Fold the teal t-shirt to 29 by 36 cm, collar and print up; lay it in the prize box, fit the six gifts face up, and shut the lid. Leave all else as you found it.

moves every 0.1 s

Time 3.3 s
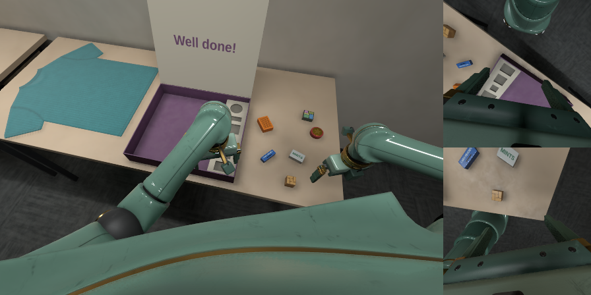C560 R585658307501600501599499516110e627572256 L495647315500600501401500483110e449607260 E490560

hold
E509498
E531492
E563484
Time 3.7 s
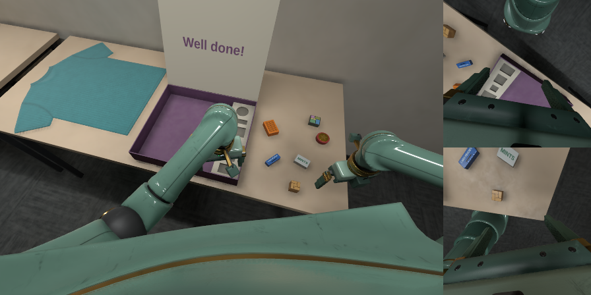C559 R591658300501600501600499509110e628572246 L501647314500600501400500490110e451608263 E495559

E595476
E621470
E636466
E639465
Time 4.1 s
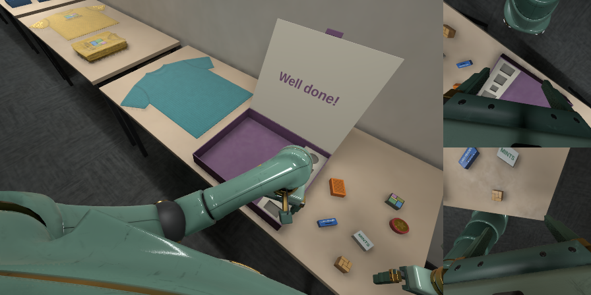C553 R611660252501600501594499466110e622574188 L536650304500600501406500534110e469610279 E520553

E629468
E606474
E574482
hold
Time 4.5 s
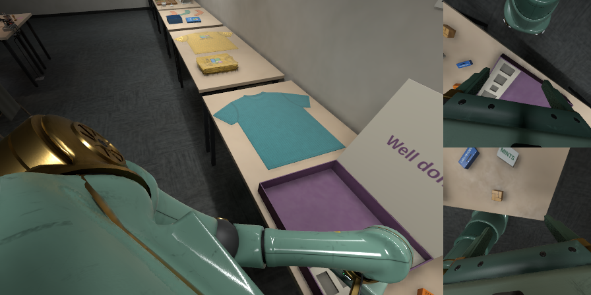C545 R607663191501600500564499423110e584577130 L568652274501600501436500577110e497613286 E550546

hold
hold
hold
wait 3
L500499501
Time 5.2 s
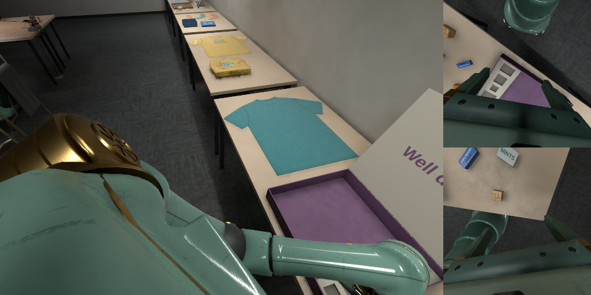C545 R605663187501600500561499421110e580577127 L569652271501600501439500579110e499613286 E552545

L500498506500503500500
L500496515501509499500e499498517
L500493527501516498500e498495531
L499488538501523498500e497492542
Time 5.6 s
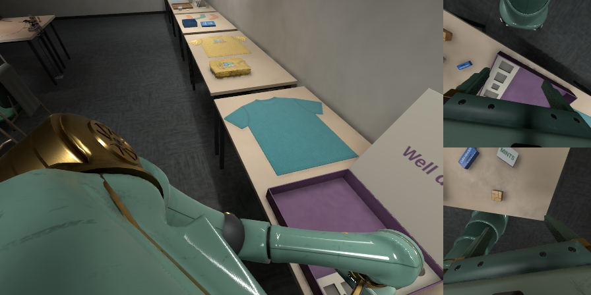C545 R606663188501600500561499421110e580577127 L569651278503600502450500587110e499612293 E552545

L497482547502528498500e495486551
L493477553503532499500e492479557
L489470558503535500500e489472562
L483465558503537501500e485465563
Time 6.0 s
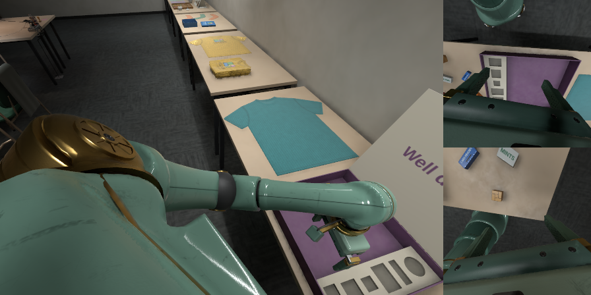C545 R606663187501600500561499421110e580577127 L566641300506600504496497600110e496603318 E552545

R499499500 L477461556502538502500e480459560
L472458553501537503500e475454555
L468458546500533504500e472453547
L467459537500530504500e471455538
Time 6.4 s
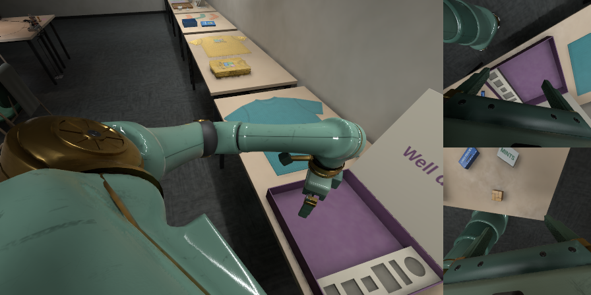C545 R605663187501600500561499421110e580577127 L556625321505600503544495589110e485584342 E552545

L468463529499526504500e471460529
L470469521498521503500e474465521
L476476515498516502500e478474514
L483484509498510502500e486482508
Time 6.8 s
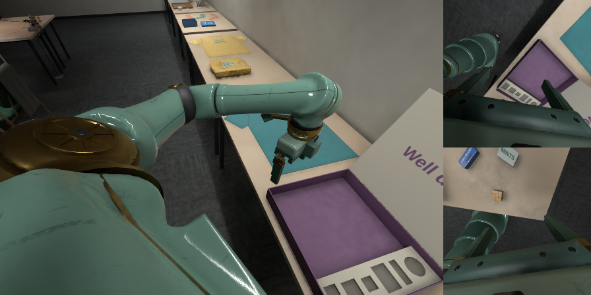C545 R605663187501600500561499421110e580577127 L542610333502600500574498567110e473569352 E552545

L492492504499505501500
hold
L499500500
L499500500500500501500
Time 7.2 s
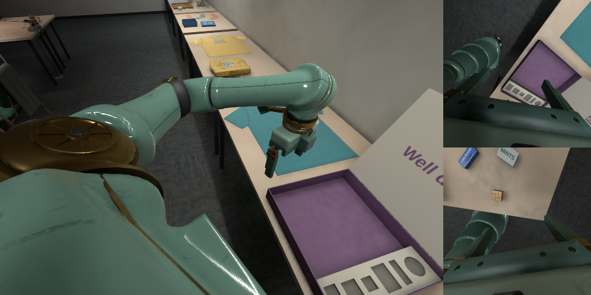C545 R605663187501600500561499421110e580577127 L539607335501600499579500562110e471567353 E552545

hold
hold
R500499502500499500500
R501497507501497501500
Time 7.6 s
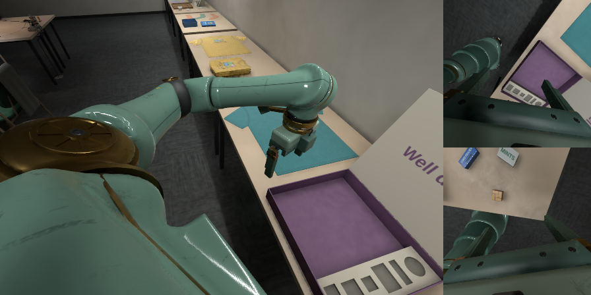C545 R605663187501600500561499421110e580577127 L539607335500600499579500562110e471567353 E552545

R501495514501494502500
R502493520501491503500
R502490525502489503500e509508514
R502486530503486503500e513506517
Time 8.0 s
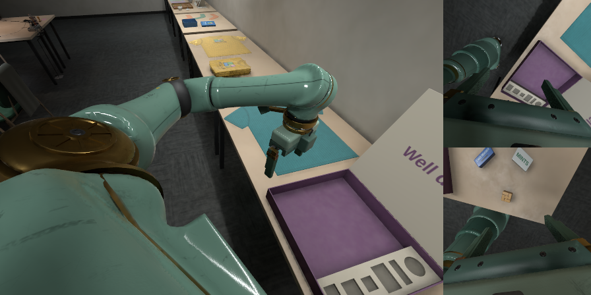C545 R606660196497600502571503430110e583581132 L539607335500600499579500562110e471567353 E552545

R502483536504482504500e514508521
R503478540504479504500e517509526
R504473542504476503500e519506529
R504469544504473501500e521503532
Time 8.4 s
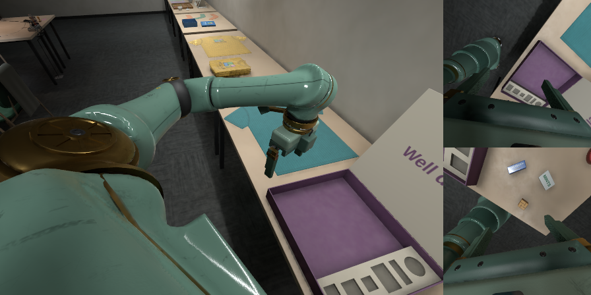C545 R608650213491599506589511456110e590584143 L539607335500600499579500562110e471567353 E552545

R505465543504471500500e522498534
R505461541504470500500e522494535
R505459538503469498500e522490535
R504458535502469496500e521486534
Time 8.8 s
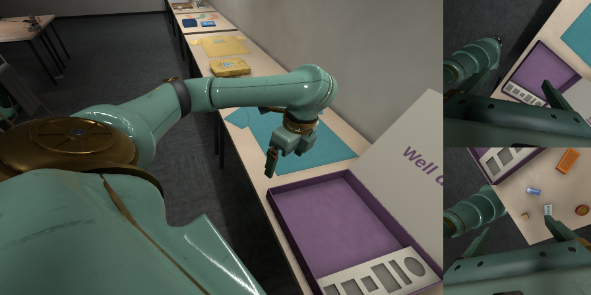C545 R610634231489599506599511502110e600582158 L539607335500600499579500562110e471567353 E552545

R504459530501471496500e519482532
R505461525500473495500e517480529
R504463521500475495500e514480526
R503468517500479495500e511481522
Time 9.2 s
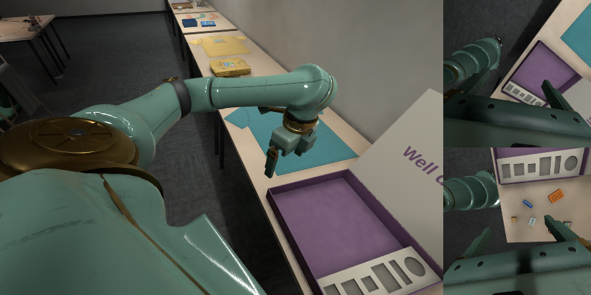C545 R612616242494600503590504543110e608574171 L539607335500600499579500562110e471567352 E552545

R503473513499483495500
R502480509499488496500
R502487505499492498500
R501494502
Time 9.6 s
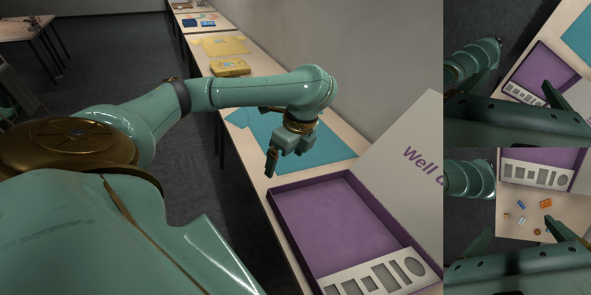C545 R614607247500600501579500561110e611568177 L539607335500600499579500562110e471567352 E552545

hold
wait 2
R499499500
R499500500 L500500500
R500504500e502498498 L500504500e499499502
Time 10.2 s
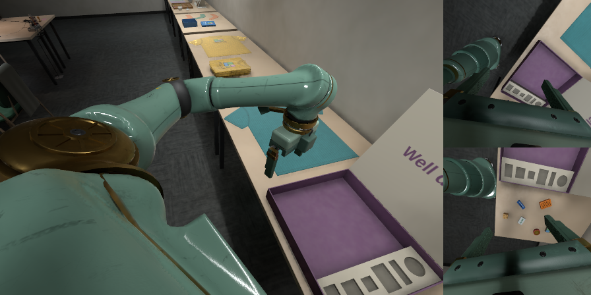C545 R614607247499600501579500561110e611567177 L539607335500600499579500562110e471567352 E552545

R500509500e504499497 L500509499e499500504
R500513500e504504498 L500512499e499504504
R500516500e503509498 L500516500e499509503
R500520500e503513498 L500521500e499513503
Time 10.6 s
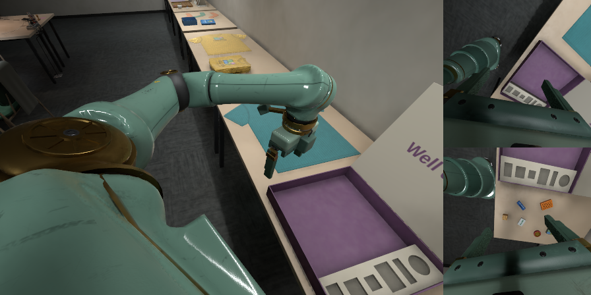C545 R613607246499600501579500561110e612562176 L539607334500600499579500562110e470562353 E552545

R499525499e503517498 L499525500e499517503
R500526499e502518498 L500526500e499519502
R500523500e502517499 L500522500e500517502
R500520500e503516500 L500520500e500516502
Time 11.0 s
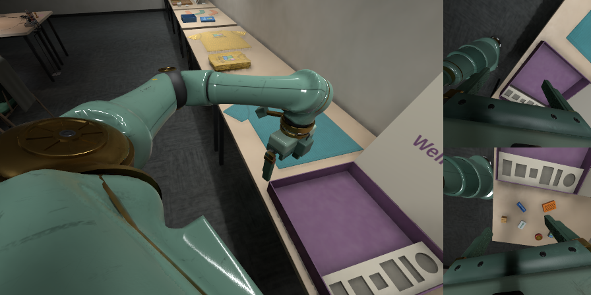C545 R612609246499600501579500561110e612561175 L537609334500600499579500562110e469561354 E552545

R499518500e503516500 L499518499e500516503
R500518500e503517500 L500518500e500517503
R500520500e503518500 L500520500e501518503
R500521500e503519500 L500521500e501519503
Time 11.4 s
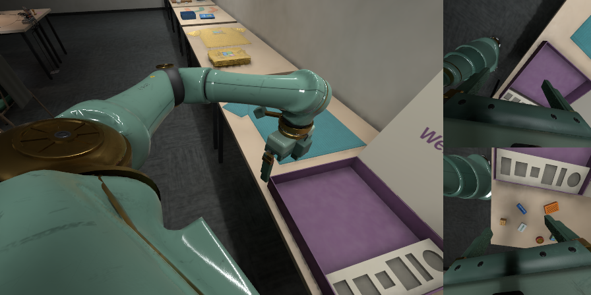C545 R611608245500600501579500561110e612559174 L536609332500600499579500562110e468559354 E552545

R500521499e503519499 L500521500e500519503
R499522499e503519500 L499522499e500520503
R499522500e503519500 L499522499e501520503
R500520500e503519501 L500520500e501518503
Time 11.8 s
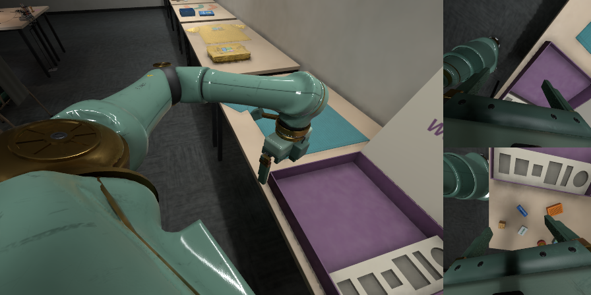C545 R609609243500600501579500561110e611558172 L534609331500600499579500562110e467558354 E552545

R500519500e503518500 L500520500e501518503
R500519500e504517500 L500519500e501518503
R500520500e504518500 L500519500e501518503
R500520499e504518500 L500519500e501518503
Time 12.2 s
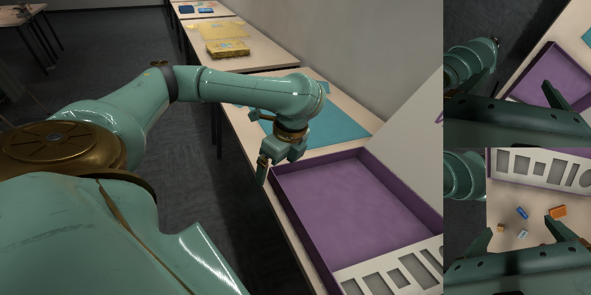C545 R607609242499600501579500561110e611557171 L533609330500600499579500562110e465557354 E552545

R500519499e504518500 L499520500e501518504
R499520500e504519501 L499520499e501519504
R499520500e504519501 L500520500e502519504
R500520500e504518501 L500520500e502519504
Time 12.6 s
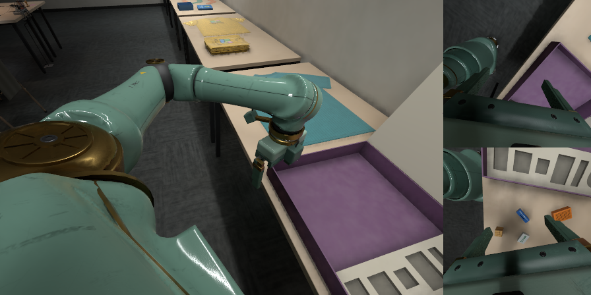C545 R605608240500600501579500561110e610556169 L530609328500600499579500562110e463556353 E552545

R500519500e504517500 L499519499e501518504
R500519499e504517500 L499519499e501517504
R499517499e505516500 L500518500e502516504
R499514500e505515501 L500514500e502515505
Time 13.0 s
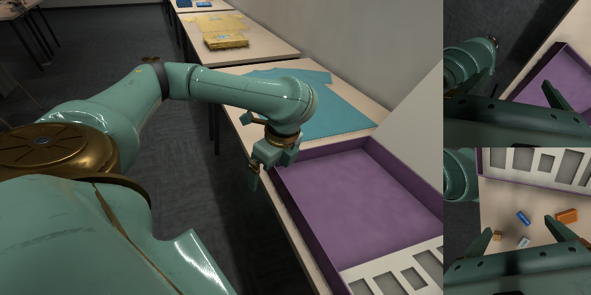C545 R602608238500600501579500561110e610555167 L527608326500600499579500562110e461555353 E552545

R500509500e504510501 L500509500e501510504
R499505499e503504500 L499504499e500504502
hold
R499500499
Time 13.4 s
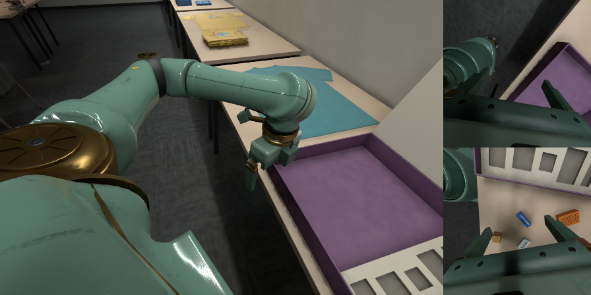C545 R601606237500600501579500561110e610554166 L526606325501600499579500562110e460554354 E552545

R500500500
hold
hold
B500501500
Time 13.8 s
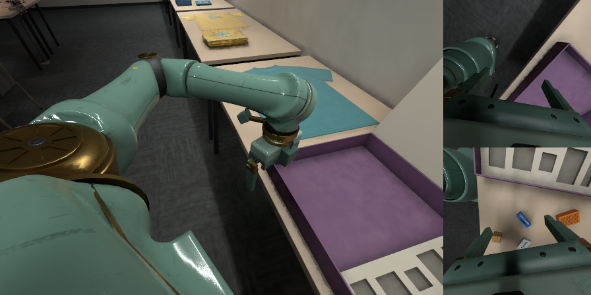C545 R601606237499600501579500561110e610554166 L526606325500600499579500562110e460554353 E552545

B501504499
B502509497
B503515496
B504521495
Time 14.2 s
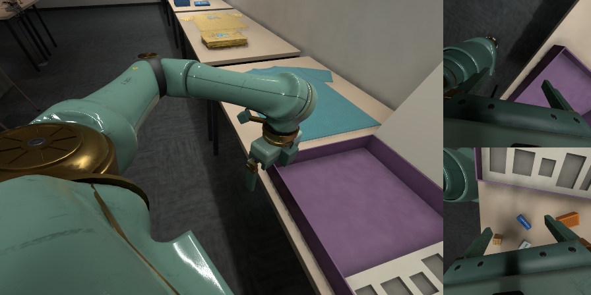C545 R601606237499600501579500561110e610554165 L526606325500600499579500562110e461554353 E552545

B505525493
B506530491
B507535490
B508540489
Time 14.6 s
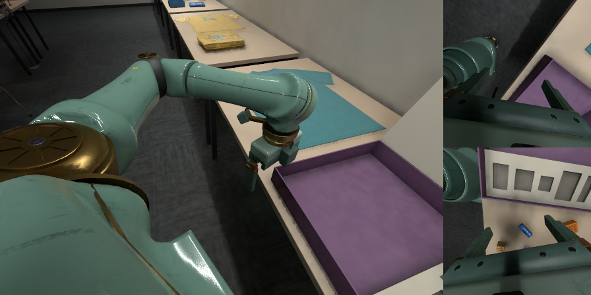C545 R601606237499600501579500561110e609554166 L526606325500600499579500562110e460554354 E552545

B509544488
B509548487
B510552486
B511556485
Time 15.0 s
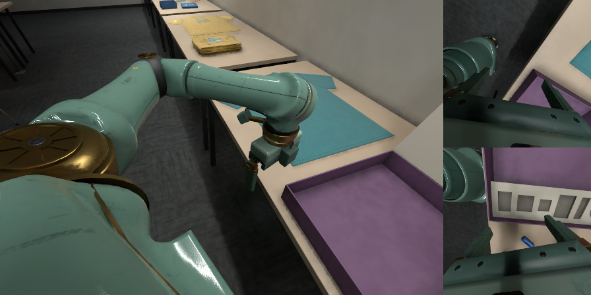C545 R601606237499600501579500561110e611554164 L526606325500600499579500562110e461554351 E552545

B512560483
B513562483
B513564483
B514566482
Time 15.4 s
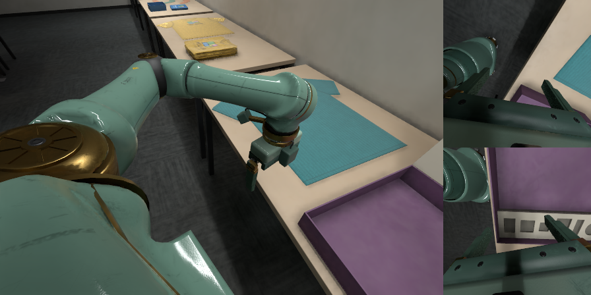C545 R601606237499600501579500561110e612554164 L526606325500600499579500562110e461554350 E552545

B514568481
B514569481
B515571480
B515571480
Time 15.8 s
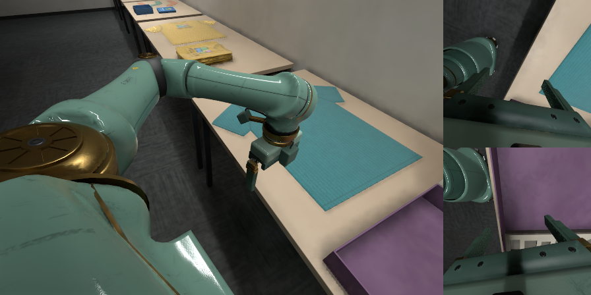C545 R601606237500600501579500561110e612554163 L526606325500600499579500562110e461554350 E552545

B514570481
B514570481
B514570481
B514569481
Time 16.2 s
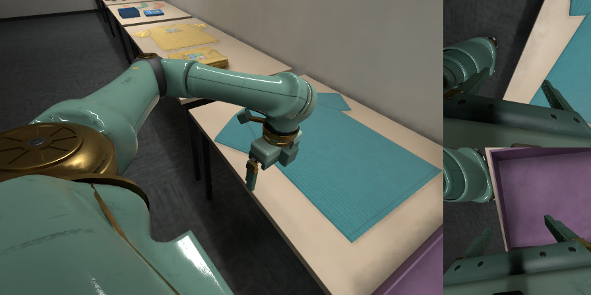C545 R601606237500600501579500561110e612554163 L526606325500600499579500562110e461554350 E552545

B514567481
B514565482
B513563483
B512560484
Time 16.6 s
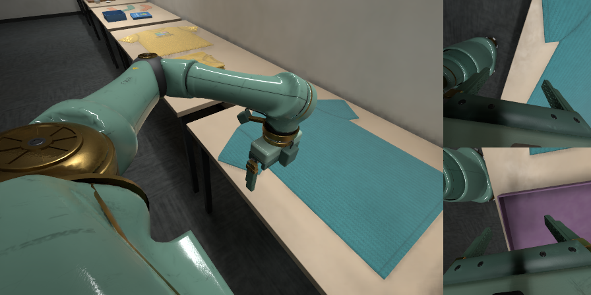C545 R601606237499600501579500561110e610554166 L526606325500600499579500562110e460554353 E552545

B512558484
B511555485
L500500500 B510551486
B510547487
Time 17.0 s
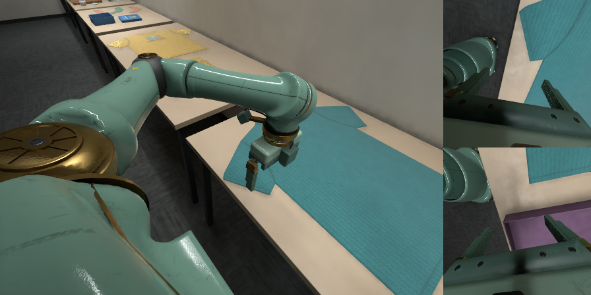C545 R601606237500600501579500561110e611554164 L526606325500600499579500562110e461554351 E552545

B509542488
B507538490
B506533491
B506528492
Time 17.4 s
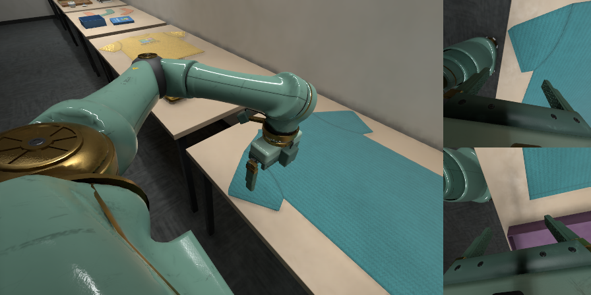C545 R601606237500600501579500561110e611554165 L526606325500600499579500562110e461554352 E552545

B505523494
B503519495
B502513496
B501507498
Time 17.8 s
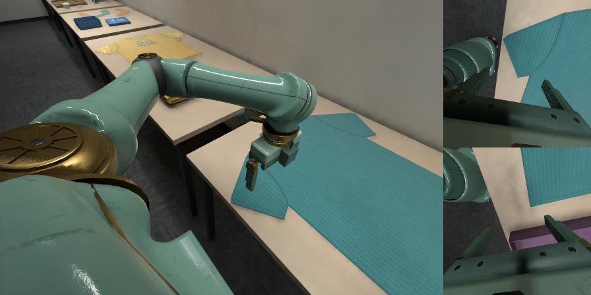C545 R601606237500600501579500561110e610554166 L526606325500600499579500562110e461554353 E552545

hold
hold
hold
hold
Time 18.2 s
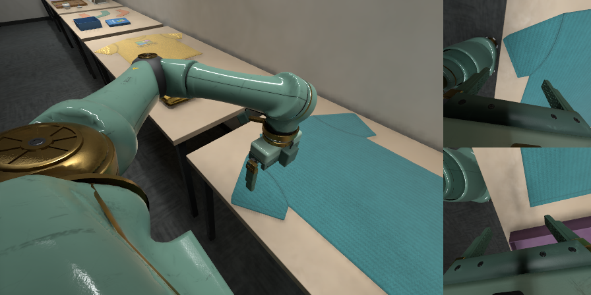C545 R601606237499600501579500561110e610554166 L526606325500600499579500562110e460554354 E552545

E496500
E477498
E447496
E414494
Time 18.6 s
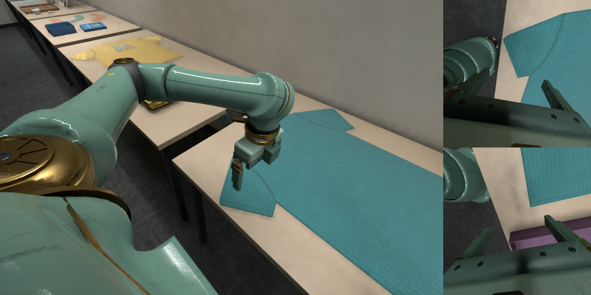C544 R600606246499600501574500568110e615554176 L518606327500600499573500568110e449554350 E547545

E388493
E376492
E381493
E401494
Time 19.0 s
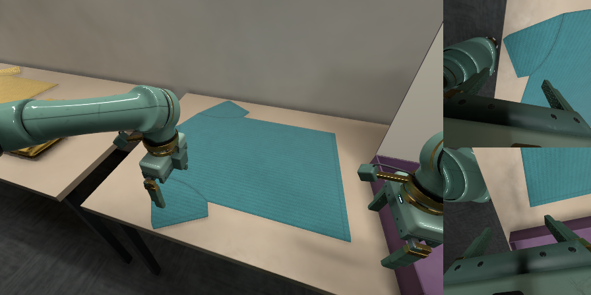C542 R575607298499600500526500597110e625555246 L462607322501600499525500597110e393555305 E515543

E434496
hold
hold
hold
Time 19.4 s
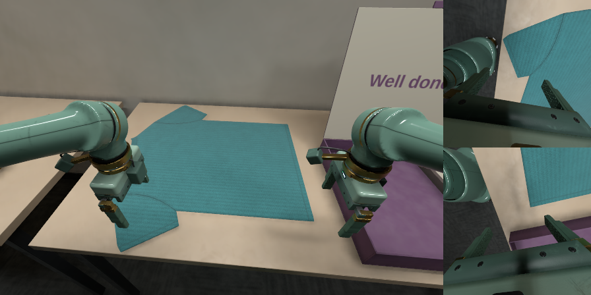C542 R562607310499600500509500600110e620555267 L447607315501600500509500600110e381555286 E505542

hold
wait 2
R499504504500500500495 L498505499500500500496
R498510510500500500488 L496510499500500500489
R497514514 L495514499
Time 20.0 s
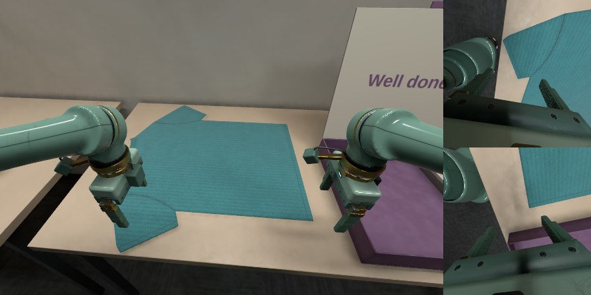C542 R562609312499600500509500600098e619556269 L446610315501600500508500600099e381556285 E505542

R497516516500500500491 L494516499500500500491
R497518517 L493519498
R497520519501500500489 L493520498500500500490
R497521519 L494521498
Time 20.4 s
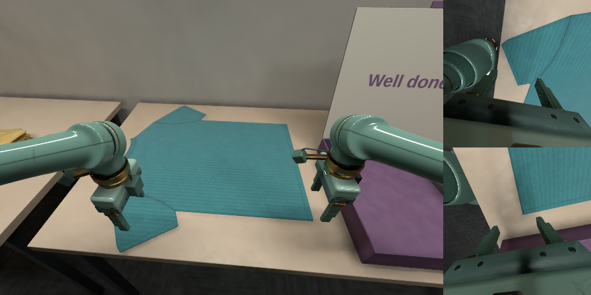C542 R561618320499600500509500600078e614562273 L443618314501600499508501600080e379560283 E505542

R497521519501499500489 L494522498501500500490
R498522517 L495522499
R498521514501500500489 L495522499500499500489
R498521512 L497521499
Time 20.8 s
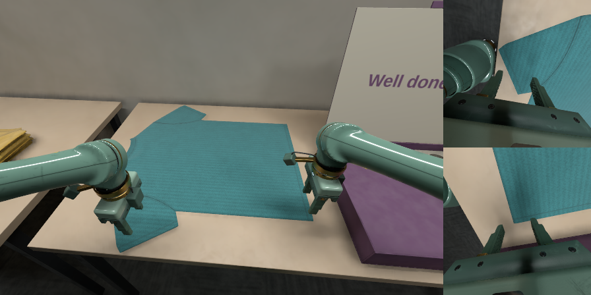C542 R560627327499600500509500600056e609567276 L441628314501600500508500600059e378565280 E505542

R498520509501500500492 L498520498500500499493
R500518505 L498518499
R500517502 L498516499
R500515501 L500515499
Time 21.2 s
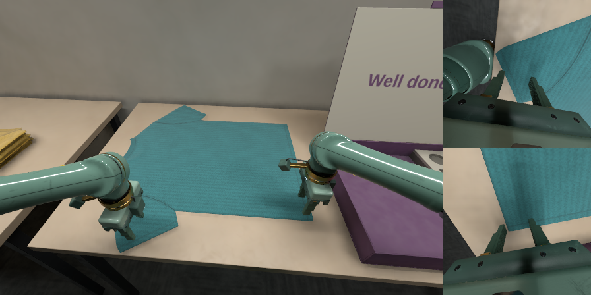C542 R559636330499600500508500600048e606572277 L440637313501600499508501600052e378569278 E505542

R500513500 L500514499
R500511499 L500511499
R500510499 L500509499
R501507500 L500508500
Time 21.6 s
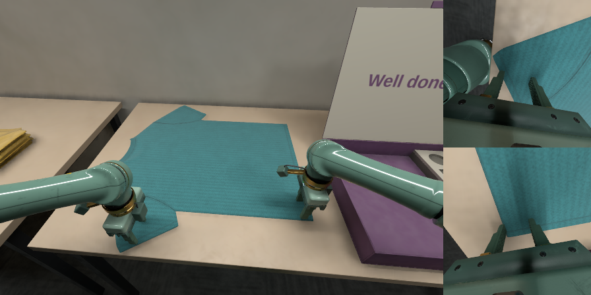C542 R559642330499600501509500600048e605575276 L440642313501600499508501600052e379571278 E505542

R500505500 L500506500
hold
R500501499 L500500499
hold
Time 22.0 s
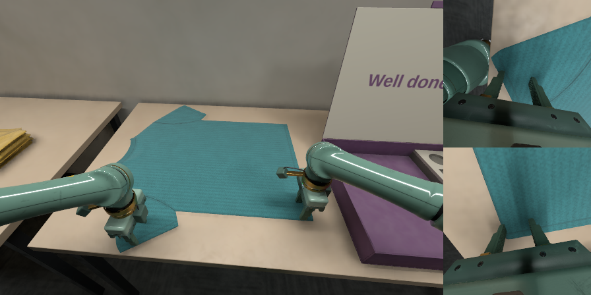C542 R559643330499600501509499600048e605576276 L440644313502600499508501600052e379572278 E505542

hold
R500500500 L500501500
R500501500
R500502500 L500502499
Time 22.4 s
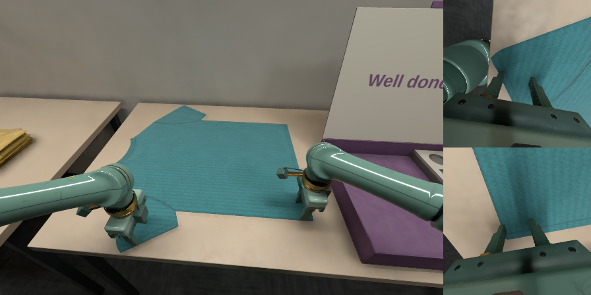C542 R559644330499600501509499600048e605576276 L440644313502600499508500600052e380572278 E505542

R500502499 L500502499
hold
hold
R500500500500500500495 L500502500500500500494
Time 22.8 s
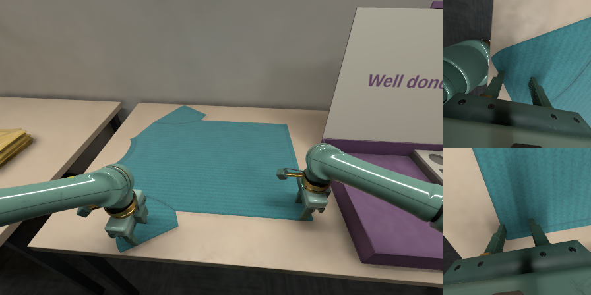C542 R559644330499600501509499600048e605576276 L440644313502600500508500600052e380572278 E505542

hold
R500500500500500500497
R500501500500500500490
R500500499500500500497 L500502499500500500495
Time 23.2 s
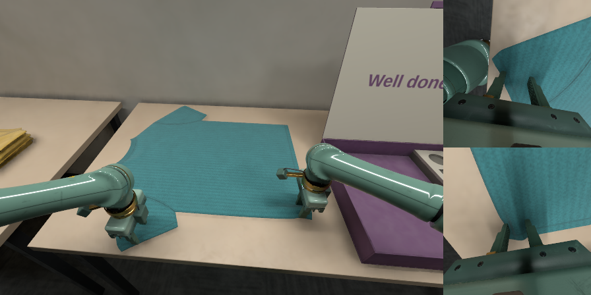C542 R559644331499600501509499600033e605576276 L440644314502600500508500600046e380572278 E505542

R500500499
L500502499500500500497
hold
R500500500499500500495 L500502499500500500496
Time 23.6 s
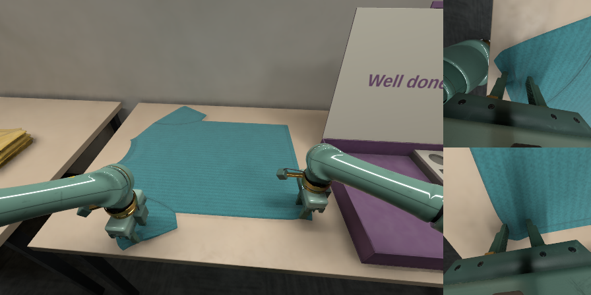C542 R559644330499600501509499600037e605576276 L440644313502600500508500600038e380572278 E505542

hold
hold
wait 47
R500501500500500500495 L500502500500500500494
hold
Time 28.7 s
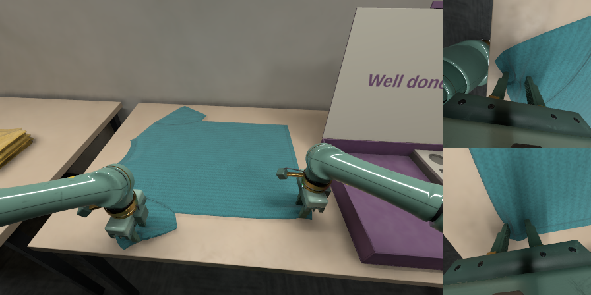C542 R559644330499600501509499600027e604576276 L440644313502600500508500600029e380572278 E505542

R500500500500500500497
hold
R500501500500500500497 L499502499500500501494
hold
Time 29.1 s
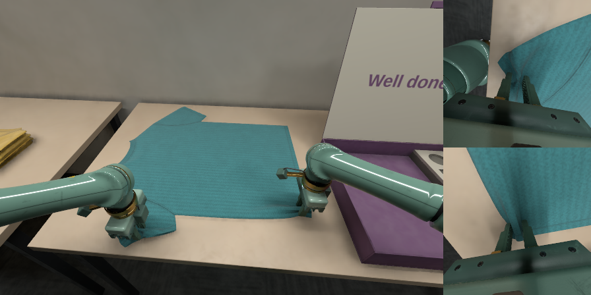C542 R559644331499600501509499600021e604576276 L440644313501600500508500600023e380572278 E505542

hold
hold
R500500499500500499495 L500502499500500500495
hold
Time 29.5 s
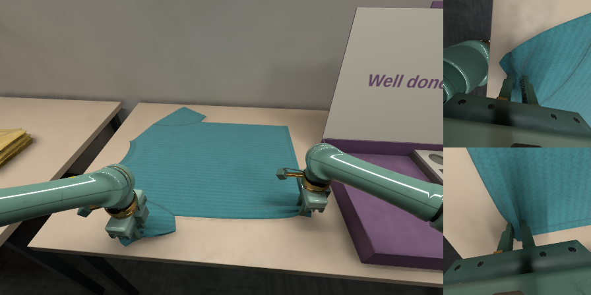C542 R560644330500600501509499600016e604576276 L440644313501600500508500600018e380572278 E505542

L499502499500499500497
hold
hold
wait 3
L500502499500500500505
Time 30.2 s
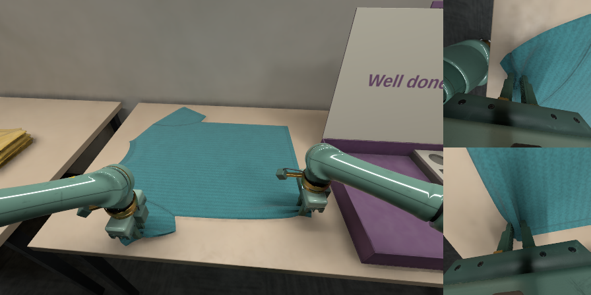C542 R559644330500600501509499600016e604576276 L440644313501600500507500600015e380572278 E505542

hold
hold
L499502499500501500497
hold
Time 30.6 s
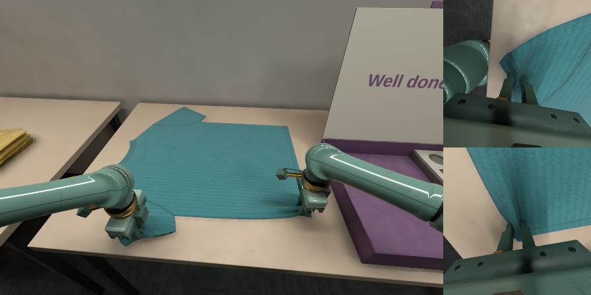C542 R559644330500600501509499600016e604576276 L440644313501600500508500600017e380572278 E505542

hold
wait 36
R500501500500500500494 L500502500499500500494
hold
hold
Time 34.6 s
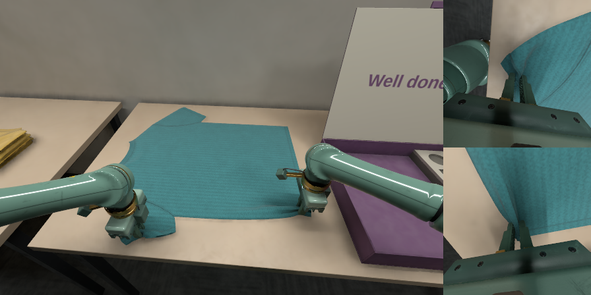C542 R560644331500600501509499600011e604576276 L440644314502600499508500600012e380572278 E505542

hold
R500500500500500500497 L499502499500500500496
R500500500500500500497
R500501499500500500497
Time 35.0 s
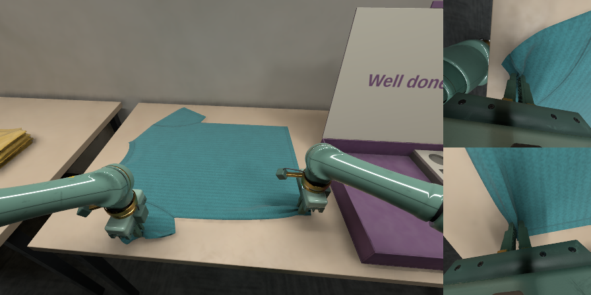C542 R559644330500600501509499600007e604576276 L440644313502600500508500600006e380572278 E505542

L499502499500500501495
hold
hold
hold
R500500500499500500490
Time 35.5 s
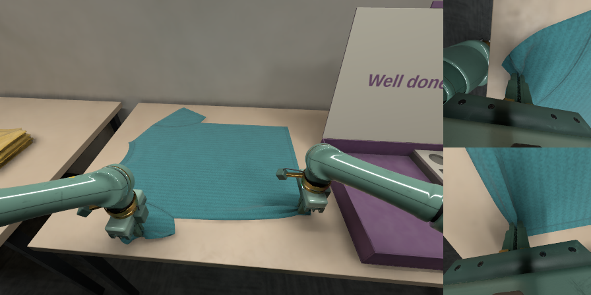C542 R559644330500600501509499600004e604576276 L440644313501600500508500600003e380572278 E505542

hold
R500501500500500500500
hold
hold
hold
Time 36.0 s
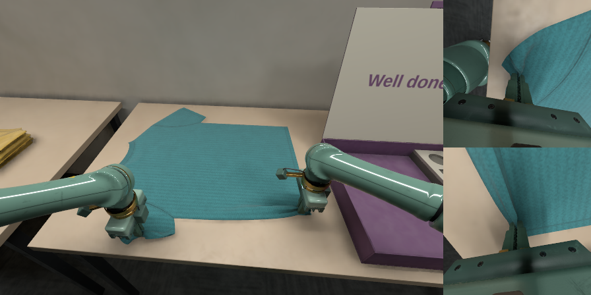C542 R559644330499600501508499600003e604576276 L440644313501600500508500600003e380572278 E505542

R500498497 L500499497
R499495494 L499497494
R499493492 L499495492
R499493490 L499493490
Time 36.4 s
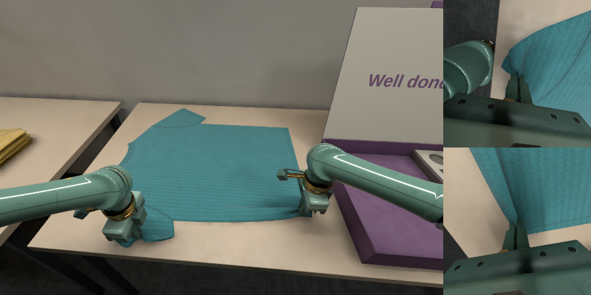C542 R559642328500600501508499600003e606575275 L440643311501600500508500600003e379572277 E505542

R500496489 L500495488
R499498487 L499498486499500500500
R499499486 L499499485497500500500
R499499485 L499499484497500500500
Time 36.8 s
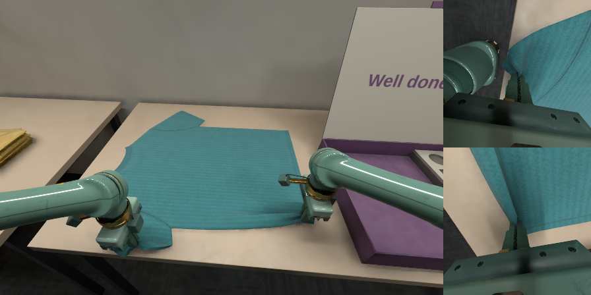C542 R559641322500600501509499600003e609575273 L440642305501600497508503600003e377571275 E505542

R498500483 L498500483497500500500
R499500481 L498500481497500500500
R499499480 L498499480497500500500
R498499480 L498499479496500501500
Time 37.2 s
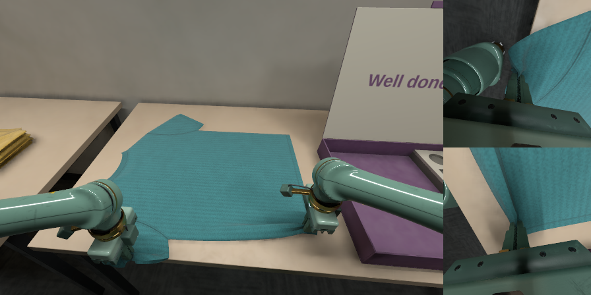C542 R558641314500600501509499600003e612574269 L439641297501600493508507599003e375570273 E505542

R498500479 L498500478496500501500
R499500479 L499500478497500500500
R499500478 L499499478497500500500
R498500477 L498499478496500500500
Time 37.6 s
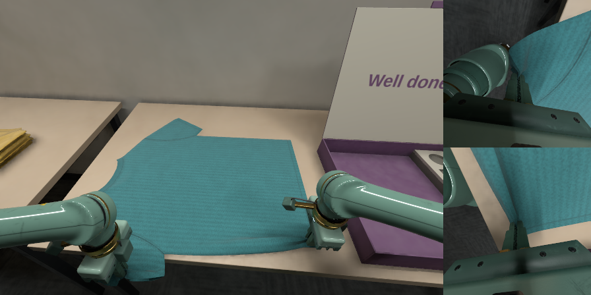C542 R557641304500600501509499600003e616574266 L438641287500599488507512599003e373569270 E505542

R498500478 L498500478496500500500
R499500478 L498500478497500500500
R498499478 L499500479497501500500
R498499479 L499500480497501501500
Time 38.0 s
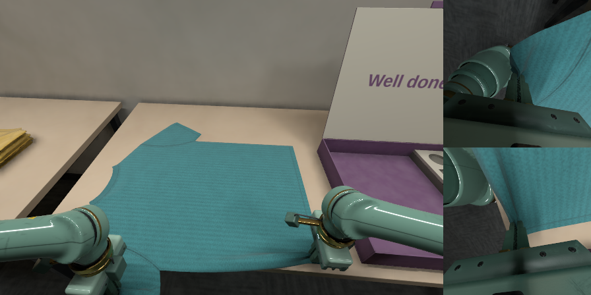C542 R556641296499600501508499600003e618574262 L437641279500599484508516598003e371569267 E505542

R499500481 L498500481497500501500
R499500482 L499500482497500500500
R499499483 L499500483
R499499485 L499499485498500500500
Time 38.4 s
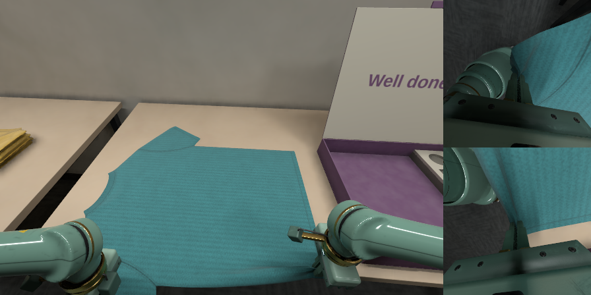C542 R556641287500600501508499600003e620574259 L437641270500598481508519598003e370569265 E505542

R499500487 L499499487
R499500490 L499500490498500500500
R500500494 L499500495
L500500498
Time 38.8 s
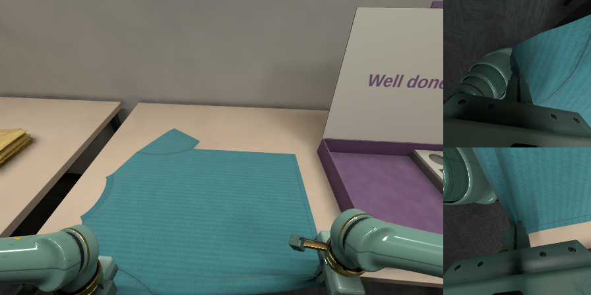C542 R556641284500600501508499600003e621574257 L436641267500598479507521597003e369568263 E505542

hold
hold
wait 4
R500499500 L500495500
R500497500499500500500 L500491500
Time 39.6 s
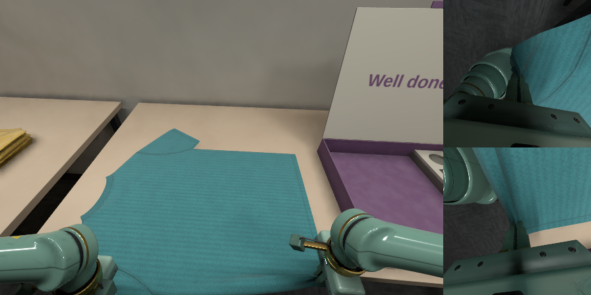C542 R556641284500600501508499600003e621574257 L437641267500598479507521597003e369568263 E505542

R500496500498500500500 L500491500
R500497500498500500500 L500492501
R500498500 L500495501
hold
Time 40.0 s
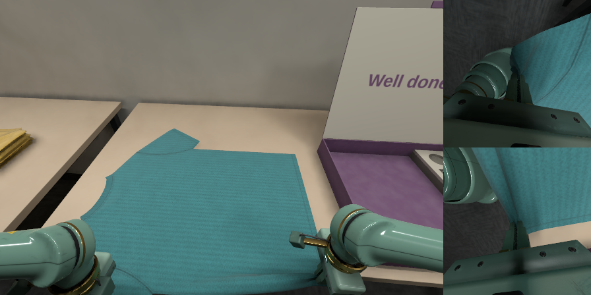C542 R556639284499600498508502600003e621574258 L437637267500598479507521597003e369567264 E505542

hold
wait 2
R500499501499500501500 L500496503
R500497501 L500492506
R501496502499500500500 L500490508499500501500
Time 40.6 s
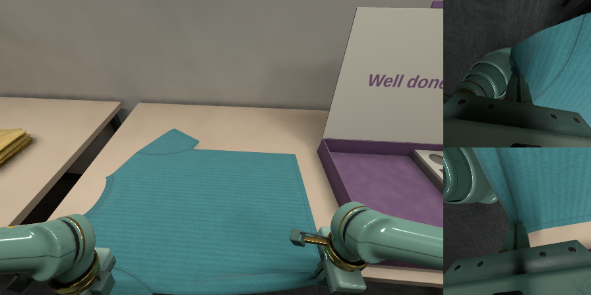C542 R556639284499600497508503600003e621573258 L436635269500598479507521597003e369566264 E505542

R500496503498500500500 L500489509
R500496503497500500500 L501487511499500500500
R500495504498500500500 L502486513
R500494505498500501500 L501485514499500500500
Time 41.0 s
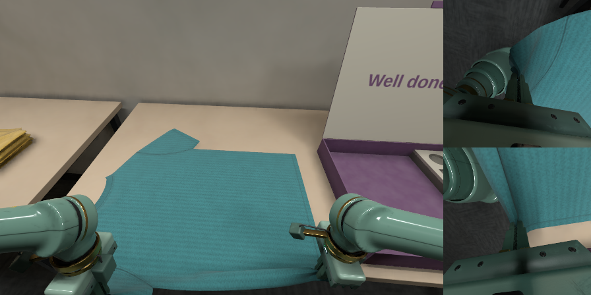C542 R556637286498600494508506599003e621572260 L437629274499597477507523597003e369564267 E505542

R500495505497500501500 L501485515498500500500
R500495505497500500500 L501484518
R500495505497500500500 L501484519
R500496506496500500500 L502484520499500501500
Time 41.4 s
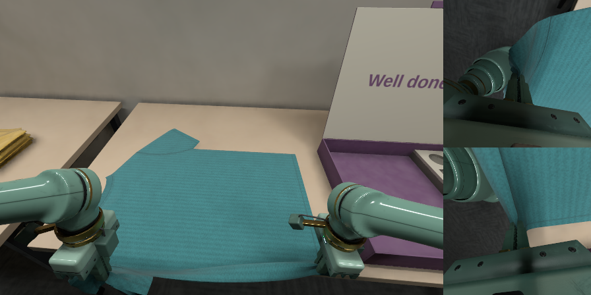C542 R556635288498599489508511599003e620571262 L437622282499597476507524597003e371561271 E505542

R500496507496500500500 L502482522
R501495508496500500500 L502481524
R501495508495500501500 L503481525
R501496508495500501500 L503483526499500500500
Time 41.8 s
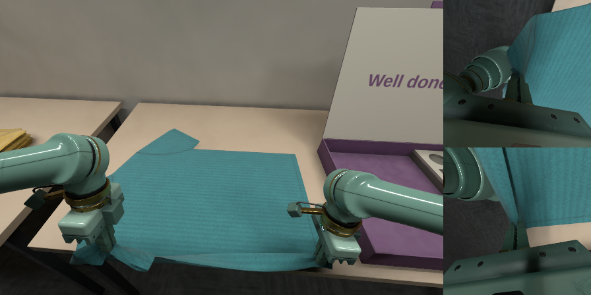C542 R556633292497598482508519598003e618569265 L439614293499597475507525597003e374558277 E505542

R501496508495500500500 L503485527
R501497509495500500500 L502489527
R500498509495500500500 L502493527
R501499508495500500500 L502498528
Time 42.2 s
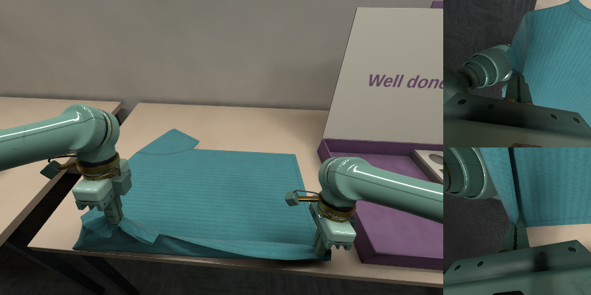C542 R556632296497596474508526596003e616568269 L440610306499597474507526596003e378556283 E505542

R501500508495500501500 L502504529
R501501509496500501500 L502508529
R501502509496500500500 L502511529
R501503508495500500500 L502514528
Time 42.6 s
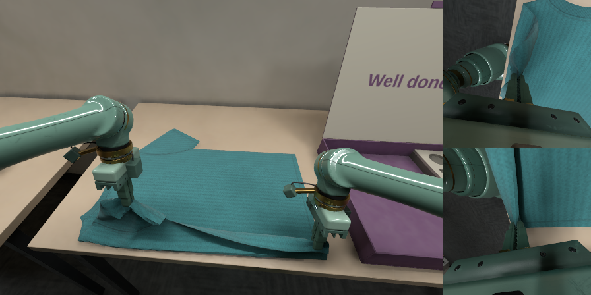C542 R557633300496594467508533594003e613569272 L441614319499596474507527596003e384558289 E505542

R500504508495500500500 L502516526
R500504507496500500500 L502516524
R500503506496500501500 L501516521
R501503505496500501500 L501517518
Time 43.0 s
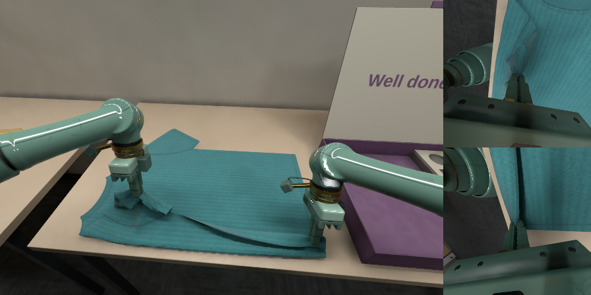C542 R557634303495592461507539592003e609569275 L442620328499596474507527596003e391563293 E505542

R501504505496500500500 L501518517
R500504504496500500500 L501519515
R500504503496500500500 L501520513
R500504502497500500500 L501520511
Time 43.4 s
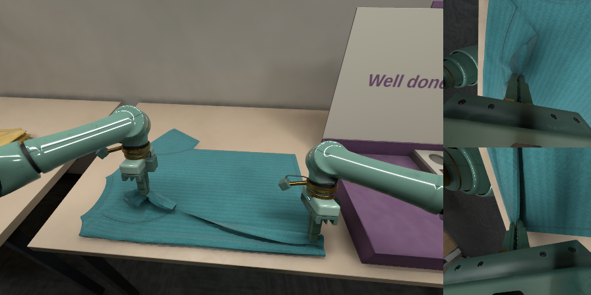C542 R557636305495589455507545589003e606570278 L442630336499596474507526596003e397568296 E505542

R501504502497500500500 L501519510
R500503502497500500500 L501517509
R500503502498500500500 L501516508
R501503502498500500500 L500514506500501500500
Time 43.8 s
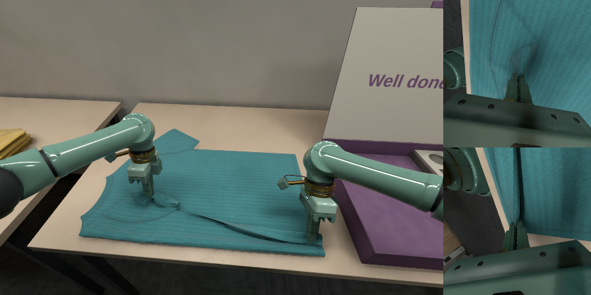C542 R557638306495588452507548587003e604571279 L443636339499597474507526596003e402572297 E505542

R500502501 L499511504
R500501500 L500506502
hold
hold
hold
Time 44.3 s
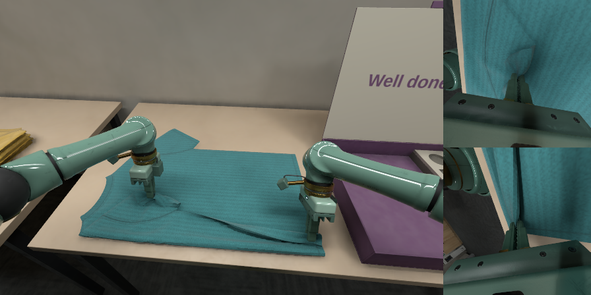C542 R557638307495587451507549587003e603572280 L443640341499597474508526596003e404574297 E505542

hold
R500500500502500500515 L500500500501500500514
R500500501504500500506 L500500500502500500506
R500500501505500500500 L500500501503500500500
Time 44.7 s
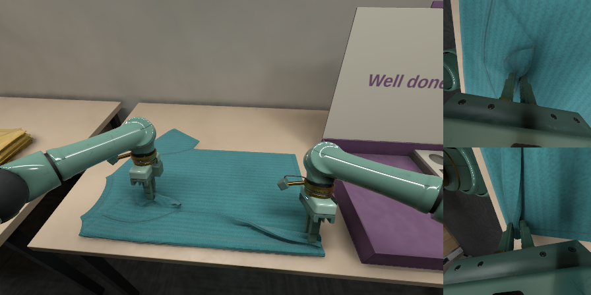C542 R557639307495589454507546589009e604572279 L443640341499597476508524597009e403574297 E505542

R500500502507500499500 L500500502504500499500
R500500502508500499506 L500500502504500499507
R500500502509500499514 L500500502504500500514
R500500503510500499500 L500500503505500500500
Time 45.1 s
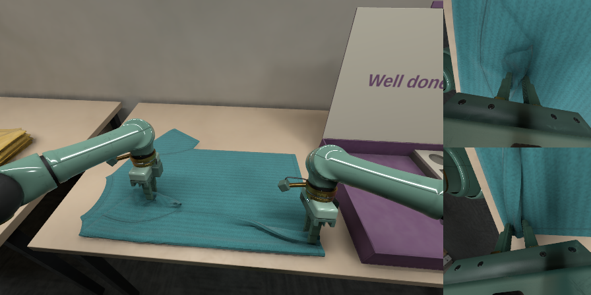C542 R557639308496594466508534594023e606572276 L443640342499598482508518598023e401574296 E505542

R500500504510500500507 L500499504506500499508
R500500505510500500500 L500499504506500499500
R501500506510500499500 L501500506506500500500
R501500508509500499500 L501500510507500500500
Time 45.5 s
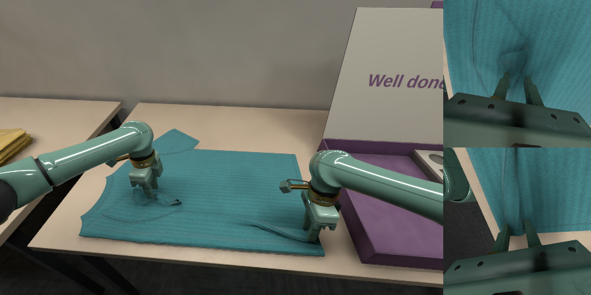C542 R558639311497598481508519598030e610573273 L443640345500600491508509599031e399575294 E505542

R501500511507500500504 L501499514507500499503
R501499514507500500500 L501499517508500499500
R501499517507500499500 L501499519508500499500
R502499519507500499500 L501498517508500499500
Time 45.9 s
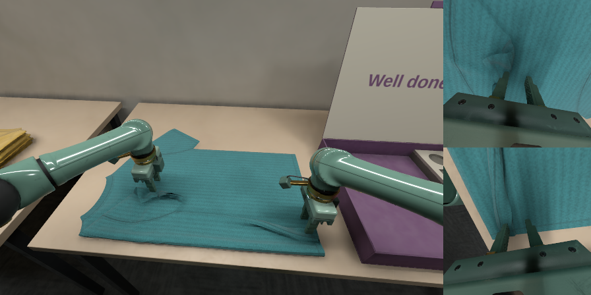C542 R558639316498599490508510599034e609573273 L443640352501600501508499600034e400576294 E505542

R502498519506500500504 L502497515508500500504
R501496515505500500500 L501495510506500500500
R501493513504500500500 L501492505504500499500
R501487512 L501487502503500500500
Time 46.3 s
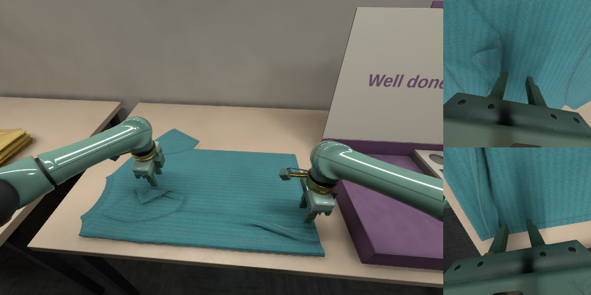C542 R559638324498600497508503600038e608573274 L444638357502599510508490599038e400575294 E505542

R500481511502500500504 L502482501502500500504
R501478510 L503478501501500500500
R501476508 L503476501501500500500
R500476507501501500500 L502476500501500500500
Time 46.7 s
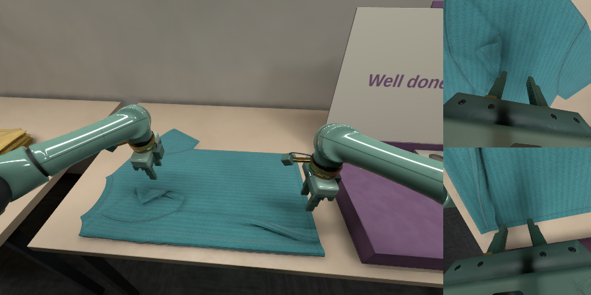C542 R559627329498600499508501600042e608568277 L445628357502599513508487599042e399572295 E505542

R500478506 L502477500
R501480505501500499500 L502480500
R501484504501500500505 L501485500501500500505
R500491502 L501491500
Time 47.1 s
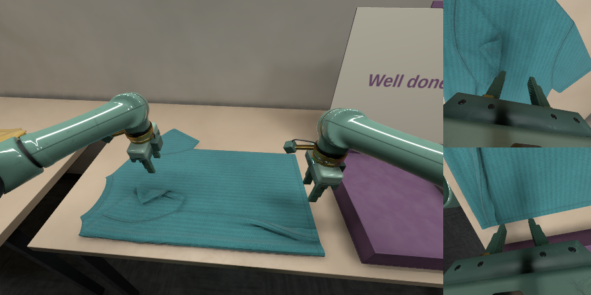C542 R559620331498600501509499600047e608564278 L446621357502599514508486599047e398568296 E505542

R500497500500500500497 L500497499500500500497
hold
R500500500
hold
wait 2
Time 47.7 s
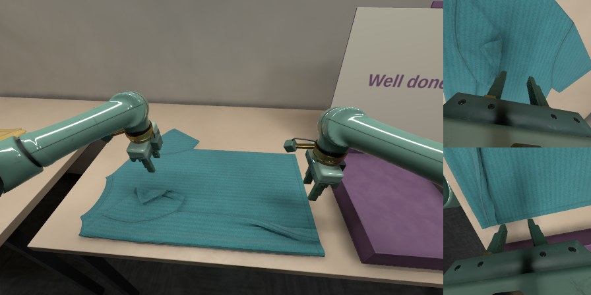C542 R559620331498600501509500600044e608563278 L446620357502599514508486599044e397568296 E505542

B501501499
B503501498
B506501497
B508502496
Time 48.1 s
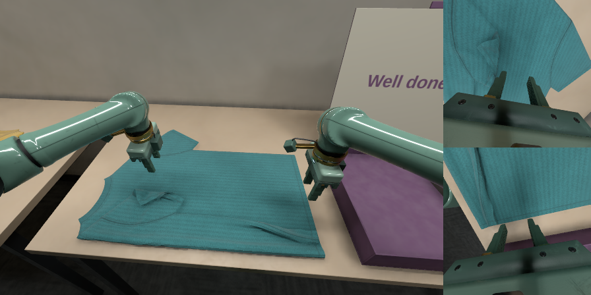C542 R559620331498600501509499600044e608563278 L446620357502599514508486599044e397568296 E505542

B510503494
B513503493
B514504493
B516505491
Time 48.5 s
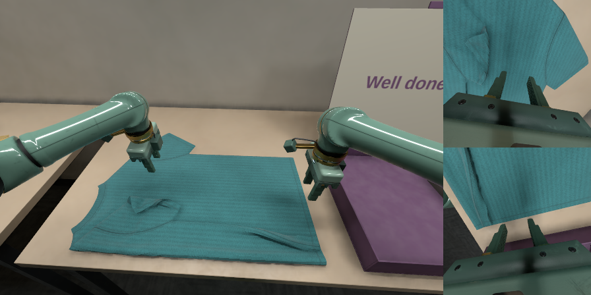C542 R559620331498600501509500600044e608563278 L446620357502599514508486599044e397568295 E505542

B518505490
L500499500 B520505490
B521505489
B522505488
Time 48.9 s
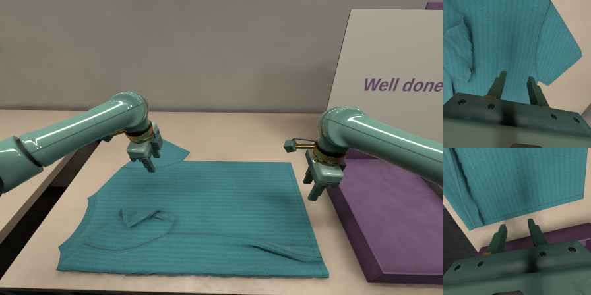C542 R559620331498600501509500600044e608563278 L446620357502599514508486599044e397568294 E505542

B523506487
B523506487
B523506487
B524506487
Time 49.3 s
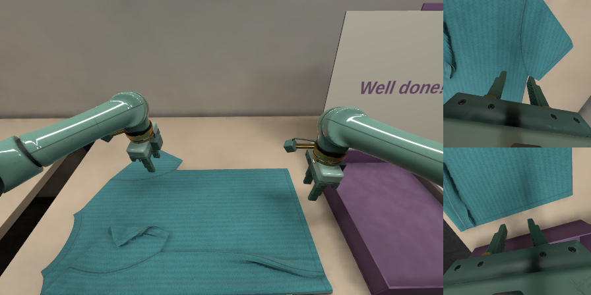C542 R559620331498600501509500600044e608563278 L446620357502599514508486599044e397568294 E505542

B524506487
B523506488
B523506488
B522506488
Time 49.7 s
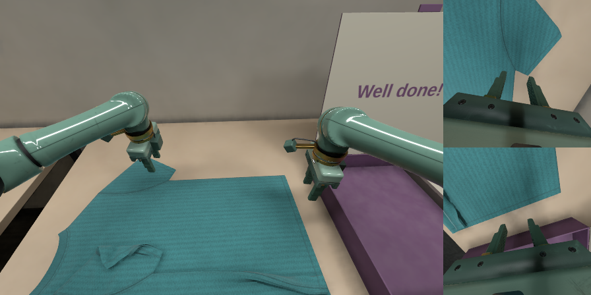C542 R559620331498600501509500600044e608563279 L446620357502599514508486599044e398568296 E505542

B521505488
B520505489
B518505490
B517504491
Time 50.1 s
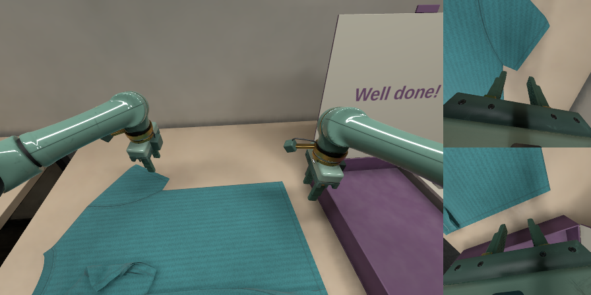C542 R559620331498600501509500600044e608563278 L446620357502599514508486599044e397568295 E505542

B515504492
B513503493
B511503494
B508502496
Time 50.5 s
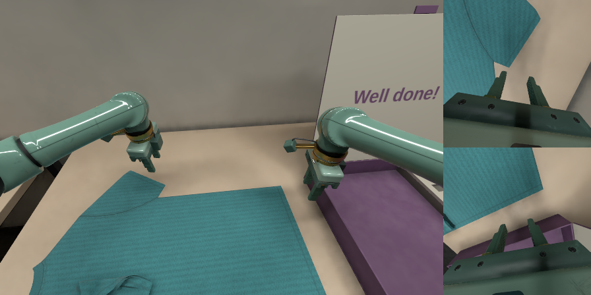C542 R559620331498600501509500600044e608563278 L446620357502599514508486599044e397568295 E505542

B506502497
B504501498
hold
hold
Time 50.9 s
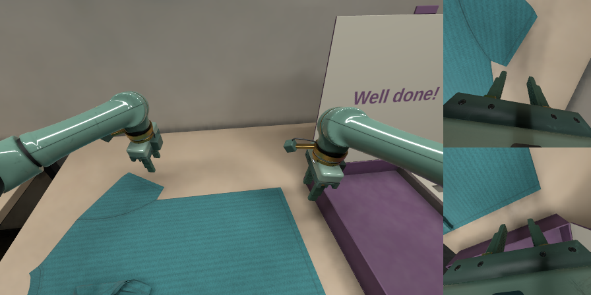C542 R559620331498600501509500600044e608563278 L446620357502599514508486599044e398568296 E505542

hold
hold
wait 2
E502502
E512513
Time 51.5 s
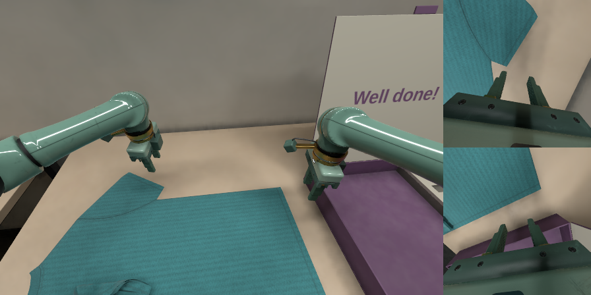C542 R559620331498600501509500600044e608563278 L446620357502599514508486599044e398568296 E505542

E525528
E531535
E523526
hold
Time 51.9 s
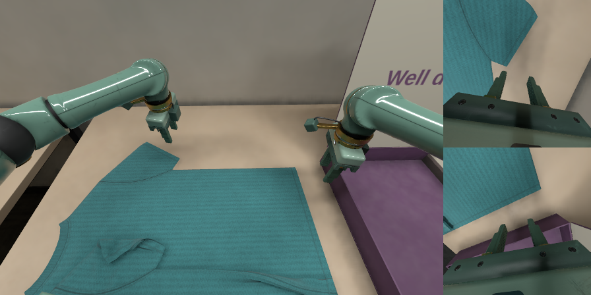C548 R569617325498600501518500598044e613561268 L458618363503599514517486597044e405565306 E511548

hold
hold
hold
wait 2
R496502503500499500500 L494502500499499500500
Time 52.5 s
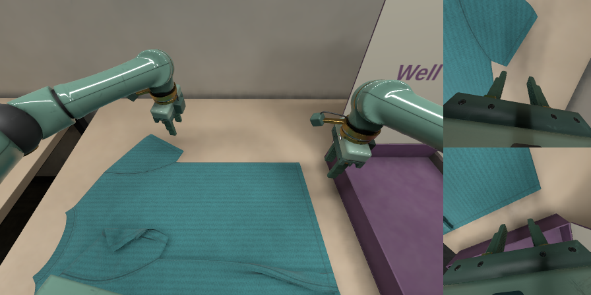C550 R571617324498600501521500598044e613560266 L462617364503599513520486597044e407565309 E512550

R492505508500498500503 L488505501499498500503
R489508511500498500500 L483508503499498500500
R487509512500497500495 L480509504498497500495
R486510514500496500500 L478510504497496500500
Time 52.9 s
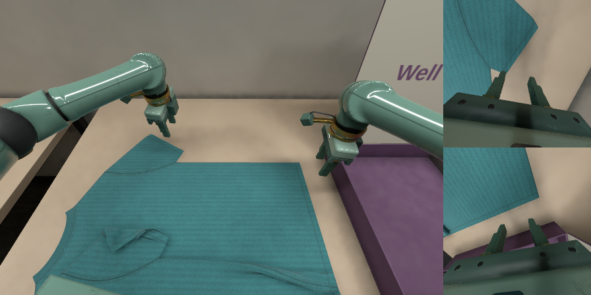C550 R568620328498600500518500598047e609563270 L456620365503599512517488598047e404566307 E512550

R485511515501496500500 L477511503497496500500
R484512515501496500500 L478513503497496500500
R485513514501495499500 L479513503497496501497
R487514513501495499500 L481513503497495501507
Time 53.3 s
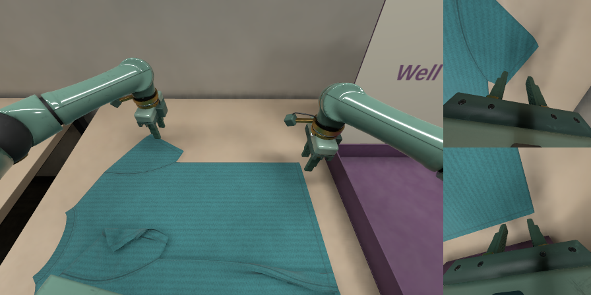C550 R561626335499600500510500599042e600566276 L445626367502600506510494599039e402567306 E512550

R490514512501495500496 L483513502497495500500
R492513509500495500500 L487514502497495500500
R494513505500496500500 L491514501497495501500
R496513503501497500500 L495513500498496501500
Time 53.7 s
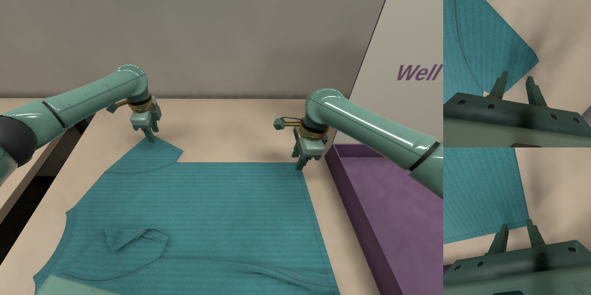C550 R557632339499600500503500600038e593570279 L440633368501600501502499600039e403569306 E512550

R499512501501498500500 L498512499
R500512499 L499512499500499500500
R499511499 L500511499
R500510500 L500509500
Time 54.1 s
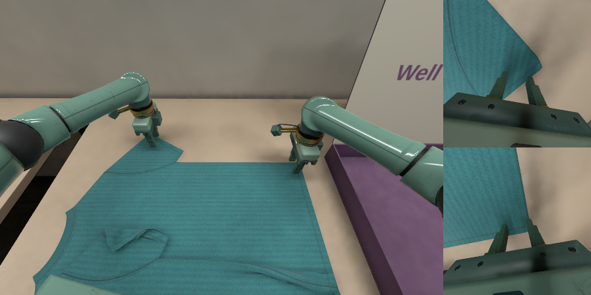C550 R556638340499600501501499600038e592573278 L439638368501600500500500600039e405571305 E512550

R501509500 L500508500
R500507500 L501507499
R500504500 L500505499
R500502499 L500502500500500500497
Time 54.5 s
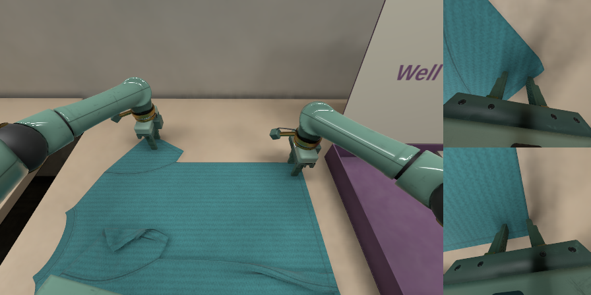C550 R557641340499600501501499600038e591574278 L439641368501600500500500600039e406573305 E512550

L500501500500500500496
hold
L499501499500500500503
hold
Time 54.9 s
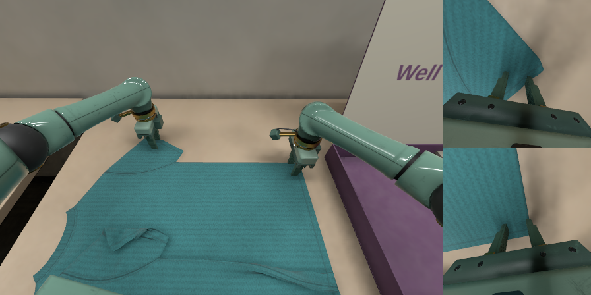C550 R557641340499600501501499600038e591574278 L439641368501600500500500600038e406573305 E512550

L500501500
hold
hold
R500501499500499500496 L500501499500500500496
R500501498500499500492 L499501498500500500491
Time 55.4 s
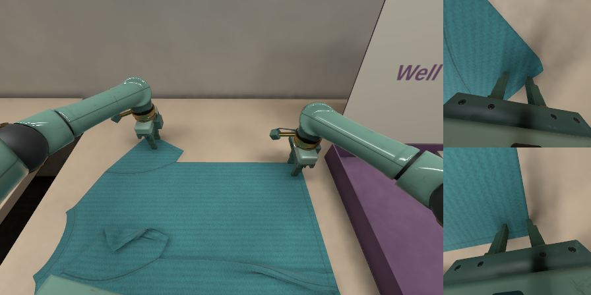C550 R557641340499600501501499600034e591574278 L439641368501600500500500600034e406573305 E512550

R500501497500500500500 L499501497
R500501497500500500496 L500501497500500500496
R500501497 L500501497
R500501497500500500495 L500501497499500500496
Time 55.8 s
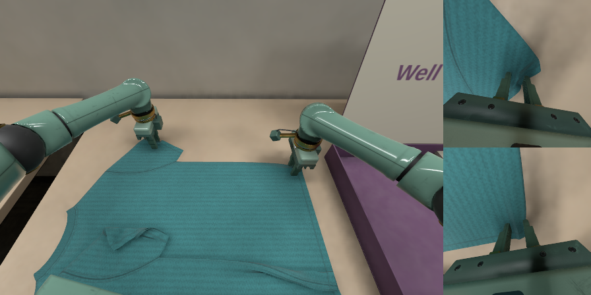C550 R556641339499600501500499600026e591574278 L439641367501600501500499600025e405573305 E512550

R500501496 L500501497
R500501497500500500496 L500502497500500500496
R500501497 L500502497
R500501497500500500496 L500502497500500500495
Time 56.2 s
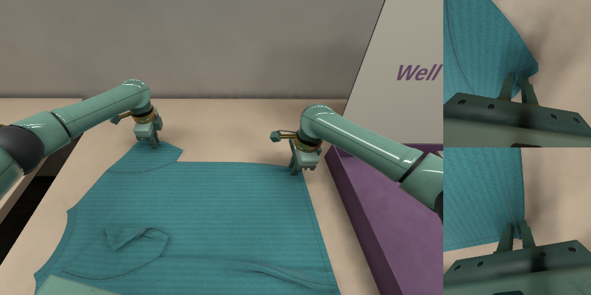C550 R556641338499600501500499600017e592575277 L439641366502600501500499600018e404573305 E512550

R500501496 L500502496
R500501497500500500497 L500502496499500500497
R500501497 L499502496
R500501497499500500497 L499502497500500500497
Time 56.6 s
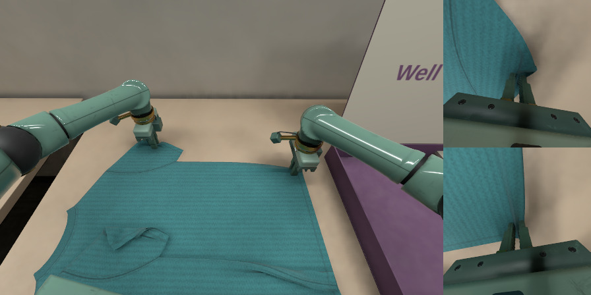C550 R556641337499600501500499600010e593575276 L439641365502600500500500600010e403573304 E512550

R500501497 L500502497
R500501497 L500502496
R500501497
R501501497 L500502497
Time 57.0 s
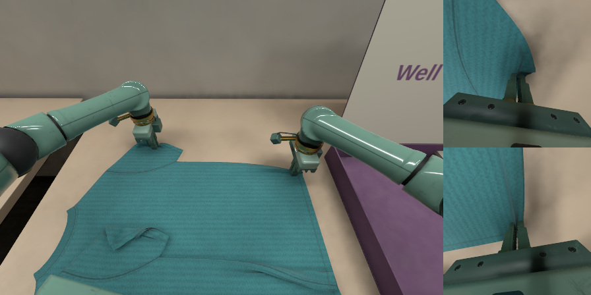C550 R556641336499600501500499600005e594575276 L439641364502600501500499600005e402573303 E512550

R501501497 L500502497
hold
R500501499500500500500
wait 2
R500500499501500500500 L499497498
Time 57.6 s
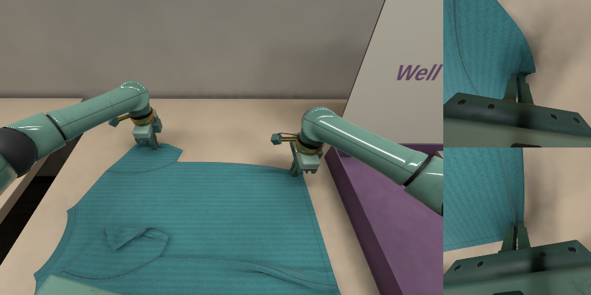C550 R556641335499600501501499600005e594575276 L439641364502600501500499600005e402573303 E512550

R500498498 L499492496
R500495498501500500500 L500487495500500500495
R500494498502500500500 L500484493
R500493497503500500500 L500482491
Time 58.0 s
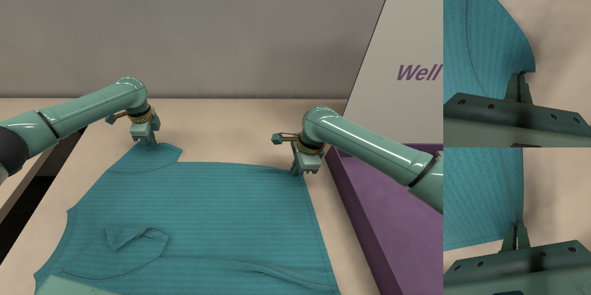C550 R556640335499600502501498600005e596574275 L439637362502600501500499600003e399571302 E512550

R500492496503500500500 L500480489
R500491495504500500500 L501477486501500500500
R500492495505500500500 L500476484502500500500
R499492494505500500500 L500475480503500500500
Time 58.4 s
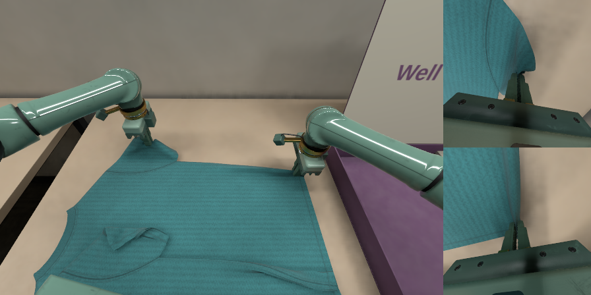C550 R556636333499600508501492600005e600573272 L439628357501600502500498600003e392566299 E512550

R500492494505500500500 L500475478503500500500
R500493493505500500500 L500477476502500500500
R500494492505500500500 L500480475502500500500
R500495492505500500500 L500482474503500500500
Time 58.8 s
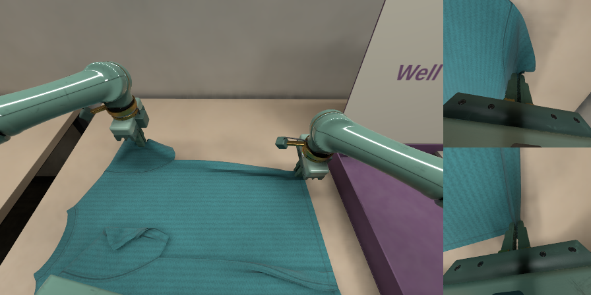C550 R556633330499599517501483599005e605573269 L439617346501600508500492600003e384561294 E512550

R500495492506500500500 L500484473503500500500
R500496492506500500500 L500486473503500500500
R500496492505500500500 L500487473503500500500
R500497492505500500500 L500489474503500500500
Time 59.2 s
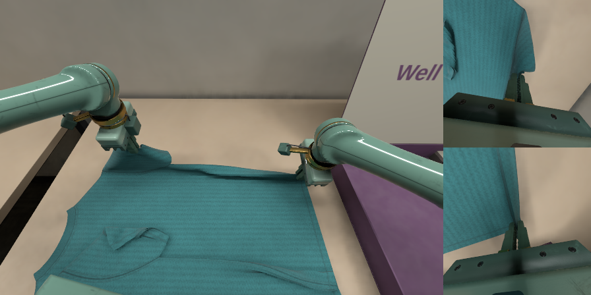C550 R556631327499597525501475597005e609573265 L439610334501599514500486599003e378557288 E512550

R500497492505500500500 L500491476503500500500
R500498493503500500500 L500493479502500500500
R500499495502500500500 L500495484501500500500
L500497491
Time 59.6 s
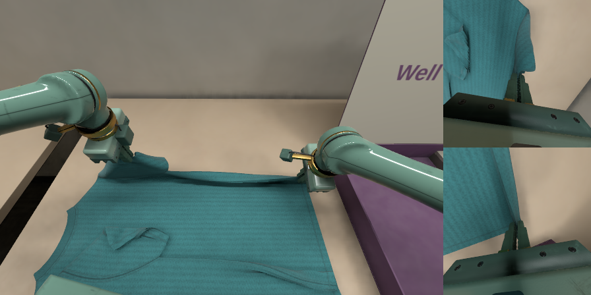C550 R556631324499595530501470595005e611574262 L439608326501598517500483598003e374554284 E512550

R500500499501500500500 L500499497
hold
hold
hold
R501499500 L501499500
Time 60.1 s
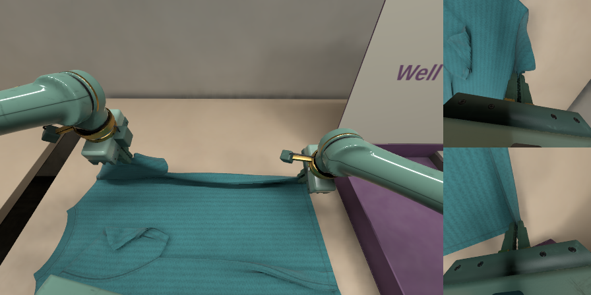C550 R556631324499595532501468595005e611574261 L439607324501599517500483599003e374554284 E512550

R503499500 L503499501 B499501501
R505500500 L504500502 B498502502
R506500500500501500500 L505500503 B497503503
R507499501 L508500504501501500500 B496504504
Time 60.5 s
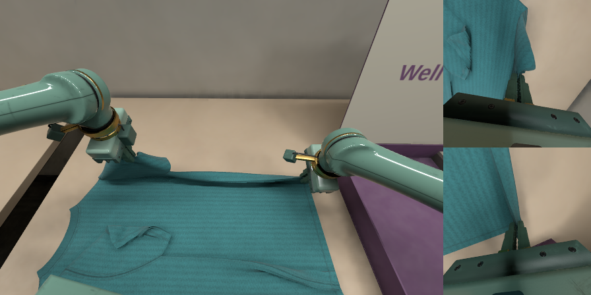C550 R558631324500595532501468595005e612574260 L440607325501599517500483599003e375555285 E512550

R509499501500501500500 L510499504 B496505504
R511499501 L511499505 B495506505
R513500502500501500500 L513500507500501500500 B494507506
R514500501500502500500 L514500507500502500500 B493508507
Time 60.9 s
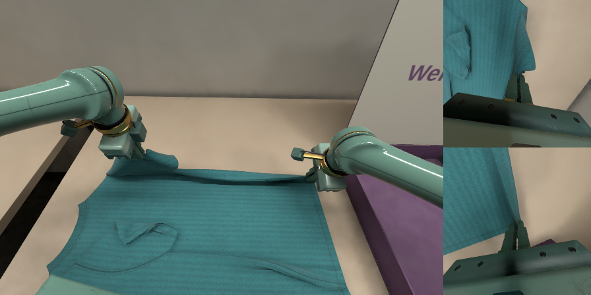C550 R564631325500595531503469595005e615573258 L446607328501599517502483598003e380556291 E512550

R516499501 L515499508 B492508507
R517499502500501500500 L517499508501501499500 B491509508
R518500502500502500500 L519499508501502499500 B491510509
R519499502 L519500509500502500500 B491510509
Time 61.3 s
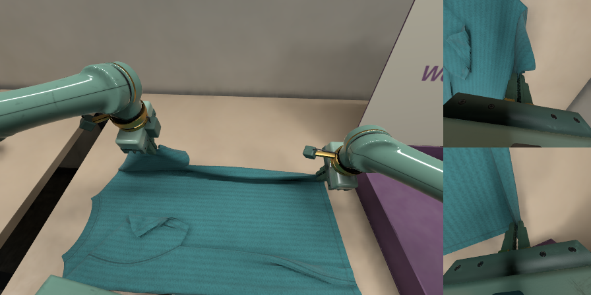C550 R571631326501595531505469595005e618572256 L454607332502598517505483598003e386559297 E512550

R520499502501502500500 L521500510500502500500 B490510510
R522500502501502500500 L522499510501502500500 B490511510
R522499501500502500500 L522499509501502500500 B490512510
R522499502500502500500 L522499510501502500500 B489512510
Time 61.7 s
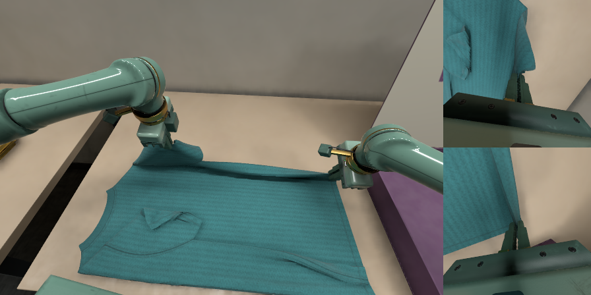C550 R581631327501595532508468595005e621570252 L464607337502598517508483598003e395560304 E512550

R522499502500502500500 L523499510500502500500 B488512511
R523499500500503500500 L524499510500502500500 B489512511
R523500500 L524499510501502499500 B489512511
R523500502500502500500 L524500510501502499500 B489512511
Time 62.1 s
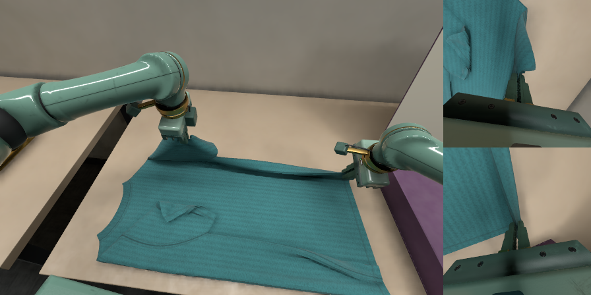C550 R591631327502595531511469594005e623569248 L474607341503598517511483598003e405561309 E512550

R523499501500502500500 L524499509501503500500 B489512511
R523499500500503499500 L524499509 B489512511
R522500500 L524499508500502500500 B489512510
R521500500501502500500 L523499508500502499500 B489511510
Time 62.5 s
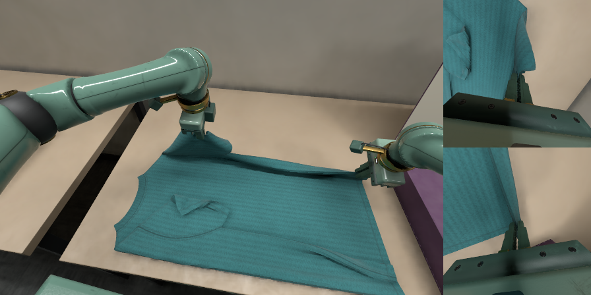C550 R601631328504595531514469594005e625567245 L485607345503599517515483597003e416562314 E512550

R521499499501502500500 L521499507501502499500 B490510510
R520499499500502500500 L521499507501502500500 B490510510
R518499500500502500500 L520500507 B491510509
R518499500500502500500 L518500506500501500500 B491510508
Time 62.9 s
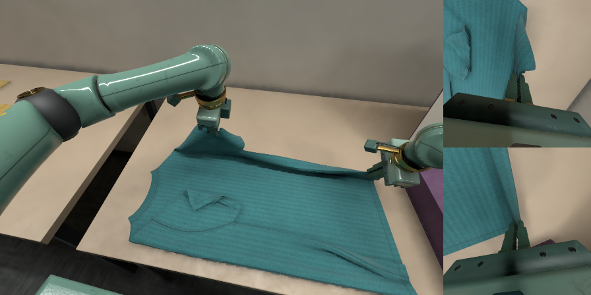C550 R610631328505595531517468593005e626566243 L494607349504598517517483597003e425562316 E512550

R516500500 L517499505500502499500 B492509508
R515500499500501500500 L516499504501502499500 B493508507
R514499499 L514499505501501500500 B493507506
R512499499500501500500 L513499504 B494506506
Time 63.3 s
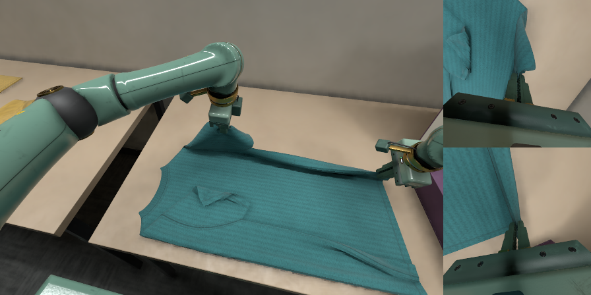C550 R616631327505595531519469593005e627566242 L501607351504598517519483597003e432562317 E512550

R510499499501502500500 L511499503500501500500 B495506505
R508500500 L509500503 B496505504
R507499500 L507500502 B496504503
R506499499 L506499501501501500500 B497503503
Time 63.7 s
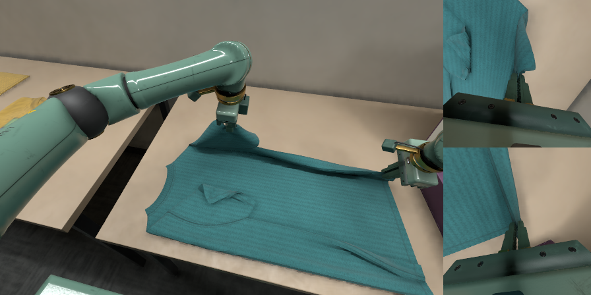C550 R620631327505595531520468593005e627565241 L505607352505599517520483596003e436561317 E512550

L503499500
R501500500 L502500500
L501500500
hold
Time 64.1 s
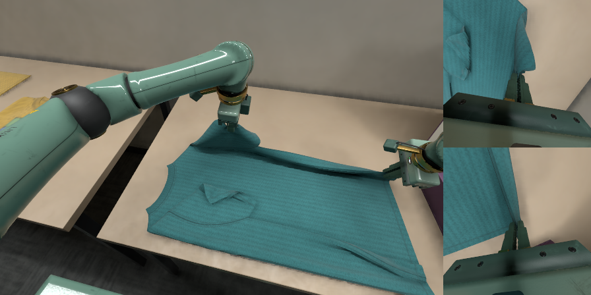C550 R620631327505595531520468593005e627565241 L505607352505598517521482596003e437561317 E512550

hold
hold
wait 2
R499499498501500500500 L499500495501500500500
R499499496502500499500 L497501489503500499500
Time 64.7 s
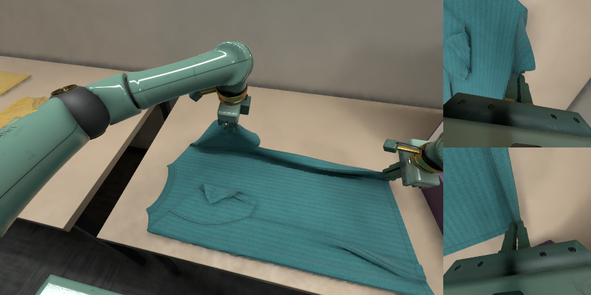C550 R620631327505595532520468592005e627565240 L505607351505598518521482596003e436562317 E512550

R499499495503500499500 L496502486504500499500
R498500494504500500500 L496503484504500499500
R499501494505500499500 L496504482505500499500
R500501494505500499500 L495506479505500499500
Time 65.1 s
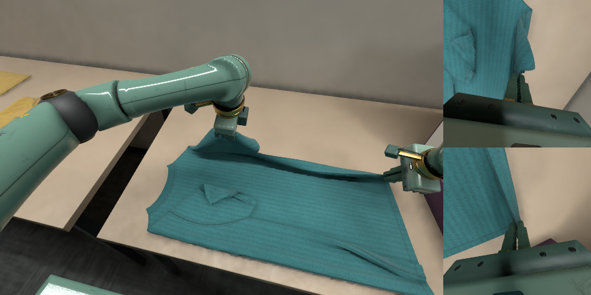C550 R620631325506593536520463591005e628565236 L504609346506597523520476595003e430564316 E512550

R499501493505500499500 L495508478506500499500
R498501493506500499500 L496508479506500499500
R498501493506500499500 L495510479506500499500
R498501493506500498500 L496511478507500498500
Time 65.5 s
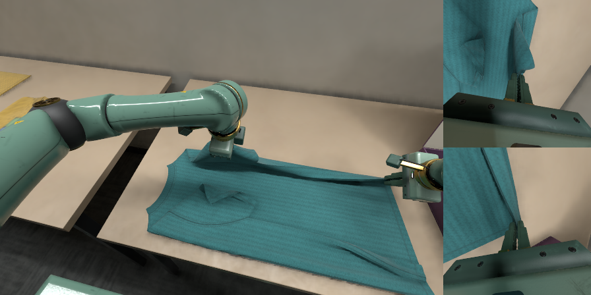C550 R619632322508589545519454587005e630564230 L502613335508594533520466592003e425567314 E512550

R498502493506501498500 L496512479507500498500
R499503493506500499500 L496513480506500499500
R499503494505500499500 L496515482506500499500
R499503494505500499500 L496516482506500499500
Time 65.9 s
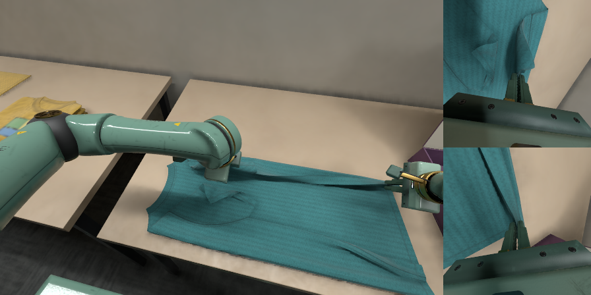C550 R619633319511585552518447583005e631564225 L500619327511590543519456588003e423572312 E512550

R499503495505500499500 L496517483506500499500
R499503495505500499500 L497518484505500499500
R499503495505500499500 L497519486505500499500
R499503496504500499500 L497518488505500499500
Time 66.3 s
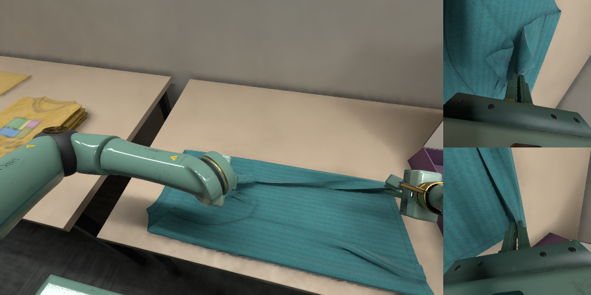C550 R618635317512580559517440578005e631564222 L498627320512586550518449584003e422579308 E512550

R499503497504500499500 L498517489504500499500
R499503498504500500500 L499515491504500499500
R499503498503500500500 L499513493504500499500
R500502498502500499500 L498510494
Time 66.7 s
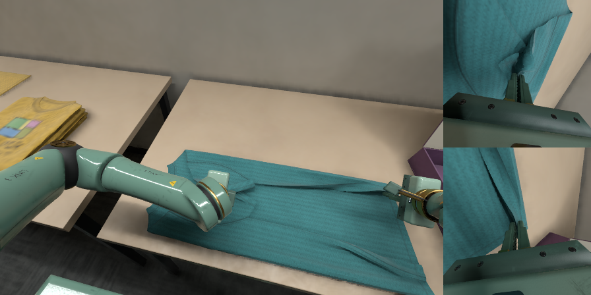C550 R618636316512577563517436575005e631564220 L498634316513582555517443581003e421584305 E512550

L499505497501500500500
hold
hold
hold
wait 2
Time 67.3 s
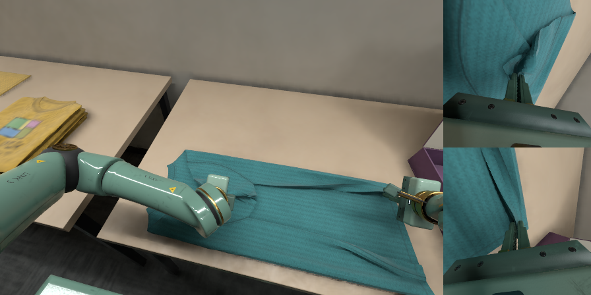C550 R618637316513576563516435574005e631564220 L498636315513582556517443580003e421585304 E512550

R500500499498500501500 L499500499498500500500
R499500499495500501504 L499500498496500501514
R499500498492500501500 L499500498494500502505
R499500498491500502505 L500500499492500502495
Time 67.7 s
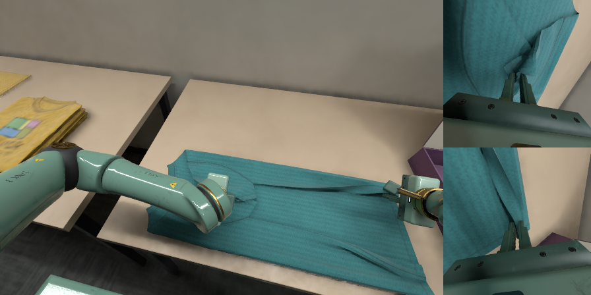C550 R618637316512581558517441579008e631564221 L497636315512585551518448583007e421584305 E512550

R499500498490500503500 L500499498491500502500
R499501497489500503507 L499499497490500502513
R500501496488500502500 L499499497489500502500
R499501497486500502506 L499500496488500502506
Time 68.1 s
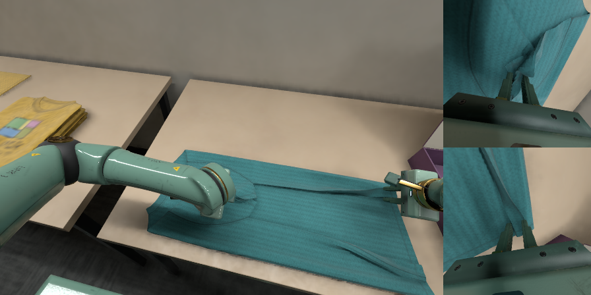C550 R618637314509588546519453586020e631564225 L497636314510591540519459589020e421582306 E512550

R499501497485500503500 L499500496488500502500
R499501496485500503503 L499500496488500503503
R499501495486500503500 L499500495488500503500
R499502495486500503503 L499500495488500502503
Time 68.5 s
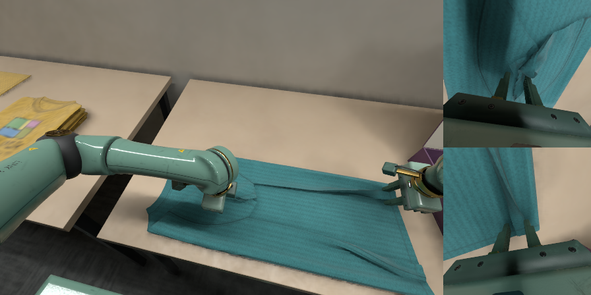C550 R617638313504597523521477595029e629565233 L497636311505598520521480596029e422579308 E512550

R499503495486500503500 L499500494489500502500
R498502494486500503500 L498500492489500502500
R498500491491500502500 L497500489492500502500
R498499489496500501500 L497499487496500501500
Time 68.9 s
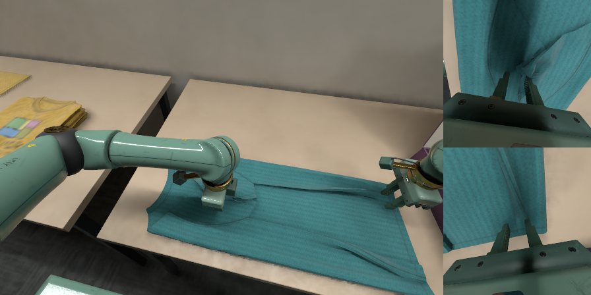C550 R616638310500600505521495598032e627566239 L496636308502600504521495598032e423578309 E512550

R497499484498500500500 L496499484498500501500
R496500480498500500505 L496498482498500501505
R495500479 L496498484498500500500
R495499479499501500497 L497498488498500500497
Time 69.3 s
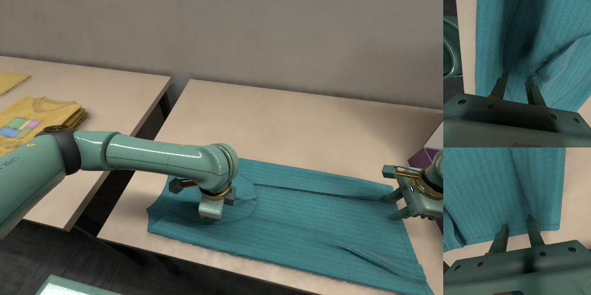C550 R615638302499600502521498598037e629564234 L494635301502600501521498598037e422578309 E512550

R495497480499502500500 L498497493498498500500
R494495482499503501500 L499494498499496500500
R490490484499504501500 L499490501500496500500
R487484486499505500500 L498486502500495501503
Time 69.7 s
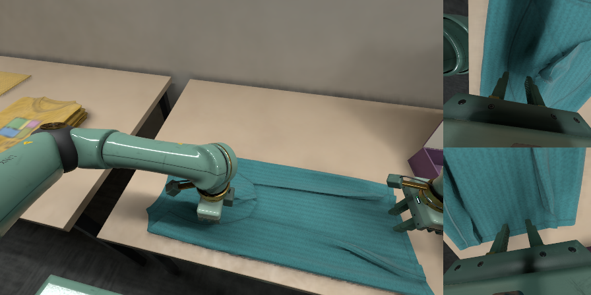C550 R612637295499600501525499597034e631561228 L494633299502600500517500599034e422576310 E512550

R485479487500505500500 L497482503500495500500
R484476488500505500503 L497480505500496500497
R484475490500504500500 L497480506500496500500
R484476491499504500500 L498480507500496500500
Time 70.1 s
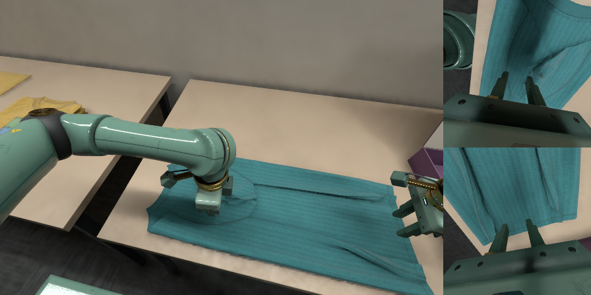C550 R605626289500600502533498595037e633557224 L493624302501600500510500600037e421569312 E512550

R485477492499504501500 L498481508500497500500
R486479493500503501500 L498482507500497500500e499489503
R487481493500502500500 L499484507500497500500
R490484495499502500500 L499487506
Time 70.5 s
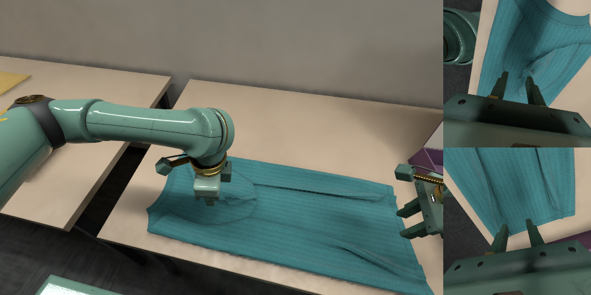C550 R599618286499600502537499593037e633554223 L492617305502600500505500600037e420564314 E512550

R494491497 L499492504500499501500
hold
hold
hold
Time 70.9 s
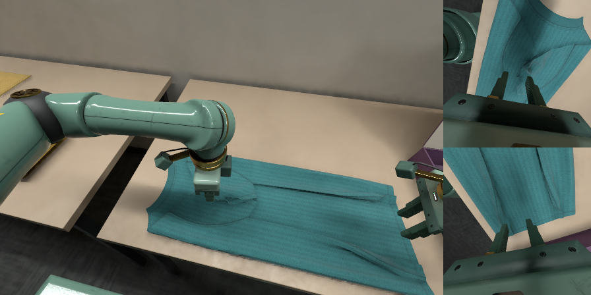C550 R597615285499600501538500592037e633553224 L492615306501600500504500600037e420562314 E512550

B500501500
B503509500
B507522500
B510532499
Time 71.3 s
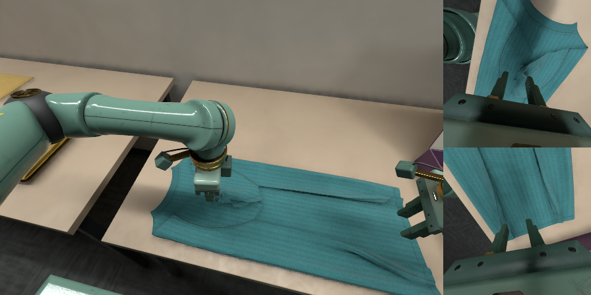C550 R597615285499600501538500592037e634553223 L492615306500600500504500600037e421562314 E512550

B510532499
B507522500
L503499498500500500500
hold
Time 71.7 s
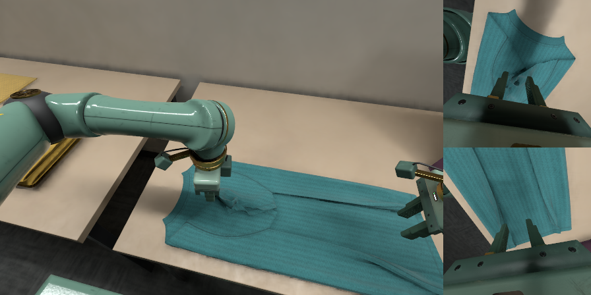C550 R597615285499600501538500592037e633553224 L492615306501600500504500600037e420562314 E512550

hold
hold
R493499500500502500500 L498500503500498500500
R489499500500504500500 L499499505500495500500
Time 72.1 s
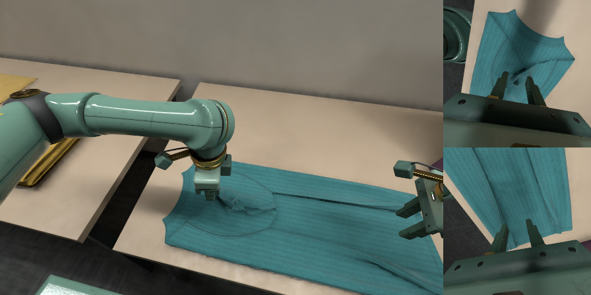C550 R595614285499600501540500592037e633554224 L492615307501600500502500600037e420562314 E512550

R485499500500505500500 L498499506500493500500
R481500501500506500500 L497500508500493500500
R478500501500507500500 L497500510500492500500
R476499500500508500503 L497500511500491500500
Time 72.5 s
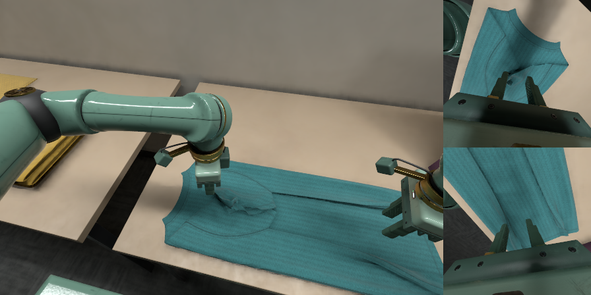C550 R588615285499600501548500588037e632556229 L491615310501600500491500600037e419561314 E512550

R474499500500509500500 L497500511500490500500
R472500501500509500497 L497500511500489500500
R469500501500510500500 L496500512500488500500
R467499501500511500500 L496500513501488500503
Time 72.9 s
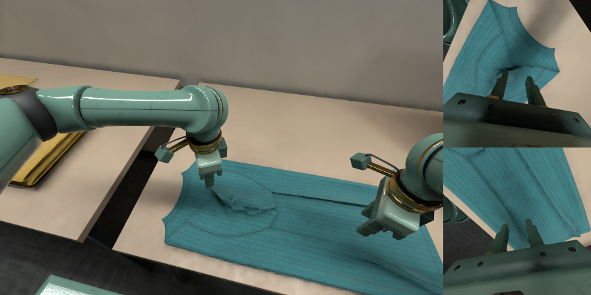C550 R573615286500600501562499579036e629558239 L489615316501600500472500596037e417560314 E512550

R466499500500511500500 L496501513501487500500
R465499500500512500500 L496501513500486499495
R463499500500512501500 L496500514500486499500
R461499500500512500503 L496501514500486500500
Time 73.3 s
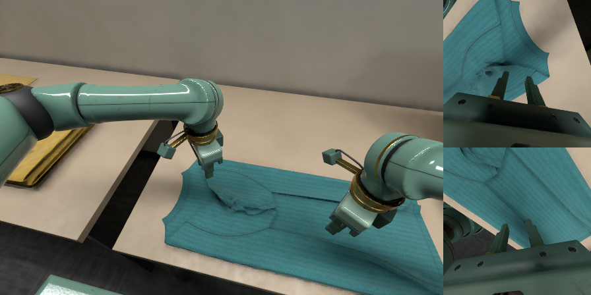C550 R557614286500600501575499566037e623560252 L488615323501600500453500588035e416559314 E512550

R461499500500513500500 L497501513500485500500
R460499500500514501494 L497501513500485500500
R459499499500514501500 L496502513501485500500
R457499499500513500500 L496502513501485500503
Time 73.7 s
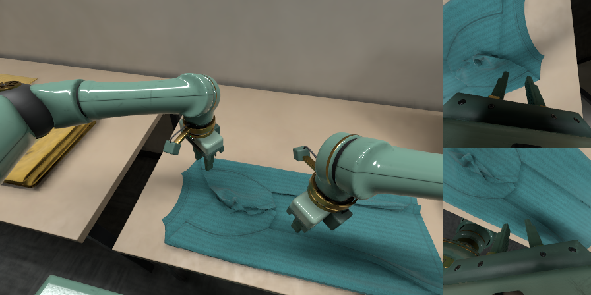C550 R539614287501600501587499549033e612560268 L487616329501600501433500575035e415558314 E512550

R457499500500513500500 L496502513500484500500e500503499
R457499500500514501500e463500528 L497503513500484500494e500503499
R456500499500514501500e461501526 L497503512500484500500
R455501499500513501500e458499524 L497502512500485500500
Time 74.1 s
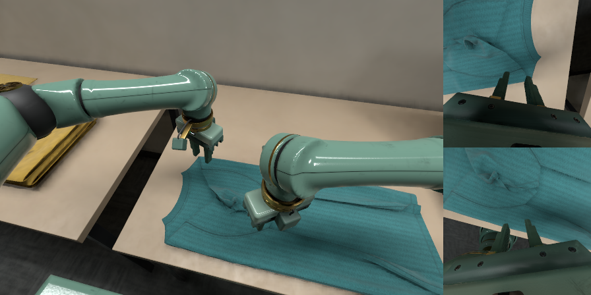C550 R522614287501600500595499532033e594559282 L486618334501600500419500558033e415559314 E512550

R454502498500512501500e456499520 L497503511501485500500
R453503498501512500500e454501517 L497503511501485500500
R453505498501512500500 L497504510500488499500
R454506498500512501500 L498504509500491499500
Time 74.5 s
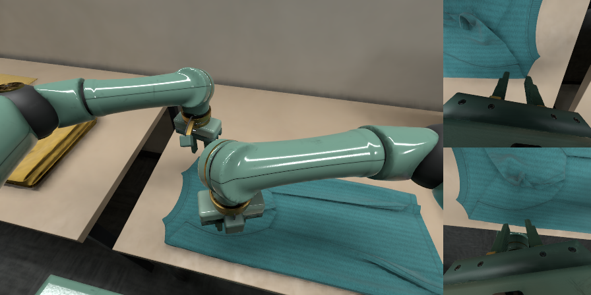C550 R502616286502600501599498514033e574559290 L485619340501600501408500540033e416559314 E512550

R456507498500512502500 L498505509500492500500
R459507498500511501500e461506502 L498506508501494500500
R464508499500510501500e465507500 L498508507501496500500
R468508499501510501500e470507498 L498508507500496500500
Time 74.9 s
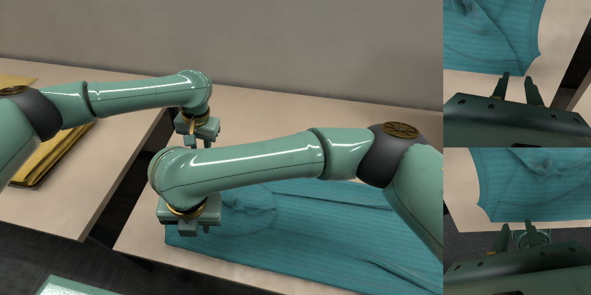C550 R482620286502600500600498495033e556560292 L484623344501600501405500530033e417560314 E512550

R473508499501509501500 L498509506500496500500
R478508500500507501500 L498509506500497500500
R482511500500505501500 L499509505500497500500
R484512500500504501500 L500508504501497500500
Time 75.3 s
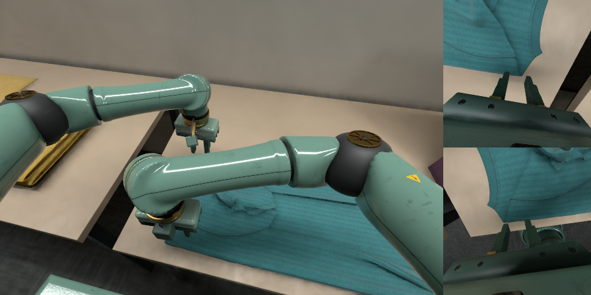C550 R473624286501600500599499485033e546563290 L483627347501600501403500525033e418562314 E512550

R487512500501504501500 L499507503501497500500
R489512500501504500500 L499506503500497500500
R492510500500503500500 L500506503500498500500
R494508500 L500505503500499500500
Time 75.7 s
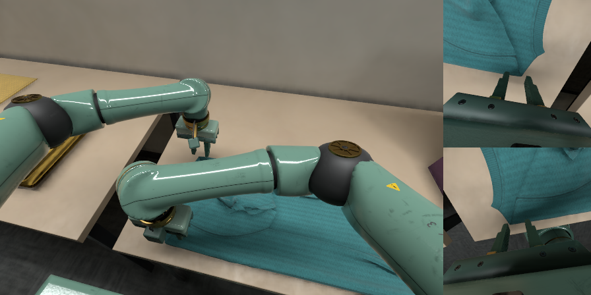C550 R468630286501600500598499479033e540566288 L483630348500600501402500521033e419564314 E512550

R496505500 L499502501500499500500
hold
L500499500
hold
hold
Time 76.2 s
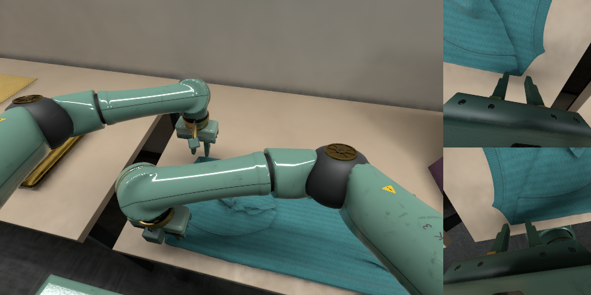C550 R467631286501600500598499479033e539567288 L482631349500600501402500521033e419564314 E512550

hold
R501499499500501500500 L500499499
L501499499
hold
L500499499
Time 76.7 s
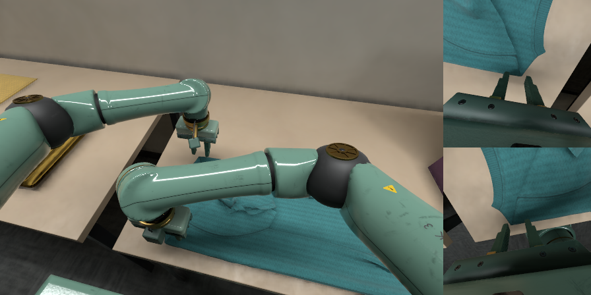C550 R467630286501600500598499478033e540567288 L483631349501600501402500521033e419564314 E512550

hold
hold
R498503500 L499503500
R496507501500500499500 L499507500500500499500
R495509501500500498500 L498510500500500498500
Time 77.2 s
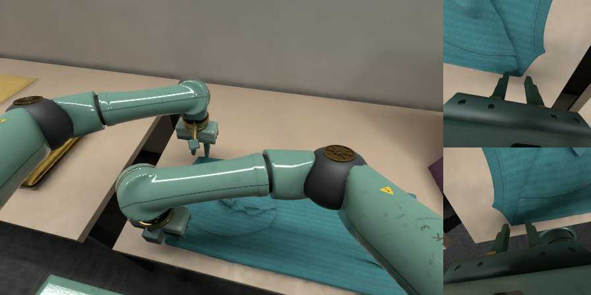C550 R466632287502600500598498478033e538568287 L482632349501600501402501521033e419565313 E512550

R494511501500500498500 L498511500500500498500
R494511501500500498500 L498511500500500498500
R496510500500500498500 L499510500500500498500
R498510500 L500509500
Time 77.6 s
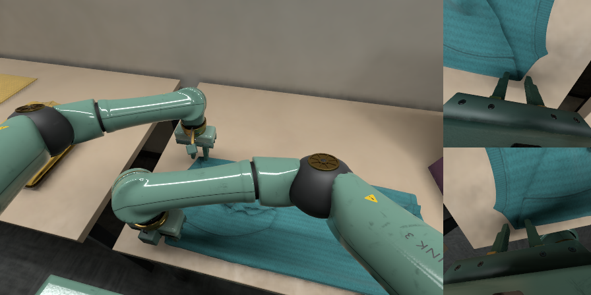C550 R464637287505600499598495478033e534570285 L482637349504600500402504521033e418568312 E512550

R500509500 L500508500500500499500
R501507500 L500507499
R500505499 L500506499
R500504499 L500504500
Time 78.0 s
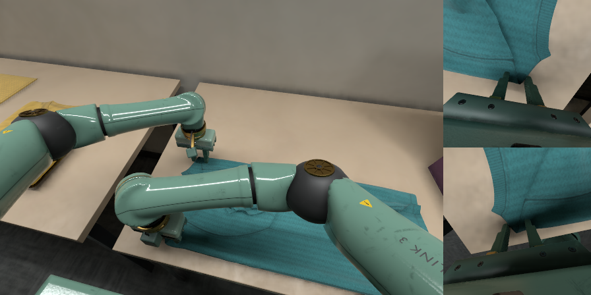C550 R464640287505600499598495478033e533572284 L482640349505600500402505521033e418570311 E512550

L500502500
R500501500500500500497 L500501499500500500497
R500501500500500500503 L500501499500500500496
hold
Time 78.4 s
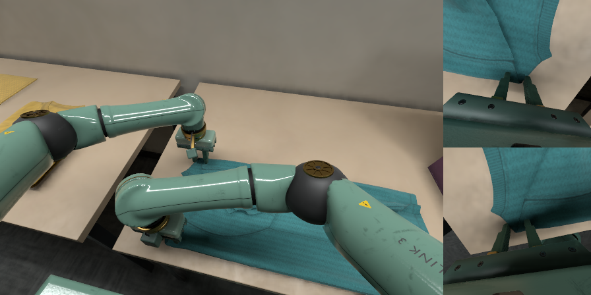C550 R464641287505600499598495479036e533572284 L482641349505600500402505521029e418570311 E512550

R500501500500500500496 L499500500500500501503
hold
L500500500500500500500
hold
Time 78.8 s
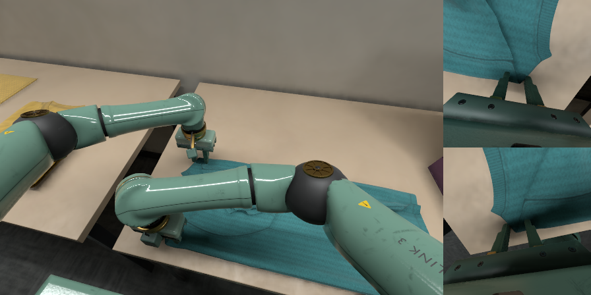C550 R464641287506600499598494479032e533572284 L482641349505600500402505521032e418570311 E512550

hold
R501501499500500501496 L501501499500500500496
R502501499500500501492 L502501499500500500492
hold
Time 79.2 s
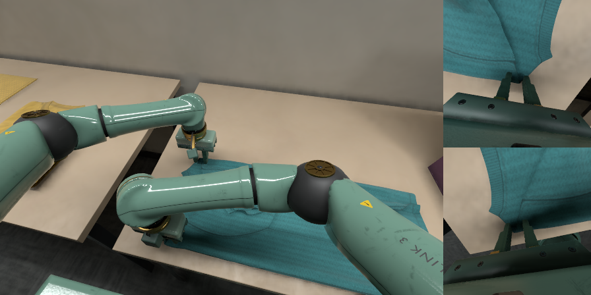C550 R464641287505600499598495479024e534572284 L482641349505600500402505521024e419571311 E512550

R502502500500500500496 L502500500500500500496
R503502499 L502500499
R503501499500500500496 L502501499500500500496
R503502500 L502501499
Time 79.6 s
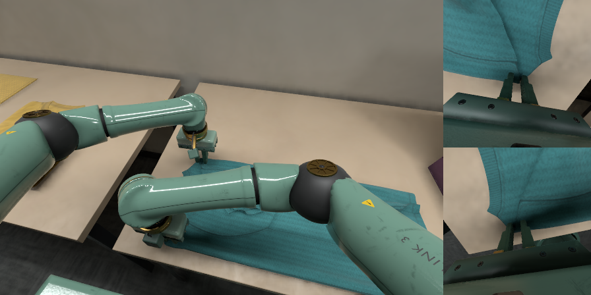C550 R465641287505600499598495479016e535572284 L483641349505600500402505521017e419571311 E512550

R503502500501500500496 L503501499500500501496
L503501499
R503502500500500500497 L502501500500500500496
R503502499 L502501500
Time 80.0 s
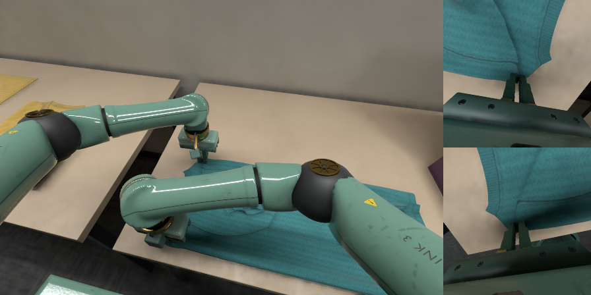C550 R466641287505600499598495479008e536572285 L484641348505600500402505521009e420571312 E512550

R503502499500500500497 L502501499500500500497
L503501499
R503502500
R503502500 L502501500
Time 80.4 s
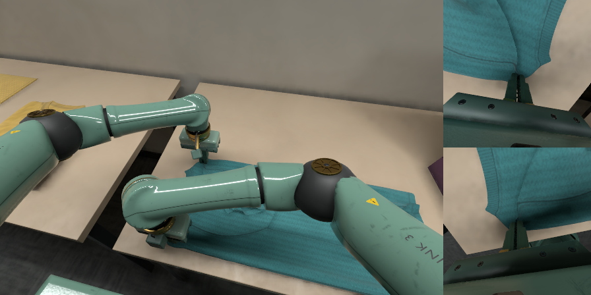C550 R467641286504600499598496479003e537572285 L485641348505600500402504521004e421571312 E512550

R504502500
hold
L501501500
hold
hold
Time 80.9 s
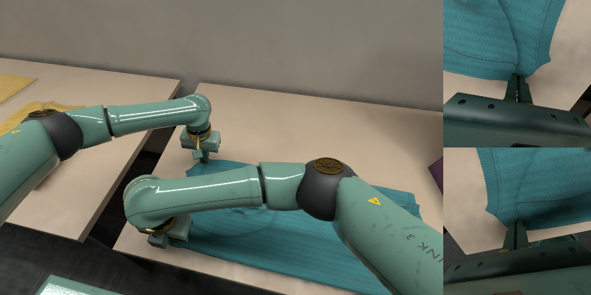C550 R467641286504600499598496479003e537572285 L485641348505600500402504521004e421571312 E512550

R502499499 L501498500
R502496499500500501500 L501495499500500501500
R503491499501500502500 L502491499501500502500
R504487499501500502500e509497504 L504487499501500503500
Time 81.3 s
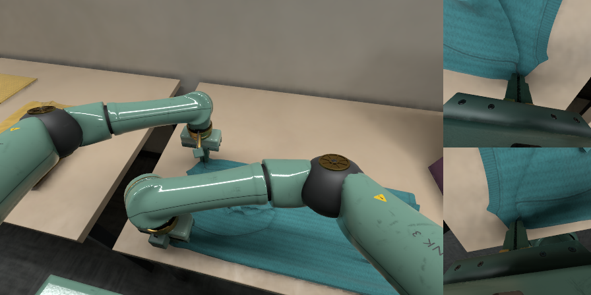C550 R468639286503600500598497479003e539571286 L485639348503600501402503521003e421569312 E512550

R505484499500500502500 L506484499
R507483498 L508483499500500501500
R510482497 L510481497
R513480497500500500500 L512479496
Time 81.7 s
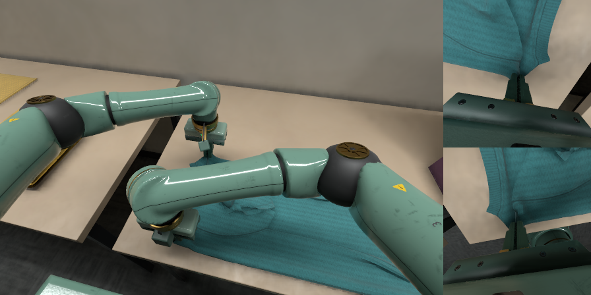C550 R471631285501600500598499479003e544567288 L489631347501600501402501521003e424565314 E512550

R516480496 L515480496
R517481496 L517480497
R517482496 L517481496
R516483496 L517483496
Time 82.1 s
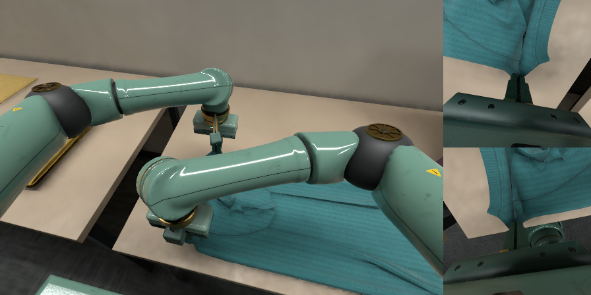C550 R479621283500600501598500479003e551561291 L497621345501600501402501521003e428560316 E512550

R515485497 L515485497
R512489498 L512489497
R506494498 L507494498
hold
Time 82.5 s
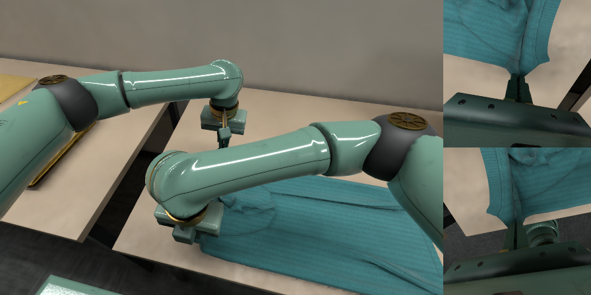C550 R483618283501600500598500479003e556556292 L501618344501600501402501521003e432557317 E512550

hold
hold
hold
hold
R504496499497500501500 L504496499
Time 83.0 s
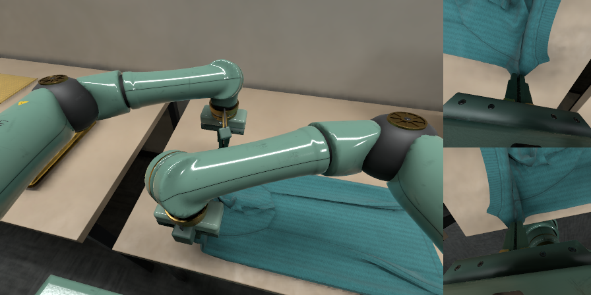C550 R483618283501600500598499479003e556556292 L501618344501600501402501521003e433557317 E512550

R508493498494500501500e512503499 L508493498
R511491498492500502500 L511490497
R511489497490500502500 L512489497
R513487496489500502500 L514487497
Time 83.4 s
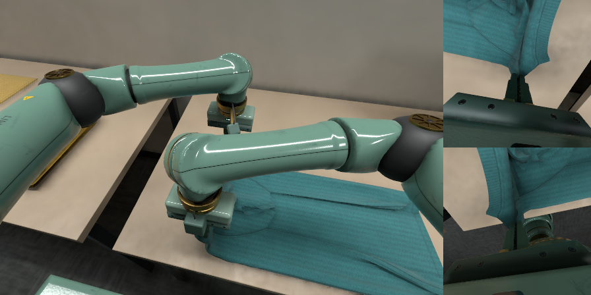C550 R488613282498599486598499479003e562557292 L506613343501600501402501521003e436555318 E512550

R515486496490500502500 L516486496
R518485496493500501500 L519484495
R519484496 L519483496
R519483495498500500500 L520481496
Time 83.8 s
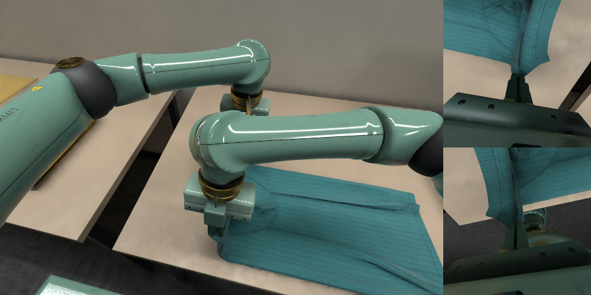C550 R496606280496598478598499479003e571553291 L514606342501600501402501521003e443551319 E512550

R520482494497500500500e521490497 L520481495
R522481495497500500500e522490496 L522481495
R522480496498500500500e522487495 L523480495
R522480495498500500500 L523479495
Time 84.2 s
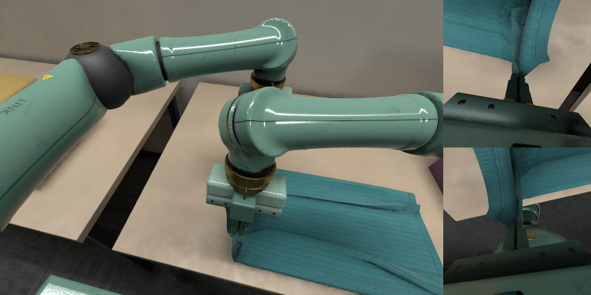C550 R506598278495597475598500479003e581548289 L524598340501600501402500521003e452545318 E512550

R522481494497500500500 L522480495
R521481495497500500500 L521481495
R521481495497500500500 L520481495
R520482495497500500500 L520482495
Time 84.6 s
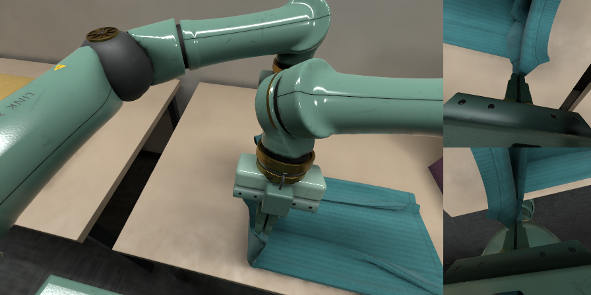C550 R515589276494596471598500478003e591542286 L533589337501600501402501521003e462540315 E512550

R520482495 L519482495
R518484495498499500500e518491490 L518484495
R516485495e515494491 L517485496
R515487496498500500500 L515487497
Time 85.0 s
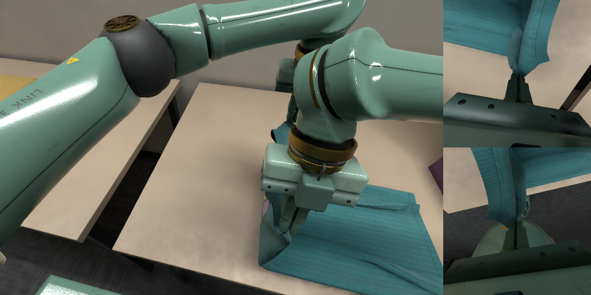C550 R523582274494595469598500479003e598537281 L541583336501600501402500521003e471535311 E512550

R513488496498500500500 L513487497
R511489497498500500500 L510489497
R509491498 L508492497
hold
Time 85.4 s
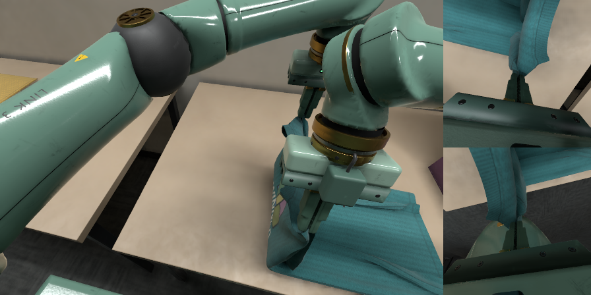C550 R528578273493594467598500479003e603534277 L545579335501600501402501521003e477533308 E512550

R501499499
hold
L500499500
hold
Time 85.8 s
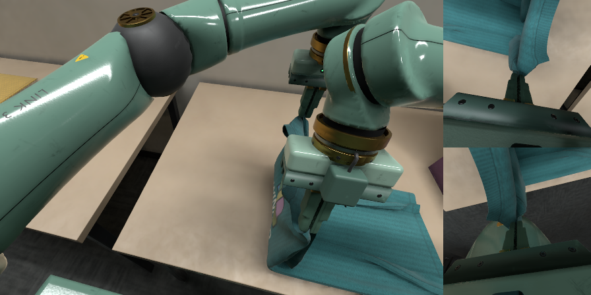C550 R528578273493594467598499479003e603534277 L545579335501600501402501521003e478532308 E512550

L500499499
hold
hold
B500495500
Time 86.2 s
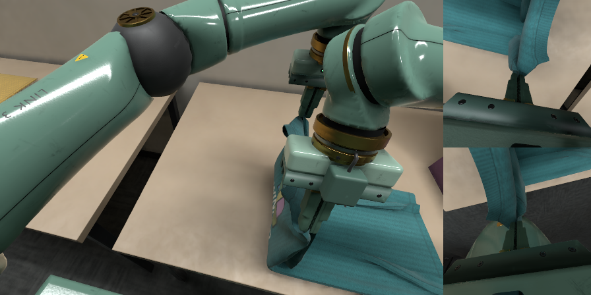C550 R528578273493594467598499479003e603534277 L545578335501600501402501521003e478532308 E512550

B500485500
B500474500
B500464500
B500457500
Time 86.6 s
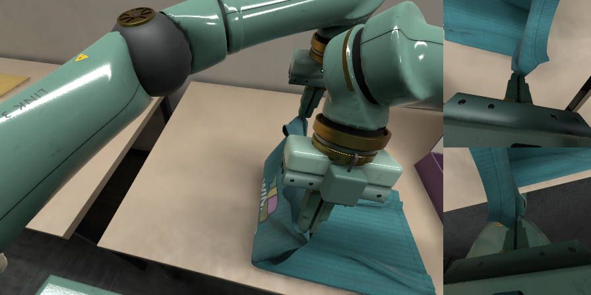C550 R528578273494594467598499479003e604534277 L546578335501600501402501521003e478532308 E512550

B500454500
B500457500
B500462500
B500471500
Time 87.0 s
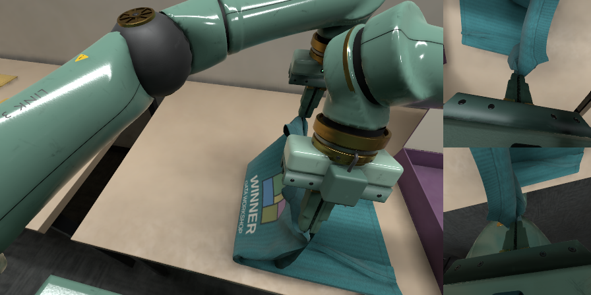C550 R528578273493594467598500479003e601534278 L545579335501600501402500521003e475532308 E512550

B500483500
hold
hold
hold
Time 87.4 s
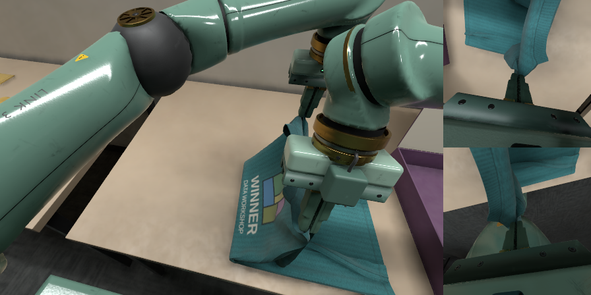C550 R528578273494594467598499479003e604534277 L546578335501600501402501521003e478532308 E512550

hold
hold
hold
hold
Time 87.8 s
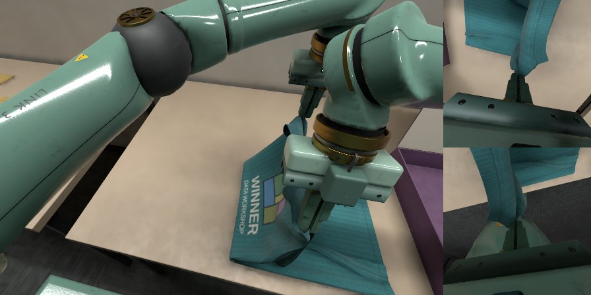C550 R528578273493594467598499479003e603534277 L545578335501600501402501521003e478532308 E512550

hold
B500499500
R498500500 L498499500
R497500500 L497499500 B500498500
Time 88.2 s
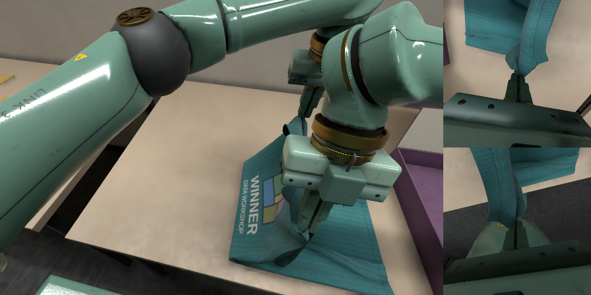C550 R527578273493594467598499479003e603534277 L545578335501600501402501521003e477532308 E512550

R495499500 L495499500 B500496500
R496499500 L496500501 B500495500
R495500500 L495500501 B500495500
R493500501 L494499501 B500494500
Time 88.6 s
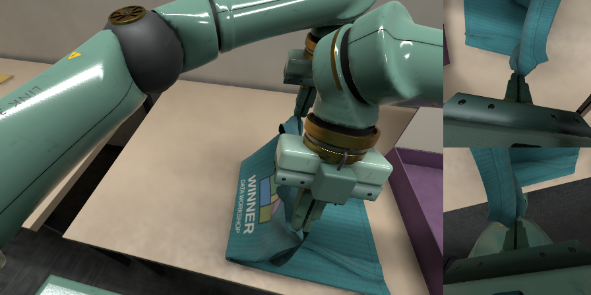C550 R525578274494594467598499479003e601533279 L543579335501600501402501521003e474532309 E512550

R492499501 L492499501 B500492500
R493499501 L492499501 B500492500
R492500501 L492500501 B499491500
R490500502 L490499502 B499490500
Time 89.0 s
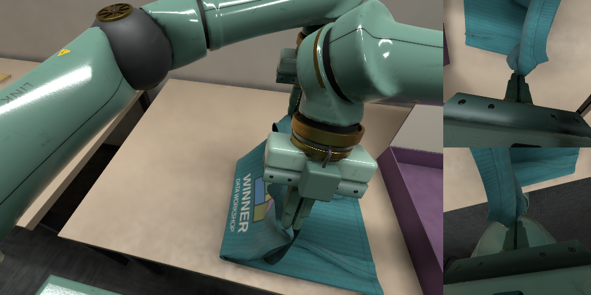C550 R522578274494594467598499479003e598533281 L539579336501600501402501521003e470532311 E512550

R489499502 L489499502 B500489500
R489499502 L489499503 B500489500
R488500503 L489500503 B500488500
R487500502 L487499502 B500487500
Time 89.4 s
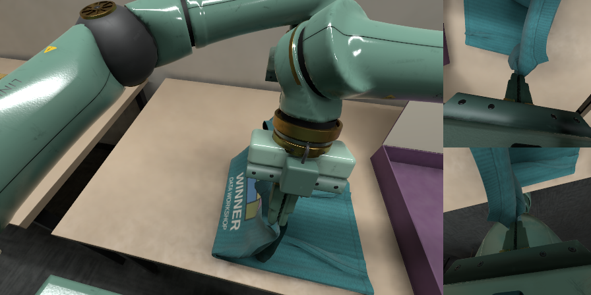C550 R517578276494594467598499479003e593533283 L535578337501600501402501521003e466532313 E512550

R487499502 L487499502 B500487500
R487499502e488502506 L486499502 B500486499
R486500503e486505507 L486500503 B499485500
R486500503e487501506 L486500503 B499485500
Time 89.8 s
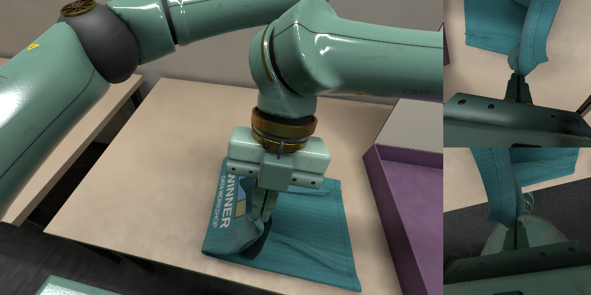C550 R511578277494594467598499479003e587533287 L528579339501600501402501521003e459532316 E512550

R485499502e485500506 L485499503 B500485500
R484499503 L484499503 B500484500
R484500503 L484500503 B500484500
R484499503 L484499503 B500484500
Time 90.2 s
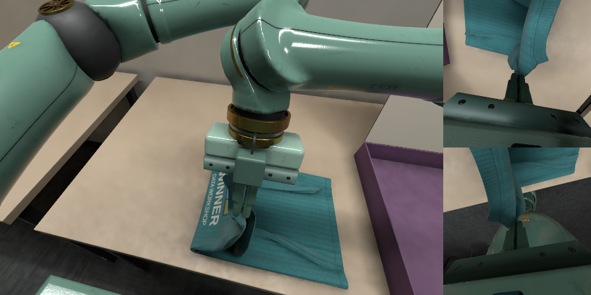C550 R505578279494594467598499479003e581533289 L522578340501600501402501521003e452532317 E512550

R483499503 L484499503 B499483500
R484500503 L484499503 B499483500
R484500503 L484499503 B500483500
R484500503 L484499504 B500483500
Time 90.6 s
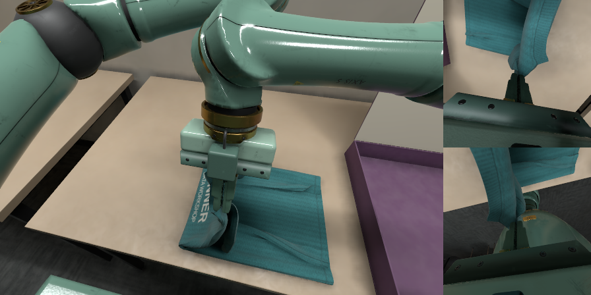C550 R496578281494594467598499479003e573532291 L514578342501600501402501521003e445532318 E512550

R483500503 L483500504 B499483500
R483499503 L483499503 B499483500
R484499502 L483499503 B500484499
R484500503e485504502 L484499504 B500484499
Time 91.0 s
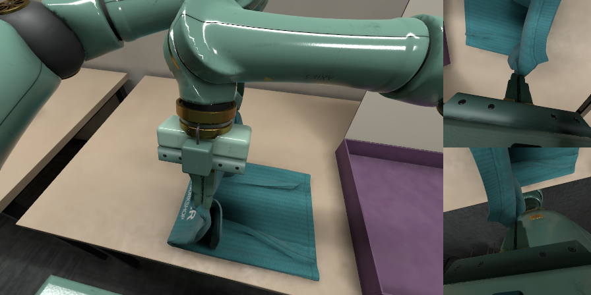C550 R489578282494594467598499479003e566531292 L507578344501600501402501521003e438533319 E512550

R484500504 L484500504 B500483500
R485500503 L485499502 B500484500
R485500502 L485499502 B499484500
R485499503 L485500503 B499485500
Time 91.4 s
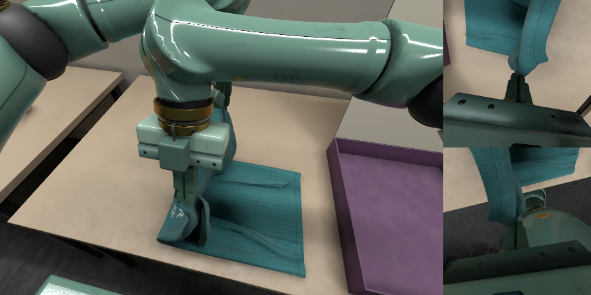C550 R483579284494594467598499479003e559533293 L501579345501600501402501521003e433533318 E512550

R486499503 L485500503 B500485500
R486500503 L486499503e488504499 B500486500
R487500502 L488499503 B500486500
R487499502 L488499502 B500487500
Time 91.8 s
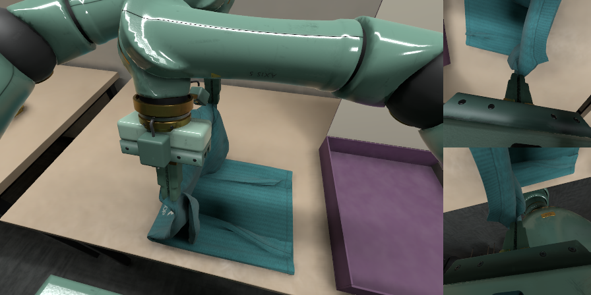C550 R476578285494594467598499479003e552532293 L494578347501600501402501520003e427534318 E512550

R488499502 L488499502 B500488500
R488500502 L488500502 B500488500
R489500501 L489500502 B499489500
R491499501 L490499502 B499490500
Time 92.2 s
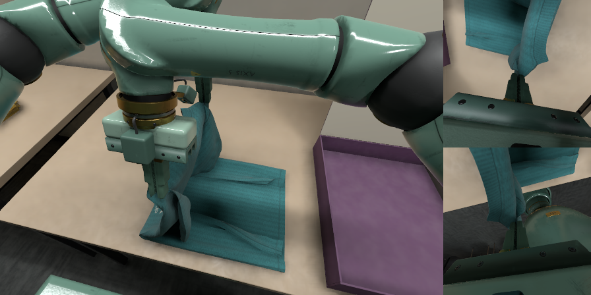C550 R471578287494594467598499479003e547532292 L489579348501600501402501521003e423534317 E512550

R491499501 L491499501 B500491500
R491499502 L492500502 B500491500
R492500502 L493500502 B500492500
R494500500 L494499500 B500493500
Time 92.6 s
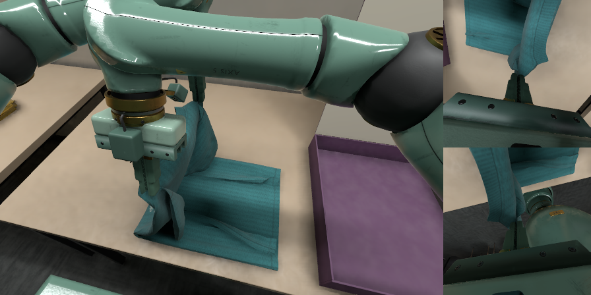C550 R468578288494594467598499479003e543532292 L485579349501600501402501521003e420535317 E512550

R494499500 L494499500 B500494500
R495499500 L495499501 B500495500
R497500501 L496499501 B500496500
R498500500 L497499500 B500497500
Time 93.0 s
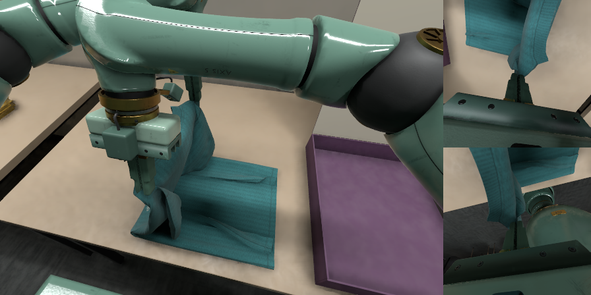C550 R466578288494594467598499479003e542532291 L484579350501600501402501521003e419535316 E512550

R498499500
L499500500 B500499500
R499500499 L499500500
R500500499
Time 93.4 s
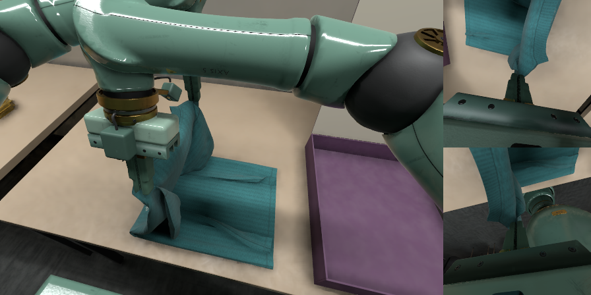C550 R466578288493594467598499479003e541532291 L483579350501600501402501521003e418535316 E512550

hold
hold
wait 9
R504502500 L503502498
R508504501501500500500 L505504496
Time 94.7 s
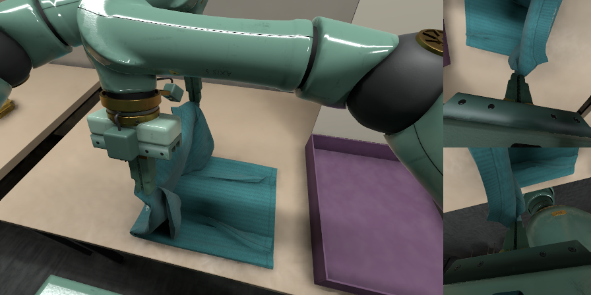C550 R467579288494594467598499479003e542532291 L484579349501600501402501521003e419535316 E512550

R510505501 L507505494
R511506502501500500500 L508506493
R512508502502500499500 L509507493
R514508502502500499500 L510508493
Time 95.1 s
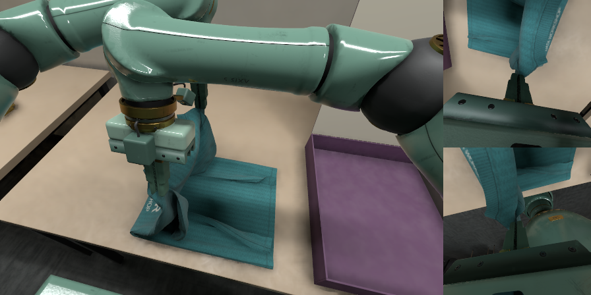C550 R471582289494595469598500479003e547533292 L487582347501600501402501520003e420536317 E512550

R515509501502500499500 L511509492
R515509501 L512510493
R515510499502500500500 L513510494
R516512497 L513511496
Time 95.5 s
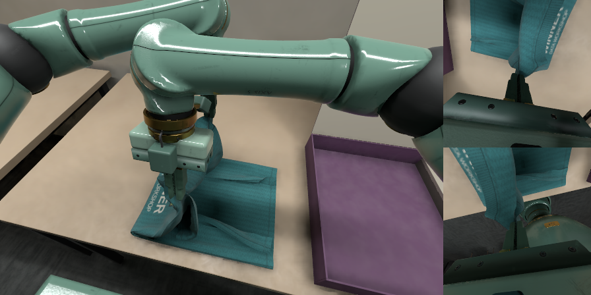C550 R479587289494596472598500479003e553535293 L493587344501600501402500521003e424538318 E512550

R517513496 L514513496
R516513496501500499500 L515514496
R516514496 L515514496
R516515496e515514500 L516515496
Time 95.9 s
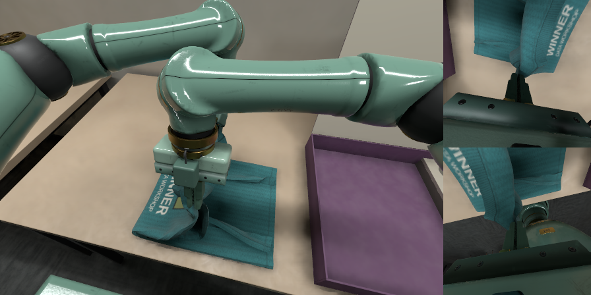C550 R486593288495596473598499479003e561539293 L499594342501600501402501521003e429542319 E512550

R517516497501500500500 L516516496
R517516496 L516516496
R516516495 L516516496
R516516496501500499500 L516516496
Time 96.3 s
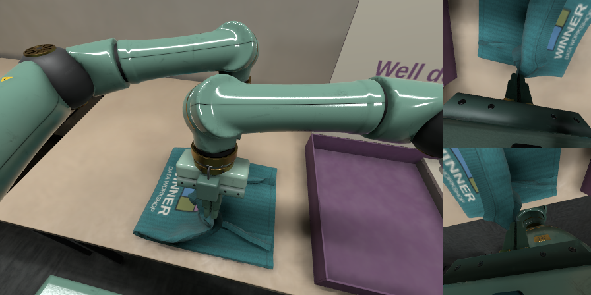C550 R493601286495597475598500479003e568545293 L507601341501600501402500521003e436546319 E512550

R517517496 L516516496
R518517495501500500500 L516516497
R517517494501500501500 L517517497501500501500
R517517493 L517516498
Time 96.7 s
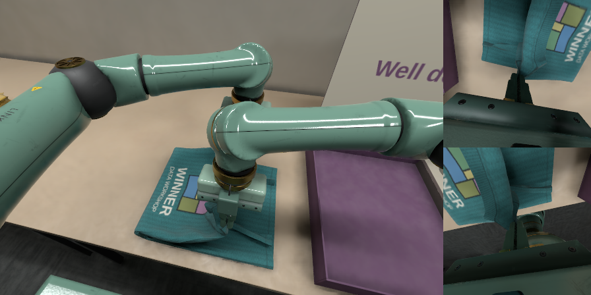C550 R501609284494597476598500479003e576550291 L514609339500600501402499521003e443551318 E512550

R516516492500500501500e518517492 L517516499500500501500
R515516491 L516516500500500501500
R515516491500499501500 L516516500501500501500
R515516491500500502500 L516516500501500501500
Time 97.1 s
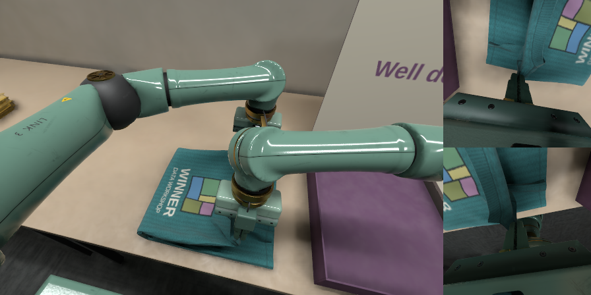C550 R508616281493597476598502479003e584557287 L521617340497600501402497520003e452555317 E512550

R515515492 L516514500501500501500
R515514492501500501500 L515514500501500501500
R513513493 L514513499501500501500
R512512495500500501500 L513512498501500501500
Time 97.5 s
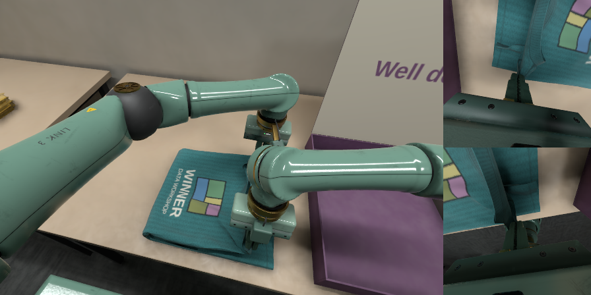C550 R514623278491597477598504479003e591562283 L528623340495600502402495520003e461559314 E512550

R512512495501500501500 L512512498501500501500
R512512496501500501500 L511511498501500501500
R511511496501500501500 L510510498501500501500
R510510497502500502500 L510509498501500501500
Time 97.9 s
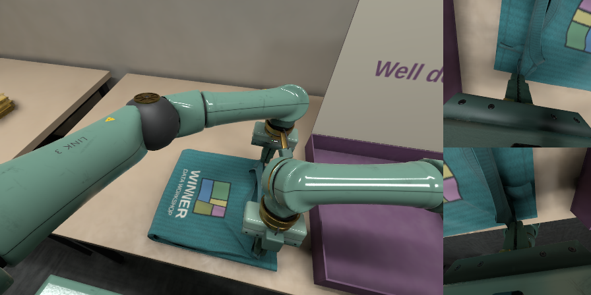C550 R518627276489597478598506479003e597566278 L532628339494600503402493520003e469561311 E512550

R509509497e512511488 L509508498500500501500
R509507497501500501500 L508507498500500501500
R508507497 L507507499501501501500
R507507498501500501500 L507506499501500501500
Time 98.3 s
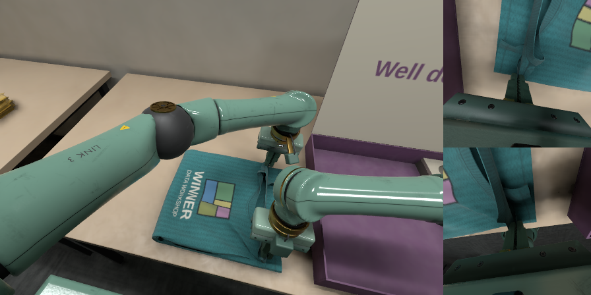C550 R522631275487597480597509479003e601570273 L536631338492600503403491521004e475563307 E512550

R505506498 L506506498501500501500
R505504499 L505505498
hold
hold
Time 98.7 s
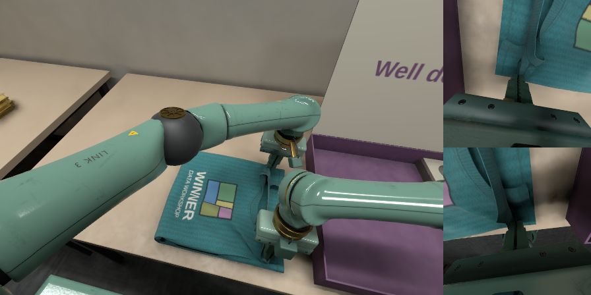C550 R524633275486597481597510479003e603571271 L538633338491600503403490521004e479564304 E512550

R500500499
hold
hold
R498494500 L498494500
R496489500499500500500 L497489501
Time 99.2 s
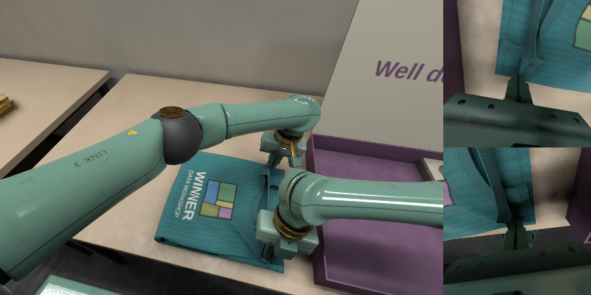C550 R524633275486597481597510479003e603570271 L538633338491600503403490521004e478563305 E512550

R495485501498500499500 L496486501500500499500
R494483502498500499500 L495484500
R493480501498499499500 L493481501499500499500
R492478501497499499500 L492479501499500498500
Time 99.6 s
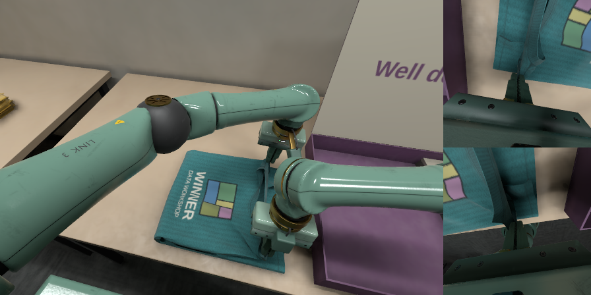C550 R522625276487597478597508479003e601565276 L535625338492600503403492521003e473560309 E512550

R490476502497500499500 L490477501
R489475502497500499500 L489476502500500499500
R488474502496500499500 L488474502499500498500
R486473502496500499500e485483512 L487473502499500498500
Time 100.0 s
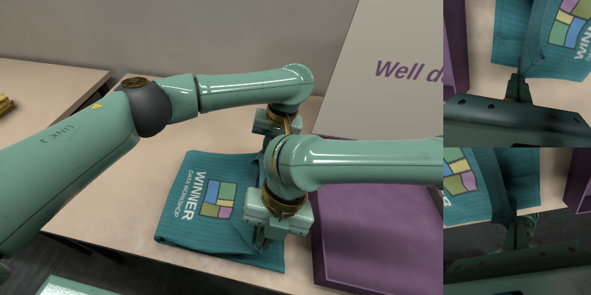C550 R517614277489596473598505479003e596556281 L531615339495600503402495521003e465555314 E512550

R484471503497500499500 L485472503
R483470504498500499500 L484471503499500499500
R482469503499500498500 L482470503499500498500
R480469503499499498500 L480469503499500498500
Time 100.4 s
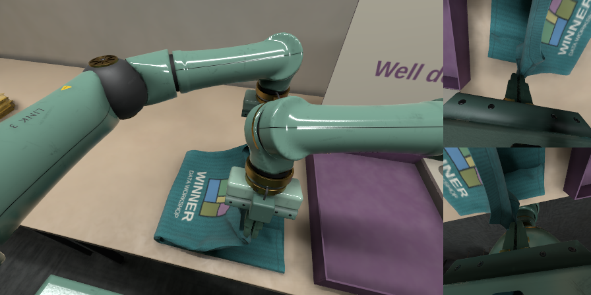C550 R511602278491595470598503479003e587546287 L525604341497600502402497521003e455548317 E512550

R478470504498500499500 L478469504
R477471505498500499500e476480508 L477470504499500499500
R477472504498500499500e474482507 L477473504499500498500
R476475504499500499500 L476475505
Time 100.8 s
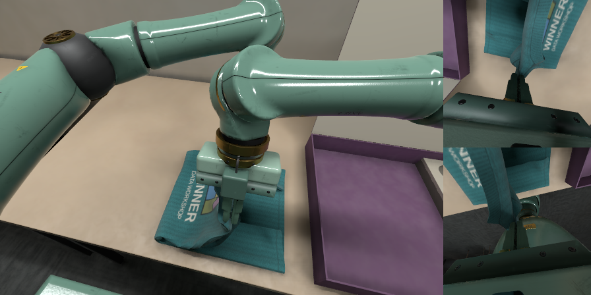C550 R500588280493594468598500479003e576536291 L514589343500600502402500521003e445541319 E512550

R472477505 L473477505
R469479505 L471479505
R468481505 L470482506
R468482505 L471483507
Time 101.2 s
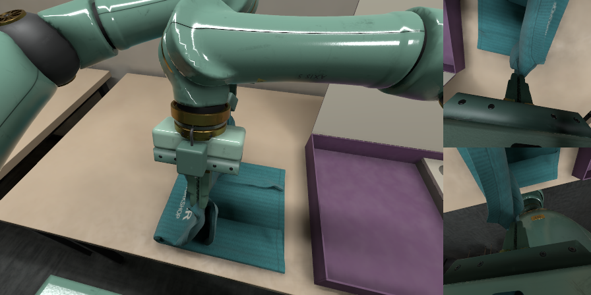C550 R487578283494594467598499479003e563528292 L502580345501600501402501521003e434535319 E512550

R472483505 L474483506
R477484504e477492498 L478483504
R484484503e483494498 L484483502
R489484502 L489484501e494492498
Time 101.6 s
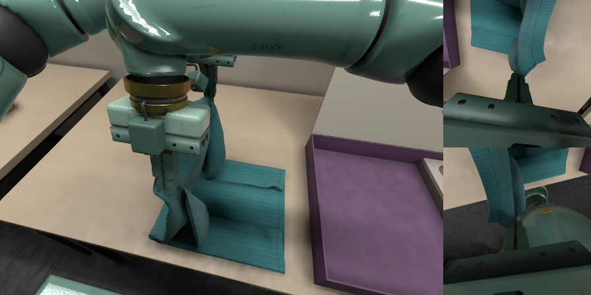C550 R476571285494594467598499479003e552524291 L492573347501600501402501521003e426531317 E512550

R492484501501500500500 L492485501e495494498
R495485501502500500500 L494485501e497492498
R497487500502500500500 L496486501e499491498
R498488499 L498487500e499493498
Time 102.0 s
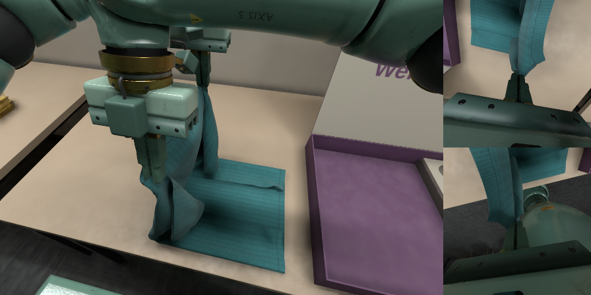C550 R474565286494595469598499479003e549520290 L489567348501600501402500521003e425528317 E512550

R499490499501500500500 L500489499
R499491499501500500500 L500491500
hold
L500498499
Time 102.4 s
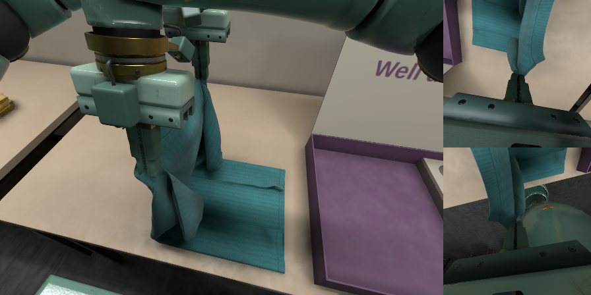C550 R473561286494595470598500479003e548517289 L489563348501600501402500521003e425525316 E512550

hold
L500499500
hold
hold
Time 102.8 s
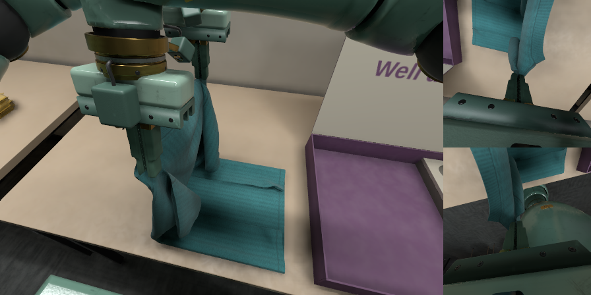C550 R473561286494595470598500479003e548517289 L489563348500600501402500521003e425525316 E512550

R500499500
R502499500 L501500499
R505500500 L504500498
R507500500 L506499496
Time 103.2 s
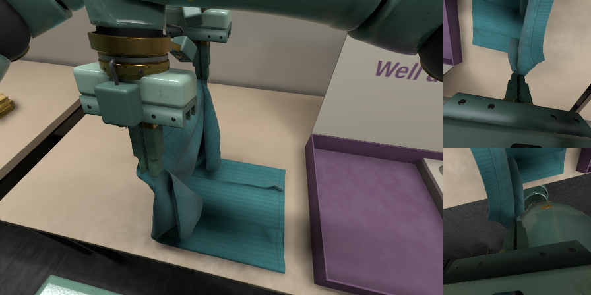C550 R474561286494595470598500479003e550517289 L490563348501600501402500521003e426525316 E512550

R509499500 L508499495
R511499500499500500500 L509499495
R512500500 L510499495
R513501499499500500500 L511500494
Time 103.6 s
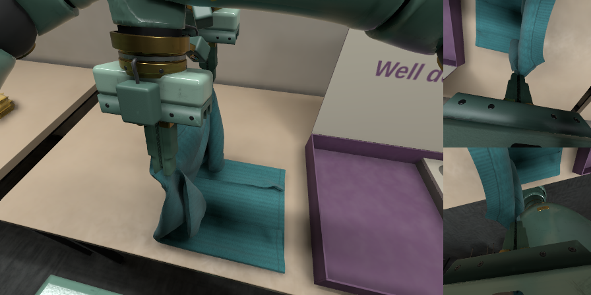C550 R479561286494595470598500479003e554517289 L493563346500600501402500521003e428524316 E512550

R515501498 L513500494
R516502498 L515501494501500500500
R518504498 L517503494
R519506498 L518505494501500499500
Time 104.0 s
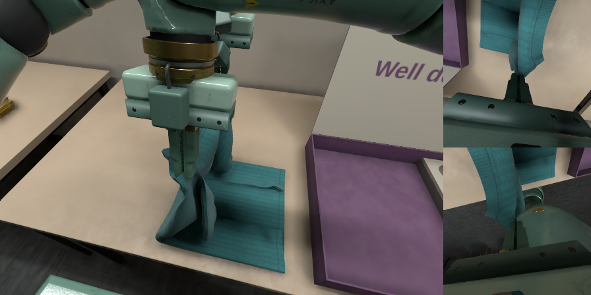C550 R486563286494595469598500479003e561518289 L500564344500600502402500521003e433524317 E512550

R521508498 L520507493
R523510497e521509500 L521510493501500499500
R523512496501500499500e522512500 L523513493502500500500
R523514496e522512499 L523514493502500500500
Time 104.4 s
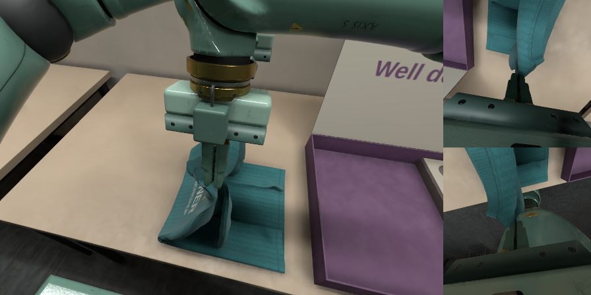C550 R496567285494595470598500479003e571522289 L509569341501600504402500521003e440526317 E512550

R524515496e525511497 L523516493
R523516496 L522517494501500499500
R522518496 L521517494502500499500
R521518496 L520518495502500499500e516514500
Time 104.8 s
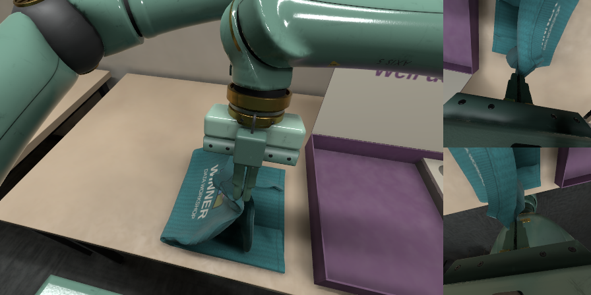C550 R505574283494595470598499479003e582527288 L518576339501600505402500521003e448531318 E512550

R521518495501500500500 L521518496502500499500e517515499
R520520495 L521519496e517515498
R520521495501500499500 L520520496502500500500e518515498
R520522495 L519522497
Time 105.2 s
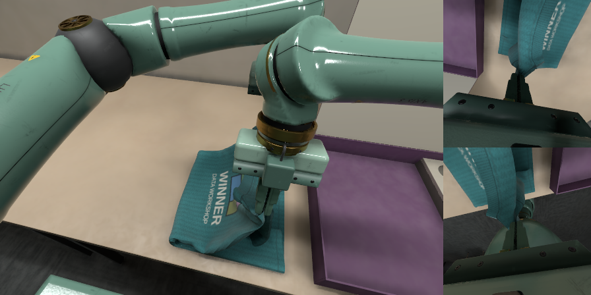C550 R515584281494596471598500479003e591534285 L528585337502600508402500521003e456538317 E512550

R518522495501500500500 L518522497502500499500
R517523495 L517523496
R516524494501500499500 L516524496502500499500
R515524495e512521492 L514524497
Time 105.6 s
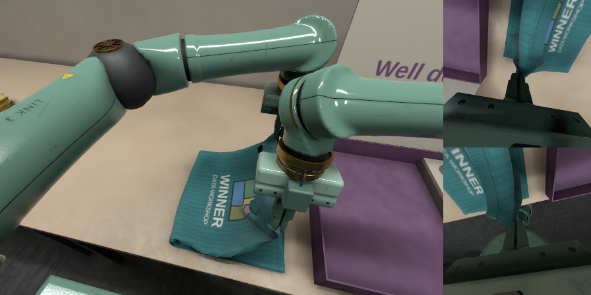C550 R523594279494596473598500479003e598542281 L536596335502599510402500521003e463544315 E512550

R513525495 L513524497
R512525495501500500500 L512523498502500499500
R511524494502500500500 L511523499
R509523494503500499500 L510523499
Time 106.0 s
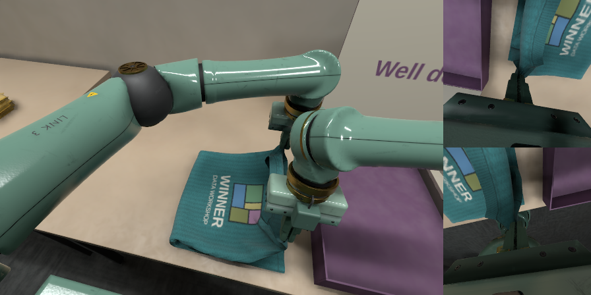C550 R528606277495596474598500479003e603551277 L541607335503599511402500520003e468551313 E512550

R508524494 L509524501502500500500
R507524494502500500500 L508524502
R506523494502500500500 L508523501502500499500
R505522495502500499500e503519492 L507520501
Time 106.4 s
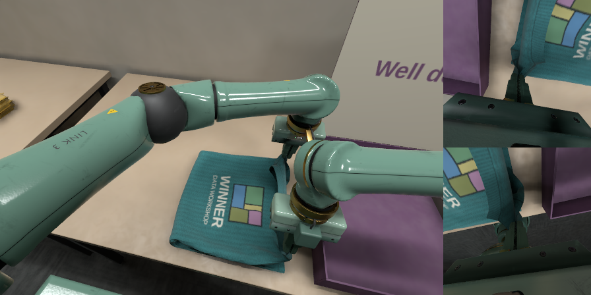C550 R531615274495597477598500479003e606558273 L545616335503599513402500520003e473557309 E512550

R503520496502500499500 L505519501
R503518496502500500500 L503518501501500500500
R503516497502500500500 L503516500502500499500
R502515498502500499500 L502514500
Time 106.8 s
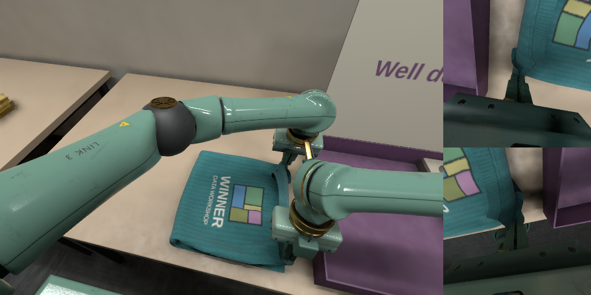C550 R533625273496598480598499479003e607565270 L547626336504599515402500520003e476561307 E512550

R501514498502500499500 L501513500
R501512498502500500500 L501511500501500500500
R501510499502500500500 L502510500
R501509499 L502508500
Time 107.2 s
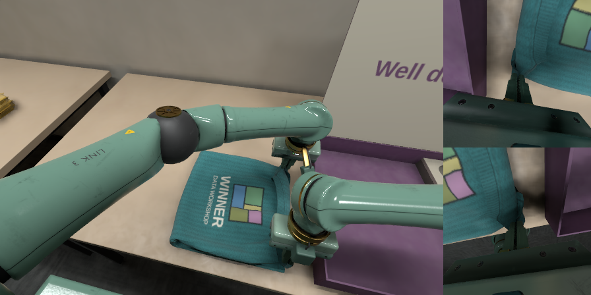C550 R534631273497598483598499479003e607569269 L548631336504599516402500520003e477564305 E512550

R501508499501500500500 L501507500
R500505500 L499506500
R500502499
L500500500
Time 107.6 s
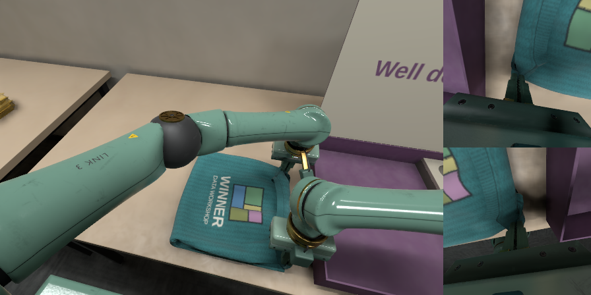C550 R534633272497599483598499479003e607570268 L548634336504599516402500520004e478566304 E512550

hold
hold
R501500500501500500506 L501500500500500500505
R501500499501500500510 L502500499500500500509
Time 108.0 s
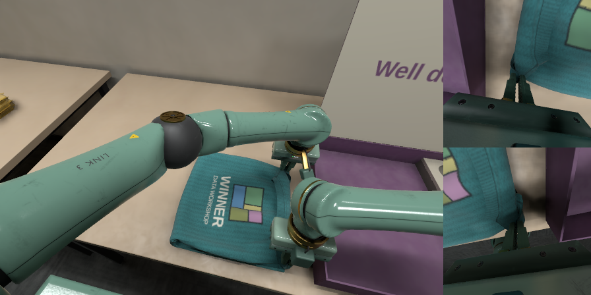C550 R534633272497599484598500479013e608570267 L548634336504599516402500520013e478566304 E512550

R501499499 L502499499
R501499499500500500507 L501499499501500500507
R501499499 L501498499
R501499499500500500506 L500498500500500500506
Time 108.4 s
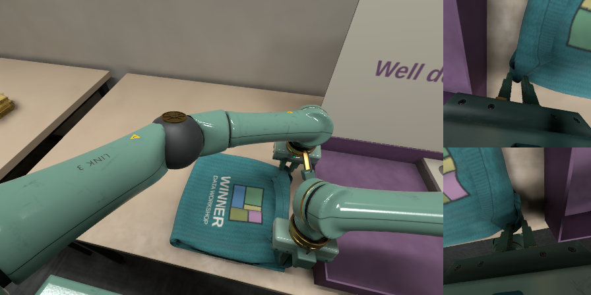C550 R535633272497599484598500479026e608570267 L549633336504599517402500520026e479565304 E512550

R500498500 L500498500
R500497500 L500498499500501500500
R500494500499500500500 L500495499500505500500
R499491500498500500500 L499491499499509501500
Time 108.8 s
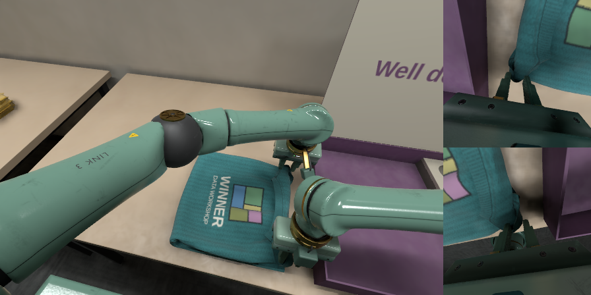C550 R535631272497599483598500479026e608569267 L549632336504599516403500526026e478565304 E512550

R498485501497500500500 L498486499499511502500
R498481502498500500504 L497482499499511502503
R497479503498500500500 L497480499499511502500
R496480503497500501500 L497479499499511502500
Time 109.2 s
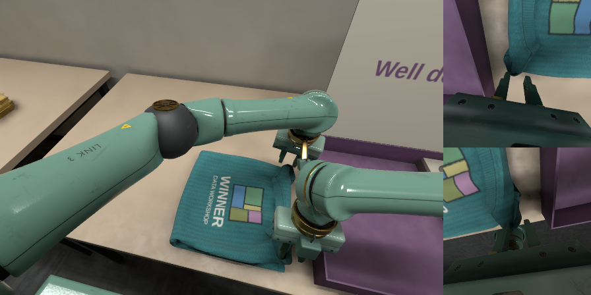C550 R534623273496598480598499479030e608563270 L548624335504599514409498542029e477562306 E512550

R496484503497500501500e498492505 L496482498499511502500
R496488503e497495504 L496486499499512502503
R496492503499500500500 L495491499500514502500
R495496503499500500504 L494493499500517502500
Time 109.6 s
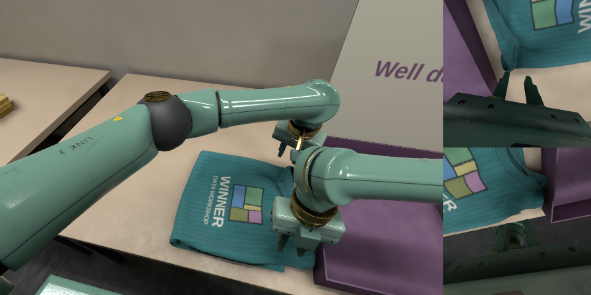C550 R532619275496597477598499479030e607560272 L546619334504599513420495559032e474559308 E512550

R493498503 L492494500499518502500
R491498504 L490494500499518502504
R489498505 L488494501500518502500
R488498505500500500504 L486494502500517501500
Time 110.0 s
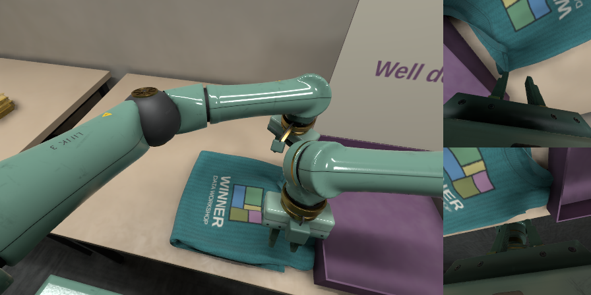C550 R528618277496597477598499479038e603560276 L541616335504599511439494579036e469559311 E512550

R487498504 L485495501499517501500
R486498505 L484496501499518502504
R485498505 L484496502500518502500
R484498505501500500505 L483496502500518502500
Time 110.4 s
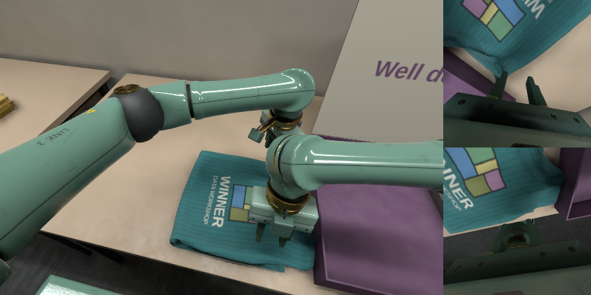C550 R522617279496597477598499479043e597559280 L534614336505599509464493593040e462559314 E512550

R484498505 L481496502499518502500
R484498505e485503508 L481496502499517502504
R483499505 L481497502499518502500
R482499505500500500503 L482497502499518502500
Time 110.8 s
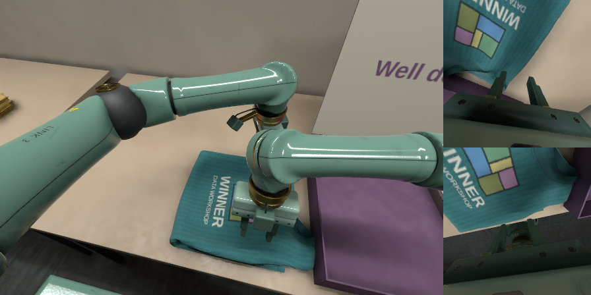C550 R514616282496597477598499479046e590559284 L525613336505600507491494599044e454560315 E512550

R482499505 L482497502500518502500
R482499504 L481498502500518502504
R483499504 L482498502500518502500
R484500504500500501505 L483498503499517502500
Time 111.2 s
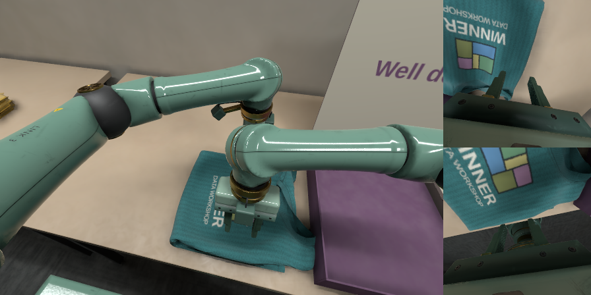C550 R507616284496597477598499479051e583559287 L517612338504600506519494598048e447561316 E512550

R485500504 L484499503499517502500
R485499503 L485499502500518502504
R485499503502500500500 L486500502500518502500
R486500503e485502503 L486500502499517501500
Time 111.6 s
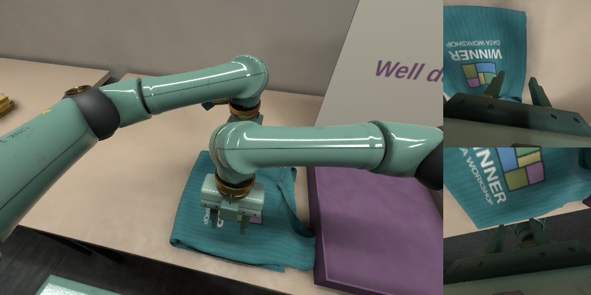C550 R500616286496597478598499479051e576559289 L510612339502600504545495589052e441562317 E512550

R486500503502500500500e486504502 L487500502499517501500
R486500503503500499504 L487500502500518501503
R486500502503500499500 L487501502500518500500
R486500503503500500500 L486502502500517500500
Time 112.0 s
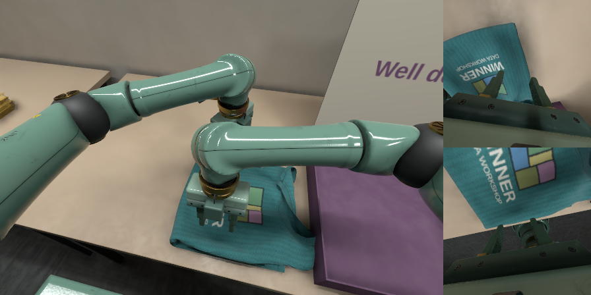C550 R495617287497598481598499479055e569559291 L505612340503600503565496576055e436564316 E512550

R486501503 L487502502500517501500
R487501502502500500503 L487501502499518501503
R487500502503500500500 L487502502499518501500
R486500502503500500500 L486503502500517501500
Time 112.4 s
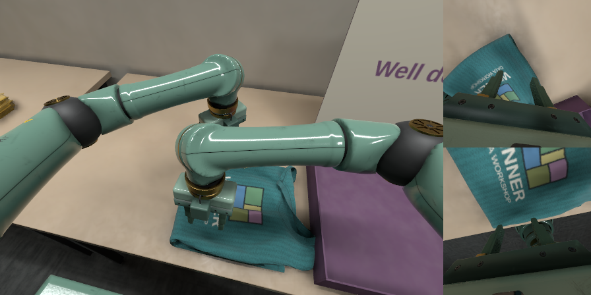C550 R488617289497599485598500479058e564559291 L498614342502600501585498553058e431566315 E512550

R486501502502500499500 L487502502500517501500
R486501502502500499503 L487502502500518501503
R485501501503500500500 L487504502499518500500
R486500501503500500500 L487505502499517500500
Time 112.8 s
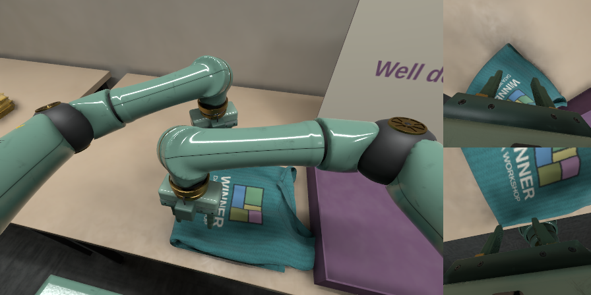C550 R481618289498599488598499479061e557558292 L492615343502600500596498528061e427568314 E512550

R486500501502500500500 L487504502500518501500
R486501501502500500503e486504499 L488504502500518501503
R486502500503500500500 L488505502500517501500
R486501500 L488506502499517501500
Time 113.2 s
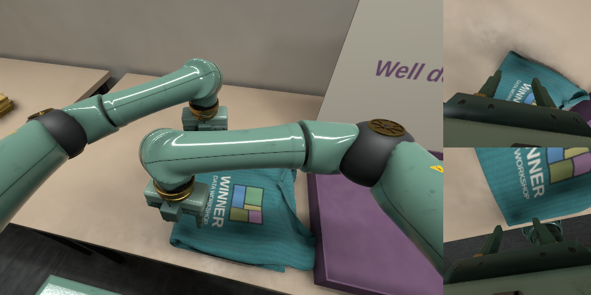C550 R475618290499600492598499479064e550559291 L486617344500600499600500500064e423570312 E512550

R486501500502500500500 L489506501499518500500
R488502500503500499500 L489505501500517500500
R493501500 L493503501500510500500
R497500500501500500505 L498500500500503500504
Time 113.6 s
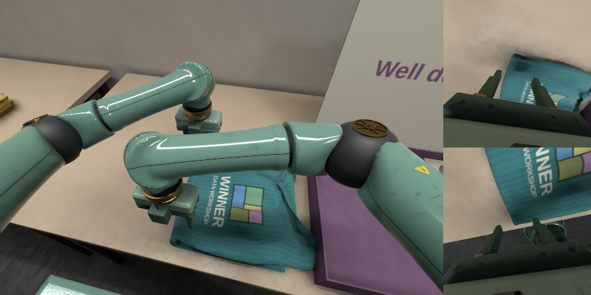C550 R471619290500600494598499479064e545558291 L483619345500600498598500481064e421573311 E512550

R500500500500500501500
R500499499500500501496 L501500500500500501497
R500499500500500500500 L500500500
hold
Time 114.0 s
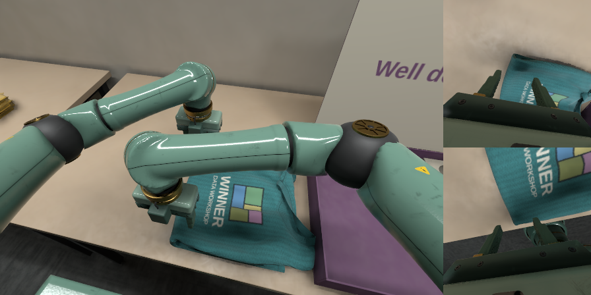C550 R471619290499600494598499479065e545558291 L483619345499600498598501481065e421573311 E512550

hold
hold
R500504499500500499500 L500503499500500499500
R499508500501500498503 L499507499500500498497
R498511500501500498500 L498511500500500497507
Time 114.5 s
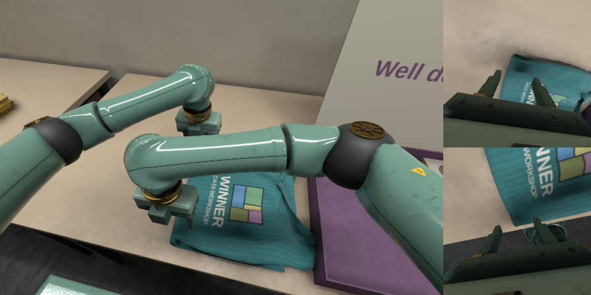C550 R471620290500600494598498479066e544559291 L483620345500600498598500481065e420574310 E512550

R498513500501500497492 L498513499500500497500
R498515500502500496500 L498515499500500497500
R498515500502500496500 L498516499499501496495
R499515500502500496500 L498515499499501496500
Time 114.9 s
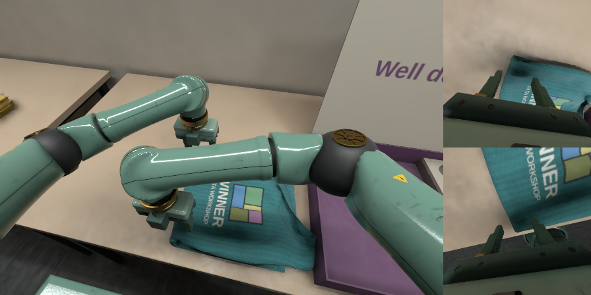C550 R470627291506600497597493479060e539562289 L482628345506600497598494480060e419579307 E512550

R500515501502500496500 L499514500500500496500
R500514501501499497500 L500514500500500497500
R500513500501499498503 L500514499
R500511499 L500512499
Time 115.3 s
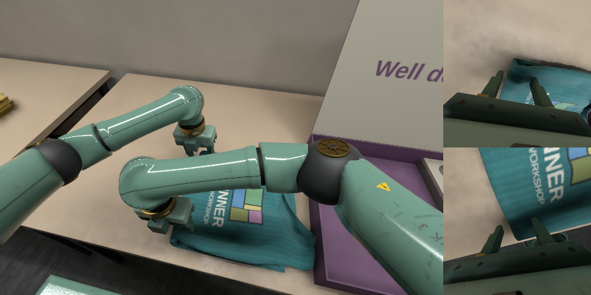C550 R470633291511599498597489479060e536564287 L482633345510599497597490480057e418583305 E512550

R500511499500500500496 L500511499
R500510500 L500509500
R500508500 L500508500
R500506500 L501507500
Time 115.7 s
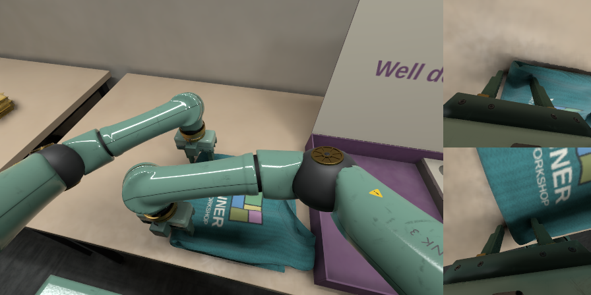C550 R470638291512599498597488479057e535567286 L481638345510599497597490480057e418585304 E512550

R500505499e501507497 L500505499
R500504499 L500504499
R500503500 L500503500
hold
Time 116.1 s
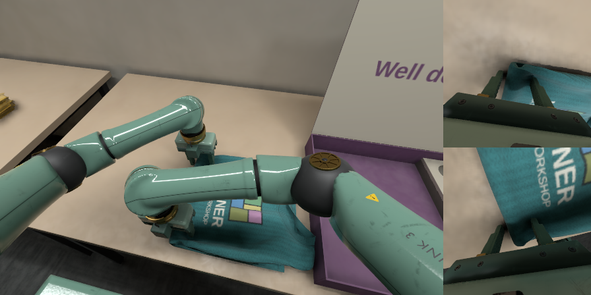C550 R470640291512599498597488479057e535569286 L482641345510599497597490480057e419586303 E512550

hold
hold
R500501500500500501495 L500501500500500500495
hold
L500501500500500501500
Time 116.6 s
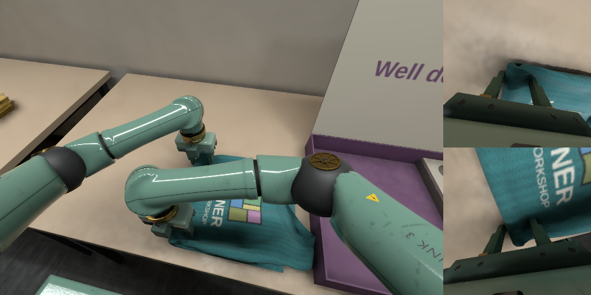C550 R470640291511599498597489479052e535569286 L482641345511599497597489480052e419586303 E512550

hold
L499501499
R500501499501500500494 L499501499500500501494
hold
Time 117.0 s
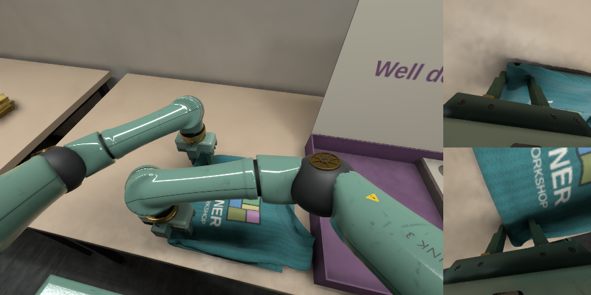C550 R470640291512599499597488479047e535569286 L482641345510599497597490479046e419586303 E512550

R499501500
R499501500500501501495 L499501500500500500495
hold
hold
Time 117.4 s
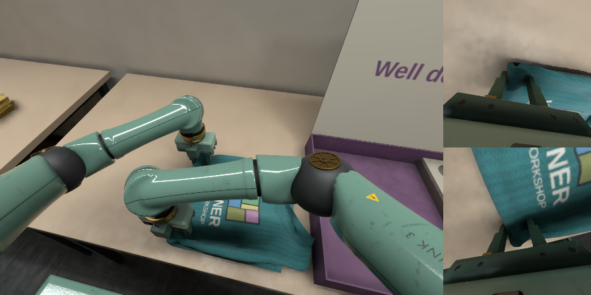C550 R470640291511599499597489479042e535569286 L482640345510599497597489479042e418586303 E512550

R500501500500500500494 L499501500500500501495
hold
L499501500500500501497
R499502499500500501500
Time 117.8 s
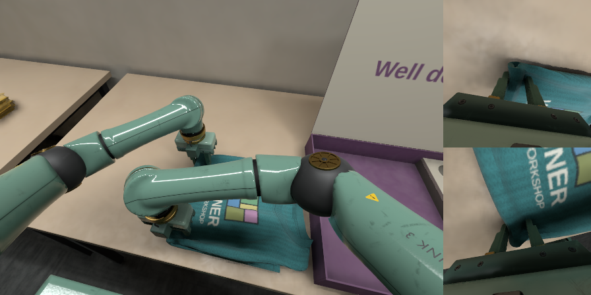C550 R470640291512599499597488479037e535569286 L482640345510599497597490479035e419585303 E512550

hold
R500501500
R500501500500500500495 L499501500500500500496
hold
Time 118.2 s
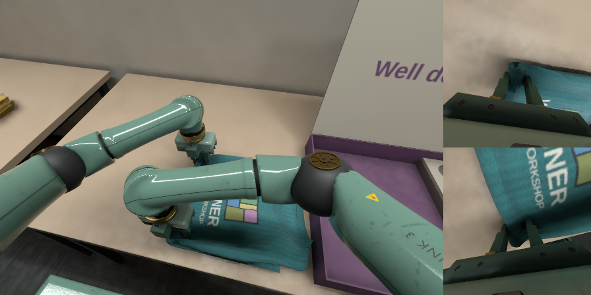C550 R470640291512599499597488479033e535569286 L481640345510599497597489479032e418585303 E512550

L499501499
R500502500500500501497
hold
hold
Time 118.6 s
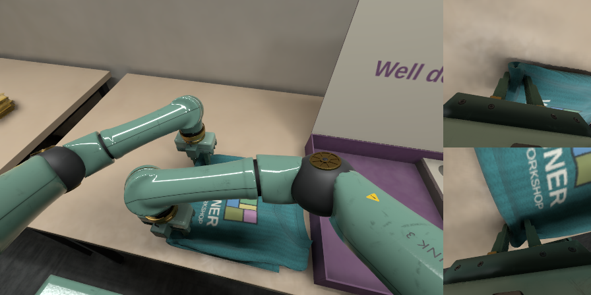C550 R470640291511599499597489479031e535569286 L481640345510599497597489479031e418585303 E512550

R500502500500500500496 L499501500499499501495
hold
L499502500500500500495
R500502499 L499502500500500500497
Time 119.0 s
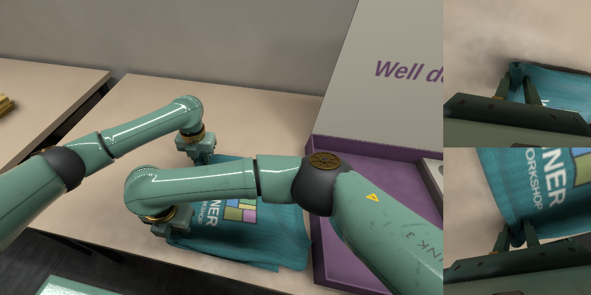C550 R470640291511599499597489479028e535569286 L481640345510599497597489480027e418585303 E512550

hold
L499501500500500501500
R500502500500500500493 L499501500500500501495
hold
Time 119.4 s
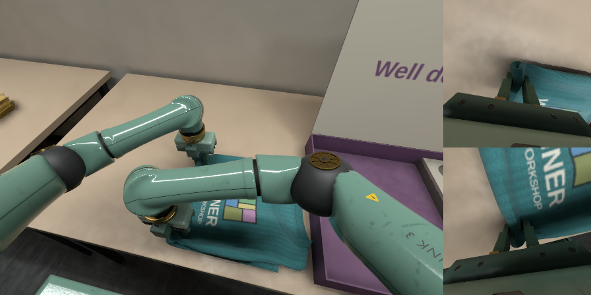C550 R470640291512599499597488479021e535569286 L481640345510599496597489480022e418585304 E512550

hold
hold
R500502499500500501494 L499502500500500500494
hold
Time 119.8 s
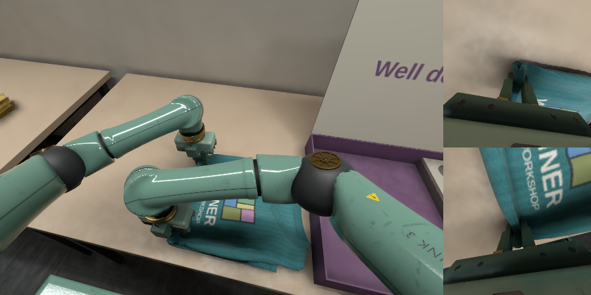C550 R470640291511599499597489479017e535569286 L481640345511599496597489480017e418585303 E512550

R499502500 L499501500
R499502500500500500493 L498501500500500501493
hold
hold
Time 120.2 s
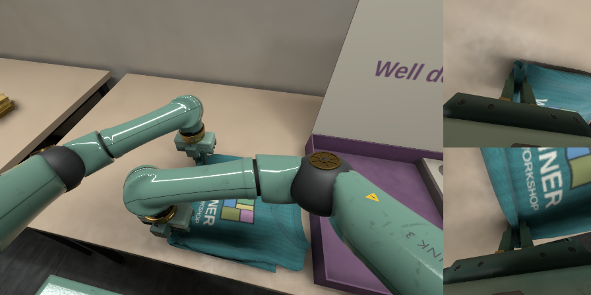C550 R469640291511599499597489479013e535569286 L481640345510599496597489480013e418585303 E512550

R500502499500500500495 L499501500500500501495
R500502500500500500495 L499501500500500501495
hold
hold
R501502499499500500495 L499501500500500500494
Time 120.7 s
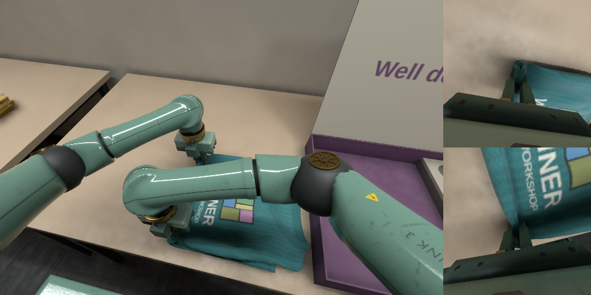C550 R469640291511599499597489479010e535569286 L481640345510599496597490480011e418585304 E512550

hold
L499501500500500500495
L499501500501500500495
L499501500500500501495
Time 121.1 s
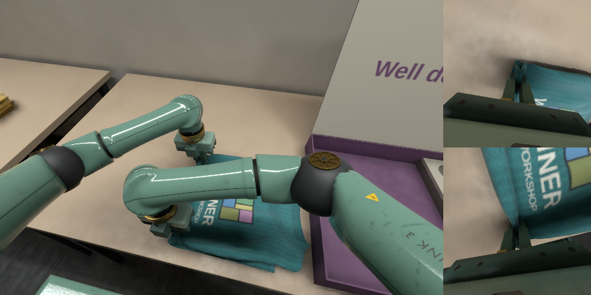C550 R469640291511599499597489479008e535569286 L481640345510599497597489479010e418585303 E512550

L499501500500500501500
hold
hold
R500502500
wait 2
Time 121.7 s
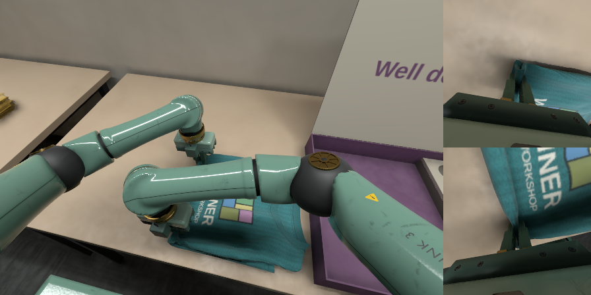C550 R469640291511599498597489479008e535569286 L481640345510599497597490479010e418585303 E512550

hold
R501498499 L500498500
R501493499499501501500 L500494500
R502489499498501501500 L501489500
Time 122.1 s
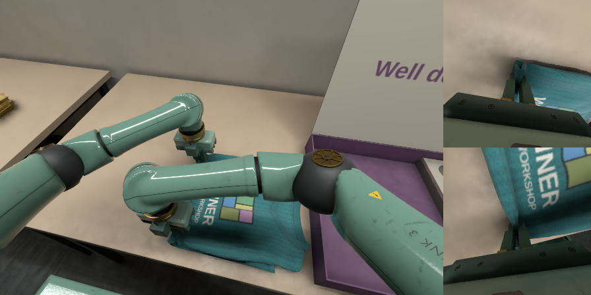C550 R470638291511599498597489479008e535568286 L481639345510599497597490479010e418585304 E512550

R502485499498500500500 L502485499
R503482498497500500500 L504482499
R504479498497500501500 L504479499
R506478499496500501500 L506478498
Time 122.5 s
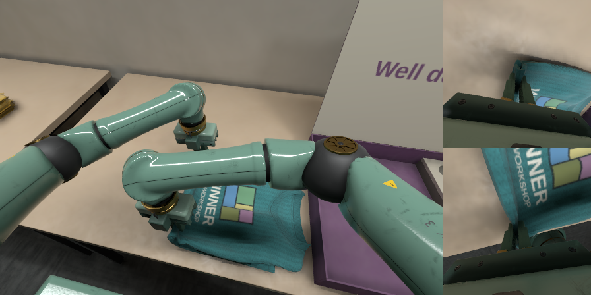C550 R471629291509599494597489479008e538564288 L483630345510599497597490479010e418581306 E512550

R507476498495501501500 L507476498
R509476497495501501500 L509476497e506491507
R510476498495500501500 L510476497
R510478498495500500500 L510477498
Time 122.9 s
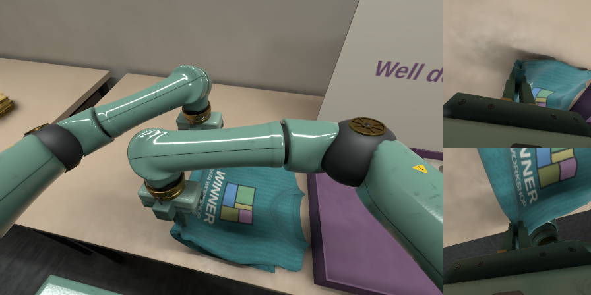C550 R475620290508599487597490479008e543557291 L486621344510599497597490479010e420576309 E512550

R509479498496500500500 L509479498
R508482498497501500500 L508482498
R506486498497501500500 L507486498
R504492499 L504492499
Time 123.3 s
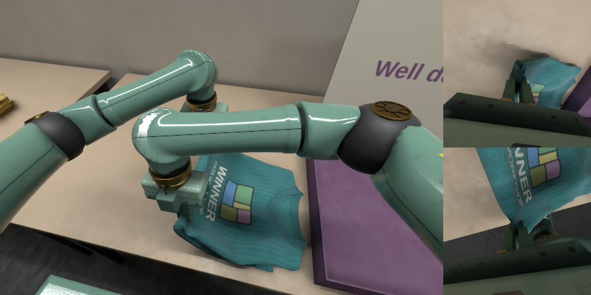C550 R478612289507598482597489479008e547552292 L490613343510599497597490479010e422571312 E512550

hold
L500499500
hold
hold
R501495499e502501500 L502495499
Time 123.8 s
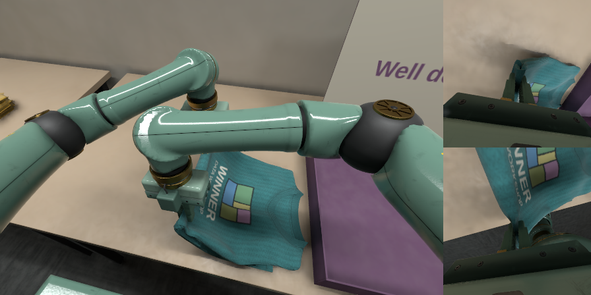C550 R479611289507598482597489479008e548552292 L490612343510599497597490479010e422571312 E512550

R503491499 L503490499
R505487499500500501500 L505486499500500501500
R506484499 L506484499
R507481499 L507481500500500501500
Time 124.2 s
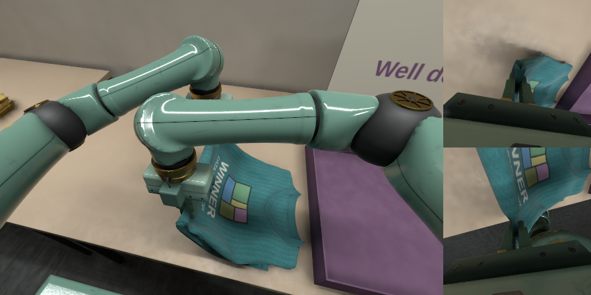C550 R481605289506598482597490479008e550549293 L492606343509600497597491479010e424567314 E512550

R507479499500500501500 L507479500
R507478498 L507477499501500501500
R508477499500500501500 L508476499
R508477499 L509476499500500501500
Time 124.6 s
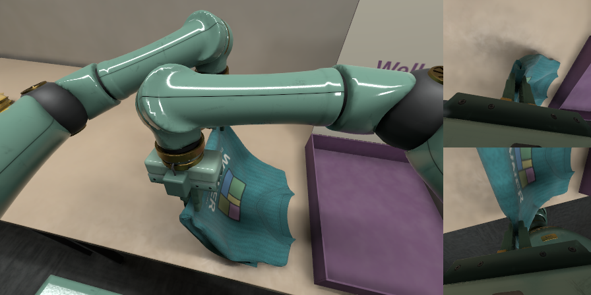C550 R484597289504598482597492479008e555541293 L495597343508600498598492480010e427560316 E512550

R509478499e509488500 L509477499
R508478499500500501500 L508478500500500501500
R507478499 L508478500
R507480499 L507480499500500501500
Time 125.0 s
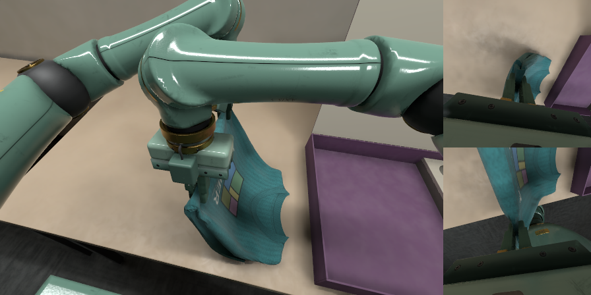C550 R487587289503598483597493479008e559535293 L499587343506600497598493479010e432551318 E512550

R507483499 L506482499
R505486499500500501500 L505485499501500501500
R504489499 L503489499
R502494499 L502494499
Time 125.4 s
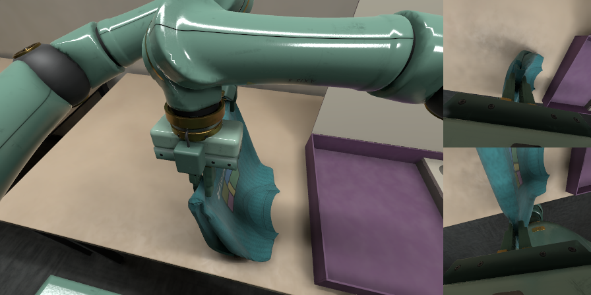C550 R490580289502599483597494478008e562530292 L501580343505600498598495480010e434546319 E512550

hold
L500499500
hold
hold
R500497499e500495499 L500497499e501498499
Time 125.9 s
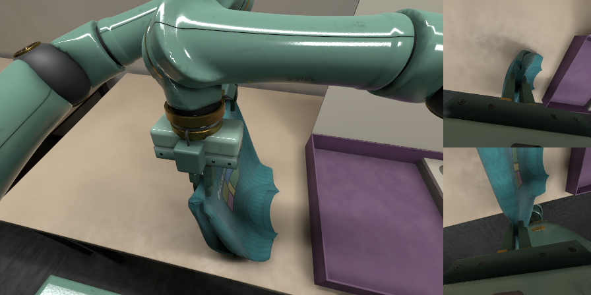C550 R490580289502599483597494478008e562530292 L501580343505600498598495480010e434545319 E512550

R500493499e500482496 L500493499e500491498
R500488499e499470493 L500488499e500484497
R500484499e499465491 L499483499e500479495
R500479499e498463490 L499478499e500474494
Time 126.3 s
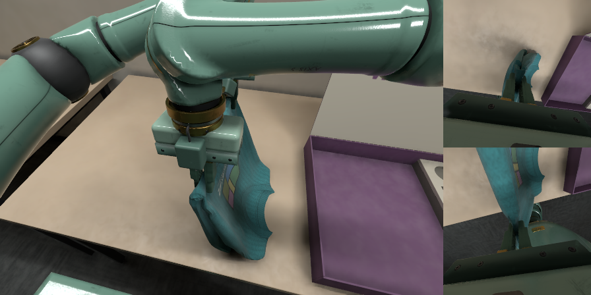C550 R490580290502599483597494478008e562523291 L502580344505600498598495480010e435544319 E512550

R500475498e498462489 L500474498e501471494
R500474499e498465490 L500474499e502473494
R500476500e498469491 L500477500e502475494
R500477500e497470492 L500477500e502475494
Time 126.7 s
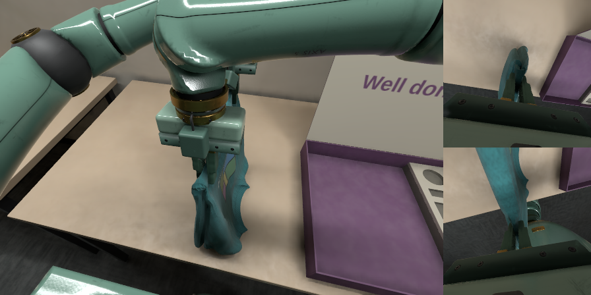C550 R491579294502599483597494478008e562517290 L503579348505600498598495480010e436541320 E512550

R499478499e498473493 L500478499501500500500e502476495
R500478499e498474493 L500478499e501477495
R500480499e498476494 L500480500e502479496
R500481499e498478495 L500481500e502481496
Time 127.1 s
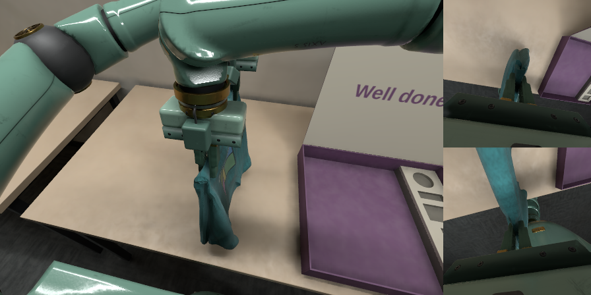C550 R492579297502599483597494479008e562515290 L503579351505600498598495480010e438540321 E512550

R500480500e498477495 L500479500e502479496
R500479500e498476494 L500478499e502478496
R500481499e498478495 L500482499e502481496
R500480499e499477495 L500480500500500500500e502480496
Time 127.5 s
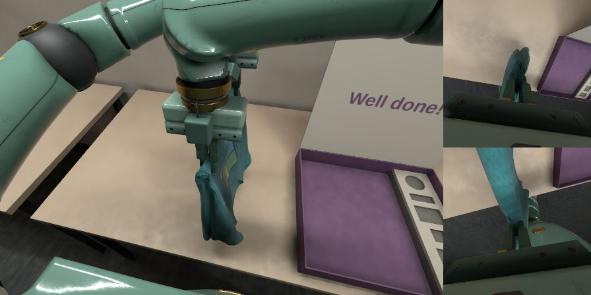C550 R492579299502599483597494478008e561513290 L504579353505600499598495479010e439540322 E512550

R500478500e499477495 L500478500e502478496
R500480499e499479496 L500481499e502480497
R500482499e499480497 L500482499e502482497
R500480500e498477496 L500479500e502480497
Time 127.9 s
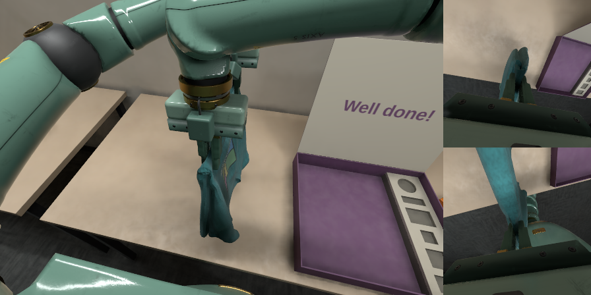C550 R493579301502599483597494478008e561513290 L504579355505600498598495480010e440540322 E512550

R500479500e498477496 L500479500e502479497
R500480499e498478496 L500480499e502480497
R500481499e498479497 L500481499e502481498
R500482499e499480498 L500483500e502482498
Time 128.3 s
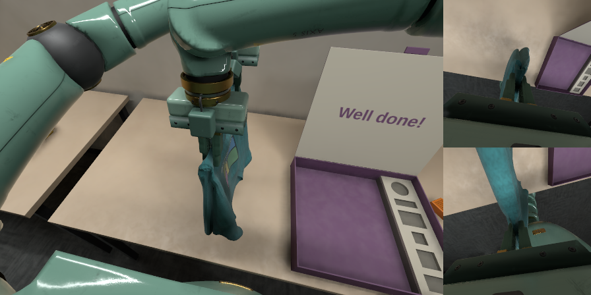C550 R493579303502599483597494478008e561512290 L505579357505600498598495480010e441540322 E512550

R500486500e499482499 L500487500e501484498
R500492500e498487499 L500492500500500500500
Re499495499
hold
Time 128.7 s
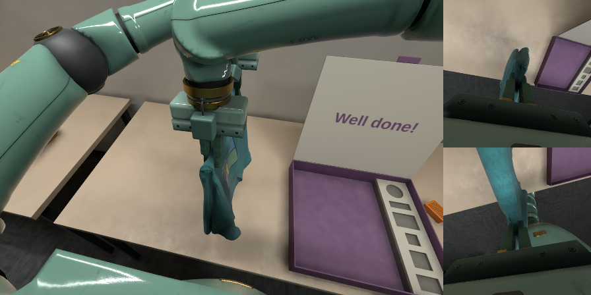C550 R493582304502599483597494478008e560512291 L505582358505600498598495479010e442542323 E512550

hold
hold
hold
hold
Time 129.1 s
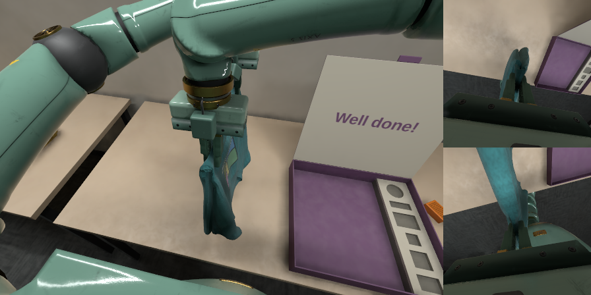C550 R493581304502599483597494478008e560512291 L505581358505600498598495479010e442541322 E512550

hold
R501499499500499500500
R504499499500497500500 L499498500500498500500
R507500500500495499500 L497498501499495500500
R509500500501493499500 L496499503499493499500
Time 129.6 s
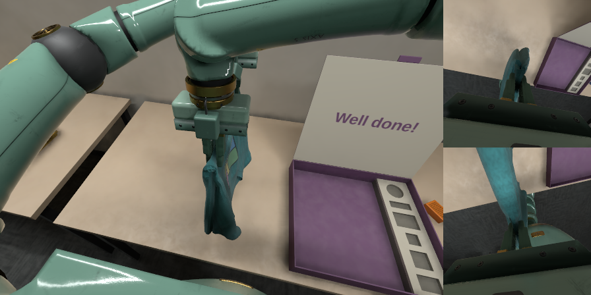C550 R495581304503599483598494482008e561512291 L504581358505600498598495483010e441541323 E512550

R511499501502492499500 L496499504500493499500
R513499501502491499500 L497499503500492499500
R515500502502490499500 L497499503500490499500
R516500503502489499500 L496499503501489499500
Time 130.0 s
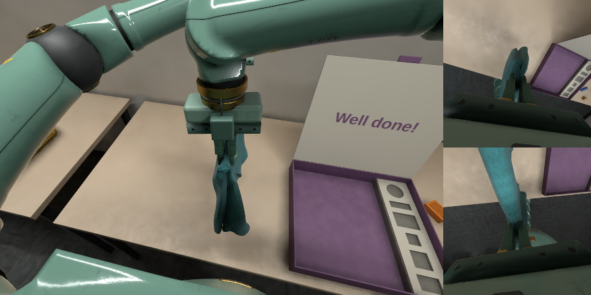C550 R501581304506599487600493496008e566512290 L503581360507600498600493496009e440541322 E512550

R517499503502488498500 L495499503501488499500
R518499504503487498500 L494499503500487499500
R519500505503486499500 L494499502500487499500
R520500506503486499500 L495500501500487499500
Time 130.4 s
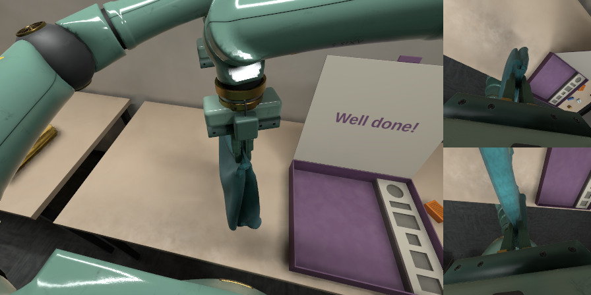C550 R507581306510599492599491512008e572513290 L501581361508600500599492512009e437540322 E512550

R521499507503485499500 L494500501500486498500
R521499507504485499500 L494499500500485498500
R521500508504485499500 L494499499500485499500
R521500509503484499500 L495500499501484499500
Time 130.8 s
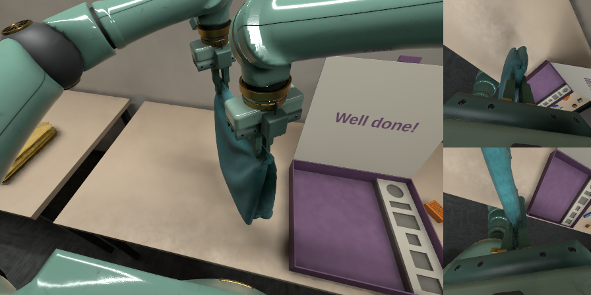C550 R517582309512599500593489534008e580516288 L498581361510599502594490534009e433539322 E512550

R522499511503484500500 L495500498501484498500
R522500512503484500500 L495499497501484498500
R521500512503484499500 L495499497501484499500
R520500513502484499500 L496499496501484499500
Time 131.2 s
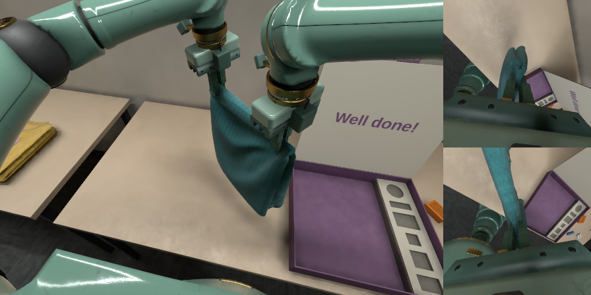C550 R527582314511599507582487555007e589520286 L496582360512599506582487555009e428538322 E512550

R520500514502484499500 L497499495501485499500
R519500514501485499500 L497500494501485499500
R517499515501485498500 L498500494501485499500
R516500515502485498500e511514497 L498499494501485499500
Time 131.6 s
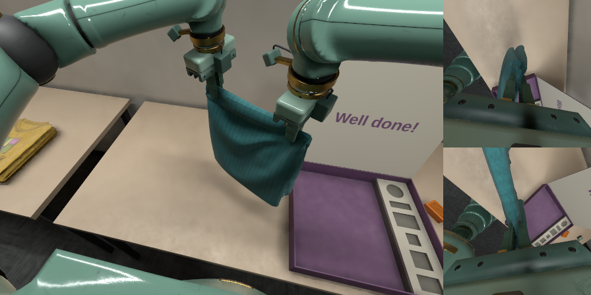C550 R535582321510599512567485573007e596526284 L495582358511599511567485573009e425537321 E512550

R515500514502486499500e511516497 L498499493501485499500
R515500514501486499500 L500500493501486499500
R514500514501486499500 L501500493501487499500
R512500514502487499500 L501499493501487499500
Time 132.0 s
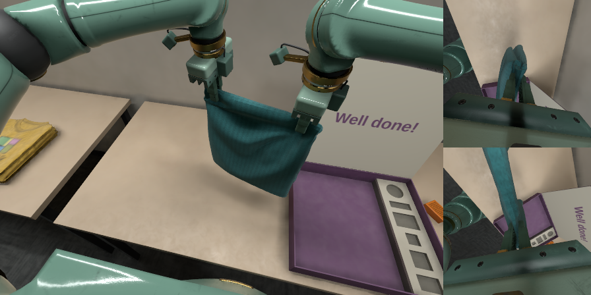C550 R543582328508598516547482587007e600532283 L495582355510598515547482586009e423535321 E512550

R510499514502488499500 L501499493501488499500
R509499513501489500500 L501500493501489500500
R509500512501490500500 L501499494501490500500
R508500510501491499500 L502499494501491500500
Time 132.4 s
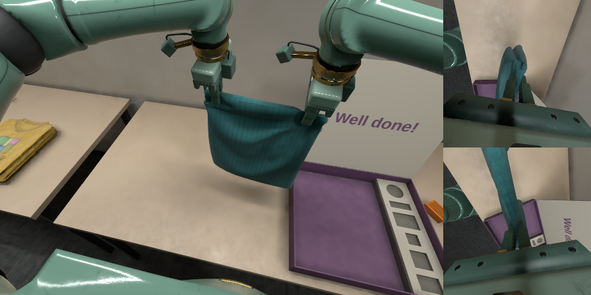C550 R547582334506598519533481592007e602536282 L496582352508598518533481592009e424532320 E512550

R507499509501492499500 L502500494501492500500
R505499507501493500500 L501500495500493499500
R504499506501494500500 L501499496500494499500
hold
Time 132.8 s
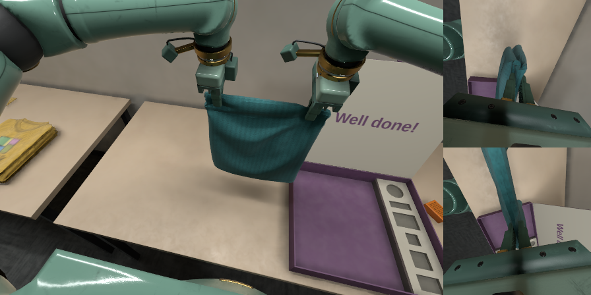C550 R550582338504598520521479596007e603539282 L496582350506598519521480596008e424531320 E512550

hold
hold
hold
hold
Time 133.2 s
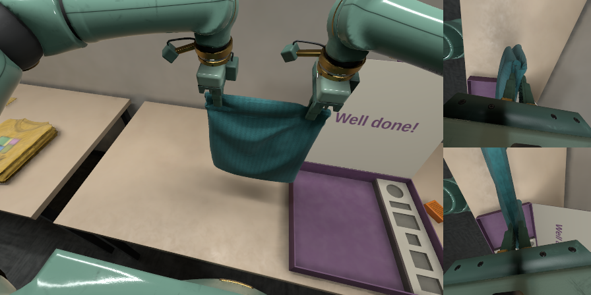C550 R550583338504598521520479596007e603539282 L496582350506598519521480596008e424530320 E512550

R499499499
L500500500501499500500
hold
L500499499
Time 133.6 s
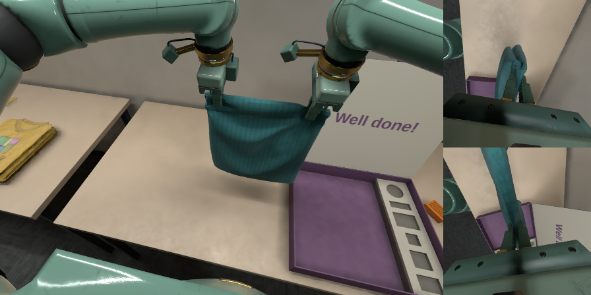C550 R550582338504598521520479596007e603539282 L497583350506598520520479596008e424531320 E512550

hold
hold
B500497500
B501491500
B501484500
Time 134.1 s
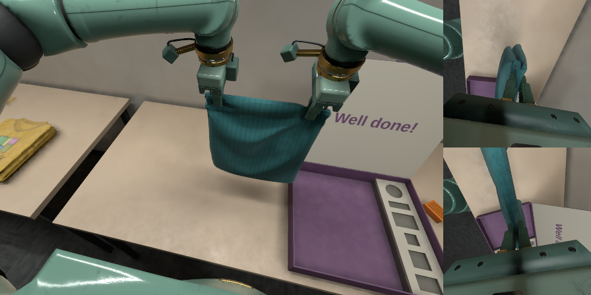C550 R550582338504598521520479596007e604539282 L497582350506598520520479596008e425530320 E512550

B502476500
B503468501
B503462501
B503457500
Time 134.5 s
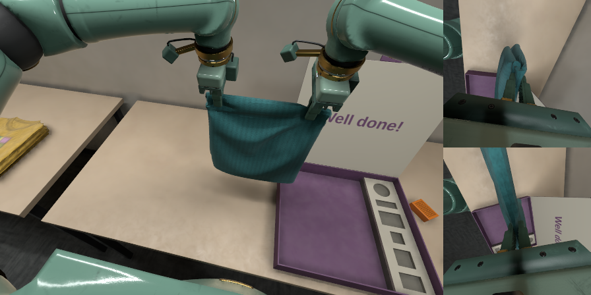C550 R550582338504598521520479596007e603539282 L497582350506598520520479596008e424530320 E512550

B503451500
B504447501
B504444501
B504443500
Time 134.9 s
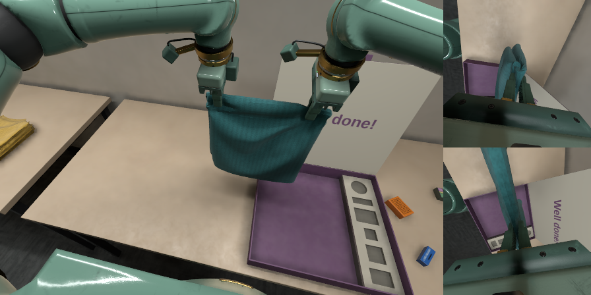C550 R550582338504598521521479596007e603539282 L497582350506598520520479596008e424530320 E512550

B505443500
B505443501
B504446501
B503448501
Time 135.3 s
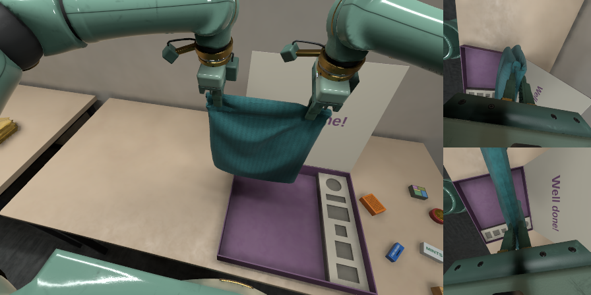C550 R550582338504598521521479596007e602539282 L497582350506598520520479596008e424530320 E512550

B503453500
B503458500
B503464501
B503471501
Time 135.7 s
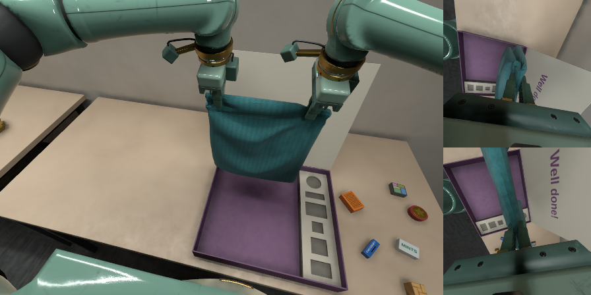C550 R550582338503598521521479596007e602539282 L496582350506598520520479596008e424530320 E512550

B502478500
B501486500
B500494500
hold
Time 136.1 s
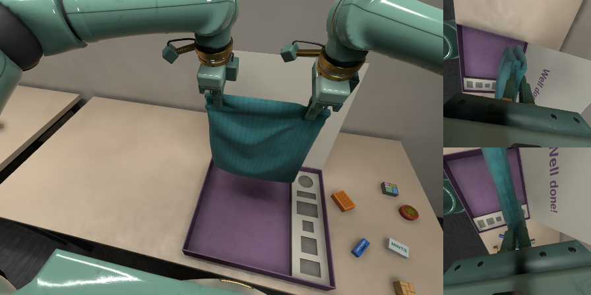C550 R550583338503598521521479596007e602539282 L496582350506598520520479596008e424530320 E512550

hold
hold
hold
hold
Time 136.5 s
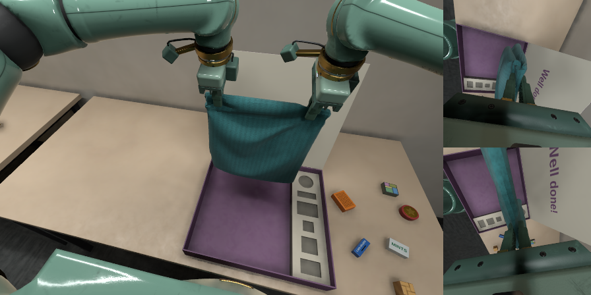C550 R550582338504598521520479596007e602539282 L497582350506598520520479596008e424530320 E512550

hold
hold
E496503
E480513
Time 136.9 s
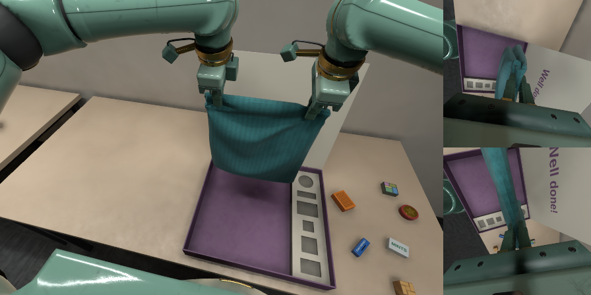C550 R550582338504598521520479596007e603539283 L496582350506598520520479596008e424530320 E512550

E460527
E450533
E460527
hold
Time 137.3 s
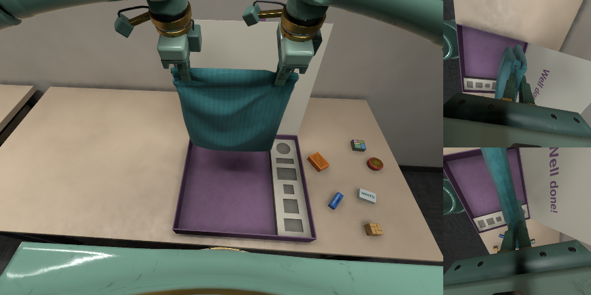C556 R532580346500598521505479598007e593536299 L478580349503598521505479598008e411528308 E503556

hold
hold
hold
hold
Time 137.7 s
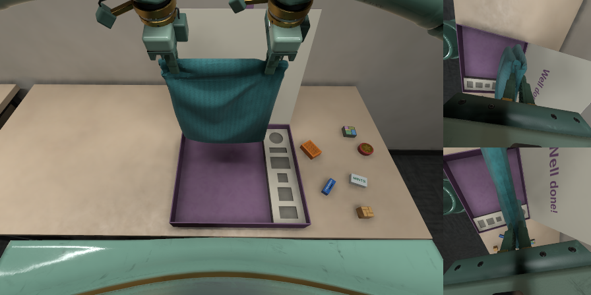C558 R526580348499598521500479598007e589536304 L471580349502598521500479598008e407528304 E500558

hold
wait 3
R501501503 L500501503
R501502508 L501502507
R501503511 L502503511
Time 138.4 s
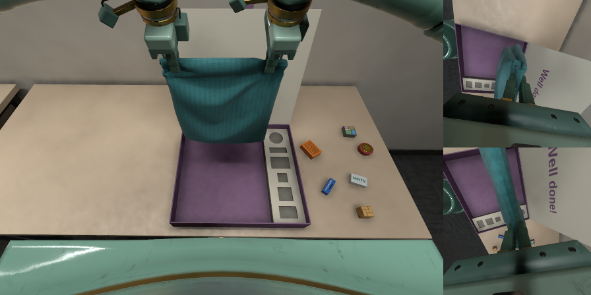C558 R526580351499598521500479598007e589536305 L472580351502598521500479598008e408528305 E500558

R502503513 L501503513
R503504514 L501504514
R502505514 L501506515
R502507515 L501508515
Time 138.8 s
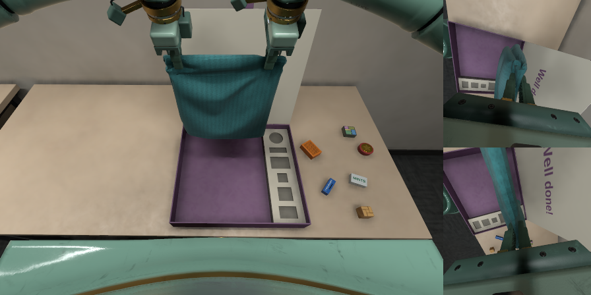C558 R527583357499598521500479598007e586539306 L472583358502598520500480598008e411531306 E500558

R502508516 L500508516
R502509515501500500500 L500510515
R502510513 L501511513
R502511511 L501511511
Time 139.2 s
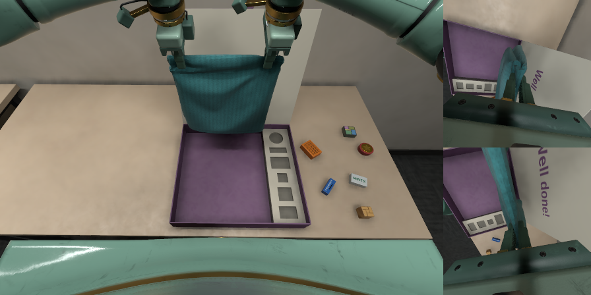C558 R528588364499598521500479598007e583542307 L472588364502598520500480598008e415535308 E500558

R501512509501500500500 L501513509
R500513508 L500514507501500501500
R500514507 L500515506
R501516505 L500515506500500500500
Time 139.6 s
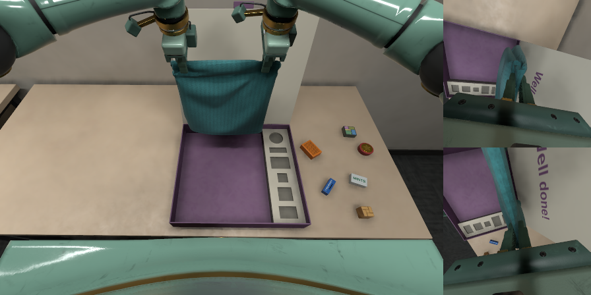C558 R529593367499598521500479598007e581546307 L473594367501598521500479598008e418539309 E500558

R500516504 L500516505
R500517503 L500517504
R500517503 L500517503
R500518502 L500517502
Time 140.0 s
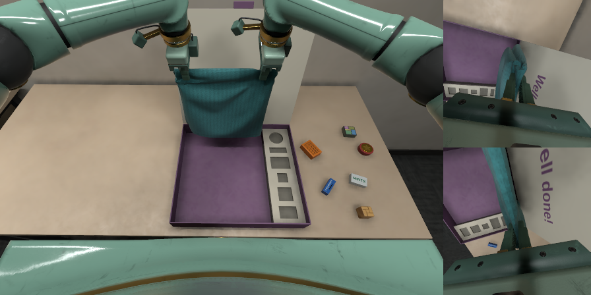C558 R529602369499598521500479598007e579551307 L473603370501598520500480598008e420544309 E500558

R500516502 L500516501
R501515501 L500514501
R501513500 L500514500
R500511500 L500511500
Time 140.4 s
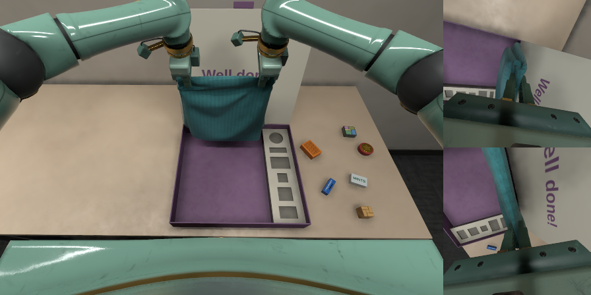C558 R529609370499598521500479598007e578554307 L473609370501598520500480598008e421548309 E500558

R500509499 L499508500
R500504499 L499505500
hold
L500499499
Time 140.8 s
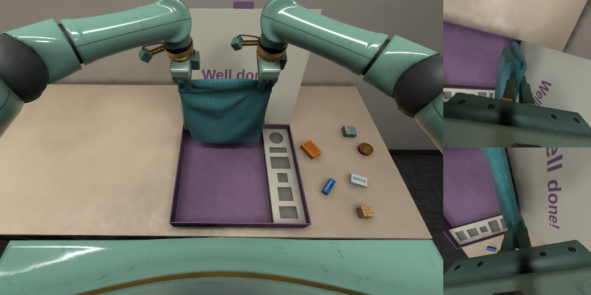C558 R529611370499598521500479598007e578556307 L473611370501598520500480598008e422549309 E500558

hold
hold
R500500499500500500500
hold
hold
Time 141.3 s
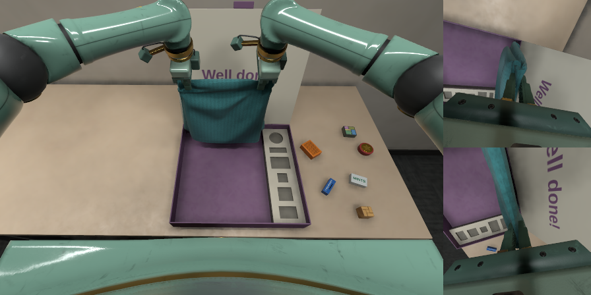C558 R529611370499598521501479598007e578556307 L473611370501598520500480598008e421549309 E500558

hold
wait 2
R500503500 L500502499
R500506500 L500505499
R500507499 L500507499
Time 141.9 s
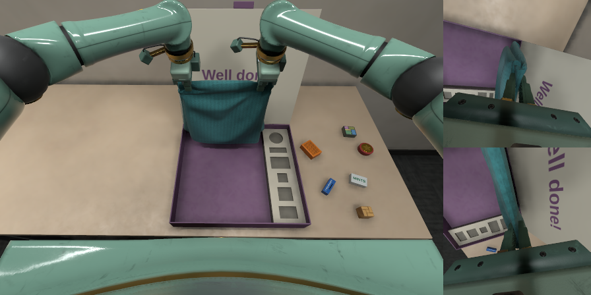C558 R529612370499598521500479598007e578557307 L473613370501598520500480598008e422550309 E500558

R500508498 L500508499
R501509498 L500510498
R501510498 L500511497
R500512497 L500512497
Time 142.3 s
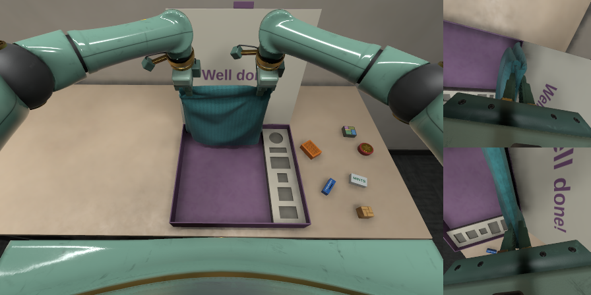C558 R529618369499598521501479598007e578559306 L473618369501598520500480598008e422552309 E500558

R500513496 L499513497
R500513494 L499515494
R500514491 L500515491
R500516488 L500515488
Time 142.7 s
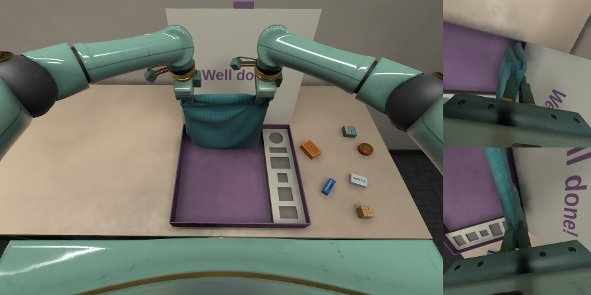C558 R529623367499598521501479598007e579563305 L473624367501598520500480598008e421556308 E500558

R500516485 L500516485
R501517484501500500500 L500516484501500500500
R501517483 L499517484502500500500
R500518482501500500500 L499517483
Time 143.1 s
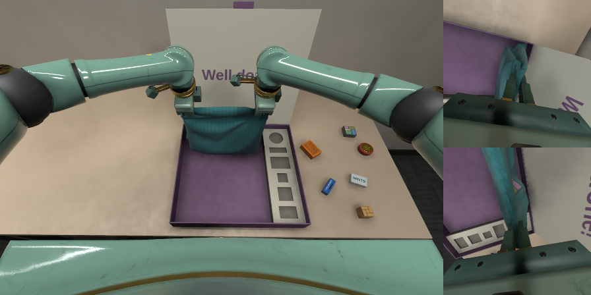C558 R529632360499597523501477597007e582567302 L473632360501597522500478597008e417560306 E500558

R500518481502500500500 L500517481501500500500e492505496
R500518479 L500518479502500500500
R500518479502500500500 L500518478
R500519477 L500519477502499500500
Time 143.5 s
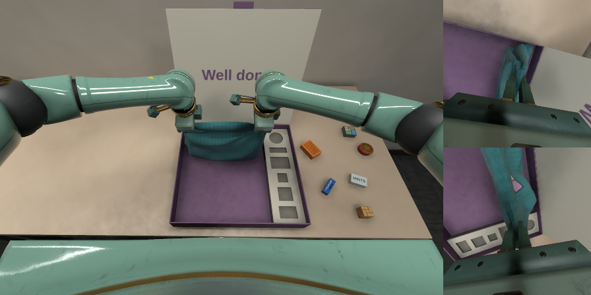C558 R529640351499597525501475597007e586572298 L473641351501597524500476597008e414563304 E500558

R500519476502499500500 L499519477
R500518477 L499519476502500500500
R500519476501500500500 L500519476
R500519476502500500500 L500520476502500500500
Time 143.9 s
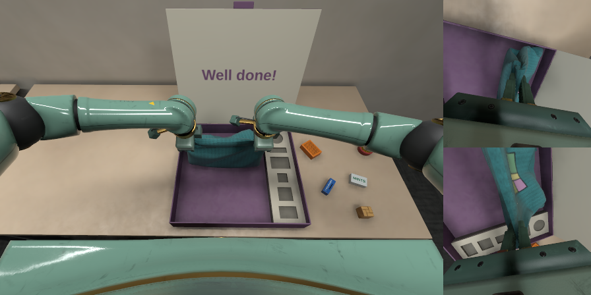C558 R528649340499596528501472596007e590577294 L473649340501596527500473596008e410568301 E500558

R500518477 L500519476
R500518478502500499500 L500518477502500500500
R500518478 L499518478502500500500
R501517478502500500500 L499517479502500500500
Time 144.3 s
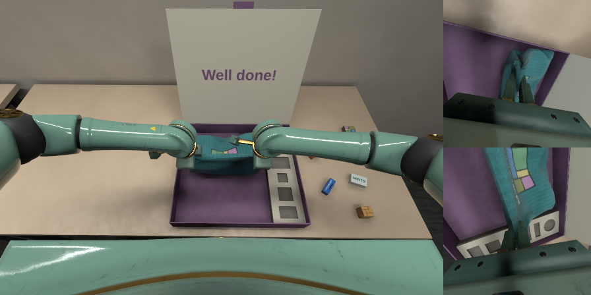C558 R528657331499595530501470595007e591582289 L472658331501596530500470596008e409574297 E500558

R501517479 L500517479502500500500
R500517480502500500500 L500517479502500500500
R500516481502499500500 L500516481503499500500
R500515482502499500500 L500515483
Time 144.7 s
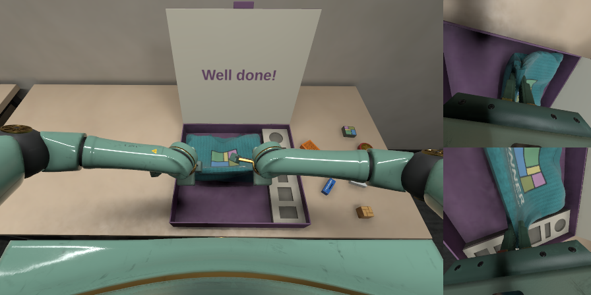C558 R528664323499595533501467595007e593587285 L472664323501595532500468595008e408580293 E500558

R500515483502500500500 L500515482502500500500
R500514483502500500500 L500514483
R500513484502500500500e500507494 L500512485502500500500
R500511485502500500500e500506494 L499511486502500500500e501507495
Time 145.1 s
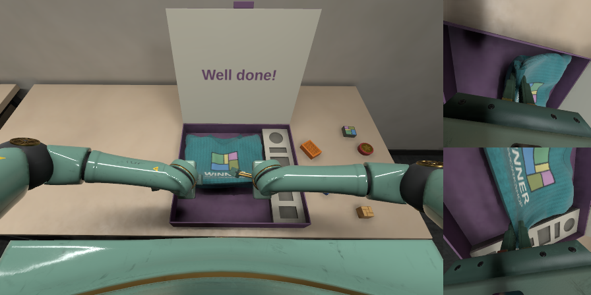C558 R528671315499593536501464593007e593591281 L472671315501594535500465594008e408585290 E500558

R500511486e499506493 L499511486502500500500
R501509488501500500500 L500510487
R500508488502500500500 L500509488501500500500
R500507490 L500507490
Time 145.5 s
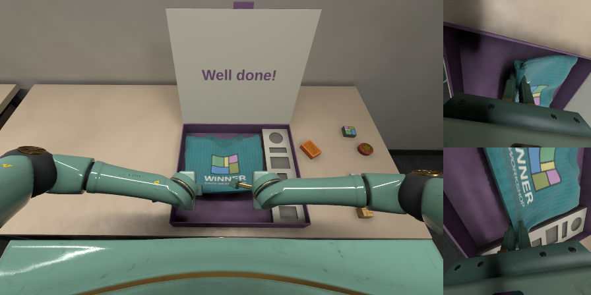C558 R528675310499593537501463593007e593594278 L472675310501593536500464593008e409588288 E500558

R500507492 L499506493501500500500
L499503496
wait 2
L500500500
hold
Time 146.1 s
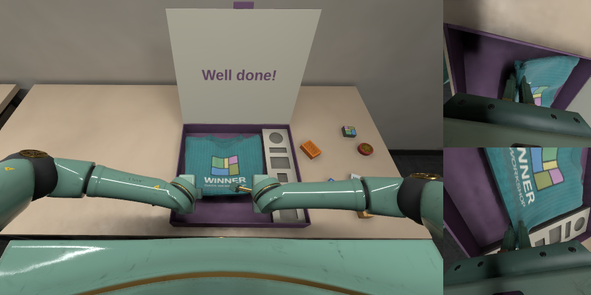C558 R528677308499593538501462593007e592595276 L472677308502593537501463593008e409589286 E500558

hold
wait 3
R500501498501500499500 L500501499502499500500
R500503497502500499500 L500503497
R500504495503500500500 L499504495503500500500
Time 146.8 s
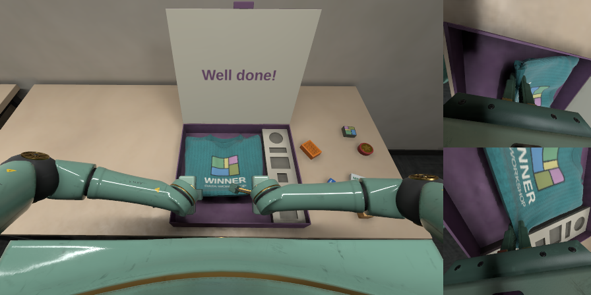C558 R528677308500592539501461592007e592596276 L472678308501592538500462592008e409590286 E500558

R500505494503500500500 L500505494504500500500
R500506493504500500500 L500506493504500500500
R500506493504499500500 L500506492504500500500
R500507492504499500500 L500507492504500500500
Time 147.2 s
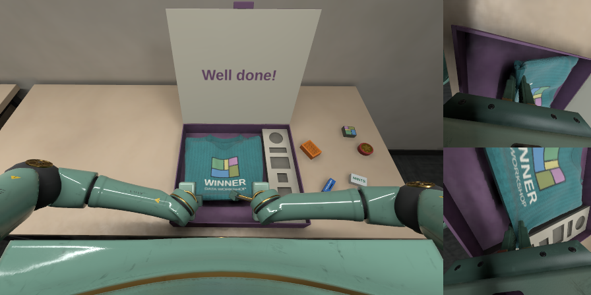C558 R528680305499590544500456590007e592598273 L472681305502590543500457590008e410593283 E500558

R500507492504500500500 L500507493504500500500
R500507493504500500500 L500507493504500500500
R500505494504500500500 L500505494504500500500
R500504494503500500500 L500504495503500500500
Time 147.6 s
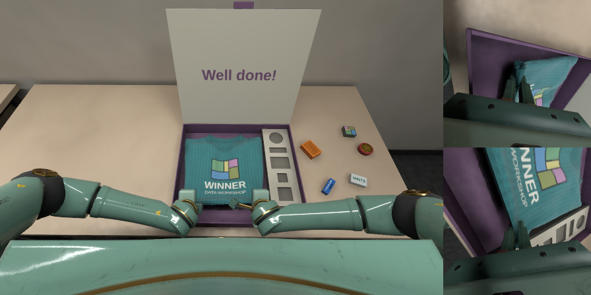C558 R528683302499587549500451587007e591600270 L472684302502588548500452588008e410597280 E500558

R501504496502500500500 L500503496502500500500
hold
R500500499
hold
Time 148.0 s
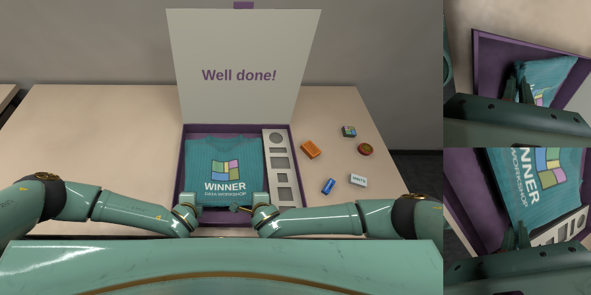C558 R528684301499586550501450586007e591601269 L472685301502587550500450587008e411598279 E500558

hold
hold
hold
L499500500
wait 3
R500500499500500500504 L500500499500499500509
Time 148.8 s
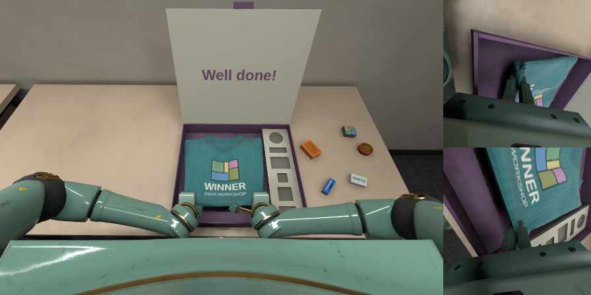C558 R528684301499586550501450586007e591601269 L472685301502587550500450587008e411597279 E500558

R500500498499500500508 L500500498499500500515
R501500497 L500500497498500500505
R501499497498500500507 L500499497498500500497
R500499497 L500499497499500500507
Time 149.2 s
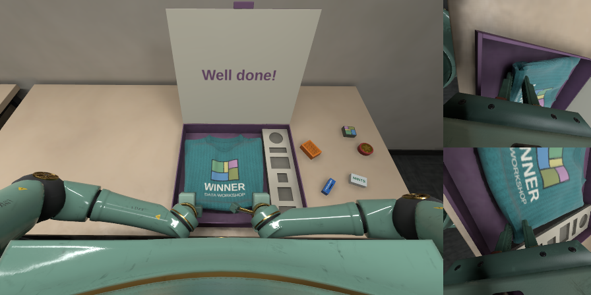C558 R528684300499588548501452588022e591601269 L472685300502588547500453588022e410597279 E500558

R500499497498500500508 L500499497499500500510
R499499496 L500500496498500500500
R499499497498500500500 L500499496498500500500
R500499496498500500500 L500498496498500500500
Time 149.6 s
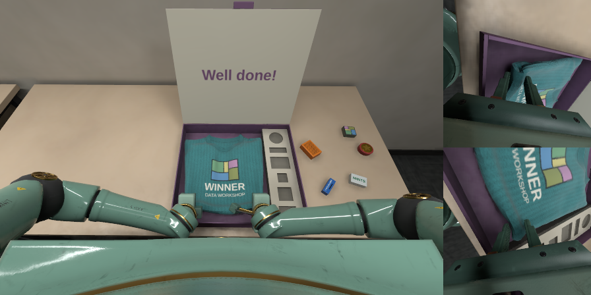C558 R528684298499589546501454589030e591601269 L472684298502589545500455589030e410597279 E500558

R500498495498500500500 L500498495497500500500
R500497494497500500500 L500497494497500500500
R500495494497500500503 L500495494497500500505e499497504
R500494494497500500500 L500494494497500500500
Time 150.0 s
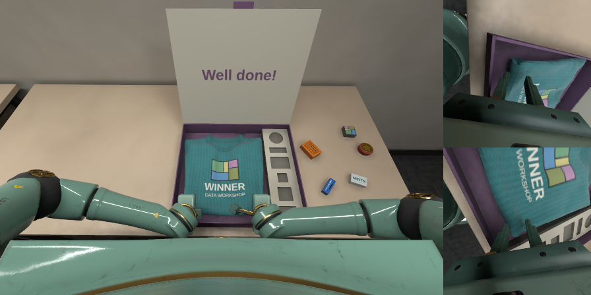C558 R528682296499590543500457590034e593600269 L472683296502591542500458591032e409596279 E500558

R500494494497500500500e502497504 L500494495497500500500
R500493496497500500500 L500493495497500500500
R500492497497500500500 L500492496497500500500
R500491497496500500500 L500490498496500500500
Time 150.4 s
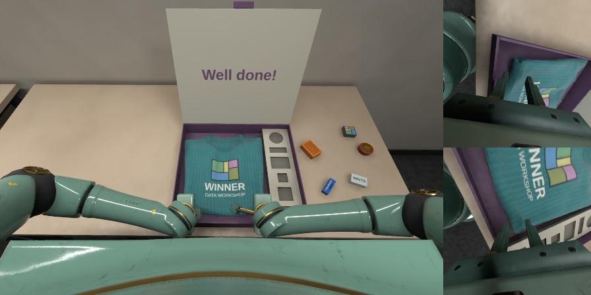C558 R528679294499593538500462593033e594599270 L472679294502593537500463593035e408595280 E500558

R500489498495501499500 L500489499495500501500
R499485499494500500500 L500485499494500501503
R500483499494500500500 L500483498494500500500
R500482499494500500500 L500482499494500500496
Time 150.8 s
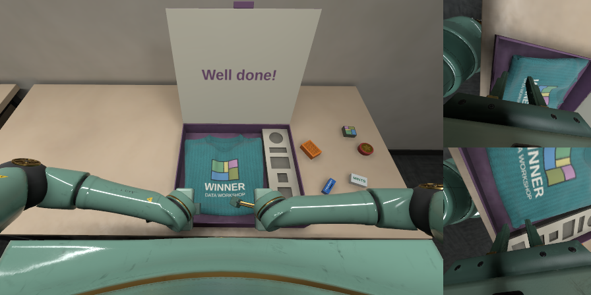C558 R528672293499596529501471596033e596596272 L472672293501596528500472596038e406591283 E500558

R500482500494500500500 L500482499494500500500
R500482502494500500500 L500482501494500500500
R500483503494500500500 L500483504494500500500
R500483507494500500500 L500484508495500500500e499486511
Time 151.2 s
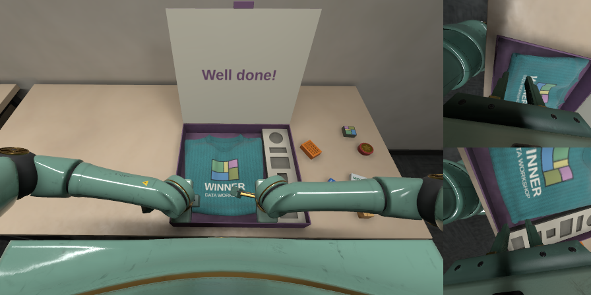C558 R528664294499598520501480598033e597593275 L472665294501598520501480598034e404587286 E500558

R500483511495500499500 L501483511495500500500
R500483514495500499500 L501483514494500500500
R500482517495500500500 L500482517494500500500
R500482520494500500500 L500482520495500500500
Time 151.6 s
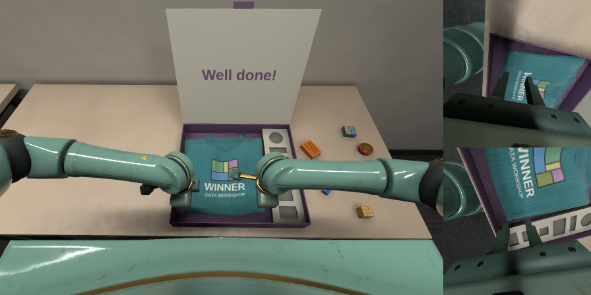C558 R528656301499599513500487599033e597588280 L472657301502599512501488599034e403580291 E500558

R501481524494500500500 L500482523495499500500
R500482526495500500500 L500482526495499500500
R499482528495500500500 L500481528495500500500
R500482529495500500500 L500481530495501500500
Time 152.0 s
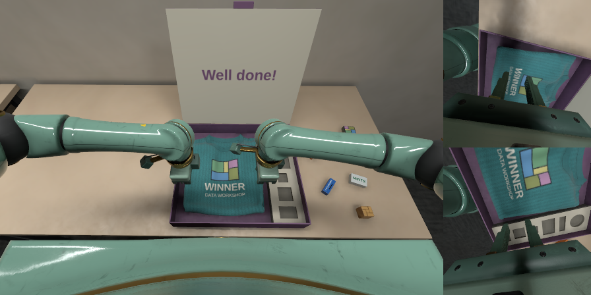C558 R528649312499600505500495600033e595582287 L472650311501600505500495600034e404573296 E500558

R500483528495500500500 L499482530495500500500
R500489518 L499489518
L500496505499500500500
hold
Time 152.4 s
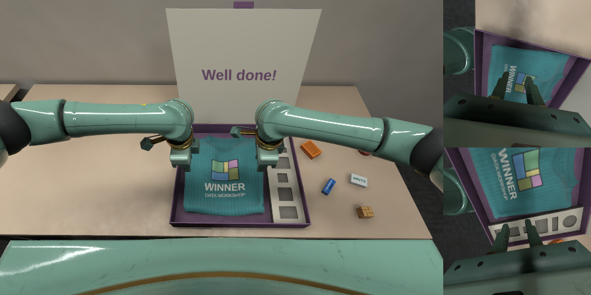C558 R528645320499600501500499600033e593578291 L472645320501600500500500600034e406569298 E500558

hold
L500500500
hold
R500500500
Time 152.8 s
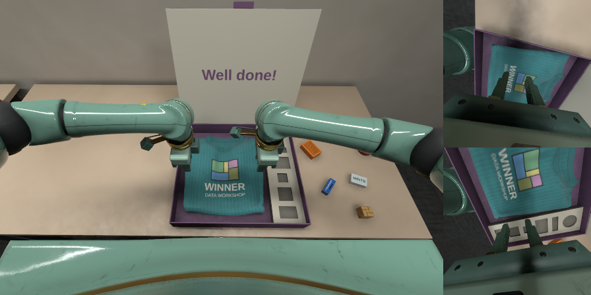C558 R528645319499600501500499600033e593578291 L472645320501600500500500600034e406569298 E500558

hold
R500500500
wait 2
R500500499
hold
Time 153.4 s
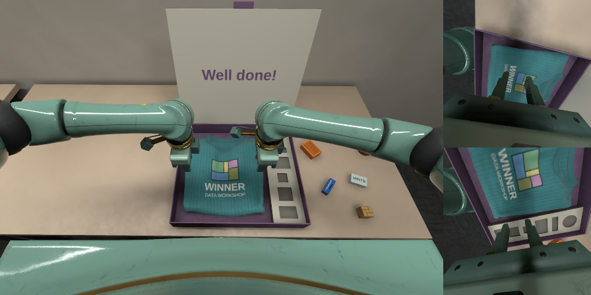C558 R528645320499600501500499600033e593578291 L472645320501600500500500600034e406569298 E500558

hold
R500499500e501500503 L500499500e500501502
Re502501504 Le499502503
Re502504503 Le499503503
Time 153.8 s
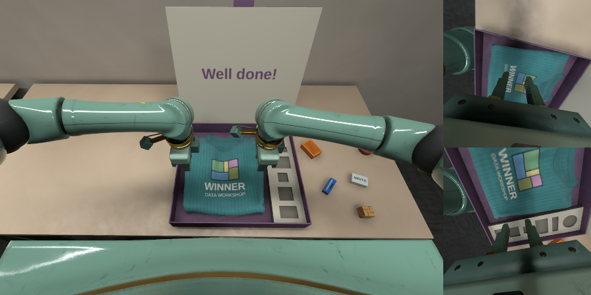C558 R528643319499600501500499600033e594577292 L472643319501600500500500600034e406568299 E500558

Re502504503 Le499504502
Re502505504 Le498505503
R500499499e503506504 Le498506504
Re503507505 Le498507504
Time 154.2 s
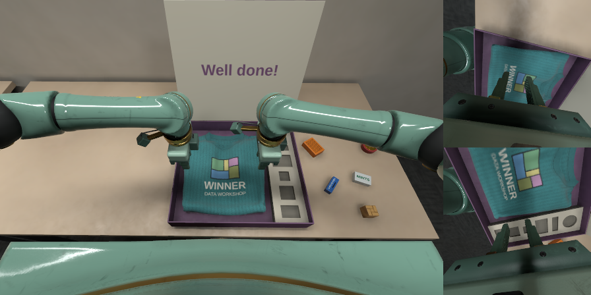C558 R528638319499600501501499600033e595574293 L472638319501600500500500600034e405565299 E500558

Re503507505 L500498500e498506505
Re503508506 Le498507505
R500499500e503508507 Le498508505
Re503508507 Le498508506
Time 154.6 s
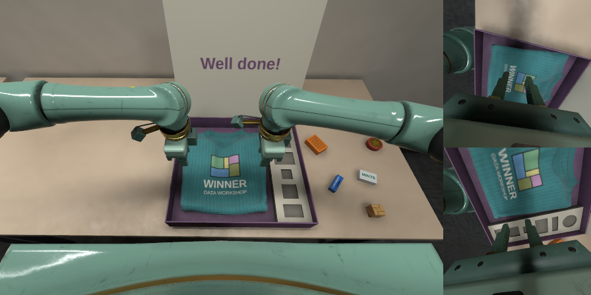C558 R528630317499600501501499600033e596570294 L472630317502600500500500600034e403560300 E500558

Re502508507 Le498507506
Re502508507 Le498507506
Re502507508 Le498507506
Re502507508 Le499508506
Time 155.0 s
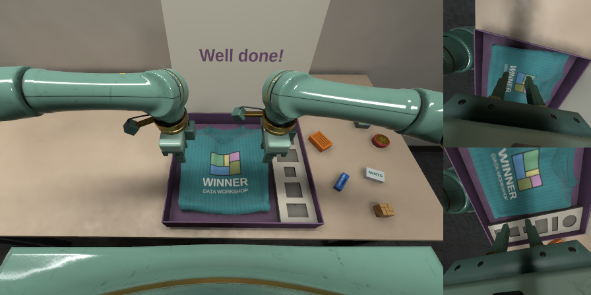C558 R528621315499600501500499600033e597565295 L472621315502600500500500600034e402555300 E500558

Re502507508 Le499507506
Re502507508 Le499507506
Re502507508 Le499507506
Re501507508 Le499507506
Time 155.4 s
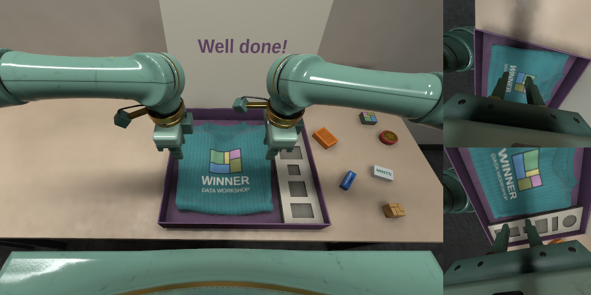C558 R528612313499600501501499600033e598559296 L472612313502600500500500600034e401549300 E500558

Re501506508 Le499507506
Re501506508 L500500499e500507506
Re501506508 Le500506506
Re501506508 Le500506506
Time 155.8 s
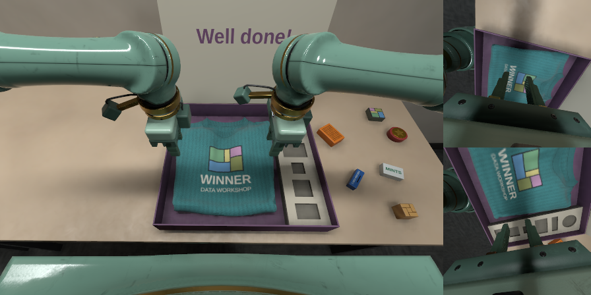C558 R528604310499600501500499600033e599553297 L472604310502600500500500600034e400543300 E500558

Re501506508 L500500500e500507506
Re501505507 Le500507506
Re500504506 Le500505505
R500500499e500504505 Le501503504
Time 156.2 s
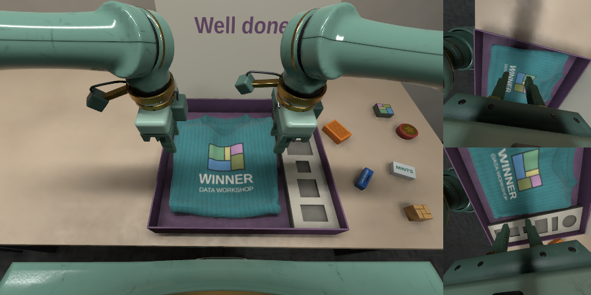C558 R528595307499600501500499600033e599546296 L472595307501600500500500600034e400537299 E500558

Re500503504 L500501499e501503503
R500501500e500502503 Le501503503
Re500502502
hold
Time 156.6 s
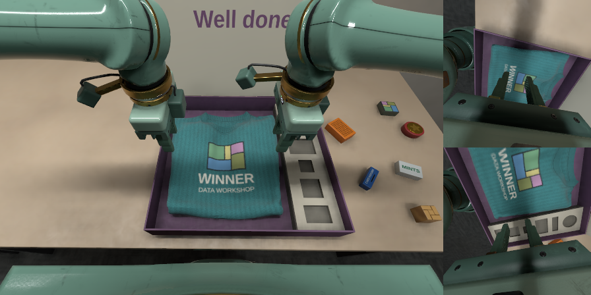C558 R528590305499600501500499600033e599543296 L472590305501600500500500600034e400533298 E500558

Re500502501 Le501502501
hold
hold
hold
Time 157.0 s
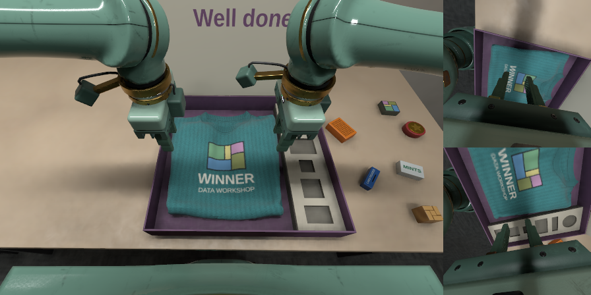C558 R528589305499600501500499600033e599542296 L472589305501600500500500600034e400533298 E500558

hold
R504505503499500500505 L497505503500500500504
R507510507 L494510508
R510514510 L491514511
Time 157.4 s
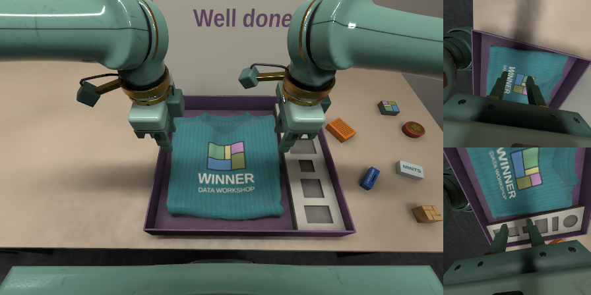C558 R529591306499600500500500600038e600544295 L471591306501600500500500600038e399535298 E500558

R511517511501500500503 L489517511
R512519513 L488519512
R512520513500501500503 L488521513500500501506
R512522513 L488524513
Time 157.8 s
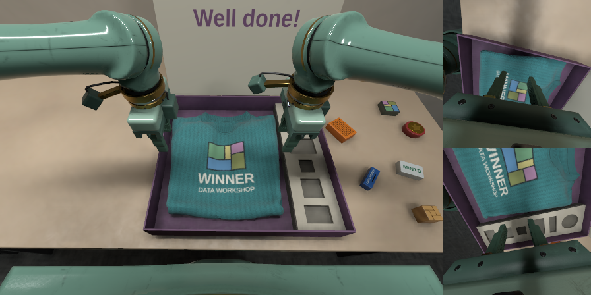C558 R535600312499600500501500600044e604551292 L466600312501600499500501600044e395541296 E500558

R511524512500500500504 L489524512501500500504
R509524509 L491524509
R507524506 L493524506
R505524503 L495524504
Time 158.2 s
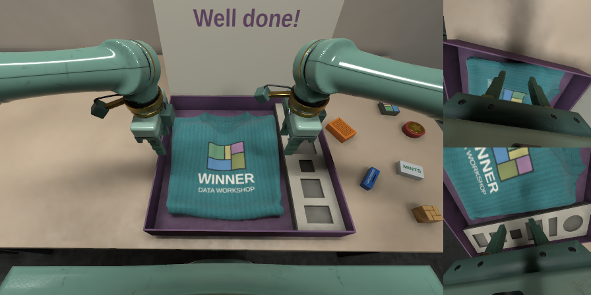C558 R539609316499600500501500600048e605558289 L462610316501600500500500600048e394549294 E500558

R504523501 L497523501
R503521500 L499521500
R502519500500500500505 L499520500500500500505
R500517500 L499518499
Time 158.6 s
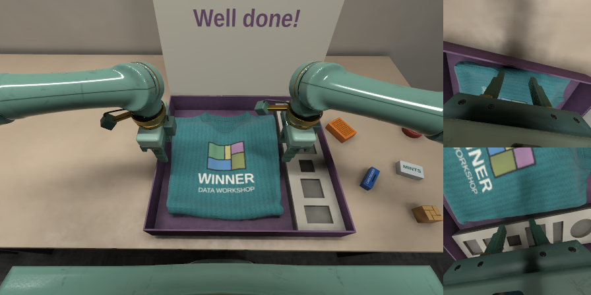C558 R540620317499600500501500600050e605564287 L461621317501600500500500600053e394555293 E500558

R500516499 L500515500500500500497
R500513499501500500497e499512496 L500512500
R500510500 L500510499
hold
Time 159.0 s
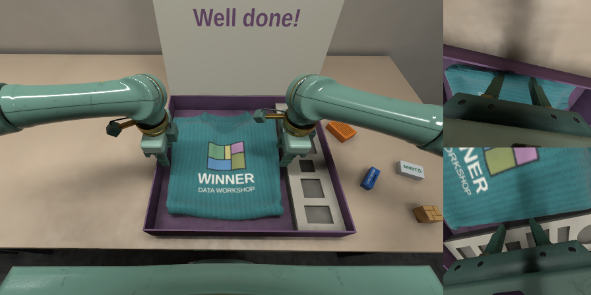C558 R540626317499600500501500600050e605569285 L461627317501600499500501600050e394559292 E500558

R500501499
R500500499
L500500499
hold
hold
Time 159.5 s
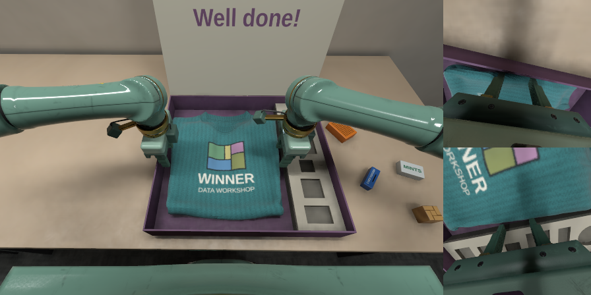C558 R540627316499600500501500600050e605569285 L461627317501600500500500600050e394559292 E500558

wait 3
R500499499
hold
R500499500
hold
hold
R500502499 L499502500
R500504499 L499504500
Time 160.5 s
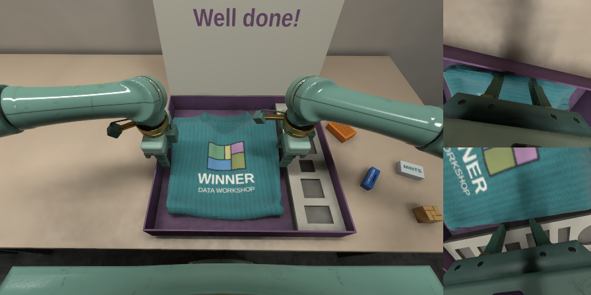C558 R540627317499600500501500600050e605569285 L460627317501600500500500600050e394559292 E500558

R501505500 L499505500
R501505500 L499505499
R501505500 L499505499
R500506499 L499505500
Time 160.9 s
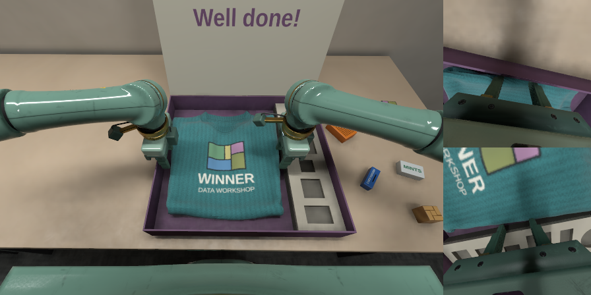C558 R541629317499600500501500600050e605570284 L460630317501600500500500600050e394561291 E500558

R500506499 L500506500
R500507500 L500507499
R500508500 L500508499
R500508499 L500509500
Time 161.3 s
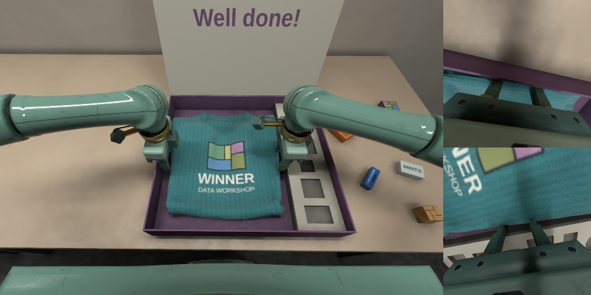C558 R541633317499600500501500600050e604572284 L460633317501600499500501600050e394563291 E500558

R500507499 L500508500
R500507500 L501506499
R500505500 L501505499
R500503500 L500503500
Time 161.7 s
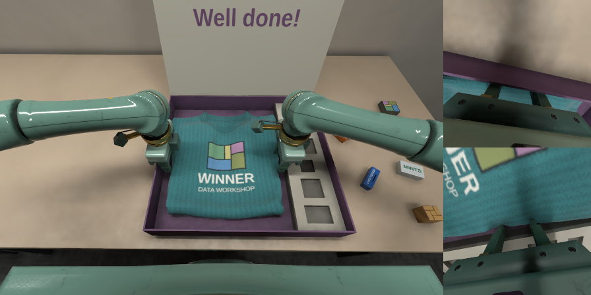C558 R541636317499600500501500600050e604574283 L460636317501600500500500600050e395564291 E500558

R499502500 L500501500
R498501499 L501501500
R497501499 L502501500
R496500500 L503500500
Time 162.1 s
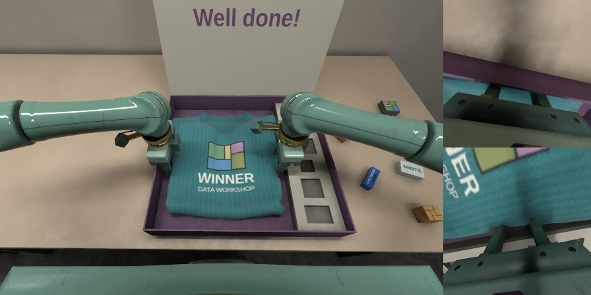C558 R540636317499600501501499600050e603574283 L460637317501600500500500600050e395565291 E500558

R495500500 L504500500
R494500500 L504500500
R493500500 L505499500
R491500500 L506499500
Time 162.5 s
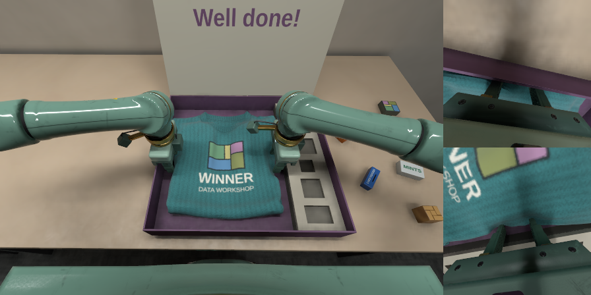C558 R537636317499600500501500600050e601574285 L462637317501600500500500600050e397565292 E500558

R491500500 L506500500
R491500500 L506500499
R494500500 L504500499
hold
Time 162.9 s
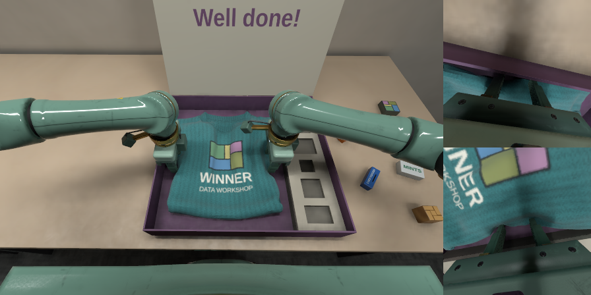C558 R534636317499600500501500600050e599575286 L464637317501600500500500600050e399565293 E500558

hold
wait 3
R502499499 L499499500
R504498499 L497498500
R504497500 L497496500
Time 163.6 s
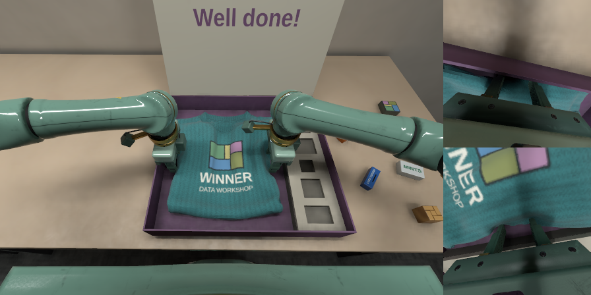C558 R535635317499600500501500600050e599574286 L464636317501600500500500600050e398565293 E500558

R504495500 L497495499
R505494500 L497494499
R505493500 L497493500
R505491500 L497491500
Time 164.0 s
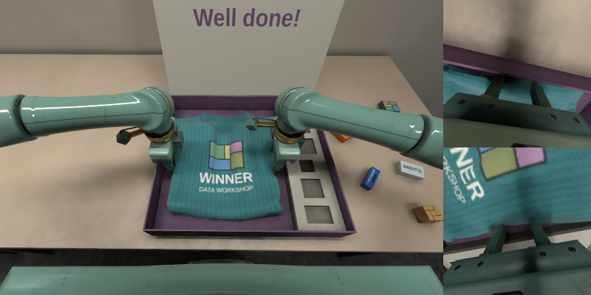C558 R537633317499600500501500600050e601573286 L462633317501600500500500600050e397563292 E500558

R505489501 L496488501
R505486502 L496486503
R505485503 L496485504
R504487504 L497487504
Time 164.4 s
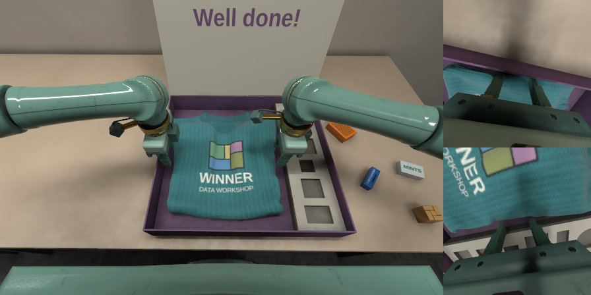C558 R539627318499600501501499600050e603569286 L461627318501600500500500600050e395560292 E500558

R503491505500500500503 L498491505500500500503
R502496507 L499495507
R502498510500500500494 L499498510500500500494
R501499513 L500500513
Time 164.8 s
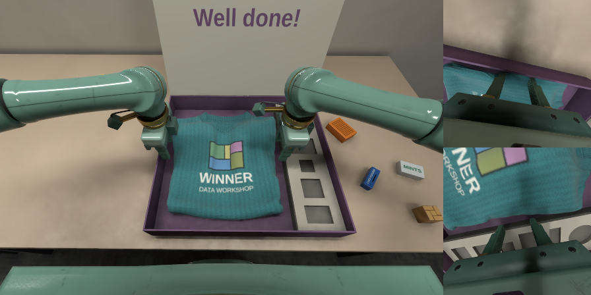C558 R540625322499600500501500600047e603568287 L460626322501600500500500600048e395558293 E500558

R500500516500500500494 L500500515
R500500518 L500500517
R500499519 L500499520
R501499520 L500499520
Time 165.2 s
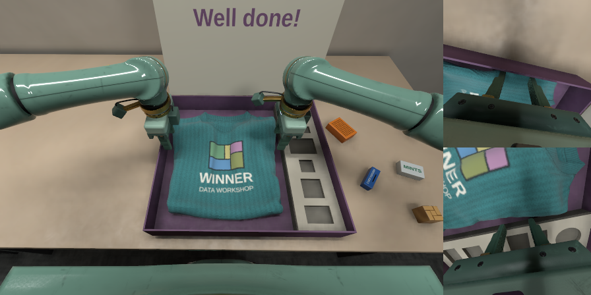C558 R540625330499600500501500600047e600567289 L460626331501600499501501600048e399558295 E500558

R501500521 L500499520501500500497
R500500520500500500503 L500500519501500500507
R500499518501500500497 L500500519
R501499516 L500500516
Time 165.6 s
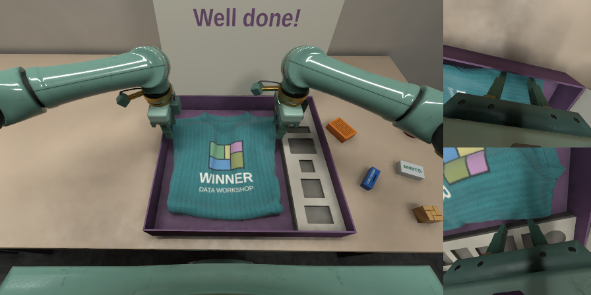C558 R541625339499600500501500600044e596567292 L460626339501600500500500600045e403559297 E500558

R501500513 L500500513
R500503511 L500503511
R500507509 L499507509
R500510507 L499510507
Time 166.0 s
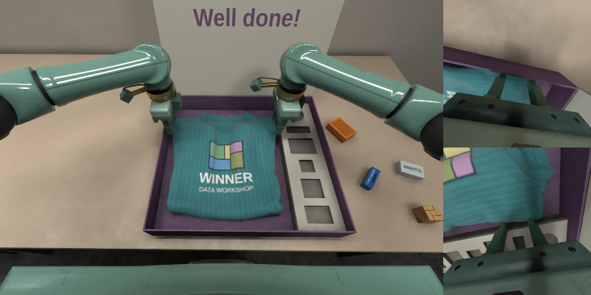C558 R541627343499600500501500600044e592568294 L460628343501600500500500600045e406560298 E500558

R500512505 L500511506
R500511502 L500511503
R500509500 L500510500
R500509500 L500509499
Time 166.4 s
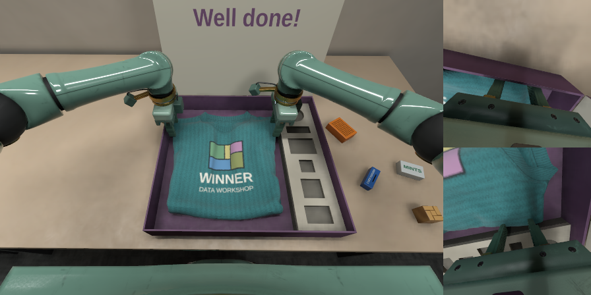C558 R541632345499600500501500600044e591571293 L460632345501600500500500600045e408563298 E500558

R500509500 L500509499
R500508499 L500508500500500500497
R500507499 L500506500500500500496
R500505499 L500505500
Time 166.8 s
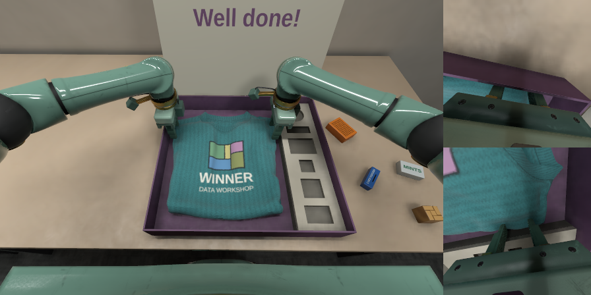C558 R541636345499600500501500600044e590572293 L460636345501600500500500600040e409565298 E500558

R500503499 L500504499500500500503
hold
R499500500
L501500500
R498501500 L502500500
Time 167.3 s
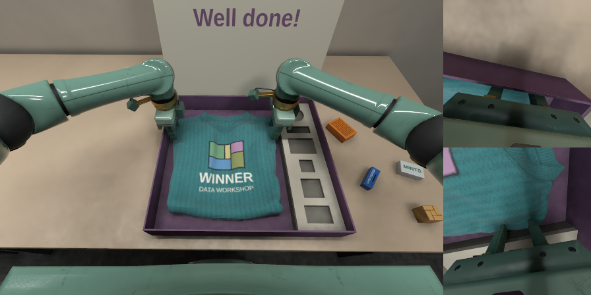C558 R541636345499600501501499600044e589573293 L460637345501600500500500600043e409565298 E500558

R497501500 L503501500
R496500500 L503501500
R496500500 L503501499
R496501500 L504501499
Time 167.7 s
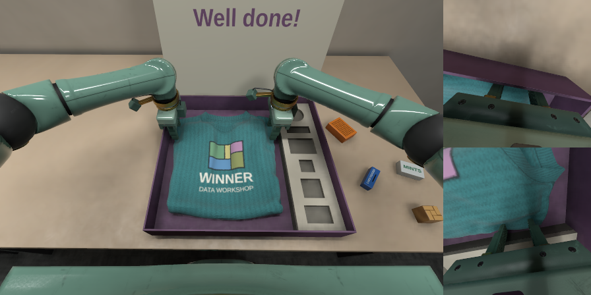C558 R539636345499600501501499600044e588573294 L461637345501600500500500600043e410565298 E500558

R495500499 L505501499
R494500499 L506500500
R493501500 L506501500
R493500500 L507501499
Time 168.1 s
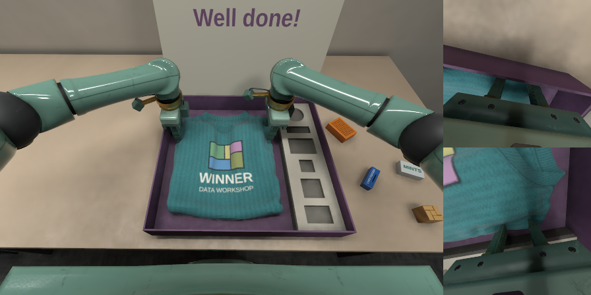C558 R537637345499600501501499600044e587573294 L464637345501600500500500600043e412565299 E500558

R493500500 L507501499
R494501500 L507501499
R493501499 L507501499
R492500499 L507501499
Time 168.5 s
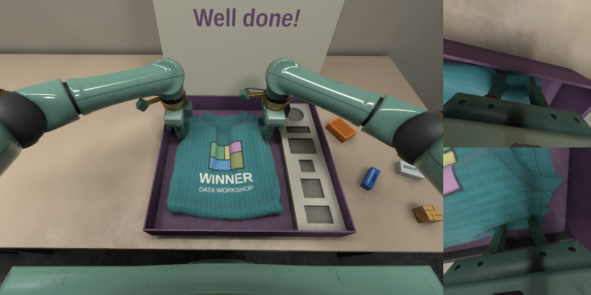C558 R534637345499600501501499600044e585573295 L467637345501600500500500600043e414566300 E500558

L505501499
hold
R500501500
hold
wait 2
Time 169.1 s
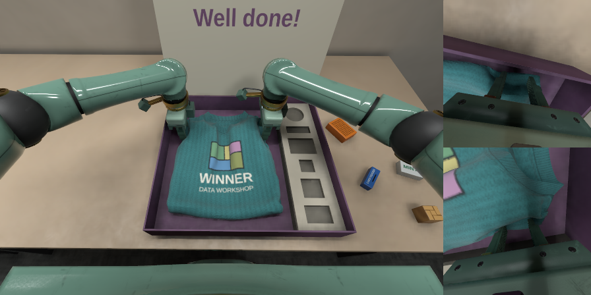C558 R533637345499600501501499600044e584573295 L468637345501600500500500600043e414566300 E500558

R500498500 L501498500
R500494500 L501495500
R500491500 L500492500
R500489499 L500489500
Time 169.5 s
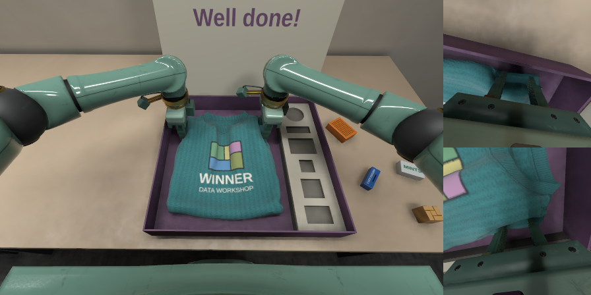C558 R533634345499600501501499600044e584572295 L468634345501600500500500600043e414565300 E500558

R500486499 L500486499
R500483500 L500483499
R500481500 L500480500
R500479500499500500505 L500478500500500500505
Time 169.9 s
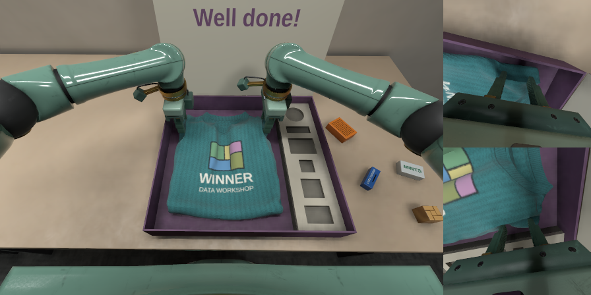C558 R533626345499600501501499600044e586569297 L468627345501600500500500600043e413561301 E500558

R500477498 L500476498
R500474496 L501475496
R500472493 L502473493
R500470490 L502470489
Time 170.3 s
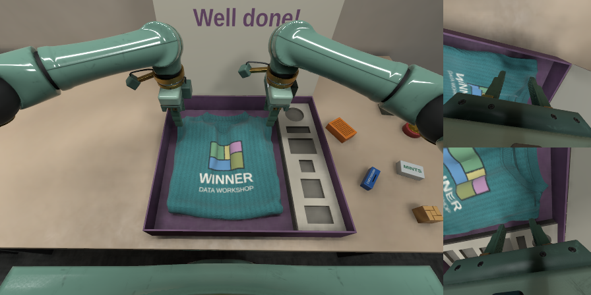C558 R533615343499600500501500600049e588562298 L468615343501600500500500600048e410555301 E500558

R500469487 L502469486
R500469485500500499503 L502469485500500500504
R500468483 L502469484
R500469483 L502469483499500500504
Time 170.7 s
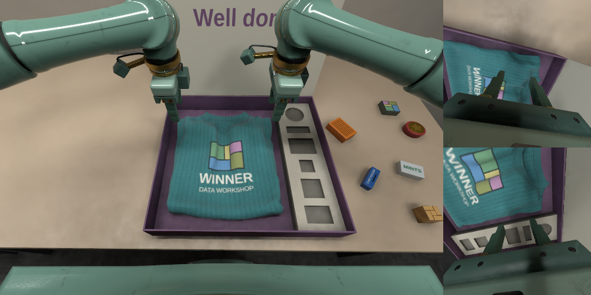C558 R533601336499600501501499600052e592554298 L469602336501600501500499600054e407546301 E500558

R500471484e507484499 L502471483
R500474484499500500503 L502474485
R499478486 L502478488
R499483489 L501483490
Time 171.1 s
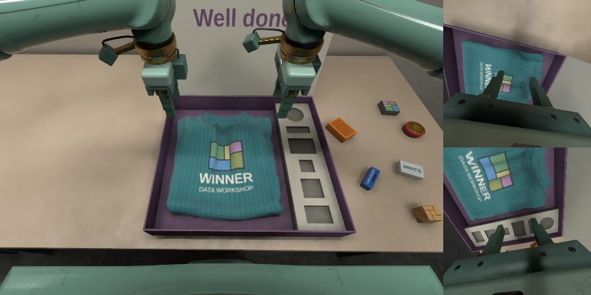C558 R533591331499600501501499600055e595547298 L470592331501600500500500600054e404538301 E500558

R500490494 L500491494
L500497498500500500504
R500500499
L501500500500500500497
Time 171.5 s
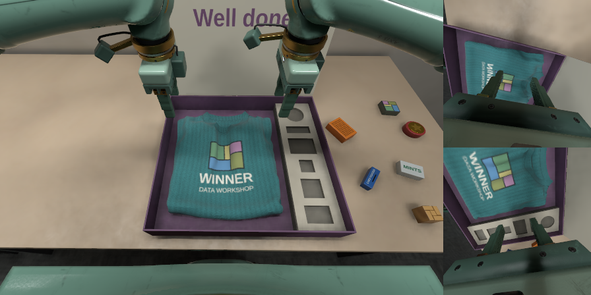C558 R533589329499600500501500600055e596544298 L470590330501600500500500600057e404536300 E500558

hold
L500499499
hold
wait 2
R504512509500500500503 L495512509500500500503
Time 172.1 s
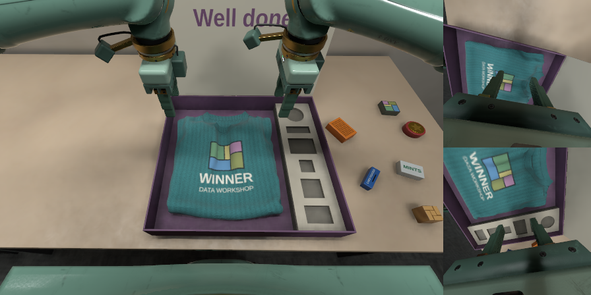C558 R533589329499600500501500600055e596545298 L470590330501600500500500600055e404536300 E500558

R508523518500500500495 L490523518500500500495
R509527521 L488527521
R508526520 L488526520500500500493
R508525518 L490525517
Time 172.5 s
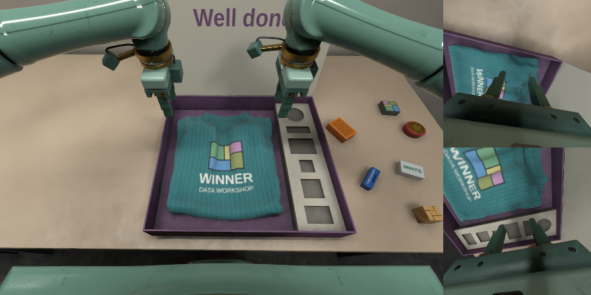C558 R536600337499600499501501600050e594553297 L465601338501600499500501600048e404544300 E500558

R507524517501500501496 L492524515
R506524514 L493524513
R505524511501500500500 L493524511501500500496
R505522509 L494522508
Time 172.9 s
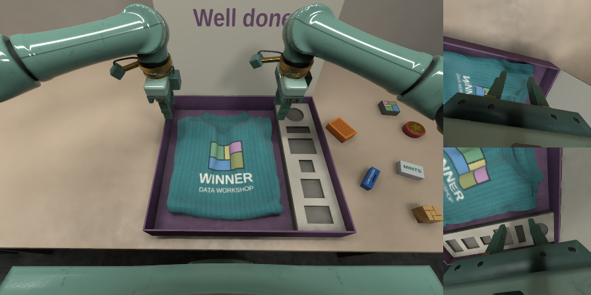C558 R539611344499600499501501600046e592560297 L462612344501600500500500600044e406551300 E500558

R504521506 L496521506
R503521503 L497521504
R503521502501500500503 L498520502
R502520501 L498519501
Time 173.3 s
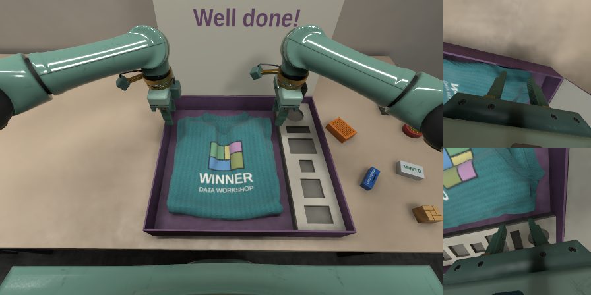C558 R540621346499600500501500600050e591565296 L460621346501600500500500600044e407557300 E500558

R502518501500500500494 L498518501
R502517501 L499517501
R500515500 L499516500
R500513500 L500513500500500500500
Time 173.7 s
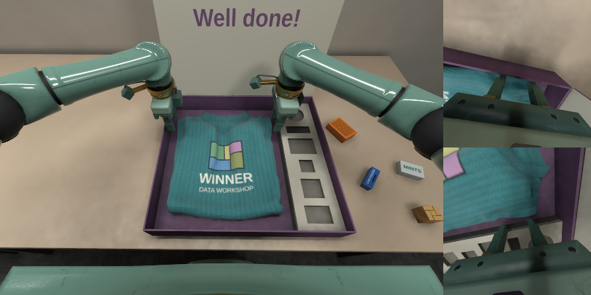C558 R541628346499600500501501600044e590569295 L460628347501600500500500600044e408562299 E500558

R500512499 L500513499
R500511499 L501511499
R500510499 L500511499
R500509500 L499510500
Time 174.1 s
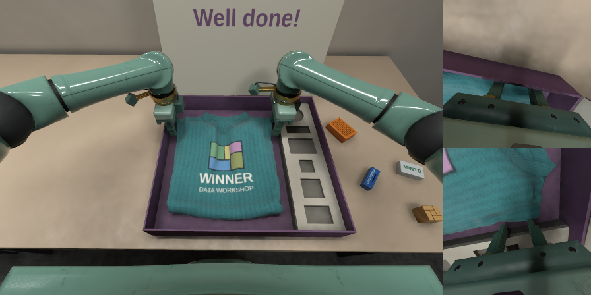C558 R541633346499600500501500600044e588572294 L460634347501600500500500600044e409565298 E500558

R500508500 L500508500
R500506500 L501505499
R500503499 L500503499
R499501499 L501502499
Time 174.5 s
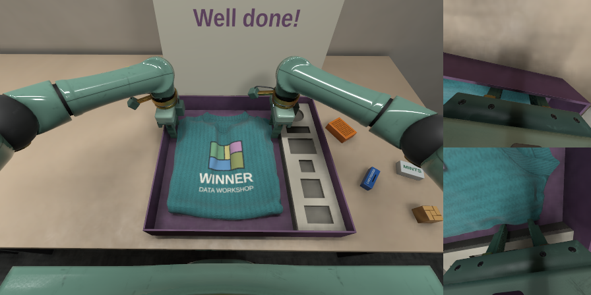C558 R541637347499600500501500600044e588573293 L460637347501600500500500600044e410566298 E500558

hold
R498500500 L503500500
R496500500 L504500500
R494500500 L505500499
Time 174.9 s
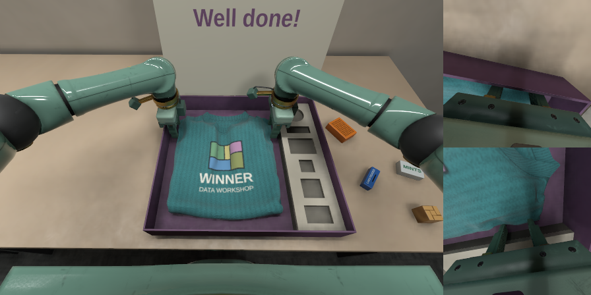C558 R540637347499600500501500600044e587574294 L461637347501600500500500600044e411566298 E500558

R494500500 L506500499
R494500500 L507500499
R494500499 L506500499
R494500499 L506500499
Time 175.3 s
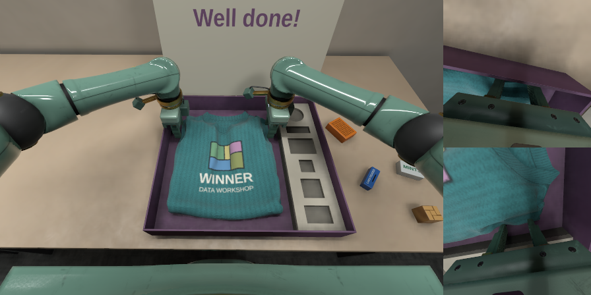C558 R537637347499600500501500600044e585574294 L464637347501600500500500600044e413566299 E500558

R494500500 L506500500
R495500500 L506500500
R496500500 L505500499
R497500499 L503501499
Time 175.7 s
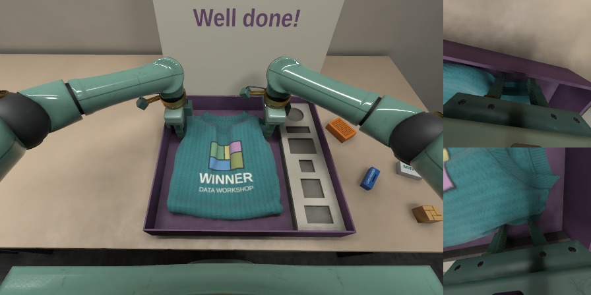C558 R535637347499600500501500600044e584574295 L466637347501600500500500600044e414566300 E500558

L501500500
hold
R501499500 L499499500
R502496500 L498497499
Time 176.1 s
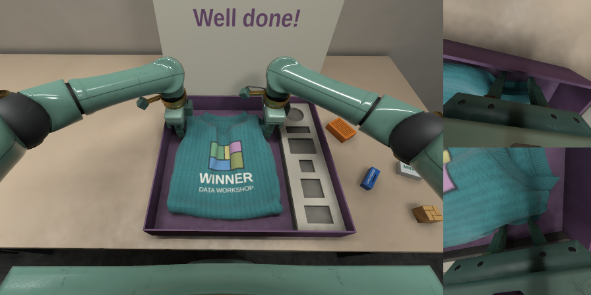C558 R535637347499600500501500600044e584574295 L466637347501600500500500600044e415566300 E500558

R503495500 L497495499
R503494499 L497493500
R503492499 L497492500
R503490499 L497490500
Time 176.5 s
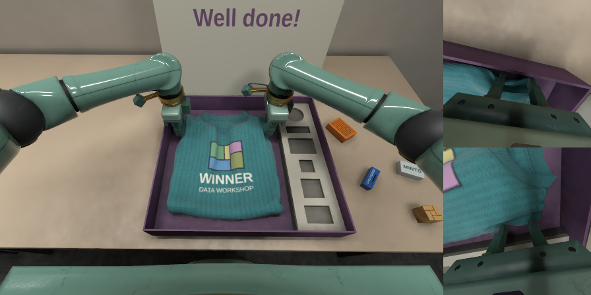C558 R536634347499600500501500600044e585572295 L465634347501600500500500600044e413565299 E500558

R503487499 L498487499
R503483498 L498482498
R503480497 L498480497
R502478497 L498479497
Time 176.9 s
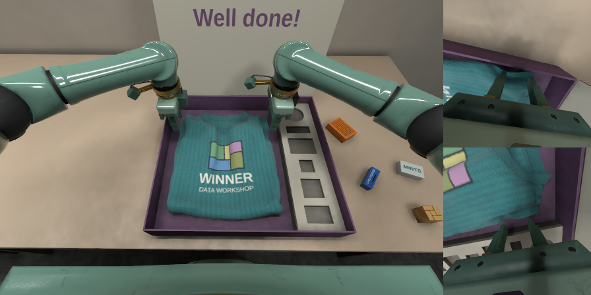C558 R538626346499600500501500600044e588569295 L464626346501600500500500600044e410561300 E500558

R502478497500500500505 L498478497500500500505
R501479496 L499478497
R499479495 L501479495
R499479494 L502479494
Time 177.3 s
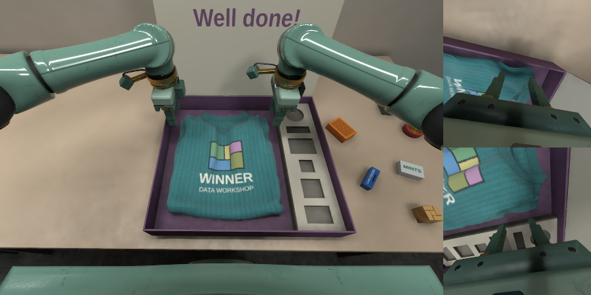C558 R538616344499600500501500600049e591564296 L464617344501600500500500600049e408556300 E500558

R499478493 L502479493
R498478491 L503478491
R497478490500500500503 L504478490499500500505
R497477490 L505478489
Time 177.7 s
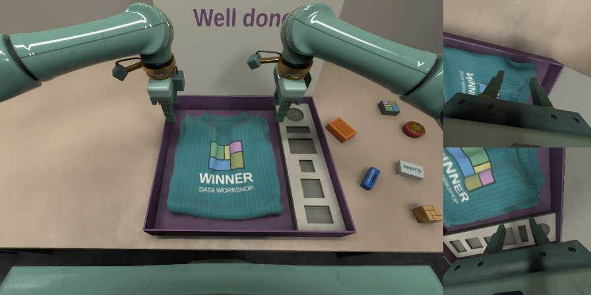C558 R537607340499600501501499600052e593558297 L465607341501600500500500600054e406550300 E500558

R497477489499500500503 L506477488
R496477487e503488501 L507476487
R495476486 L507476486
R495475485 L508475485500500500500
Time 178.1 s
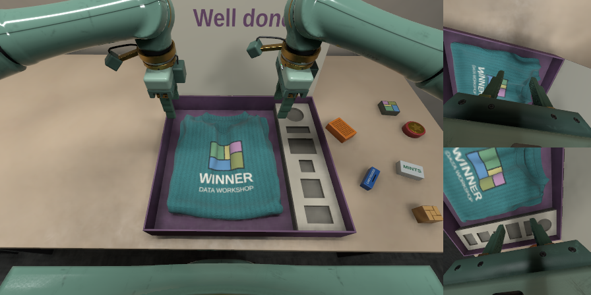C558 R535596335499600500501500600053e595552297 L468597335501600500500500600054e405543301 E500558

R495477485 L508476485
R497486491 L505486490
R499495497500500500505
L500500500
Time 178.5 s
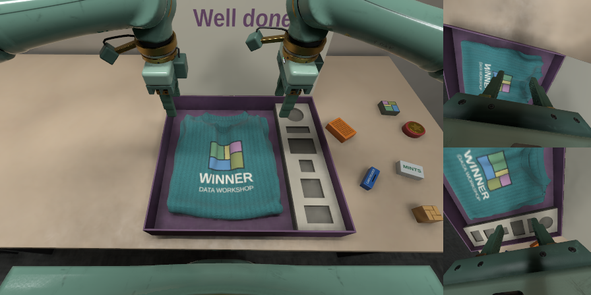C558 R534591332499600501501499600058e596547297 L470592332501600500500500600054e405539301 E500558

R500500500500500500497
hold
hold
hold
B500499500
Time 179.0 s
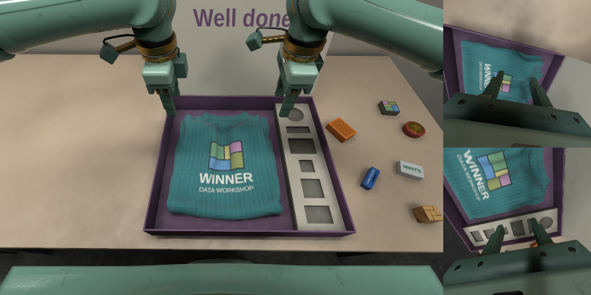C558 R534592332499600500501500600055e596547297 L470592332501600500500500600054e405539301 E500558

B500494500
B499485499
B497474499
B496464499
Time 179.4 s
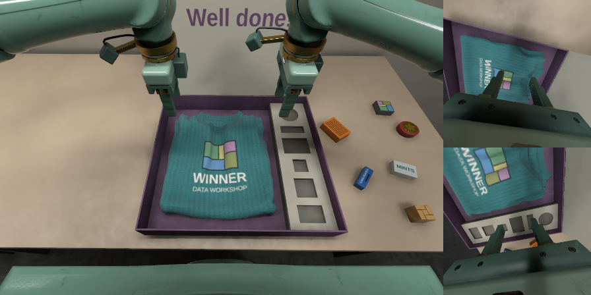C558 R534592332499600500501500600055e597547297 L470592332501600500500500600054e406539301 E500558

B496457499
B496452499
B496448498
B495448498
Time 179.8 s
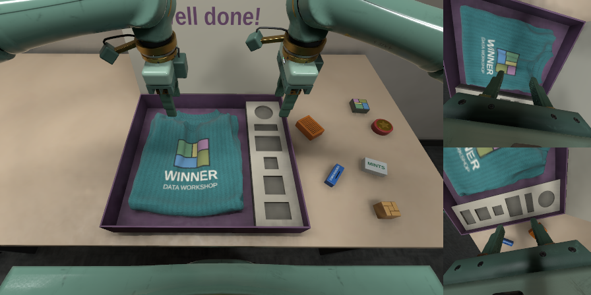C558 R534592332499600500501500600055e599547297 L470592332501600500500500600054e408539301 E500558

B495449499
B496454499
B497461499
B497469499
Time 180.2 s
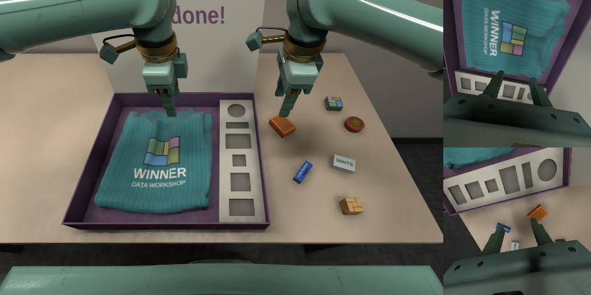C558 R534592332499600500501500600055e595547298 L470592332501600500500500600054e404539301 E500558

B498479499
B499490499
hold
hold
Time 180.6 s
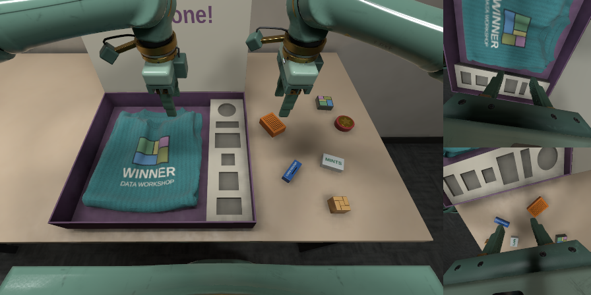C558 R534592332499600500501500600055e596547297 L470592332501600500500500600054e405539301 E500558

hold
hold
hold
hold
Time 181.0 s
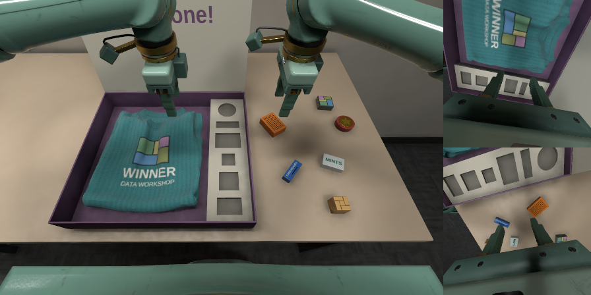C558 R534592332499600500501500600055e596547297 L470592332501600500500500600054e405539301 E500558

R500502501500503500500 L496499498
R501505503500506500505 L493499496
R502508504500508500500 L490499495
R503509505500509500500 L488498494
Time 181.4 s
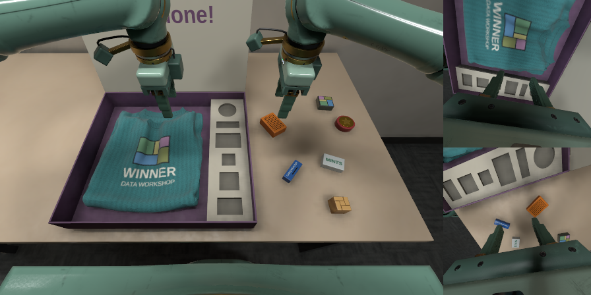C558 R534594333499600500509500600060e596548297 L467592331501600500500500600054e402538300 E500558

R503510506500510500500 L485498492
R502511507500512500500 L484498491
R502513508501513500500 L483498491
R503514508501514500505 L481499491
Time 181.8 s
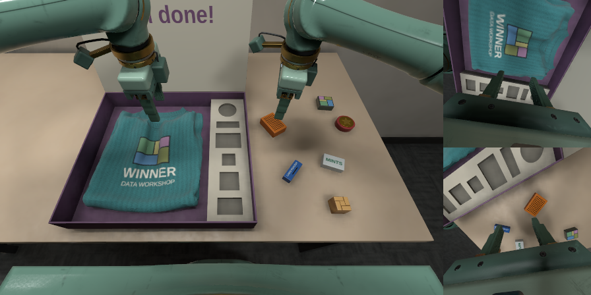C558 R535599336499600501527500596060e595550297 L460591327501600500500500600054e395538296 E500558

R504514509500515500500 L481499490
R504514510500516500500 L480498490
R504515510500516500500 L479498490500499500500
R503515509501515500500 L480498490
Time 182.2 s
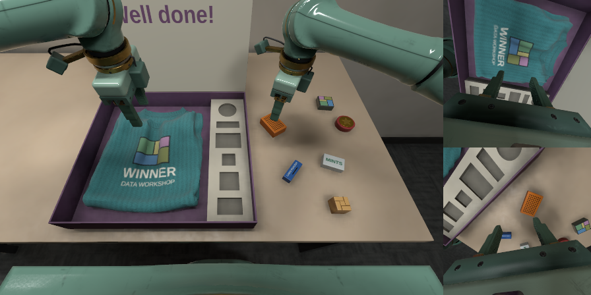C558 R537606341499600500549500587065e594553298 L451591323501600500500500600054e387538290 E500558

R503516508501515500500 L480498490
R503516509500516500503 L480498490
R503515509500515500500 L480498490
R503514508501514500503 L481498491
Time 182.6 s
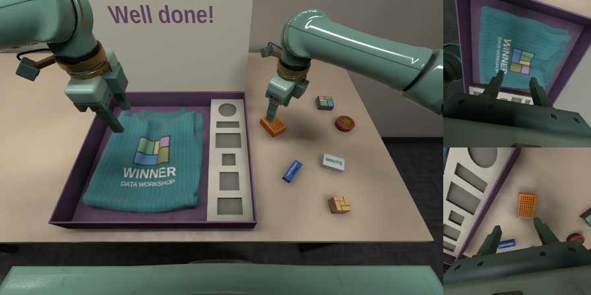C558 R538613345500600501568500573068e592556298 L442590319501600500500500600054e380538283 E500558

R503512508501513500500 L482499491
R503512508500513500500 L484499492
R502511506500511500500 L486499492
R502509506501510500500 L487498493
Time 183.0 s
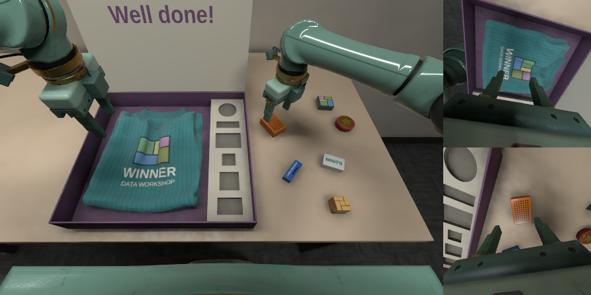C558 R539619348500600501581500559070e590558298 L435590315501600500500500600054e375538276 E500558

R502507505501508500500 L489498494
R502506503500506500505 L492499495
R501503502500504500500 L496499497
L499499499
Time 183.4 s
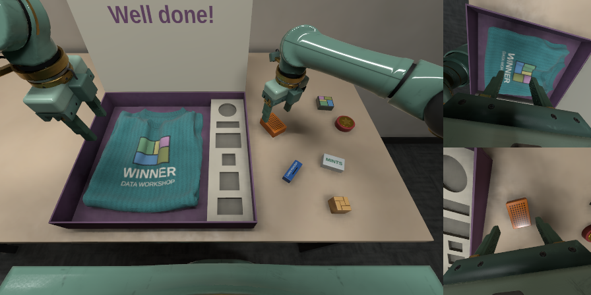C558 R540622350500600501586499550075e589560298 L432589314501600500500500600054e372538273 E500558

R500499500501500500497
hold
hold
hold
R501502500
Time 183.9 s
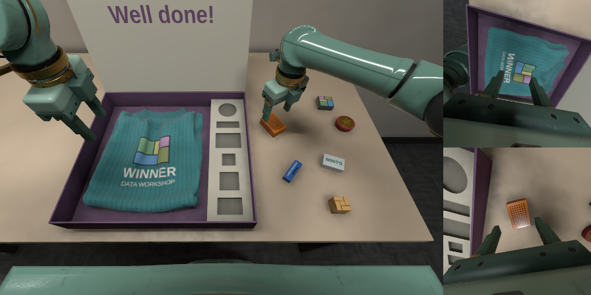C558 R539621350500600502586499550072e589560298 L432589314501600500500500600054e372538273 E500558

R501505501500500500496
R501507503
R501509503500499500500
R502510503
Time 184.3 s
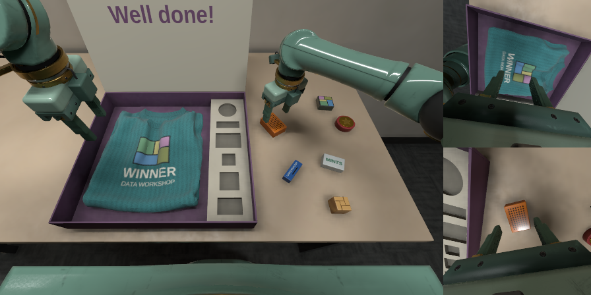C558 R540625351500600501586499551068e588561298 L432589314501600500500500600054e372538273 E500558

R502510503500500500496
R501511502
R500511500
R500511500
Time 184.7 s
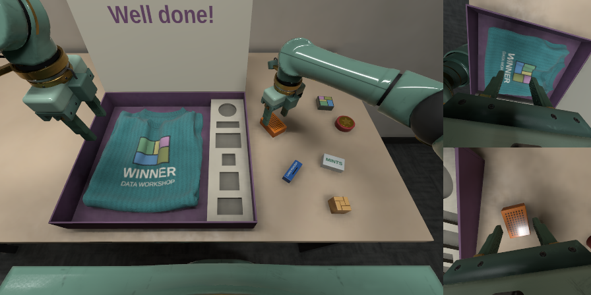C558 R540630352500600501586499551064e587564298 L432589314501600500500500600054e372538273 E500558

R500510500
R500508500
R500508499
R500506499
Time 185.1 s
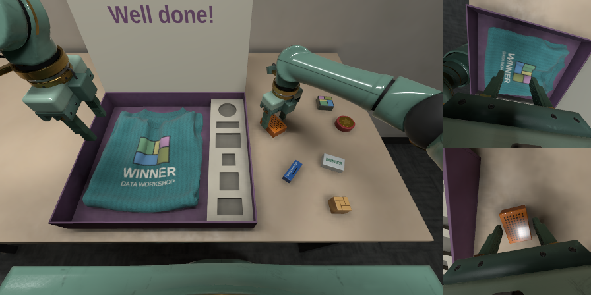C558 R540634352500600501586499551064e586566298 L432589314501600500500500600054e372538273 E500558

R500504500
R500502500
hold
hold
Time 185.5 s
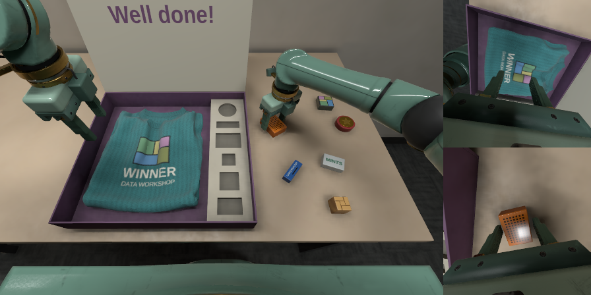C558 R540635353500600501586499551064e585567298 L432589314501600500500500600054e372538273 E500558

R500499500500500500475
hold
hold
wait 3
R500496499500499500500
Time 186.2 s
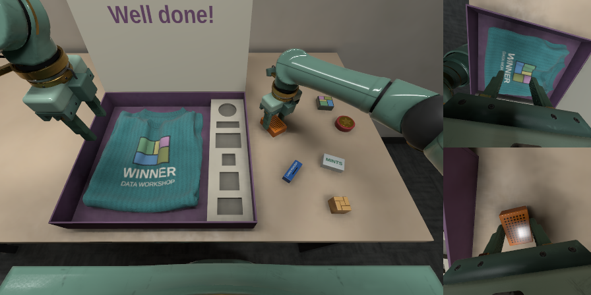C558 R540635353500600501586499551051e585567298 L432589314501600500500500600054e372538273 E500558

R500492499500498500500
R500489499500498500500
R500488499500498500500
R501487499500498500500
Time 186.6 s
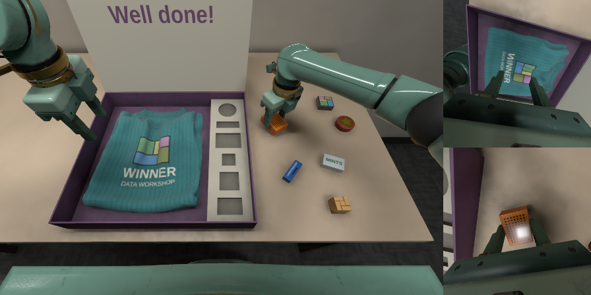C558 R540632352500600501585499553051e586565298 L432589314501600500500500600054e372538273 E500558

R500486500500497500500
R500485500500497500500
R500485500500497500500
R500485499500496500500
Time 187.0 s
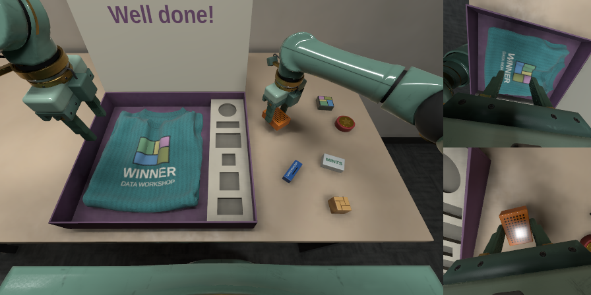C558 R541625352500600502582499557051e588562298 L432589314501600500500500600054e372538273 E500558

R500484499500496500500
R500484499500495500500
R498485498499493500500
R492485495499490500500
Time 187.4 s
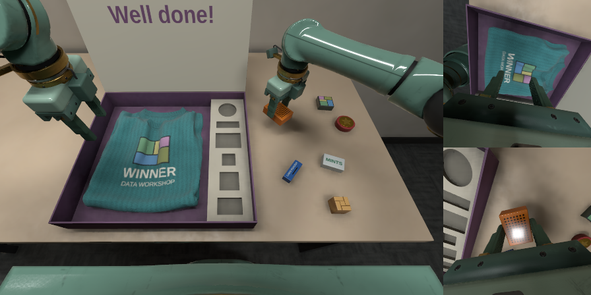C558 R540619352500600502578499563051e589559299 L432589314501600500500500600054e372538273 E500558

R486484492500488500500
R480486489500487500500
R477489488500487500500
R477493487500487500500
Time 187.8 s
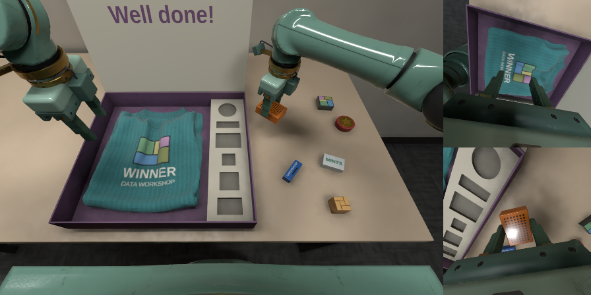C558 R532613348500600501563499577051e586557300 L432589314501600500500500600054e372538273 E500558

R478496487500487500500
R478499487500487500500
R476501487500487500500
R475503486500487500500
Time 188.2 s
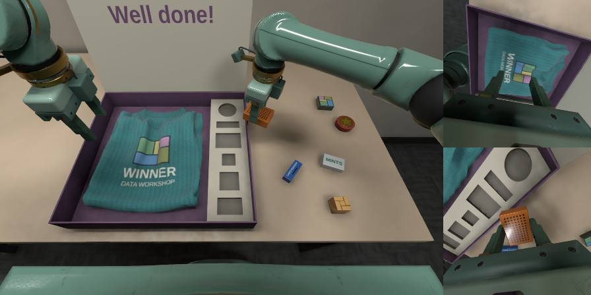C558 R522612342499600501546499589051e582557302 L432589314501600500500500600054e372538273 E500558

R474503485500486500500
R474502486500487500500
R476502487500487500500
R478503488500487500500
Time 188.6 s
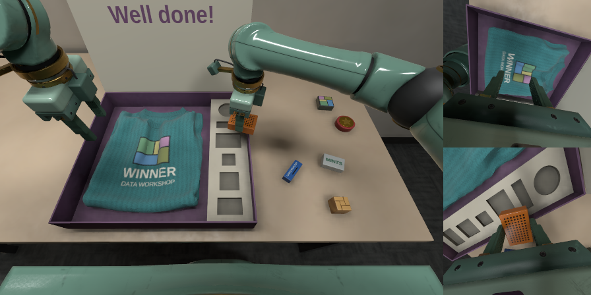C558 R512614337500600501530499595051e575559303 L432589314501600500500500600054e372538273 E500558

R480504489500487501500
R485504491500488501500
R489504493500489500500
R492504495500489500500
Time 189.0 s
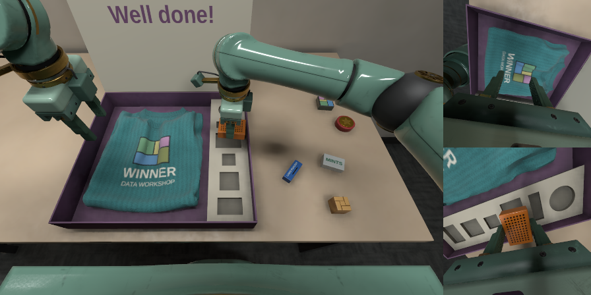C558 R504616333499600501509499600051e570561304 L432589314501600500500500600054e372538273 E500558

R495504497500491500500
R499505499500495500500
R500506499
R500506500
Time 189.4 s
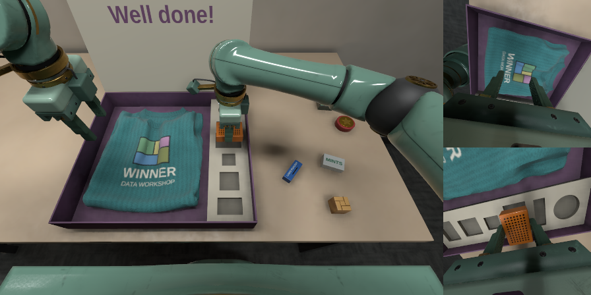C558 R503619332499600501499499600051e569563303 L432589314501600500500500600054e372538273 E500558

R500506500
R500506499
R501505499
R501505500e499507498
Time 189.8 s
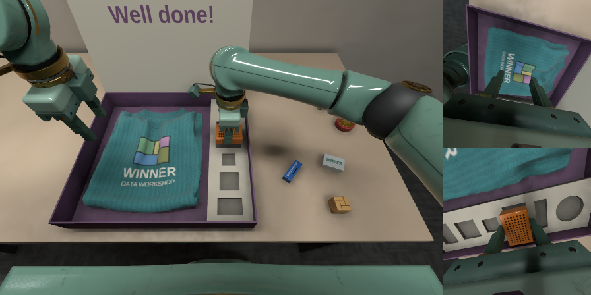C558 R503621332499600501500499600051e569565303 L432589314501600500500500600054e372538273 E500558

R500505500
R500504499
R500503499
R500502499
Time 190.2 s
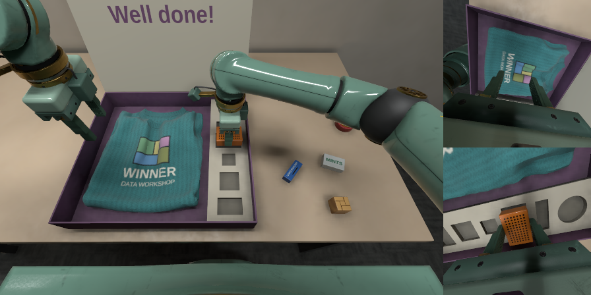C558 R503624332499600501500499600051e568567302 L432589314501600500500500600054e372538273 E500558

hold
hold
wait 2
R499500499
hold
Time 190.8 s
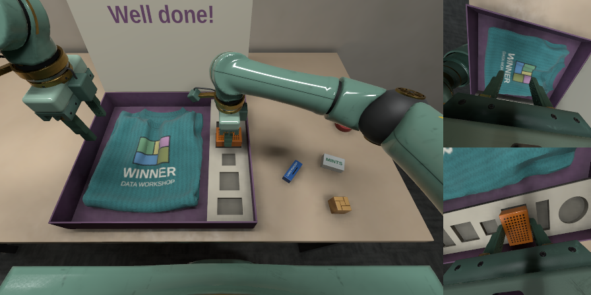C558 R503624332499600501500499600051e568567302 L432589314501600500500500600054e372538273 E500558

R499501499
R500501499
R500501499500501500500
R500501500
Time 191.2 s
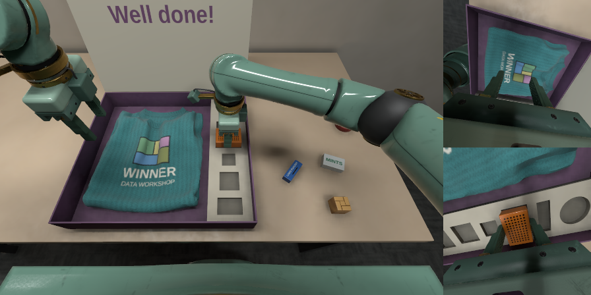C558 R503625332499600501500499600051e568568302 L432589314501600500500500600054e372538273 E500558

R500502500
R500503499
R500503499
R500503500
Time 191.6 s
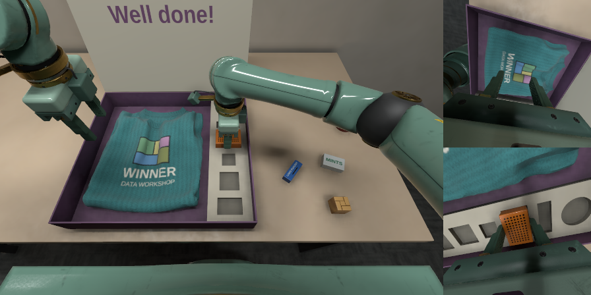C558 R503626332499600501500499600051e568569301 L432589314501600500500500600054e372538273 E500558

R500503500
hold
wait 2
R501500499
R501501499
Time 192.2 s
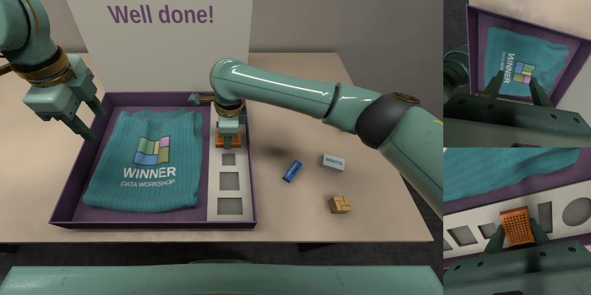C558 R503628332499600501500499600051e568569301 L432589314501600500500500600054e372538273 E500558

R500501500
R500501500
R500502500
hold
R500503500
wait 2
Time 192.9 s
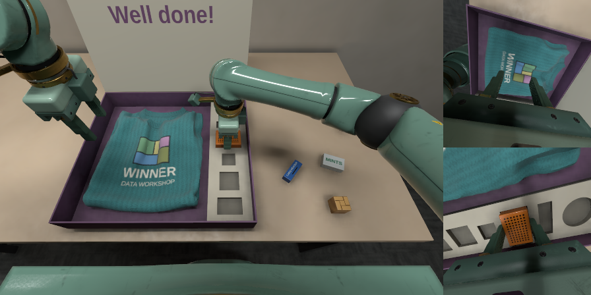C558 R503628332499600501500499600051e567570301 L432589314501600500500500600054e372538273 E500558

R500502499500500500515
R500500499500500500509
hold
R500497500
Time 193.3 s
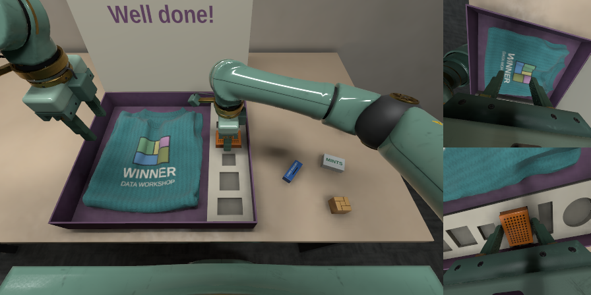C558 R503628331499600501500499600060e567570301 L432589313501600500500500600054e372538273 E500558

R500497500
R500497500
R500495499
R501493499
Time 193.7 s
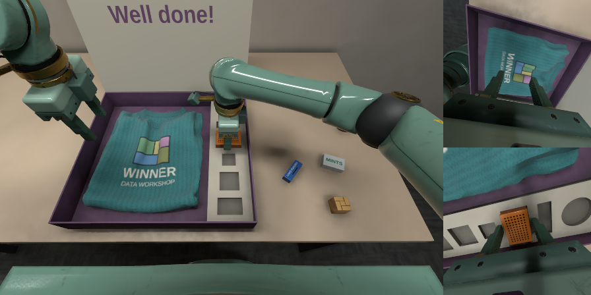C558 R503627332499600501500499600060e568569301 L432589314501600500500500600054e372538273 E500558

R501492500
R500490500
R499489500
R500489500
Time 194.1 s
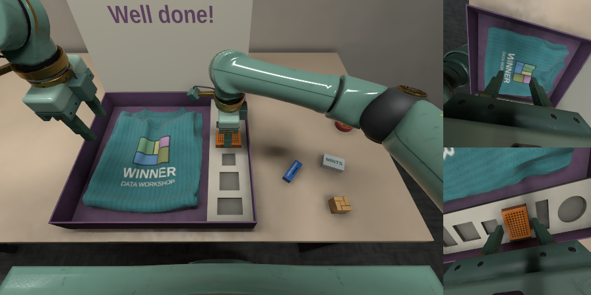C558 R503623332499600501501499600060e568566302 L432589314501600500500500600054e372538273 E500558

R500489499
R501489499500499500503
R503491499500496500500
R505492497500492500493
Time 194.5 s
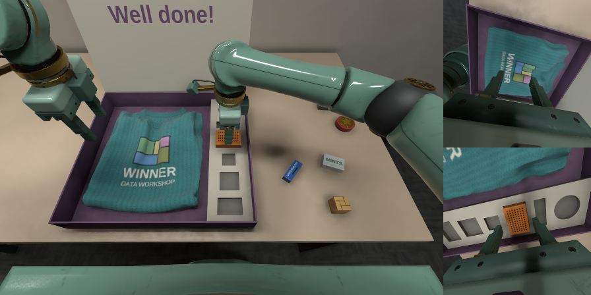C558 R503618332499600501498499600063e569564303 L432589314501600500500500600054e372538273 E500558

R511492494500489500500
R518493492500488500495
R524493490500488500500
R528494488500488500500
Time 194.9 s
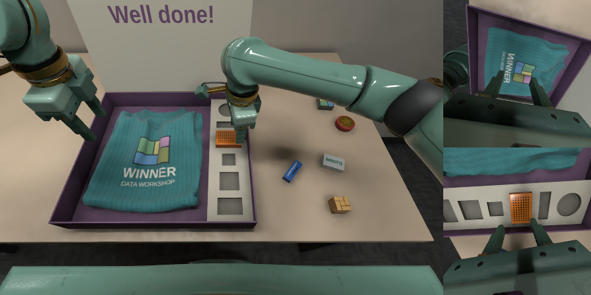C558 R511615328499600501480499598054e577563302 L432589314501600500500500600054e372538273 E500558

R530495486499487500500
R532495485499487499496
R532496486500487499500
R530498486500487500497e528504485
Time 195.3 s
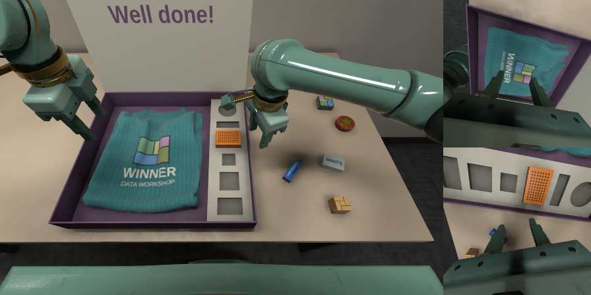C558 R524613323499600501461498592050e591562297 L432589314501600500500500600054e372538273 E500558

R528500487499488500500
R526502489499488499500
R523504489499488499500
R522505490500489500496
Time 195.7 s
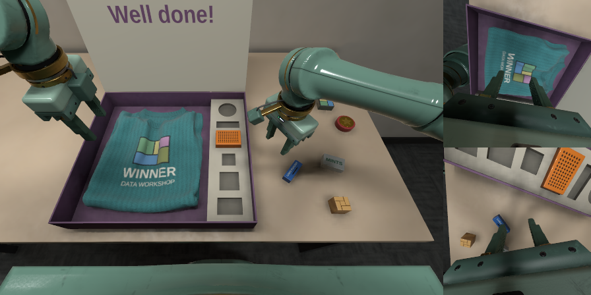C558 R535613318499600500446499584047e602564290 L432589313501600500500500600054e372538273 E500558

R521507490500490500500
R520509490500490500500
R518510491500490500500
R517510493500491500496
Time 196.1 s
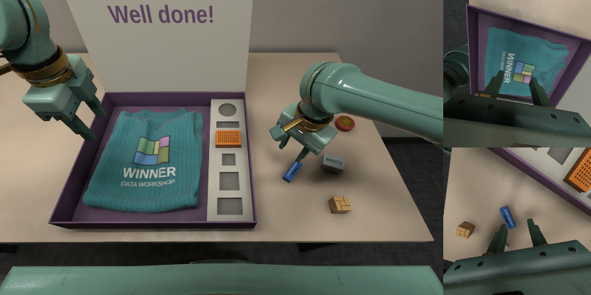C558 R545617314498600500432499573043e609566282 L432589314501600500500500600054e372538273 E500558

R515509493500492499500
R514509494500493499500
R512508495500495500500
R509506496500496500500
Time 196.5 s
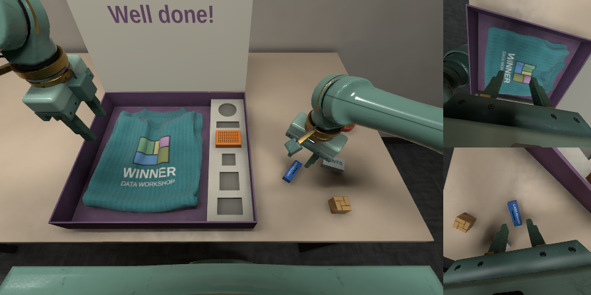C558 R551622311499600500425499566039e614568277 L432589313501600500500500600054e372538273 E500558

R505503497
R501501499500499500500
hold
hold
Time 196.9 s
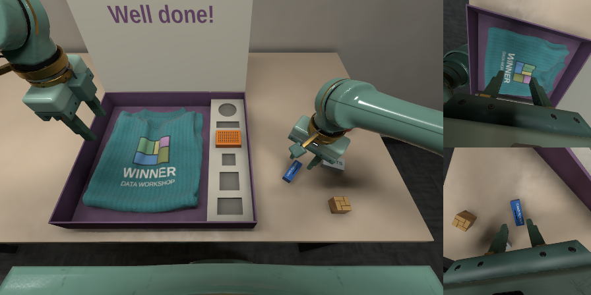C558 R552623311499600500423499564039e615568276 L432589314501600500500500600054e372538273 E500558

R499502499
R498504498
R497506498
R496507499
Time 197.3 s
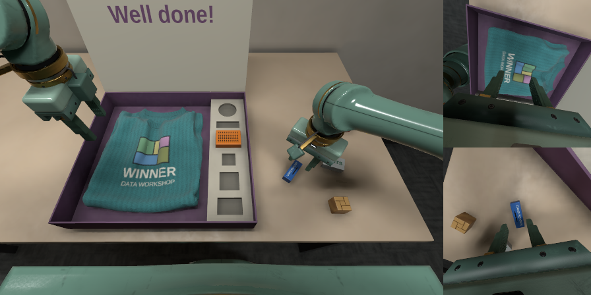C558 R551624310499600500423499564039e614569276 L432589314501600500500500600054e372538273 E500558

R496509499
R497510498
R498510499
R499510499
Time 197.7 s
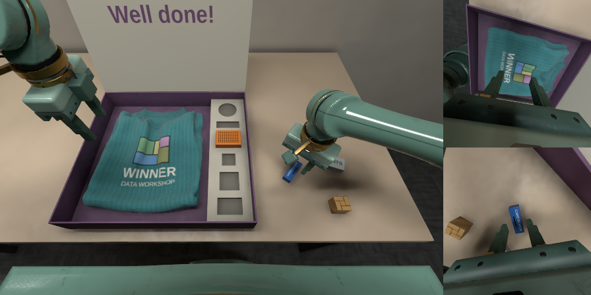C558 R550629310499600500423499564039e613572275 L432589314501600500500500600054e372538273 E500558

R500510500
R500510499
R500509499
R500508500
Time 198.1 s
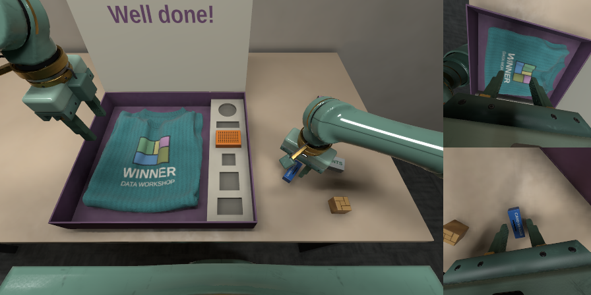C558 R550633310499600500423499564039e612574274 L432589314501600500500500600054e372538273 E500558

R500507500
R499505499
hold
R500500500
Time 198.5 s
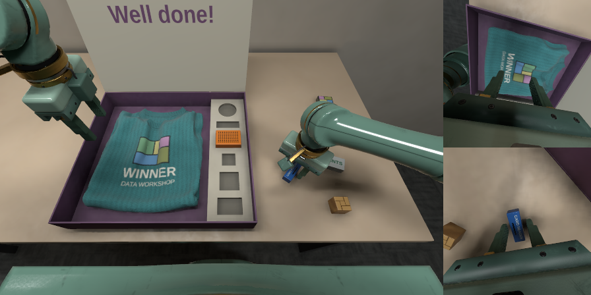C558 R550636310499600500423499564039e612575274 L432589313501600500500500600054e372538273 E500558

R501500500500500500473
hold
hold
hold
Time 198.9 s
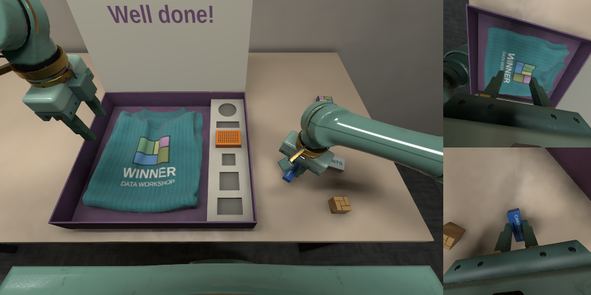C558 R550636310499600500423499564023e612575274 L432589314501600500500500600054e372538273 E500558

hold
hold
R500495500
R500491500500501500500e500499500
R500489499500502500500
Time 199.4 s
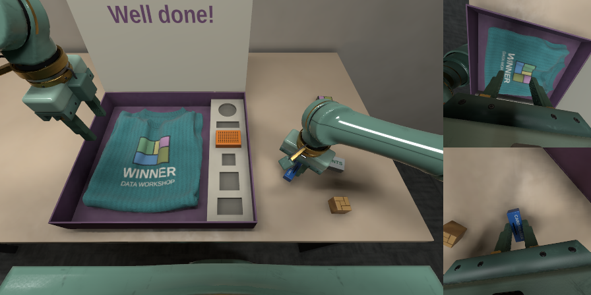C558 R550634310499600500423499564023e612575274 L432589314501600500500500600054e372538273 E500558

R500488499500502500500
R500487500500502500500
R500486499500502500500
R500486499500503500500
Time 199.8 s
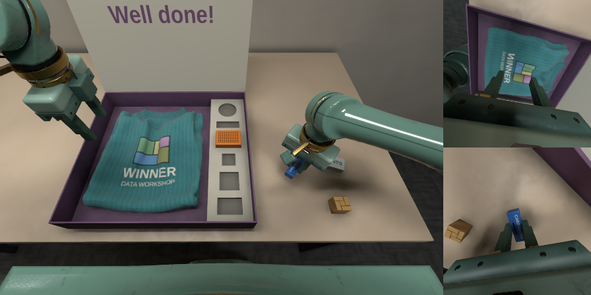C558 R550629310499600500425499567023e613572275 L432589314501600500500500600054e372538273 E500558

R500485500499503500500
R500485500499503500500
R500485500500503500500
R499486500500504500500
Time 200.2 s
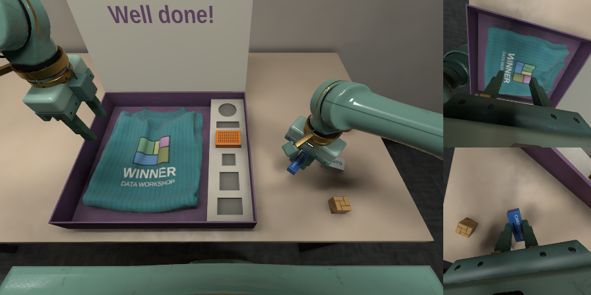C558 R550622310499600500429499570023e613569277 L432589314501600500500500600054e372538273 E500558

R498488501500506500500
R492488506500508500500
R485488512500510500500
R478488518500511500500
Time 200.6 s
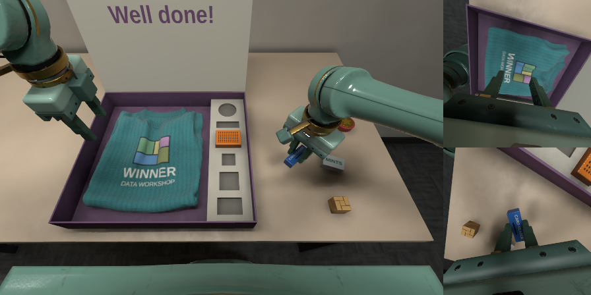C558 R546617313499600500438499578023e611566281 L432589314501600500500500600054e372538273 E500558

R473490520500510500500
R471492522500511500500
R471493524501511500500
R471495523501511500500
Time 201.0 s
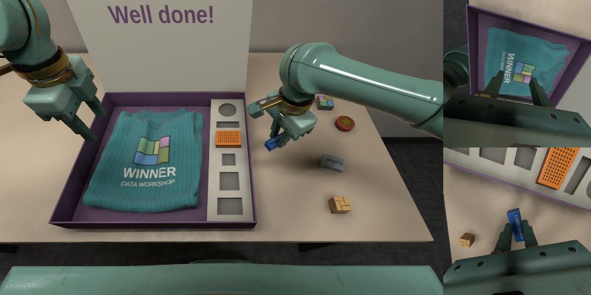C558 R534613322499600500452500588023e598563292 L432589314501600500500500600054e372538273 E500558

R472498522501511500500
R471500522501511501500
R470501523501511501500
R470502524501512500500
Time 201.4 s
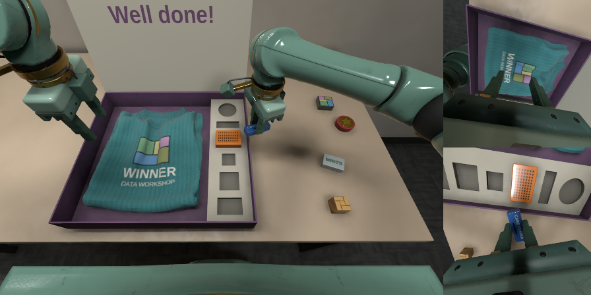C558 R521613332499600500468500595023e584562300 L432589314501600500500500600054e372538273 E500558

R470503524501512500500e463503510
R471503523501511501500
R474504520501511501500
R479504517501511500500
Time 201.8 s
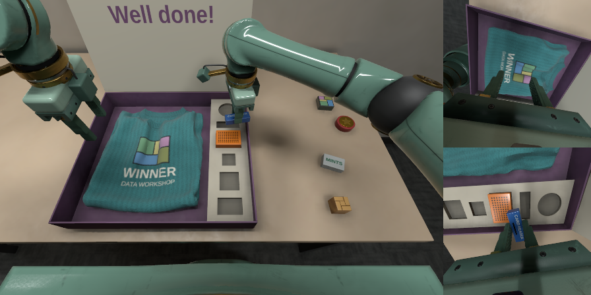C558 R508615342499600500485500599023e568562304 L432589314501600500500500600054e372538273 E500558

R484505513501510500500
R489505508501509501500
R495505504501508501500
R498505501
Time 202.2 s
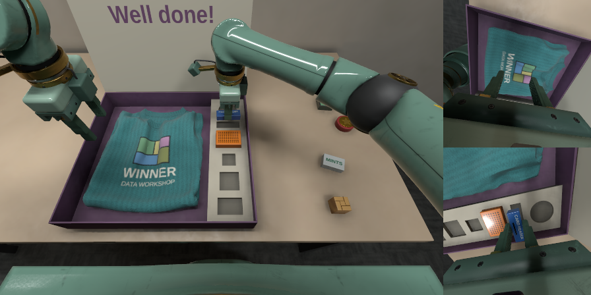C558 R503617346499600501499499600023e561562304 L432589314501600500500500600054e372538273 E500558

R499506500500501500500
R500506499
R501506499
R501506500
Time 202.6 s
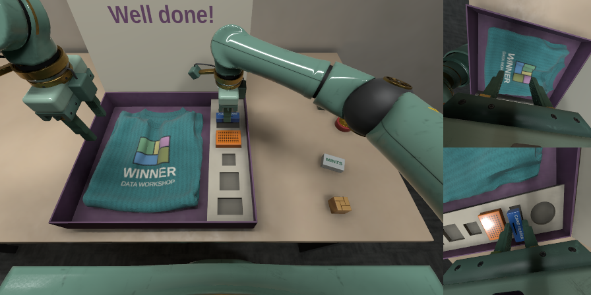C558 R503619346499600501500499600023e560564304 L432589314501600500500500600054e372538273 E500558

R500506500
R500506499
R500505499
R501504500
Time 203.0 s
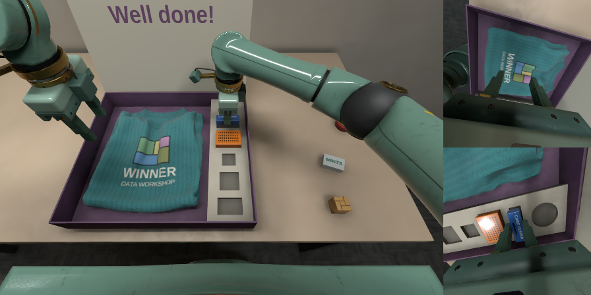C558 R503623346499600501500499600023e560565303 L432589314501600500500500600054e372538273 E500558

R500503500
hold
R500500499
hold
hold
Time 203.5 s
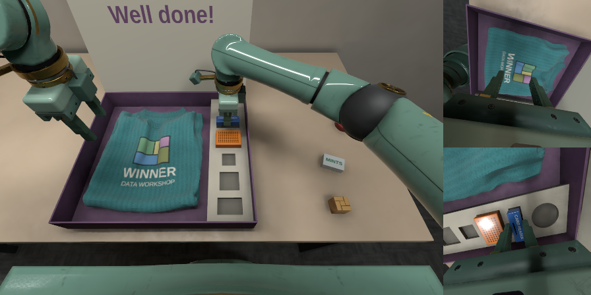C558 R503624346499600501500499600023e560566303 L432589314501600500500500600054e372538273 E500558

hold
R500500500
R501501500
R501501500500501500500
R501501500
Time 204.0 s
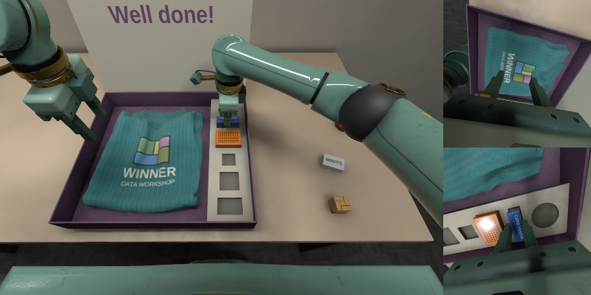C558 R503624347499600501501499600023e560566303 L432589314501600500500500600054e372538273 E500558

R500502499
R500502499
R500502499
R500503500
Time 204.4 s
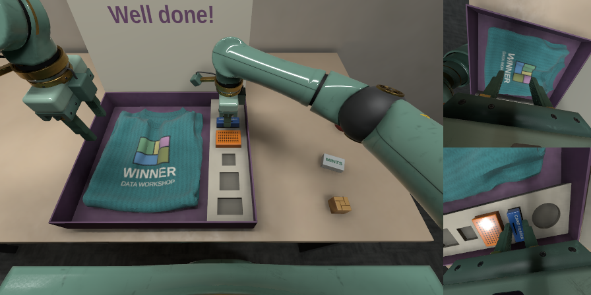C558 R503625346499600501501499600023e560567303 L432589314501600500500500600054e372538273 E500558

R500503500
R500503500
R500503500
R500502499
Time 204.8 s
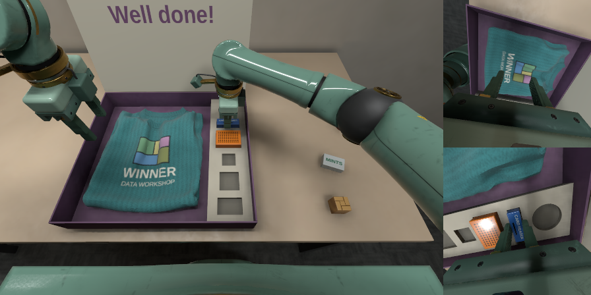C558 R503627347499600501501499600023e559568302 L432589314501600500500500600054e372538273 E500558

hold
hold
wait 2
R500501500
hold
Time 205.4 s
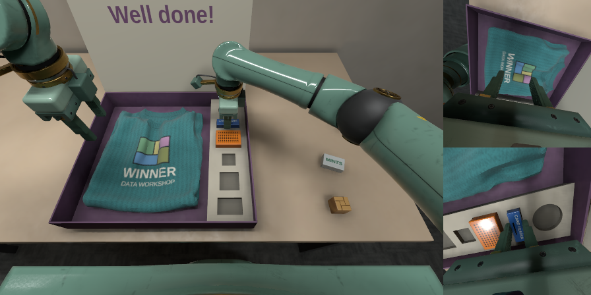C558 R503627347499600501501499600023e559568302 L432589314501600500500500600054e372538273 E500558

R500501499
R500501499
hold
R500500500
hold
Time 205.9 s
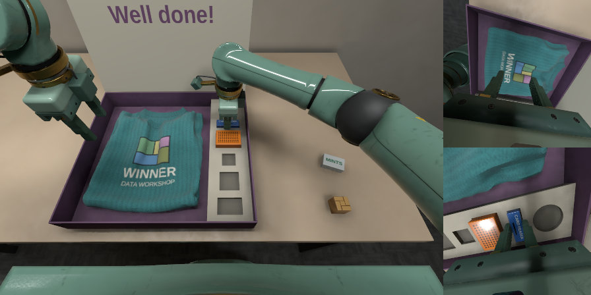C558 R503628347499600501501499600023e559568302 L432589314501600500500500600054e372538273 E500558

hold
R501500499500500500515
hold
R500500500500500500496
R500499500
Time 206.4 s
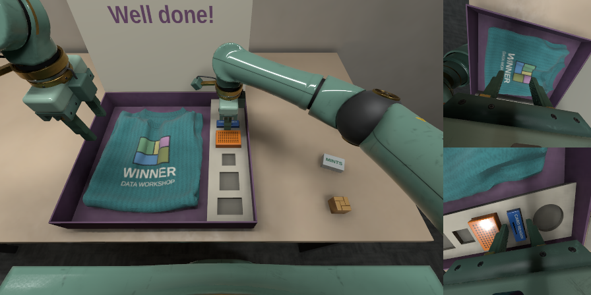C558 R503628347499600501501499600030e559568302 L432589314501600500500500600054e372538273 E500558

R500498499
R500497500
R500497500
R500496499
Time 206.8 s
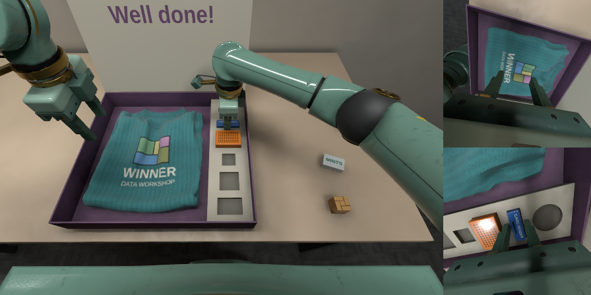C558 R503628347499600501501499600030e559568302 L432589314501600500500500600054e372538273 E500558

R500494499
R500492500
R500492500
R501491500
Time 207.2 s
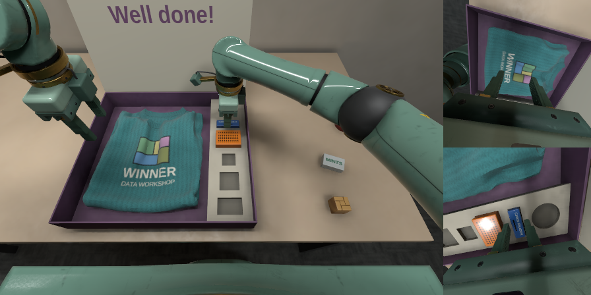C558 R503625347499600501501499600030e560567303 L432589314501600500500500600054e372538273 E500558

R501491500
R500490499
R500490499
R501490499
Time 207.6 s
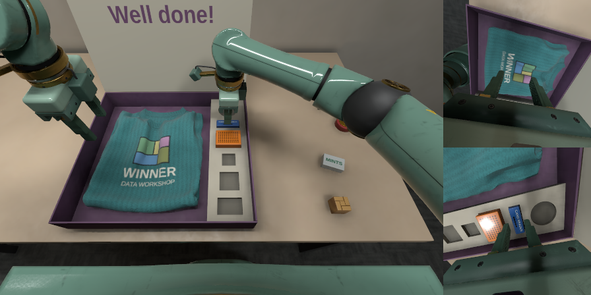C558 R503621347499600501501499600030e561564304 L432589314501600500500500600054e372538273 E500558

R502491498500501500504
R510490495500503500500
R520489492500504500507
R531490488500504500500
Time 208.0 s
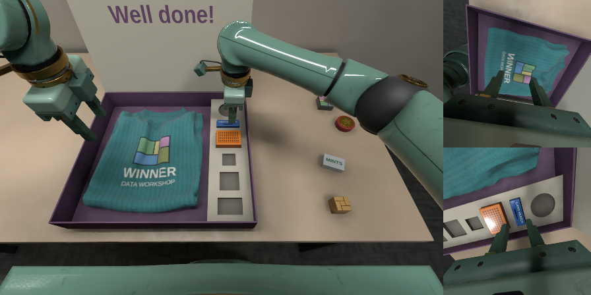C558 R508616345499600501505499600037e567563304 L432589314501600500500500600054e372538273 E500558

R538491485500504500504
R542493483499504500500
R544495483499504499500
R542498484499504499500
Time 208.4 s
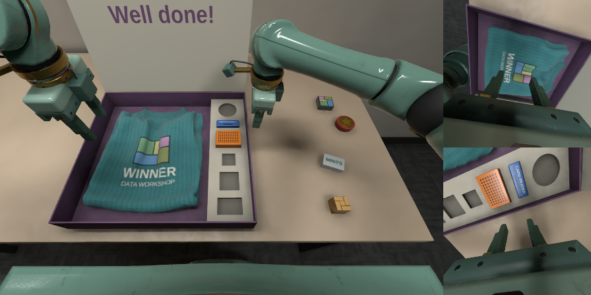C558 R525613338499600502511498599041e586561299 L432589314501600500500500600054e372538273 E500558

R538499484499504500504
R536500485499504500500
R536502485499505500500
R535503485499505500500
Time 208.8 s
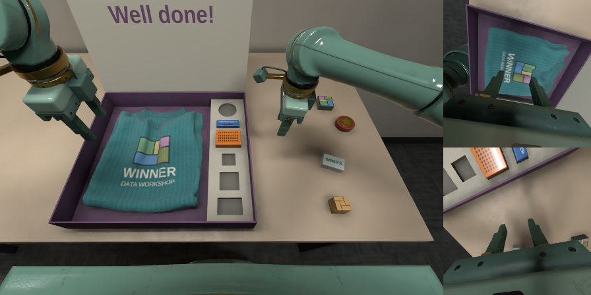C558 R541613331499600501518499598045e601560291 L432589314501600500500500600054e372538273 E500558

R534503486500504500503
R533503487500504499500
R533504486499504499500
R532505487499503500500
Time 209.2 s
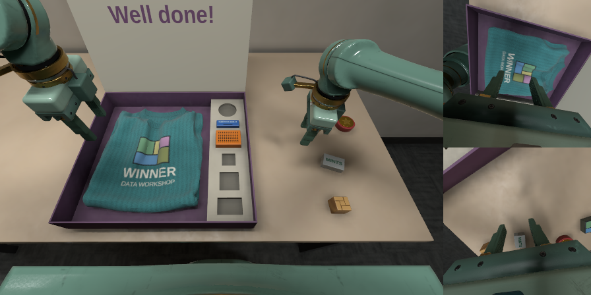C558 R556615325499600501524499597048e613559282 L432589314501600500500500600054e372538273 E500558

R529505488500503500503
R528506488500504500500
R527507489500504500500
R524507490500503500500
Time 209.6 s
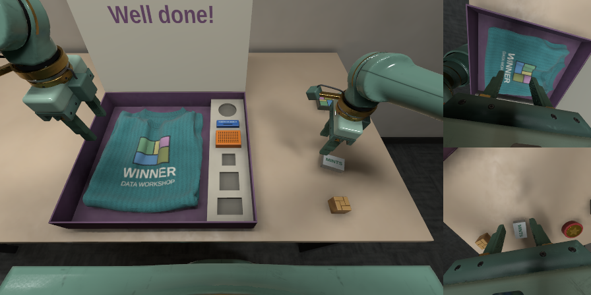C558 R569618320499600501529499596051e621558271 L432589314501600500500500600054e372538273 E500558

R522507491500502500500
R521507492499502500500
R518507493500502499503
R515506494500502499500
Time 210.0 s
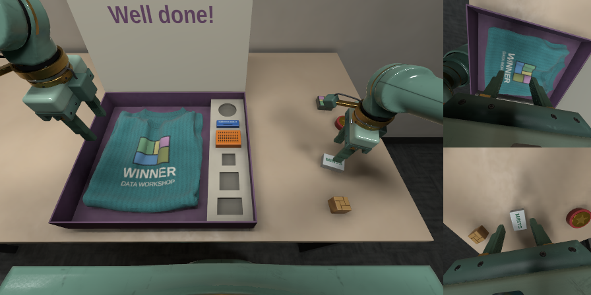C558 R577621317499600501532499595053e626557264 L432589314501600500500500600054e372538273 E500558

R512505495500502500500
R508503497
hold
hold
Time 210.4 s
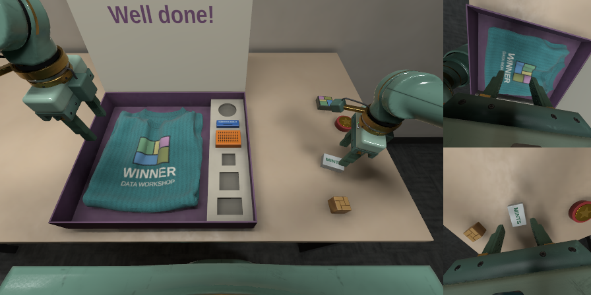C558 R581623315499600501534499594054e627557261 L432589314501600500500500600054e372538273 E500558

hold
R500502499
R500504500500500500503
R500506500
R500507500500501500500
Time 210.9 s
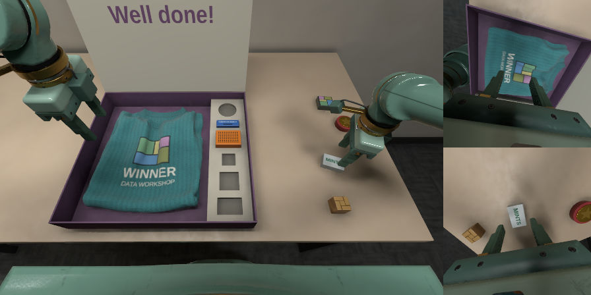C558 R581624315499600501534499594054e627558262 L432589314501600500500500600054e372538273 E500558

R500508500
R500509500500501500503
R500510500500500500503
R500511499500500500495
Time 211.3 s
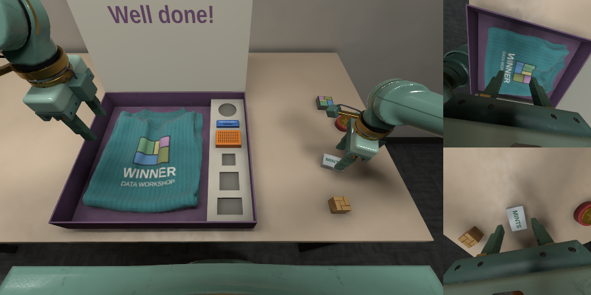C558 R581629316499600501535499594057e627560262 L432589314501600500500500600054e372538273 E500558

R500511499
R501510500
R500509500
R500508500
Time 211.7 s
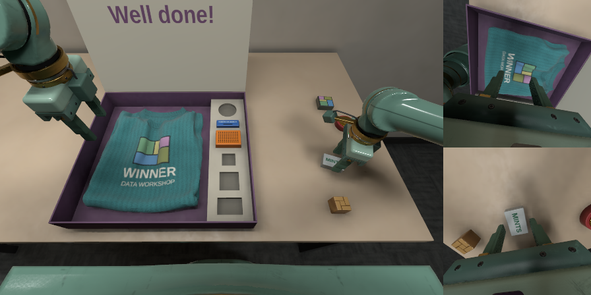C558 R581633316499600501535499594052e626562262 L432589314501600500500500600054e372538273 E500558

R500506500
R500504500
R500502499
hold
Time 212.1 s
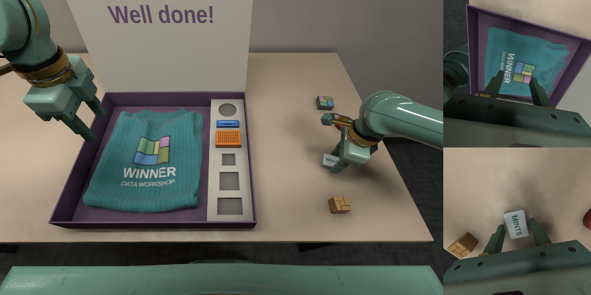C558 R581636316499600501535499594052e625562262 L432589314501600500500500600054e372538273 E500558

hold
R500499500500500500475
hold
R500500500
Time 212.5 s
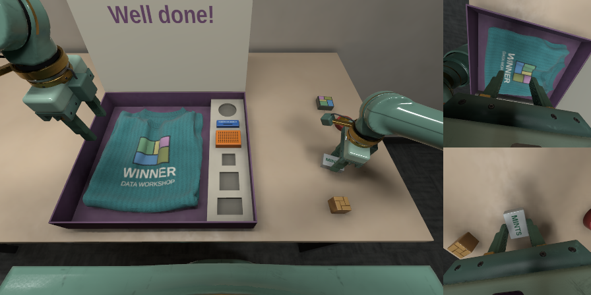C558 R581636316499600501535499594039e625562262 L432589314501600500500500600054e372538273 E500558

hold
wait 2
R500496500
R500493499
R500490499
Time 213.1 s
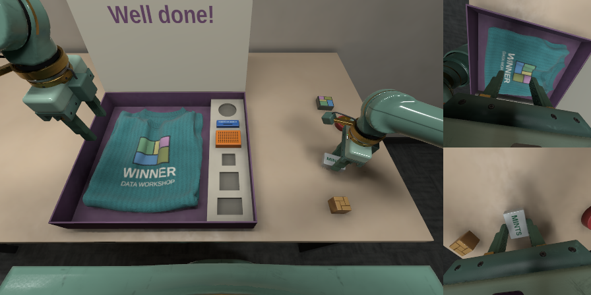C558 R581634315499600501535499594039e626562262 L432589314501600500500500600054e372538273 E500558

R500488500500499500500
R500487500
R500487499500499500500
R500487500500499500500
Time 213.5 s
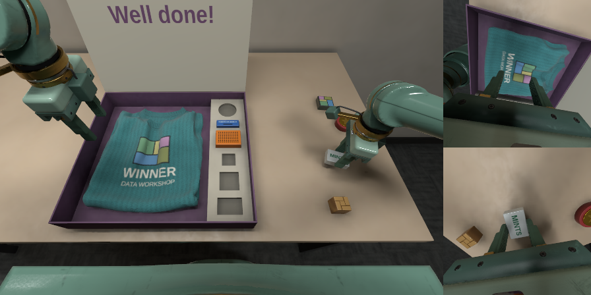C558 R581628316499600501534499594039e627560262 L432589314501600500500500600054e372538273 E500558

R500486500500499500500
R500486499500499500500
R500486499500499500500
R500487500500499500500
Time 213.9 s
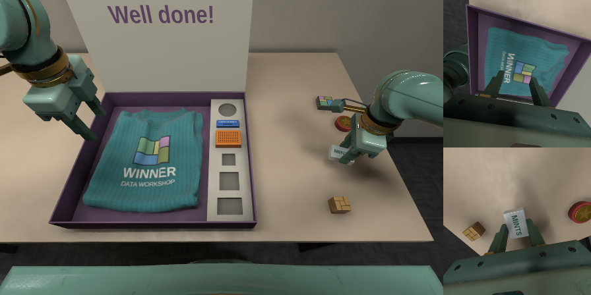C558 R581622316499600501532499595039e627557261 L432589314501600500500500600054e372538273 E500558

R499489500500499500500
R497491499500498500500
R494491497500497500500
R487492493500496500500
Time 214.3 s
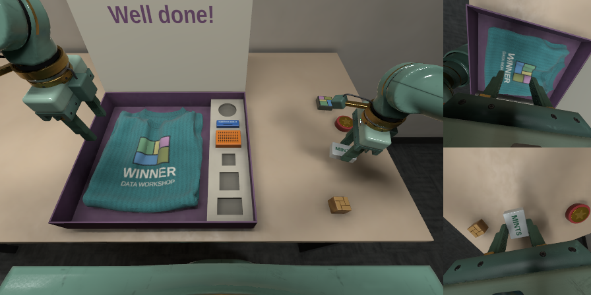C558 R579618315499600501529499596039e628556262 L432589314501600500500500600054e372538273 E500558

R479492490500496500500
R471492488499496500500
R465493486499496500500
R461494483500496500500
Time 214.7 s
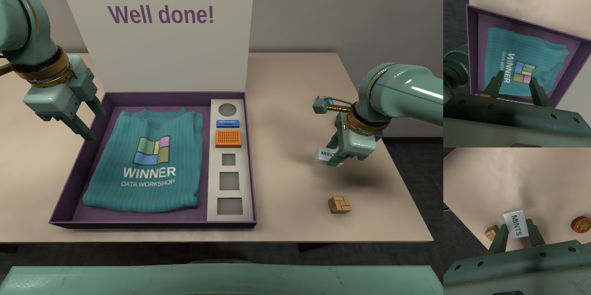C558 R566615309500600501523499597039e625557267 L432589314501600500500500600054e372538273 E500558

R456494482500496500500
R453494480500496500500
R452494480500496501500
R453496480499496501500
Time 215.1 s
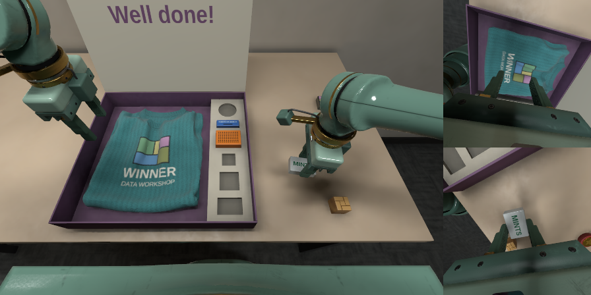C558 R545613301499600501517499599039e616559279 L432589314501600500500500600054e372538273 E500558

R454497481499496500500
R457498482500496500500
R459499482500496501500e464507525
R457502482500496501500e460509523
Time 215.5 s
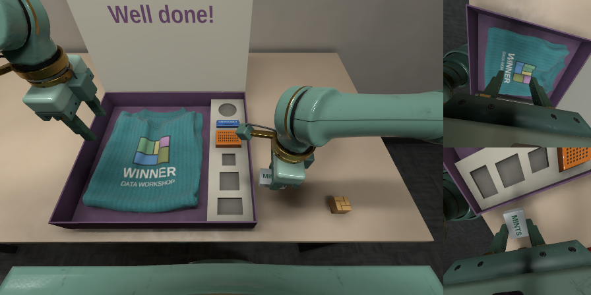C558 R526612293499600501511499599039e600561292 L432589313501600500500500600054e372538273 E500558

R455504482500496501500e454508522
R456505482500496500500e453507519
R459506483500496500500
R468506487500496501500
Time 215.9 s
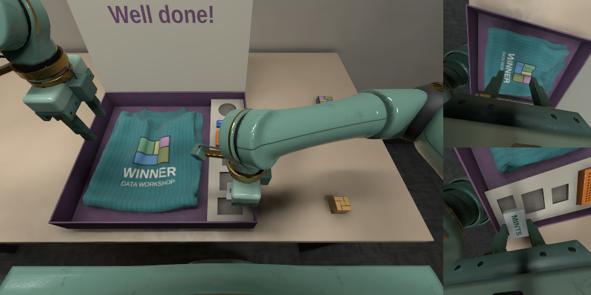C558 R508615286500600501505499600039e579564301 L432589314501600500500500600054e372538273 E500558

R477506490500496501500
R487506494500497501500
R496506498
R500506499
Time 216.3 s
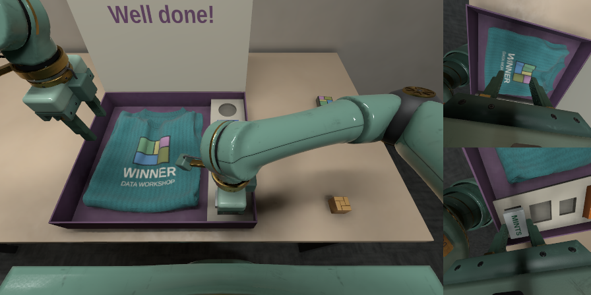C558 R503618284499600501501499600039e572567301 L432589314501600500500500600054e372538273 E500558

R500505500
R500505500
R500505499
R501505499
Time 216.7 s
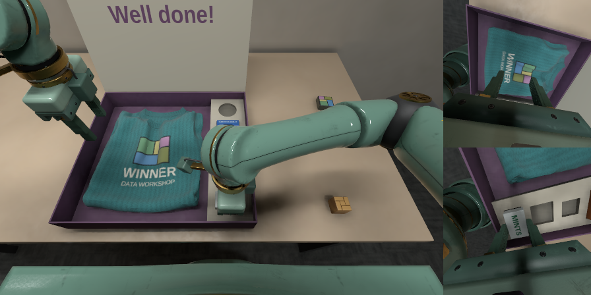C558 R503621283499600501501499600039e573569301 L432589314501600500500500600054e372538273 E500558

R501505500500499500500
R500504500
R500503500
R500503499
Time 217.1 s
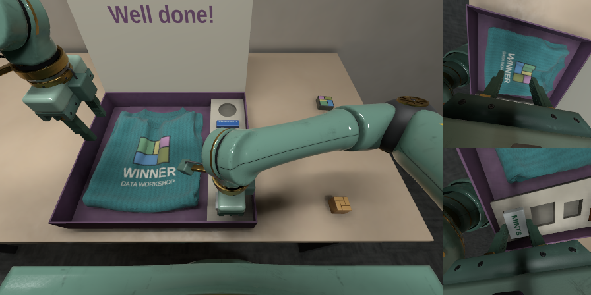C558 R503623284499600501500499600039e573570300 L432589314501600500500500600054e372538273 E500558

R500503499
R500502500
Re501504498
hold
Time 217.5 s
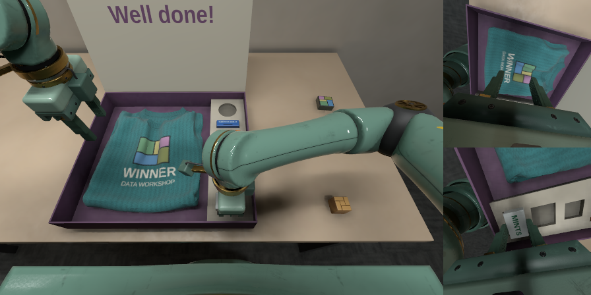C558 R503624284499600501500499600039e573572299 L432589314501600500500500600054e372538273 E500558

hold
R501500498
R502500497
R502501497
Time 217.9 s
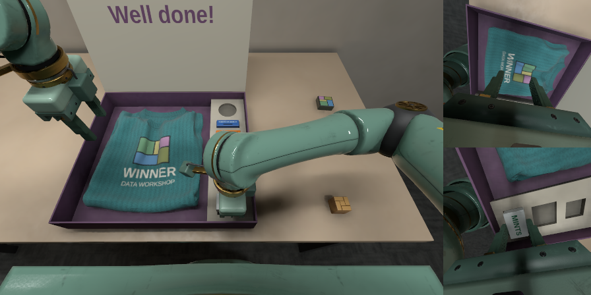C558 R503624283499600501500499600039e573572299 L432589314501600500500500600054e372538273 E500558

R501501498
R501501499
R501502499
R501502499
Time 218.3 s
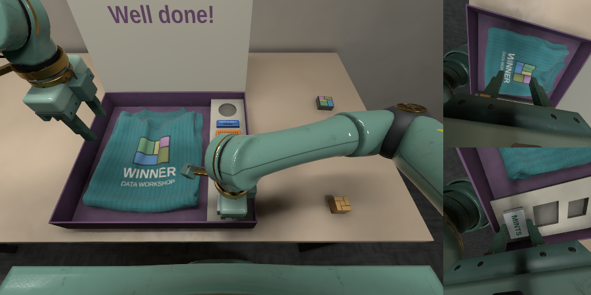C558 R504625283499600501500499600039e574573299 L432589314501600500500500600054e372538273 E500558

R500502499
R500503499
R500504500
R500504500
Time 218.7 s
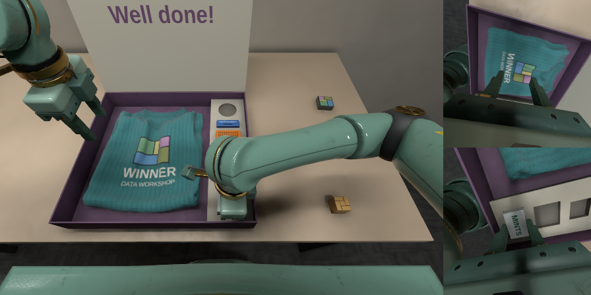C558 R504626283499600501500499600039e574574298 L432589314501600500500500600054e372538273 E500558

R500504500
R500504500
hold
hold
R500500499
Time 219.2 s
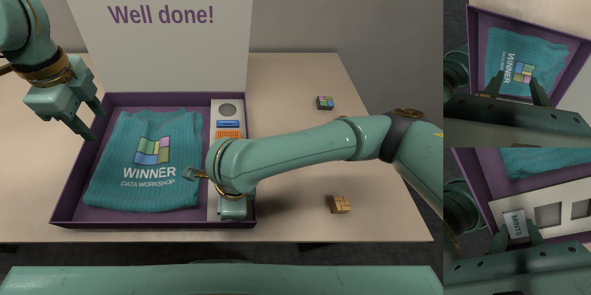C558 R504627283499600501500499600039e574575298 L432589314501600500500500600054e372538273 E500558

R500501499
R499501500
R500501500
R500501500
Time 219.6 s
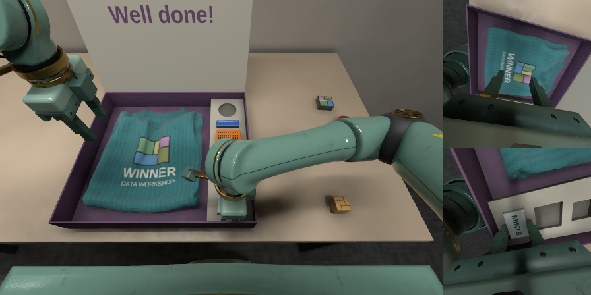C558 R504628283499600501500499600039e574575297 L432589314501600500500500600054e372538273 E500558

hold
R500501500
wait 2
R500500500500500500514
hold
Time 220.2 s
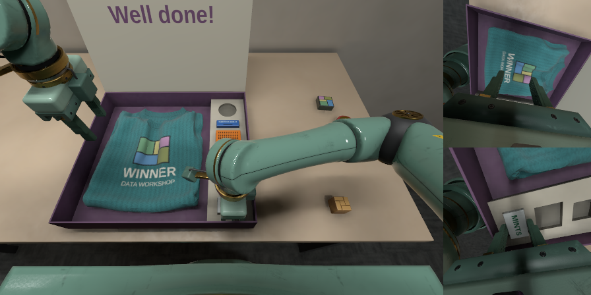C558 R504628283499600501500499600053e574575297 L432589314501600500500500600054e372538273 E500558

R500500500500501500491
hold
R500499500
hold
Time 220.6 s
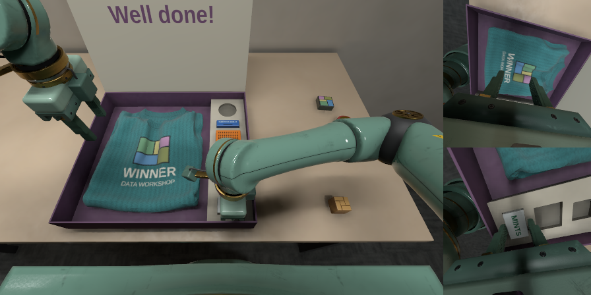C558 R504628283499600501501500600044e574575297 L432589314501600500500500600054e372538273 E500558

hold
R500498499
R500496499
R500494499
R500493500
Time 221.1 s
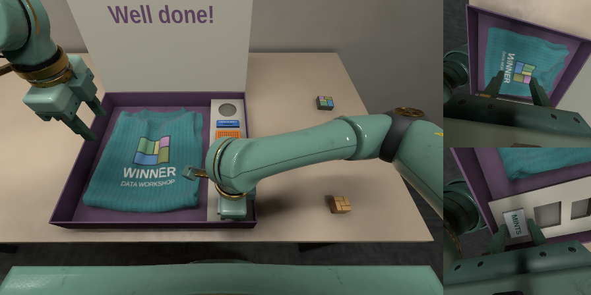C558 R504627283499600501501499600044e574574298 L432589314501600500500500600054e372538273 E500558

R500492500
R500491500
R500490500
R500489500
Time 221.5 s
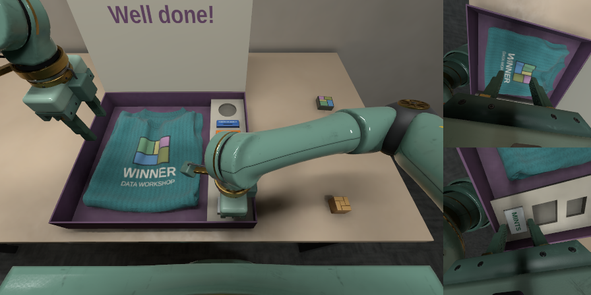C558 R504623283499600501501499600044e574571299 L432589314501600500500500600054e372538273 E500558

R500489500
R501490500e500496502
R502491500
R508492502500500500505
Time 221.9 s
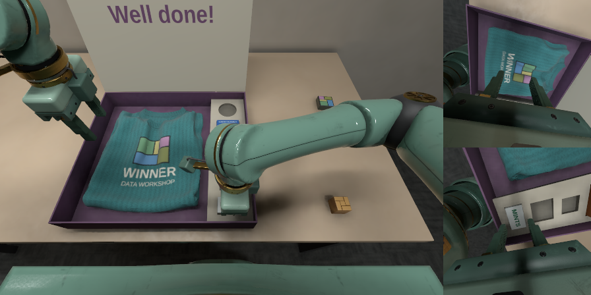C558 R504619283499600501501499600044e574568301 L432589314501600500500500600054e372538273 E500558

R517491505
R526491507500500500497
R533492509
R537494509
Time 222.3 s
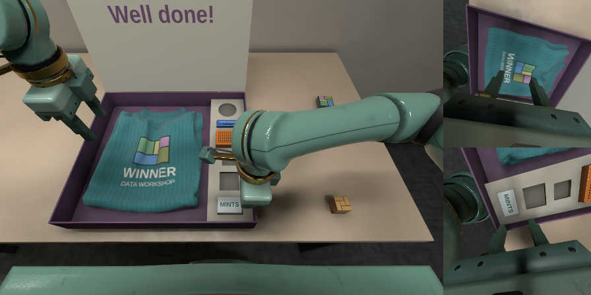C558 R515615286499600501501499600047e586564298 L432589314501600500500500600054e372538273 E500558

R540495509e542496480
R540497508e541499476
R538501506
R537504504500500499505
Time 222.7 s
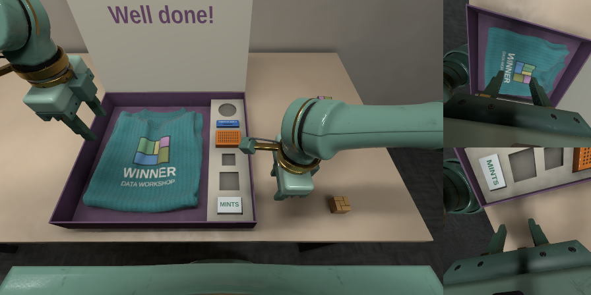C558 R532614290499600501501499600047e604563288 L431589314501600500500500600054e372538273 E500558

R538507504
R538509503
R536510503
R533509502
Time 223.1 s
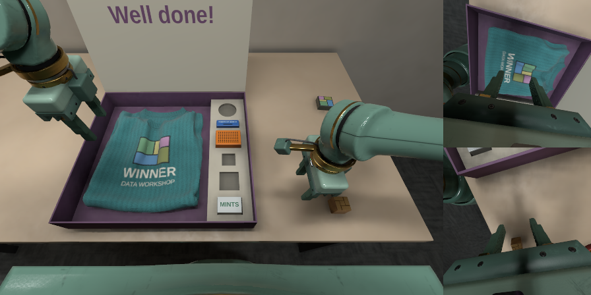C558 R548618291499600501501499600052e618562274 L431589314501600500500500600054e372538273 E500558

R531507500
R528506498500500500503
R526506495
R524505494501500500495
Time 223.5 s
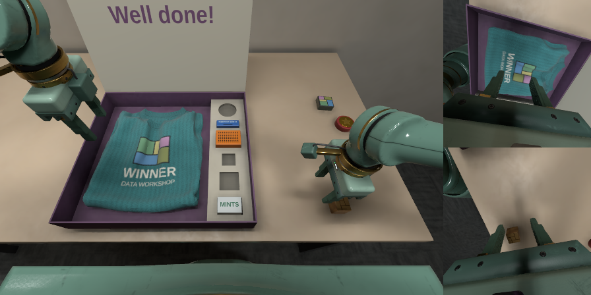C558 R561621290499600500501500600055e627559262 L432589314501600500500500600054e372538273 E500558

R521504493
R519503492
R516503492
R513503493
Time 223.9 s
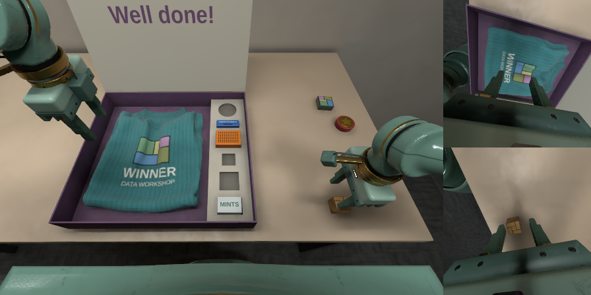C558 R570623287499600501501499600050e631555252 L432589314501600500500500600054e372538273 E500558

R511502494
R508501495
hold
hold
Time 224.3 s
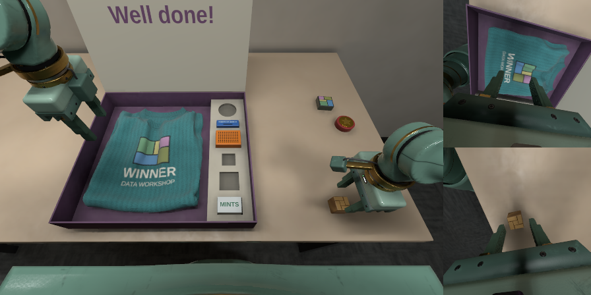C558 R573623285499600501501499600050e633553248 L431589314501600500500500600054e372538273 E500558

hold
R501501499
R503502497
R504504496
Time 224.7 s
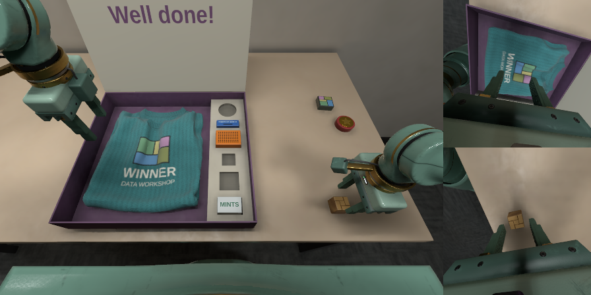C558 R574624285499600501501499600050e633553248 L432589314501600500500500600054e372538273 E500558

R504506495
R503507496500501500500
R502508497
R501509498
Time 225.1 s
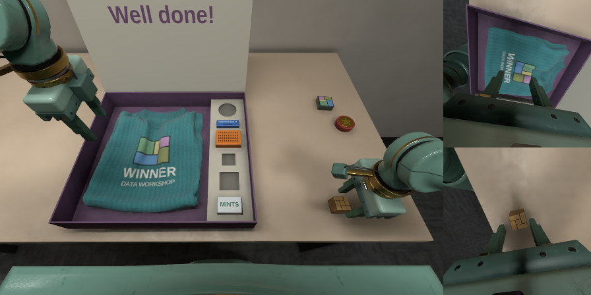C558 R575628283499600501502499600050e634553246 L432589314501600500500500600054e372538273 E500558

R500510499
R500511500
R500510500
R500508500
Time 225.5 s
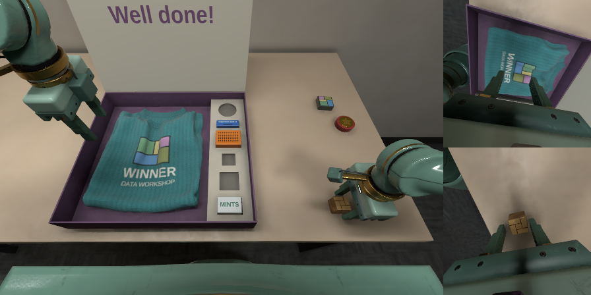C558 R575632283499600501502499600050e633555247 L432589314501600500500500600054e372538273 E500558

R501507500
hold
hold
hold
R500500500500500500474
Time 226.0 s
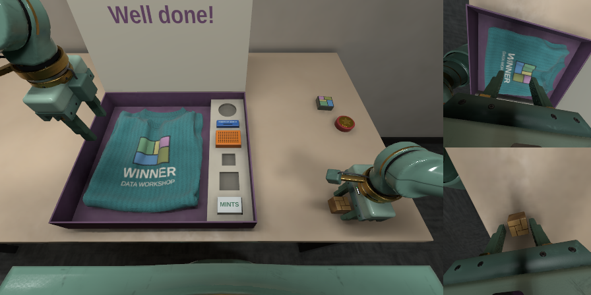C558 R575634283499600501502499600050e633556247 L432589314501600500500500600054e372538273 E500558

hold
hold
hold
hold
hold
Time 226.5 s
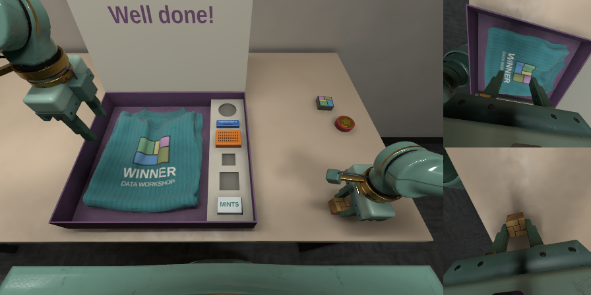C558 R575634283499600501502499600035e633556247 L432589314501600500500500600054e372538273 E500558

R499494502
R498488504
R497484506
R495482508
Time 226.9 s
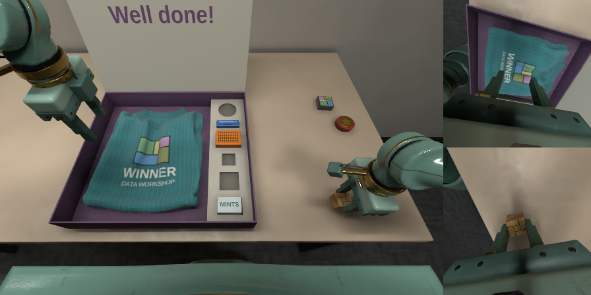C558 R574628286499600501502499600035e633555248 L432589314501600500500500600054e372538273 E500558

R493481509
R491481510
R488481511
R485482512
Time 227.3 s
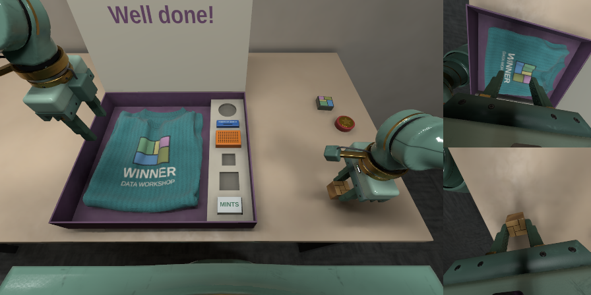C558 R570620290499600501502499600035e631555253 L432589314501600500500500600054e372538273 E500558

R481485513
R476488514
R469488514
R462488514500499500500
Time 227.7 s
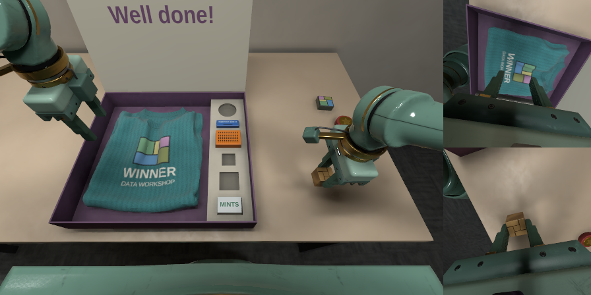C558 R558614297499600501502499600035e625558266 L432589314501600500500500600054e372538273 E500558

R455489515
R452491515
R451493515
R450495515
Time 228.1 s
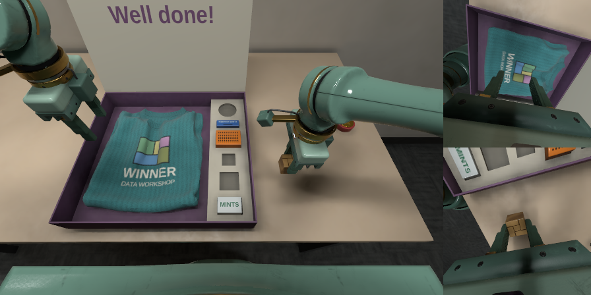C558 R537611304500600500501500600035e609560286 L432589314501600500500500600054e372538273 E500558

R449498517
R449502518
R449505518e451508522
R451506517e452510517
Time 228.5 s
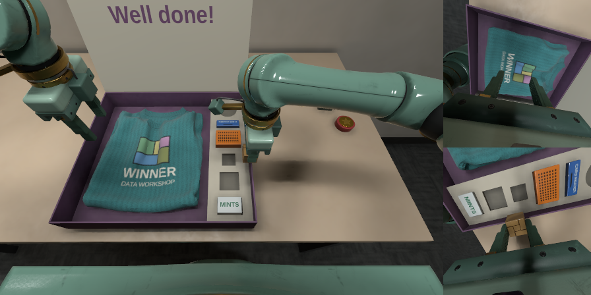C558 R514612312500600500501500600035e587561299 L432589314501600500500500600054e372538273 E500558

R460507514
R472508510
R486509505
R496509501
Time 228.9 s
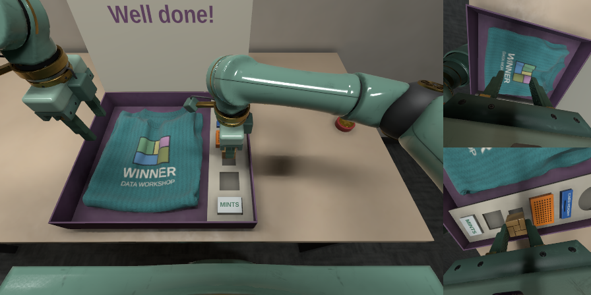C558 R504616315499600501501499600035e574564302 L432589313501600500500500600054e372538273 E500558

R501509500
R502508500
R501508499
R500508499
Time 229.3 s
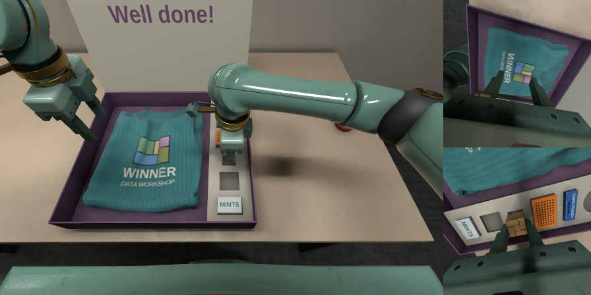C558 R504620315499600501501499600035e574567301 L432589313501600500500500600054e372538273 E500558

R500506500
R500504500
hold
R500501499
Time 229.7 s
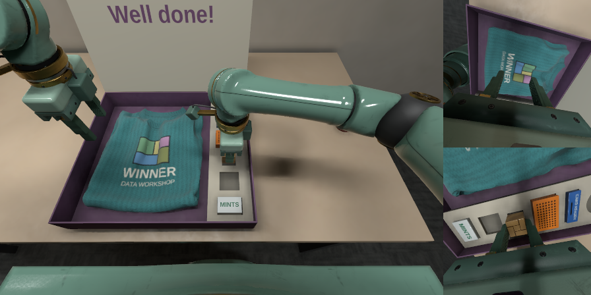C558 R504621315499600501501499600035e574568300 L432589313501600500500500600054e372538273 E500558

hold
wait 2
R501500500
R501501500
hold
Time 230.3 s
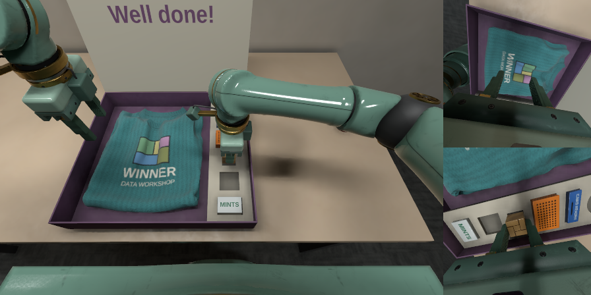C558 R504622315499600501501499600035e574569300 L432589313501600500500500600054e372538273 E500558

R500501499500499500500
R501502499
R501502499
R500502500
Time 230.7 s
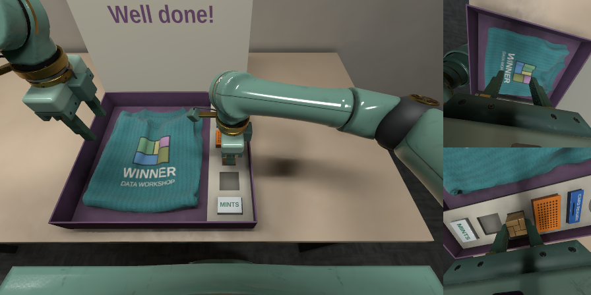C558 R504623315499600501500499600035e574569300 L432589313501600500500500600054e372538273 E500558

R500503500
R500503499
R501503500
R500504500
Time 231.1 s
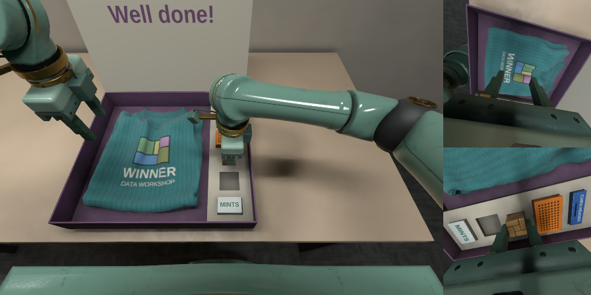C558 R504624315499600501500499600035e574570299 L432589313501600500500500600054e372538273 E500558

hold
R500500499
hold
hold
R500501500
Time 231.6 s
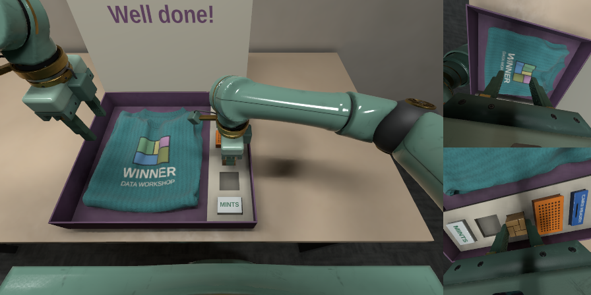C558 R504625315499600501500499600035e574571299 L432589314501600500500500600054e372538273 E500558

R500502500
R500502499
R500502499
R500502499
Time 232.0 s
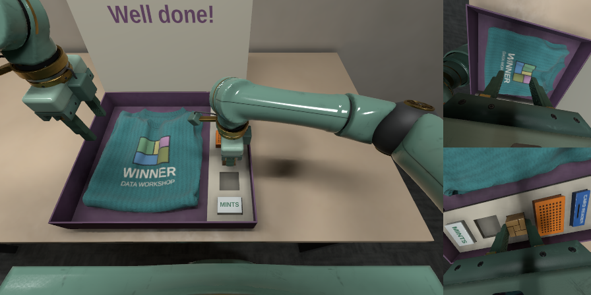C558 R504626315499600501500499600035e574572299 L432589313501600500500500600054e372538273 E500558

hold
R500502500
hold
hold
R499501499500500500514
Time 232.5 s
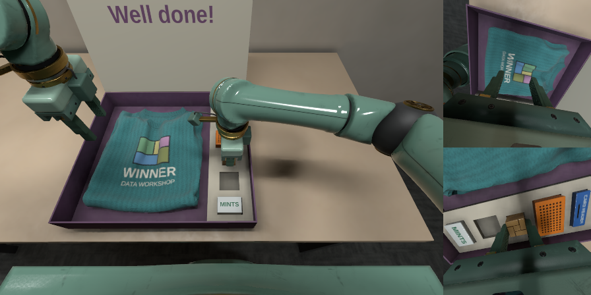C558 R504626315499600501500499600035e574572299 L432589314501600500500500600054e372538273 E500558

R499500499500500500508
hold
R500498500
R500496500
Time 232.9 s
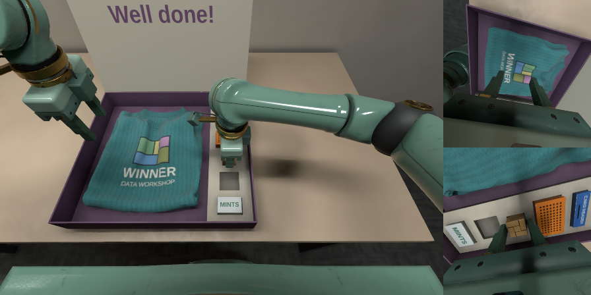C558 R504626315499600501500499600043e574572299 L432589313501600500500500600054e372538273 E500558

R500495499
R500495499
R500494500
R500492500
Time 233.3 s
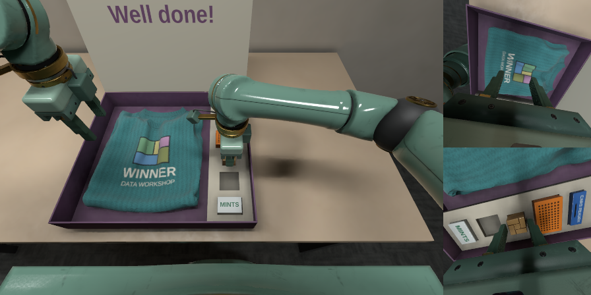C558 R504623315499600501500499600043e574570300 L432589313501600500500500600054e372538273 E500558

R500491500
R501491500
R501490499500500500504
R501488500e500495501
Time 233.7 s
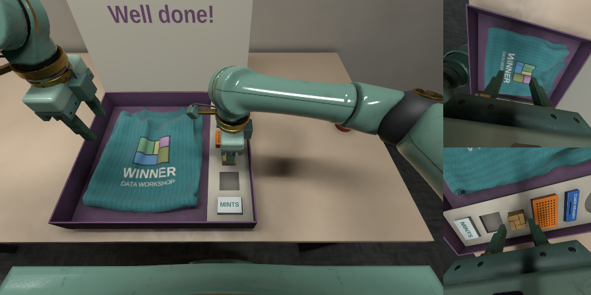C558 R504620315499600501500499600047e574567301 L432589313501600500500500600054e372538273 E500558

R503488501
R511488503
R521487508
R529488512
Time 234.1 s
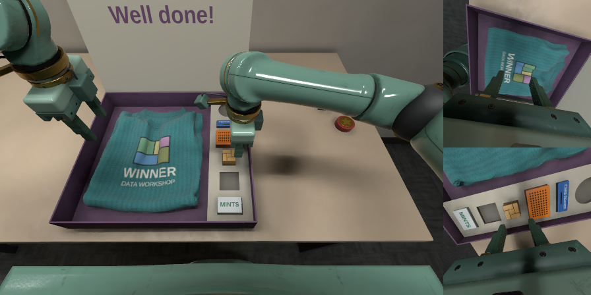C558 R509615317499600501500499600047e579564301 L432589314501600500500500600054e372538273 E500558

R534490514500500500506
R536494515
R536497517500501500503
R536499519e521502490
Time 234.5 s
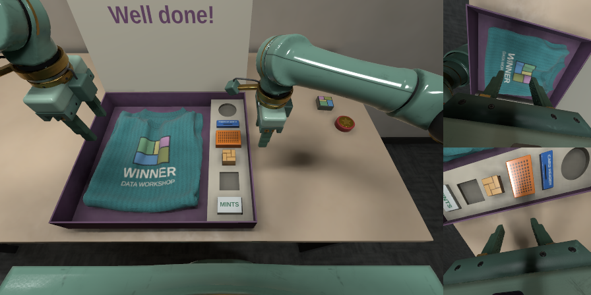C558 R526612325498600501501499600056e591562297 L432589314501600500500500600054e372538273 E500558

R537500521
R536500521
R534499520500500499504
R529500516
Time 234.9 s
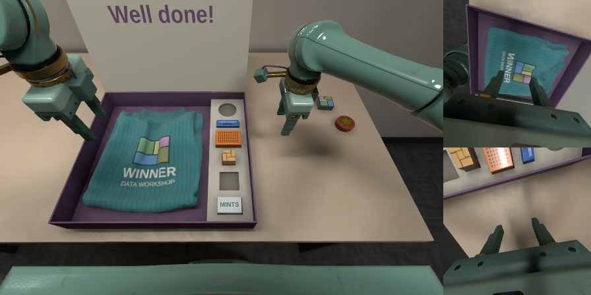C558 R542611334499600501501499600060e599562292 L432589314501600500500500600054e372538273 E500558

R523500512
R514499507
hold
hold
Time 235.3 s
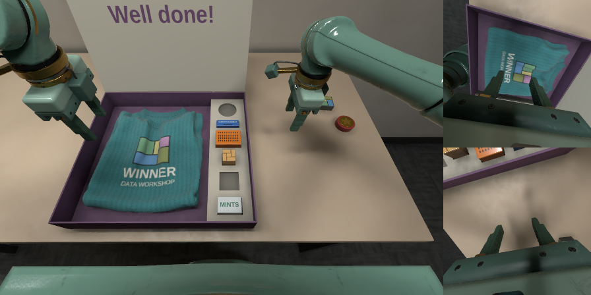C558 R547611337499600501501499600060e601561291 L432589314501600500500500600054e372538273 E500558

hold
R501500499500501500500
R503500499 B500500503
R505500497500501500500 B500499506
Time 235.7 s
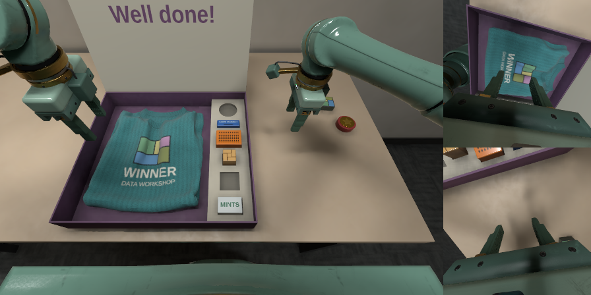C558 R548612337499600501502499600060e602561290 L432589313501600500500500600054e372538273 E500558

R507499496500502500500 B500499508
R510499495500502500500 B500500511
R512500495500503500500 B500500514
R513500494500504500500 B500500516
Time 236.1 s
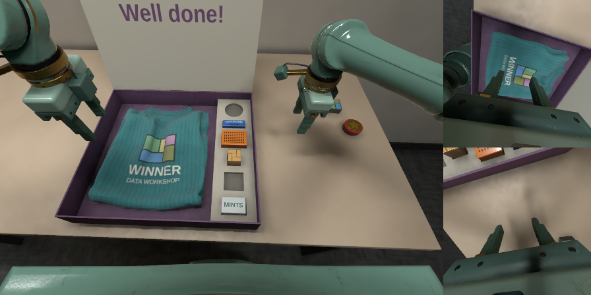C558 R552612334499600501506499600060e606561287 L432589314501600500500500600054e373538274 E500558

R515499492500504500500 B500500518
R517499491500504500500 B500500520
R518500491500504500500 B501499521
R518500490500504500500 B501499522
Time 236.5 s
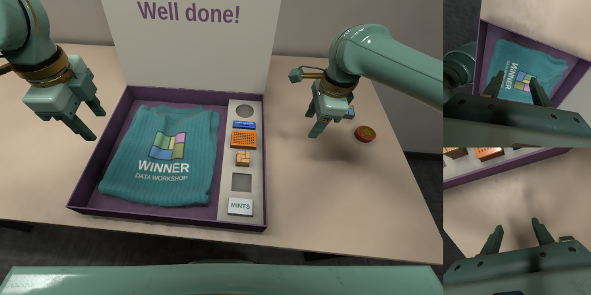C558 R559611331499600501511499599060e612560283 L432589314501600500500500600054e372538273 E500558

R519500490500504500500 B500500523
R518499490500504500500 B500500522
R517499489499504500500 B500500522
R517500490499504500500 B500500521
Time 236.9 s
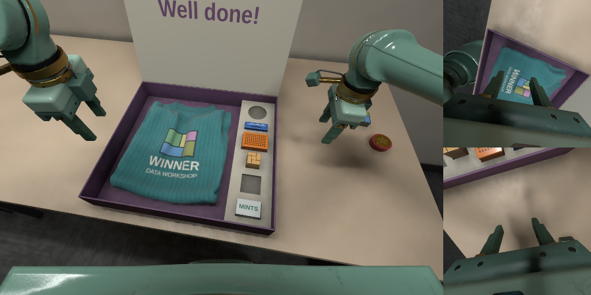C558 R567612326499600501518499598060e618559275 L432589314501600500500500600054e373538274 E500558

R515500490500504500500 B500499520
R514499490500504500500 B500499518
R513499491500504500500 B500500516
R510500492500503500500 B500500514
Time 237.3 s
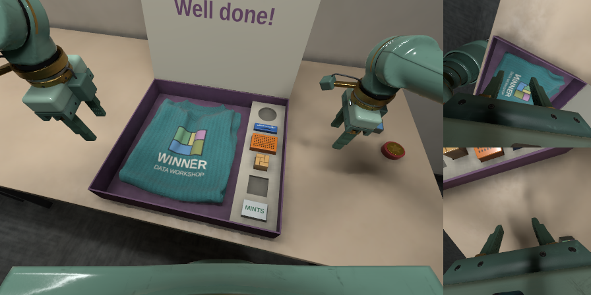C558 R573611323499600501524499597060e622557271 L431589314501600500500500600054e372538273 E500558

R508500494500502500500 B500500512
R507500495 B500500509
R505500496499501500500 B500500506
hold
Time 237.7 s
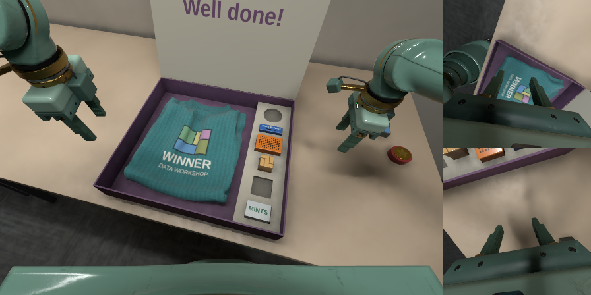C558 R576612320499600501526500597060e624556267 L432589314501600500500500600054e372538273 E500558

hold
R501500500
R507500503
R514500506500500500504
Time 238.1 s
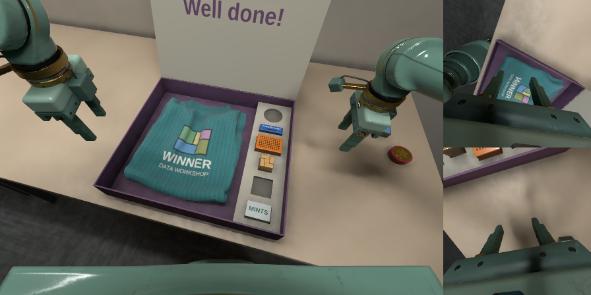C558 R577612321499600501526500597060e625556267 L432589314501600500500500600054e372538273 E500558

R520500508
R525501511
R528501513
R530502514
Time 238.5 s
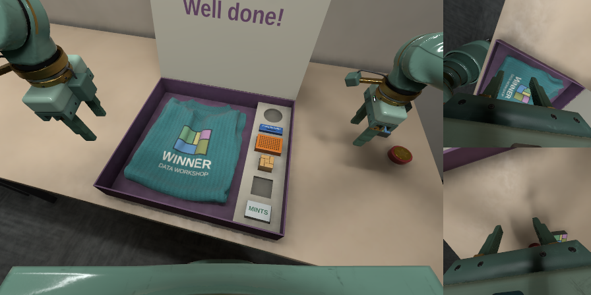C558 R589612327499600500526500597064e626556265 L432589314501600500500500600054e372538273 E500558

R533503516501501500500
R535504516
R535505516
R535506517
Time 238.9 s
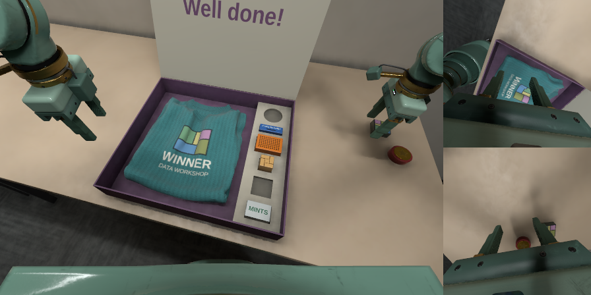C558 R603614333498600501527500596064e626556265 L432589314501600500500500600054e372538273 E500558

R534507517
R534507517501501499504
R531509516
R529511516501500499497
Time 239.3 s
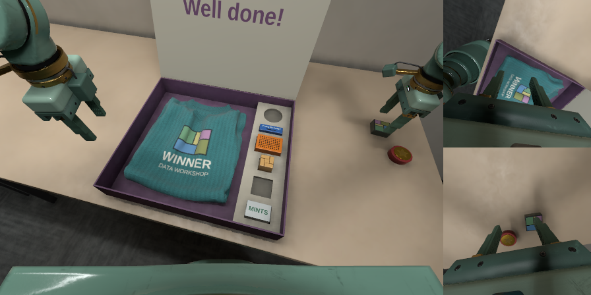C558 R619619341498600501528500596068e623558269 L432589314501600500500500600054e372538273 E500558

R526512515
R522512512
R518510509500501499500
R513508507
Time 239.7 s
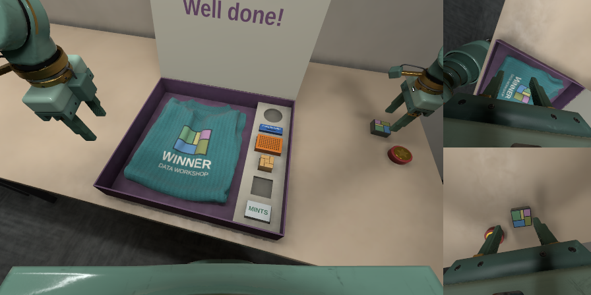C558 R629624346498600500528500596065e618561275 L431589313501600500500500600054e372538273 E500558

R507504504
hold
hold
R500500500
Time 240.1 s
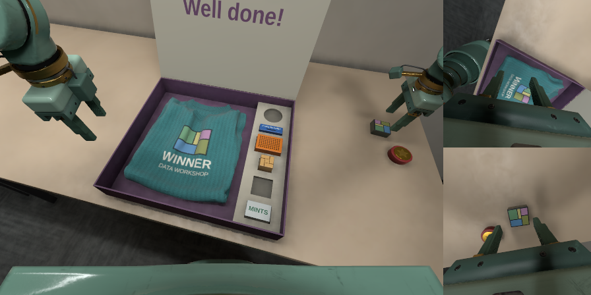C558 R630624347499600500528500596065e617561277 L432589314501600500500500600054e372538273 E500558

hold
hold
R499501501
R499502501501502500500
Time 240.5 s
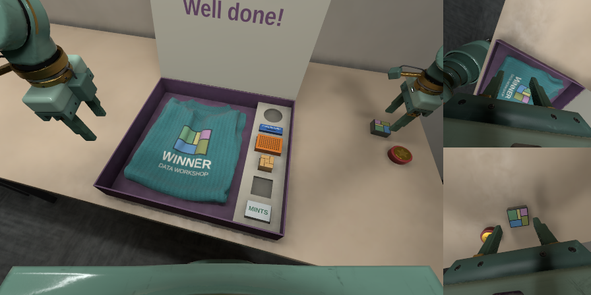C558 R630625347499600501529500596065e616561277 L432589314501600500500500600054e372538273 E500558

R498504502501503500500
R498506502500503500500
R499508501500503500500
R499509501500504500500
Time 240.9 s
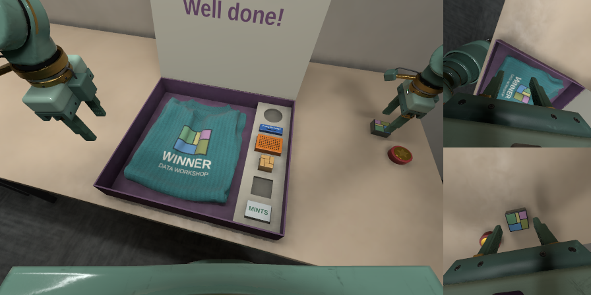C558 R629628348499600501534499594065e615562278 L432589313501600500500500600054e372538273 E500558

R500510500
R500510500
R500510500
R500510499
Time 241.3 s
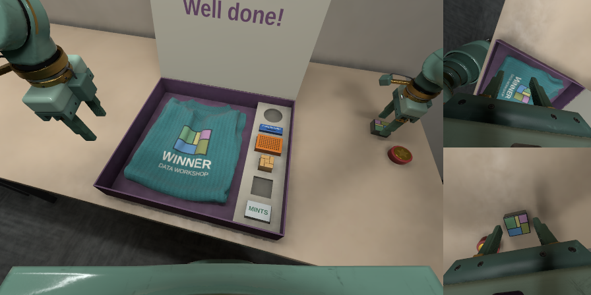C558 R629632348499600501535499594065e613564279 L432589313501600500500500600054e372538273 E500558

R500509499
R500506500
R500503500
hold
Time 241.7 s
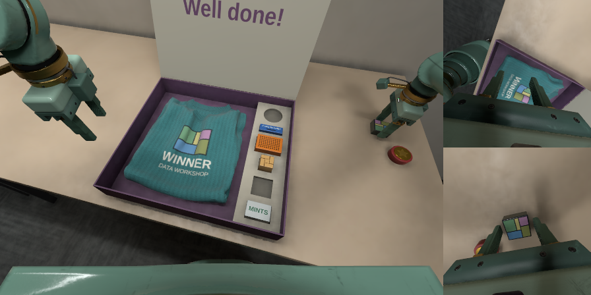C558 R629636348499600501535499594065e612565280 L432589313501600500500500600054e372538273 E500558

hold
R500499499500500500473
hold
hold
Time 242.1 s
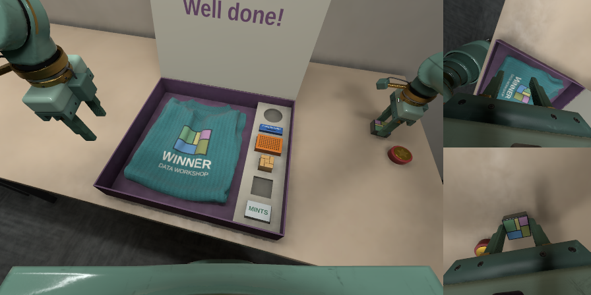C558 R629636348499600501535499594049e612566280 L432589314501600500500500600054e372538273 E500558

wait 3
R500497500500501500500
R500494500
R499492500500501500500
R499492499500502500500
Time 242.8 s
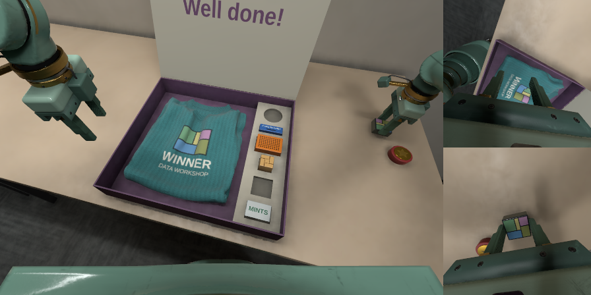C558 R629634348499600501536500593049e613565280 L432589313501600500500500600054e372538273 E500558

R500490499500502500500
R500489499500502500500
R499489499500503500500
R499489499500503500500
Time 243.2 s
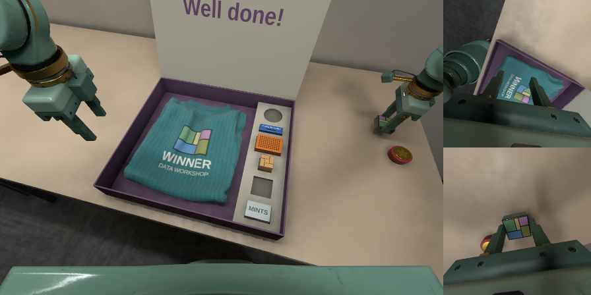C558 R629630348499600501539499592049e614563278 L431589313501600500500500600054e372538273 E500558

R499489498500503500500
R498489498500503500500
R498489498500503500500
R498489498500503500500
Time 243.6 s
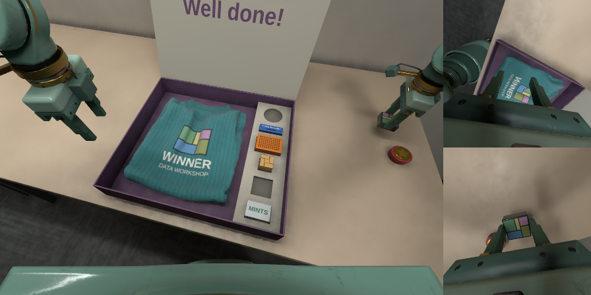C558 R628625347500600501544499590049e616562277 L431589314501600500500500600054e372538273 E500558

R498489498500503500500
R498490498500504500500
R497491497500504500500
R496492497500504500500
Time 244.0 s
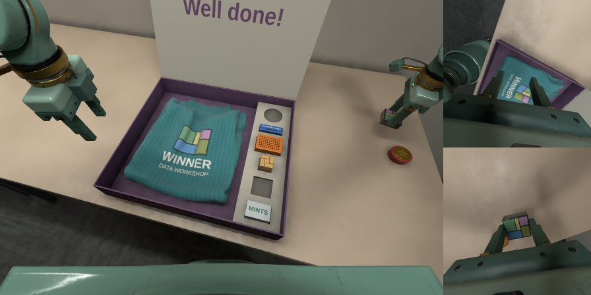C558 R627621346500600501549499587049e618560275 L432589313501600500500500600054e372538273 E500558

R494492496500507501500
R491493495500510501500
R487493493500511500500
R482493490500511500500
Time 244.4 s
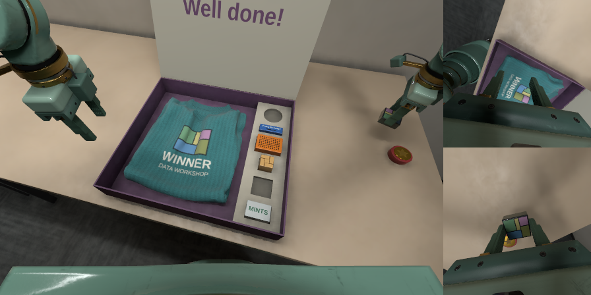C558 R623618344500600502560499580049e621559272 L431589313501600500500500600054e372538273 E500558

R477494487499511500500
R473495485499512500500e508493490
R467494483500512501500
R464494481500512501500
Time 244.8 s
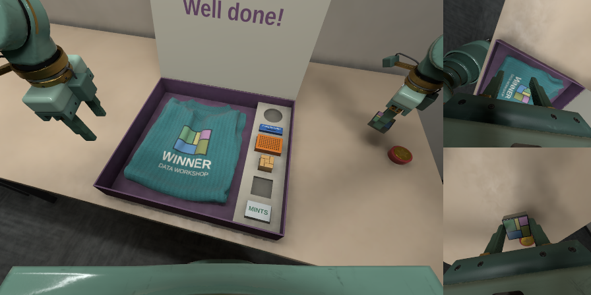C558 R610616338500600502574498567049e624556267 L431589313501600500500500600054e372538273 E500558

R461495480499512501500
R457495479499512501500
R455495477499512500500
R454495477500513500500
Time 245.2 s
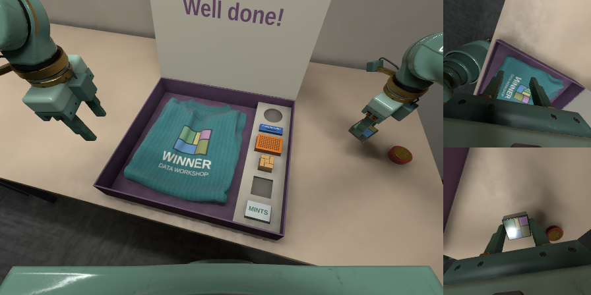C558 R592614329501600501585499552049e626555266 L432589313501600500500500600054e372538273 E500558

R453496476500513501500
R454497476499512501500
R454497477499512501500
R455497478500512501500
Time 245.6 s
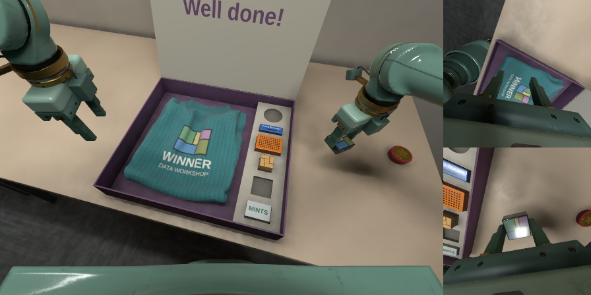C558 R572613319501600501594499535049e624555269 L432589314501600500500500600054e372538273 E500558

R457498479500512500500
R459499479500513500500
R459500479500513501500
R459500479500513501500
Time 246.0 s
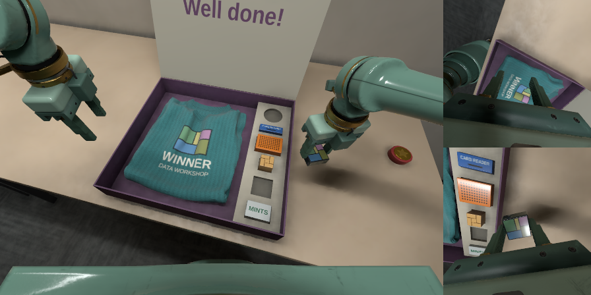C558 R553613310501600502599499516049e618557277 L432589314501600500500500600054e372538273 E500558

R457502478499514501500
R456503478499514500500
R459504480500513500500
R462504481500513501500
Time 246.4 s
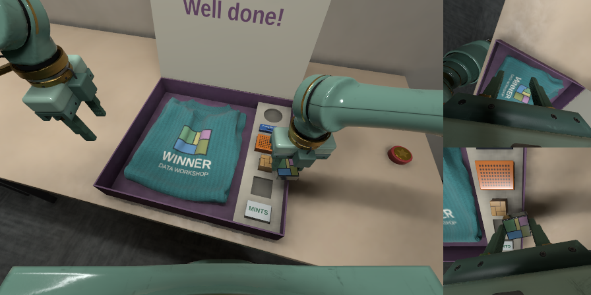C558 R535614301501600501600499495049e606558288 L432589313501600500500500600054e372538273 E500558

R469505483500513501500
R477505488500512500500
R487504493500509500500
R494504497500507501500
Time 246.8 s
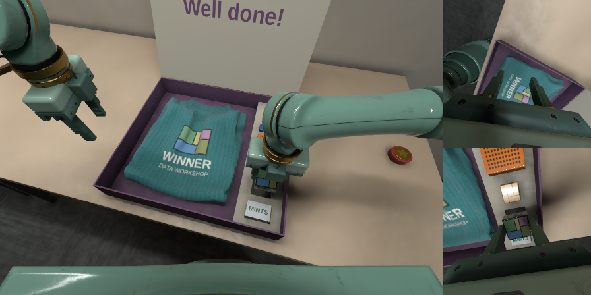C558 R524617296502600501597499478049e597559294 L432589314501600500500500600054e372538273 E500558

R499504499
R500504499
R500504499
R500503500
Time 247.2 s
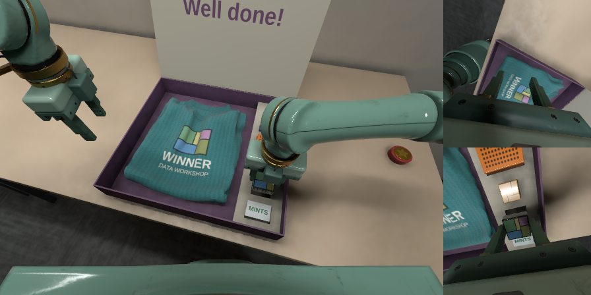C558 R523619295501600501597500474049e597561294 L432589314501600500500500600054e372538273 E500558

R501503500
R501504499
R500504499
R500503500
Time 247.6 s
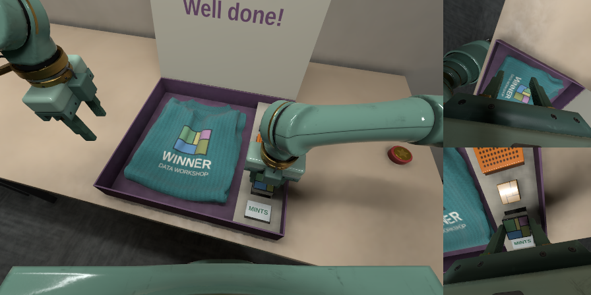C558 R524621296501600501597500474049e597562294 L432589314501600500500500600054e372538273 E500558

R500503500
R500503499
R500502499
R500502499e500505498
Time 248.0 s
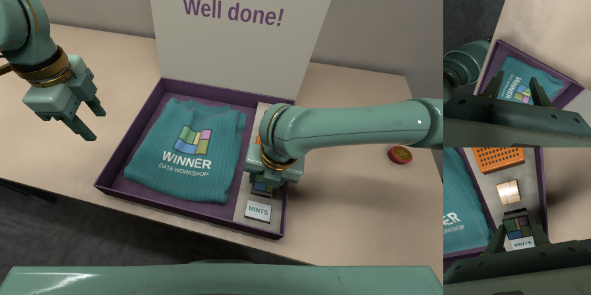C558 R524622296501600501597500474049e597564293 L432589314501600500500500600054e372538273 E500558

hold
R500501500
R500501500
hold
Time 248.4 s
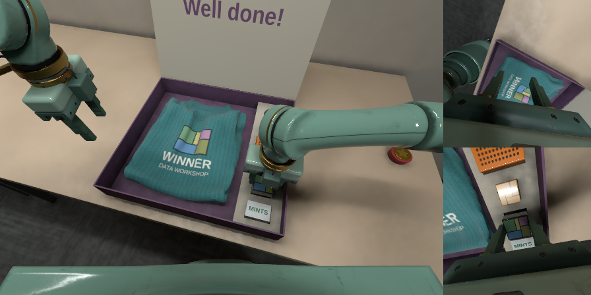C558 R524623296501600501597500474049e597565293 L432589314501600500500500600054e372538273 E500558

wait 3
R500500500
R501501500
R501501500
R500501500
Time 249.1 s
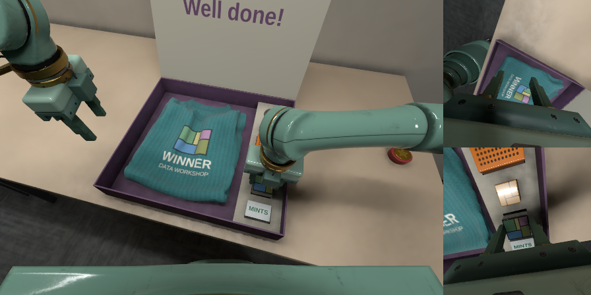C558 R524624296501600501597500475049e597565292 L432589314501600500500500600054e372538273 E500558

R500501500
R500502499
R500502499
R500502500
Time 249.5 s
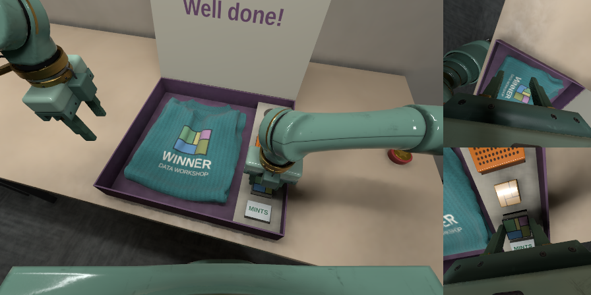C558 R524625296501600501597500475049e597566292 L432589314501600500500500600054e372538273 E500558

R500503500
R500504499
R500503499
R500501500
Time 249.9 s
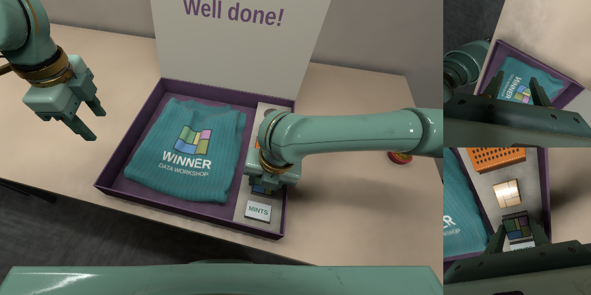C558 R524627296501600501597500474049e597567292 L432589314501600500500500600054e372538273 E500558

R500500500
hold
hold
R500500499
R500501499
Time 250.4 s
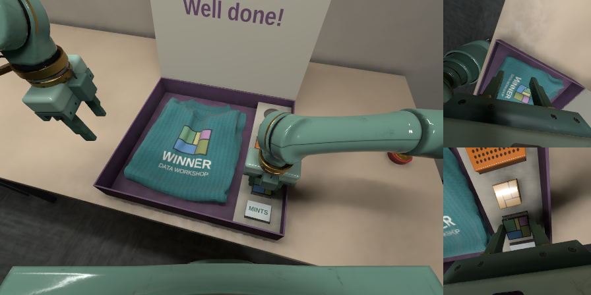C558 R524627296501600501597500474049e597568291 L432589314501600500500500600054e372538273 E500558

R500502500
hold
hold
hold
R500501499500500500514
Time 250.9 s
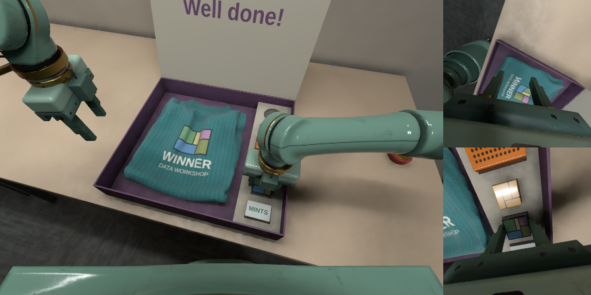C558 R524628296501600501597500475049e597568291 L432589314501600500500500600054e372538273 E500558

R500501499500500500508
hold
R500499500
R500498500
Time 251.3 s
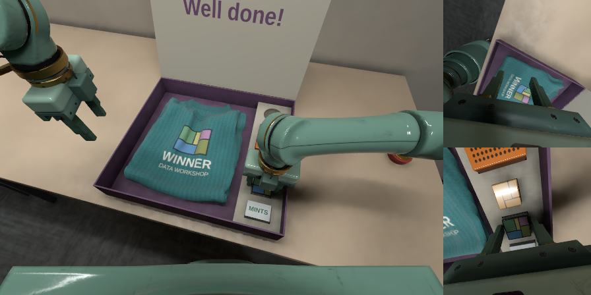C558 R524628296501600501597500475057e597568291 L432589314501600500500500600054e372538273 E500558

R501497500
R501496500
R500495500
R500494499
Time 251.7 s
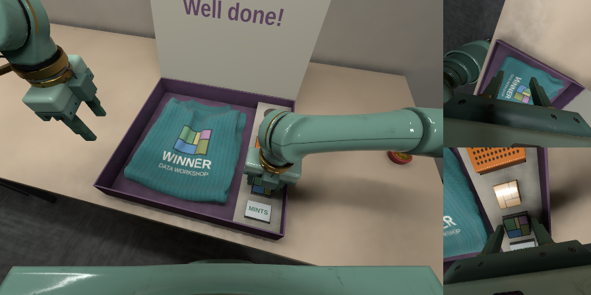C558 R524626296501600501597500475057e597567292 L432589314501600500500500600054e372538273 E500558

R500494499
R500494500
R500494500
R500493500
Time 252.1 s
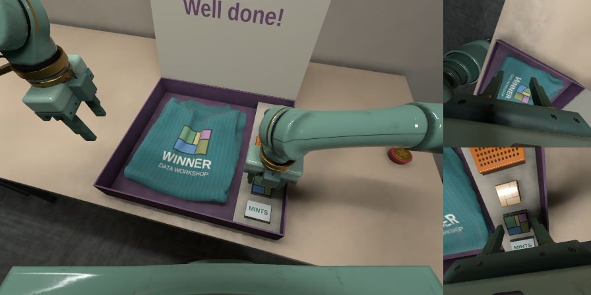C558 R524624296501600501597500475057e597565292 L432589314501600500500500600054e372538273 E500558

R500492500
R500492499
R500492499
R500491500
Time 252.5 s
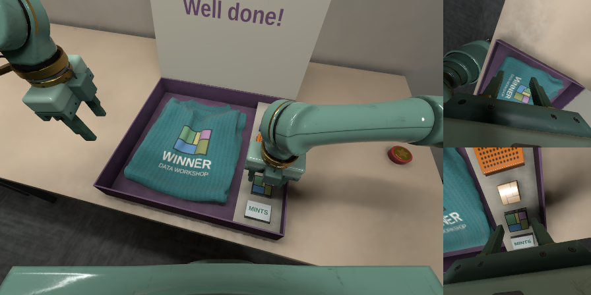C558 R524620296501600501597500475057e597563293 L432589314501600500500500600054e372538273 E500558

R502491500500500500505
R509491502
R519491504
R531490507e527493483
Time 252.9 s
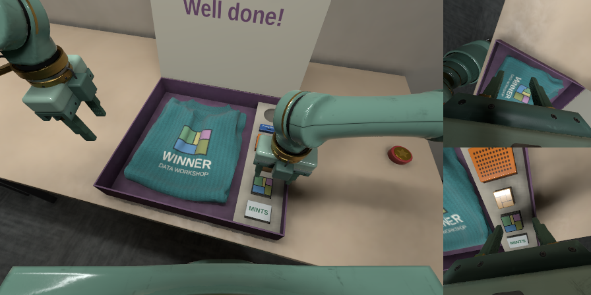C558 R528617297501600501597500474062e601559292 L432589314501600500500500600054e372538273 E500558

R540490510e534493475
R546492511
R547494512500500499504
R544497511
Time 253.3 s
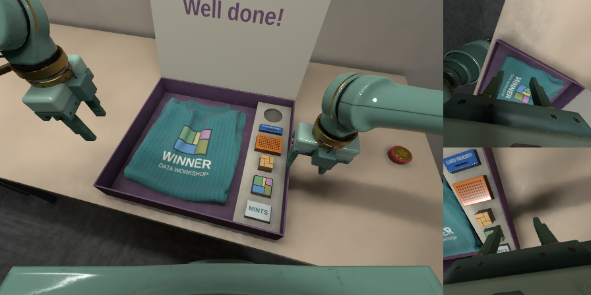C558 R550613303501600501597500475066e617555279 L431589314501600500500500600054e372538273 E500558

R542499510
R540500510
R539500510
R540501510
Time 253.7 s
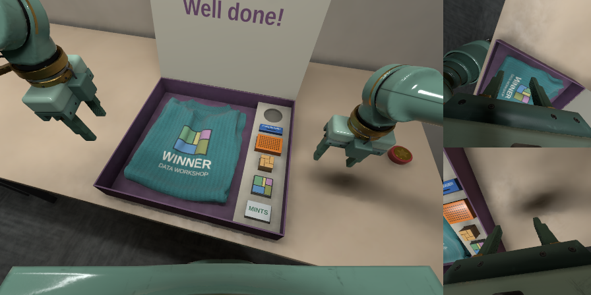C558 R567613307501600501597499475066e626552266 L432589313501600500500500600054e372538273 E500558

R539501510500500500506
R539502510
R538503510500500500497
R538503510
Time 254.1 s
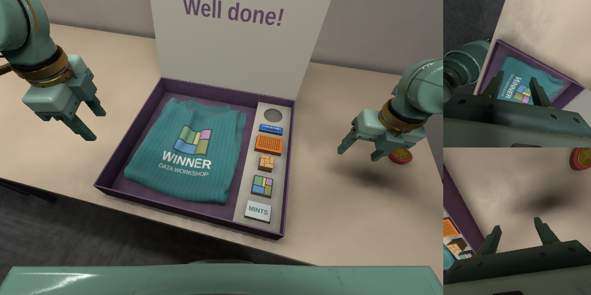C558 R585614312500600500597500475070e631550257 L432589313501600500500500600054e372538273 E500558

R538503509
R537503509501500499500
R535504509
R534505508
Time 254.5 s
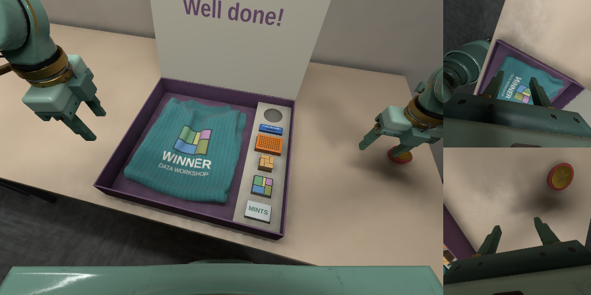C558 R601616316501600501597500475070e633548252 L432589314501600500500500600054e372538273 E500558

R533506508500500500506
R531506508
R530506508500500499497
R529507507
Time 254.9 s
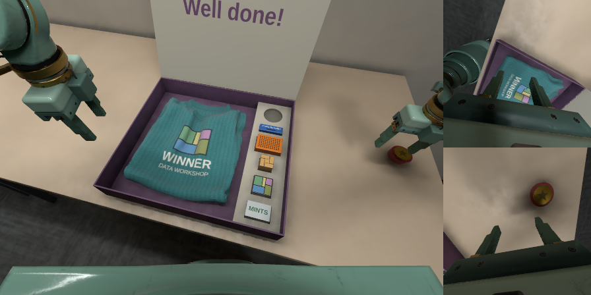C558 R615619319501600500597499475073e633549251 L432589313501600500500500600054e372538273 E500558

R527507506
R524507506501500500500
R523506505
R521506505
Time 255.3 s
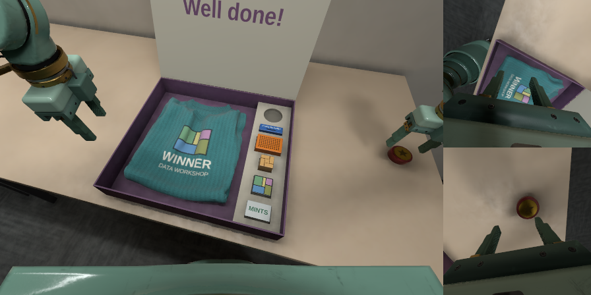C558 R626622322500600501597500475073e633550252 L432589313501600500500500600054e372538273 E500558

R518506504500500499505
R515505504
R513504503501500500496
R508503501
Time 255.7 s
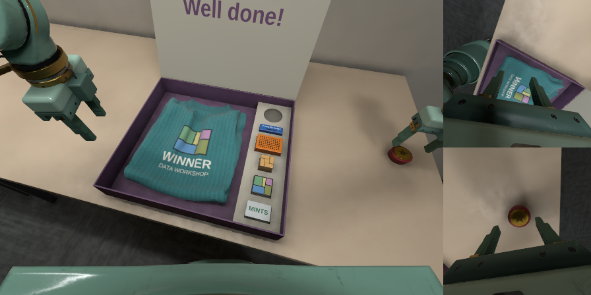C558 R632625323500600501597500475074e632551253 L432589313501600500500500600054e372538273 E500558

hold
hold
hold
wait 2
R500501500
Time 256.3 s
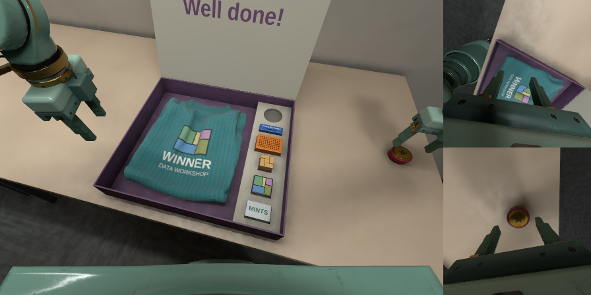C558 R632625323501600501597500475074e632551253 L432589313501600500500500600054e372538273 E500558

R501502500
R501504500
R501506500
R501507500
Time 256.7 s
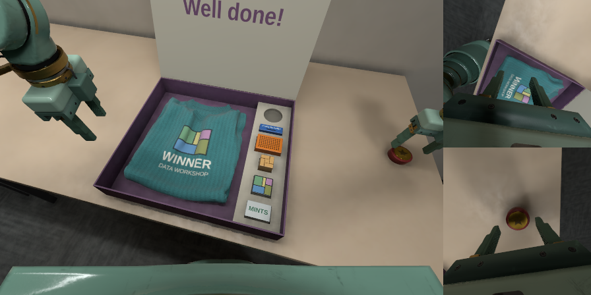C558 R633627323501600501597500475074e631552254 L432589313501600500500500600054e372538273 E500558

R501508500
R501509499
R500510499
R499511500
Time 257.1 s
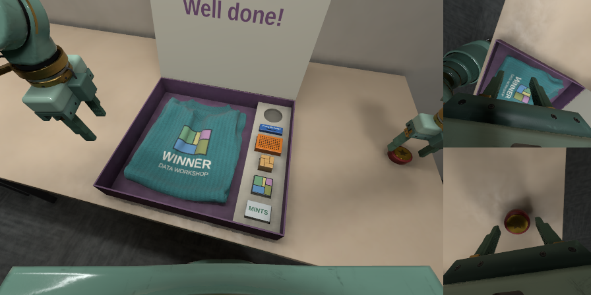C558 R633631323501600501597500475074e631554255 L432589314501600500500500600054e372538273 E500558

R500510500
R500508500
R500507499
hold
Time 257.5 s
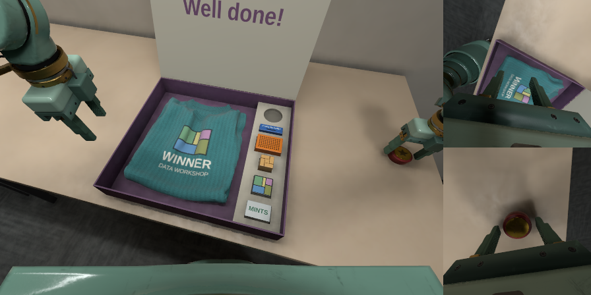C558 R633635323501600501597500475074e630555255 L432589313501600500500500600054e372538273 E500558

hold
hold
R500499500500500500471
hold
hold
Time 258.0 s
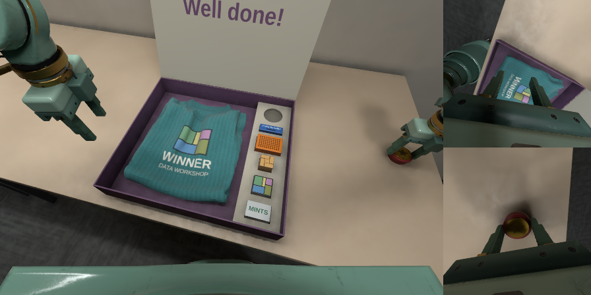C558 R633636323501600501597500475056e630555256 L432589313501600500500500600054e372538273 E500558

hold
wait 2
R500497500
R500494500
R499491499
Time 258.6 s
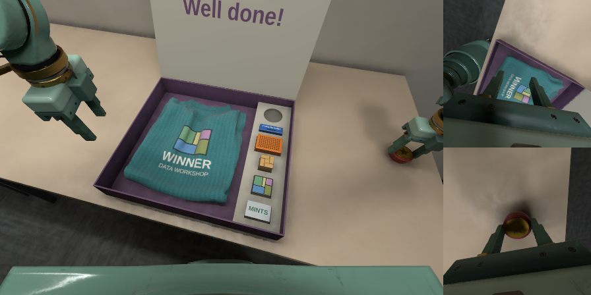C558 R633634323501600501597500475055e630555255 L432589313501600500500500600054e372538273 E500558

R499490499
R500490499
R500490500
R499488500
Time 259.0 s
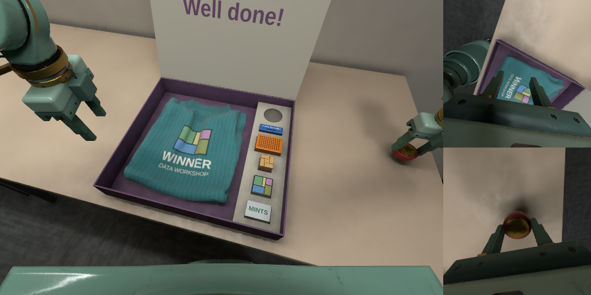C558 R633630323501600501597499475055e631553254 L431589313501600500500500600054e372538273 E500558

R499487500
R499488500
R499488500
R498488500
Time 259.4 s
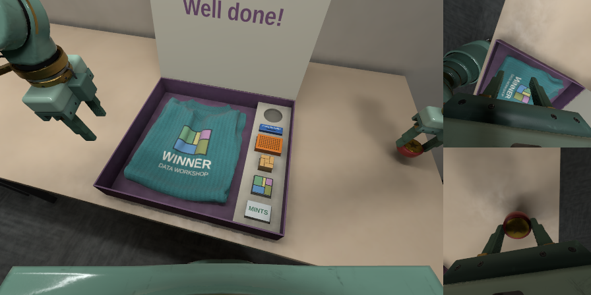C558 R632625324501600501597499475055e632552253 L432589313501600500500500600054e372538273 E500558

R498488500
R498489500
R497491501
R495492501
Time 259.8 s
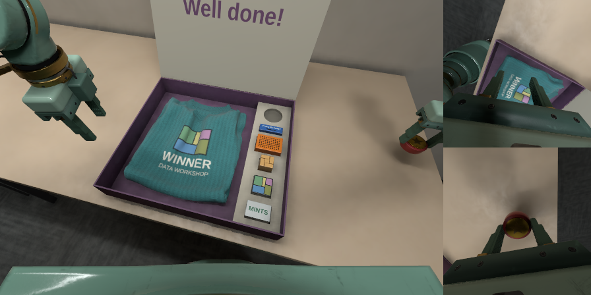C558 R631621324501600501597500475055e632550253 L432589313501600500500500600054e372538273 E500558

R493493502
R489494503
R483494505
R477494507
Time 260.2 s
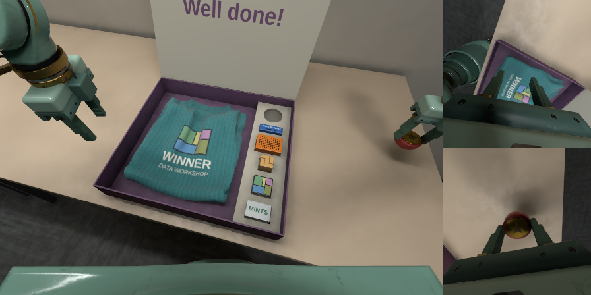C558 R625618326501600501597499475055e632550254 L431589313501600500500500600054e372538273 E500558

R472494509
R467494511e494500515
R464494512e493500517
R461494514e490502522
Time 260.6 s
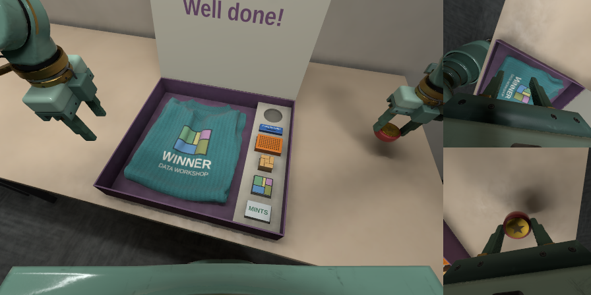C558 R610615331501600501597499475055e629551260 L432589313501600500500500600054e372538273 E500558

R458495514
R455495515
R454496516
R453496516
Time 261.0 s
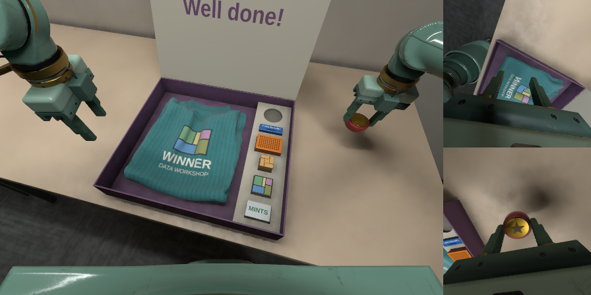C558 R593614337501600501597499475055e623552272 L432589314501600500500500600054e372538273 E500558

R454496515
R455497515
R457498515
R459499515
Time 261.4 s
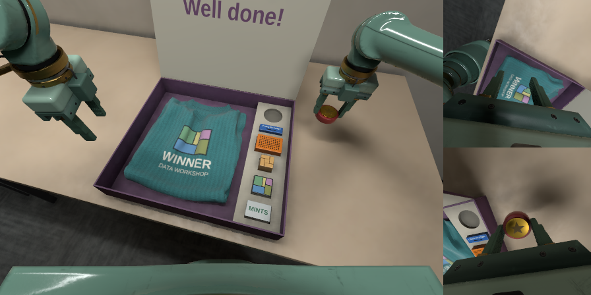C558 R571613345501600501597499475055e613554284 L432589314501600500500500600054e372538273 E500558

R460500513
R460501513
R459502515
R459504515
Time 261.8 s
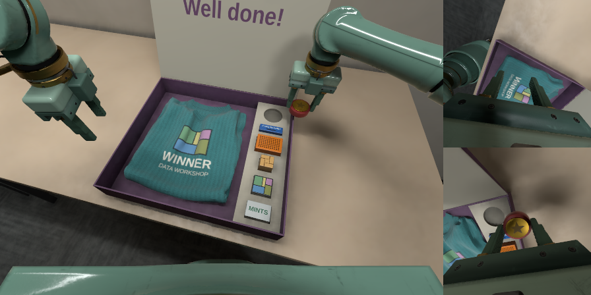C558 R553614352501600500597499475055e600555294 L432589314501600500500500600054e372538273 E500558

R461506513
R469507511
R478506508
R488506504
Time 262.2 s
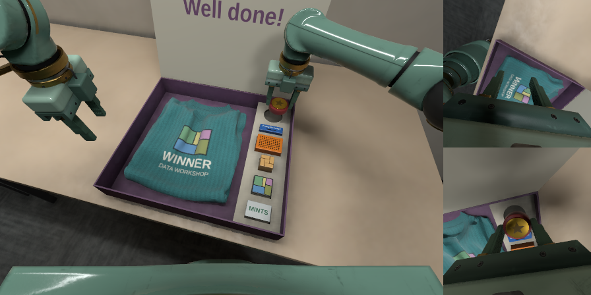C558 R540617356501600501597499475055e587557300 L432589313501600500500500600054e372538273 E500558

R496505501
R500505500
R500504499
R500504499
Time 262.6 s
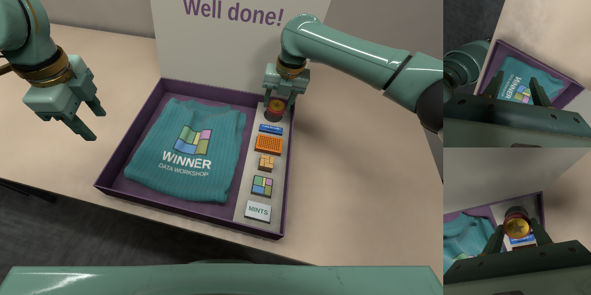C558 R540619356501600501597500475055e586558300 L432589314501600500500500600054e372538273 E500558

R500504500
R500504500
R500504499
R500504499
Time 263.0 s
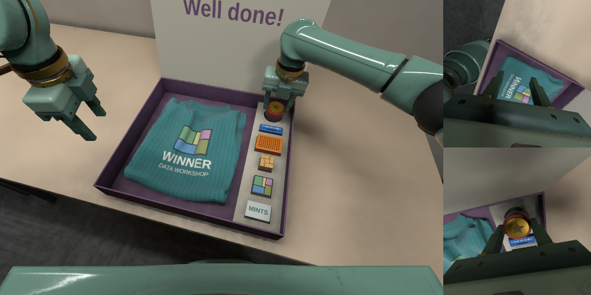C558 R540621356501600501597500475055e585559300 L432589313501600500500500600054e372538273 E500558

R500503500
R500502500
R500502499
R500502499
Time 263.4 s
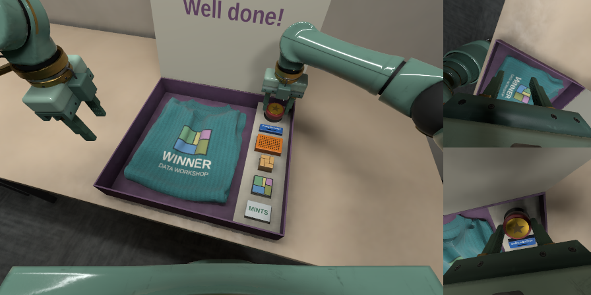C558 R540623356501600501597500475055e585560300 L432589314501600500500500600054e372538273 E500558

R501502500
R500501500
hold
R500499499
hold
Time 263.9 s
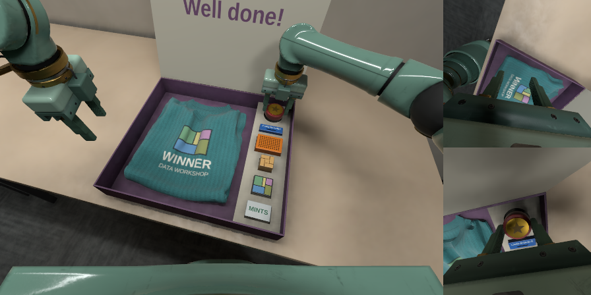C558 R540623356501600501597500475055e585560300 L432589314501600500500500600054e372538273 E500558

hold
R500500500
hold
R500500500
R500501500
hold
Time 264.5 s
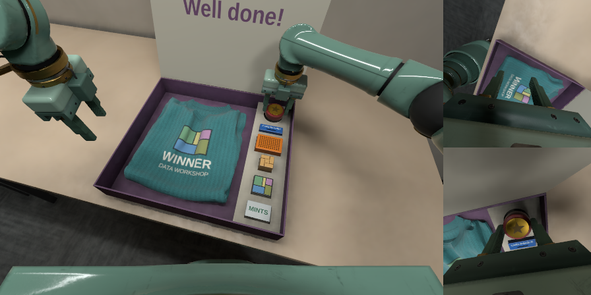C558 R540624357501600501597500475055e585561300 L432589314501600500500500600054e372538273 E500558

R499501500
R500502499
R500503499
R500503499
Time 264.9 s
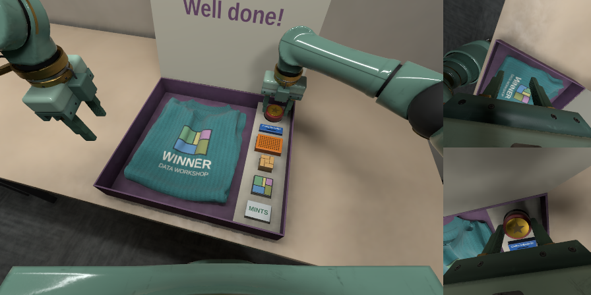C558 R540625357501600501597499475055e585561300 L432589314501600500500500600054e372538273 E500558

R500503500
R500503500
R500502499
R500501499
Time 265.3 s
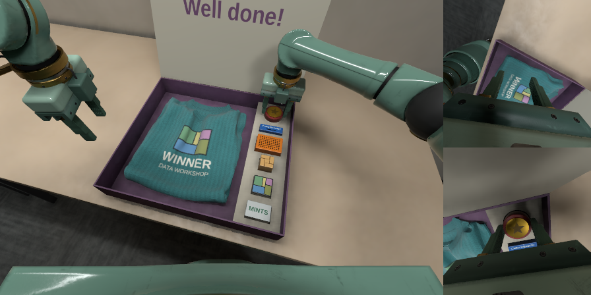C558 R540627357501600501597499475055e584562300 L432589314501600500500500600054e372538273 E500558

hold
hold
hold
R500501500
R500502500
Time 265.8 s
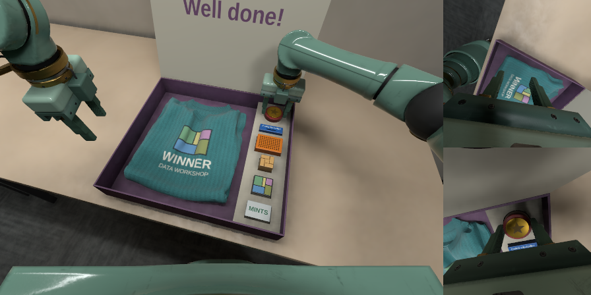C558 R540627357501600501597500475055e584562300 L432589314501600500500500600054e372538273 E500558

R500502500
R500501499
hold
R501500499
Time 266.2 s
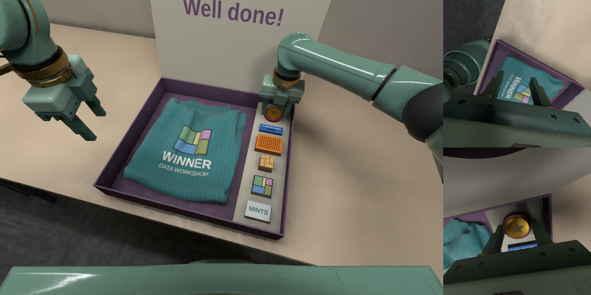C558 R540628357501600501597500475055e584563300 L432589314501600500500500600054e372538273 E500558

hold
hold
R501500500500500500514
R501500500500500500507
hold
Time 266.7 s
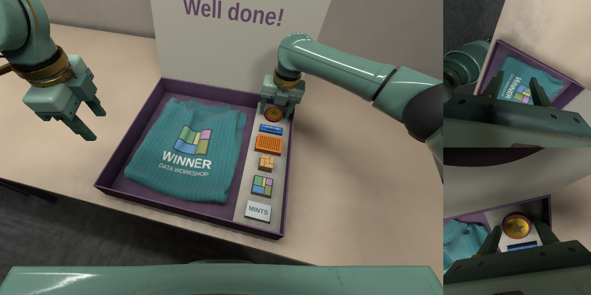C558 R540628357501600501597500475061e584563300 L432589314501600500500500600054e372538273 E500558

R500499499
hold
R500498500
R500497500
R500496500
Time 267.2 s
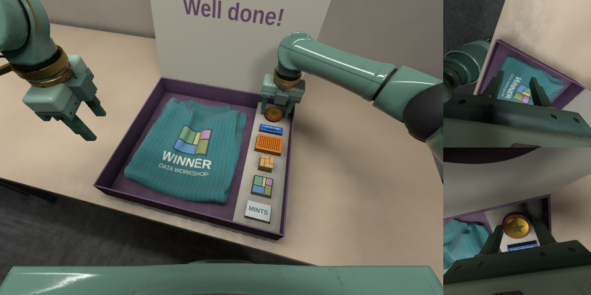C558 R540628357501600501597500475062e584563300 L432589314501600500500500600054e372538273 E500558

R500496500 L499500499
R500497500 L497500499
R500496499 L496499498
R500495499 L495499498
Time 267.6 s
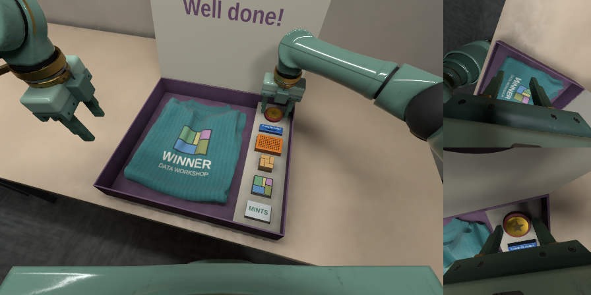C558 R540627357501600501597500475062e584562300 L431589313501600500499500600054e371538272 E500558

R500495499 L495499498
R500494499 L495500498
R500493499 L495500498
R500492499 L494499498
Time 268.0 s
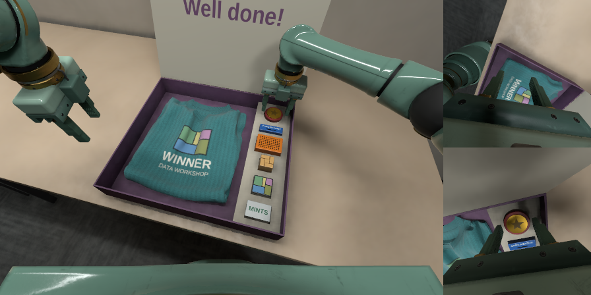C558 R540624357501600501597500475062e585561300 L428589313501600500500500600054e370538270 E500558

R500491499 L493499498
R500490499 L493500498
R500489498 L493500498
R500488498 L492500498
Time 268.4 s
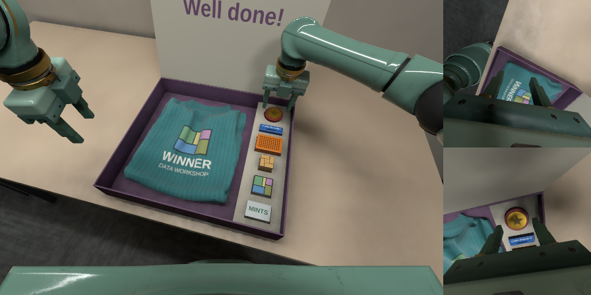C558 R540620356501600501597500475062e586559300 L425589312501600500500500600054e369538267 E500558

R501487498501499501500 L492499497
R501486498504498502503 L492499497
R505483496506496503500 L491499497
R510480493508495504495 L491500497
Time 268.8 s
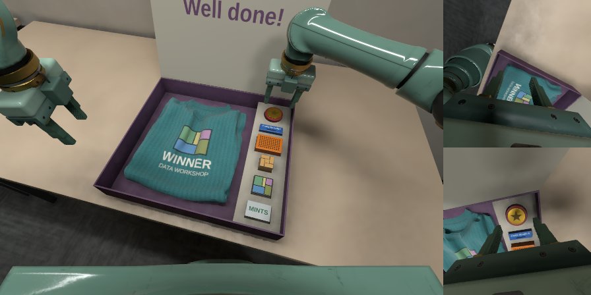C558 R541613355498600507598503479065e592556298 L421589311501600500500500600054e367539264 E500558

R515479492509495505500 L491500497
R518478491509495506495 L491499497
R519477492509495506500 L491499497
R519477493509494505500 L490499497
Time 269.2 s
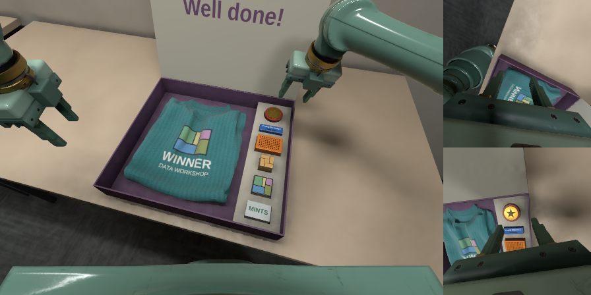C558 R548603352489597521598514488058e606554289 L417589310501600500500500600054e365539260 E500558

R518477495510494505500 L490500497
R516477497511494506497 L490500497
R517477500511493507507 L491500497
R517477502512493507500 L490499497
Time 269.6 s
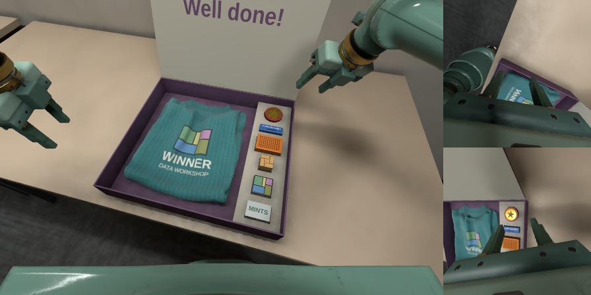C558 R556593350477591535597524501055e617553279 L413589309501600500500500600054e364539256 E500558

R518478504512493507500 L490499497
R519477505512493507500 L490500498
R518477506512493507500 L490500498
R517477507512493507497 L490500497
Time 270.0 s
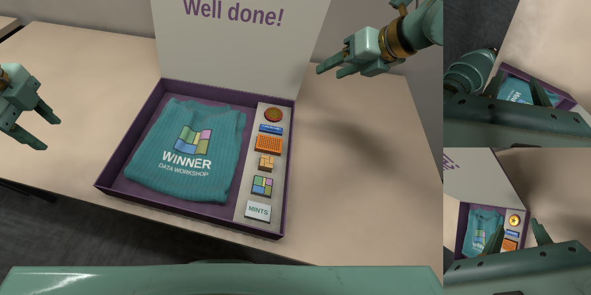C558 R564583352464580548593532517055e625552268 L408589308501600500500500600054e362539253 E500558

R516478509512493507500 L490500497
R515478510512493507497 L490499497
R513478510512493507500 L491499497
R510478511512493507500 L491500497
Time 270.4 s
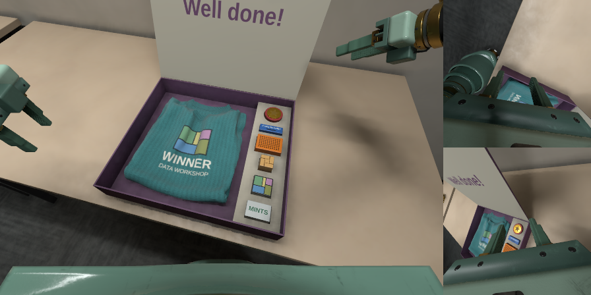C558 R571573357450566556587537533051e628552262 L404589307501600500500500600054e361539249 E500558

R507478511512494506500 L490500498
R504478511512494506500 L490499498
R502479512511494506500 L490499497
R501481513510494506497 L491500497
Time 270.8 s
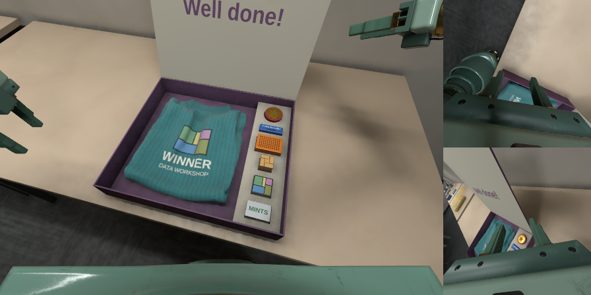C558 R573565361440552561580538546051e628554262 L400589306501600500500500600054e361539246 E500558

R501481513509495506500 L492500498
R501481513509495505500 L492500498
R501482513509495505500 L492500497
R501483514509495505500 L492500498
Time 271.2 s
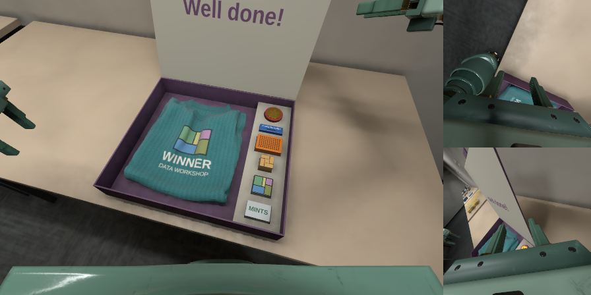C558 R573556368430537562572537559048e625557267 L396589305501600500500500600054e360539243 E500558

R500484513509496505500 L492499498
R500484513508496504503 L493499498
R500485513507496504500 L493500498
R499485513507496504495 L493500498
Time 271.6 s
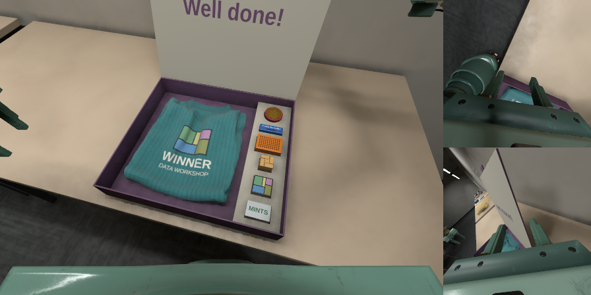C558 R574549374424524560565533568051e620559274 L393589304501600500500500600054e360539241 E500558

R499487512507497504500 L494500498
R499488512506497504500 L495499498
R499489511505497503500 L496499498
R499490510505498502500 L496500499
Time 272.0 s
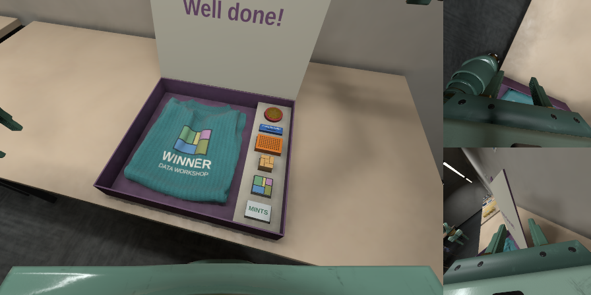C558 R573544379420515558559530575046e614559280 L390589304501600500499500600054e360539239 E500558

R498492508505498502500 L496500499
R498493507504498502500 L497500498
L498500498
hold
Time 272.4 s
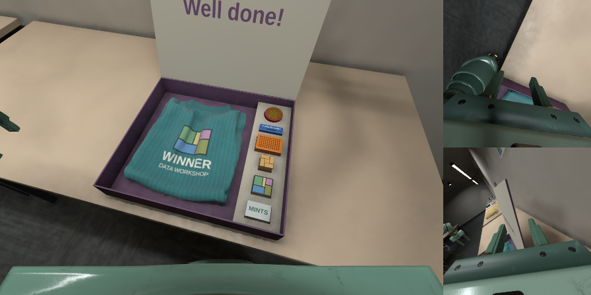C558 R573541382418509556556527578046e611559284 L389589303501600500500500600054e359539238 E500558

hold
L500499500
R499500500
R495500503
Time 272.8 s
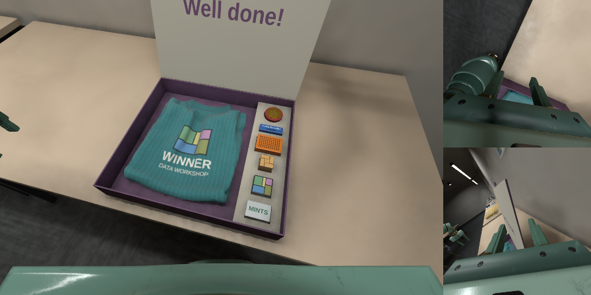C558 R573541382418510556557527578046e611559284 L389589303501600500500500600054e359539238 E500558

R490500505
R487501507
R486501508
R486501509e493497507
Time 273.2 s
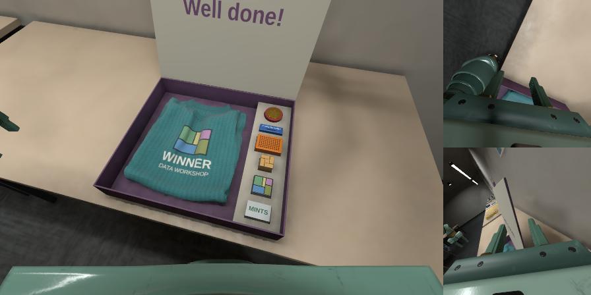C558 R567542386418509556556527578046e607559287 L389589303501600500500500600054e359539238 E500558

R486501509
R487501508
R488501507500500500486
R490501506
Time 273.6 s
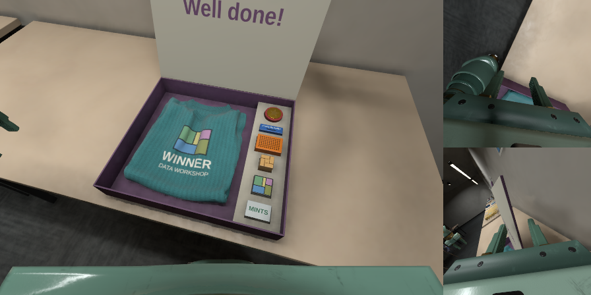C558 R561543390418510556556527578032e604558290 L389589303501600500500500600054e359539238 E500558

R492500505500501500475
R495500503
R497500501500500500500
R498500499
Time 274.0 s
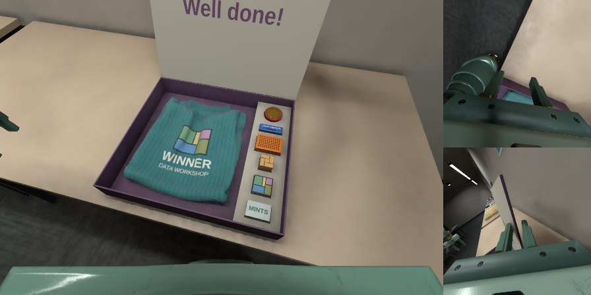C558 R559543391418509556557527578020e602558292 L389589303501600500500500600054e359539238 E500558

R498499497501499500500
R499498494503499500500
R499496492503499500500
R498496490503499500500
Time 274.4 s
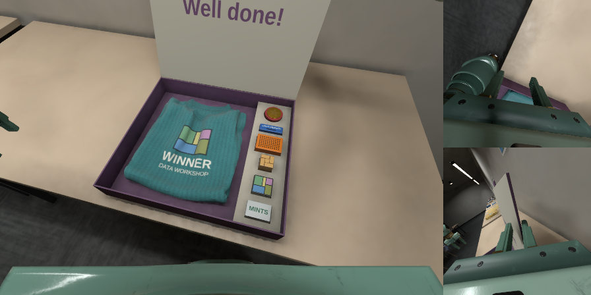C558 R558542388417507556556525579020e603559290 L389589303501600500500500600054e359539238 E500558

R496496487505498499500
R496496485505498499500
R496495484505498499500
R495495482506497499500
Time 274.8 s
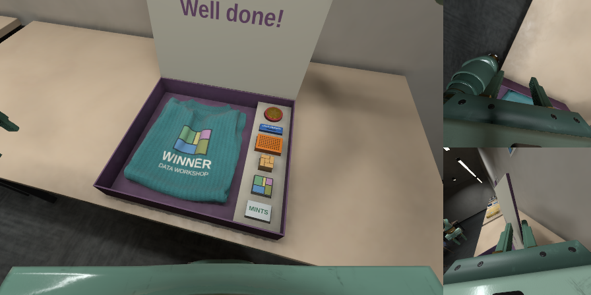C558 R556540382416505554554517582020e607562286 L389589303501600500500500600054e359539238 E500558

R495496481507496499500
R495497480507497499500
R495497480507497499500
R495497480507496499500
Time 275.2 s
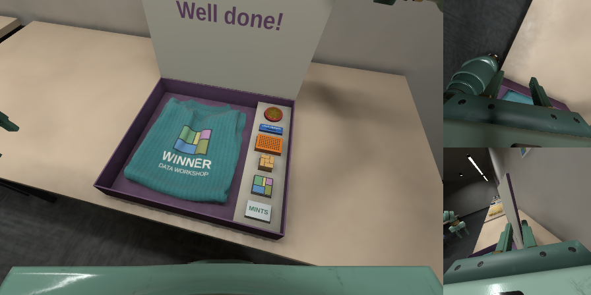C558 R554539373413501550550507586020e610566282 L389589303501600500500500600054e359539238 E500558

R495498481506496498500e507504490
R495499481506497498500e508503489
R494499480507497499500
R495499480507496498500
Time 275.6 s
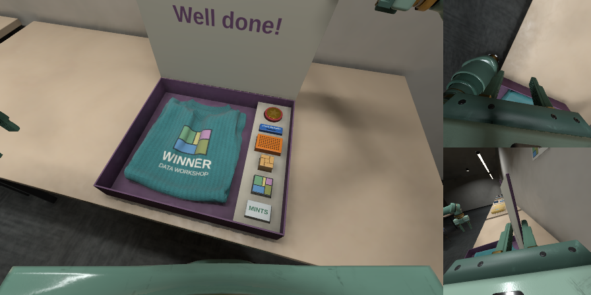C558 R552539365411498546546497589020e613569277 L389589303501600500500500600054e359539238 E500558

R495500481506496498500
R495501480506496498500
R495501480507496498500
R495502481507497498500
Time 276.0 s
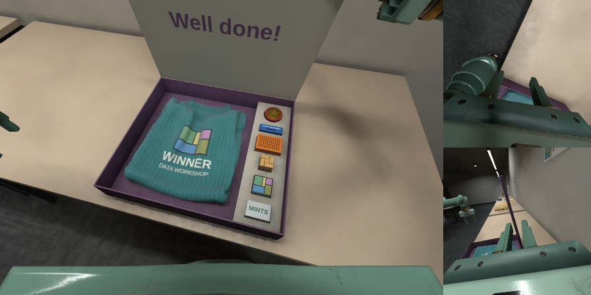C558 R550540357409497541541487590020e615572272 L389589303501600500500500600054e359539238 E500558

R495502482506497498500
R496502482506497498500
R496503484506497498500
R497503487505498499500
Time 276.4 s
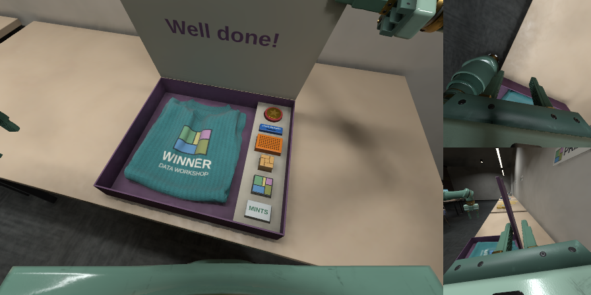C558 R548541350407496537537477590020e616575268 L389589303501600500500500600054e359539238 E500558

R498502490503498499500
R499501494
hold
hold
hold
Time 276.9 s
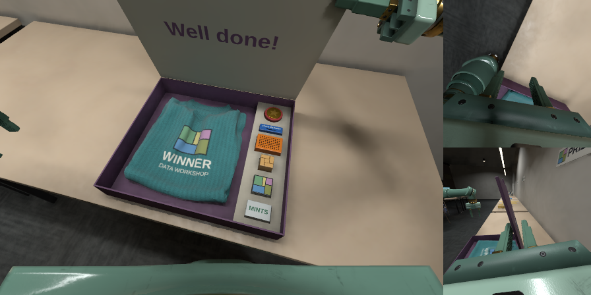C558 R548542347407496536536475590020e617576267 L389589303501600500500500600054e359539238 E500558

R499501496502499500500
R497502492503499499500
R497502489503499498500
R497502488504498498500e505501492
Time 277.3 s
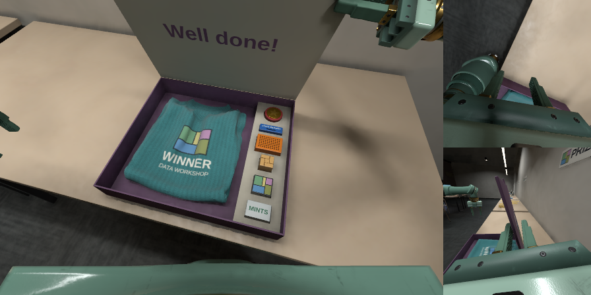C558 R547542345406496535535472590020e617577265 L389589303501600500500500600054e359539238 E500558

R497504486505498499500
R496505486505498498500
R496505485505498498500
R496505484506498498500
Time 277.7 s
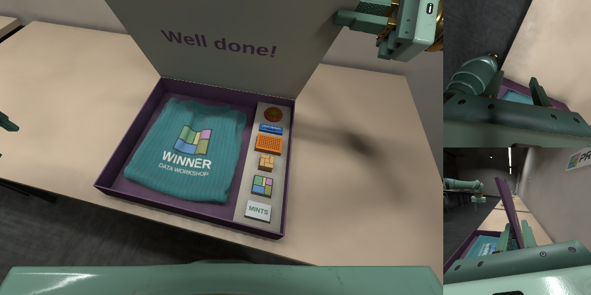C558 R545544339405497532531465588020e619578261 L389589303501600500500500600054e359539238 E500558

R496506483506497497500
R495508482506497497500
R495509481506497497500
R495509481507497497500
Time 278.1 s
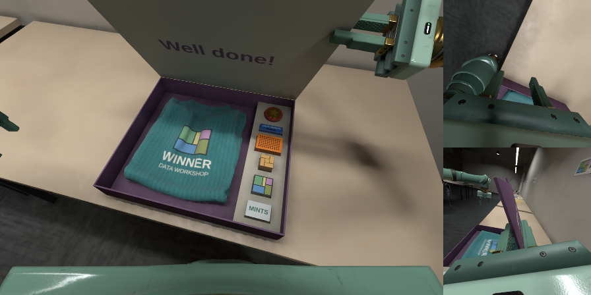C558 R543548331404498528526455585020e619581256 L389589303501600500500500600054e359539238 E500558

R495510481507497497500
R495512480507498497500
R495513480508498497500
R495513480508497496500
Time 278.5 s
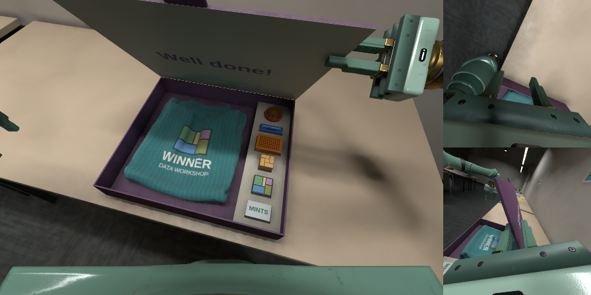C558 R541553322403500524520444580020e619585249 L389589303501600500500500600054e359539238 E500558

R495514481508497496500
R495515481508498496500e500506484
R495515481508498496500e500506483
R495516481508498496500e497507483
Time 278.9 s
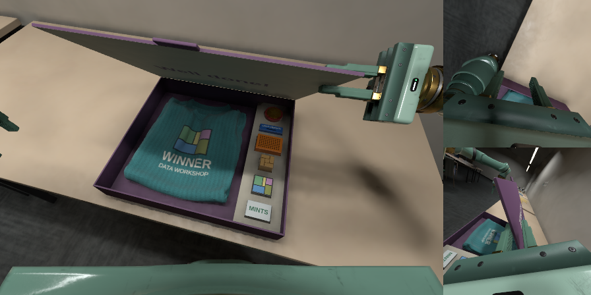C558 R539560314402503521514433573020e619588242 L389589303501600500500500600054e359539238 E500558

R495517482508498496500
R496518482508497496500
R496519482508498496500
R496520483508498496500
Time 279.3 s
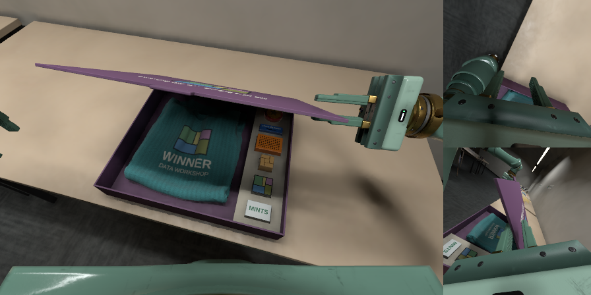C558 R537569306402506519508424564020e616592234 L389589303501600500500500600054e359539238 E500558

R496520484508498496500
R496520485508498496500
R497520486508498495500
R497521486508499495500
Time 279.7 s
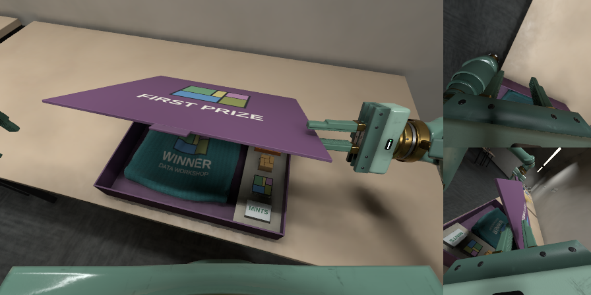C558 R535577300402510518502417556020e613596226 L389589303501600500500500600054e359539238 E500558

R498521487507499496500
R498522488507498496500
R498521490507499496500
R498521491507499496500
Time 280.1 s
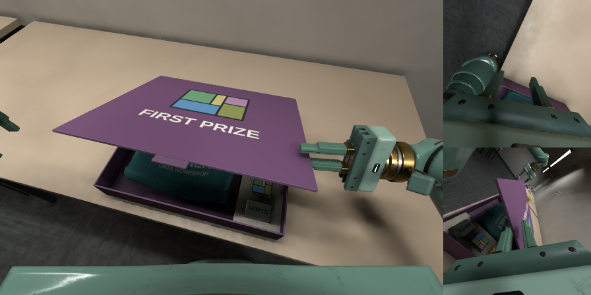C558 R534588294403515518495411544020e608599218 L389589303501600500500500600054e359539238 E500558

R498520492507499496500
R499520493507499496500
R499519493506499496500
R499519493506499496500
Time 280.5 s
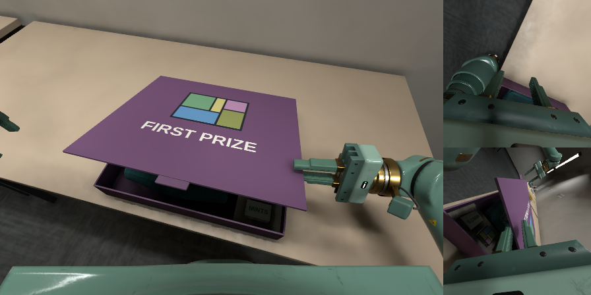C558 R534597291403519518489407534020e603601212 L389589303501600500500500600054e359539238 E500558

R499518494506499496500
R499516495505500496500
R499515496505500497500
R499514496505499498500
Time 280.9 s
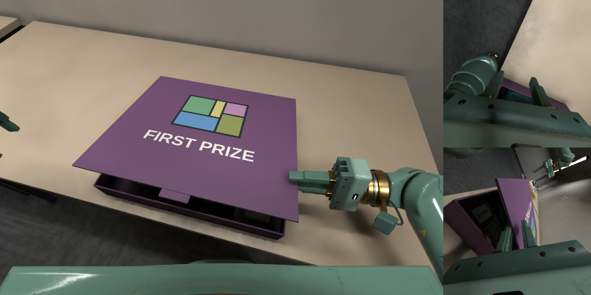C558 R533604289404522519483405526020e599603208 L389589303501600500500500600054e359539238 E500558

R499513497504499498500
R500512498504500498500
R500510498504500498500
R500508499503500499500
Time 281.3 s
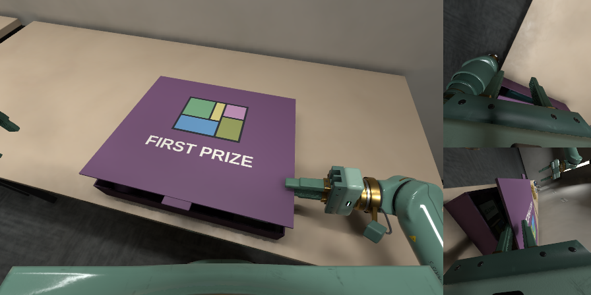C558 R533610288405524520480404520020e596604205 L389589303501600500500500600054e359539238 E500558

R500505499
hold
hold
hold
R501501499501500499500
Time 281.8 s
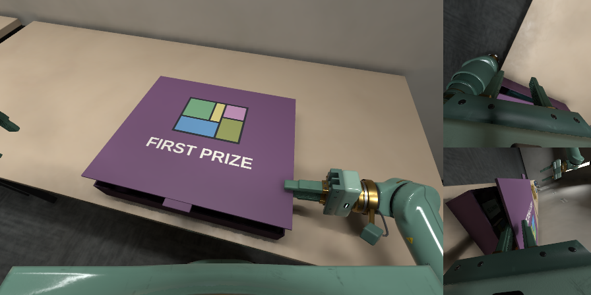C558 R533611288405524521480404519020e595604205 L389589303501600500500500600054e359539238 E500558

R502503499501500498500
R502504499501500499500
R502505499502500499500
R502505498502500499500
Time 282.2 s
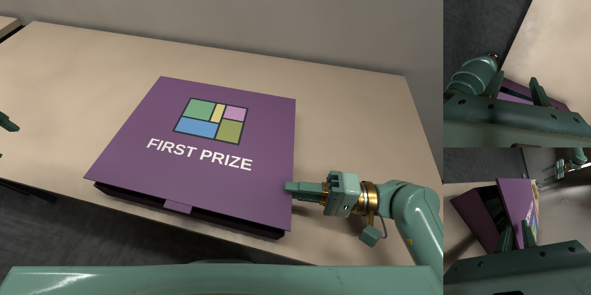C558 R534613288406525521478404516020e595604204 L389589303501600500500500600054e359539238 E500558

R502505498502500500500
R502505499502500500500
R502505499502500500500
R502504499
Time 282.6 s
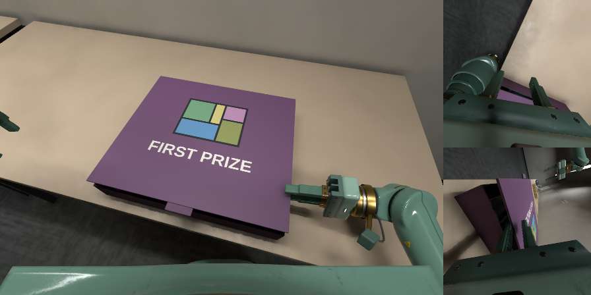C558 R535616287406525522478403513020e593604202 L389589303501600500500500600054e359539238 E500558

R502502499501500499500
hold
R502499499
R503499499
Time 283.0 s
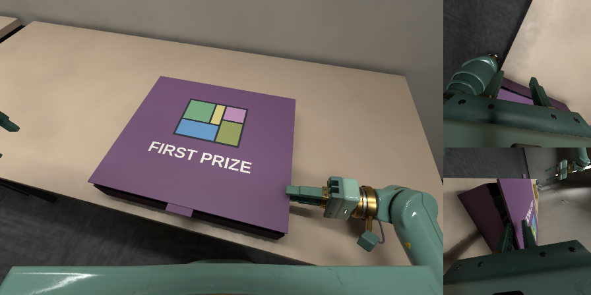C558 R535616287406525522477404512020e593604202 L389589303501600500500500600054e359539238 E500558

R504499499
R504498499
R504498499
R504498499
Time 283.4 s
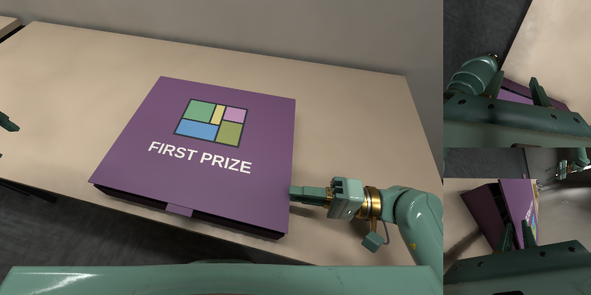C558 R537616287406526522477404512020e594603202 L389589303501600500500500600054e359539238 E500558

R504498498
R505498498
R507498498
R508498498
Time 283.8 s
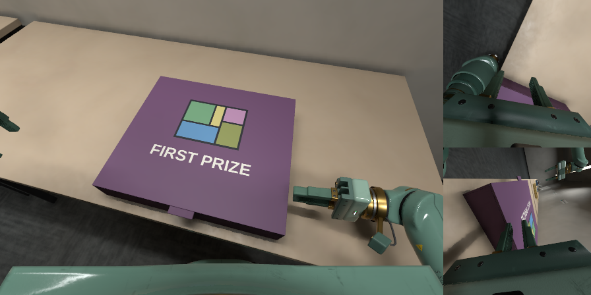C558 R539615286406525522477404512020e596602201 L389589303501600500500500600054e359539238 E500558

R509497497500500500506
R512496497
R514495497500500500510
R515495496
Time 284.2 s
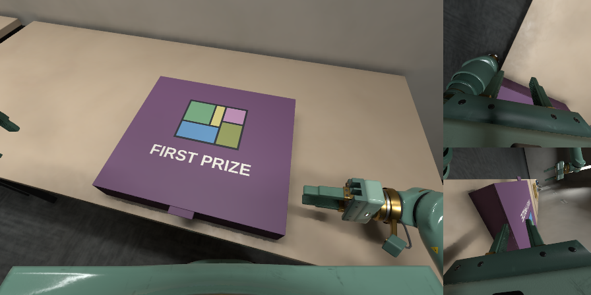C558 R545613285406526522477404513036e599600199 L389589303501600500500500600054e359539238 E500558

R515494496499500501510
R513493497
R510494498
R506496499
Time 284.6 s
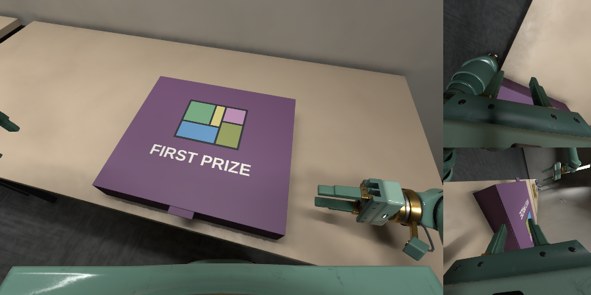C558 R550611283406525522478403513046e602596198 L389589303501600500500500600054e359539238 E500558

hold
hold
hold
R505496499499500500507 L500500500500500500507
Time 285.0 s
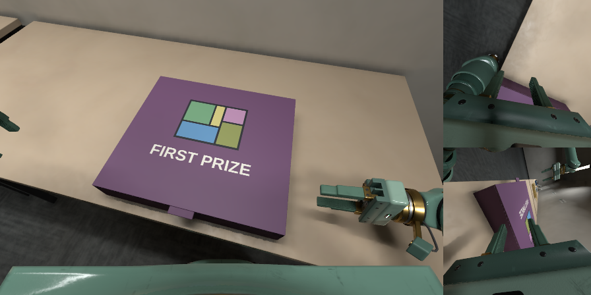C558 R551610283406525522478403514046e603596198 L389589303501600500500500600055e359539238 E500558

R512491498499500500518 L500500500500500500516
R518487497
R521484497500500500514 L500499499500500500512
R524482497
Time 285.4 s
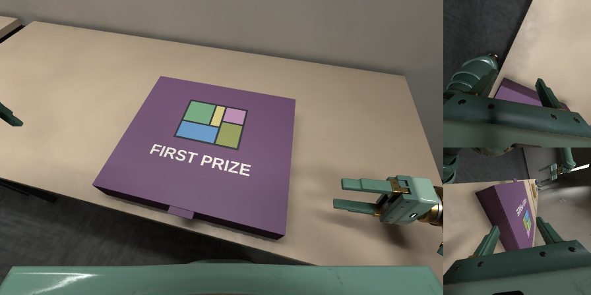C558 R559604282406525522477404514078e608591197 L389589303501600500500500600082e359539238 E500558

R526481497500500500513 L500499500500500500511
R526480497
R526479497501499501512 L500500500500500500510
R524481497
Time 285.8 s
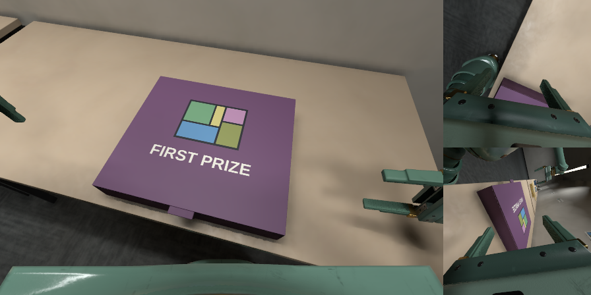C558 R571595281406525522477404514103e614584196 L389589303501600500500500600103e359539238 E500558

R521484497
R513491498e500501501
R504497499e492513503
R501498500500500500506e491515504 L500500499500500500506
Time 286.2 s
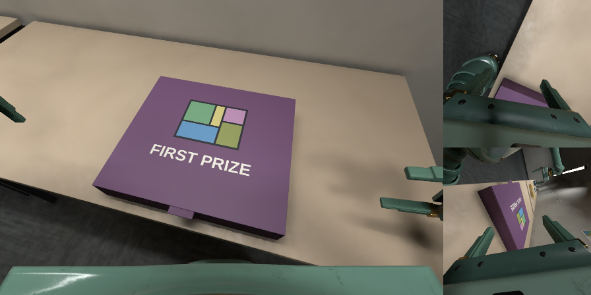C558 R576592280406525522478403513103e614584197 L389589303501600500500500600103e359539238 E500558

R506495500e496507503
R509494500e498505504
R507496500e498505504
Re499502501
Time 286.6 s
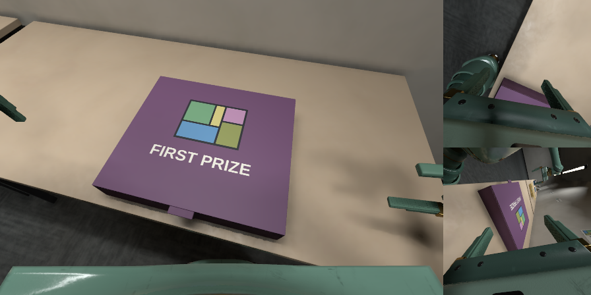C558 R579590280406525522477404514109e612587198 L389589303501600500500500600109e359539238 E500558

hold
hold
hold
hold
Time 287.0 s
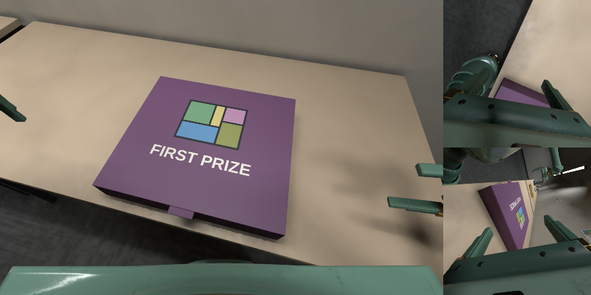C558 R579590280406525522477404514109e612587198 L389589303501600500500500600109e359539238 E500558

L500499500
hold
hold
hold
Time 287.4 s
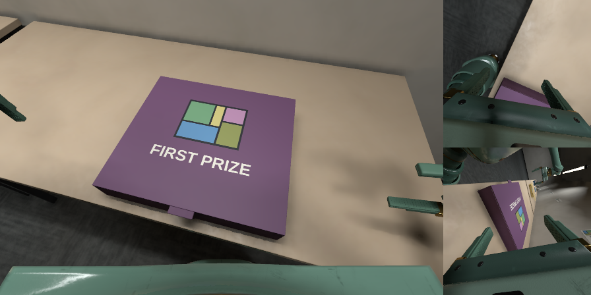C558 R579590280406525522477404514109e612587198 L389589303501600500500500600109e359539238 E500558

done
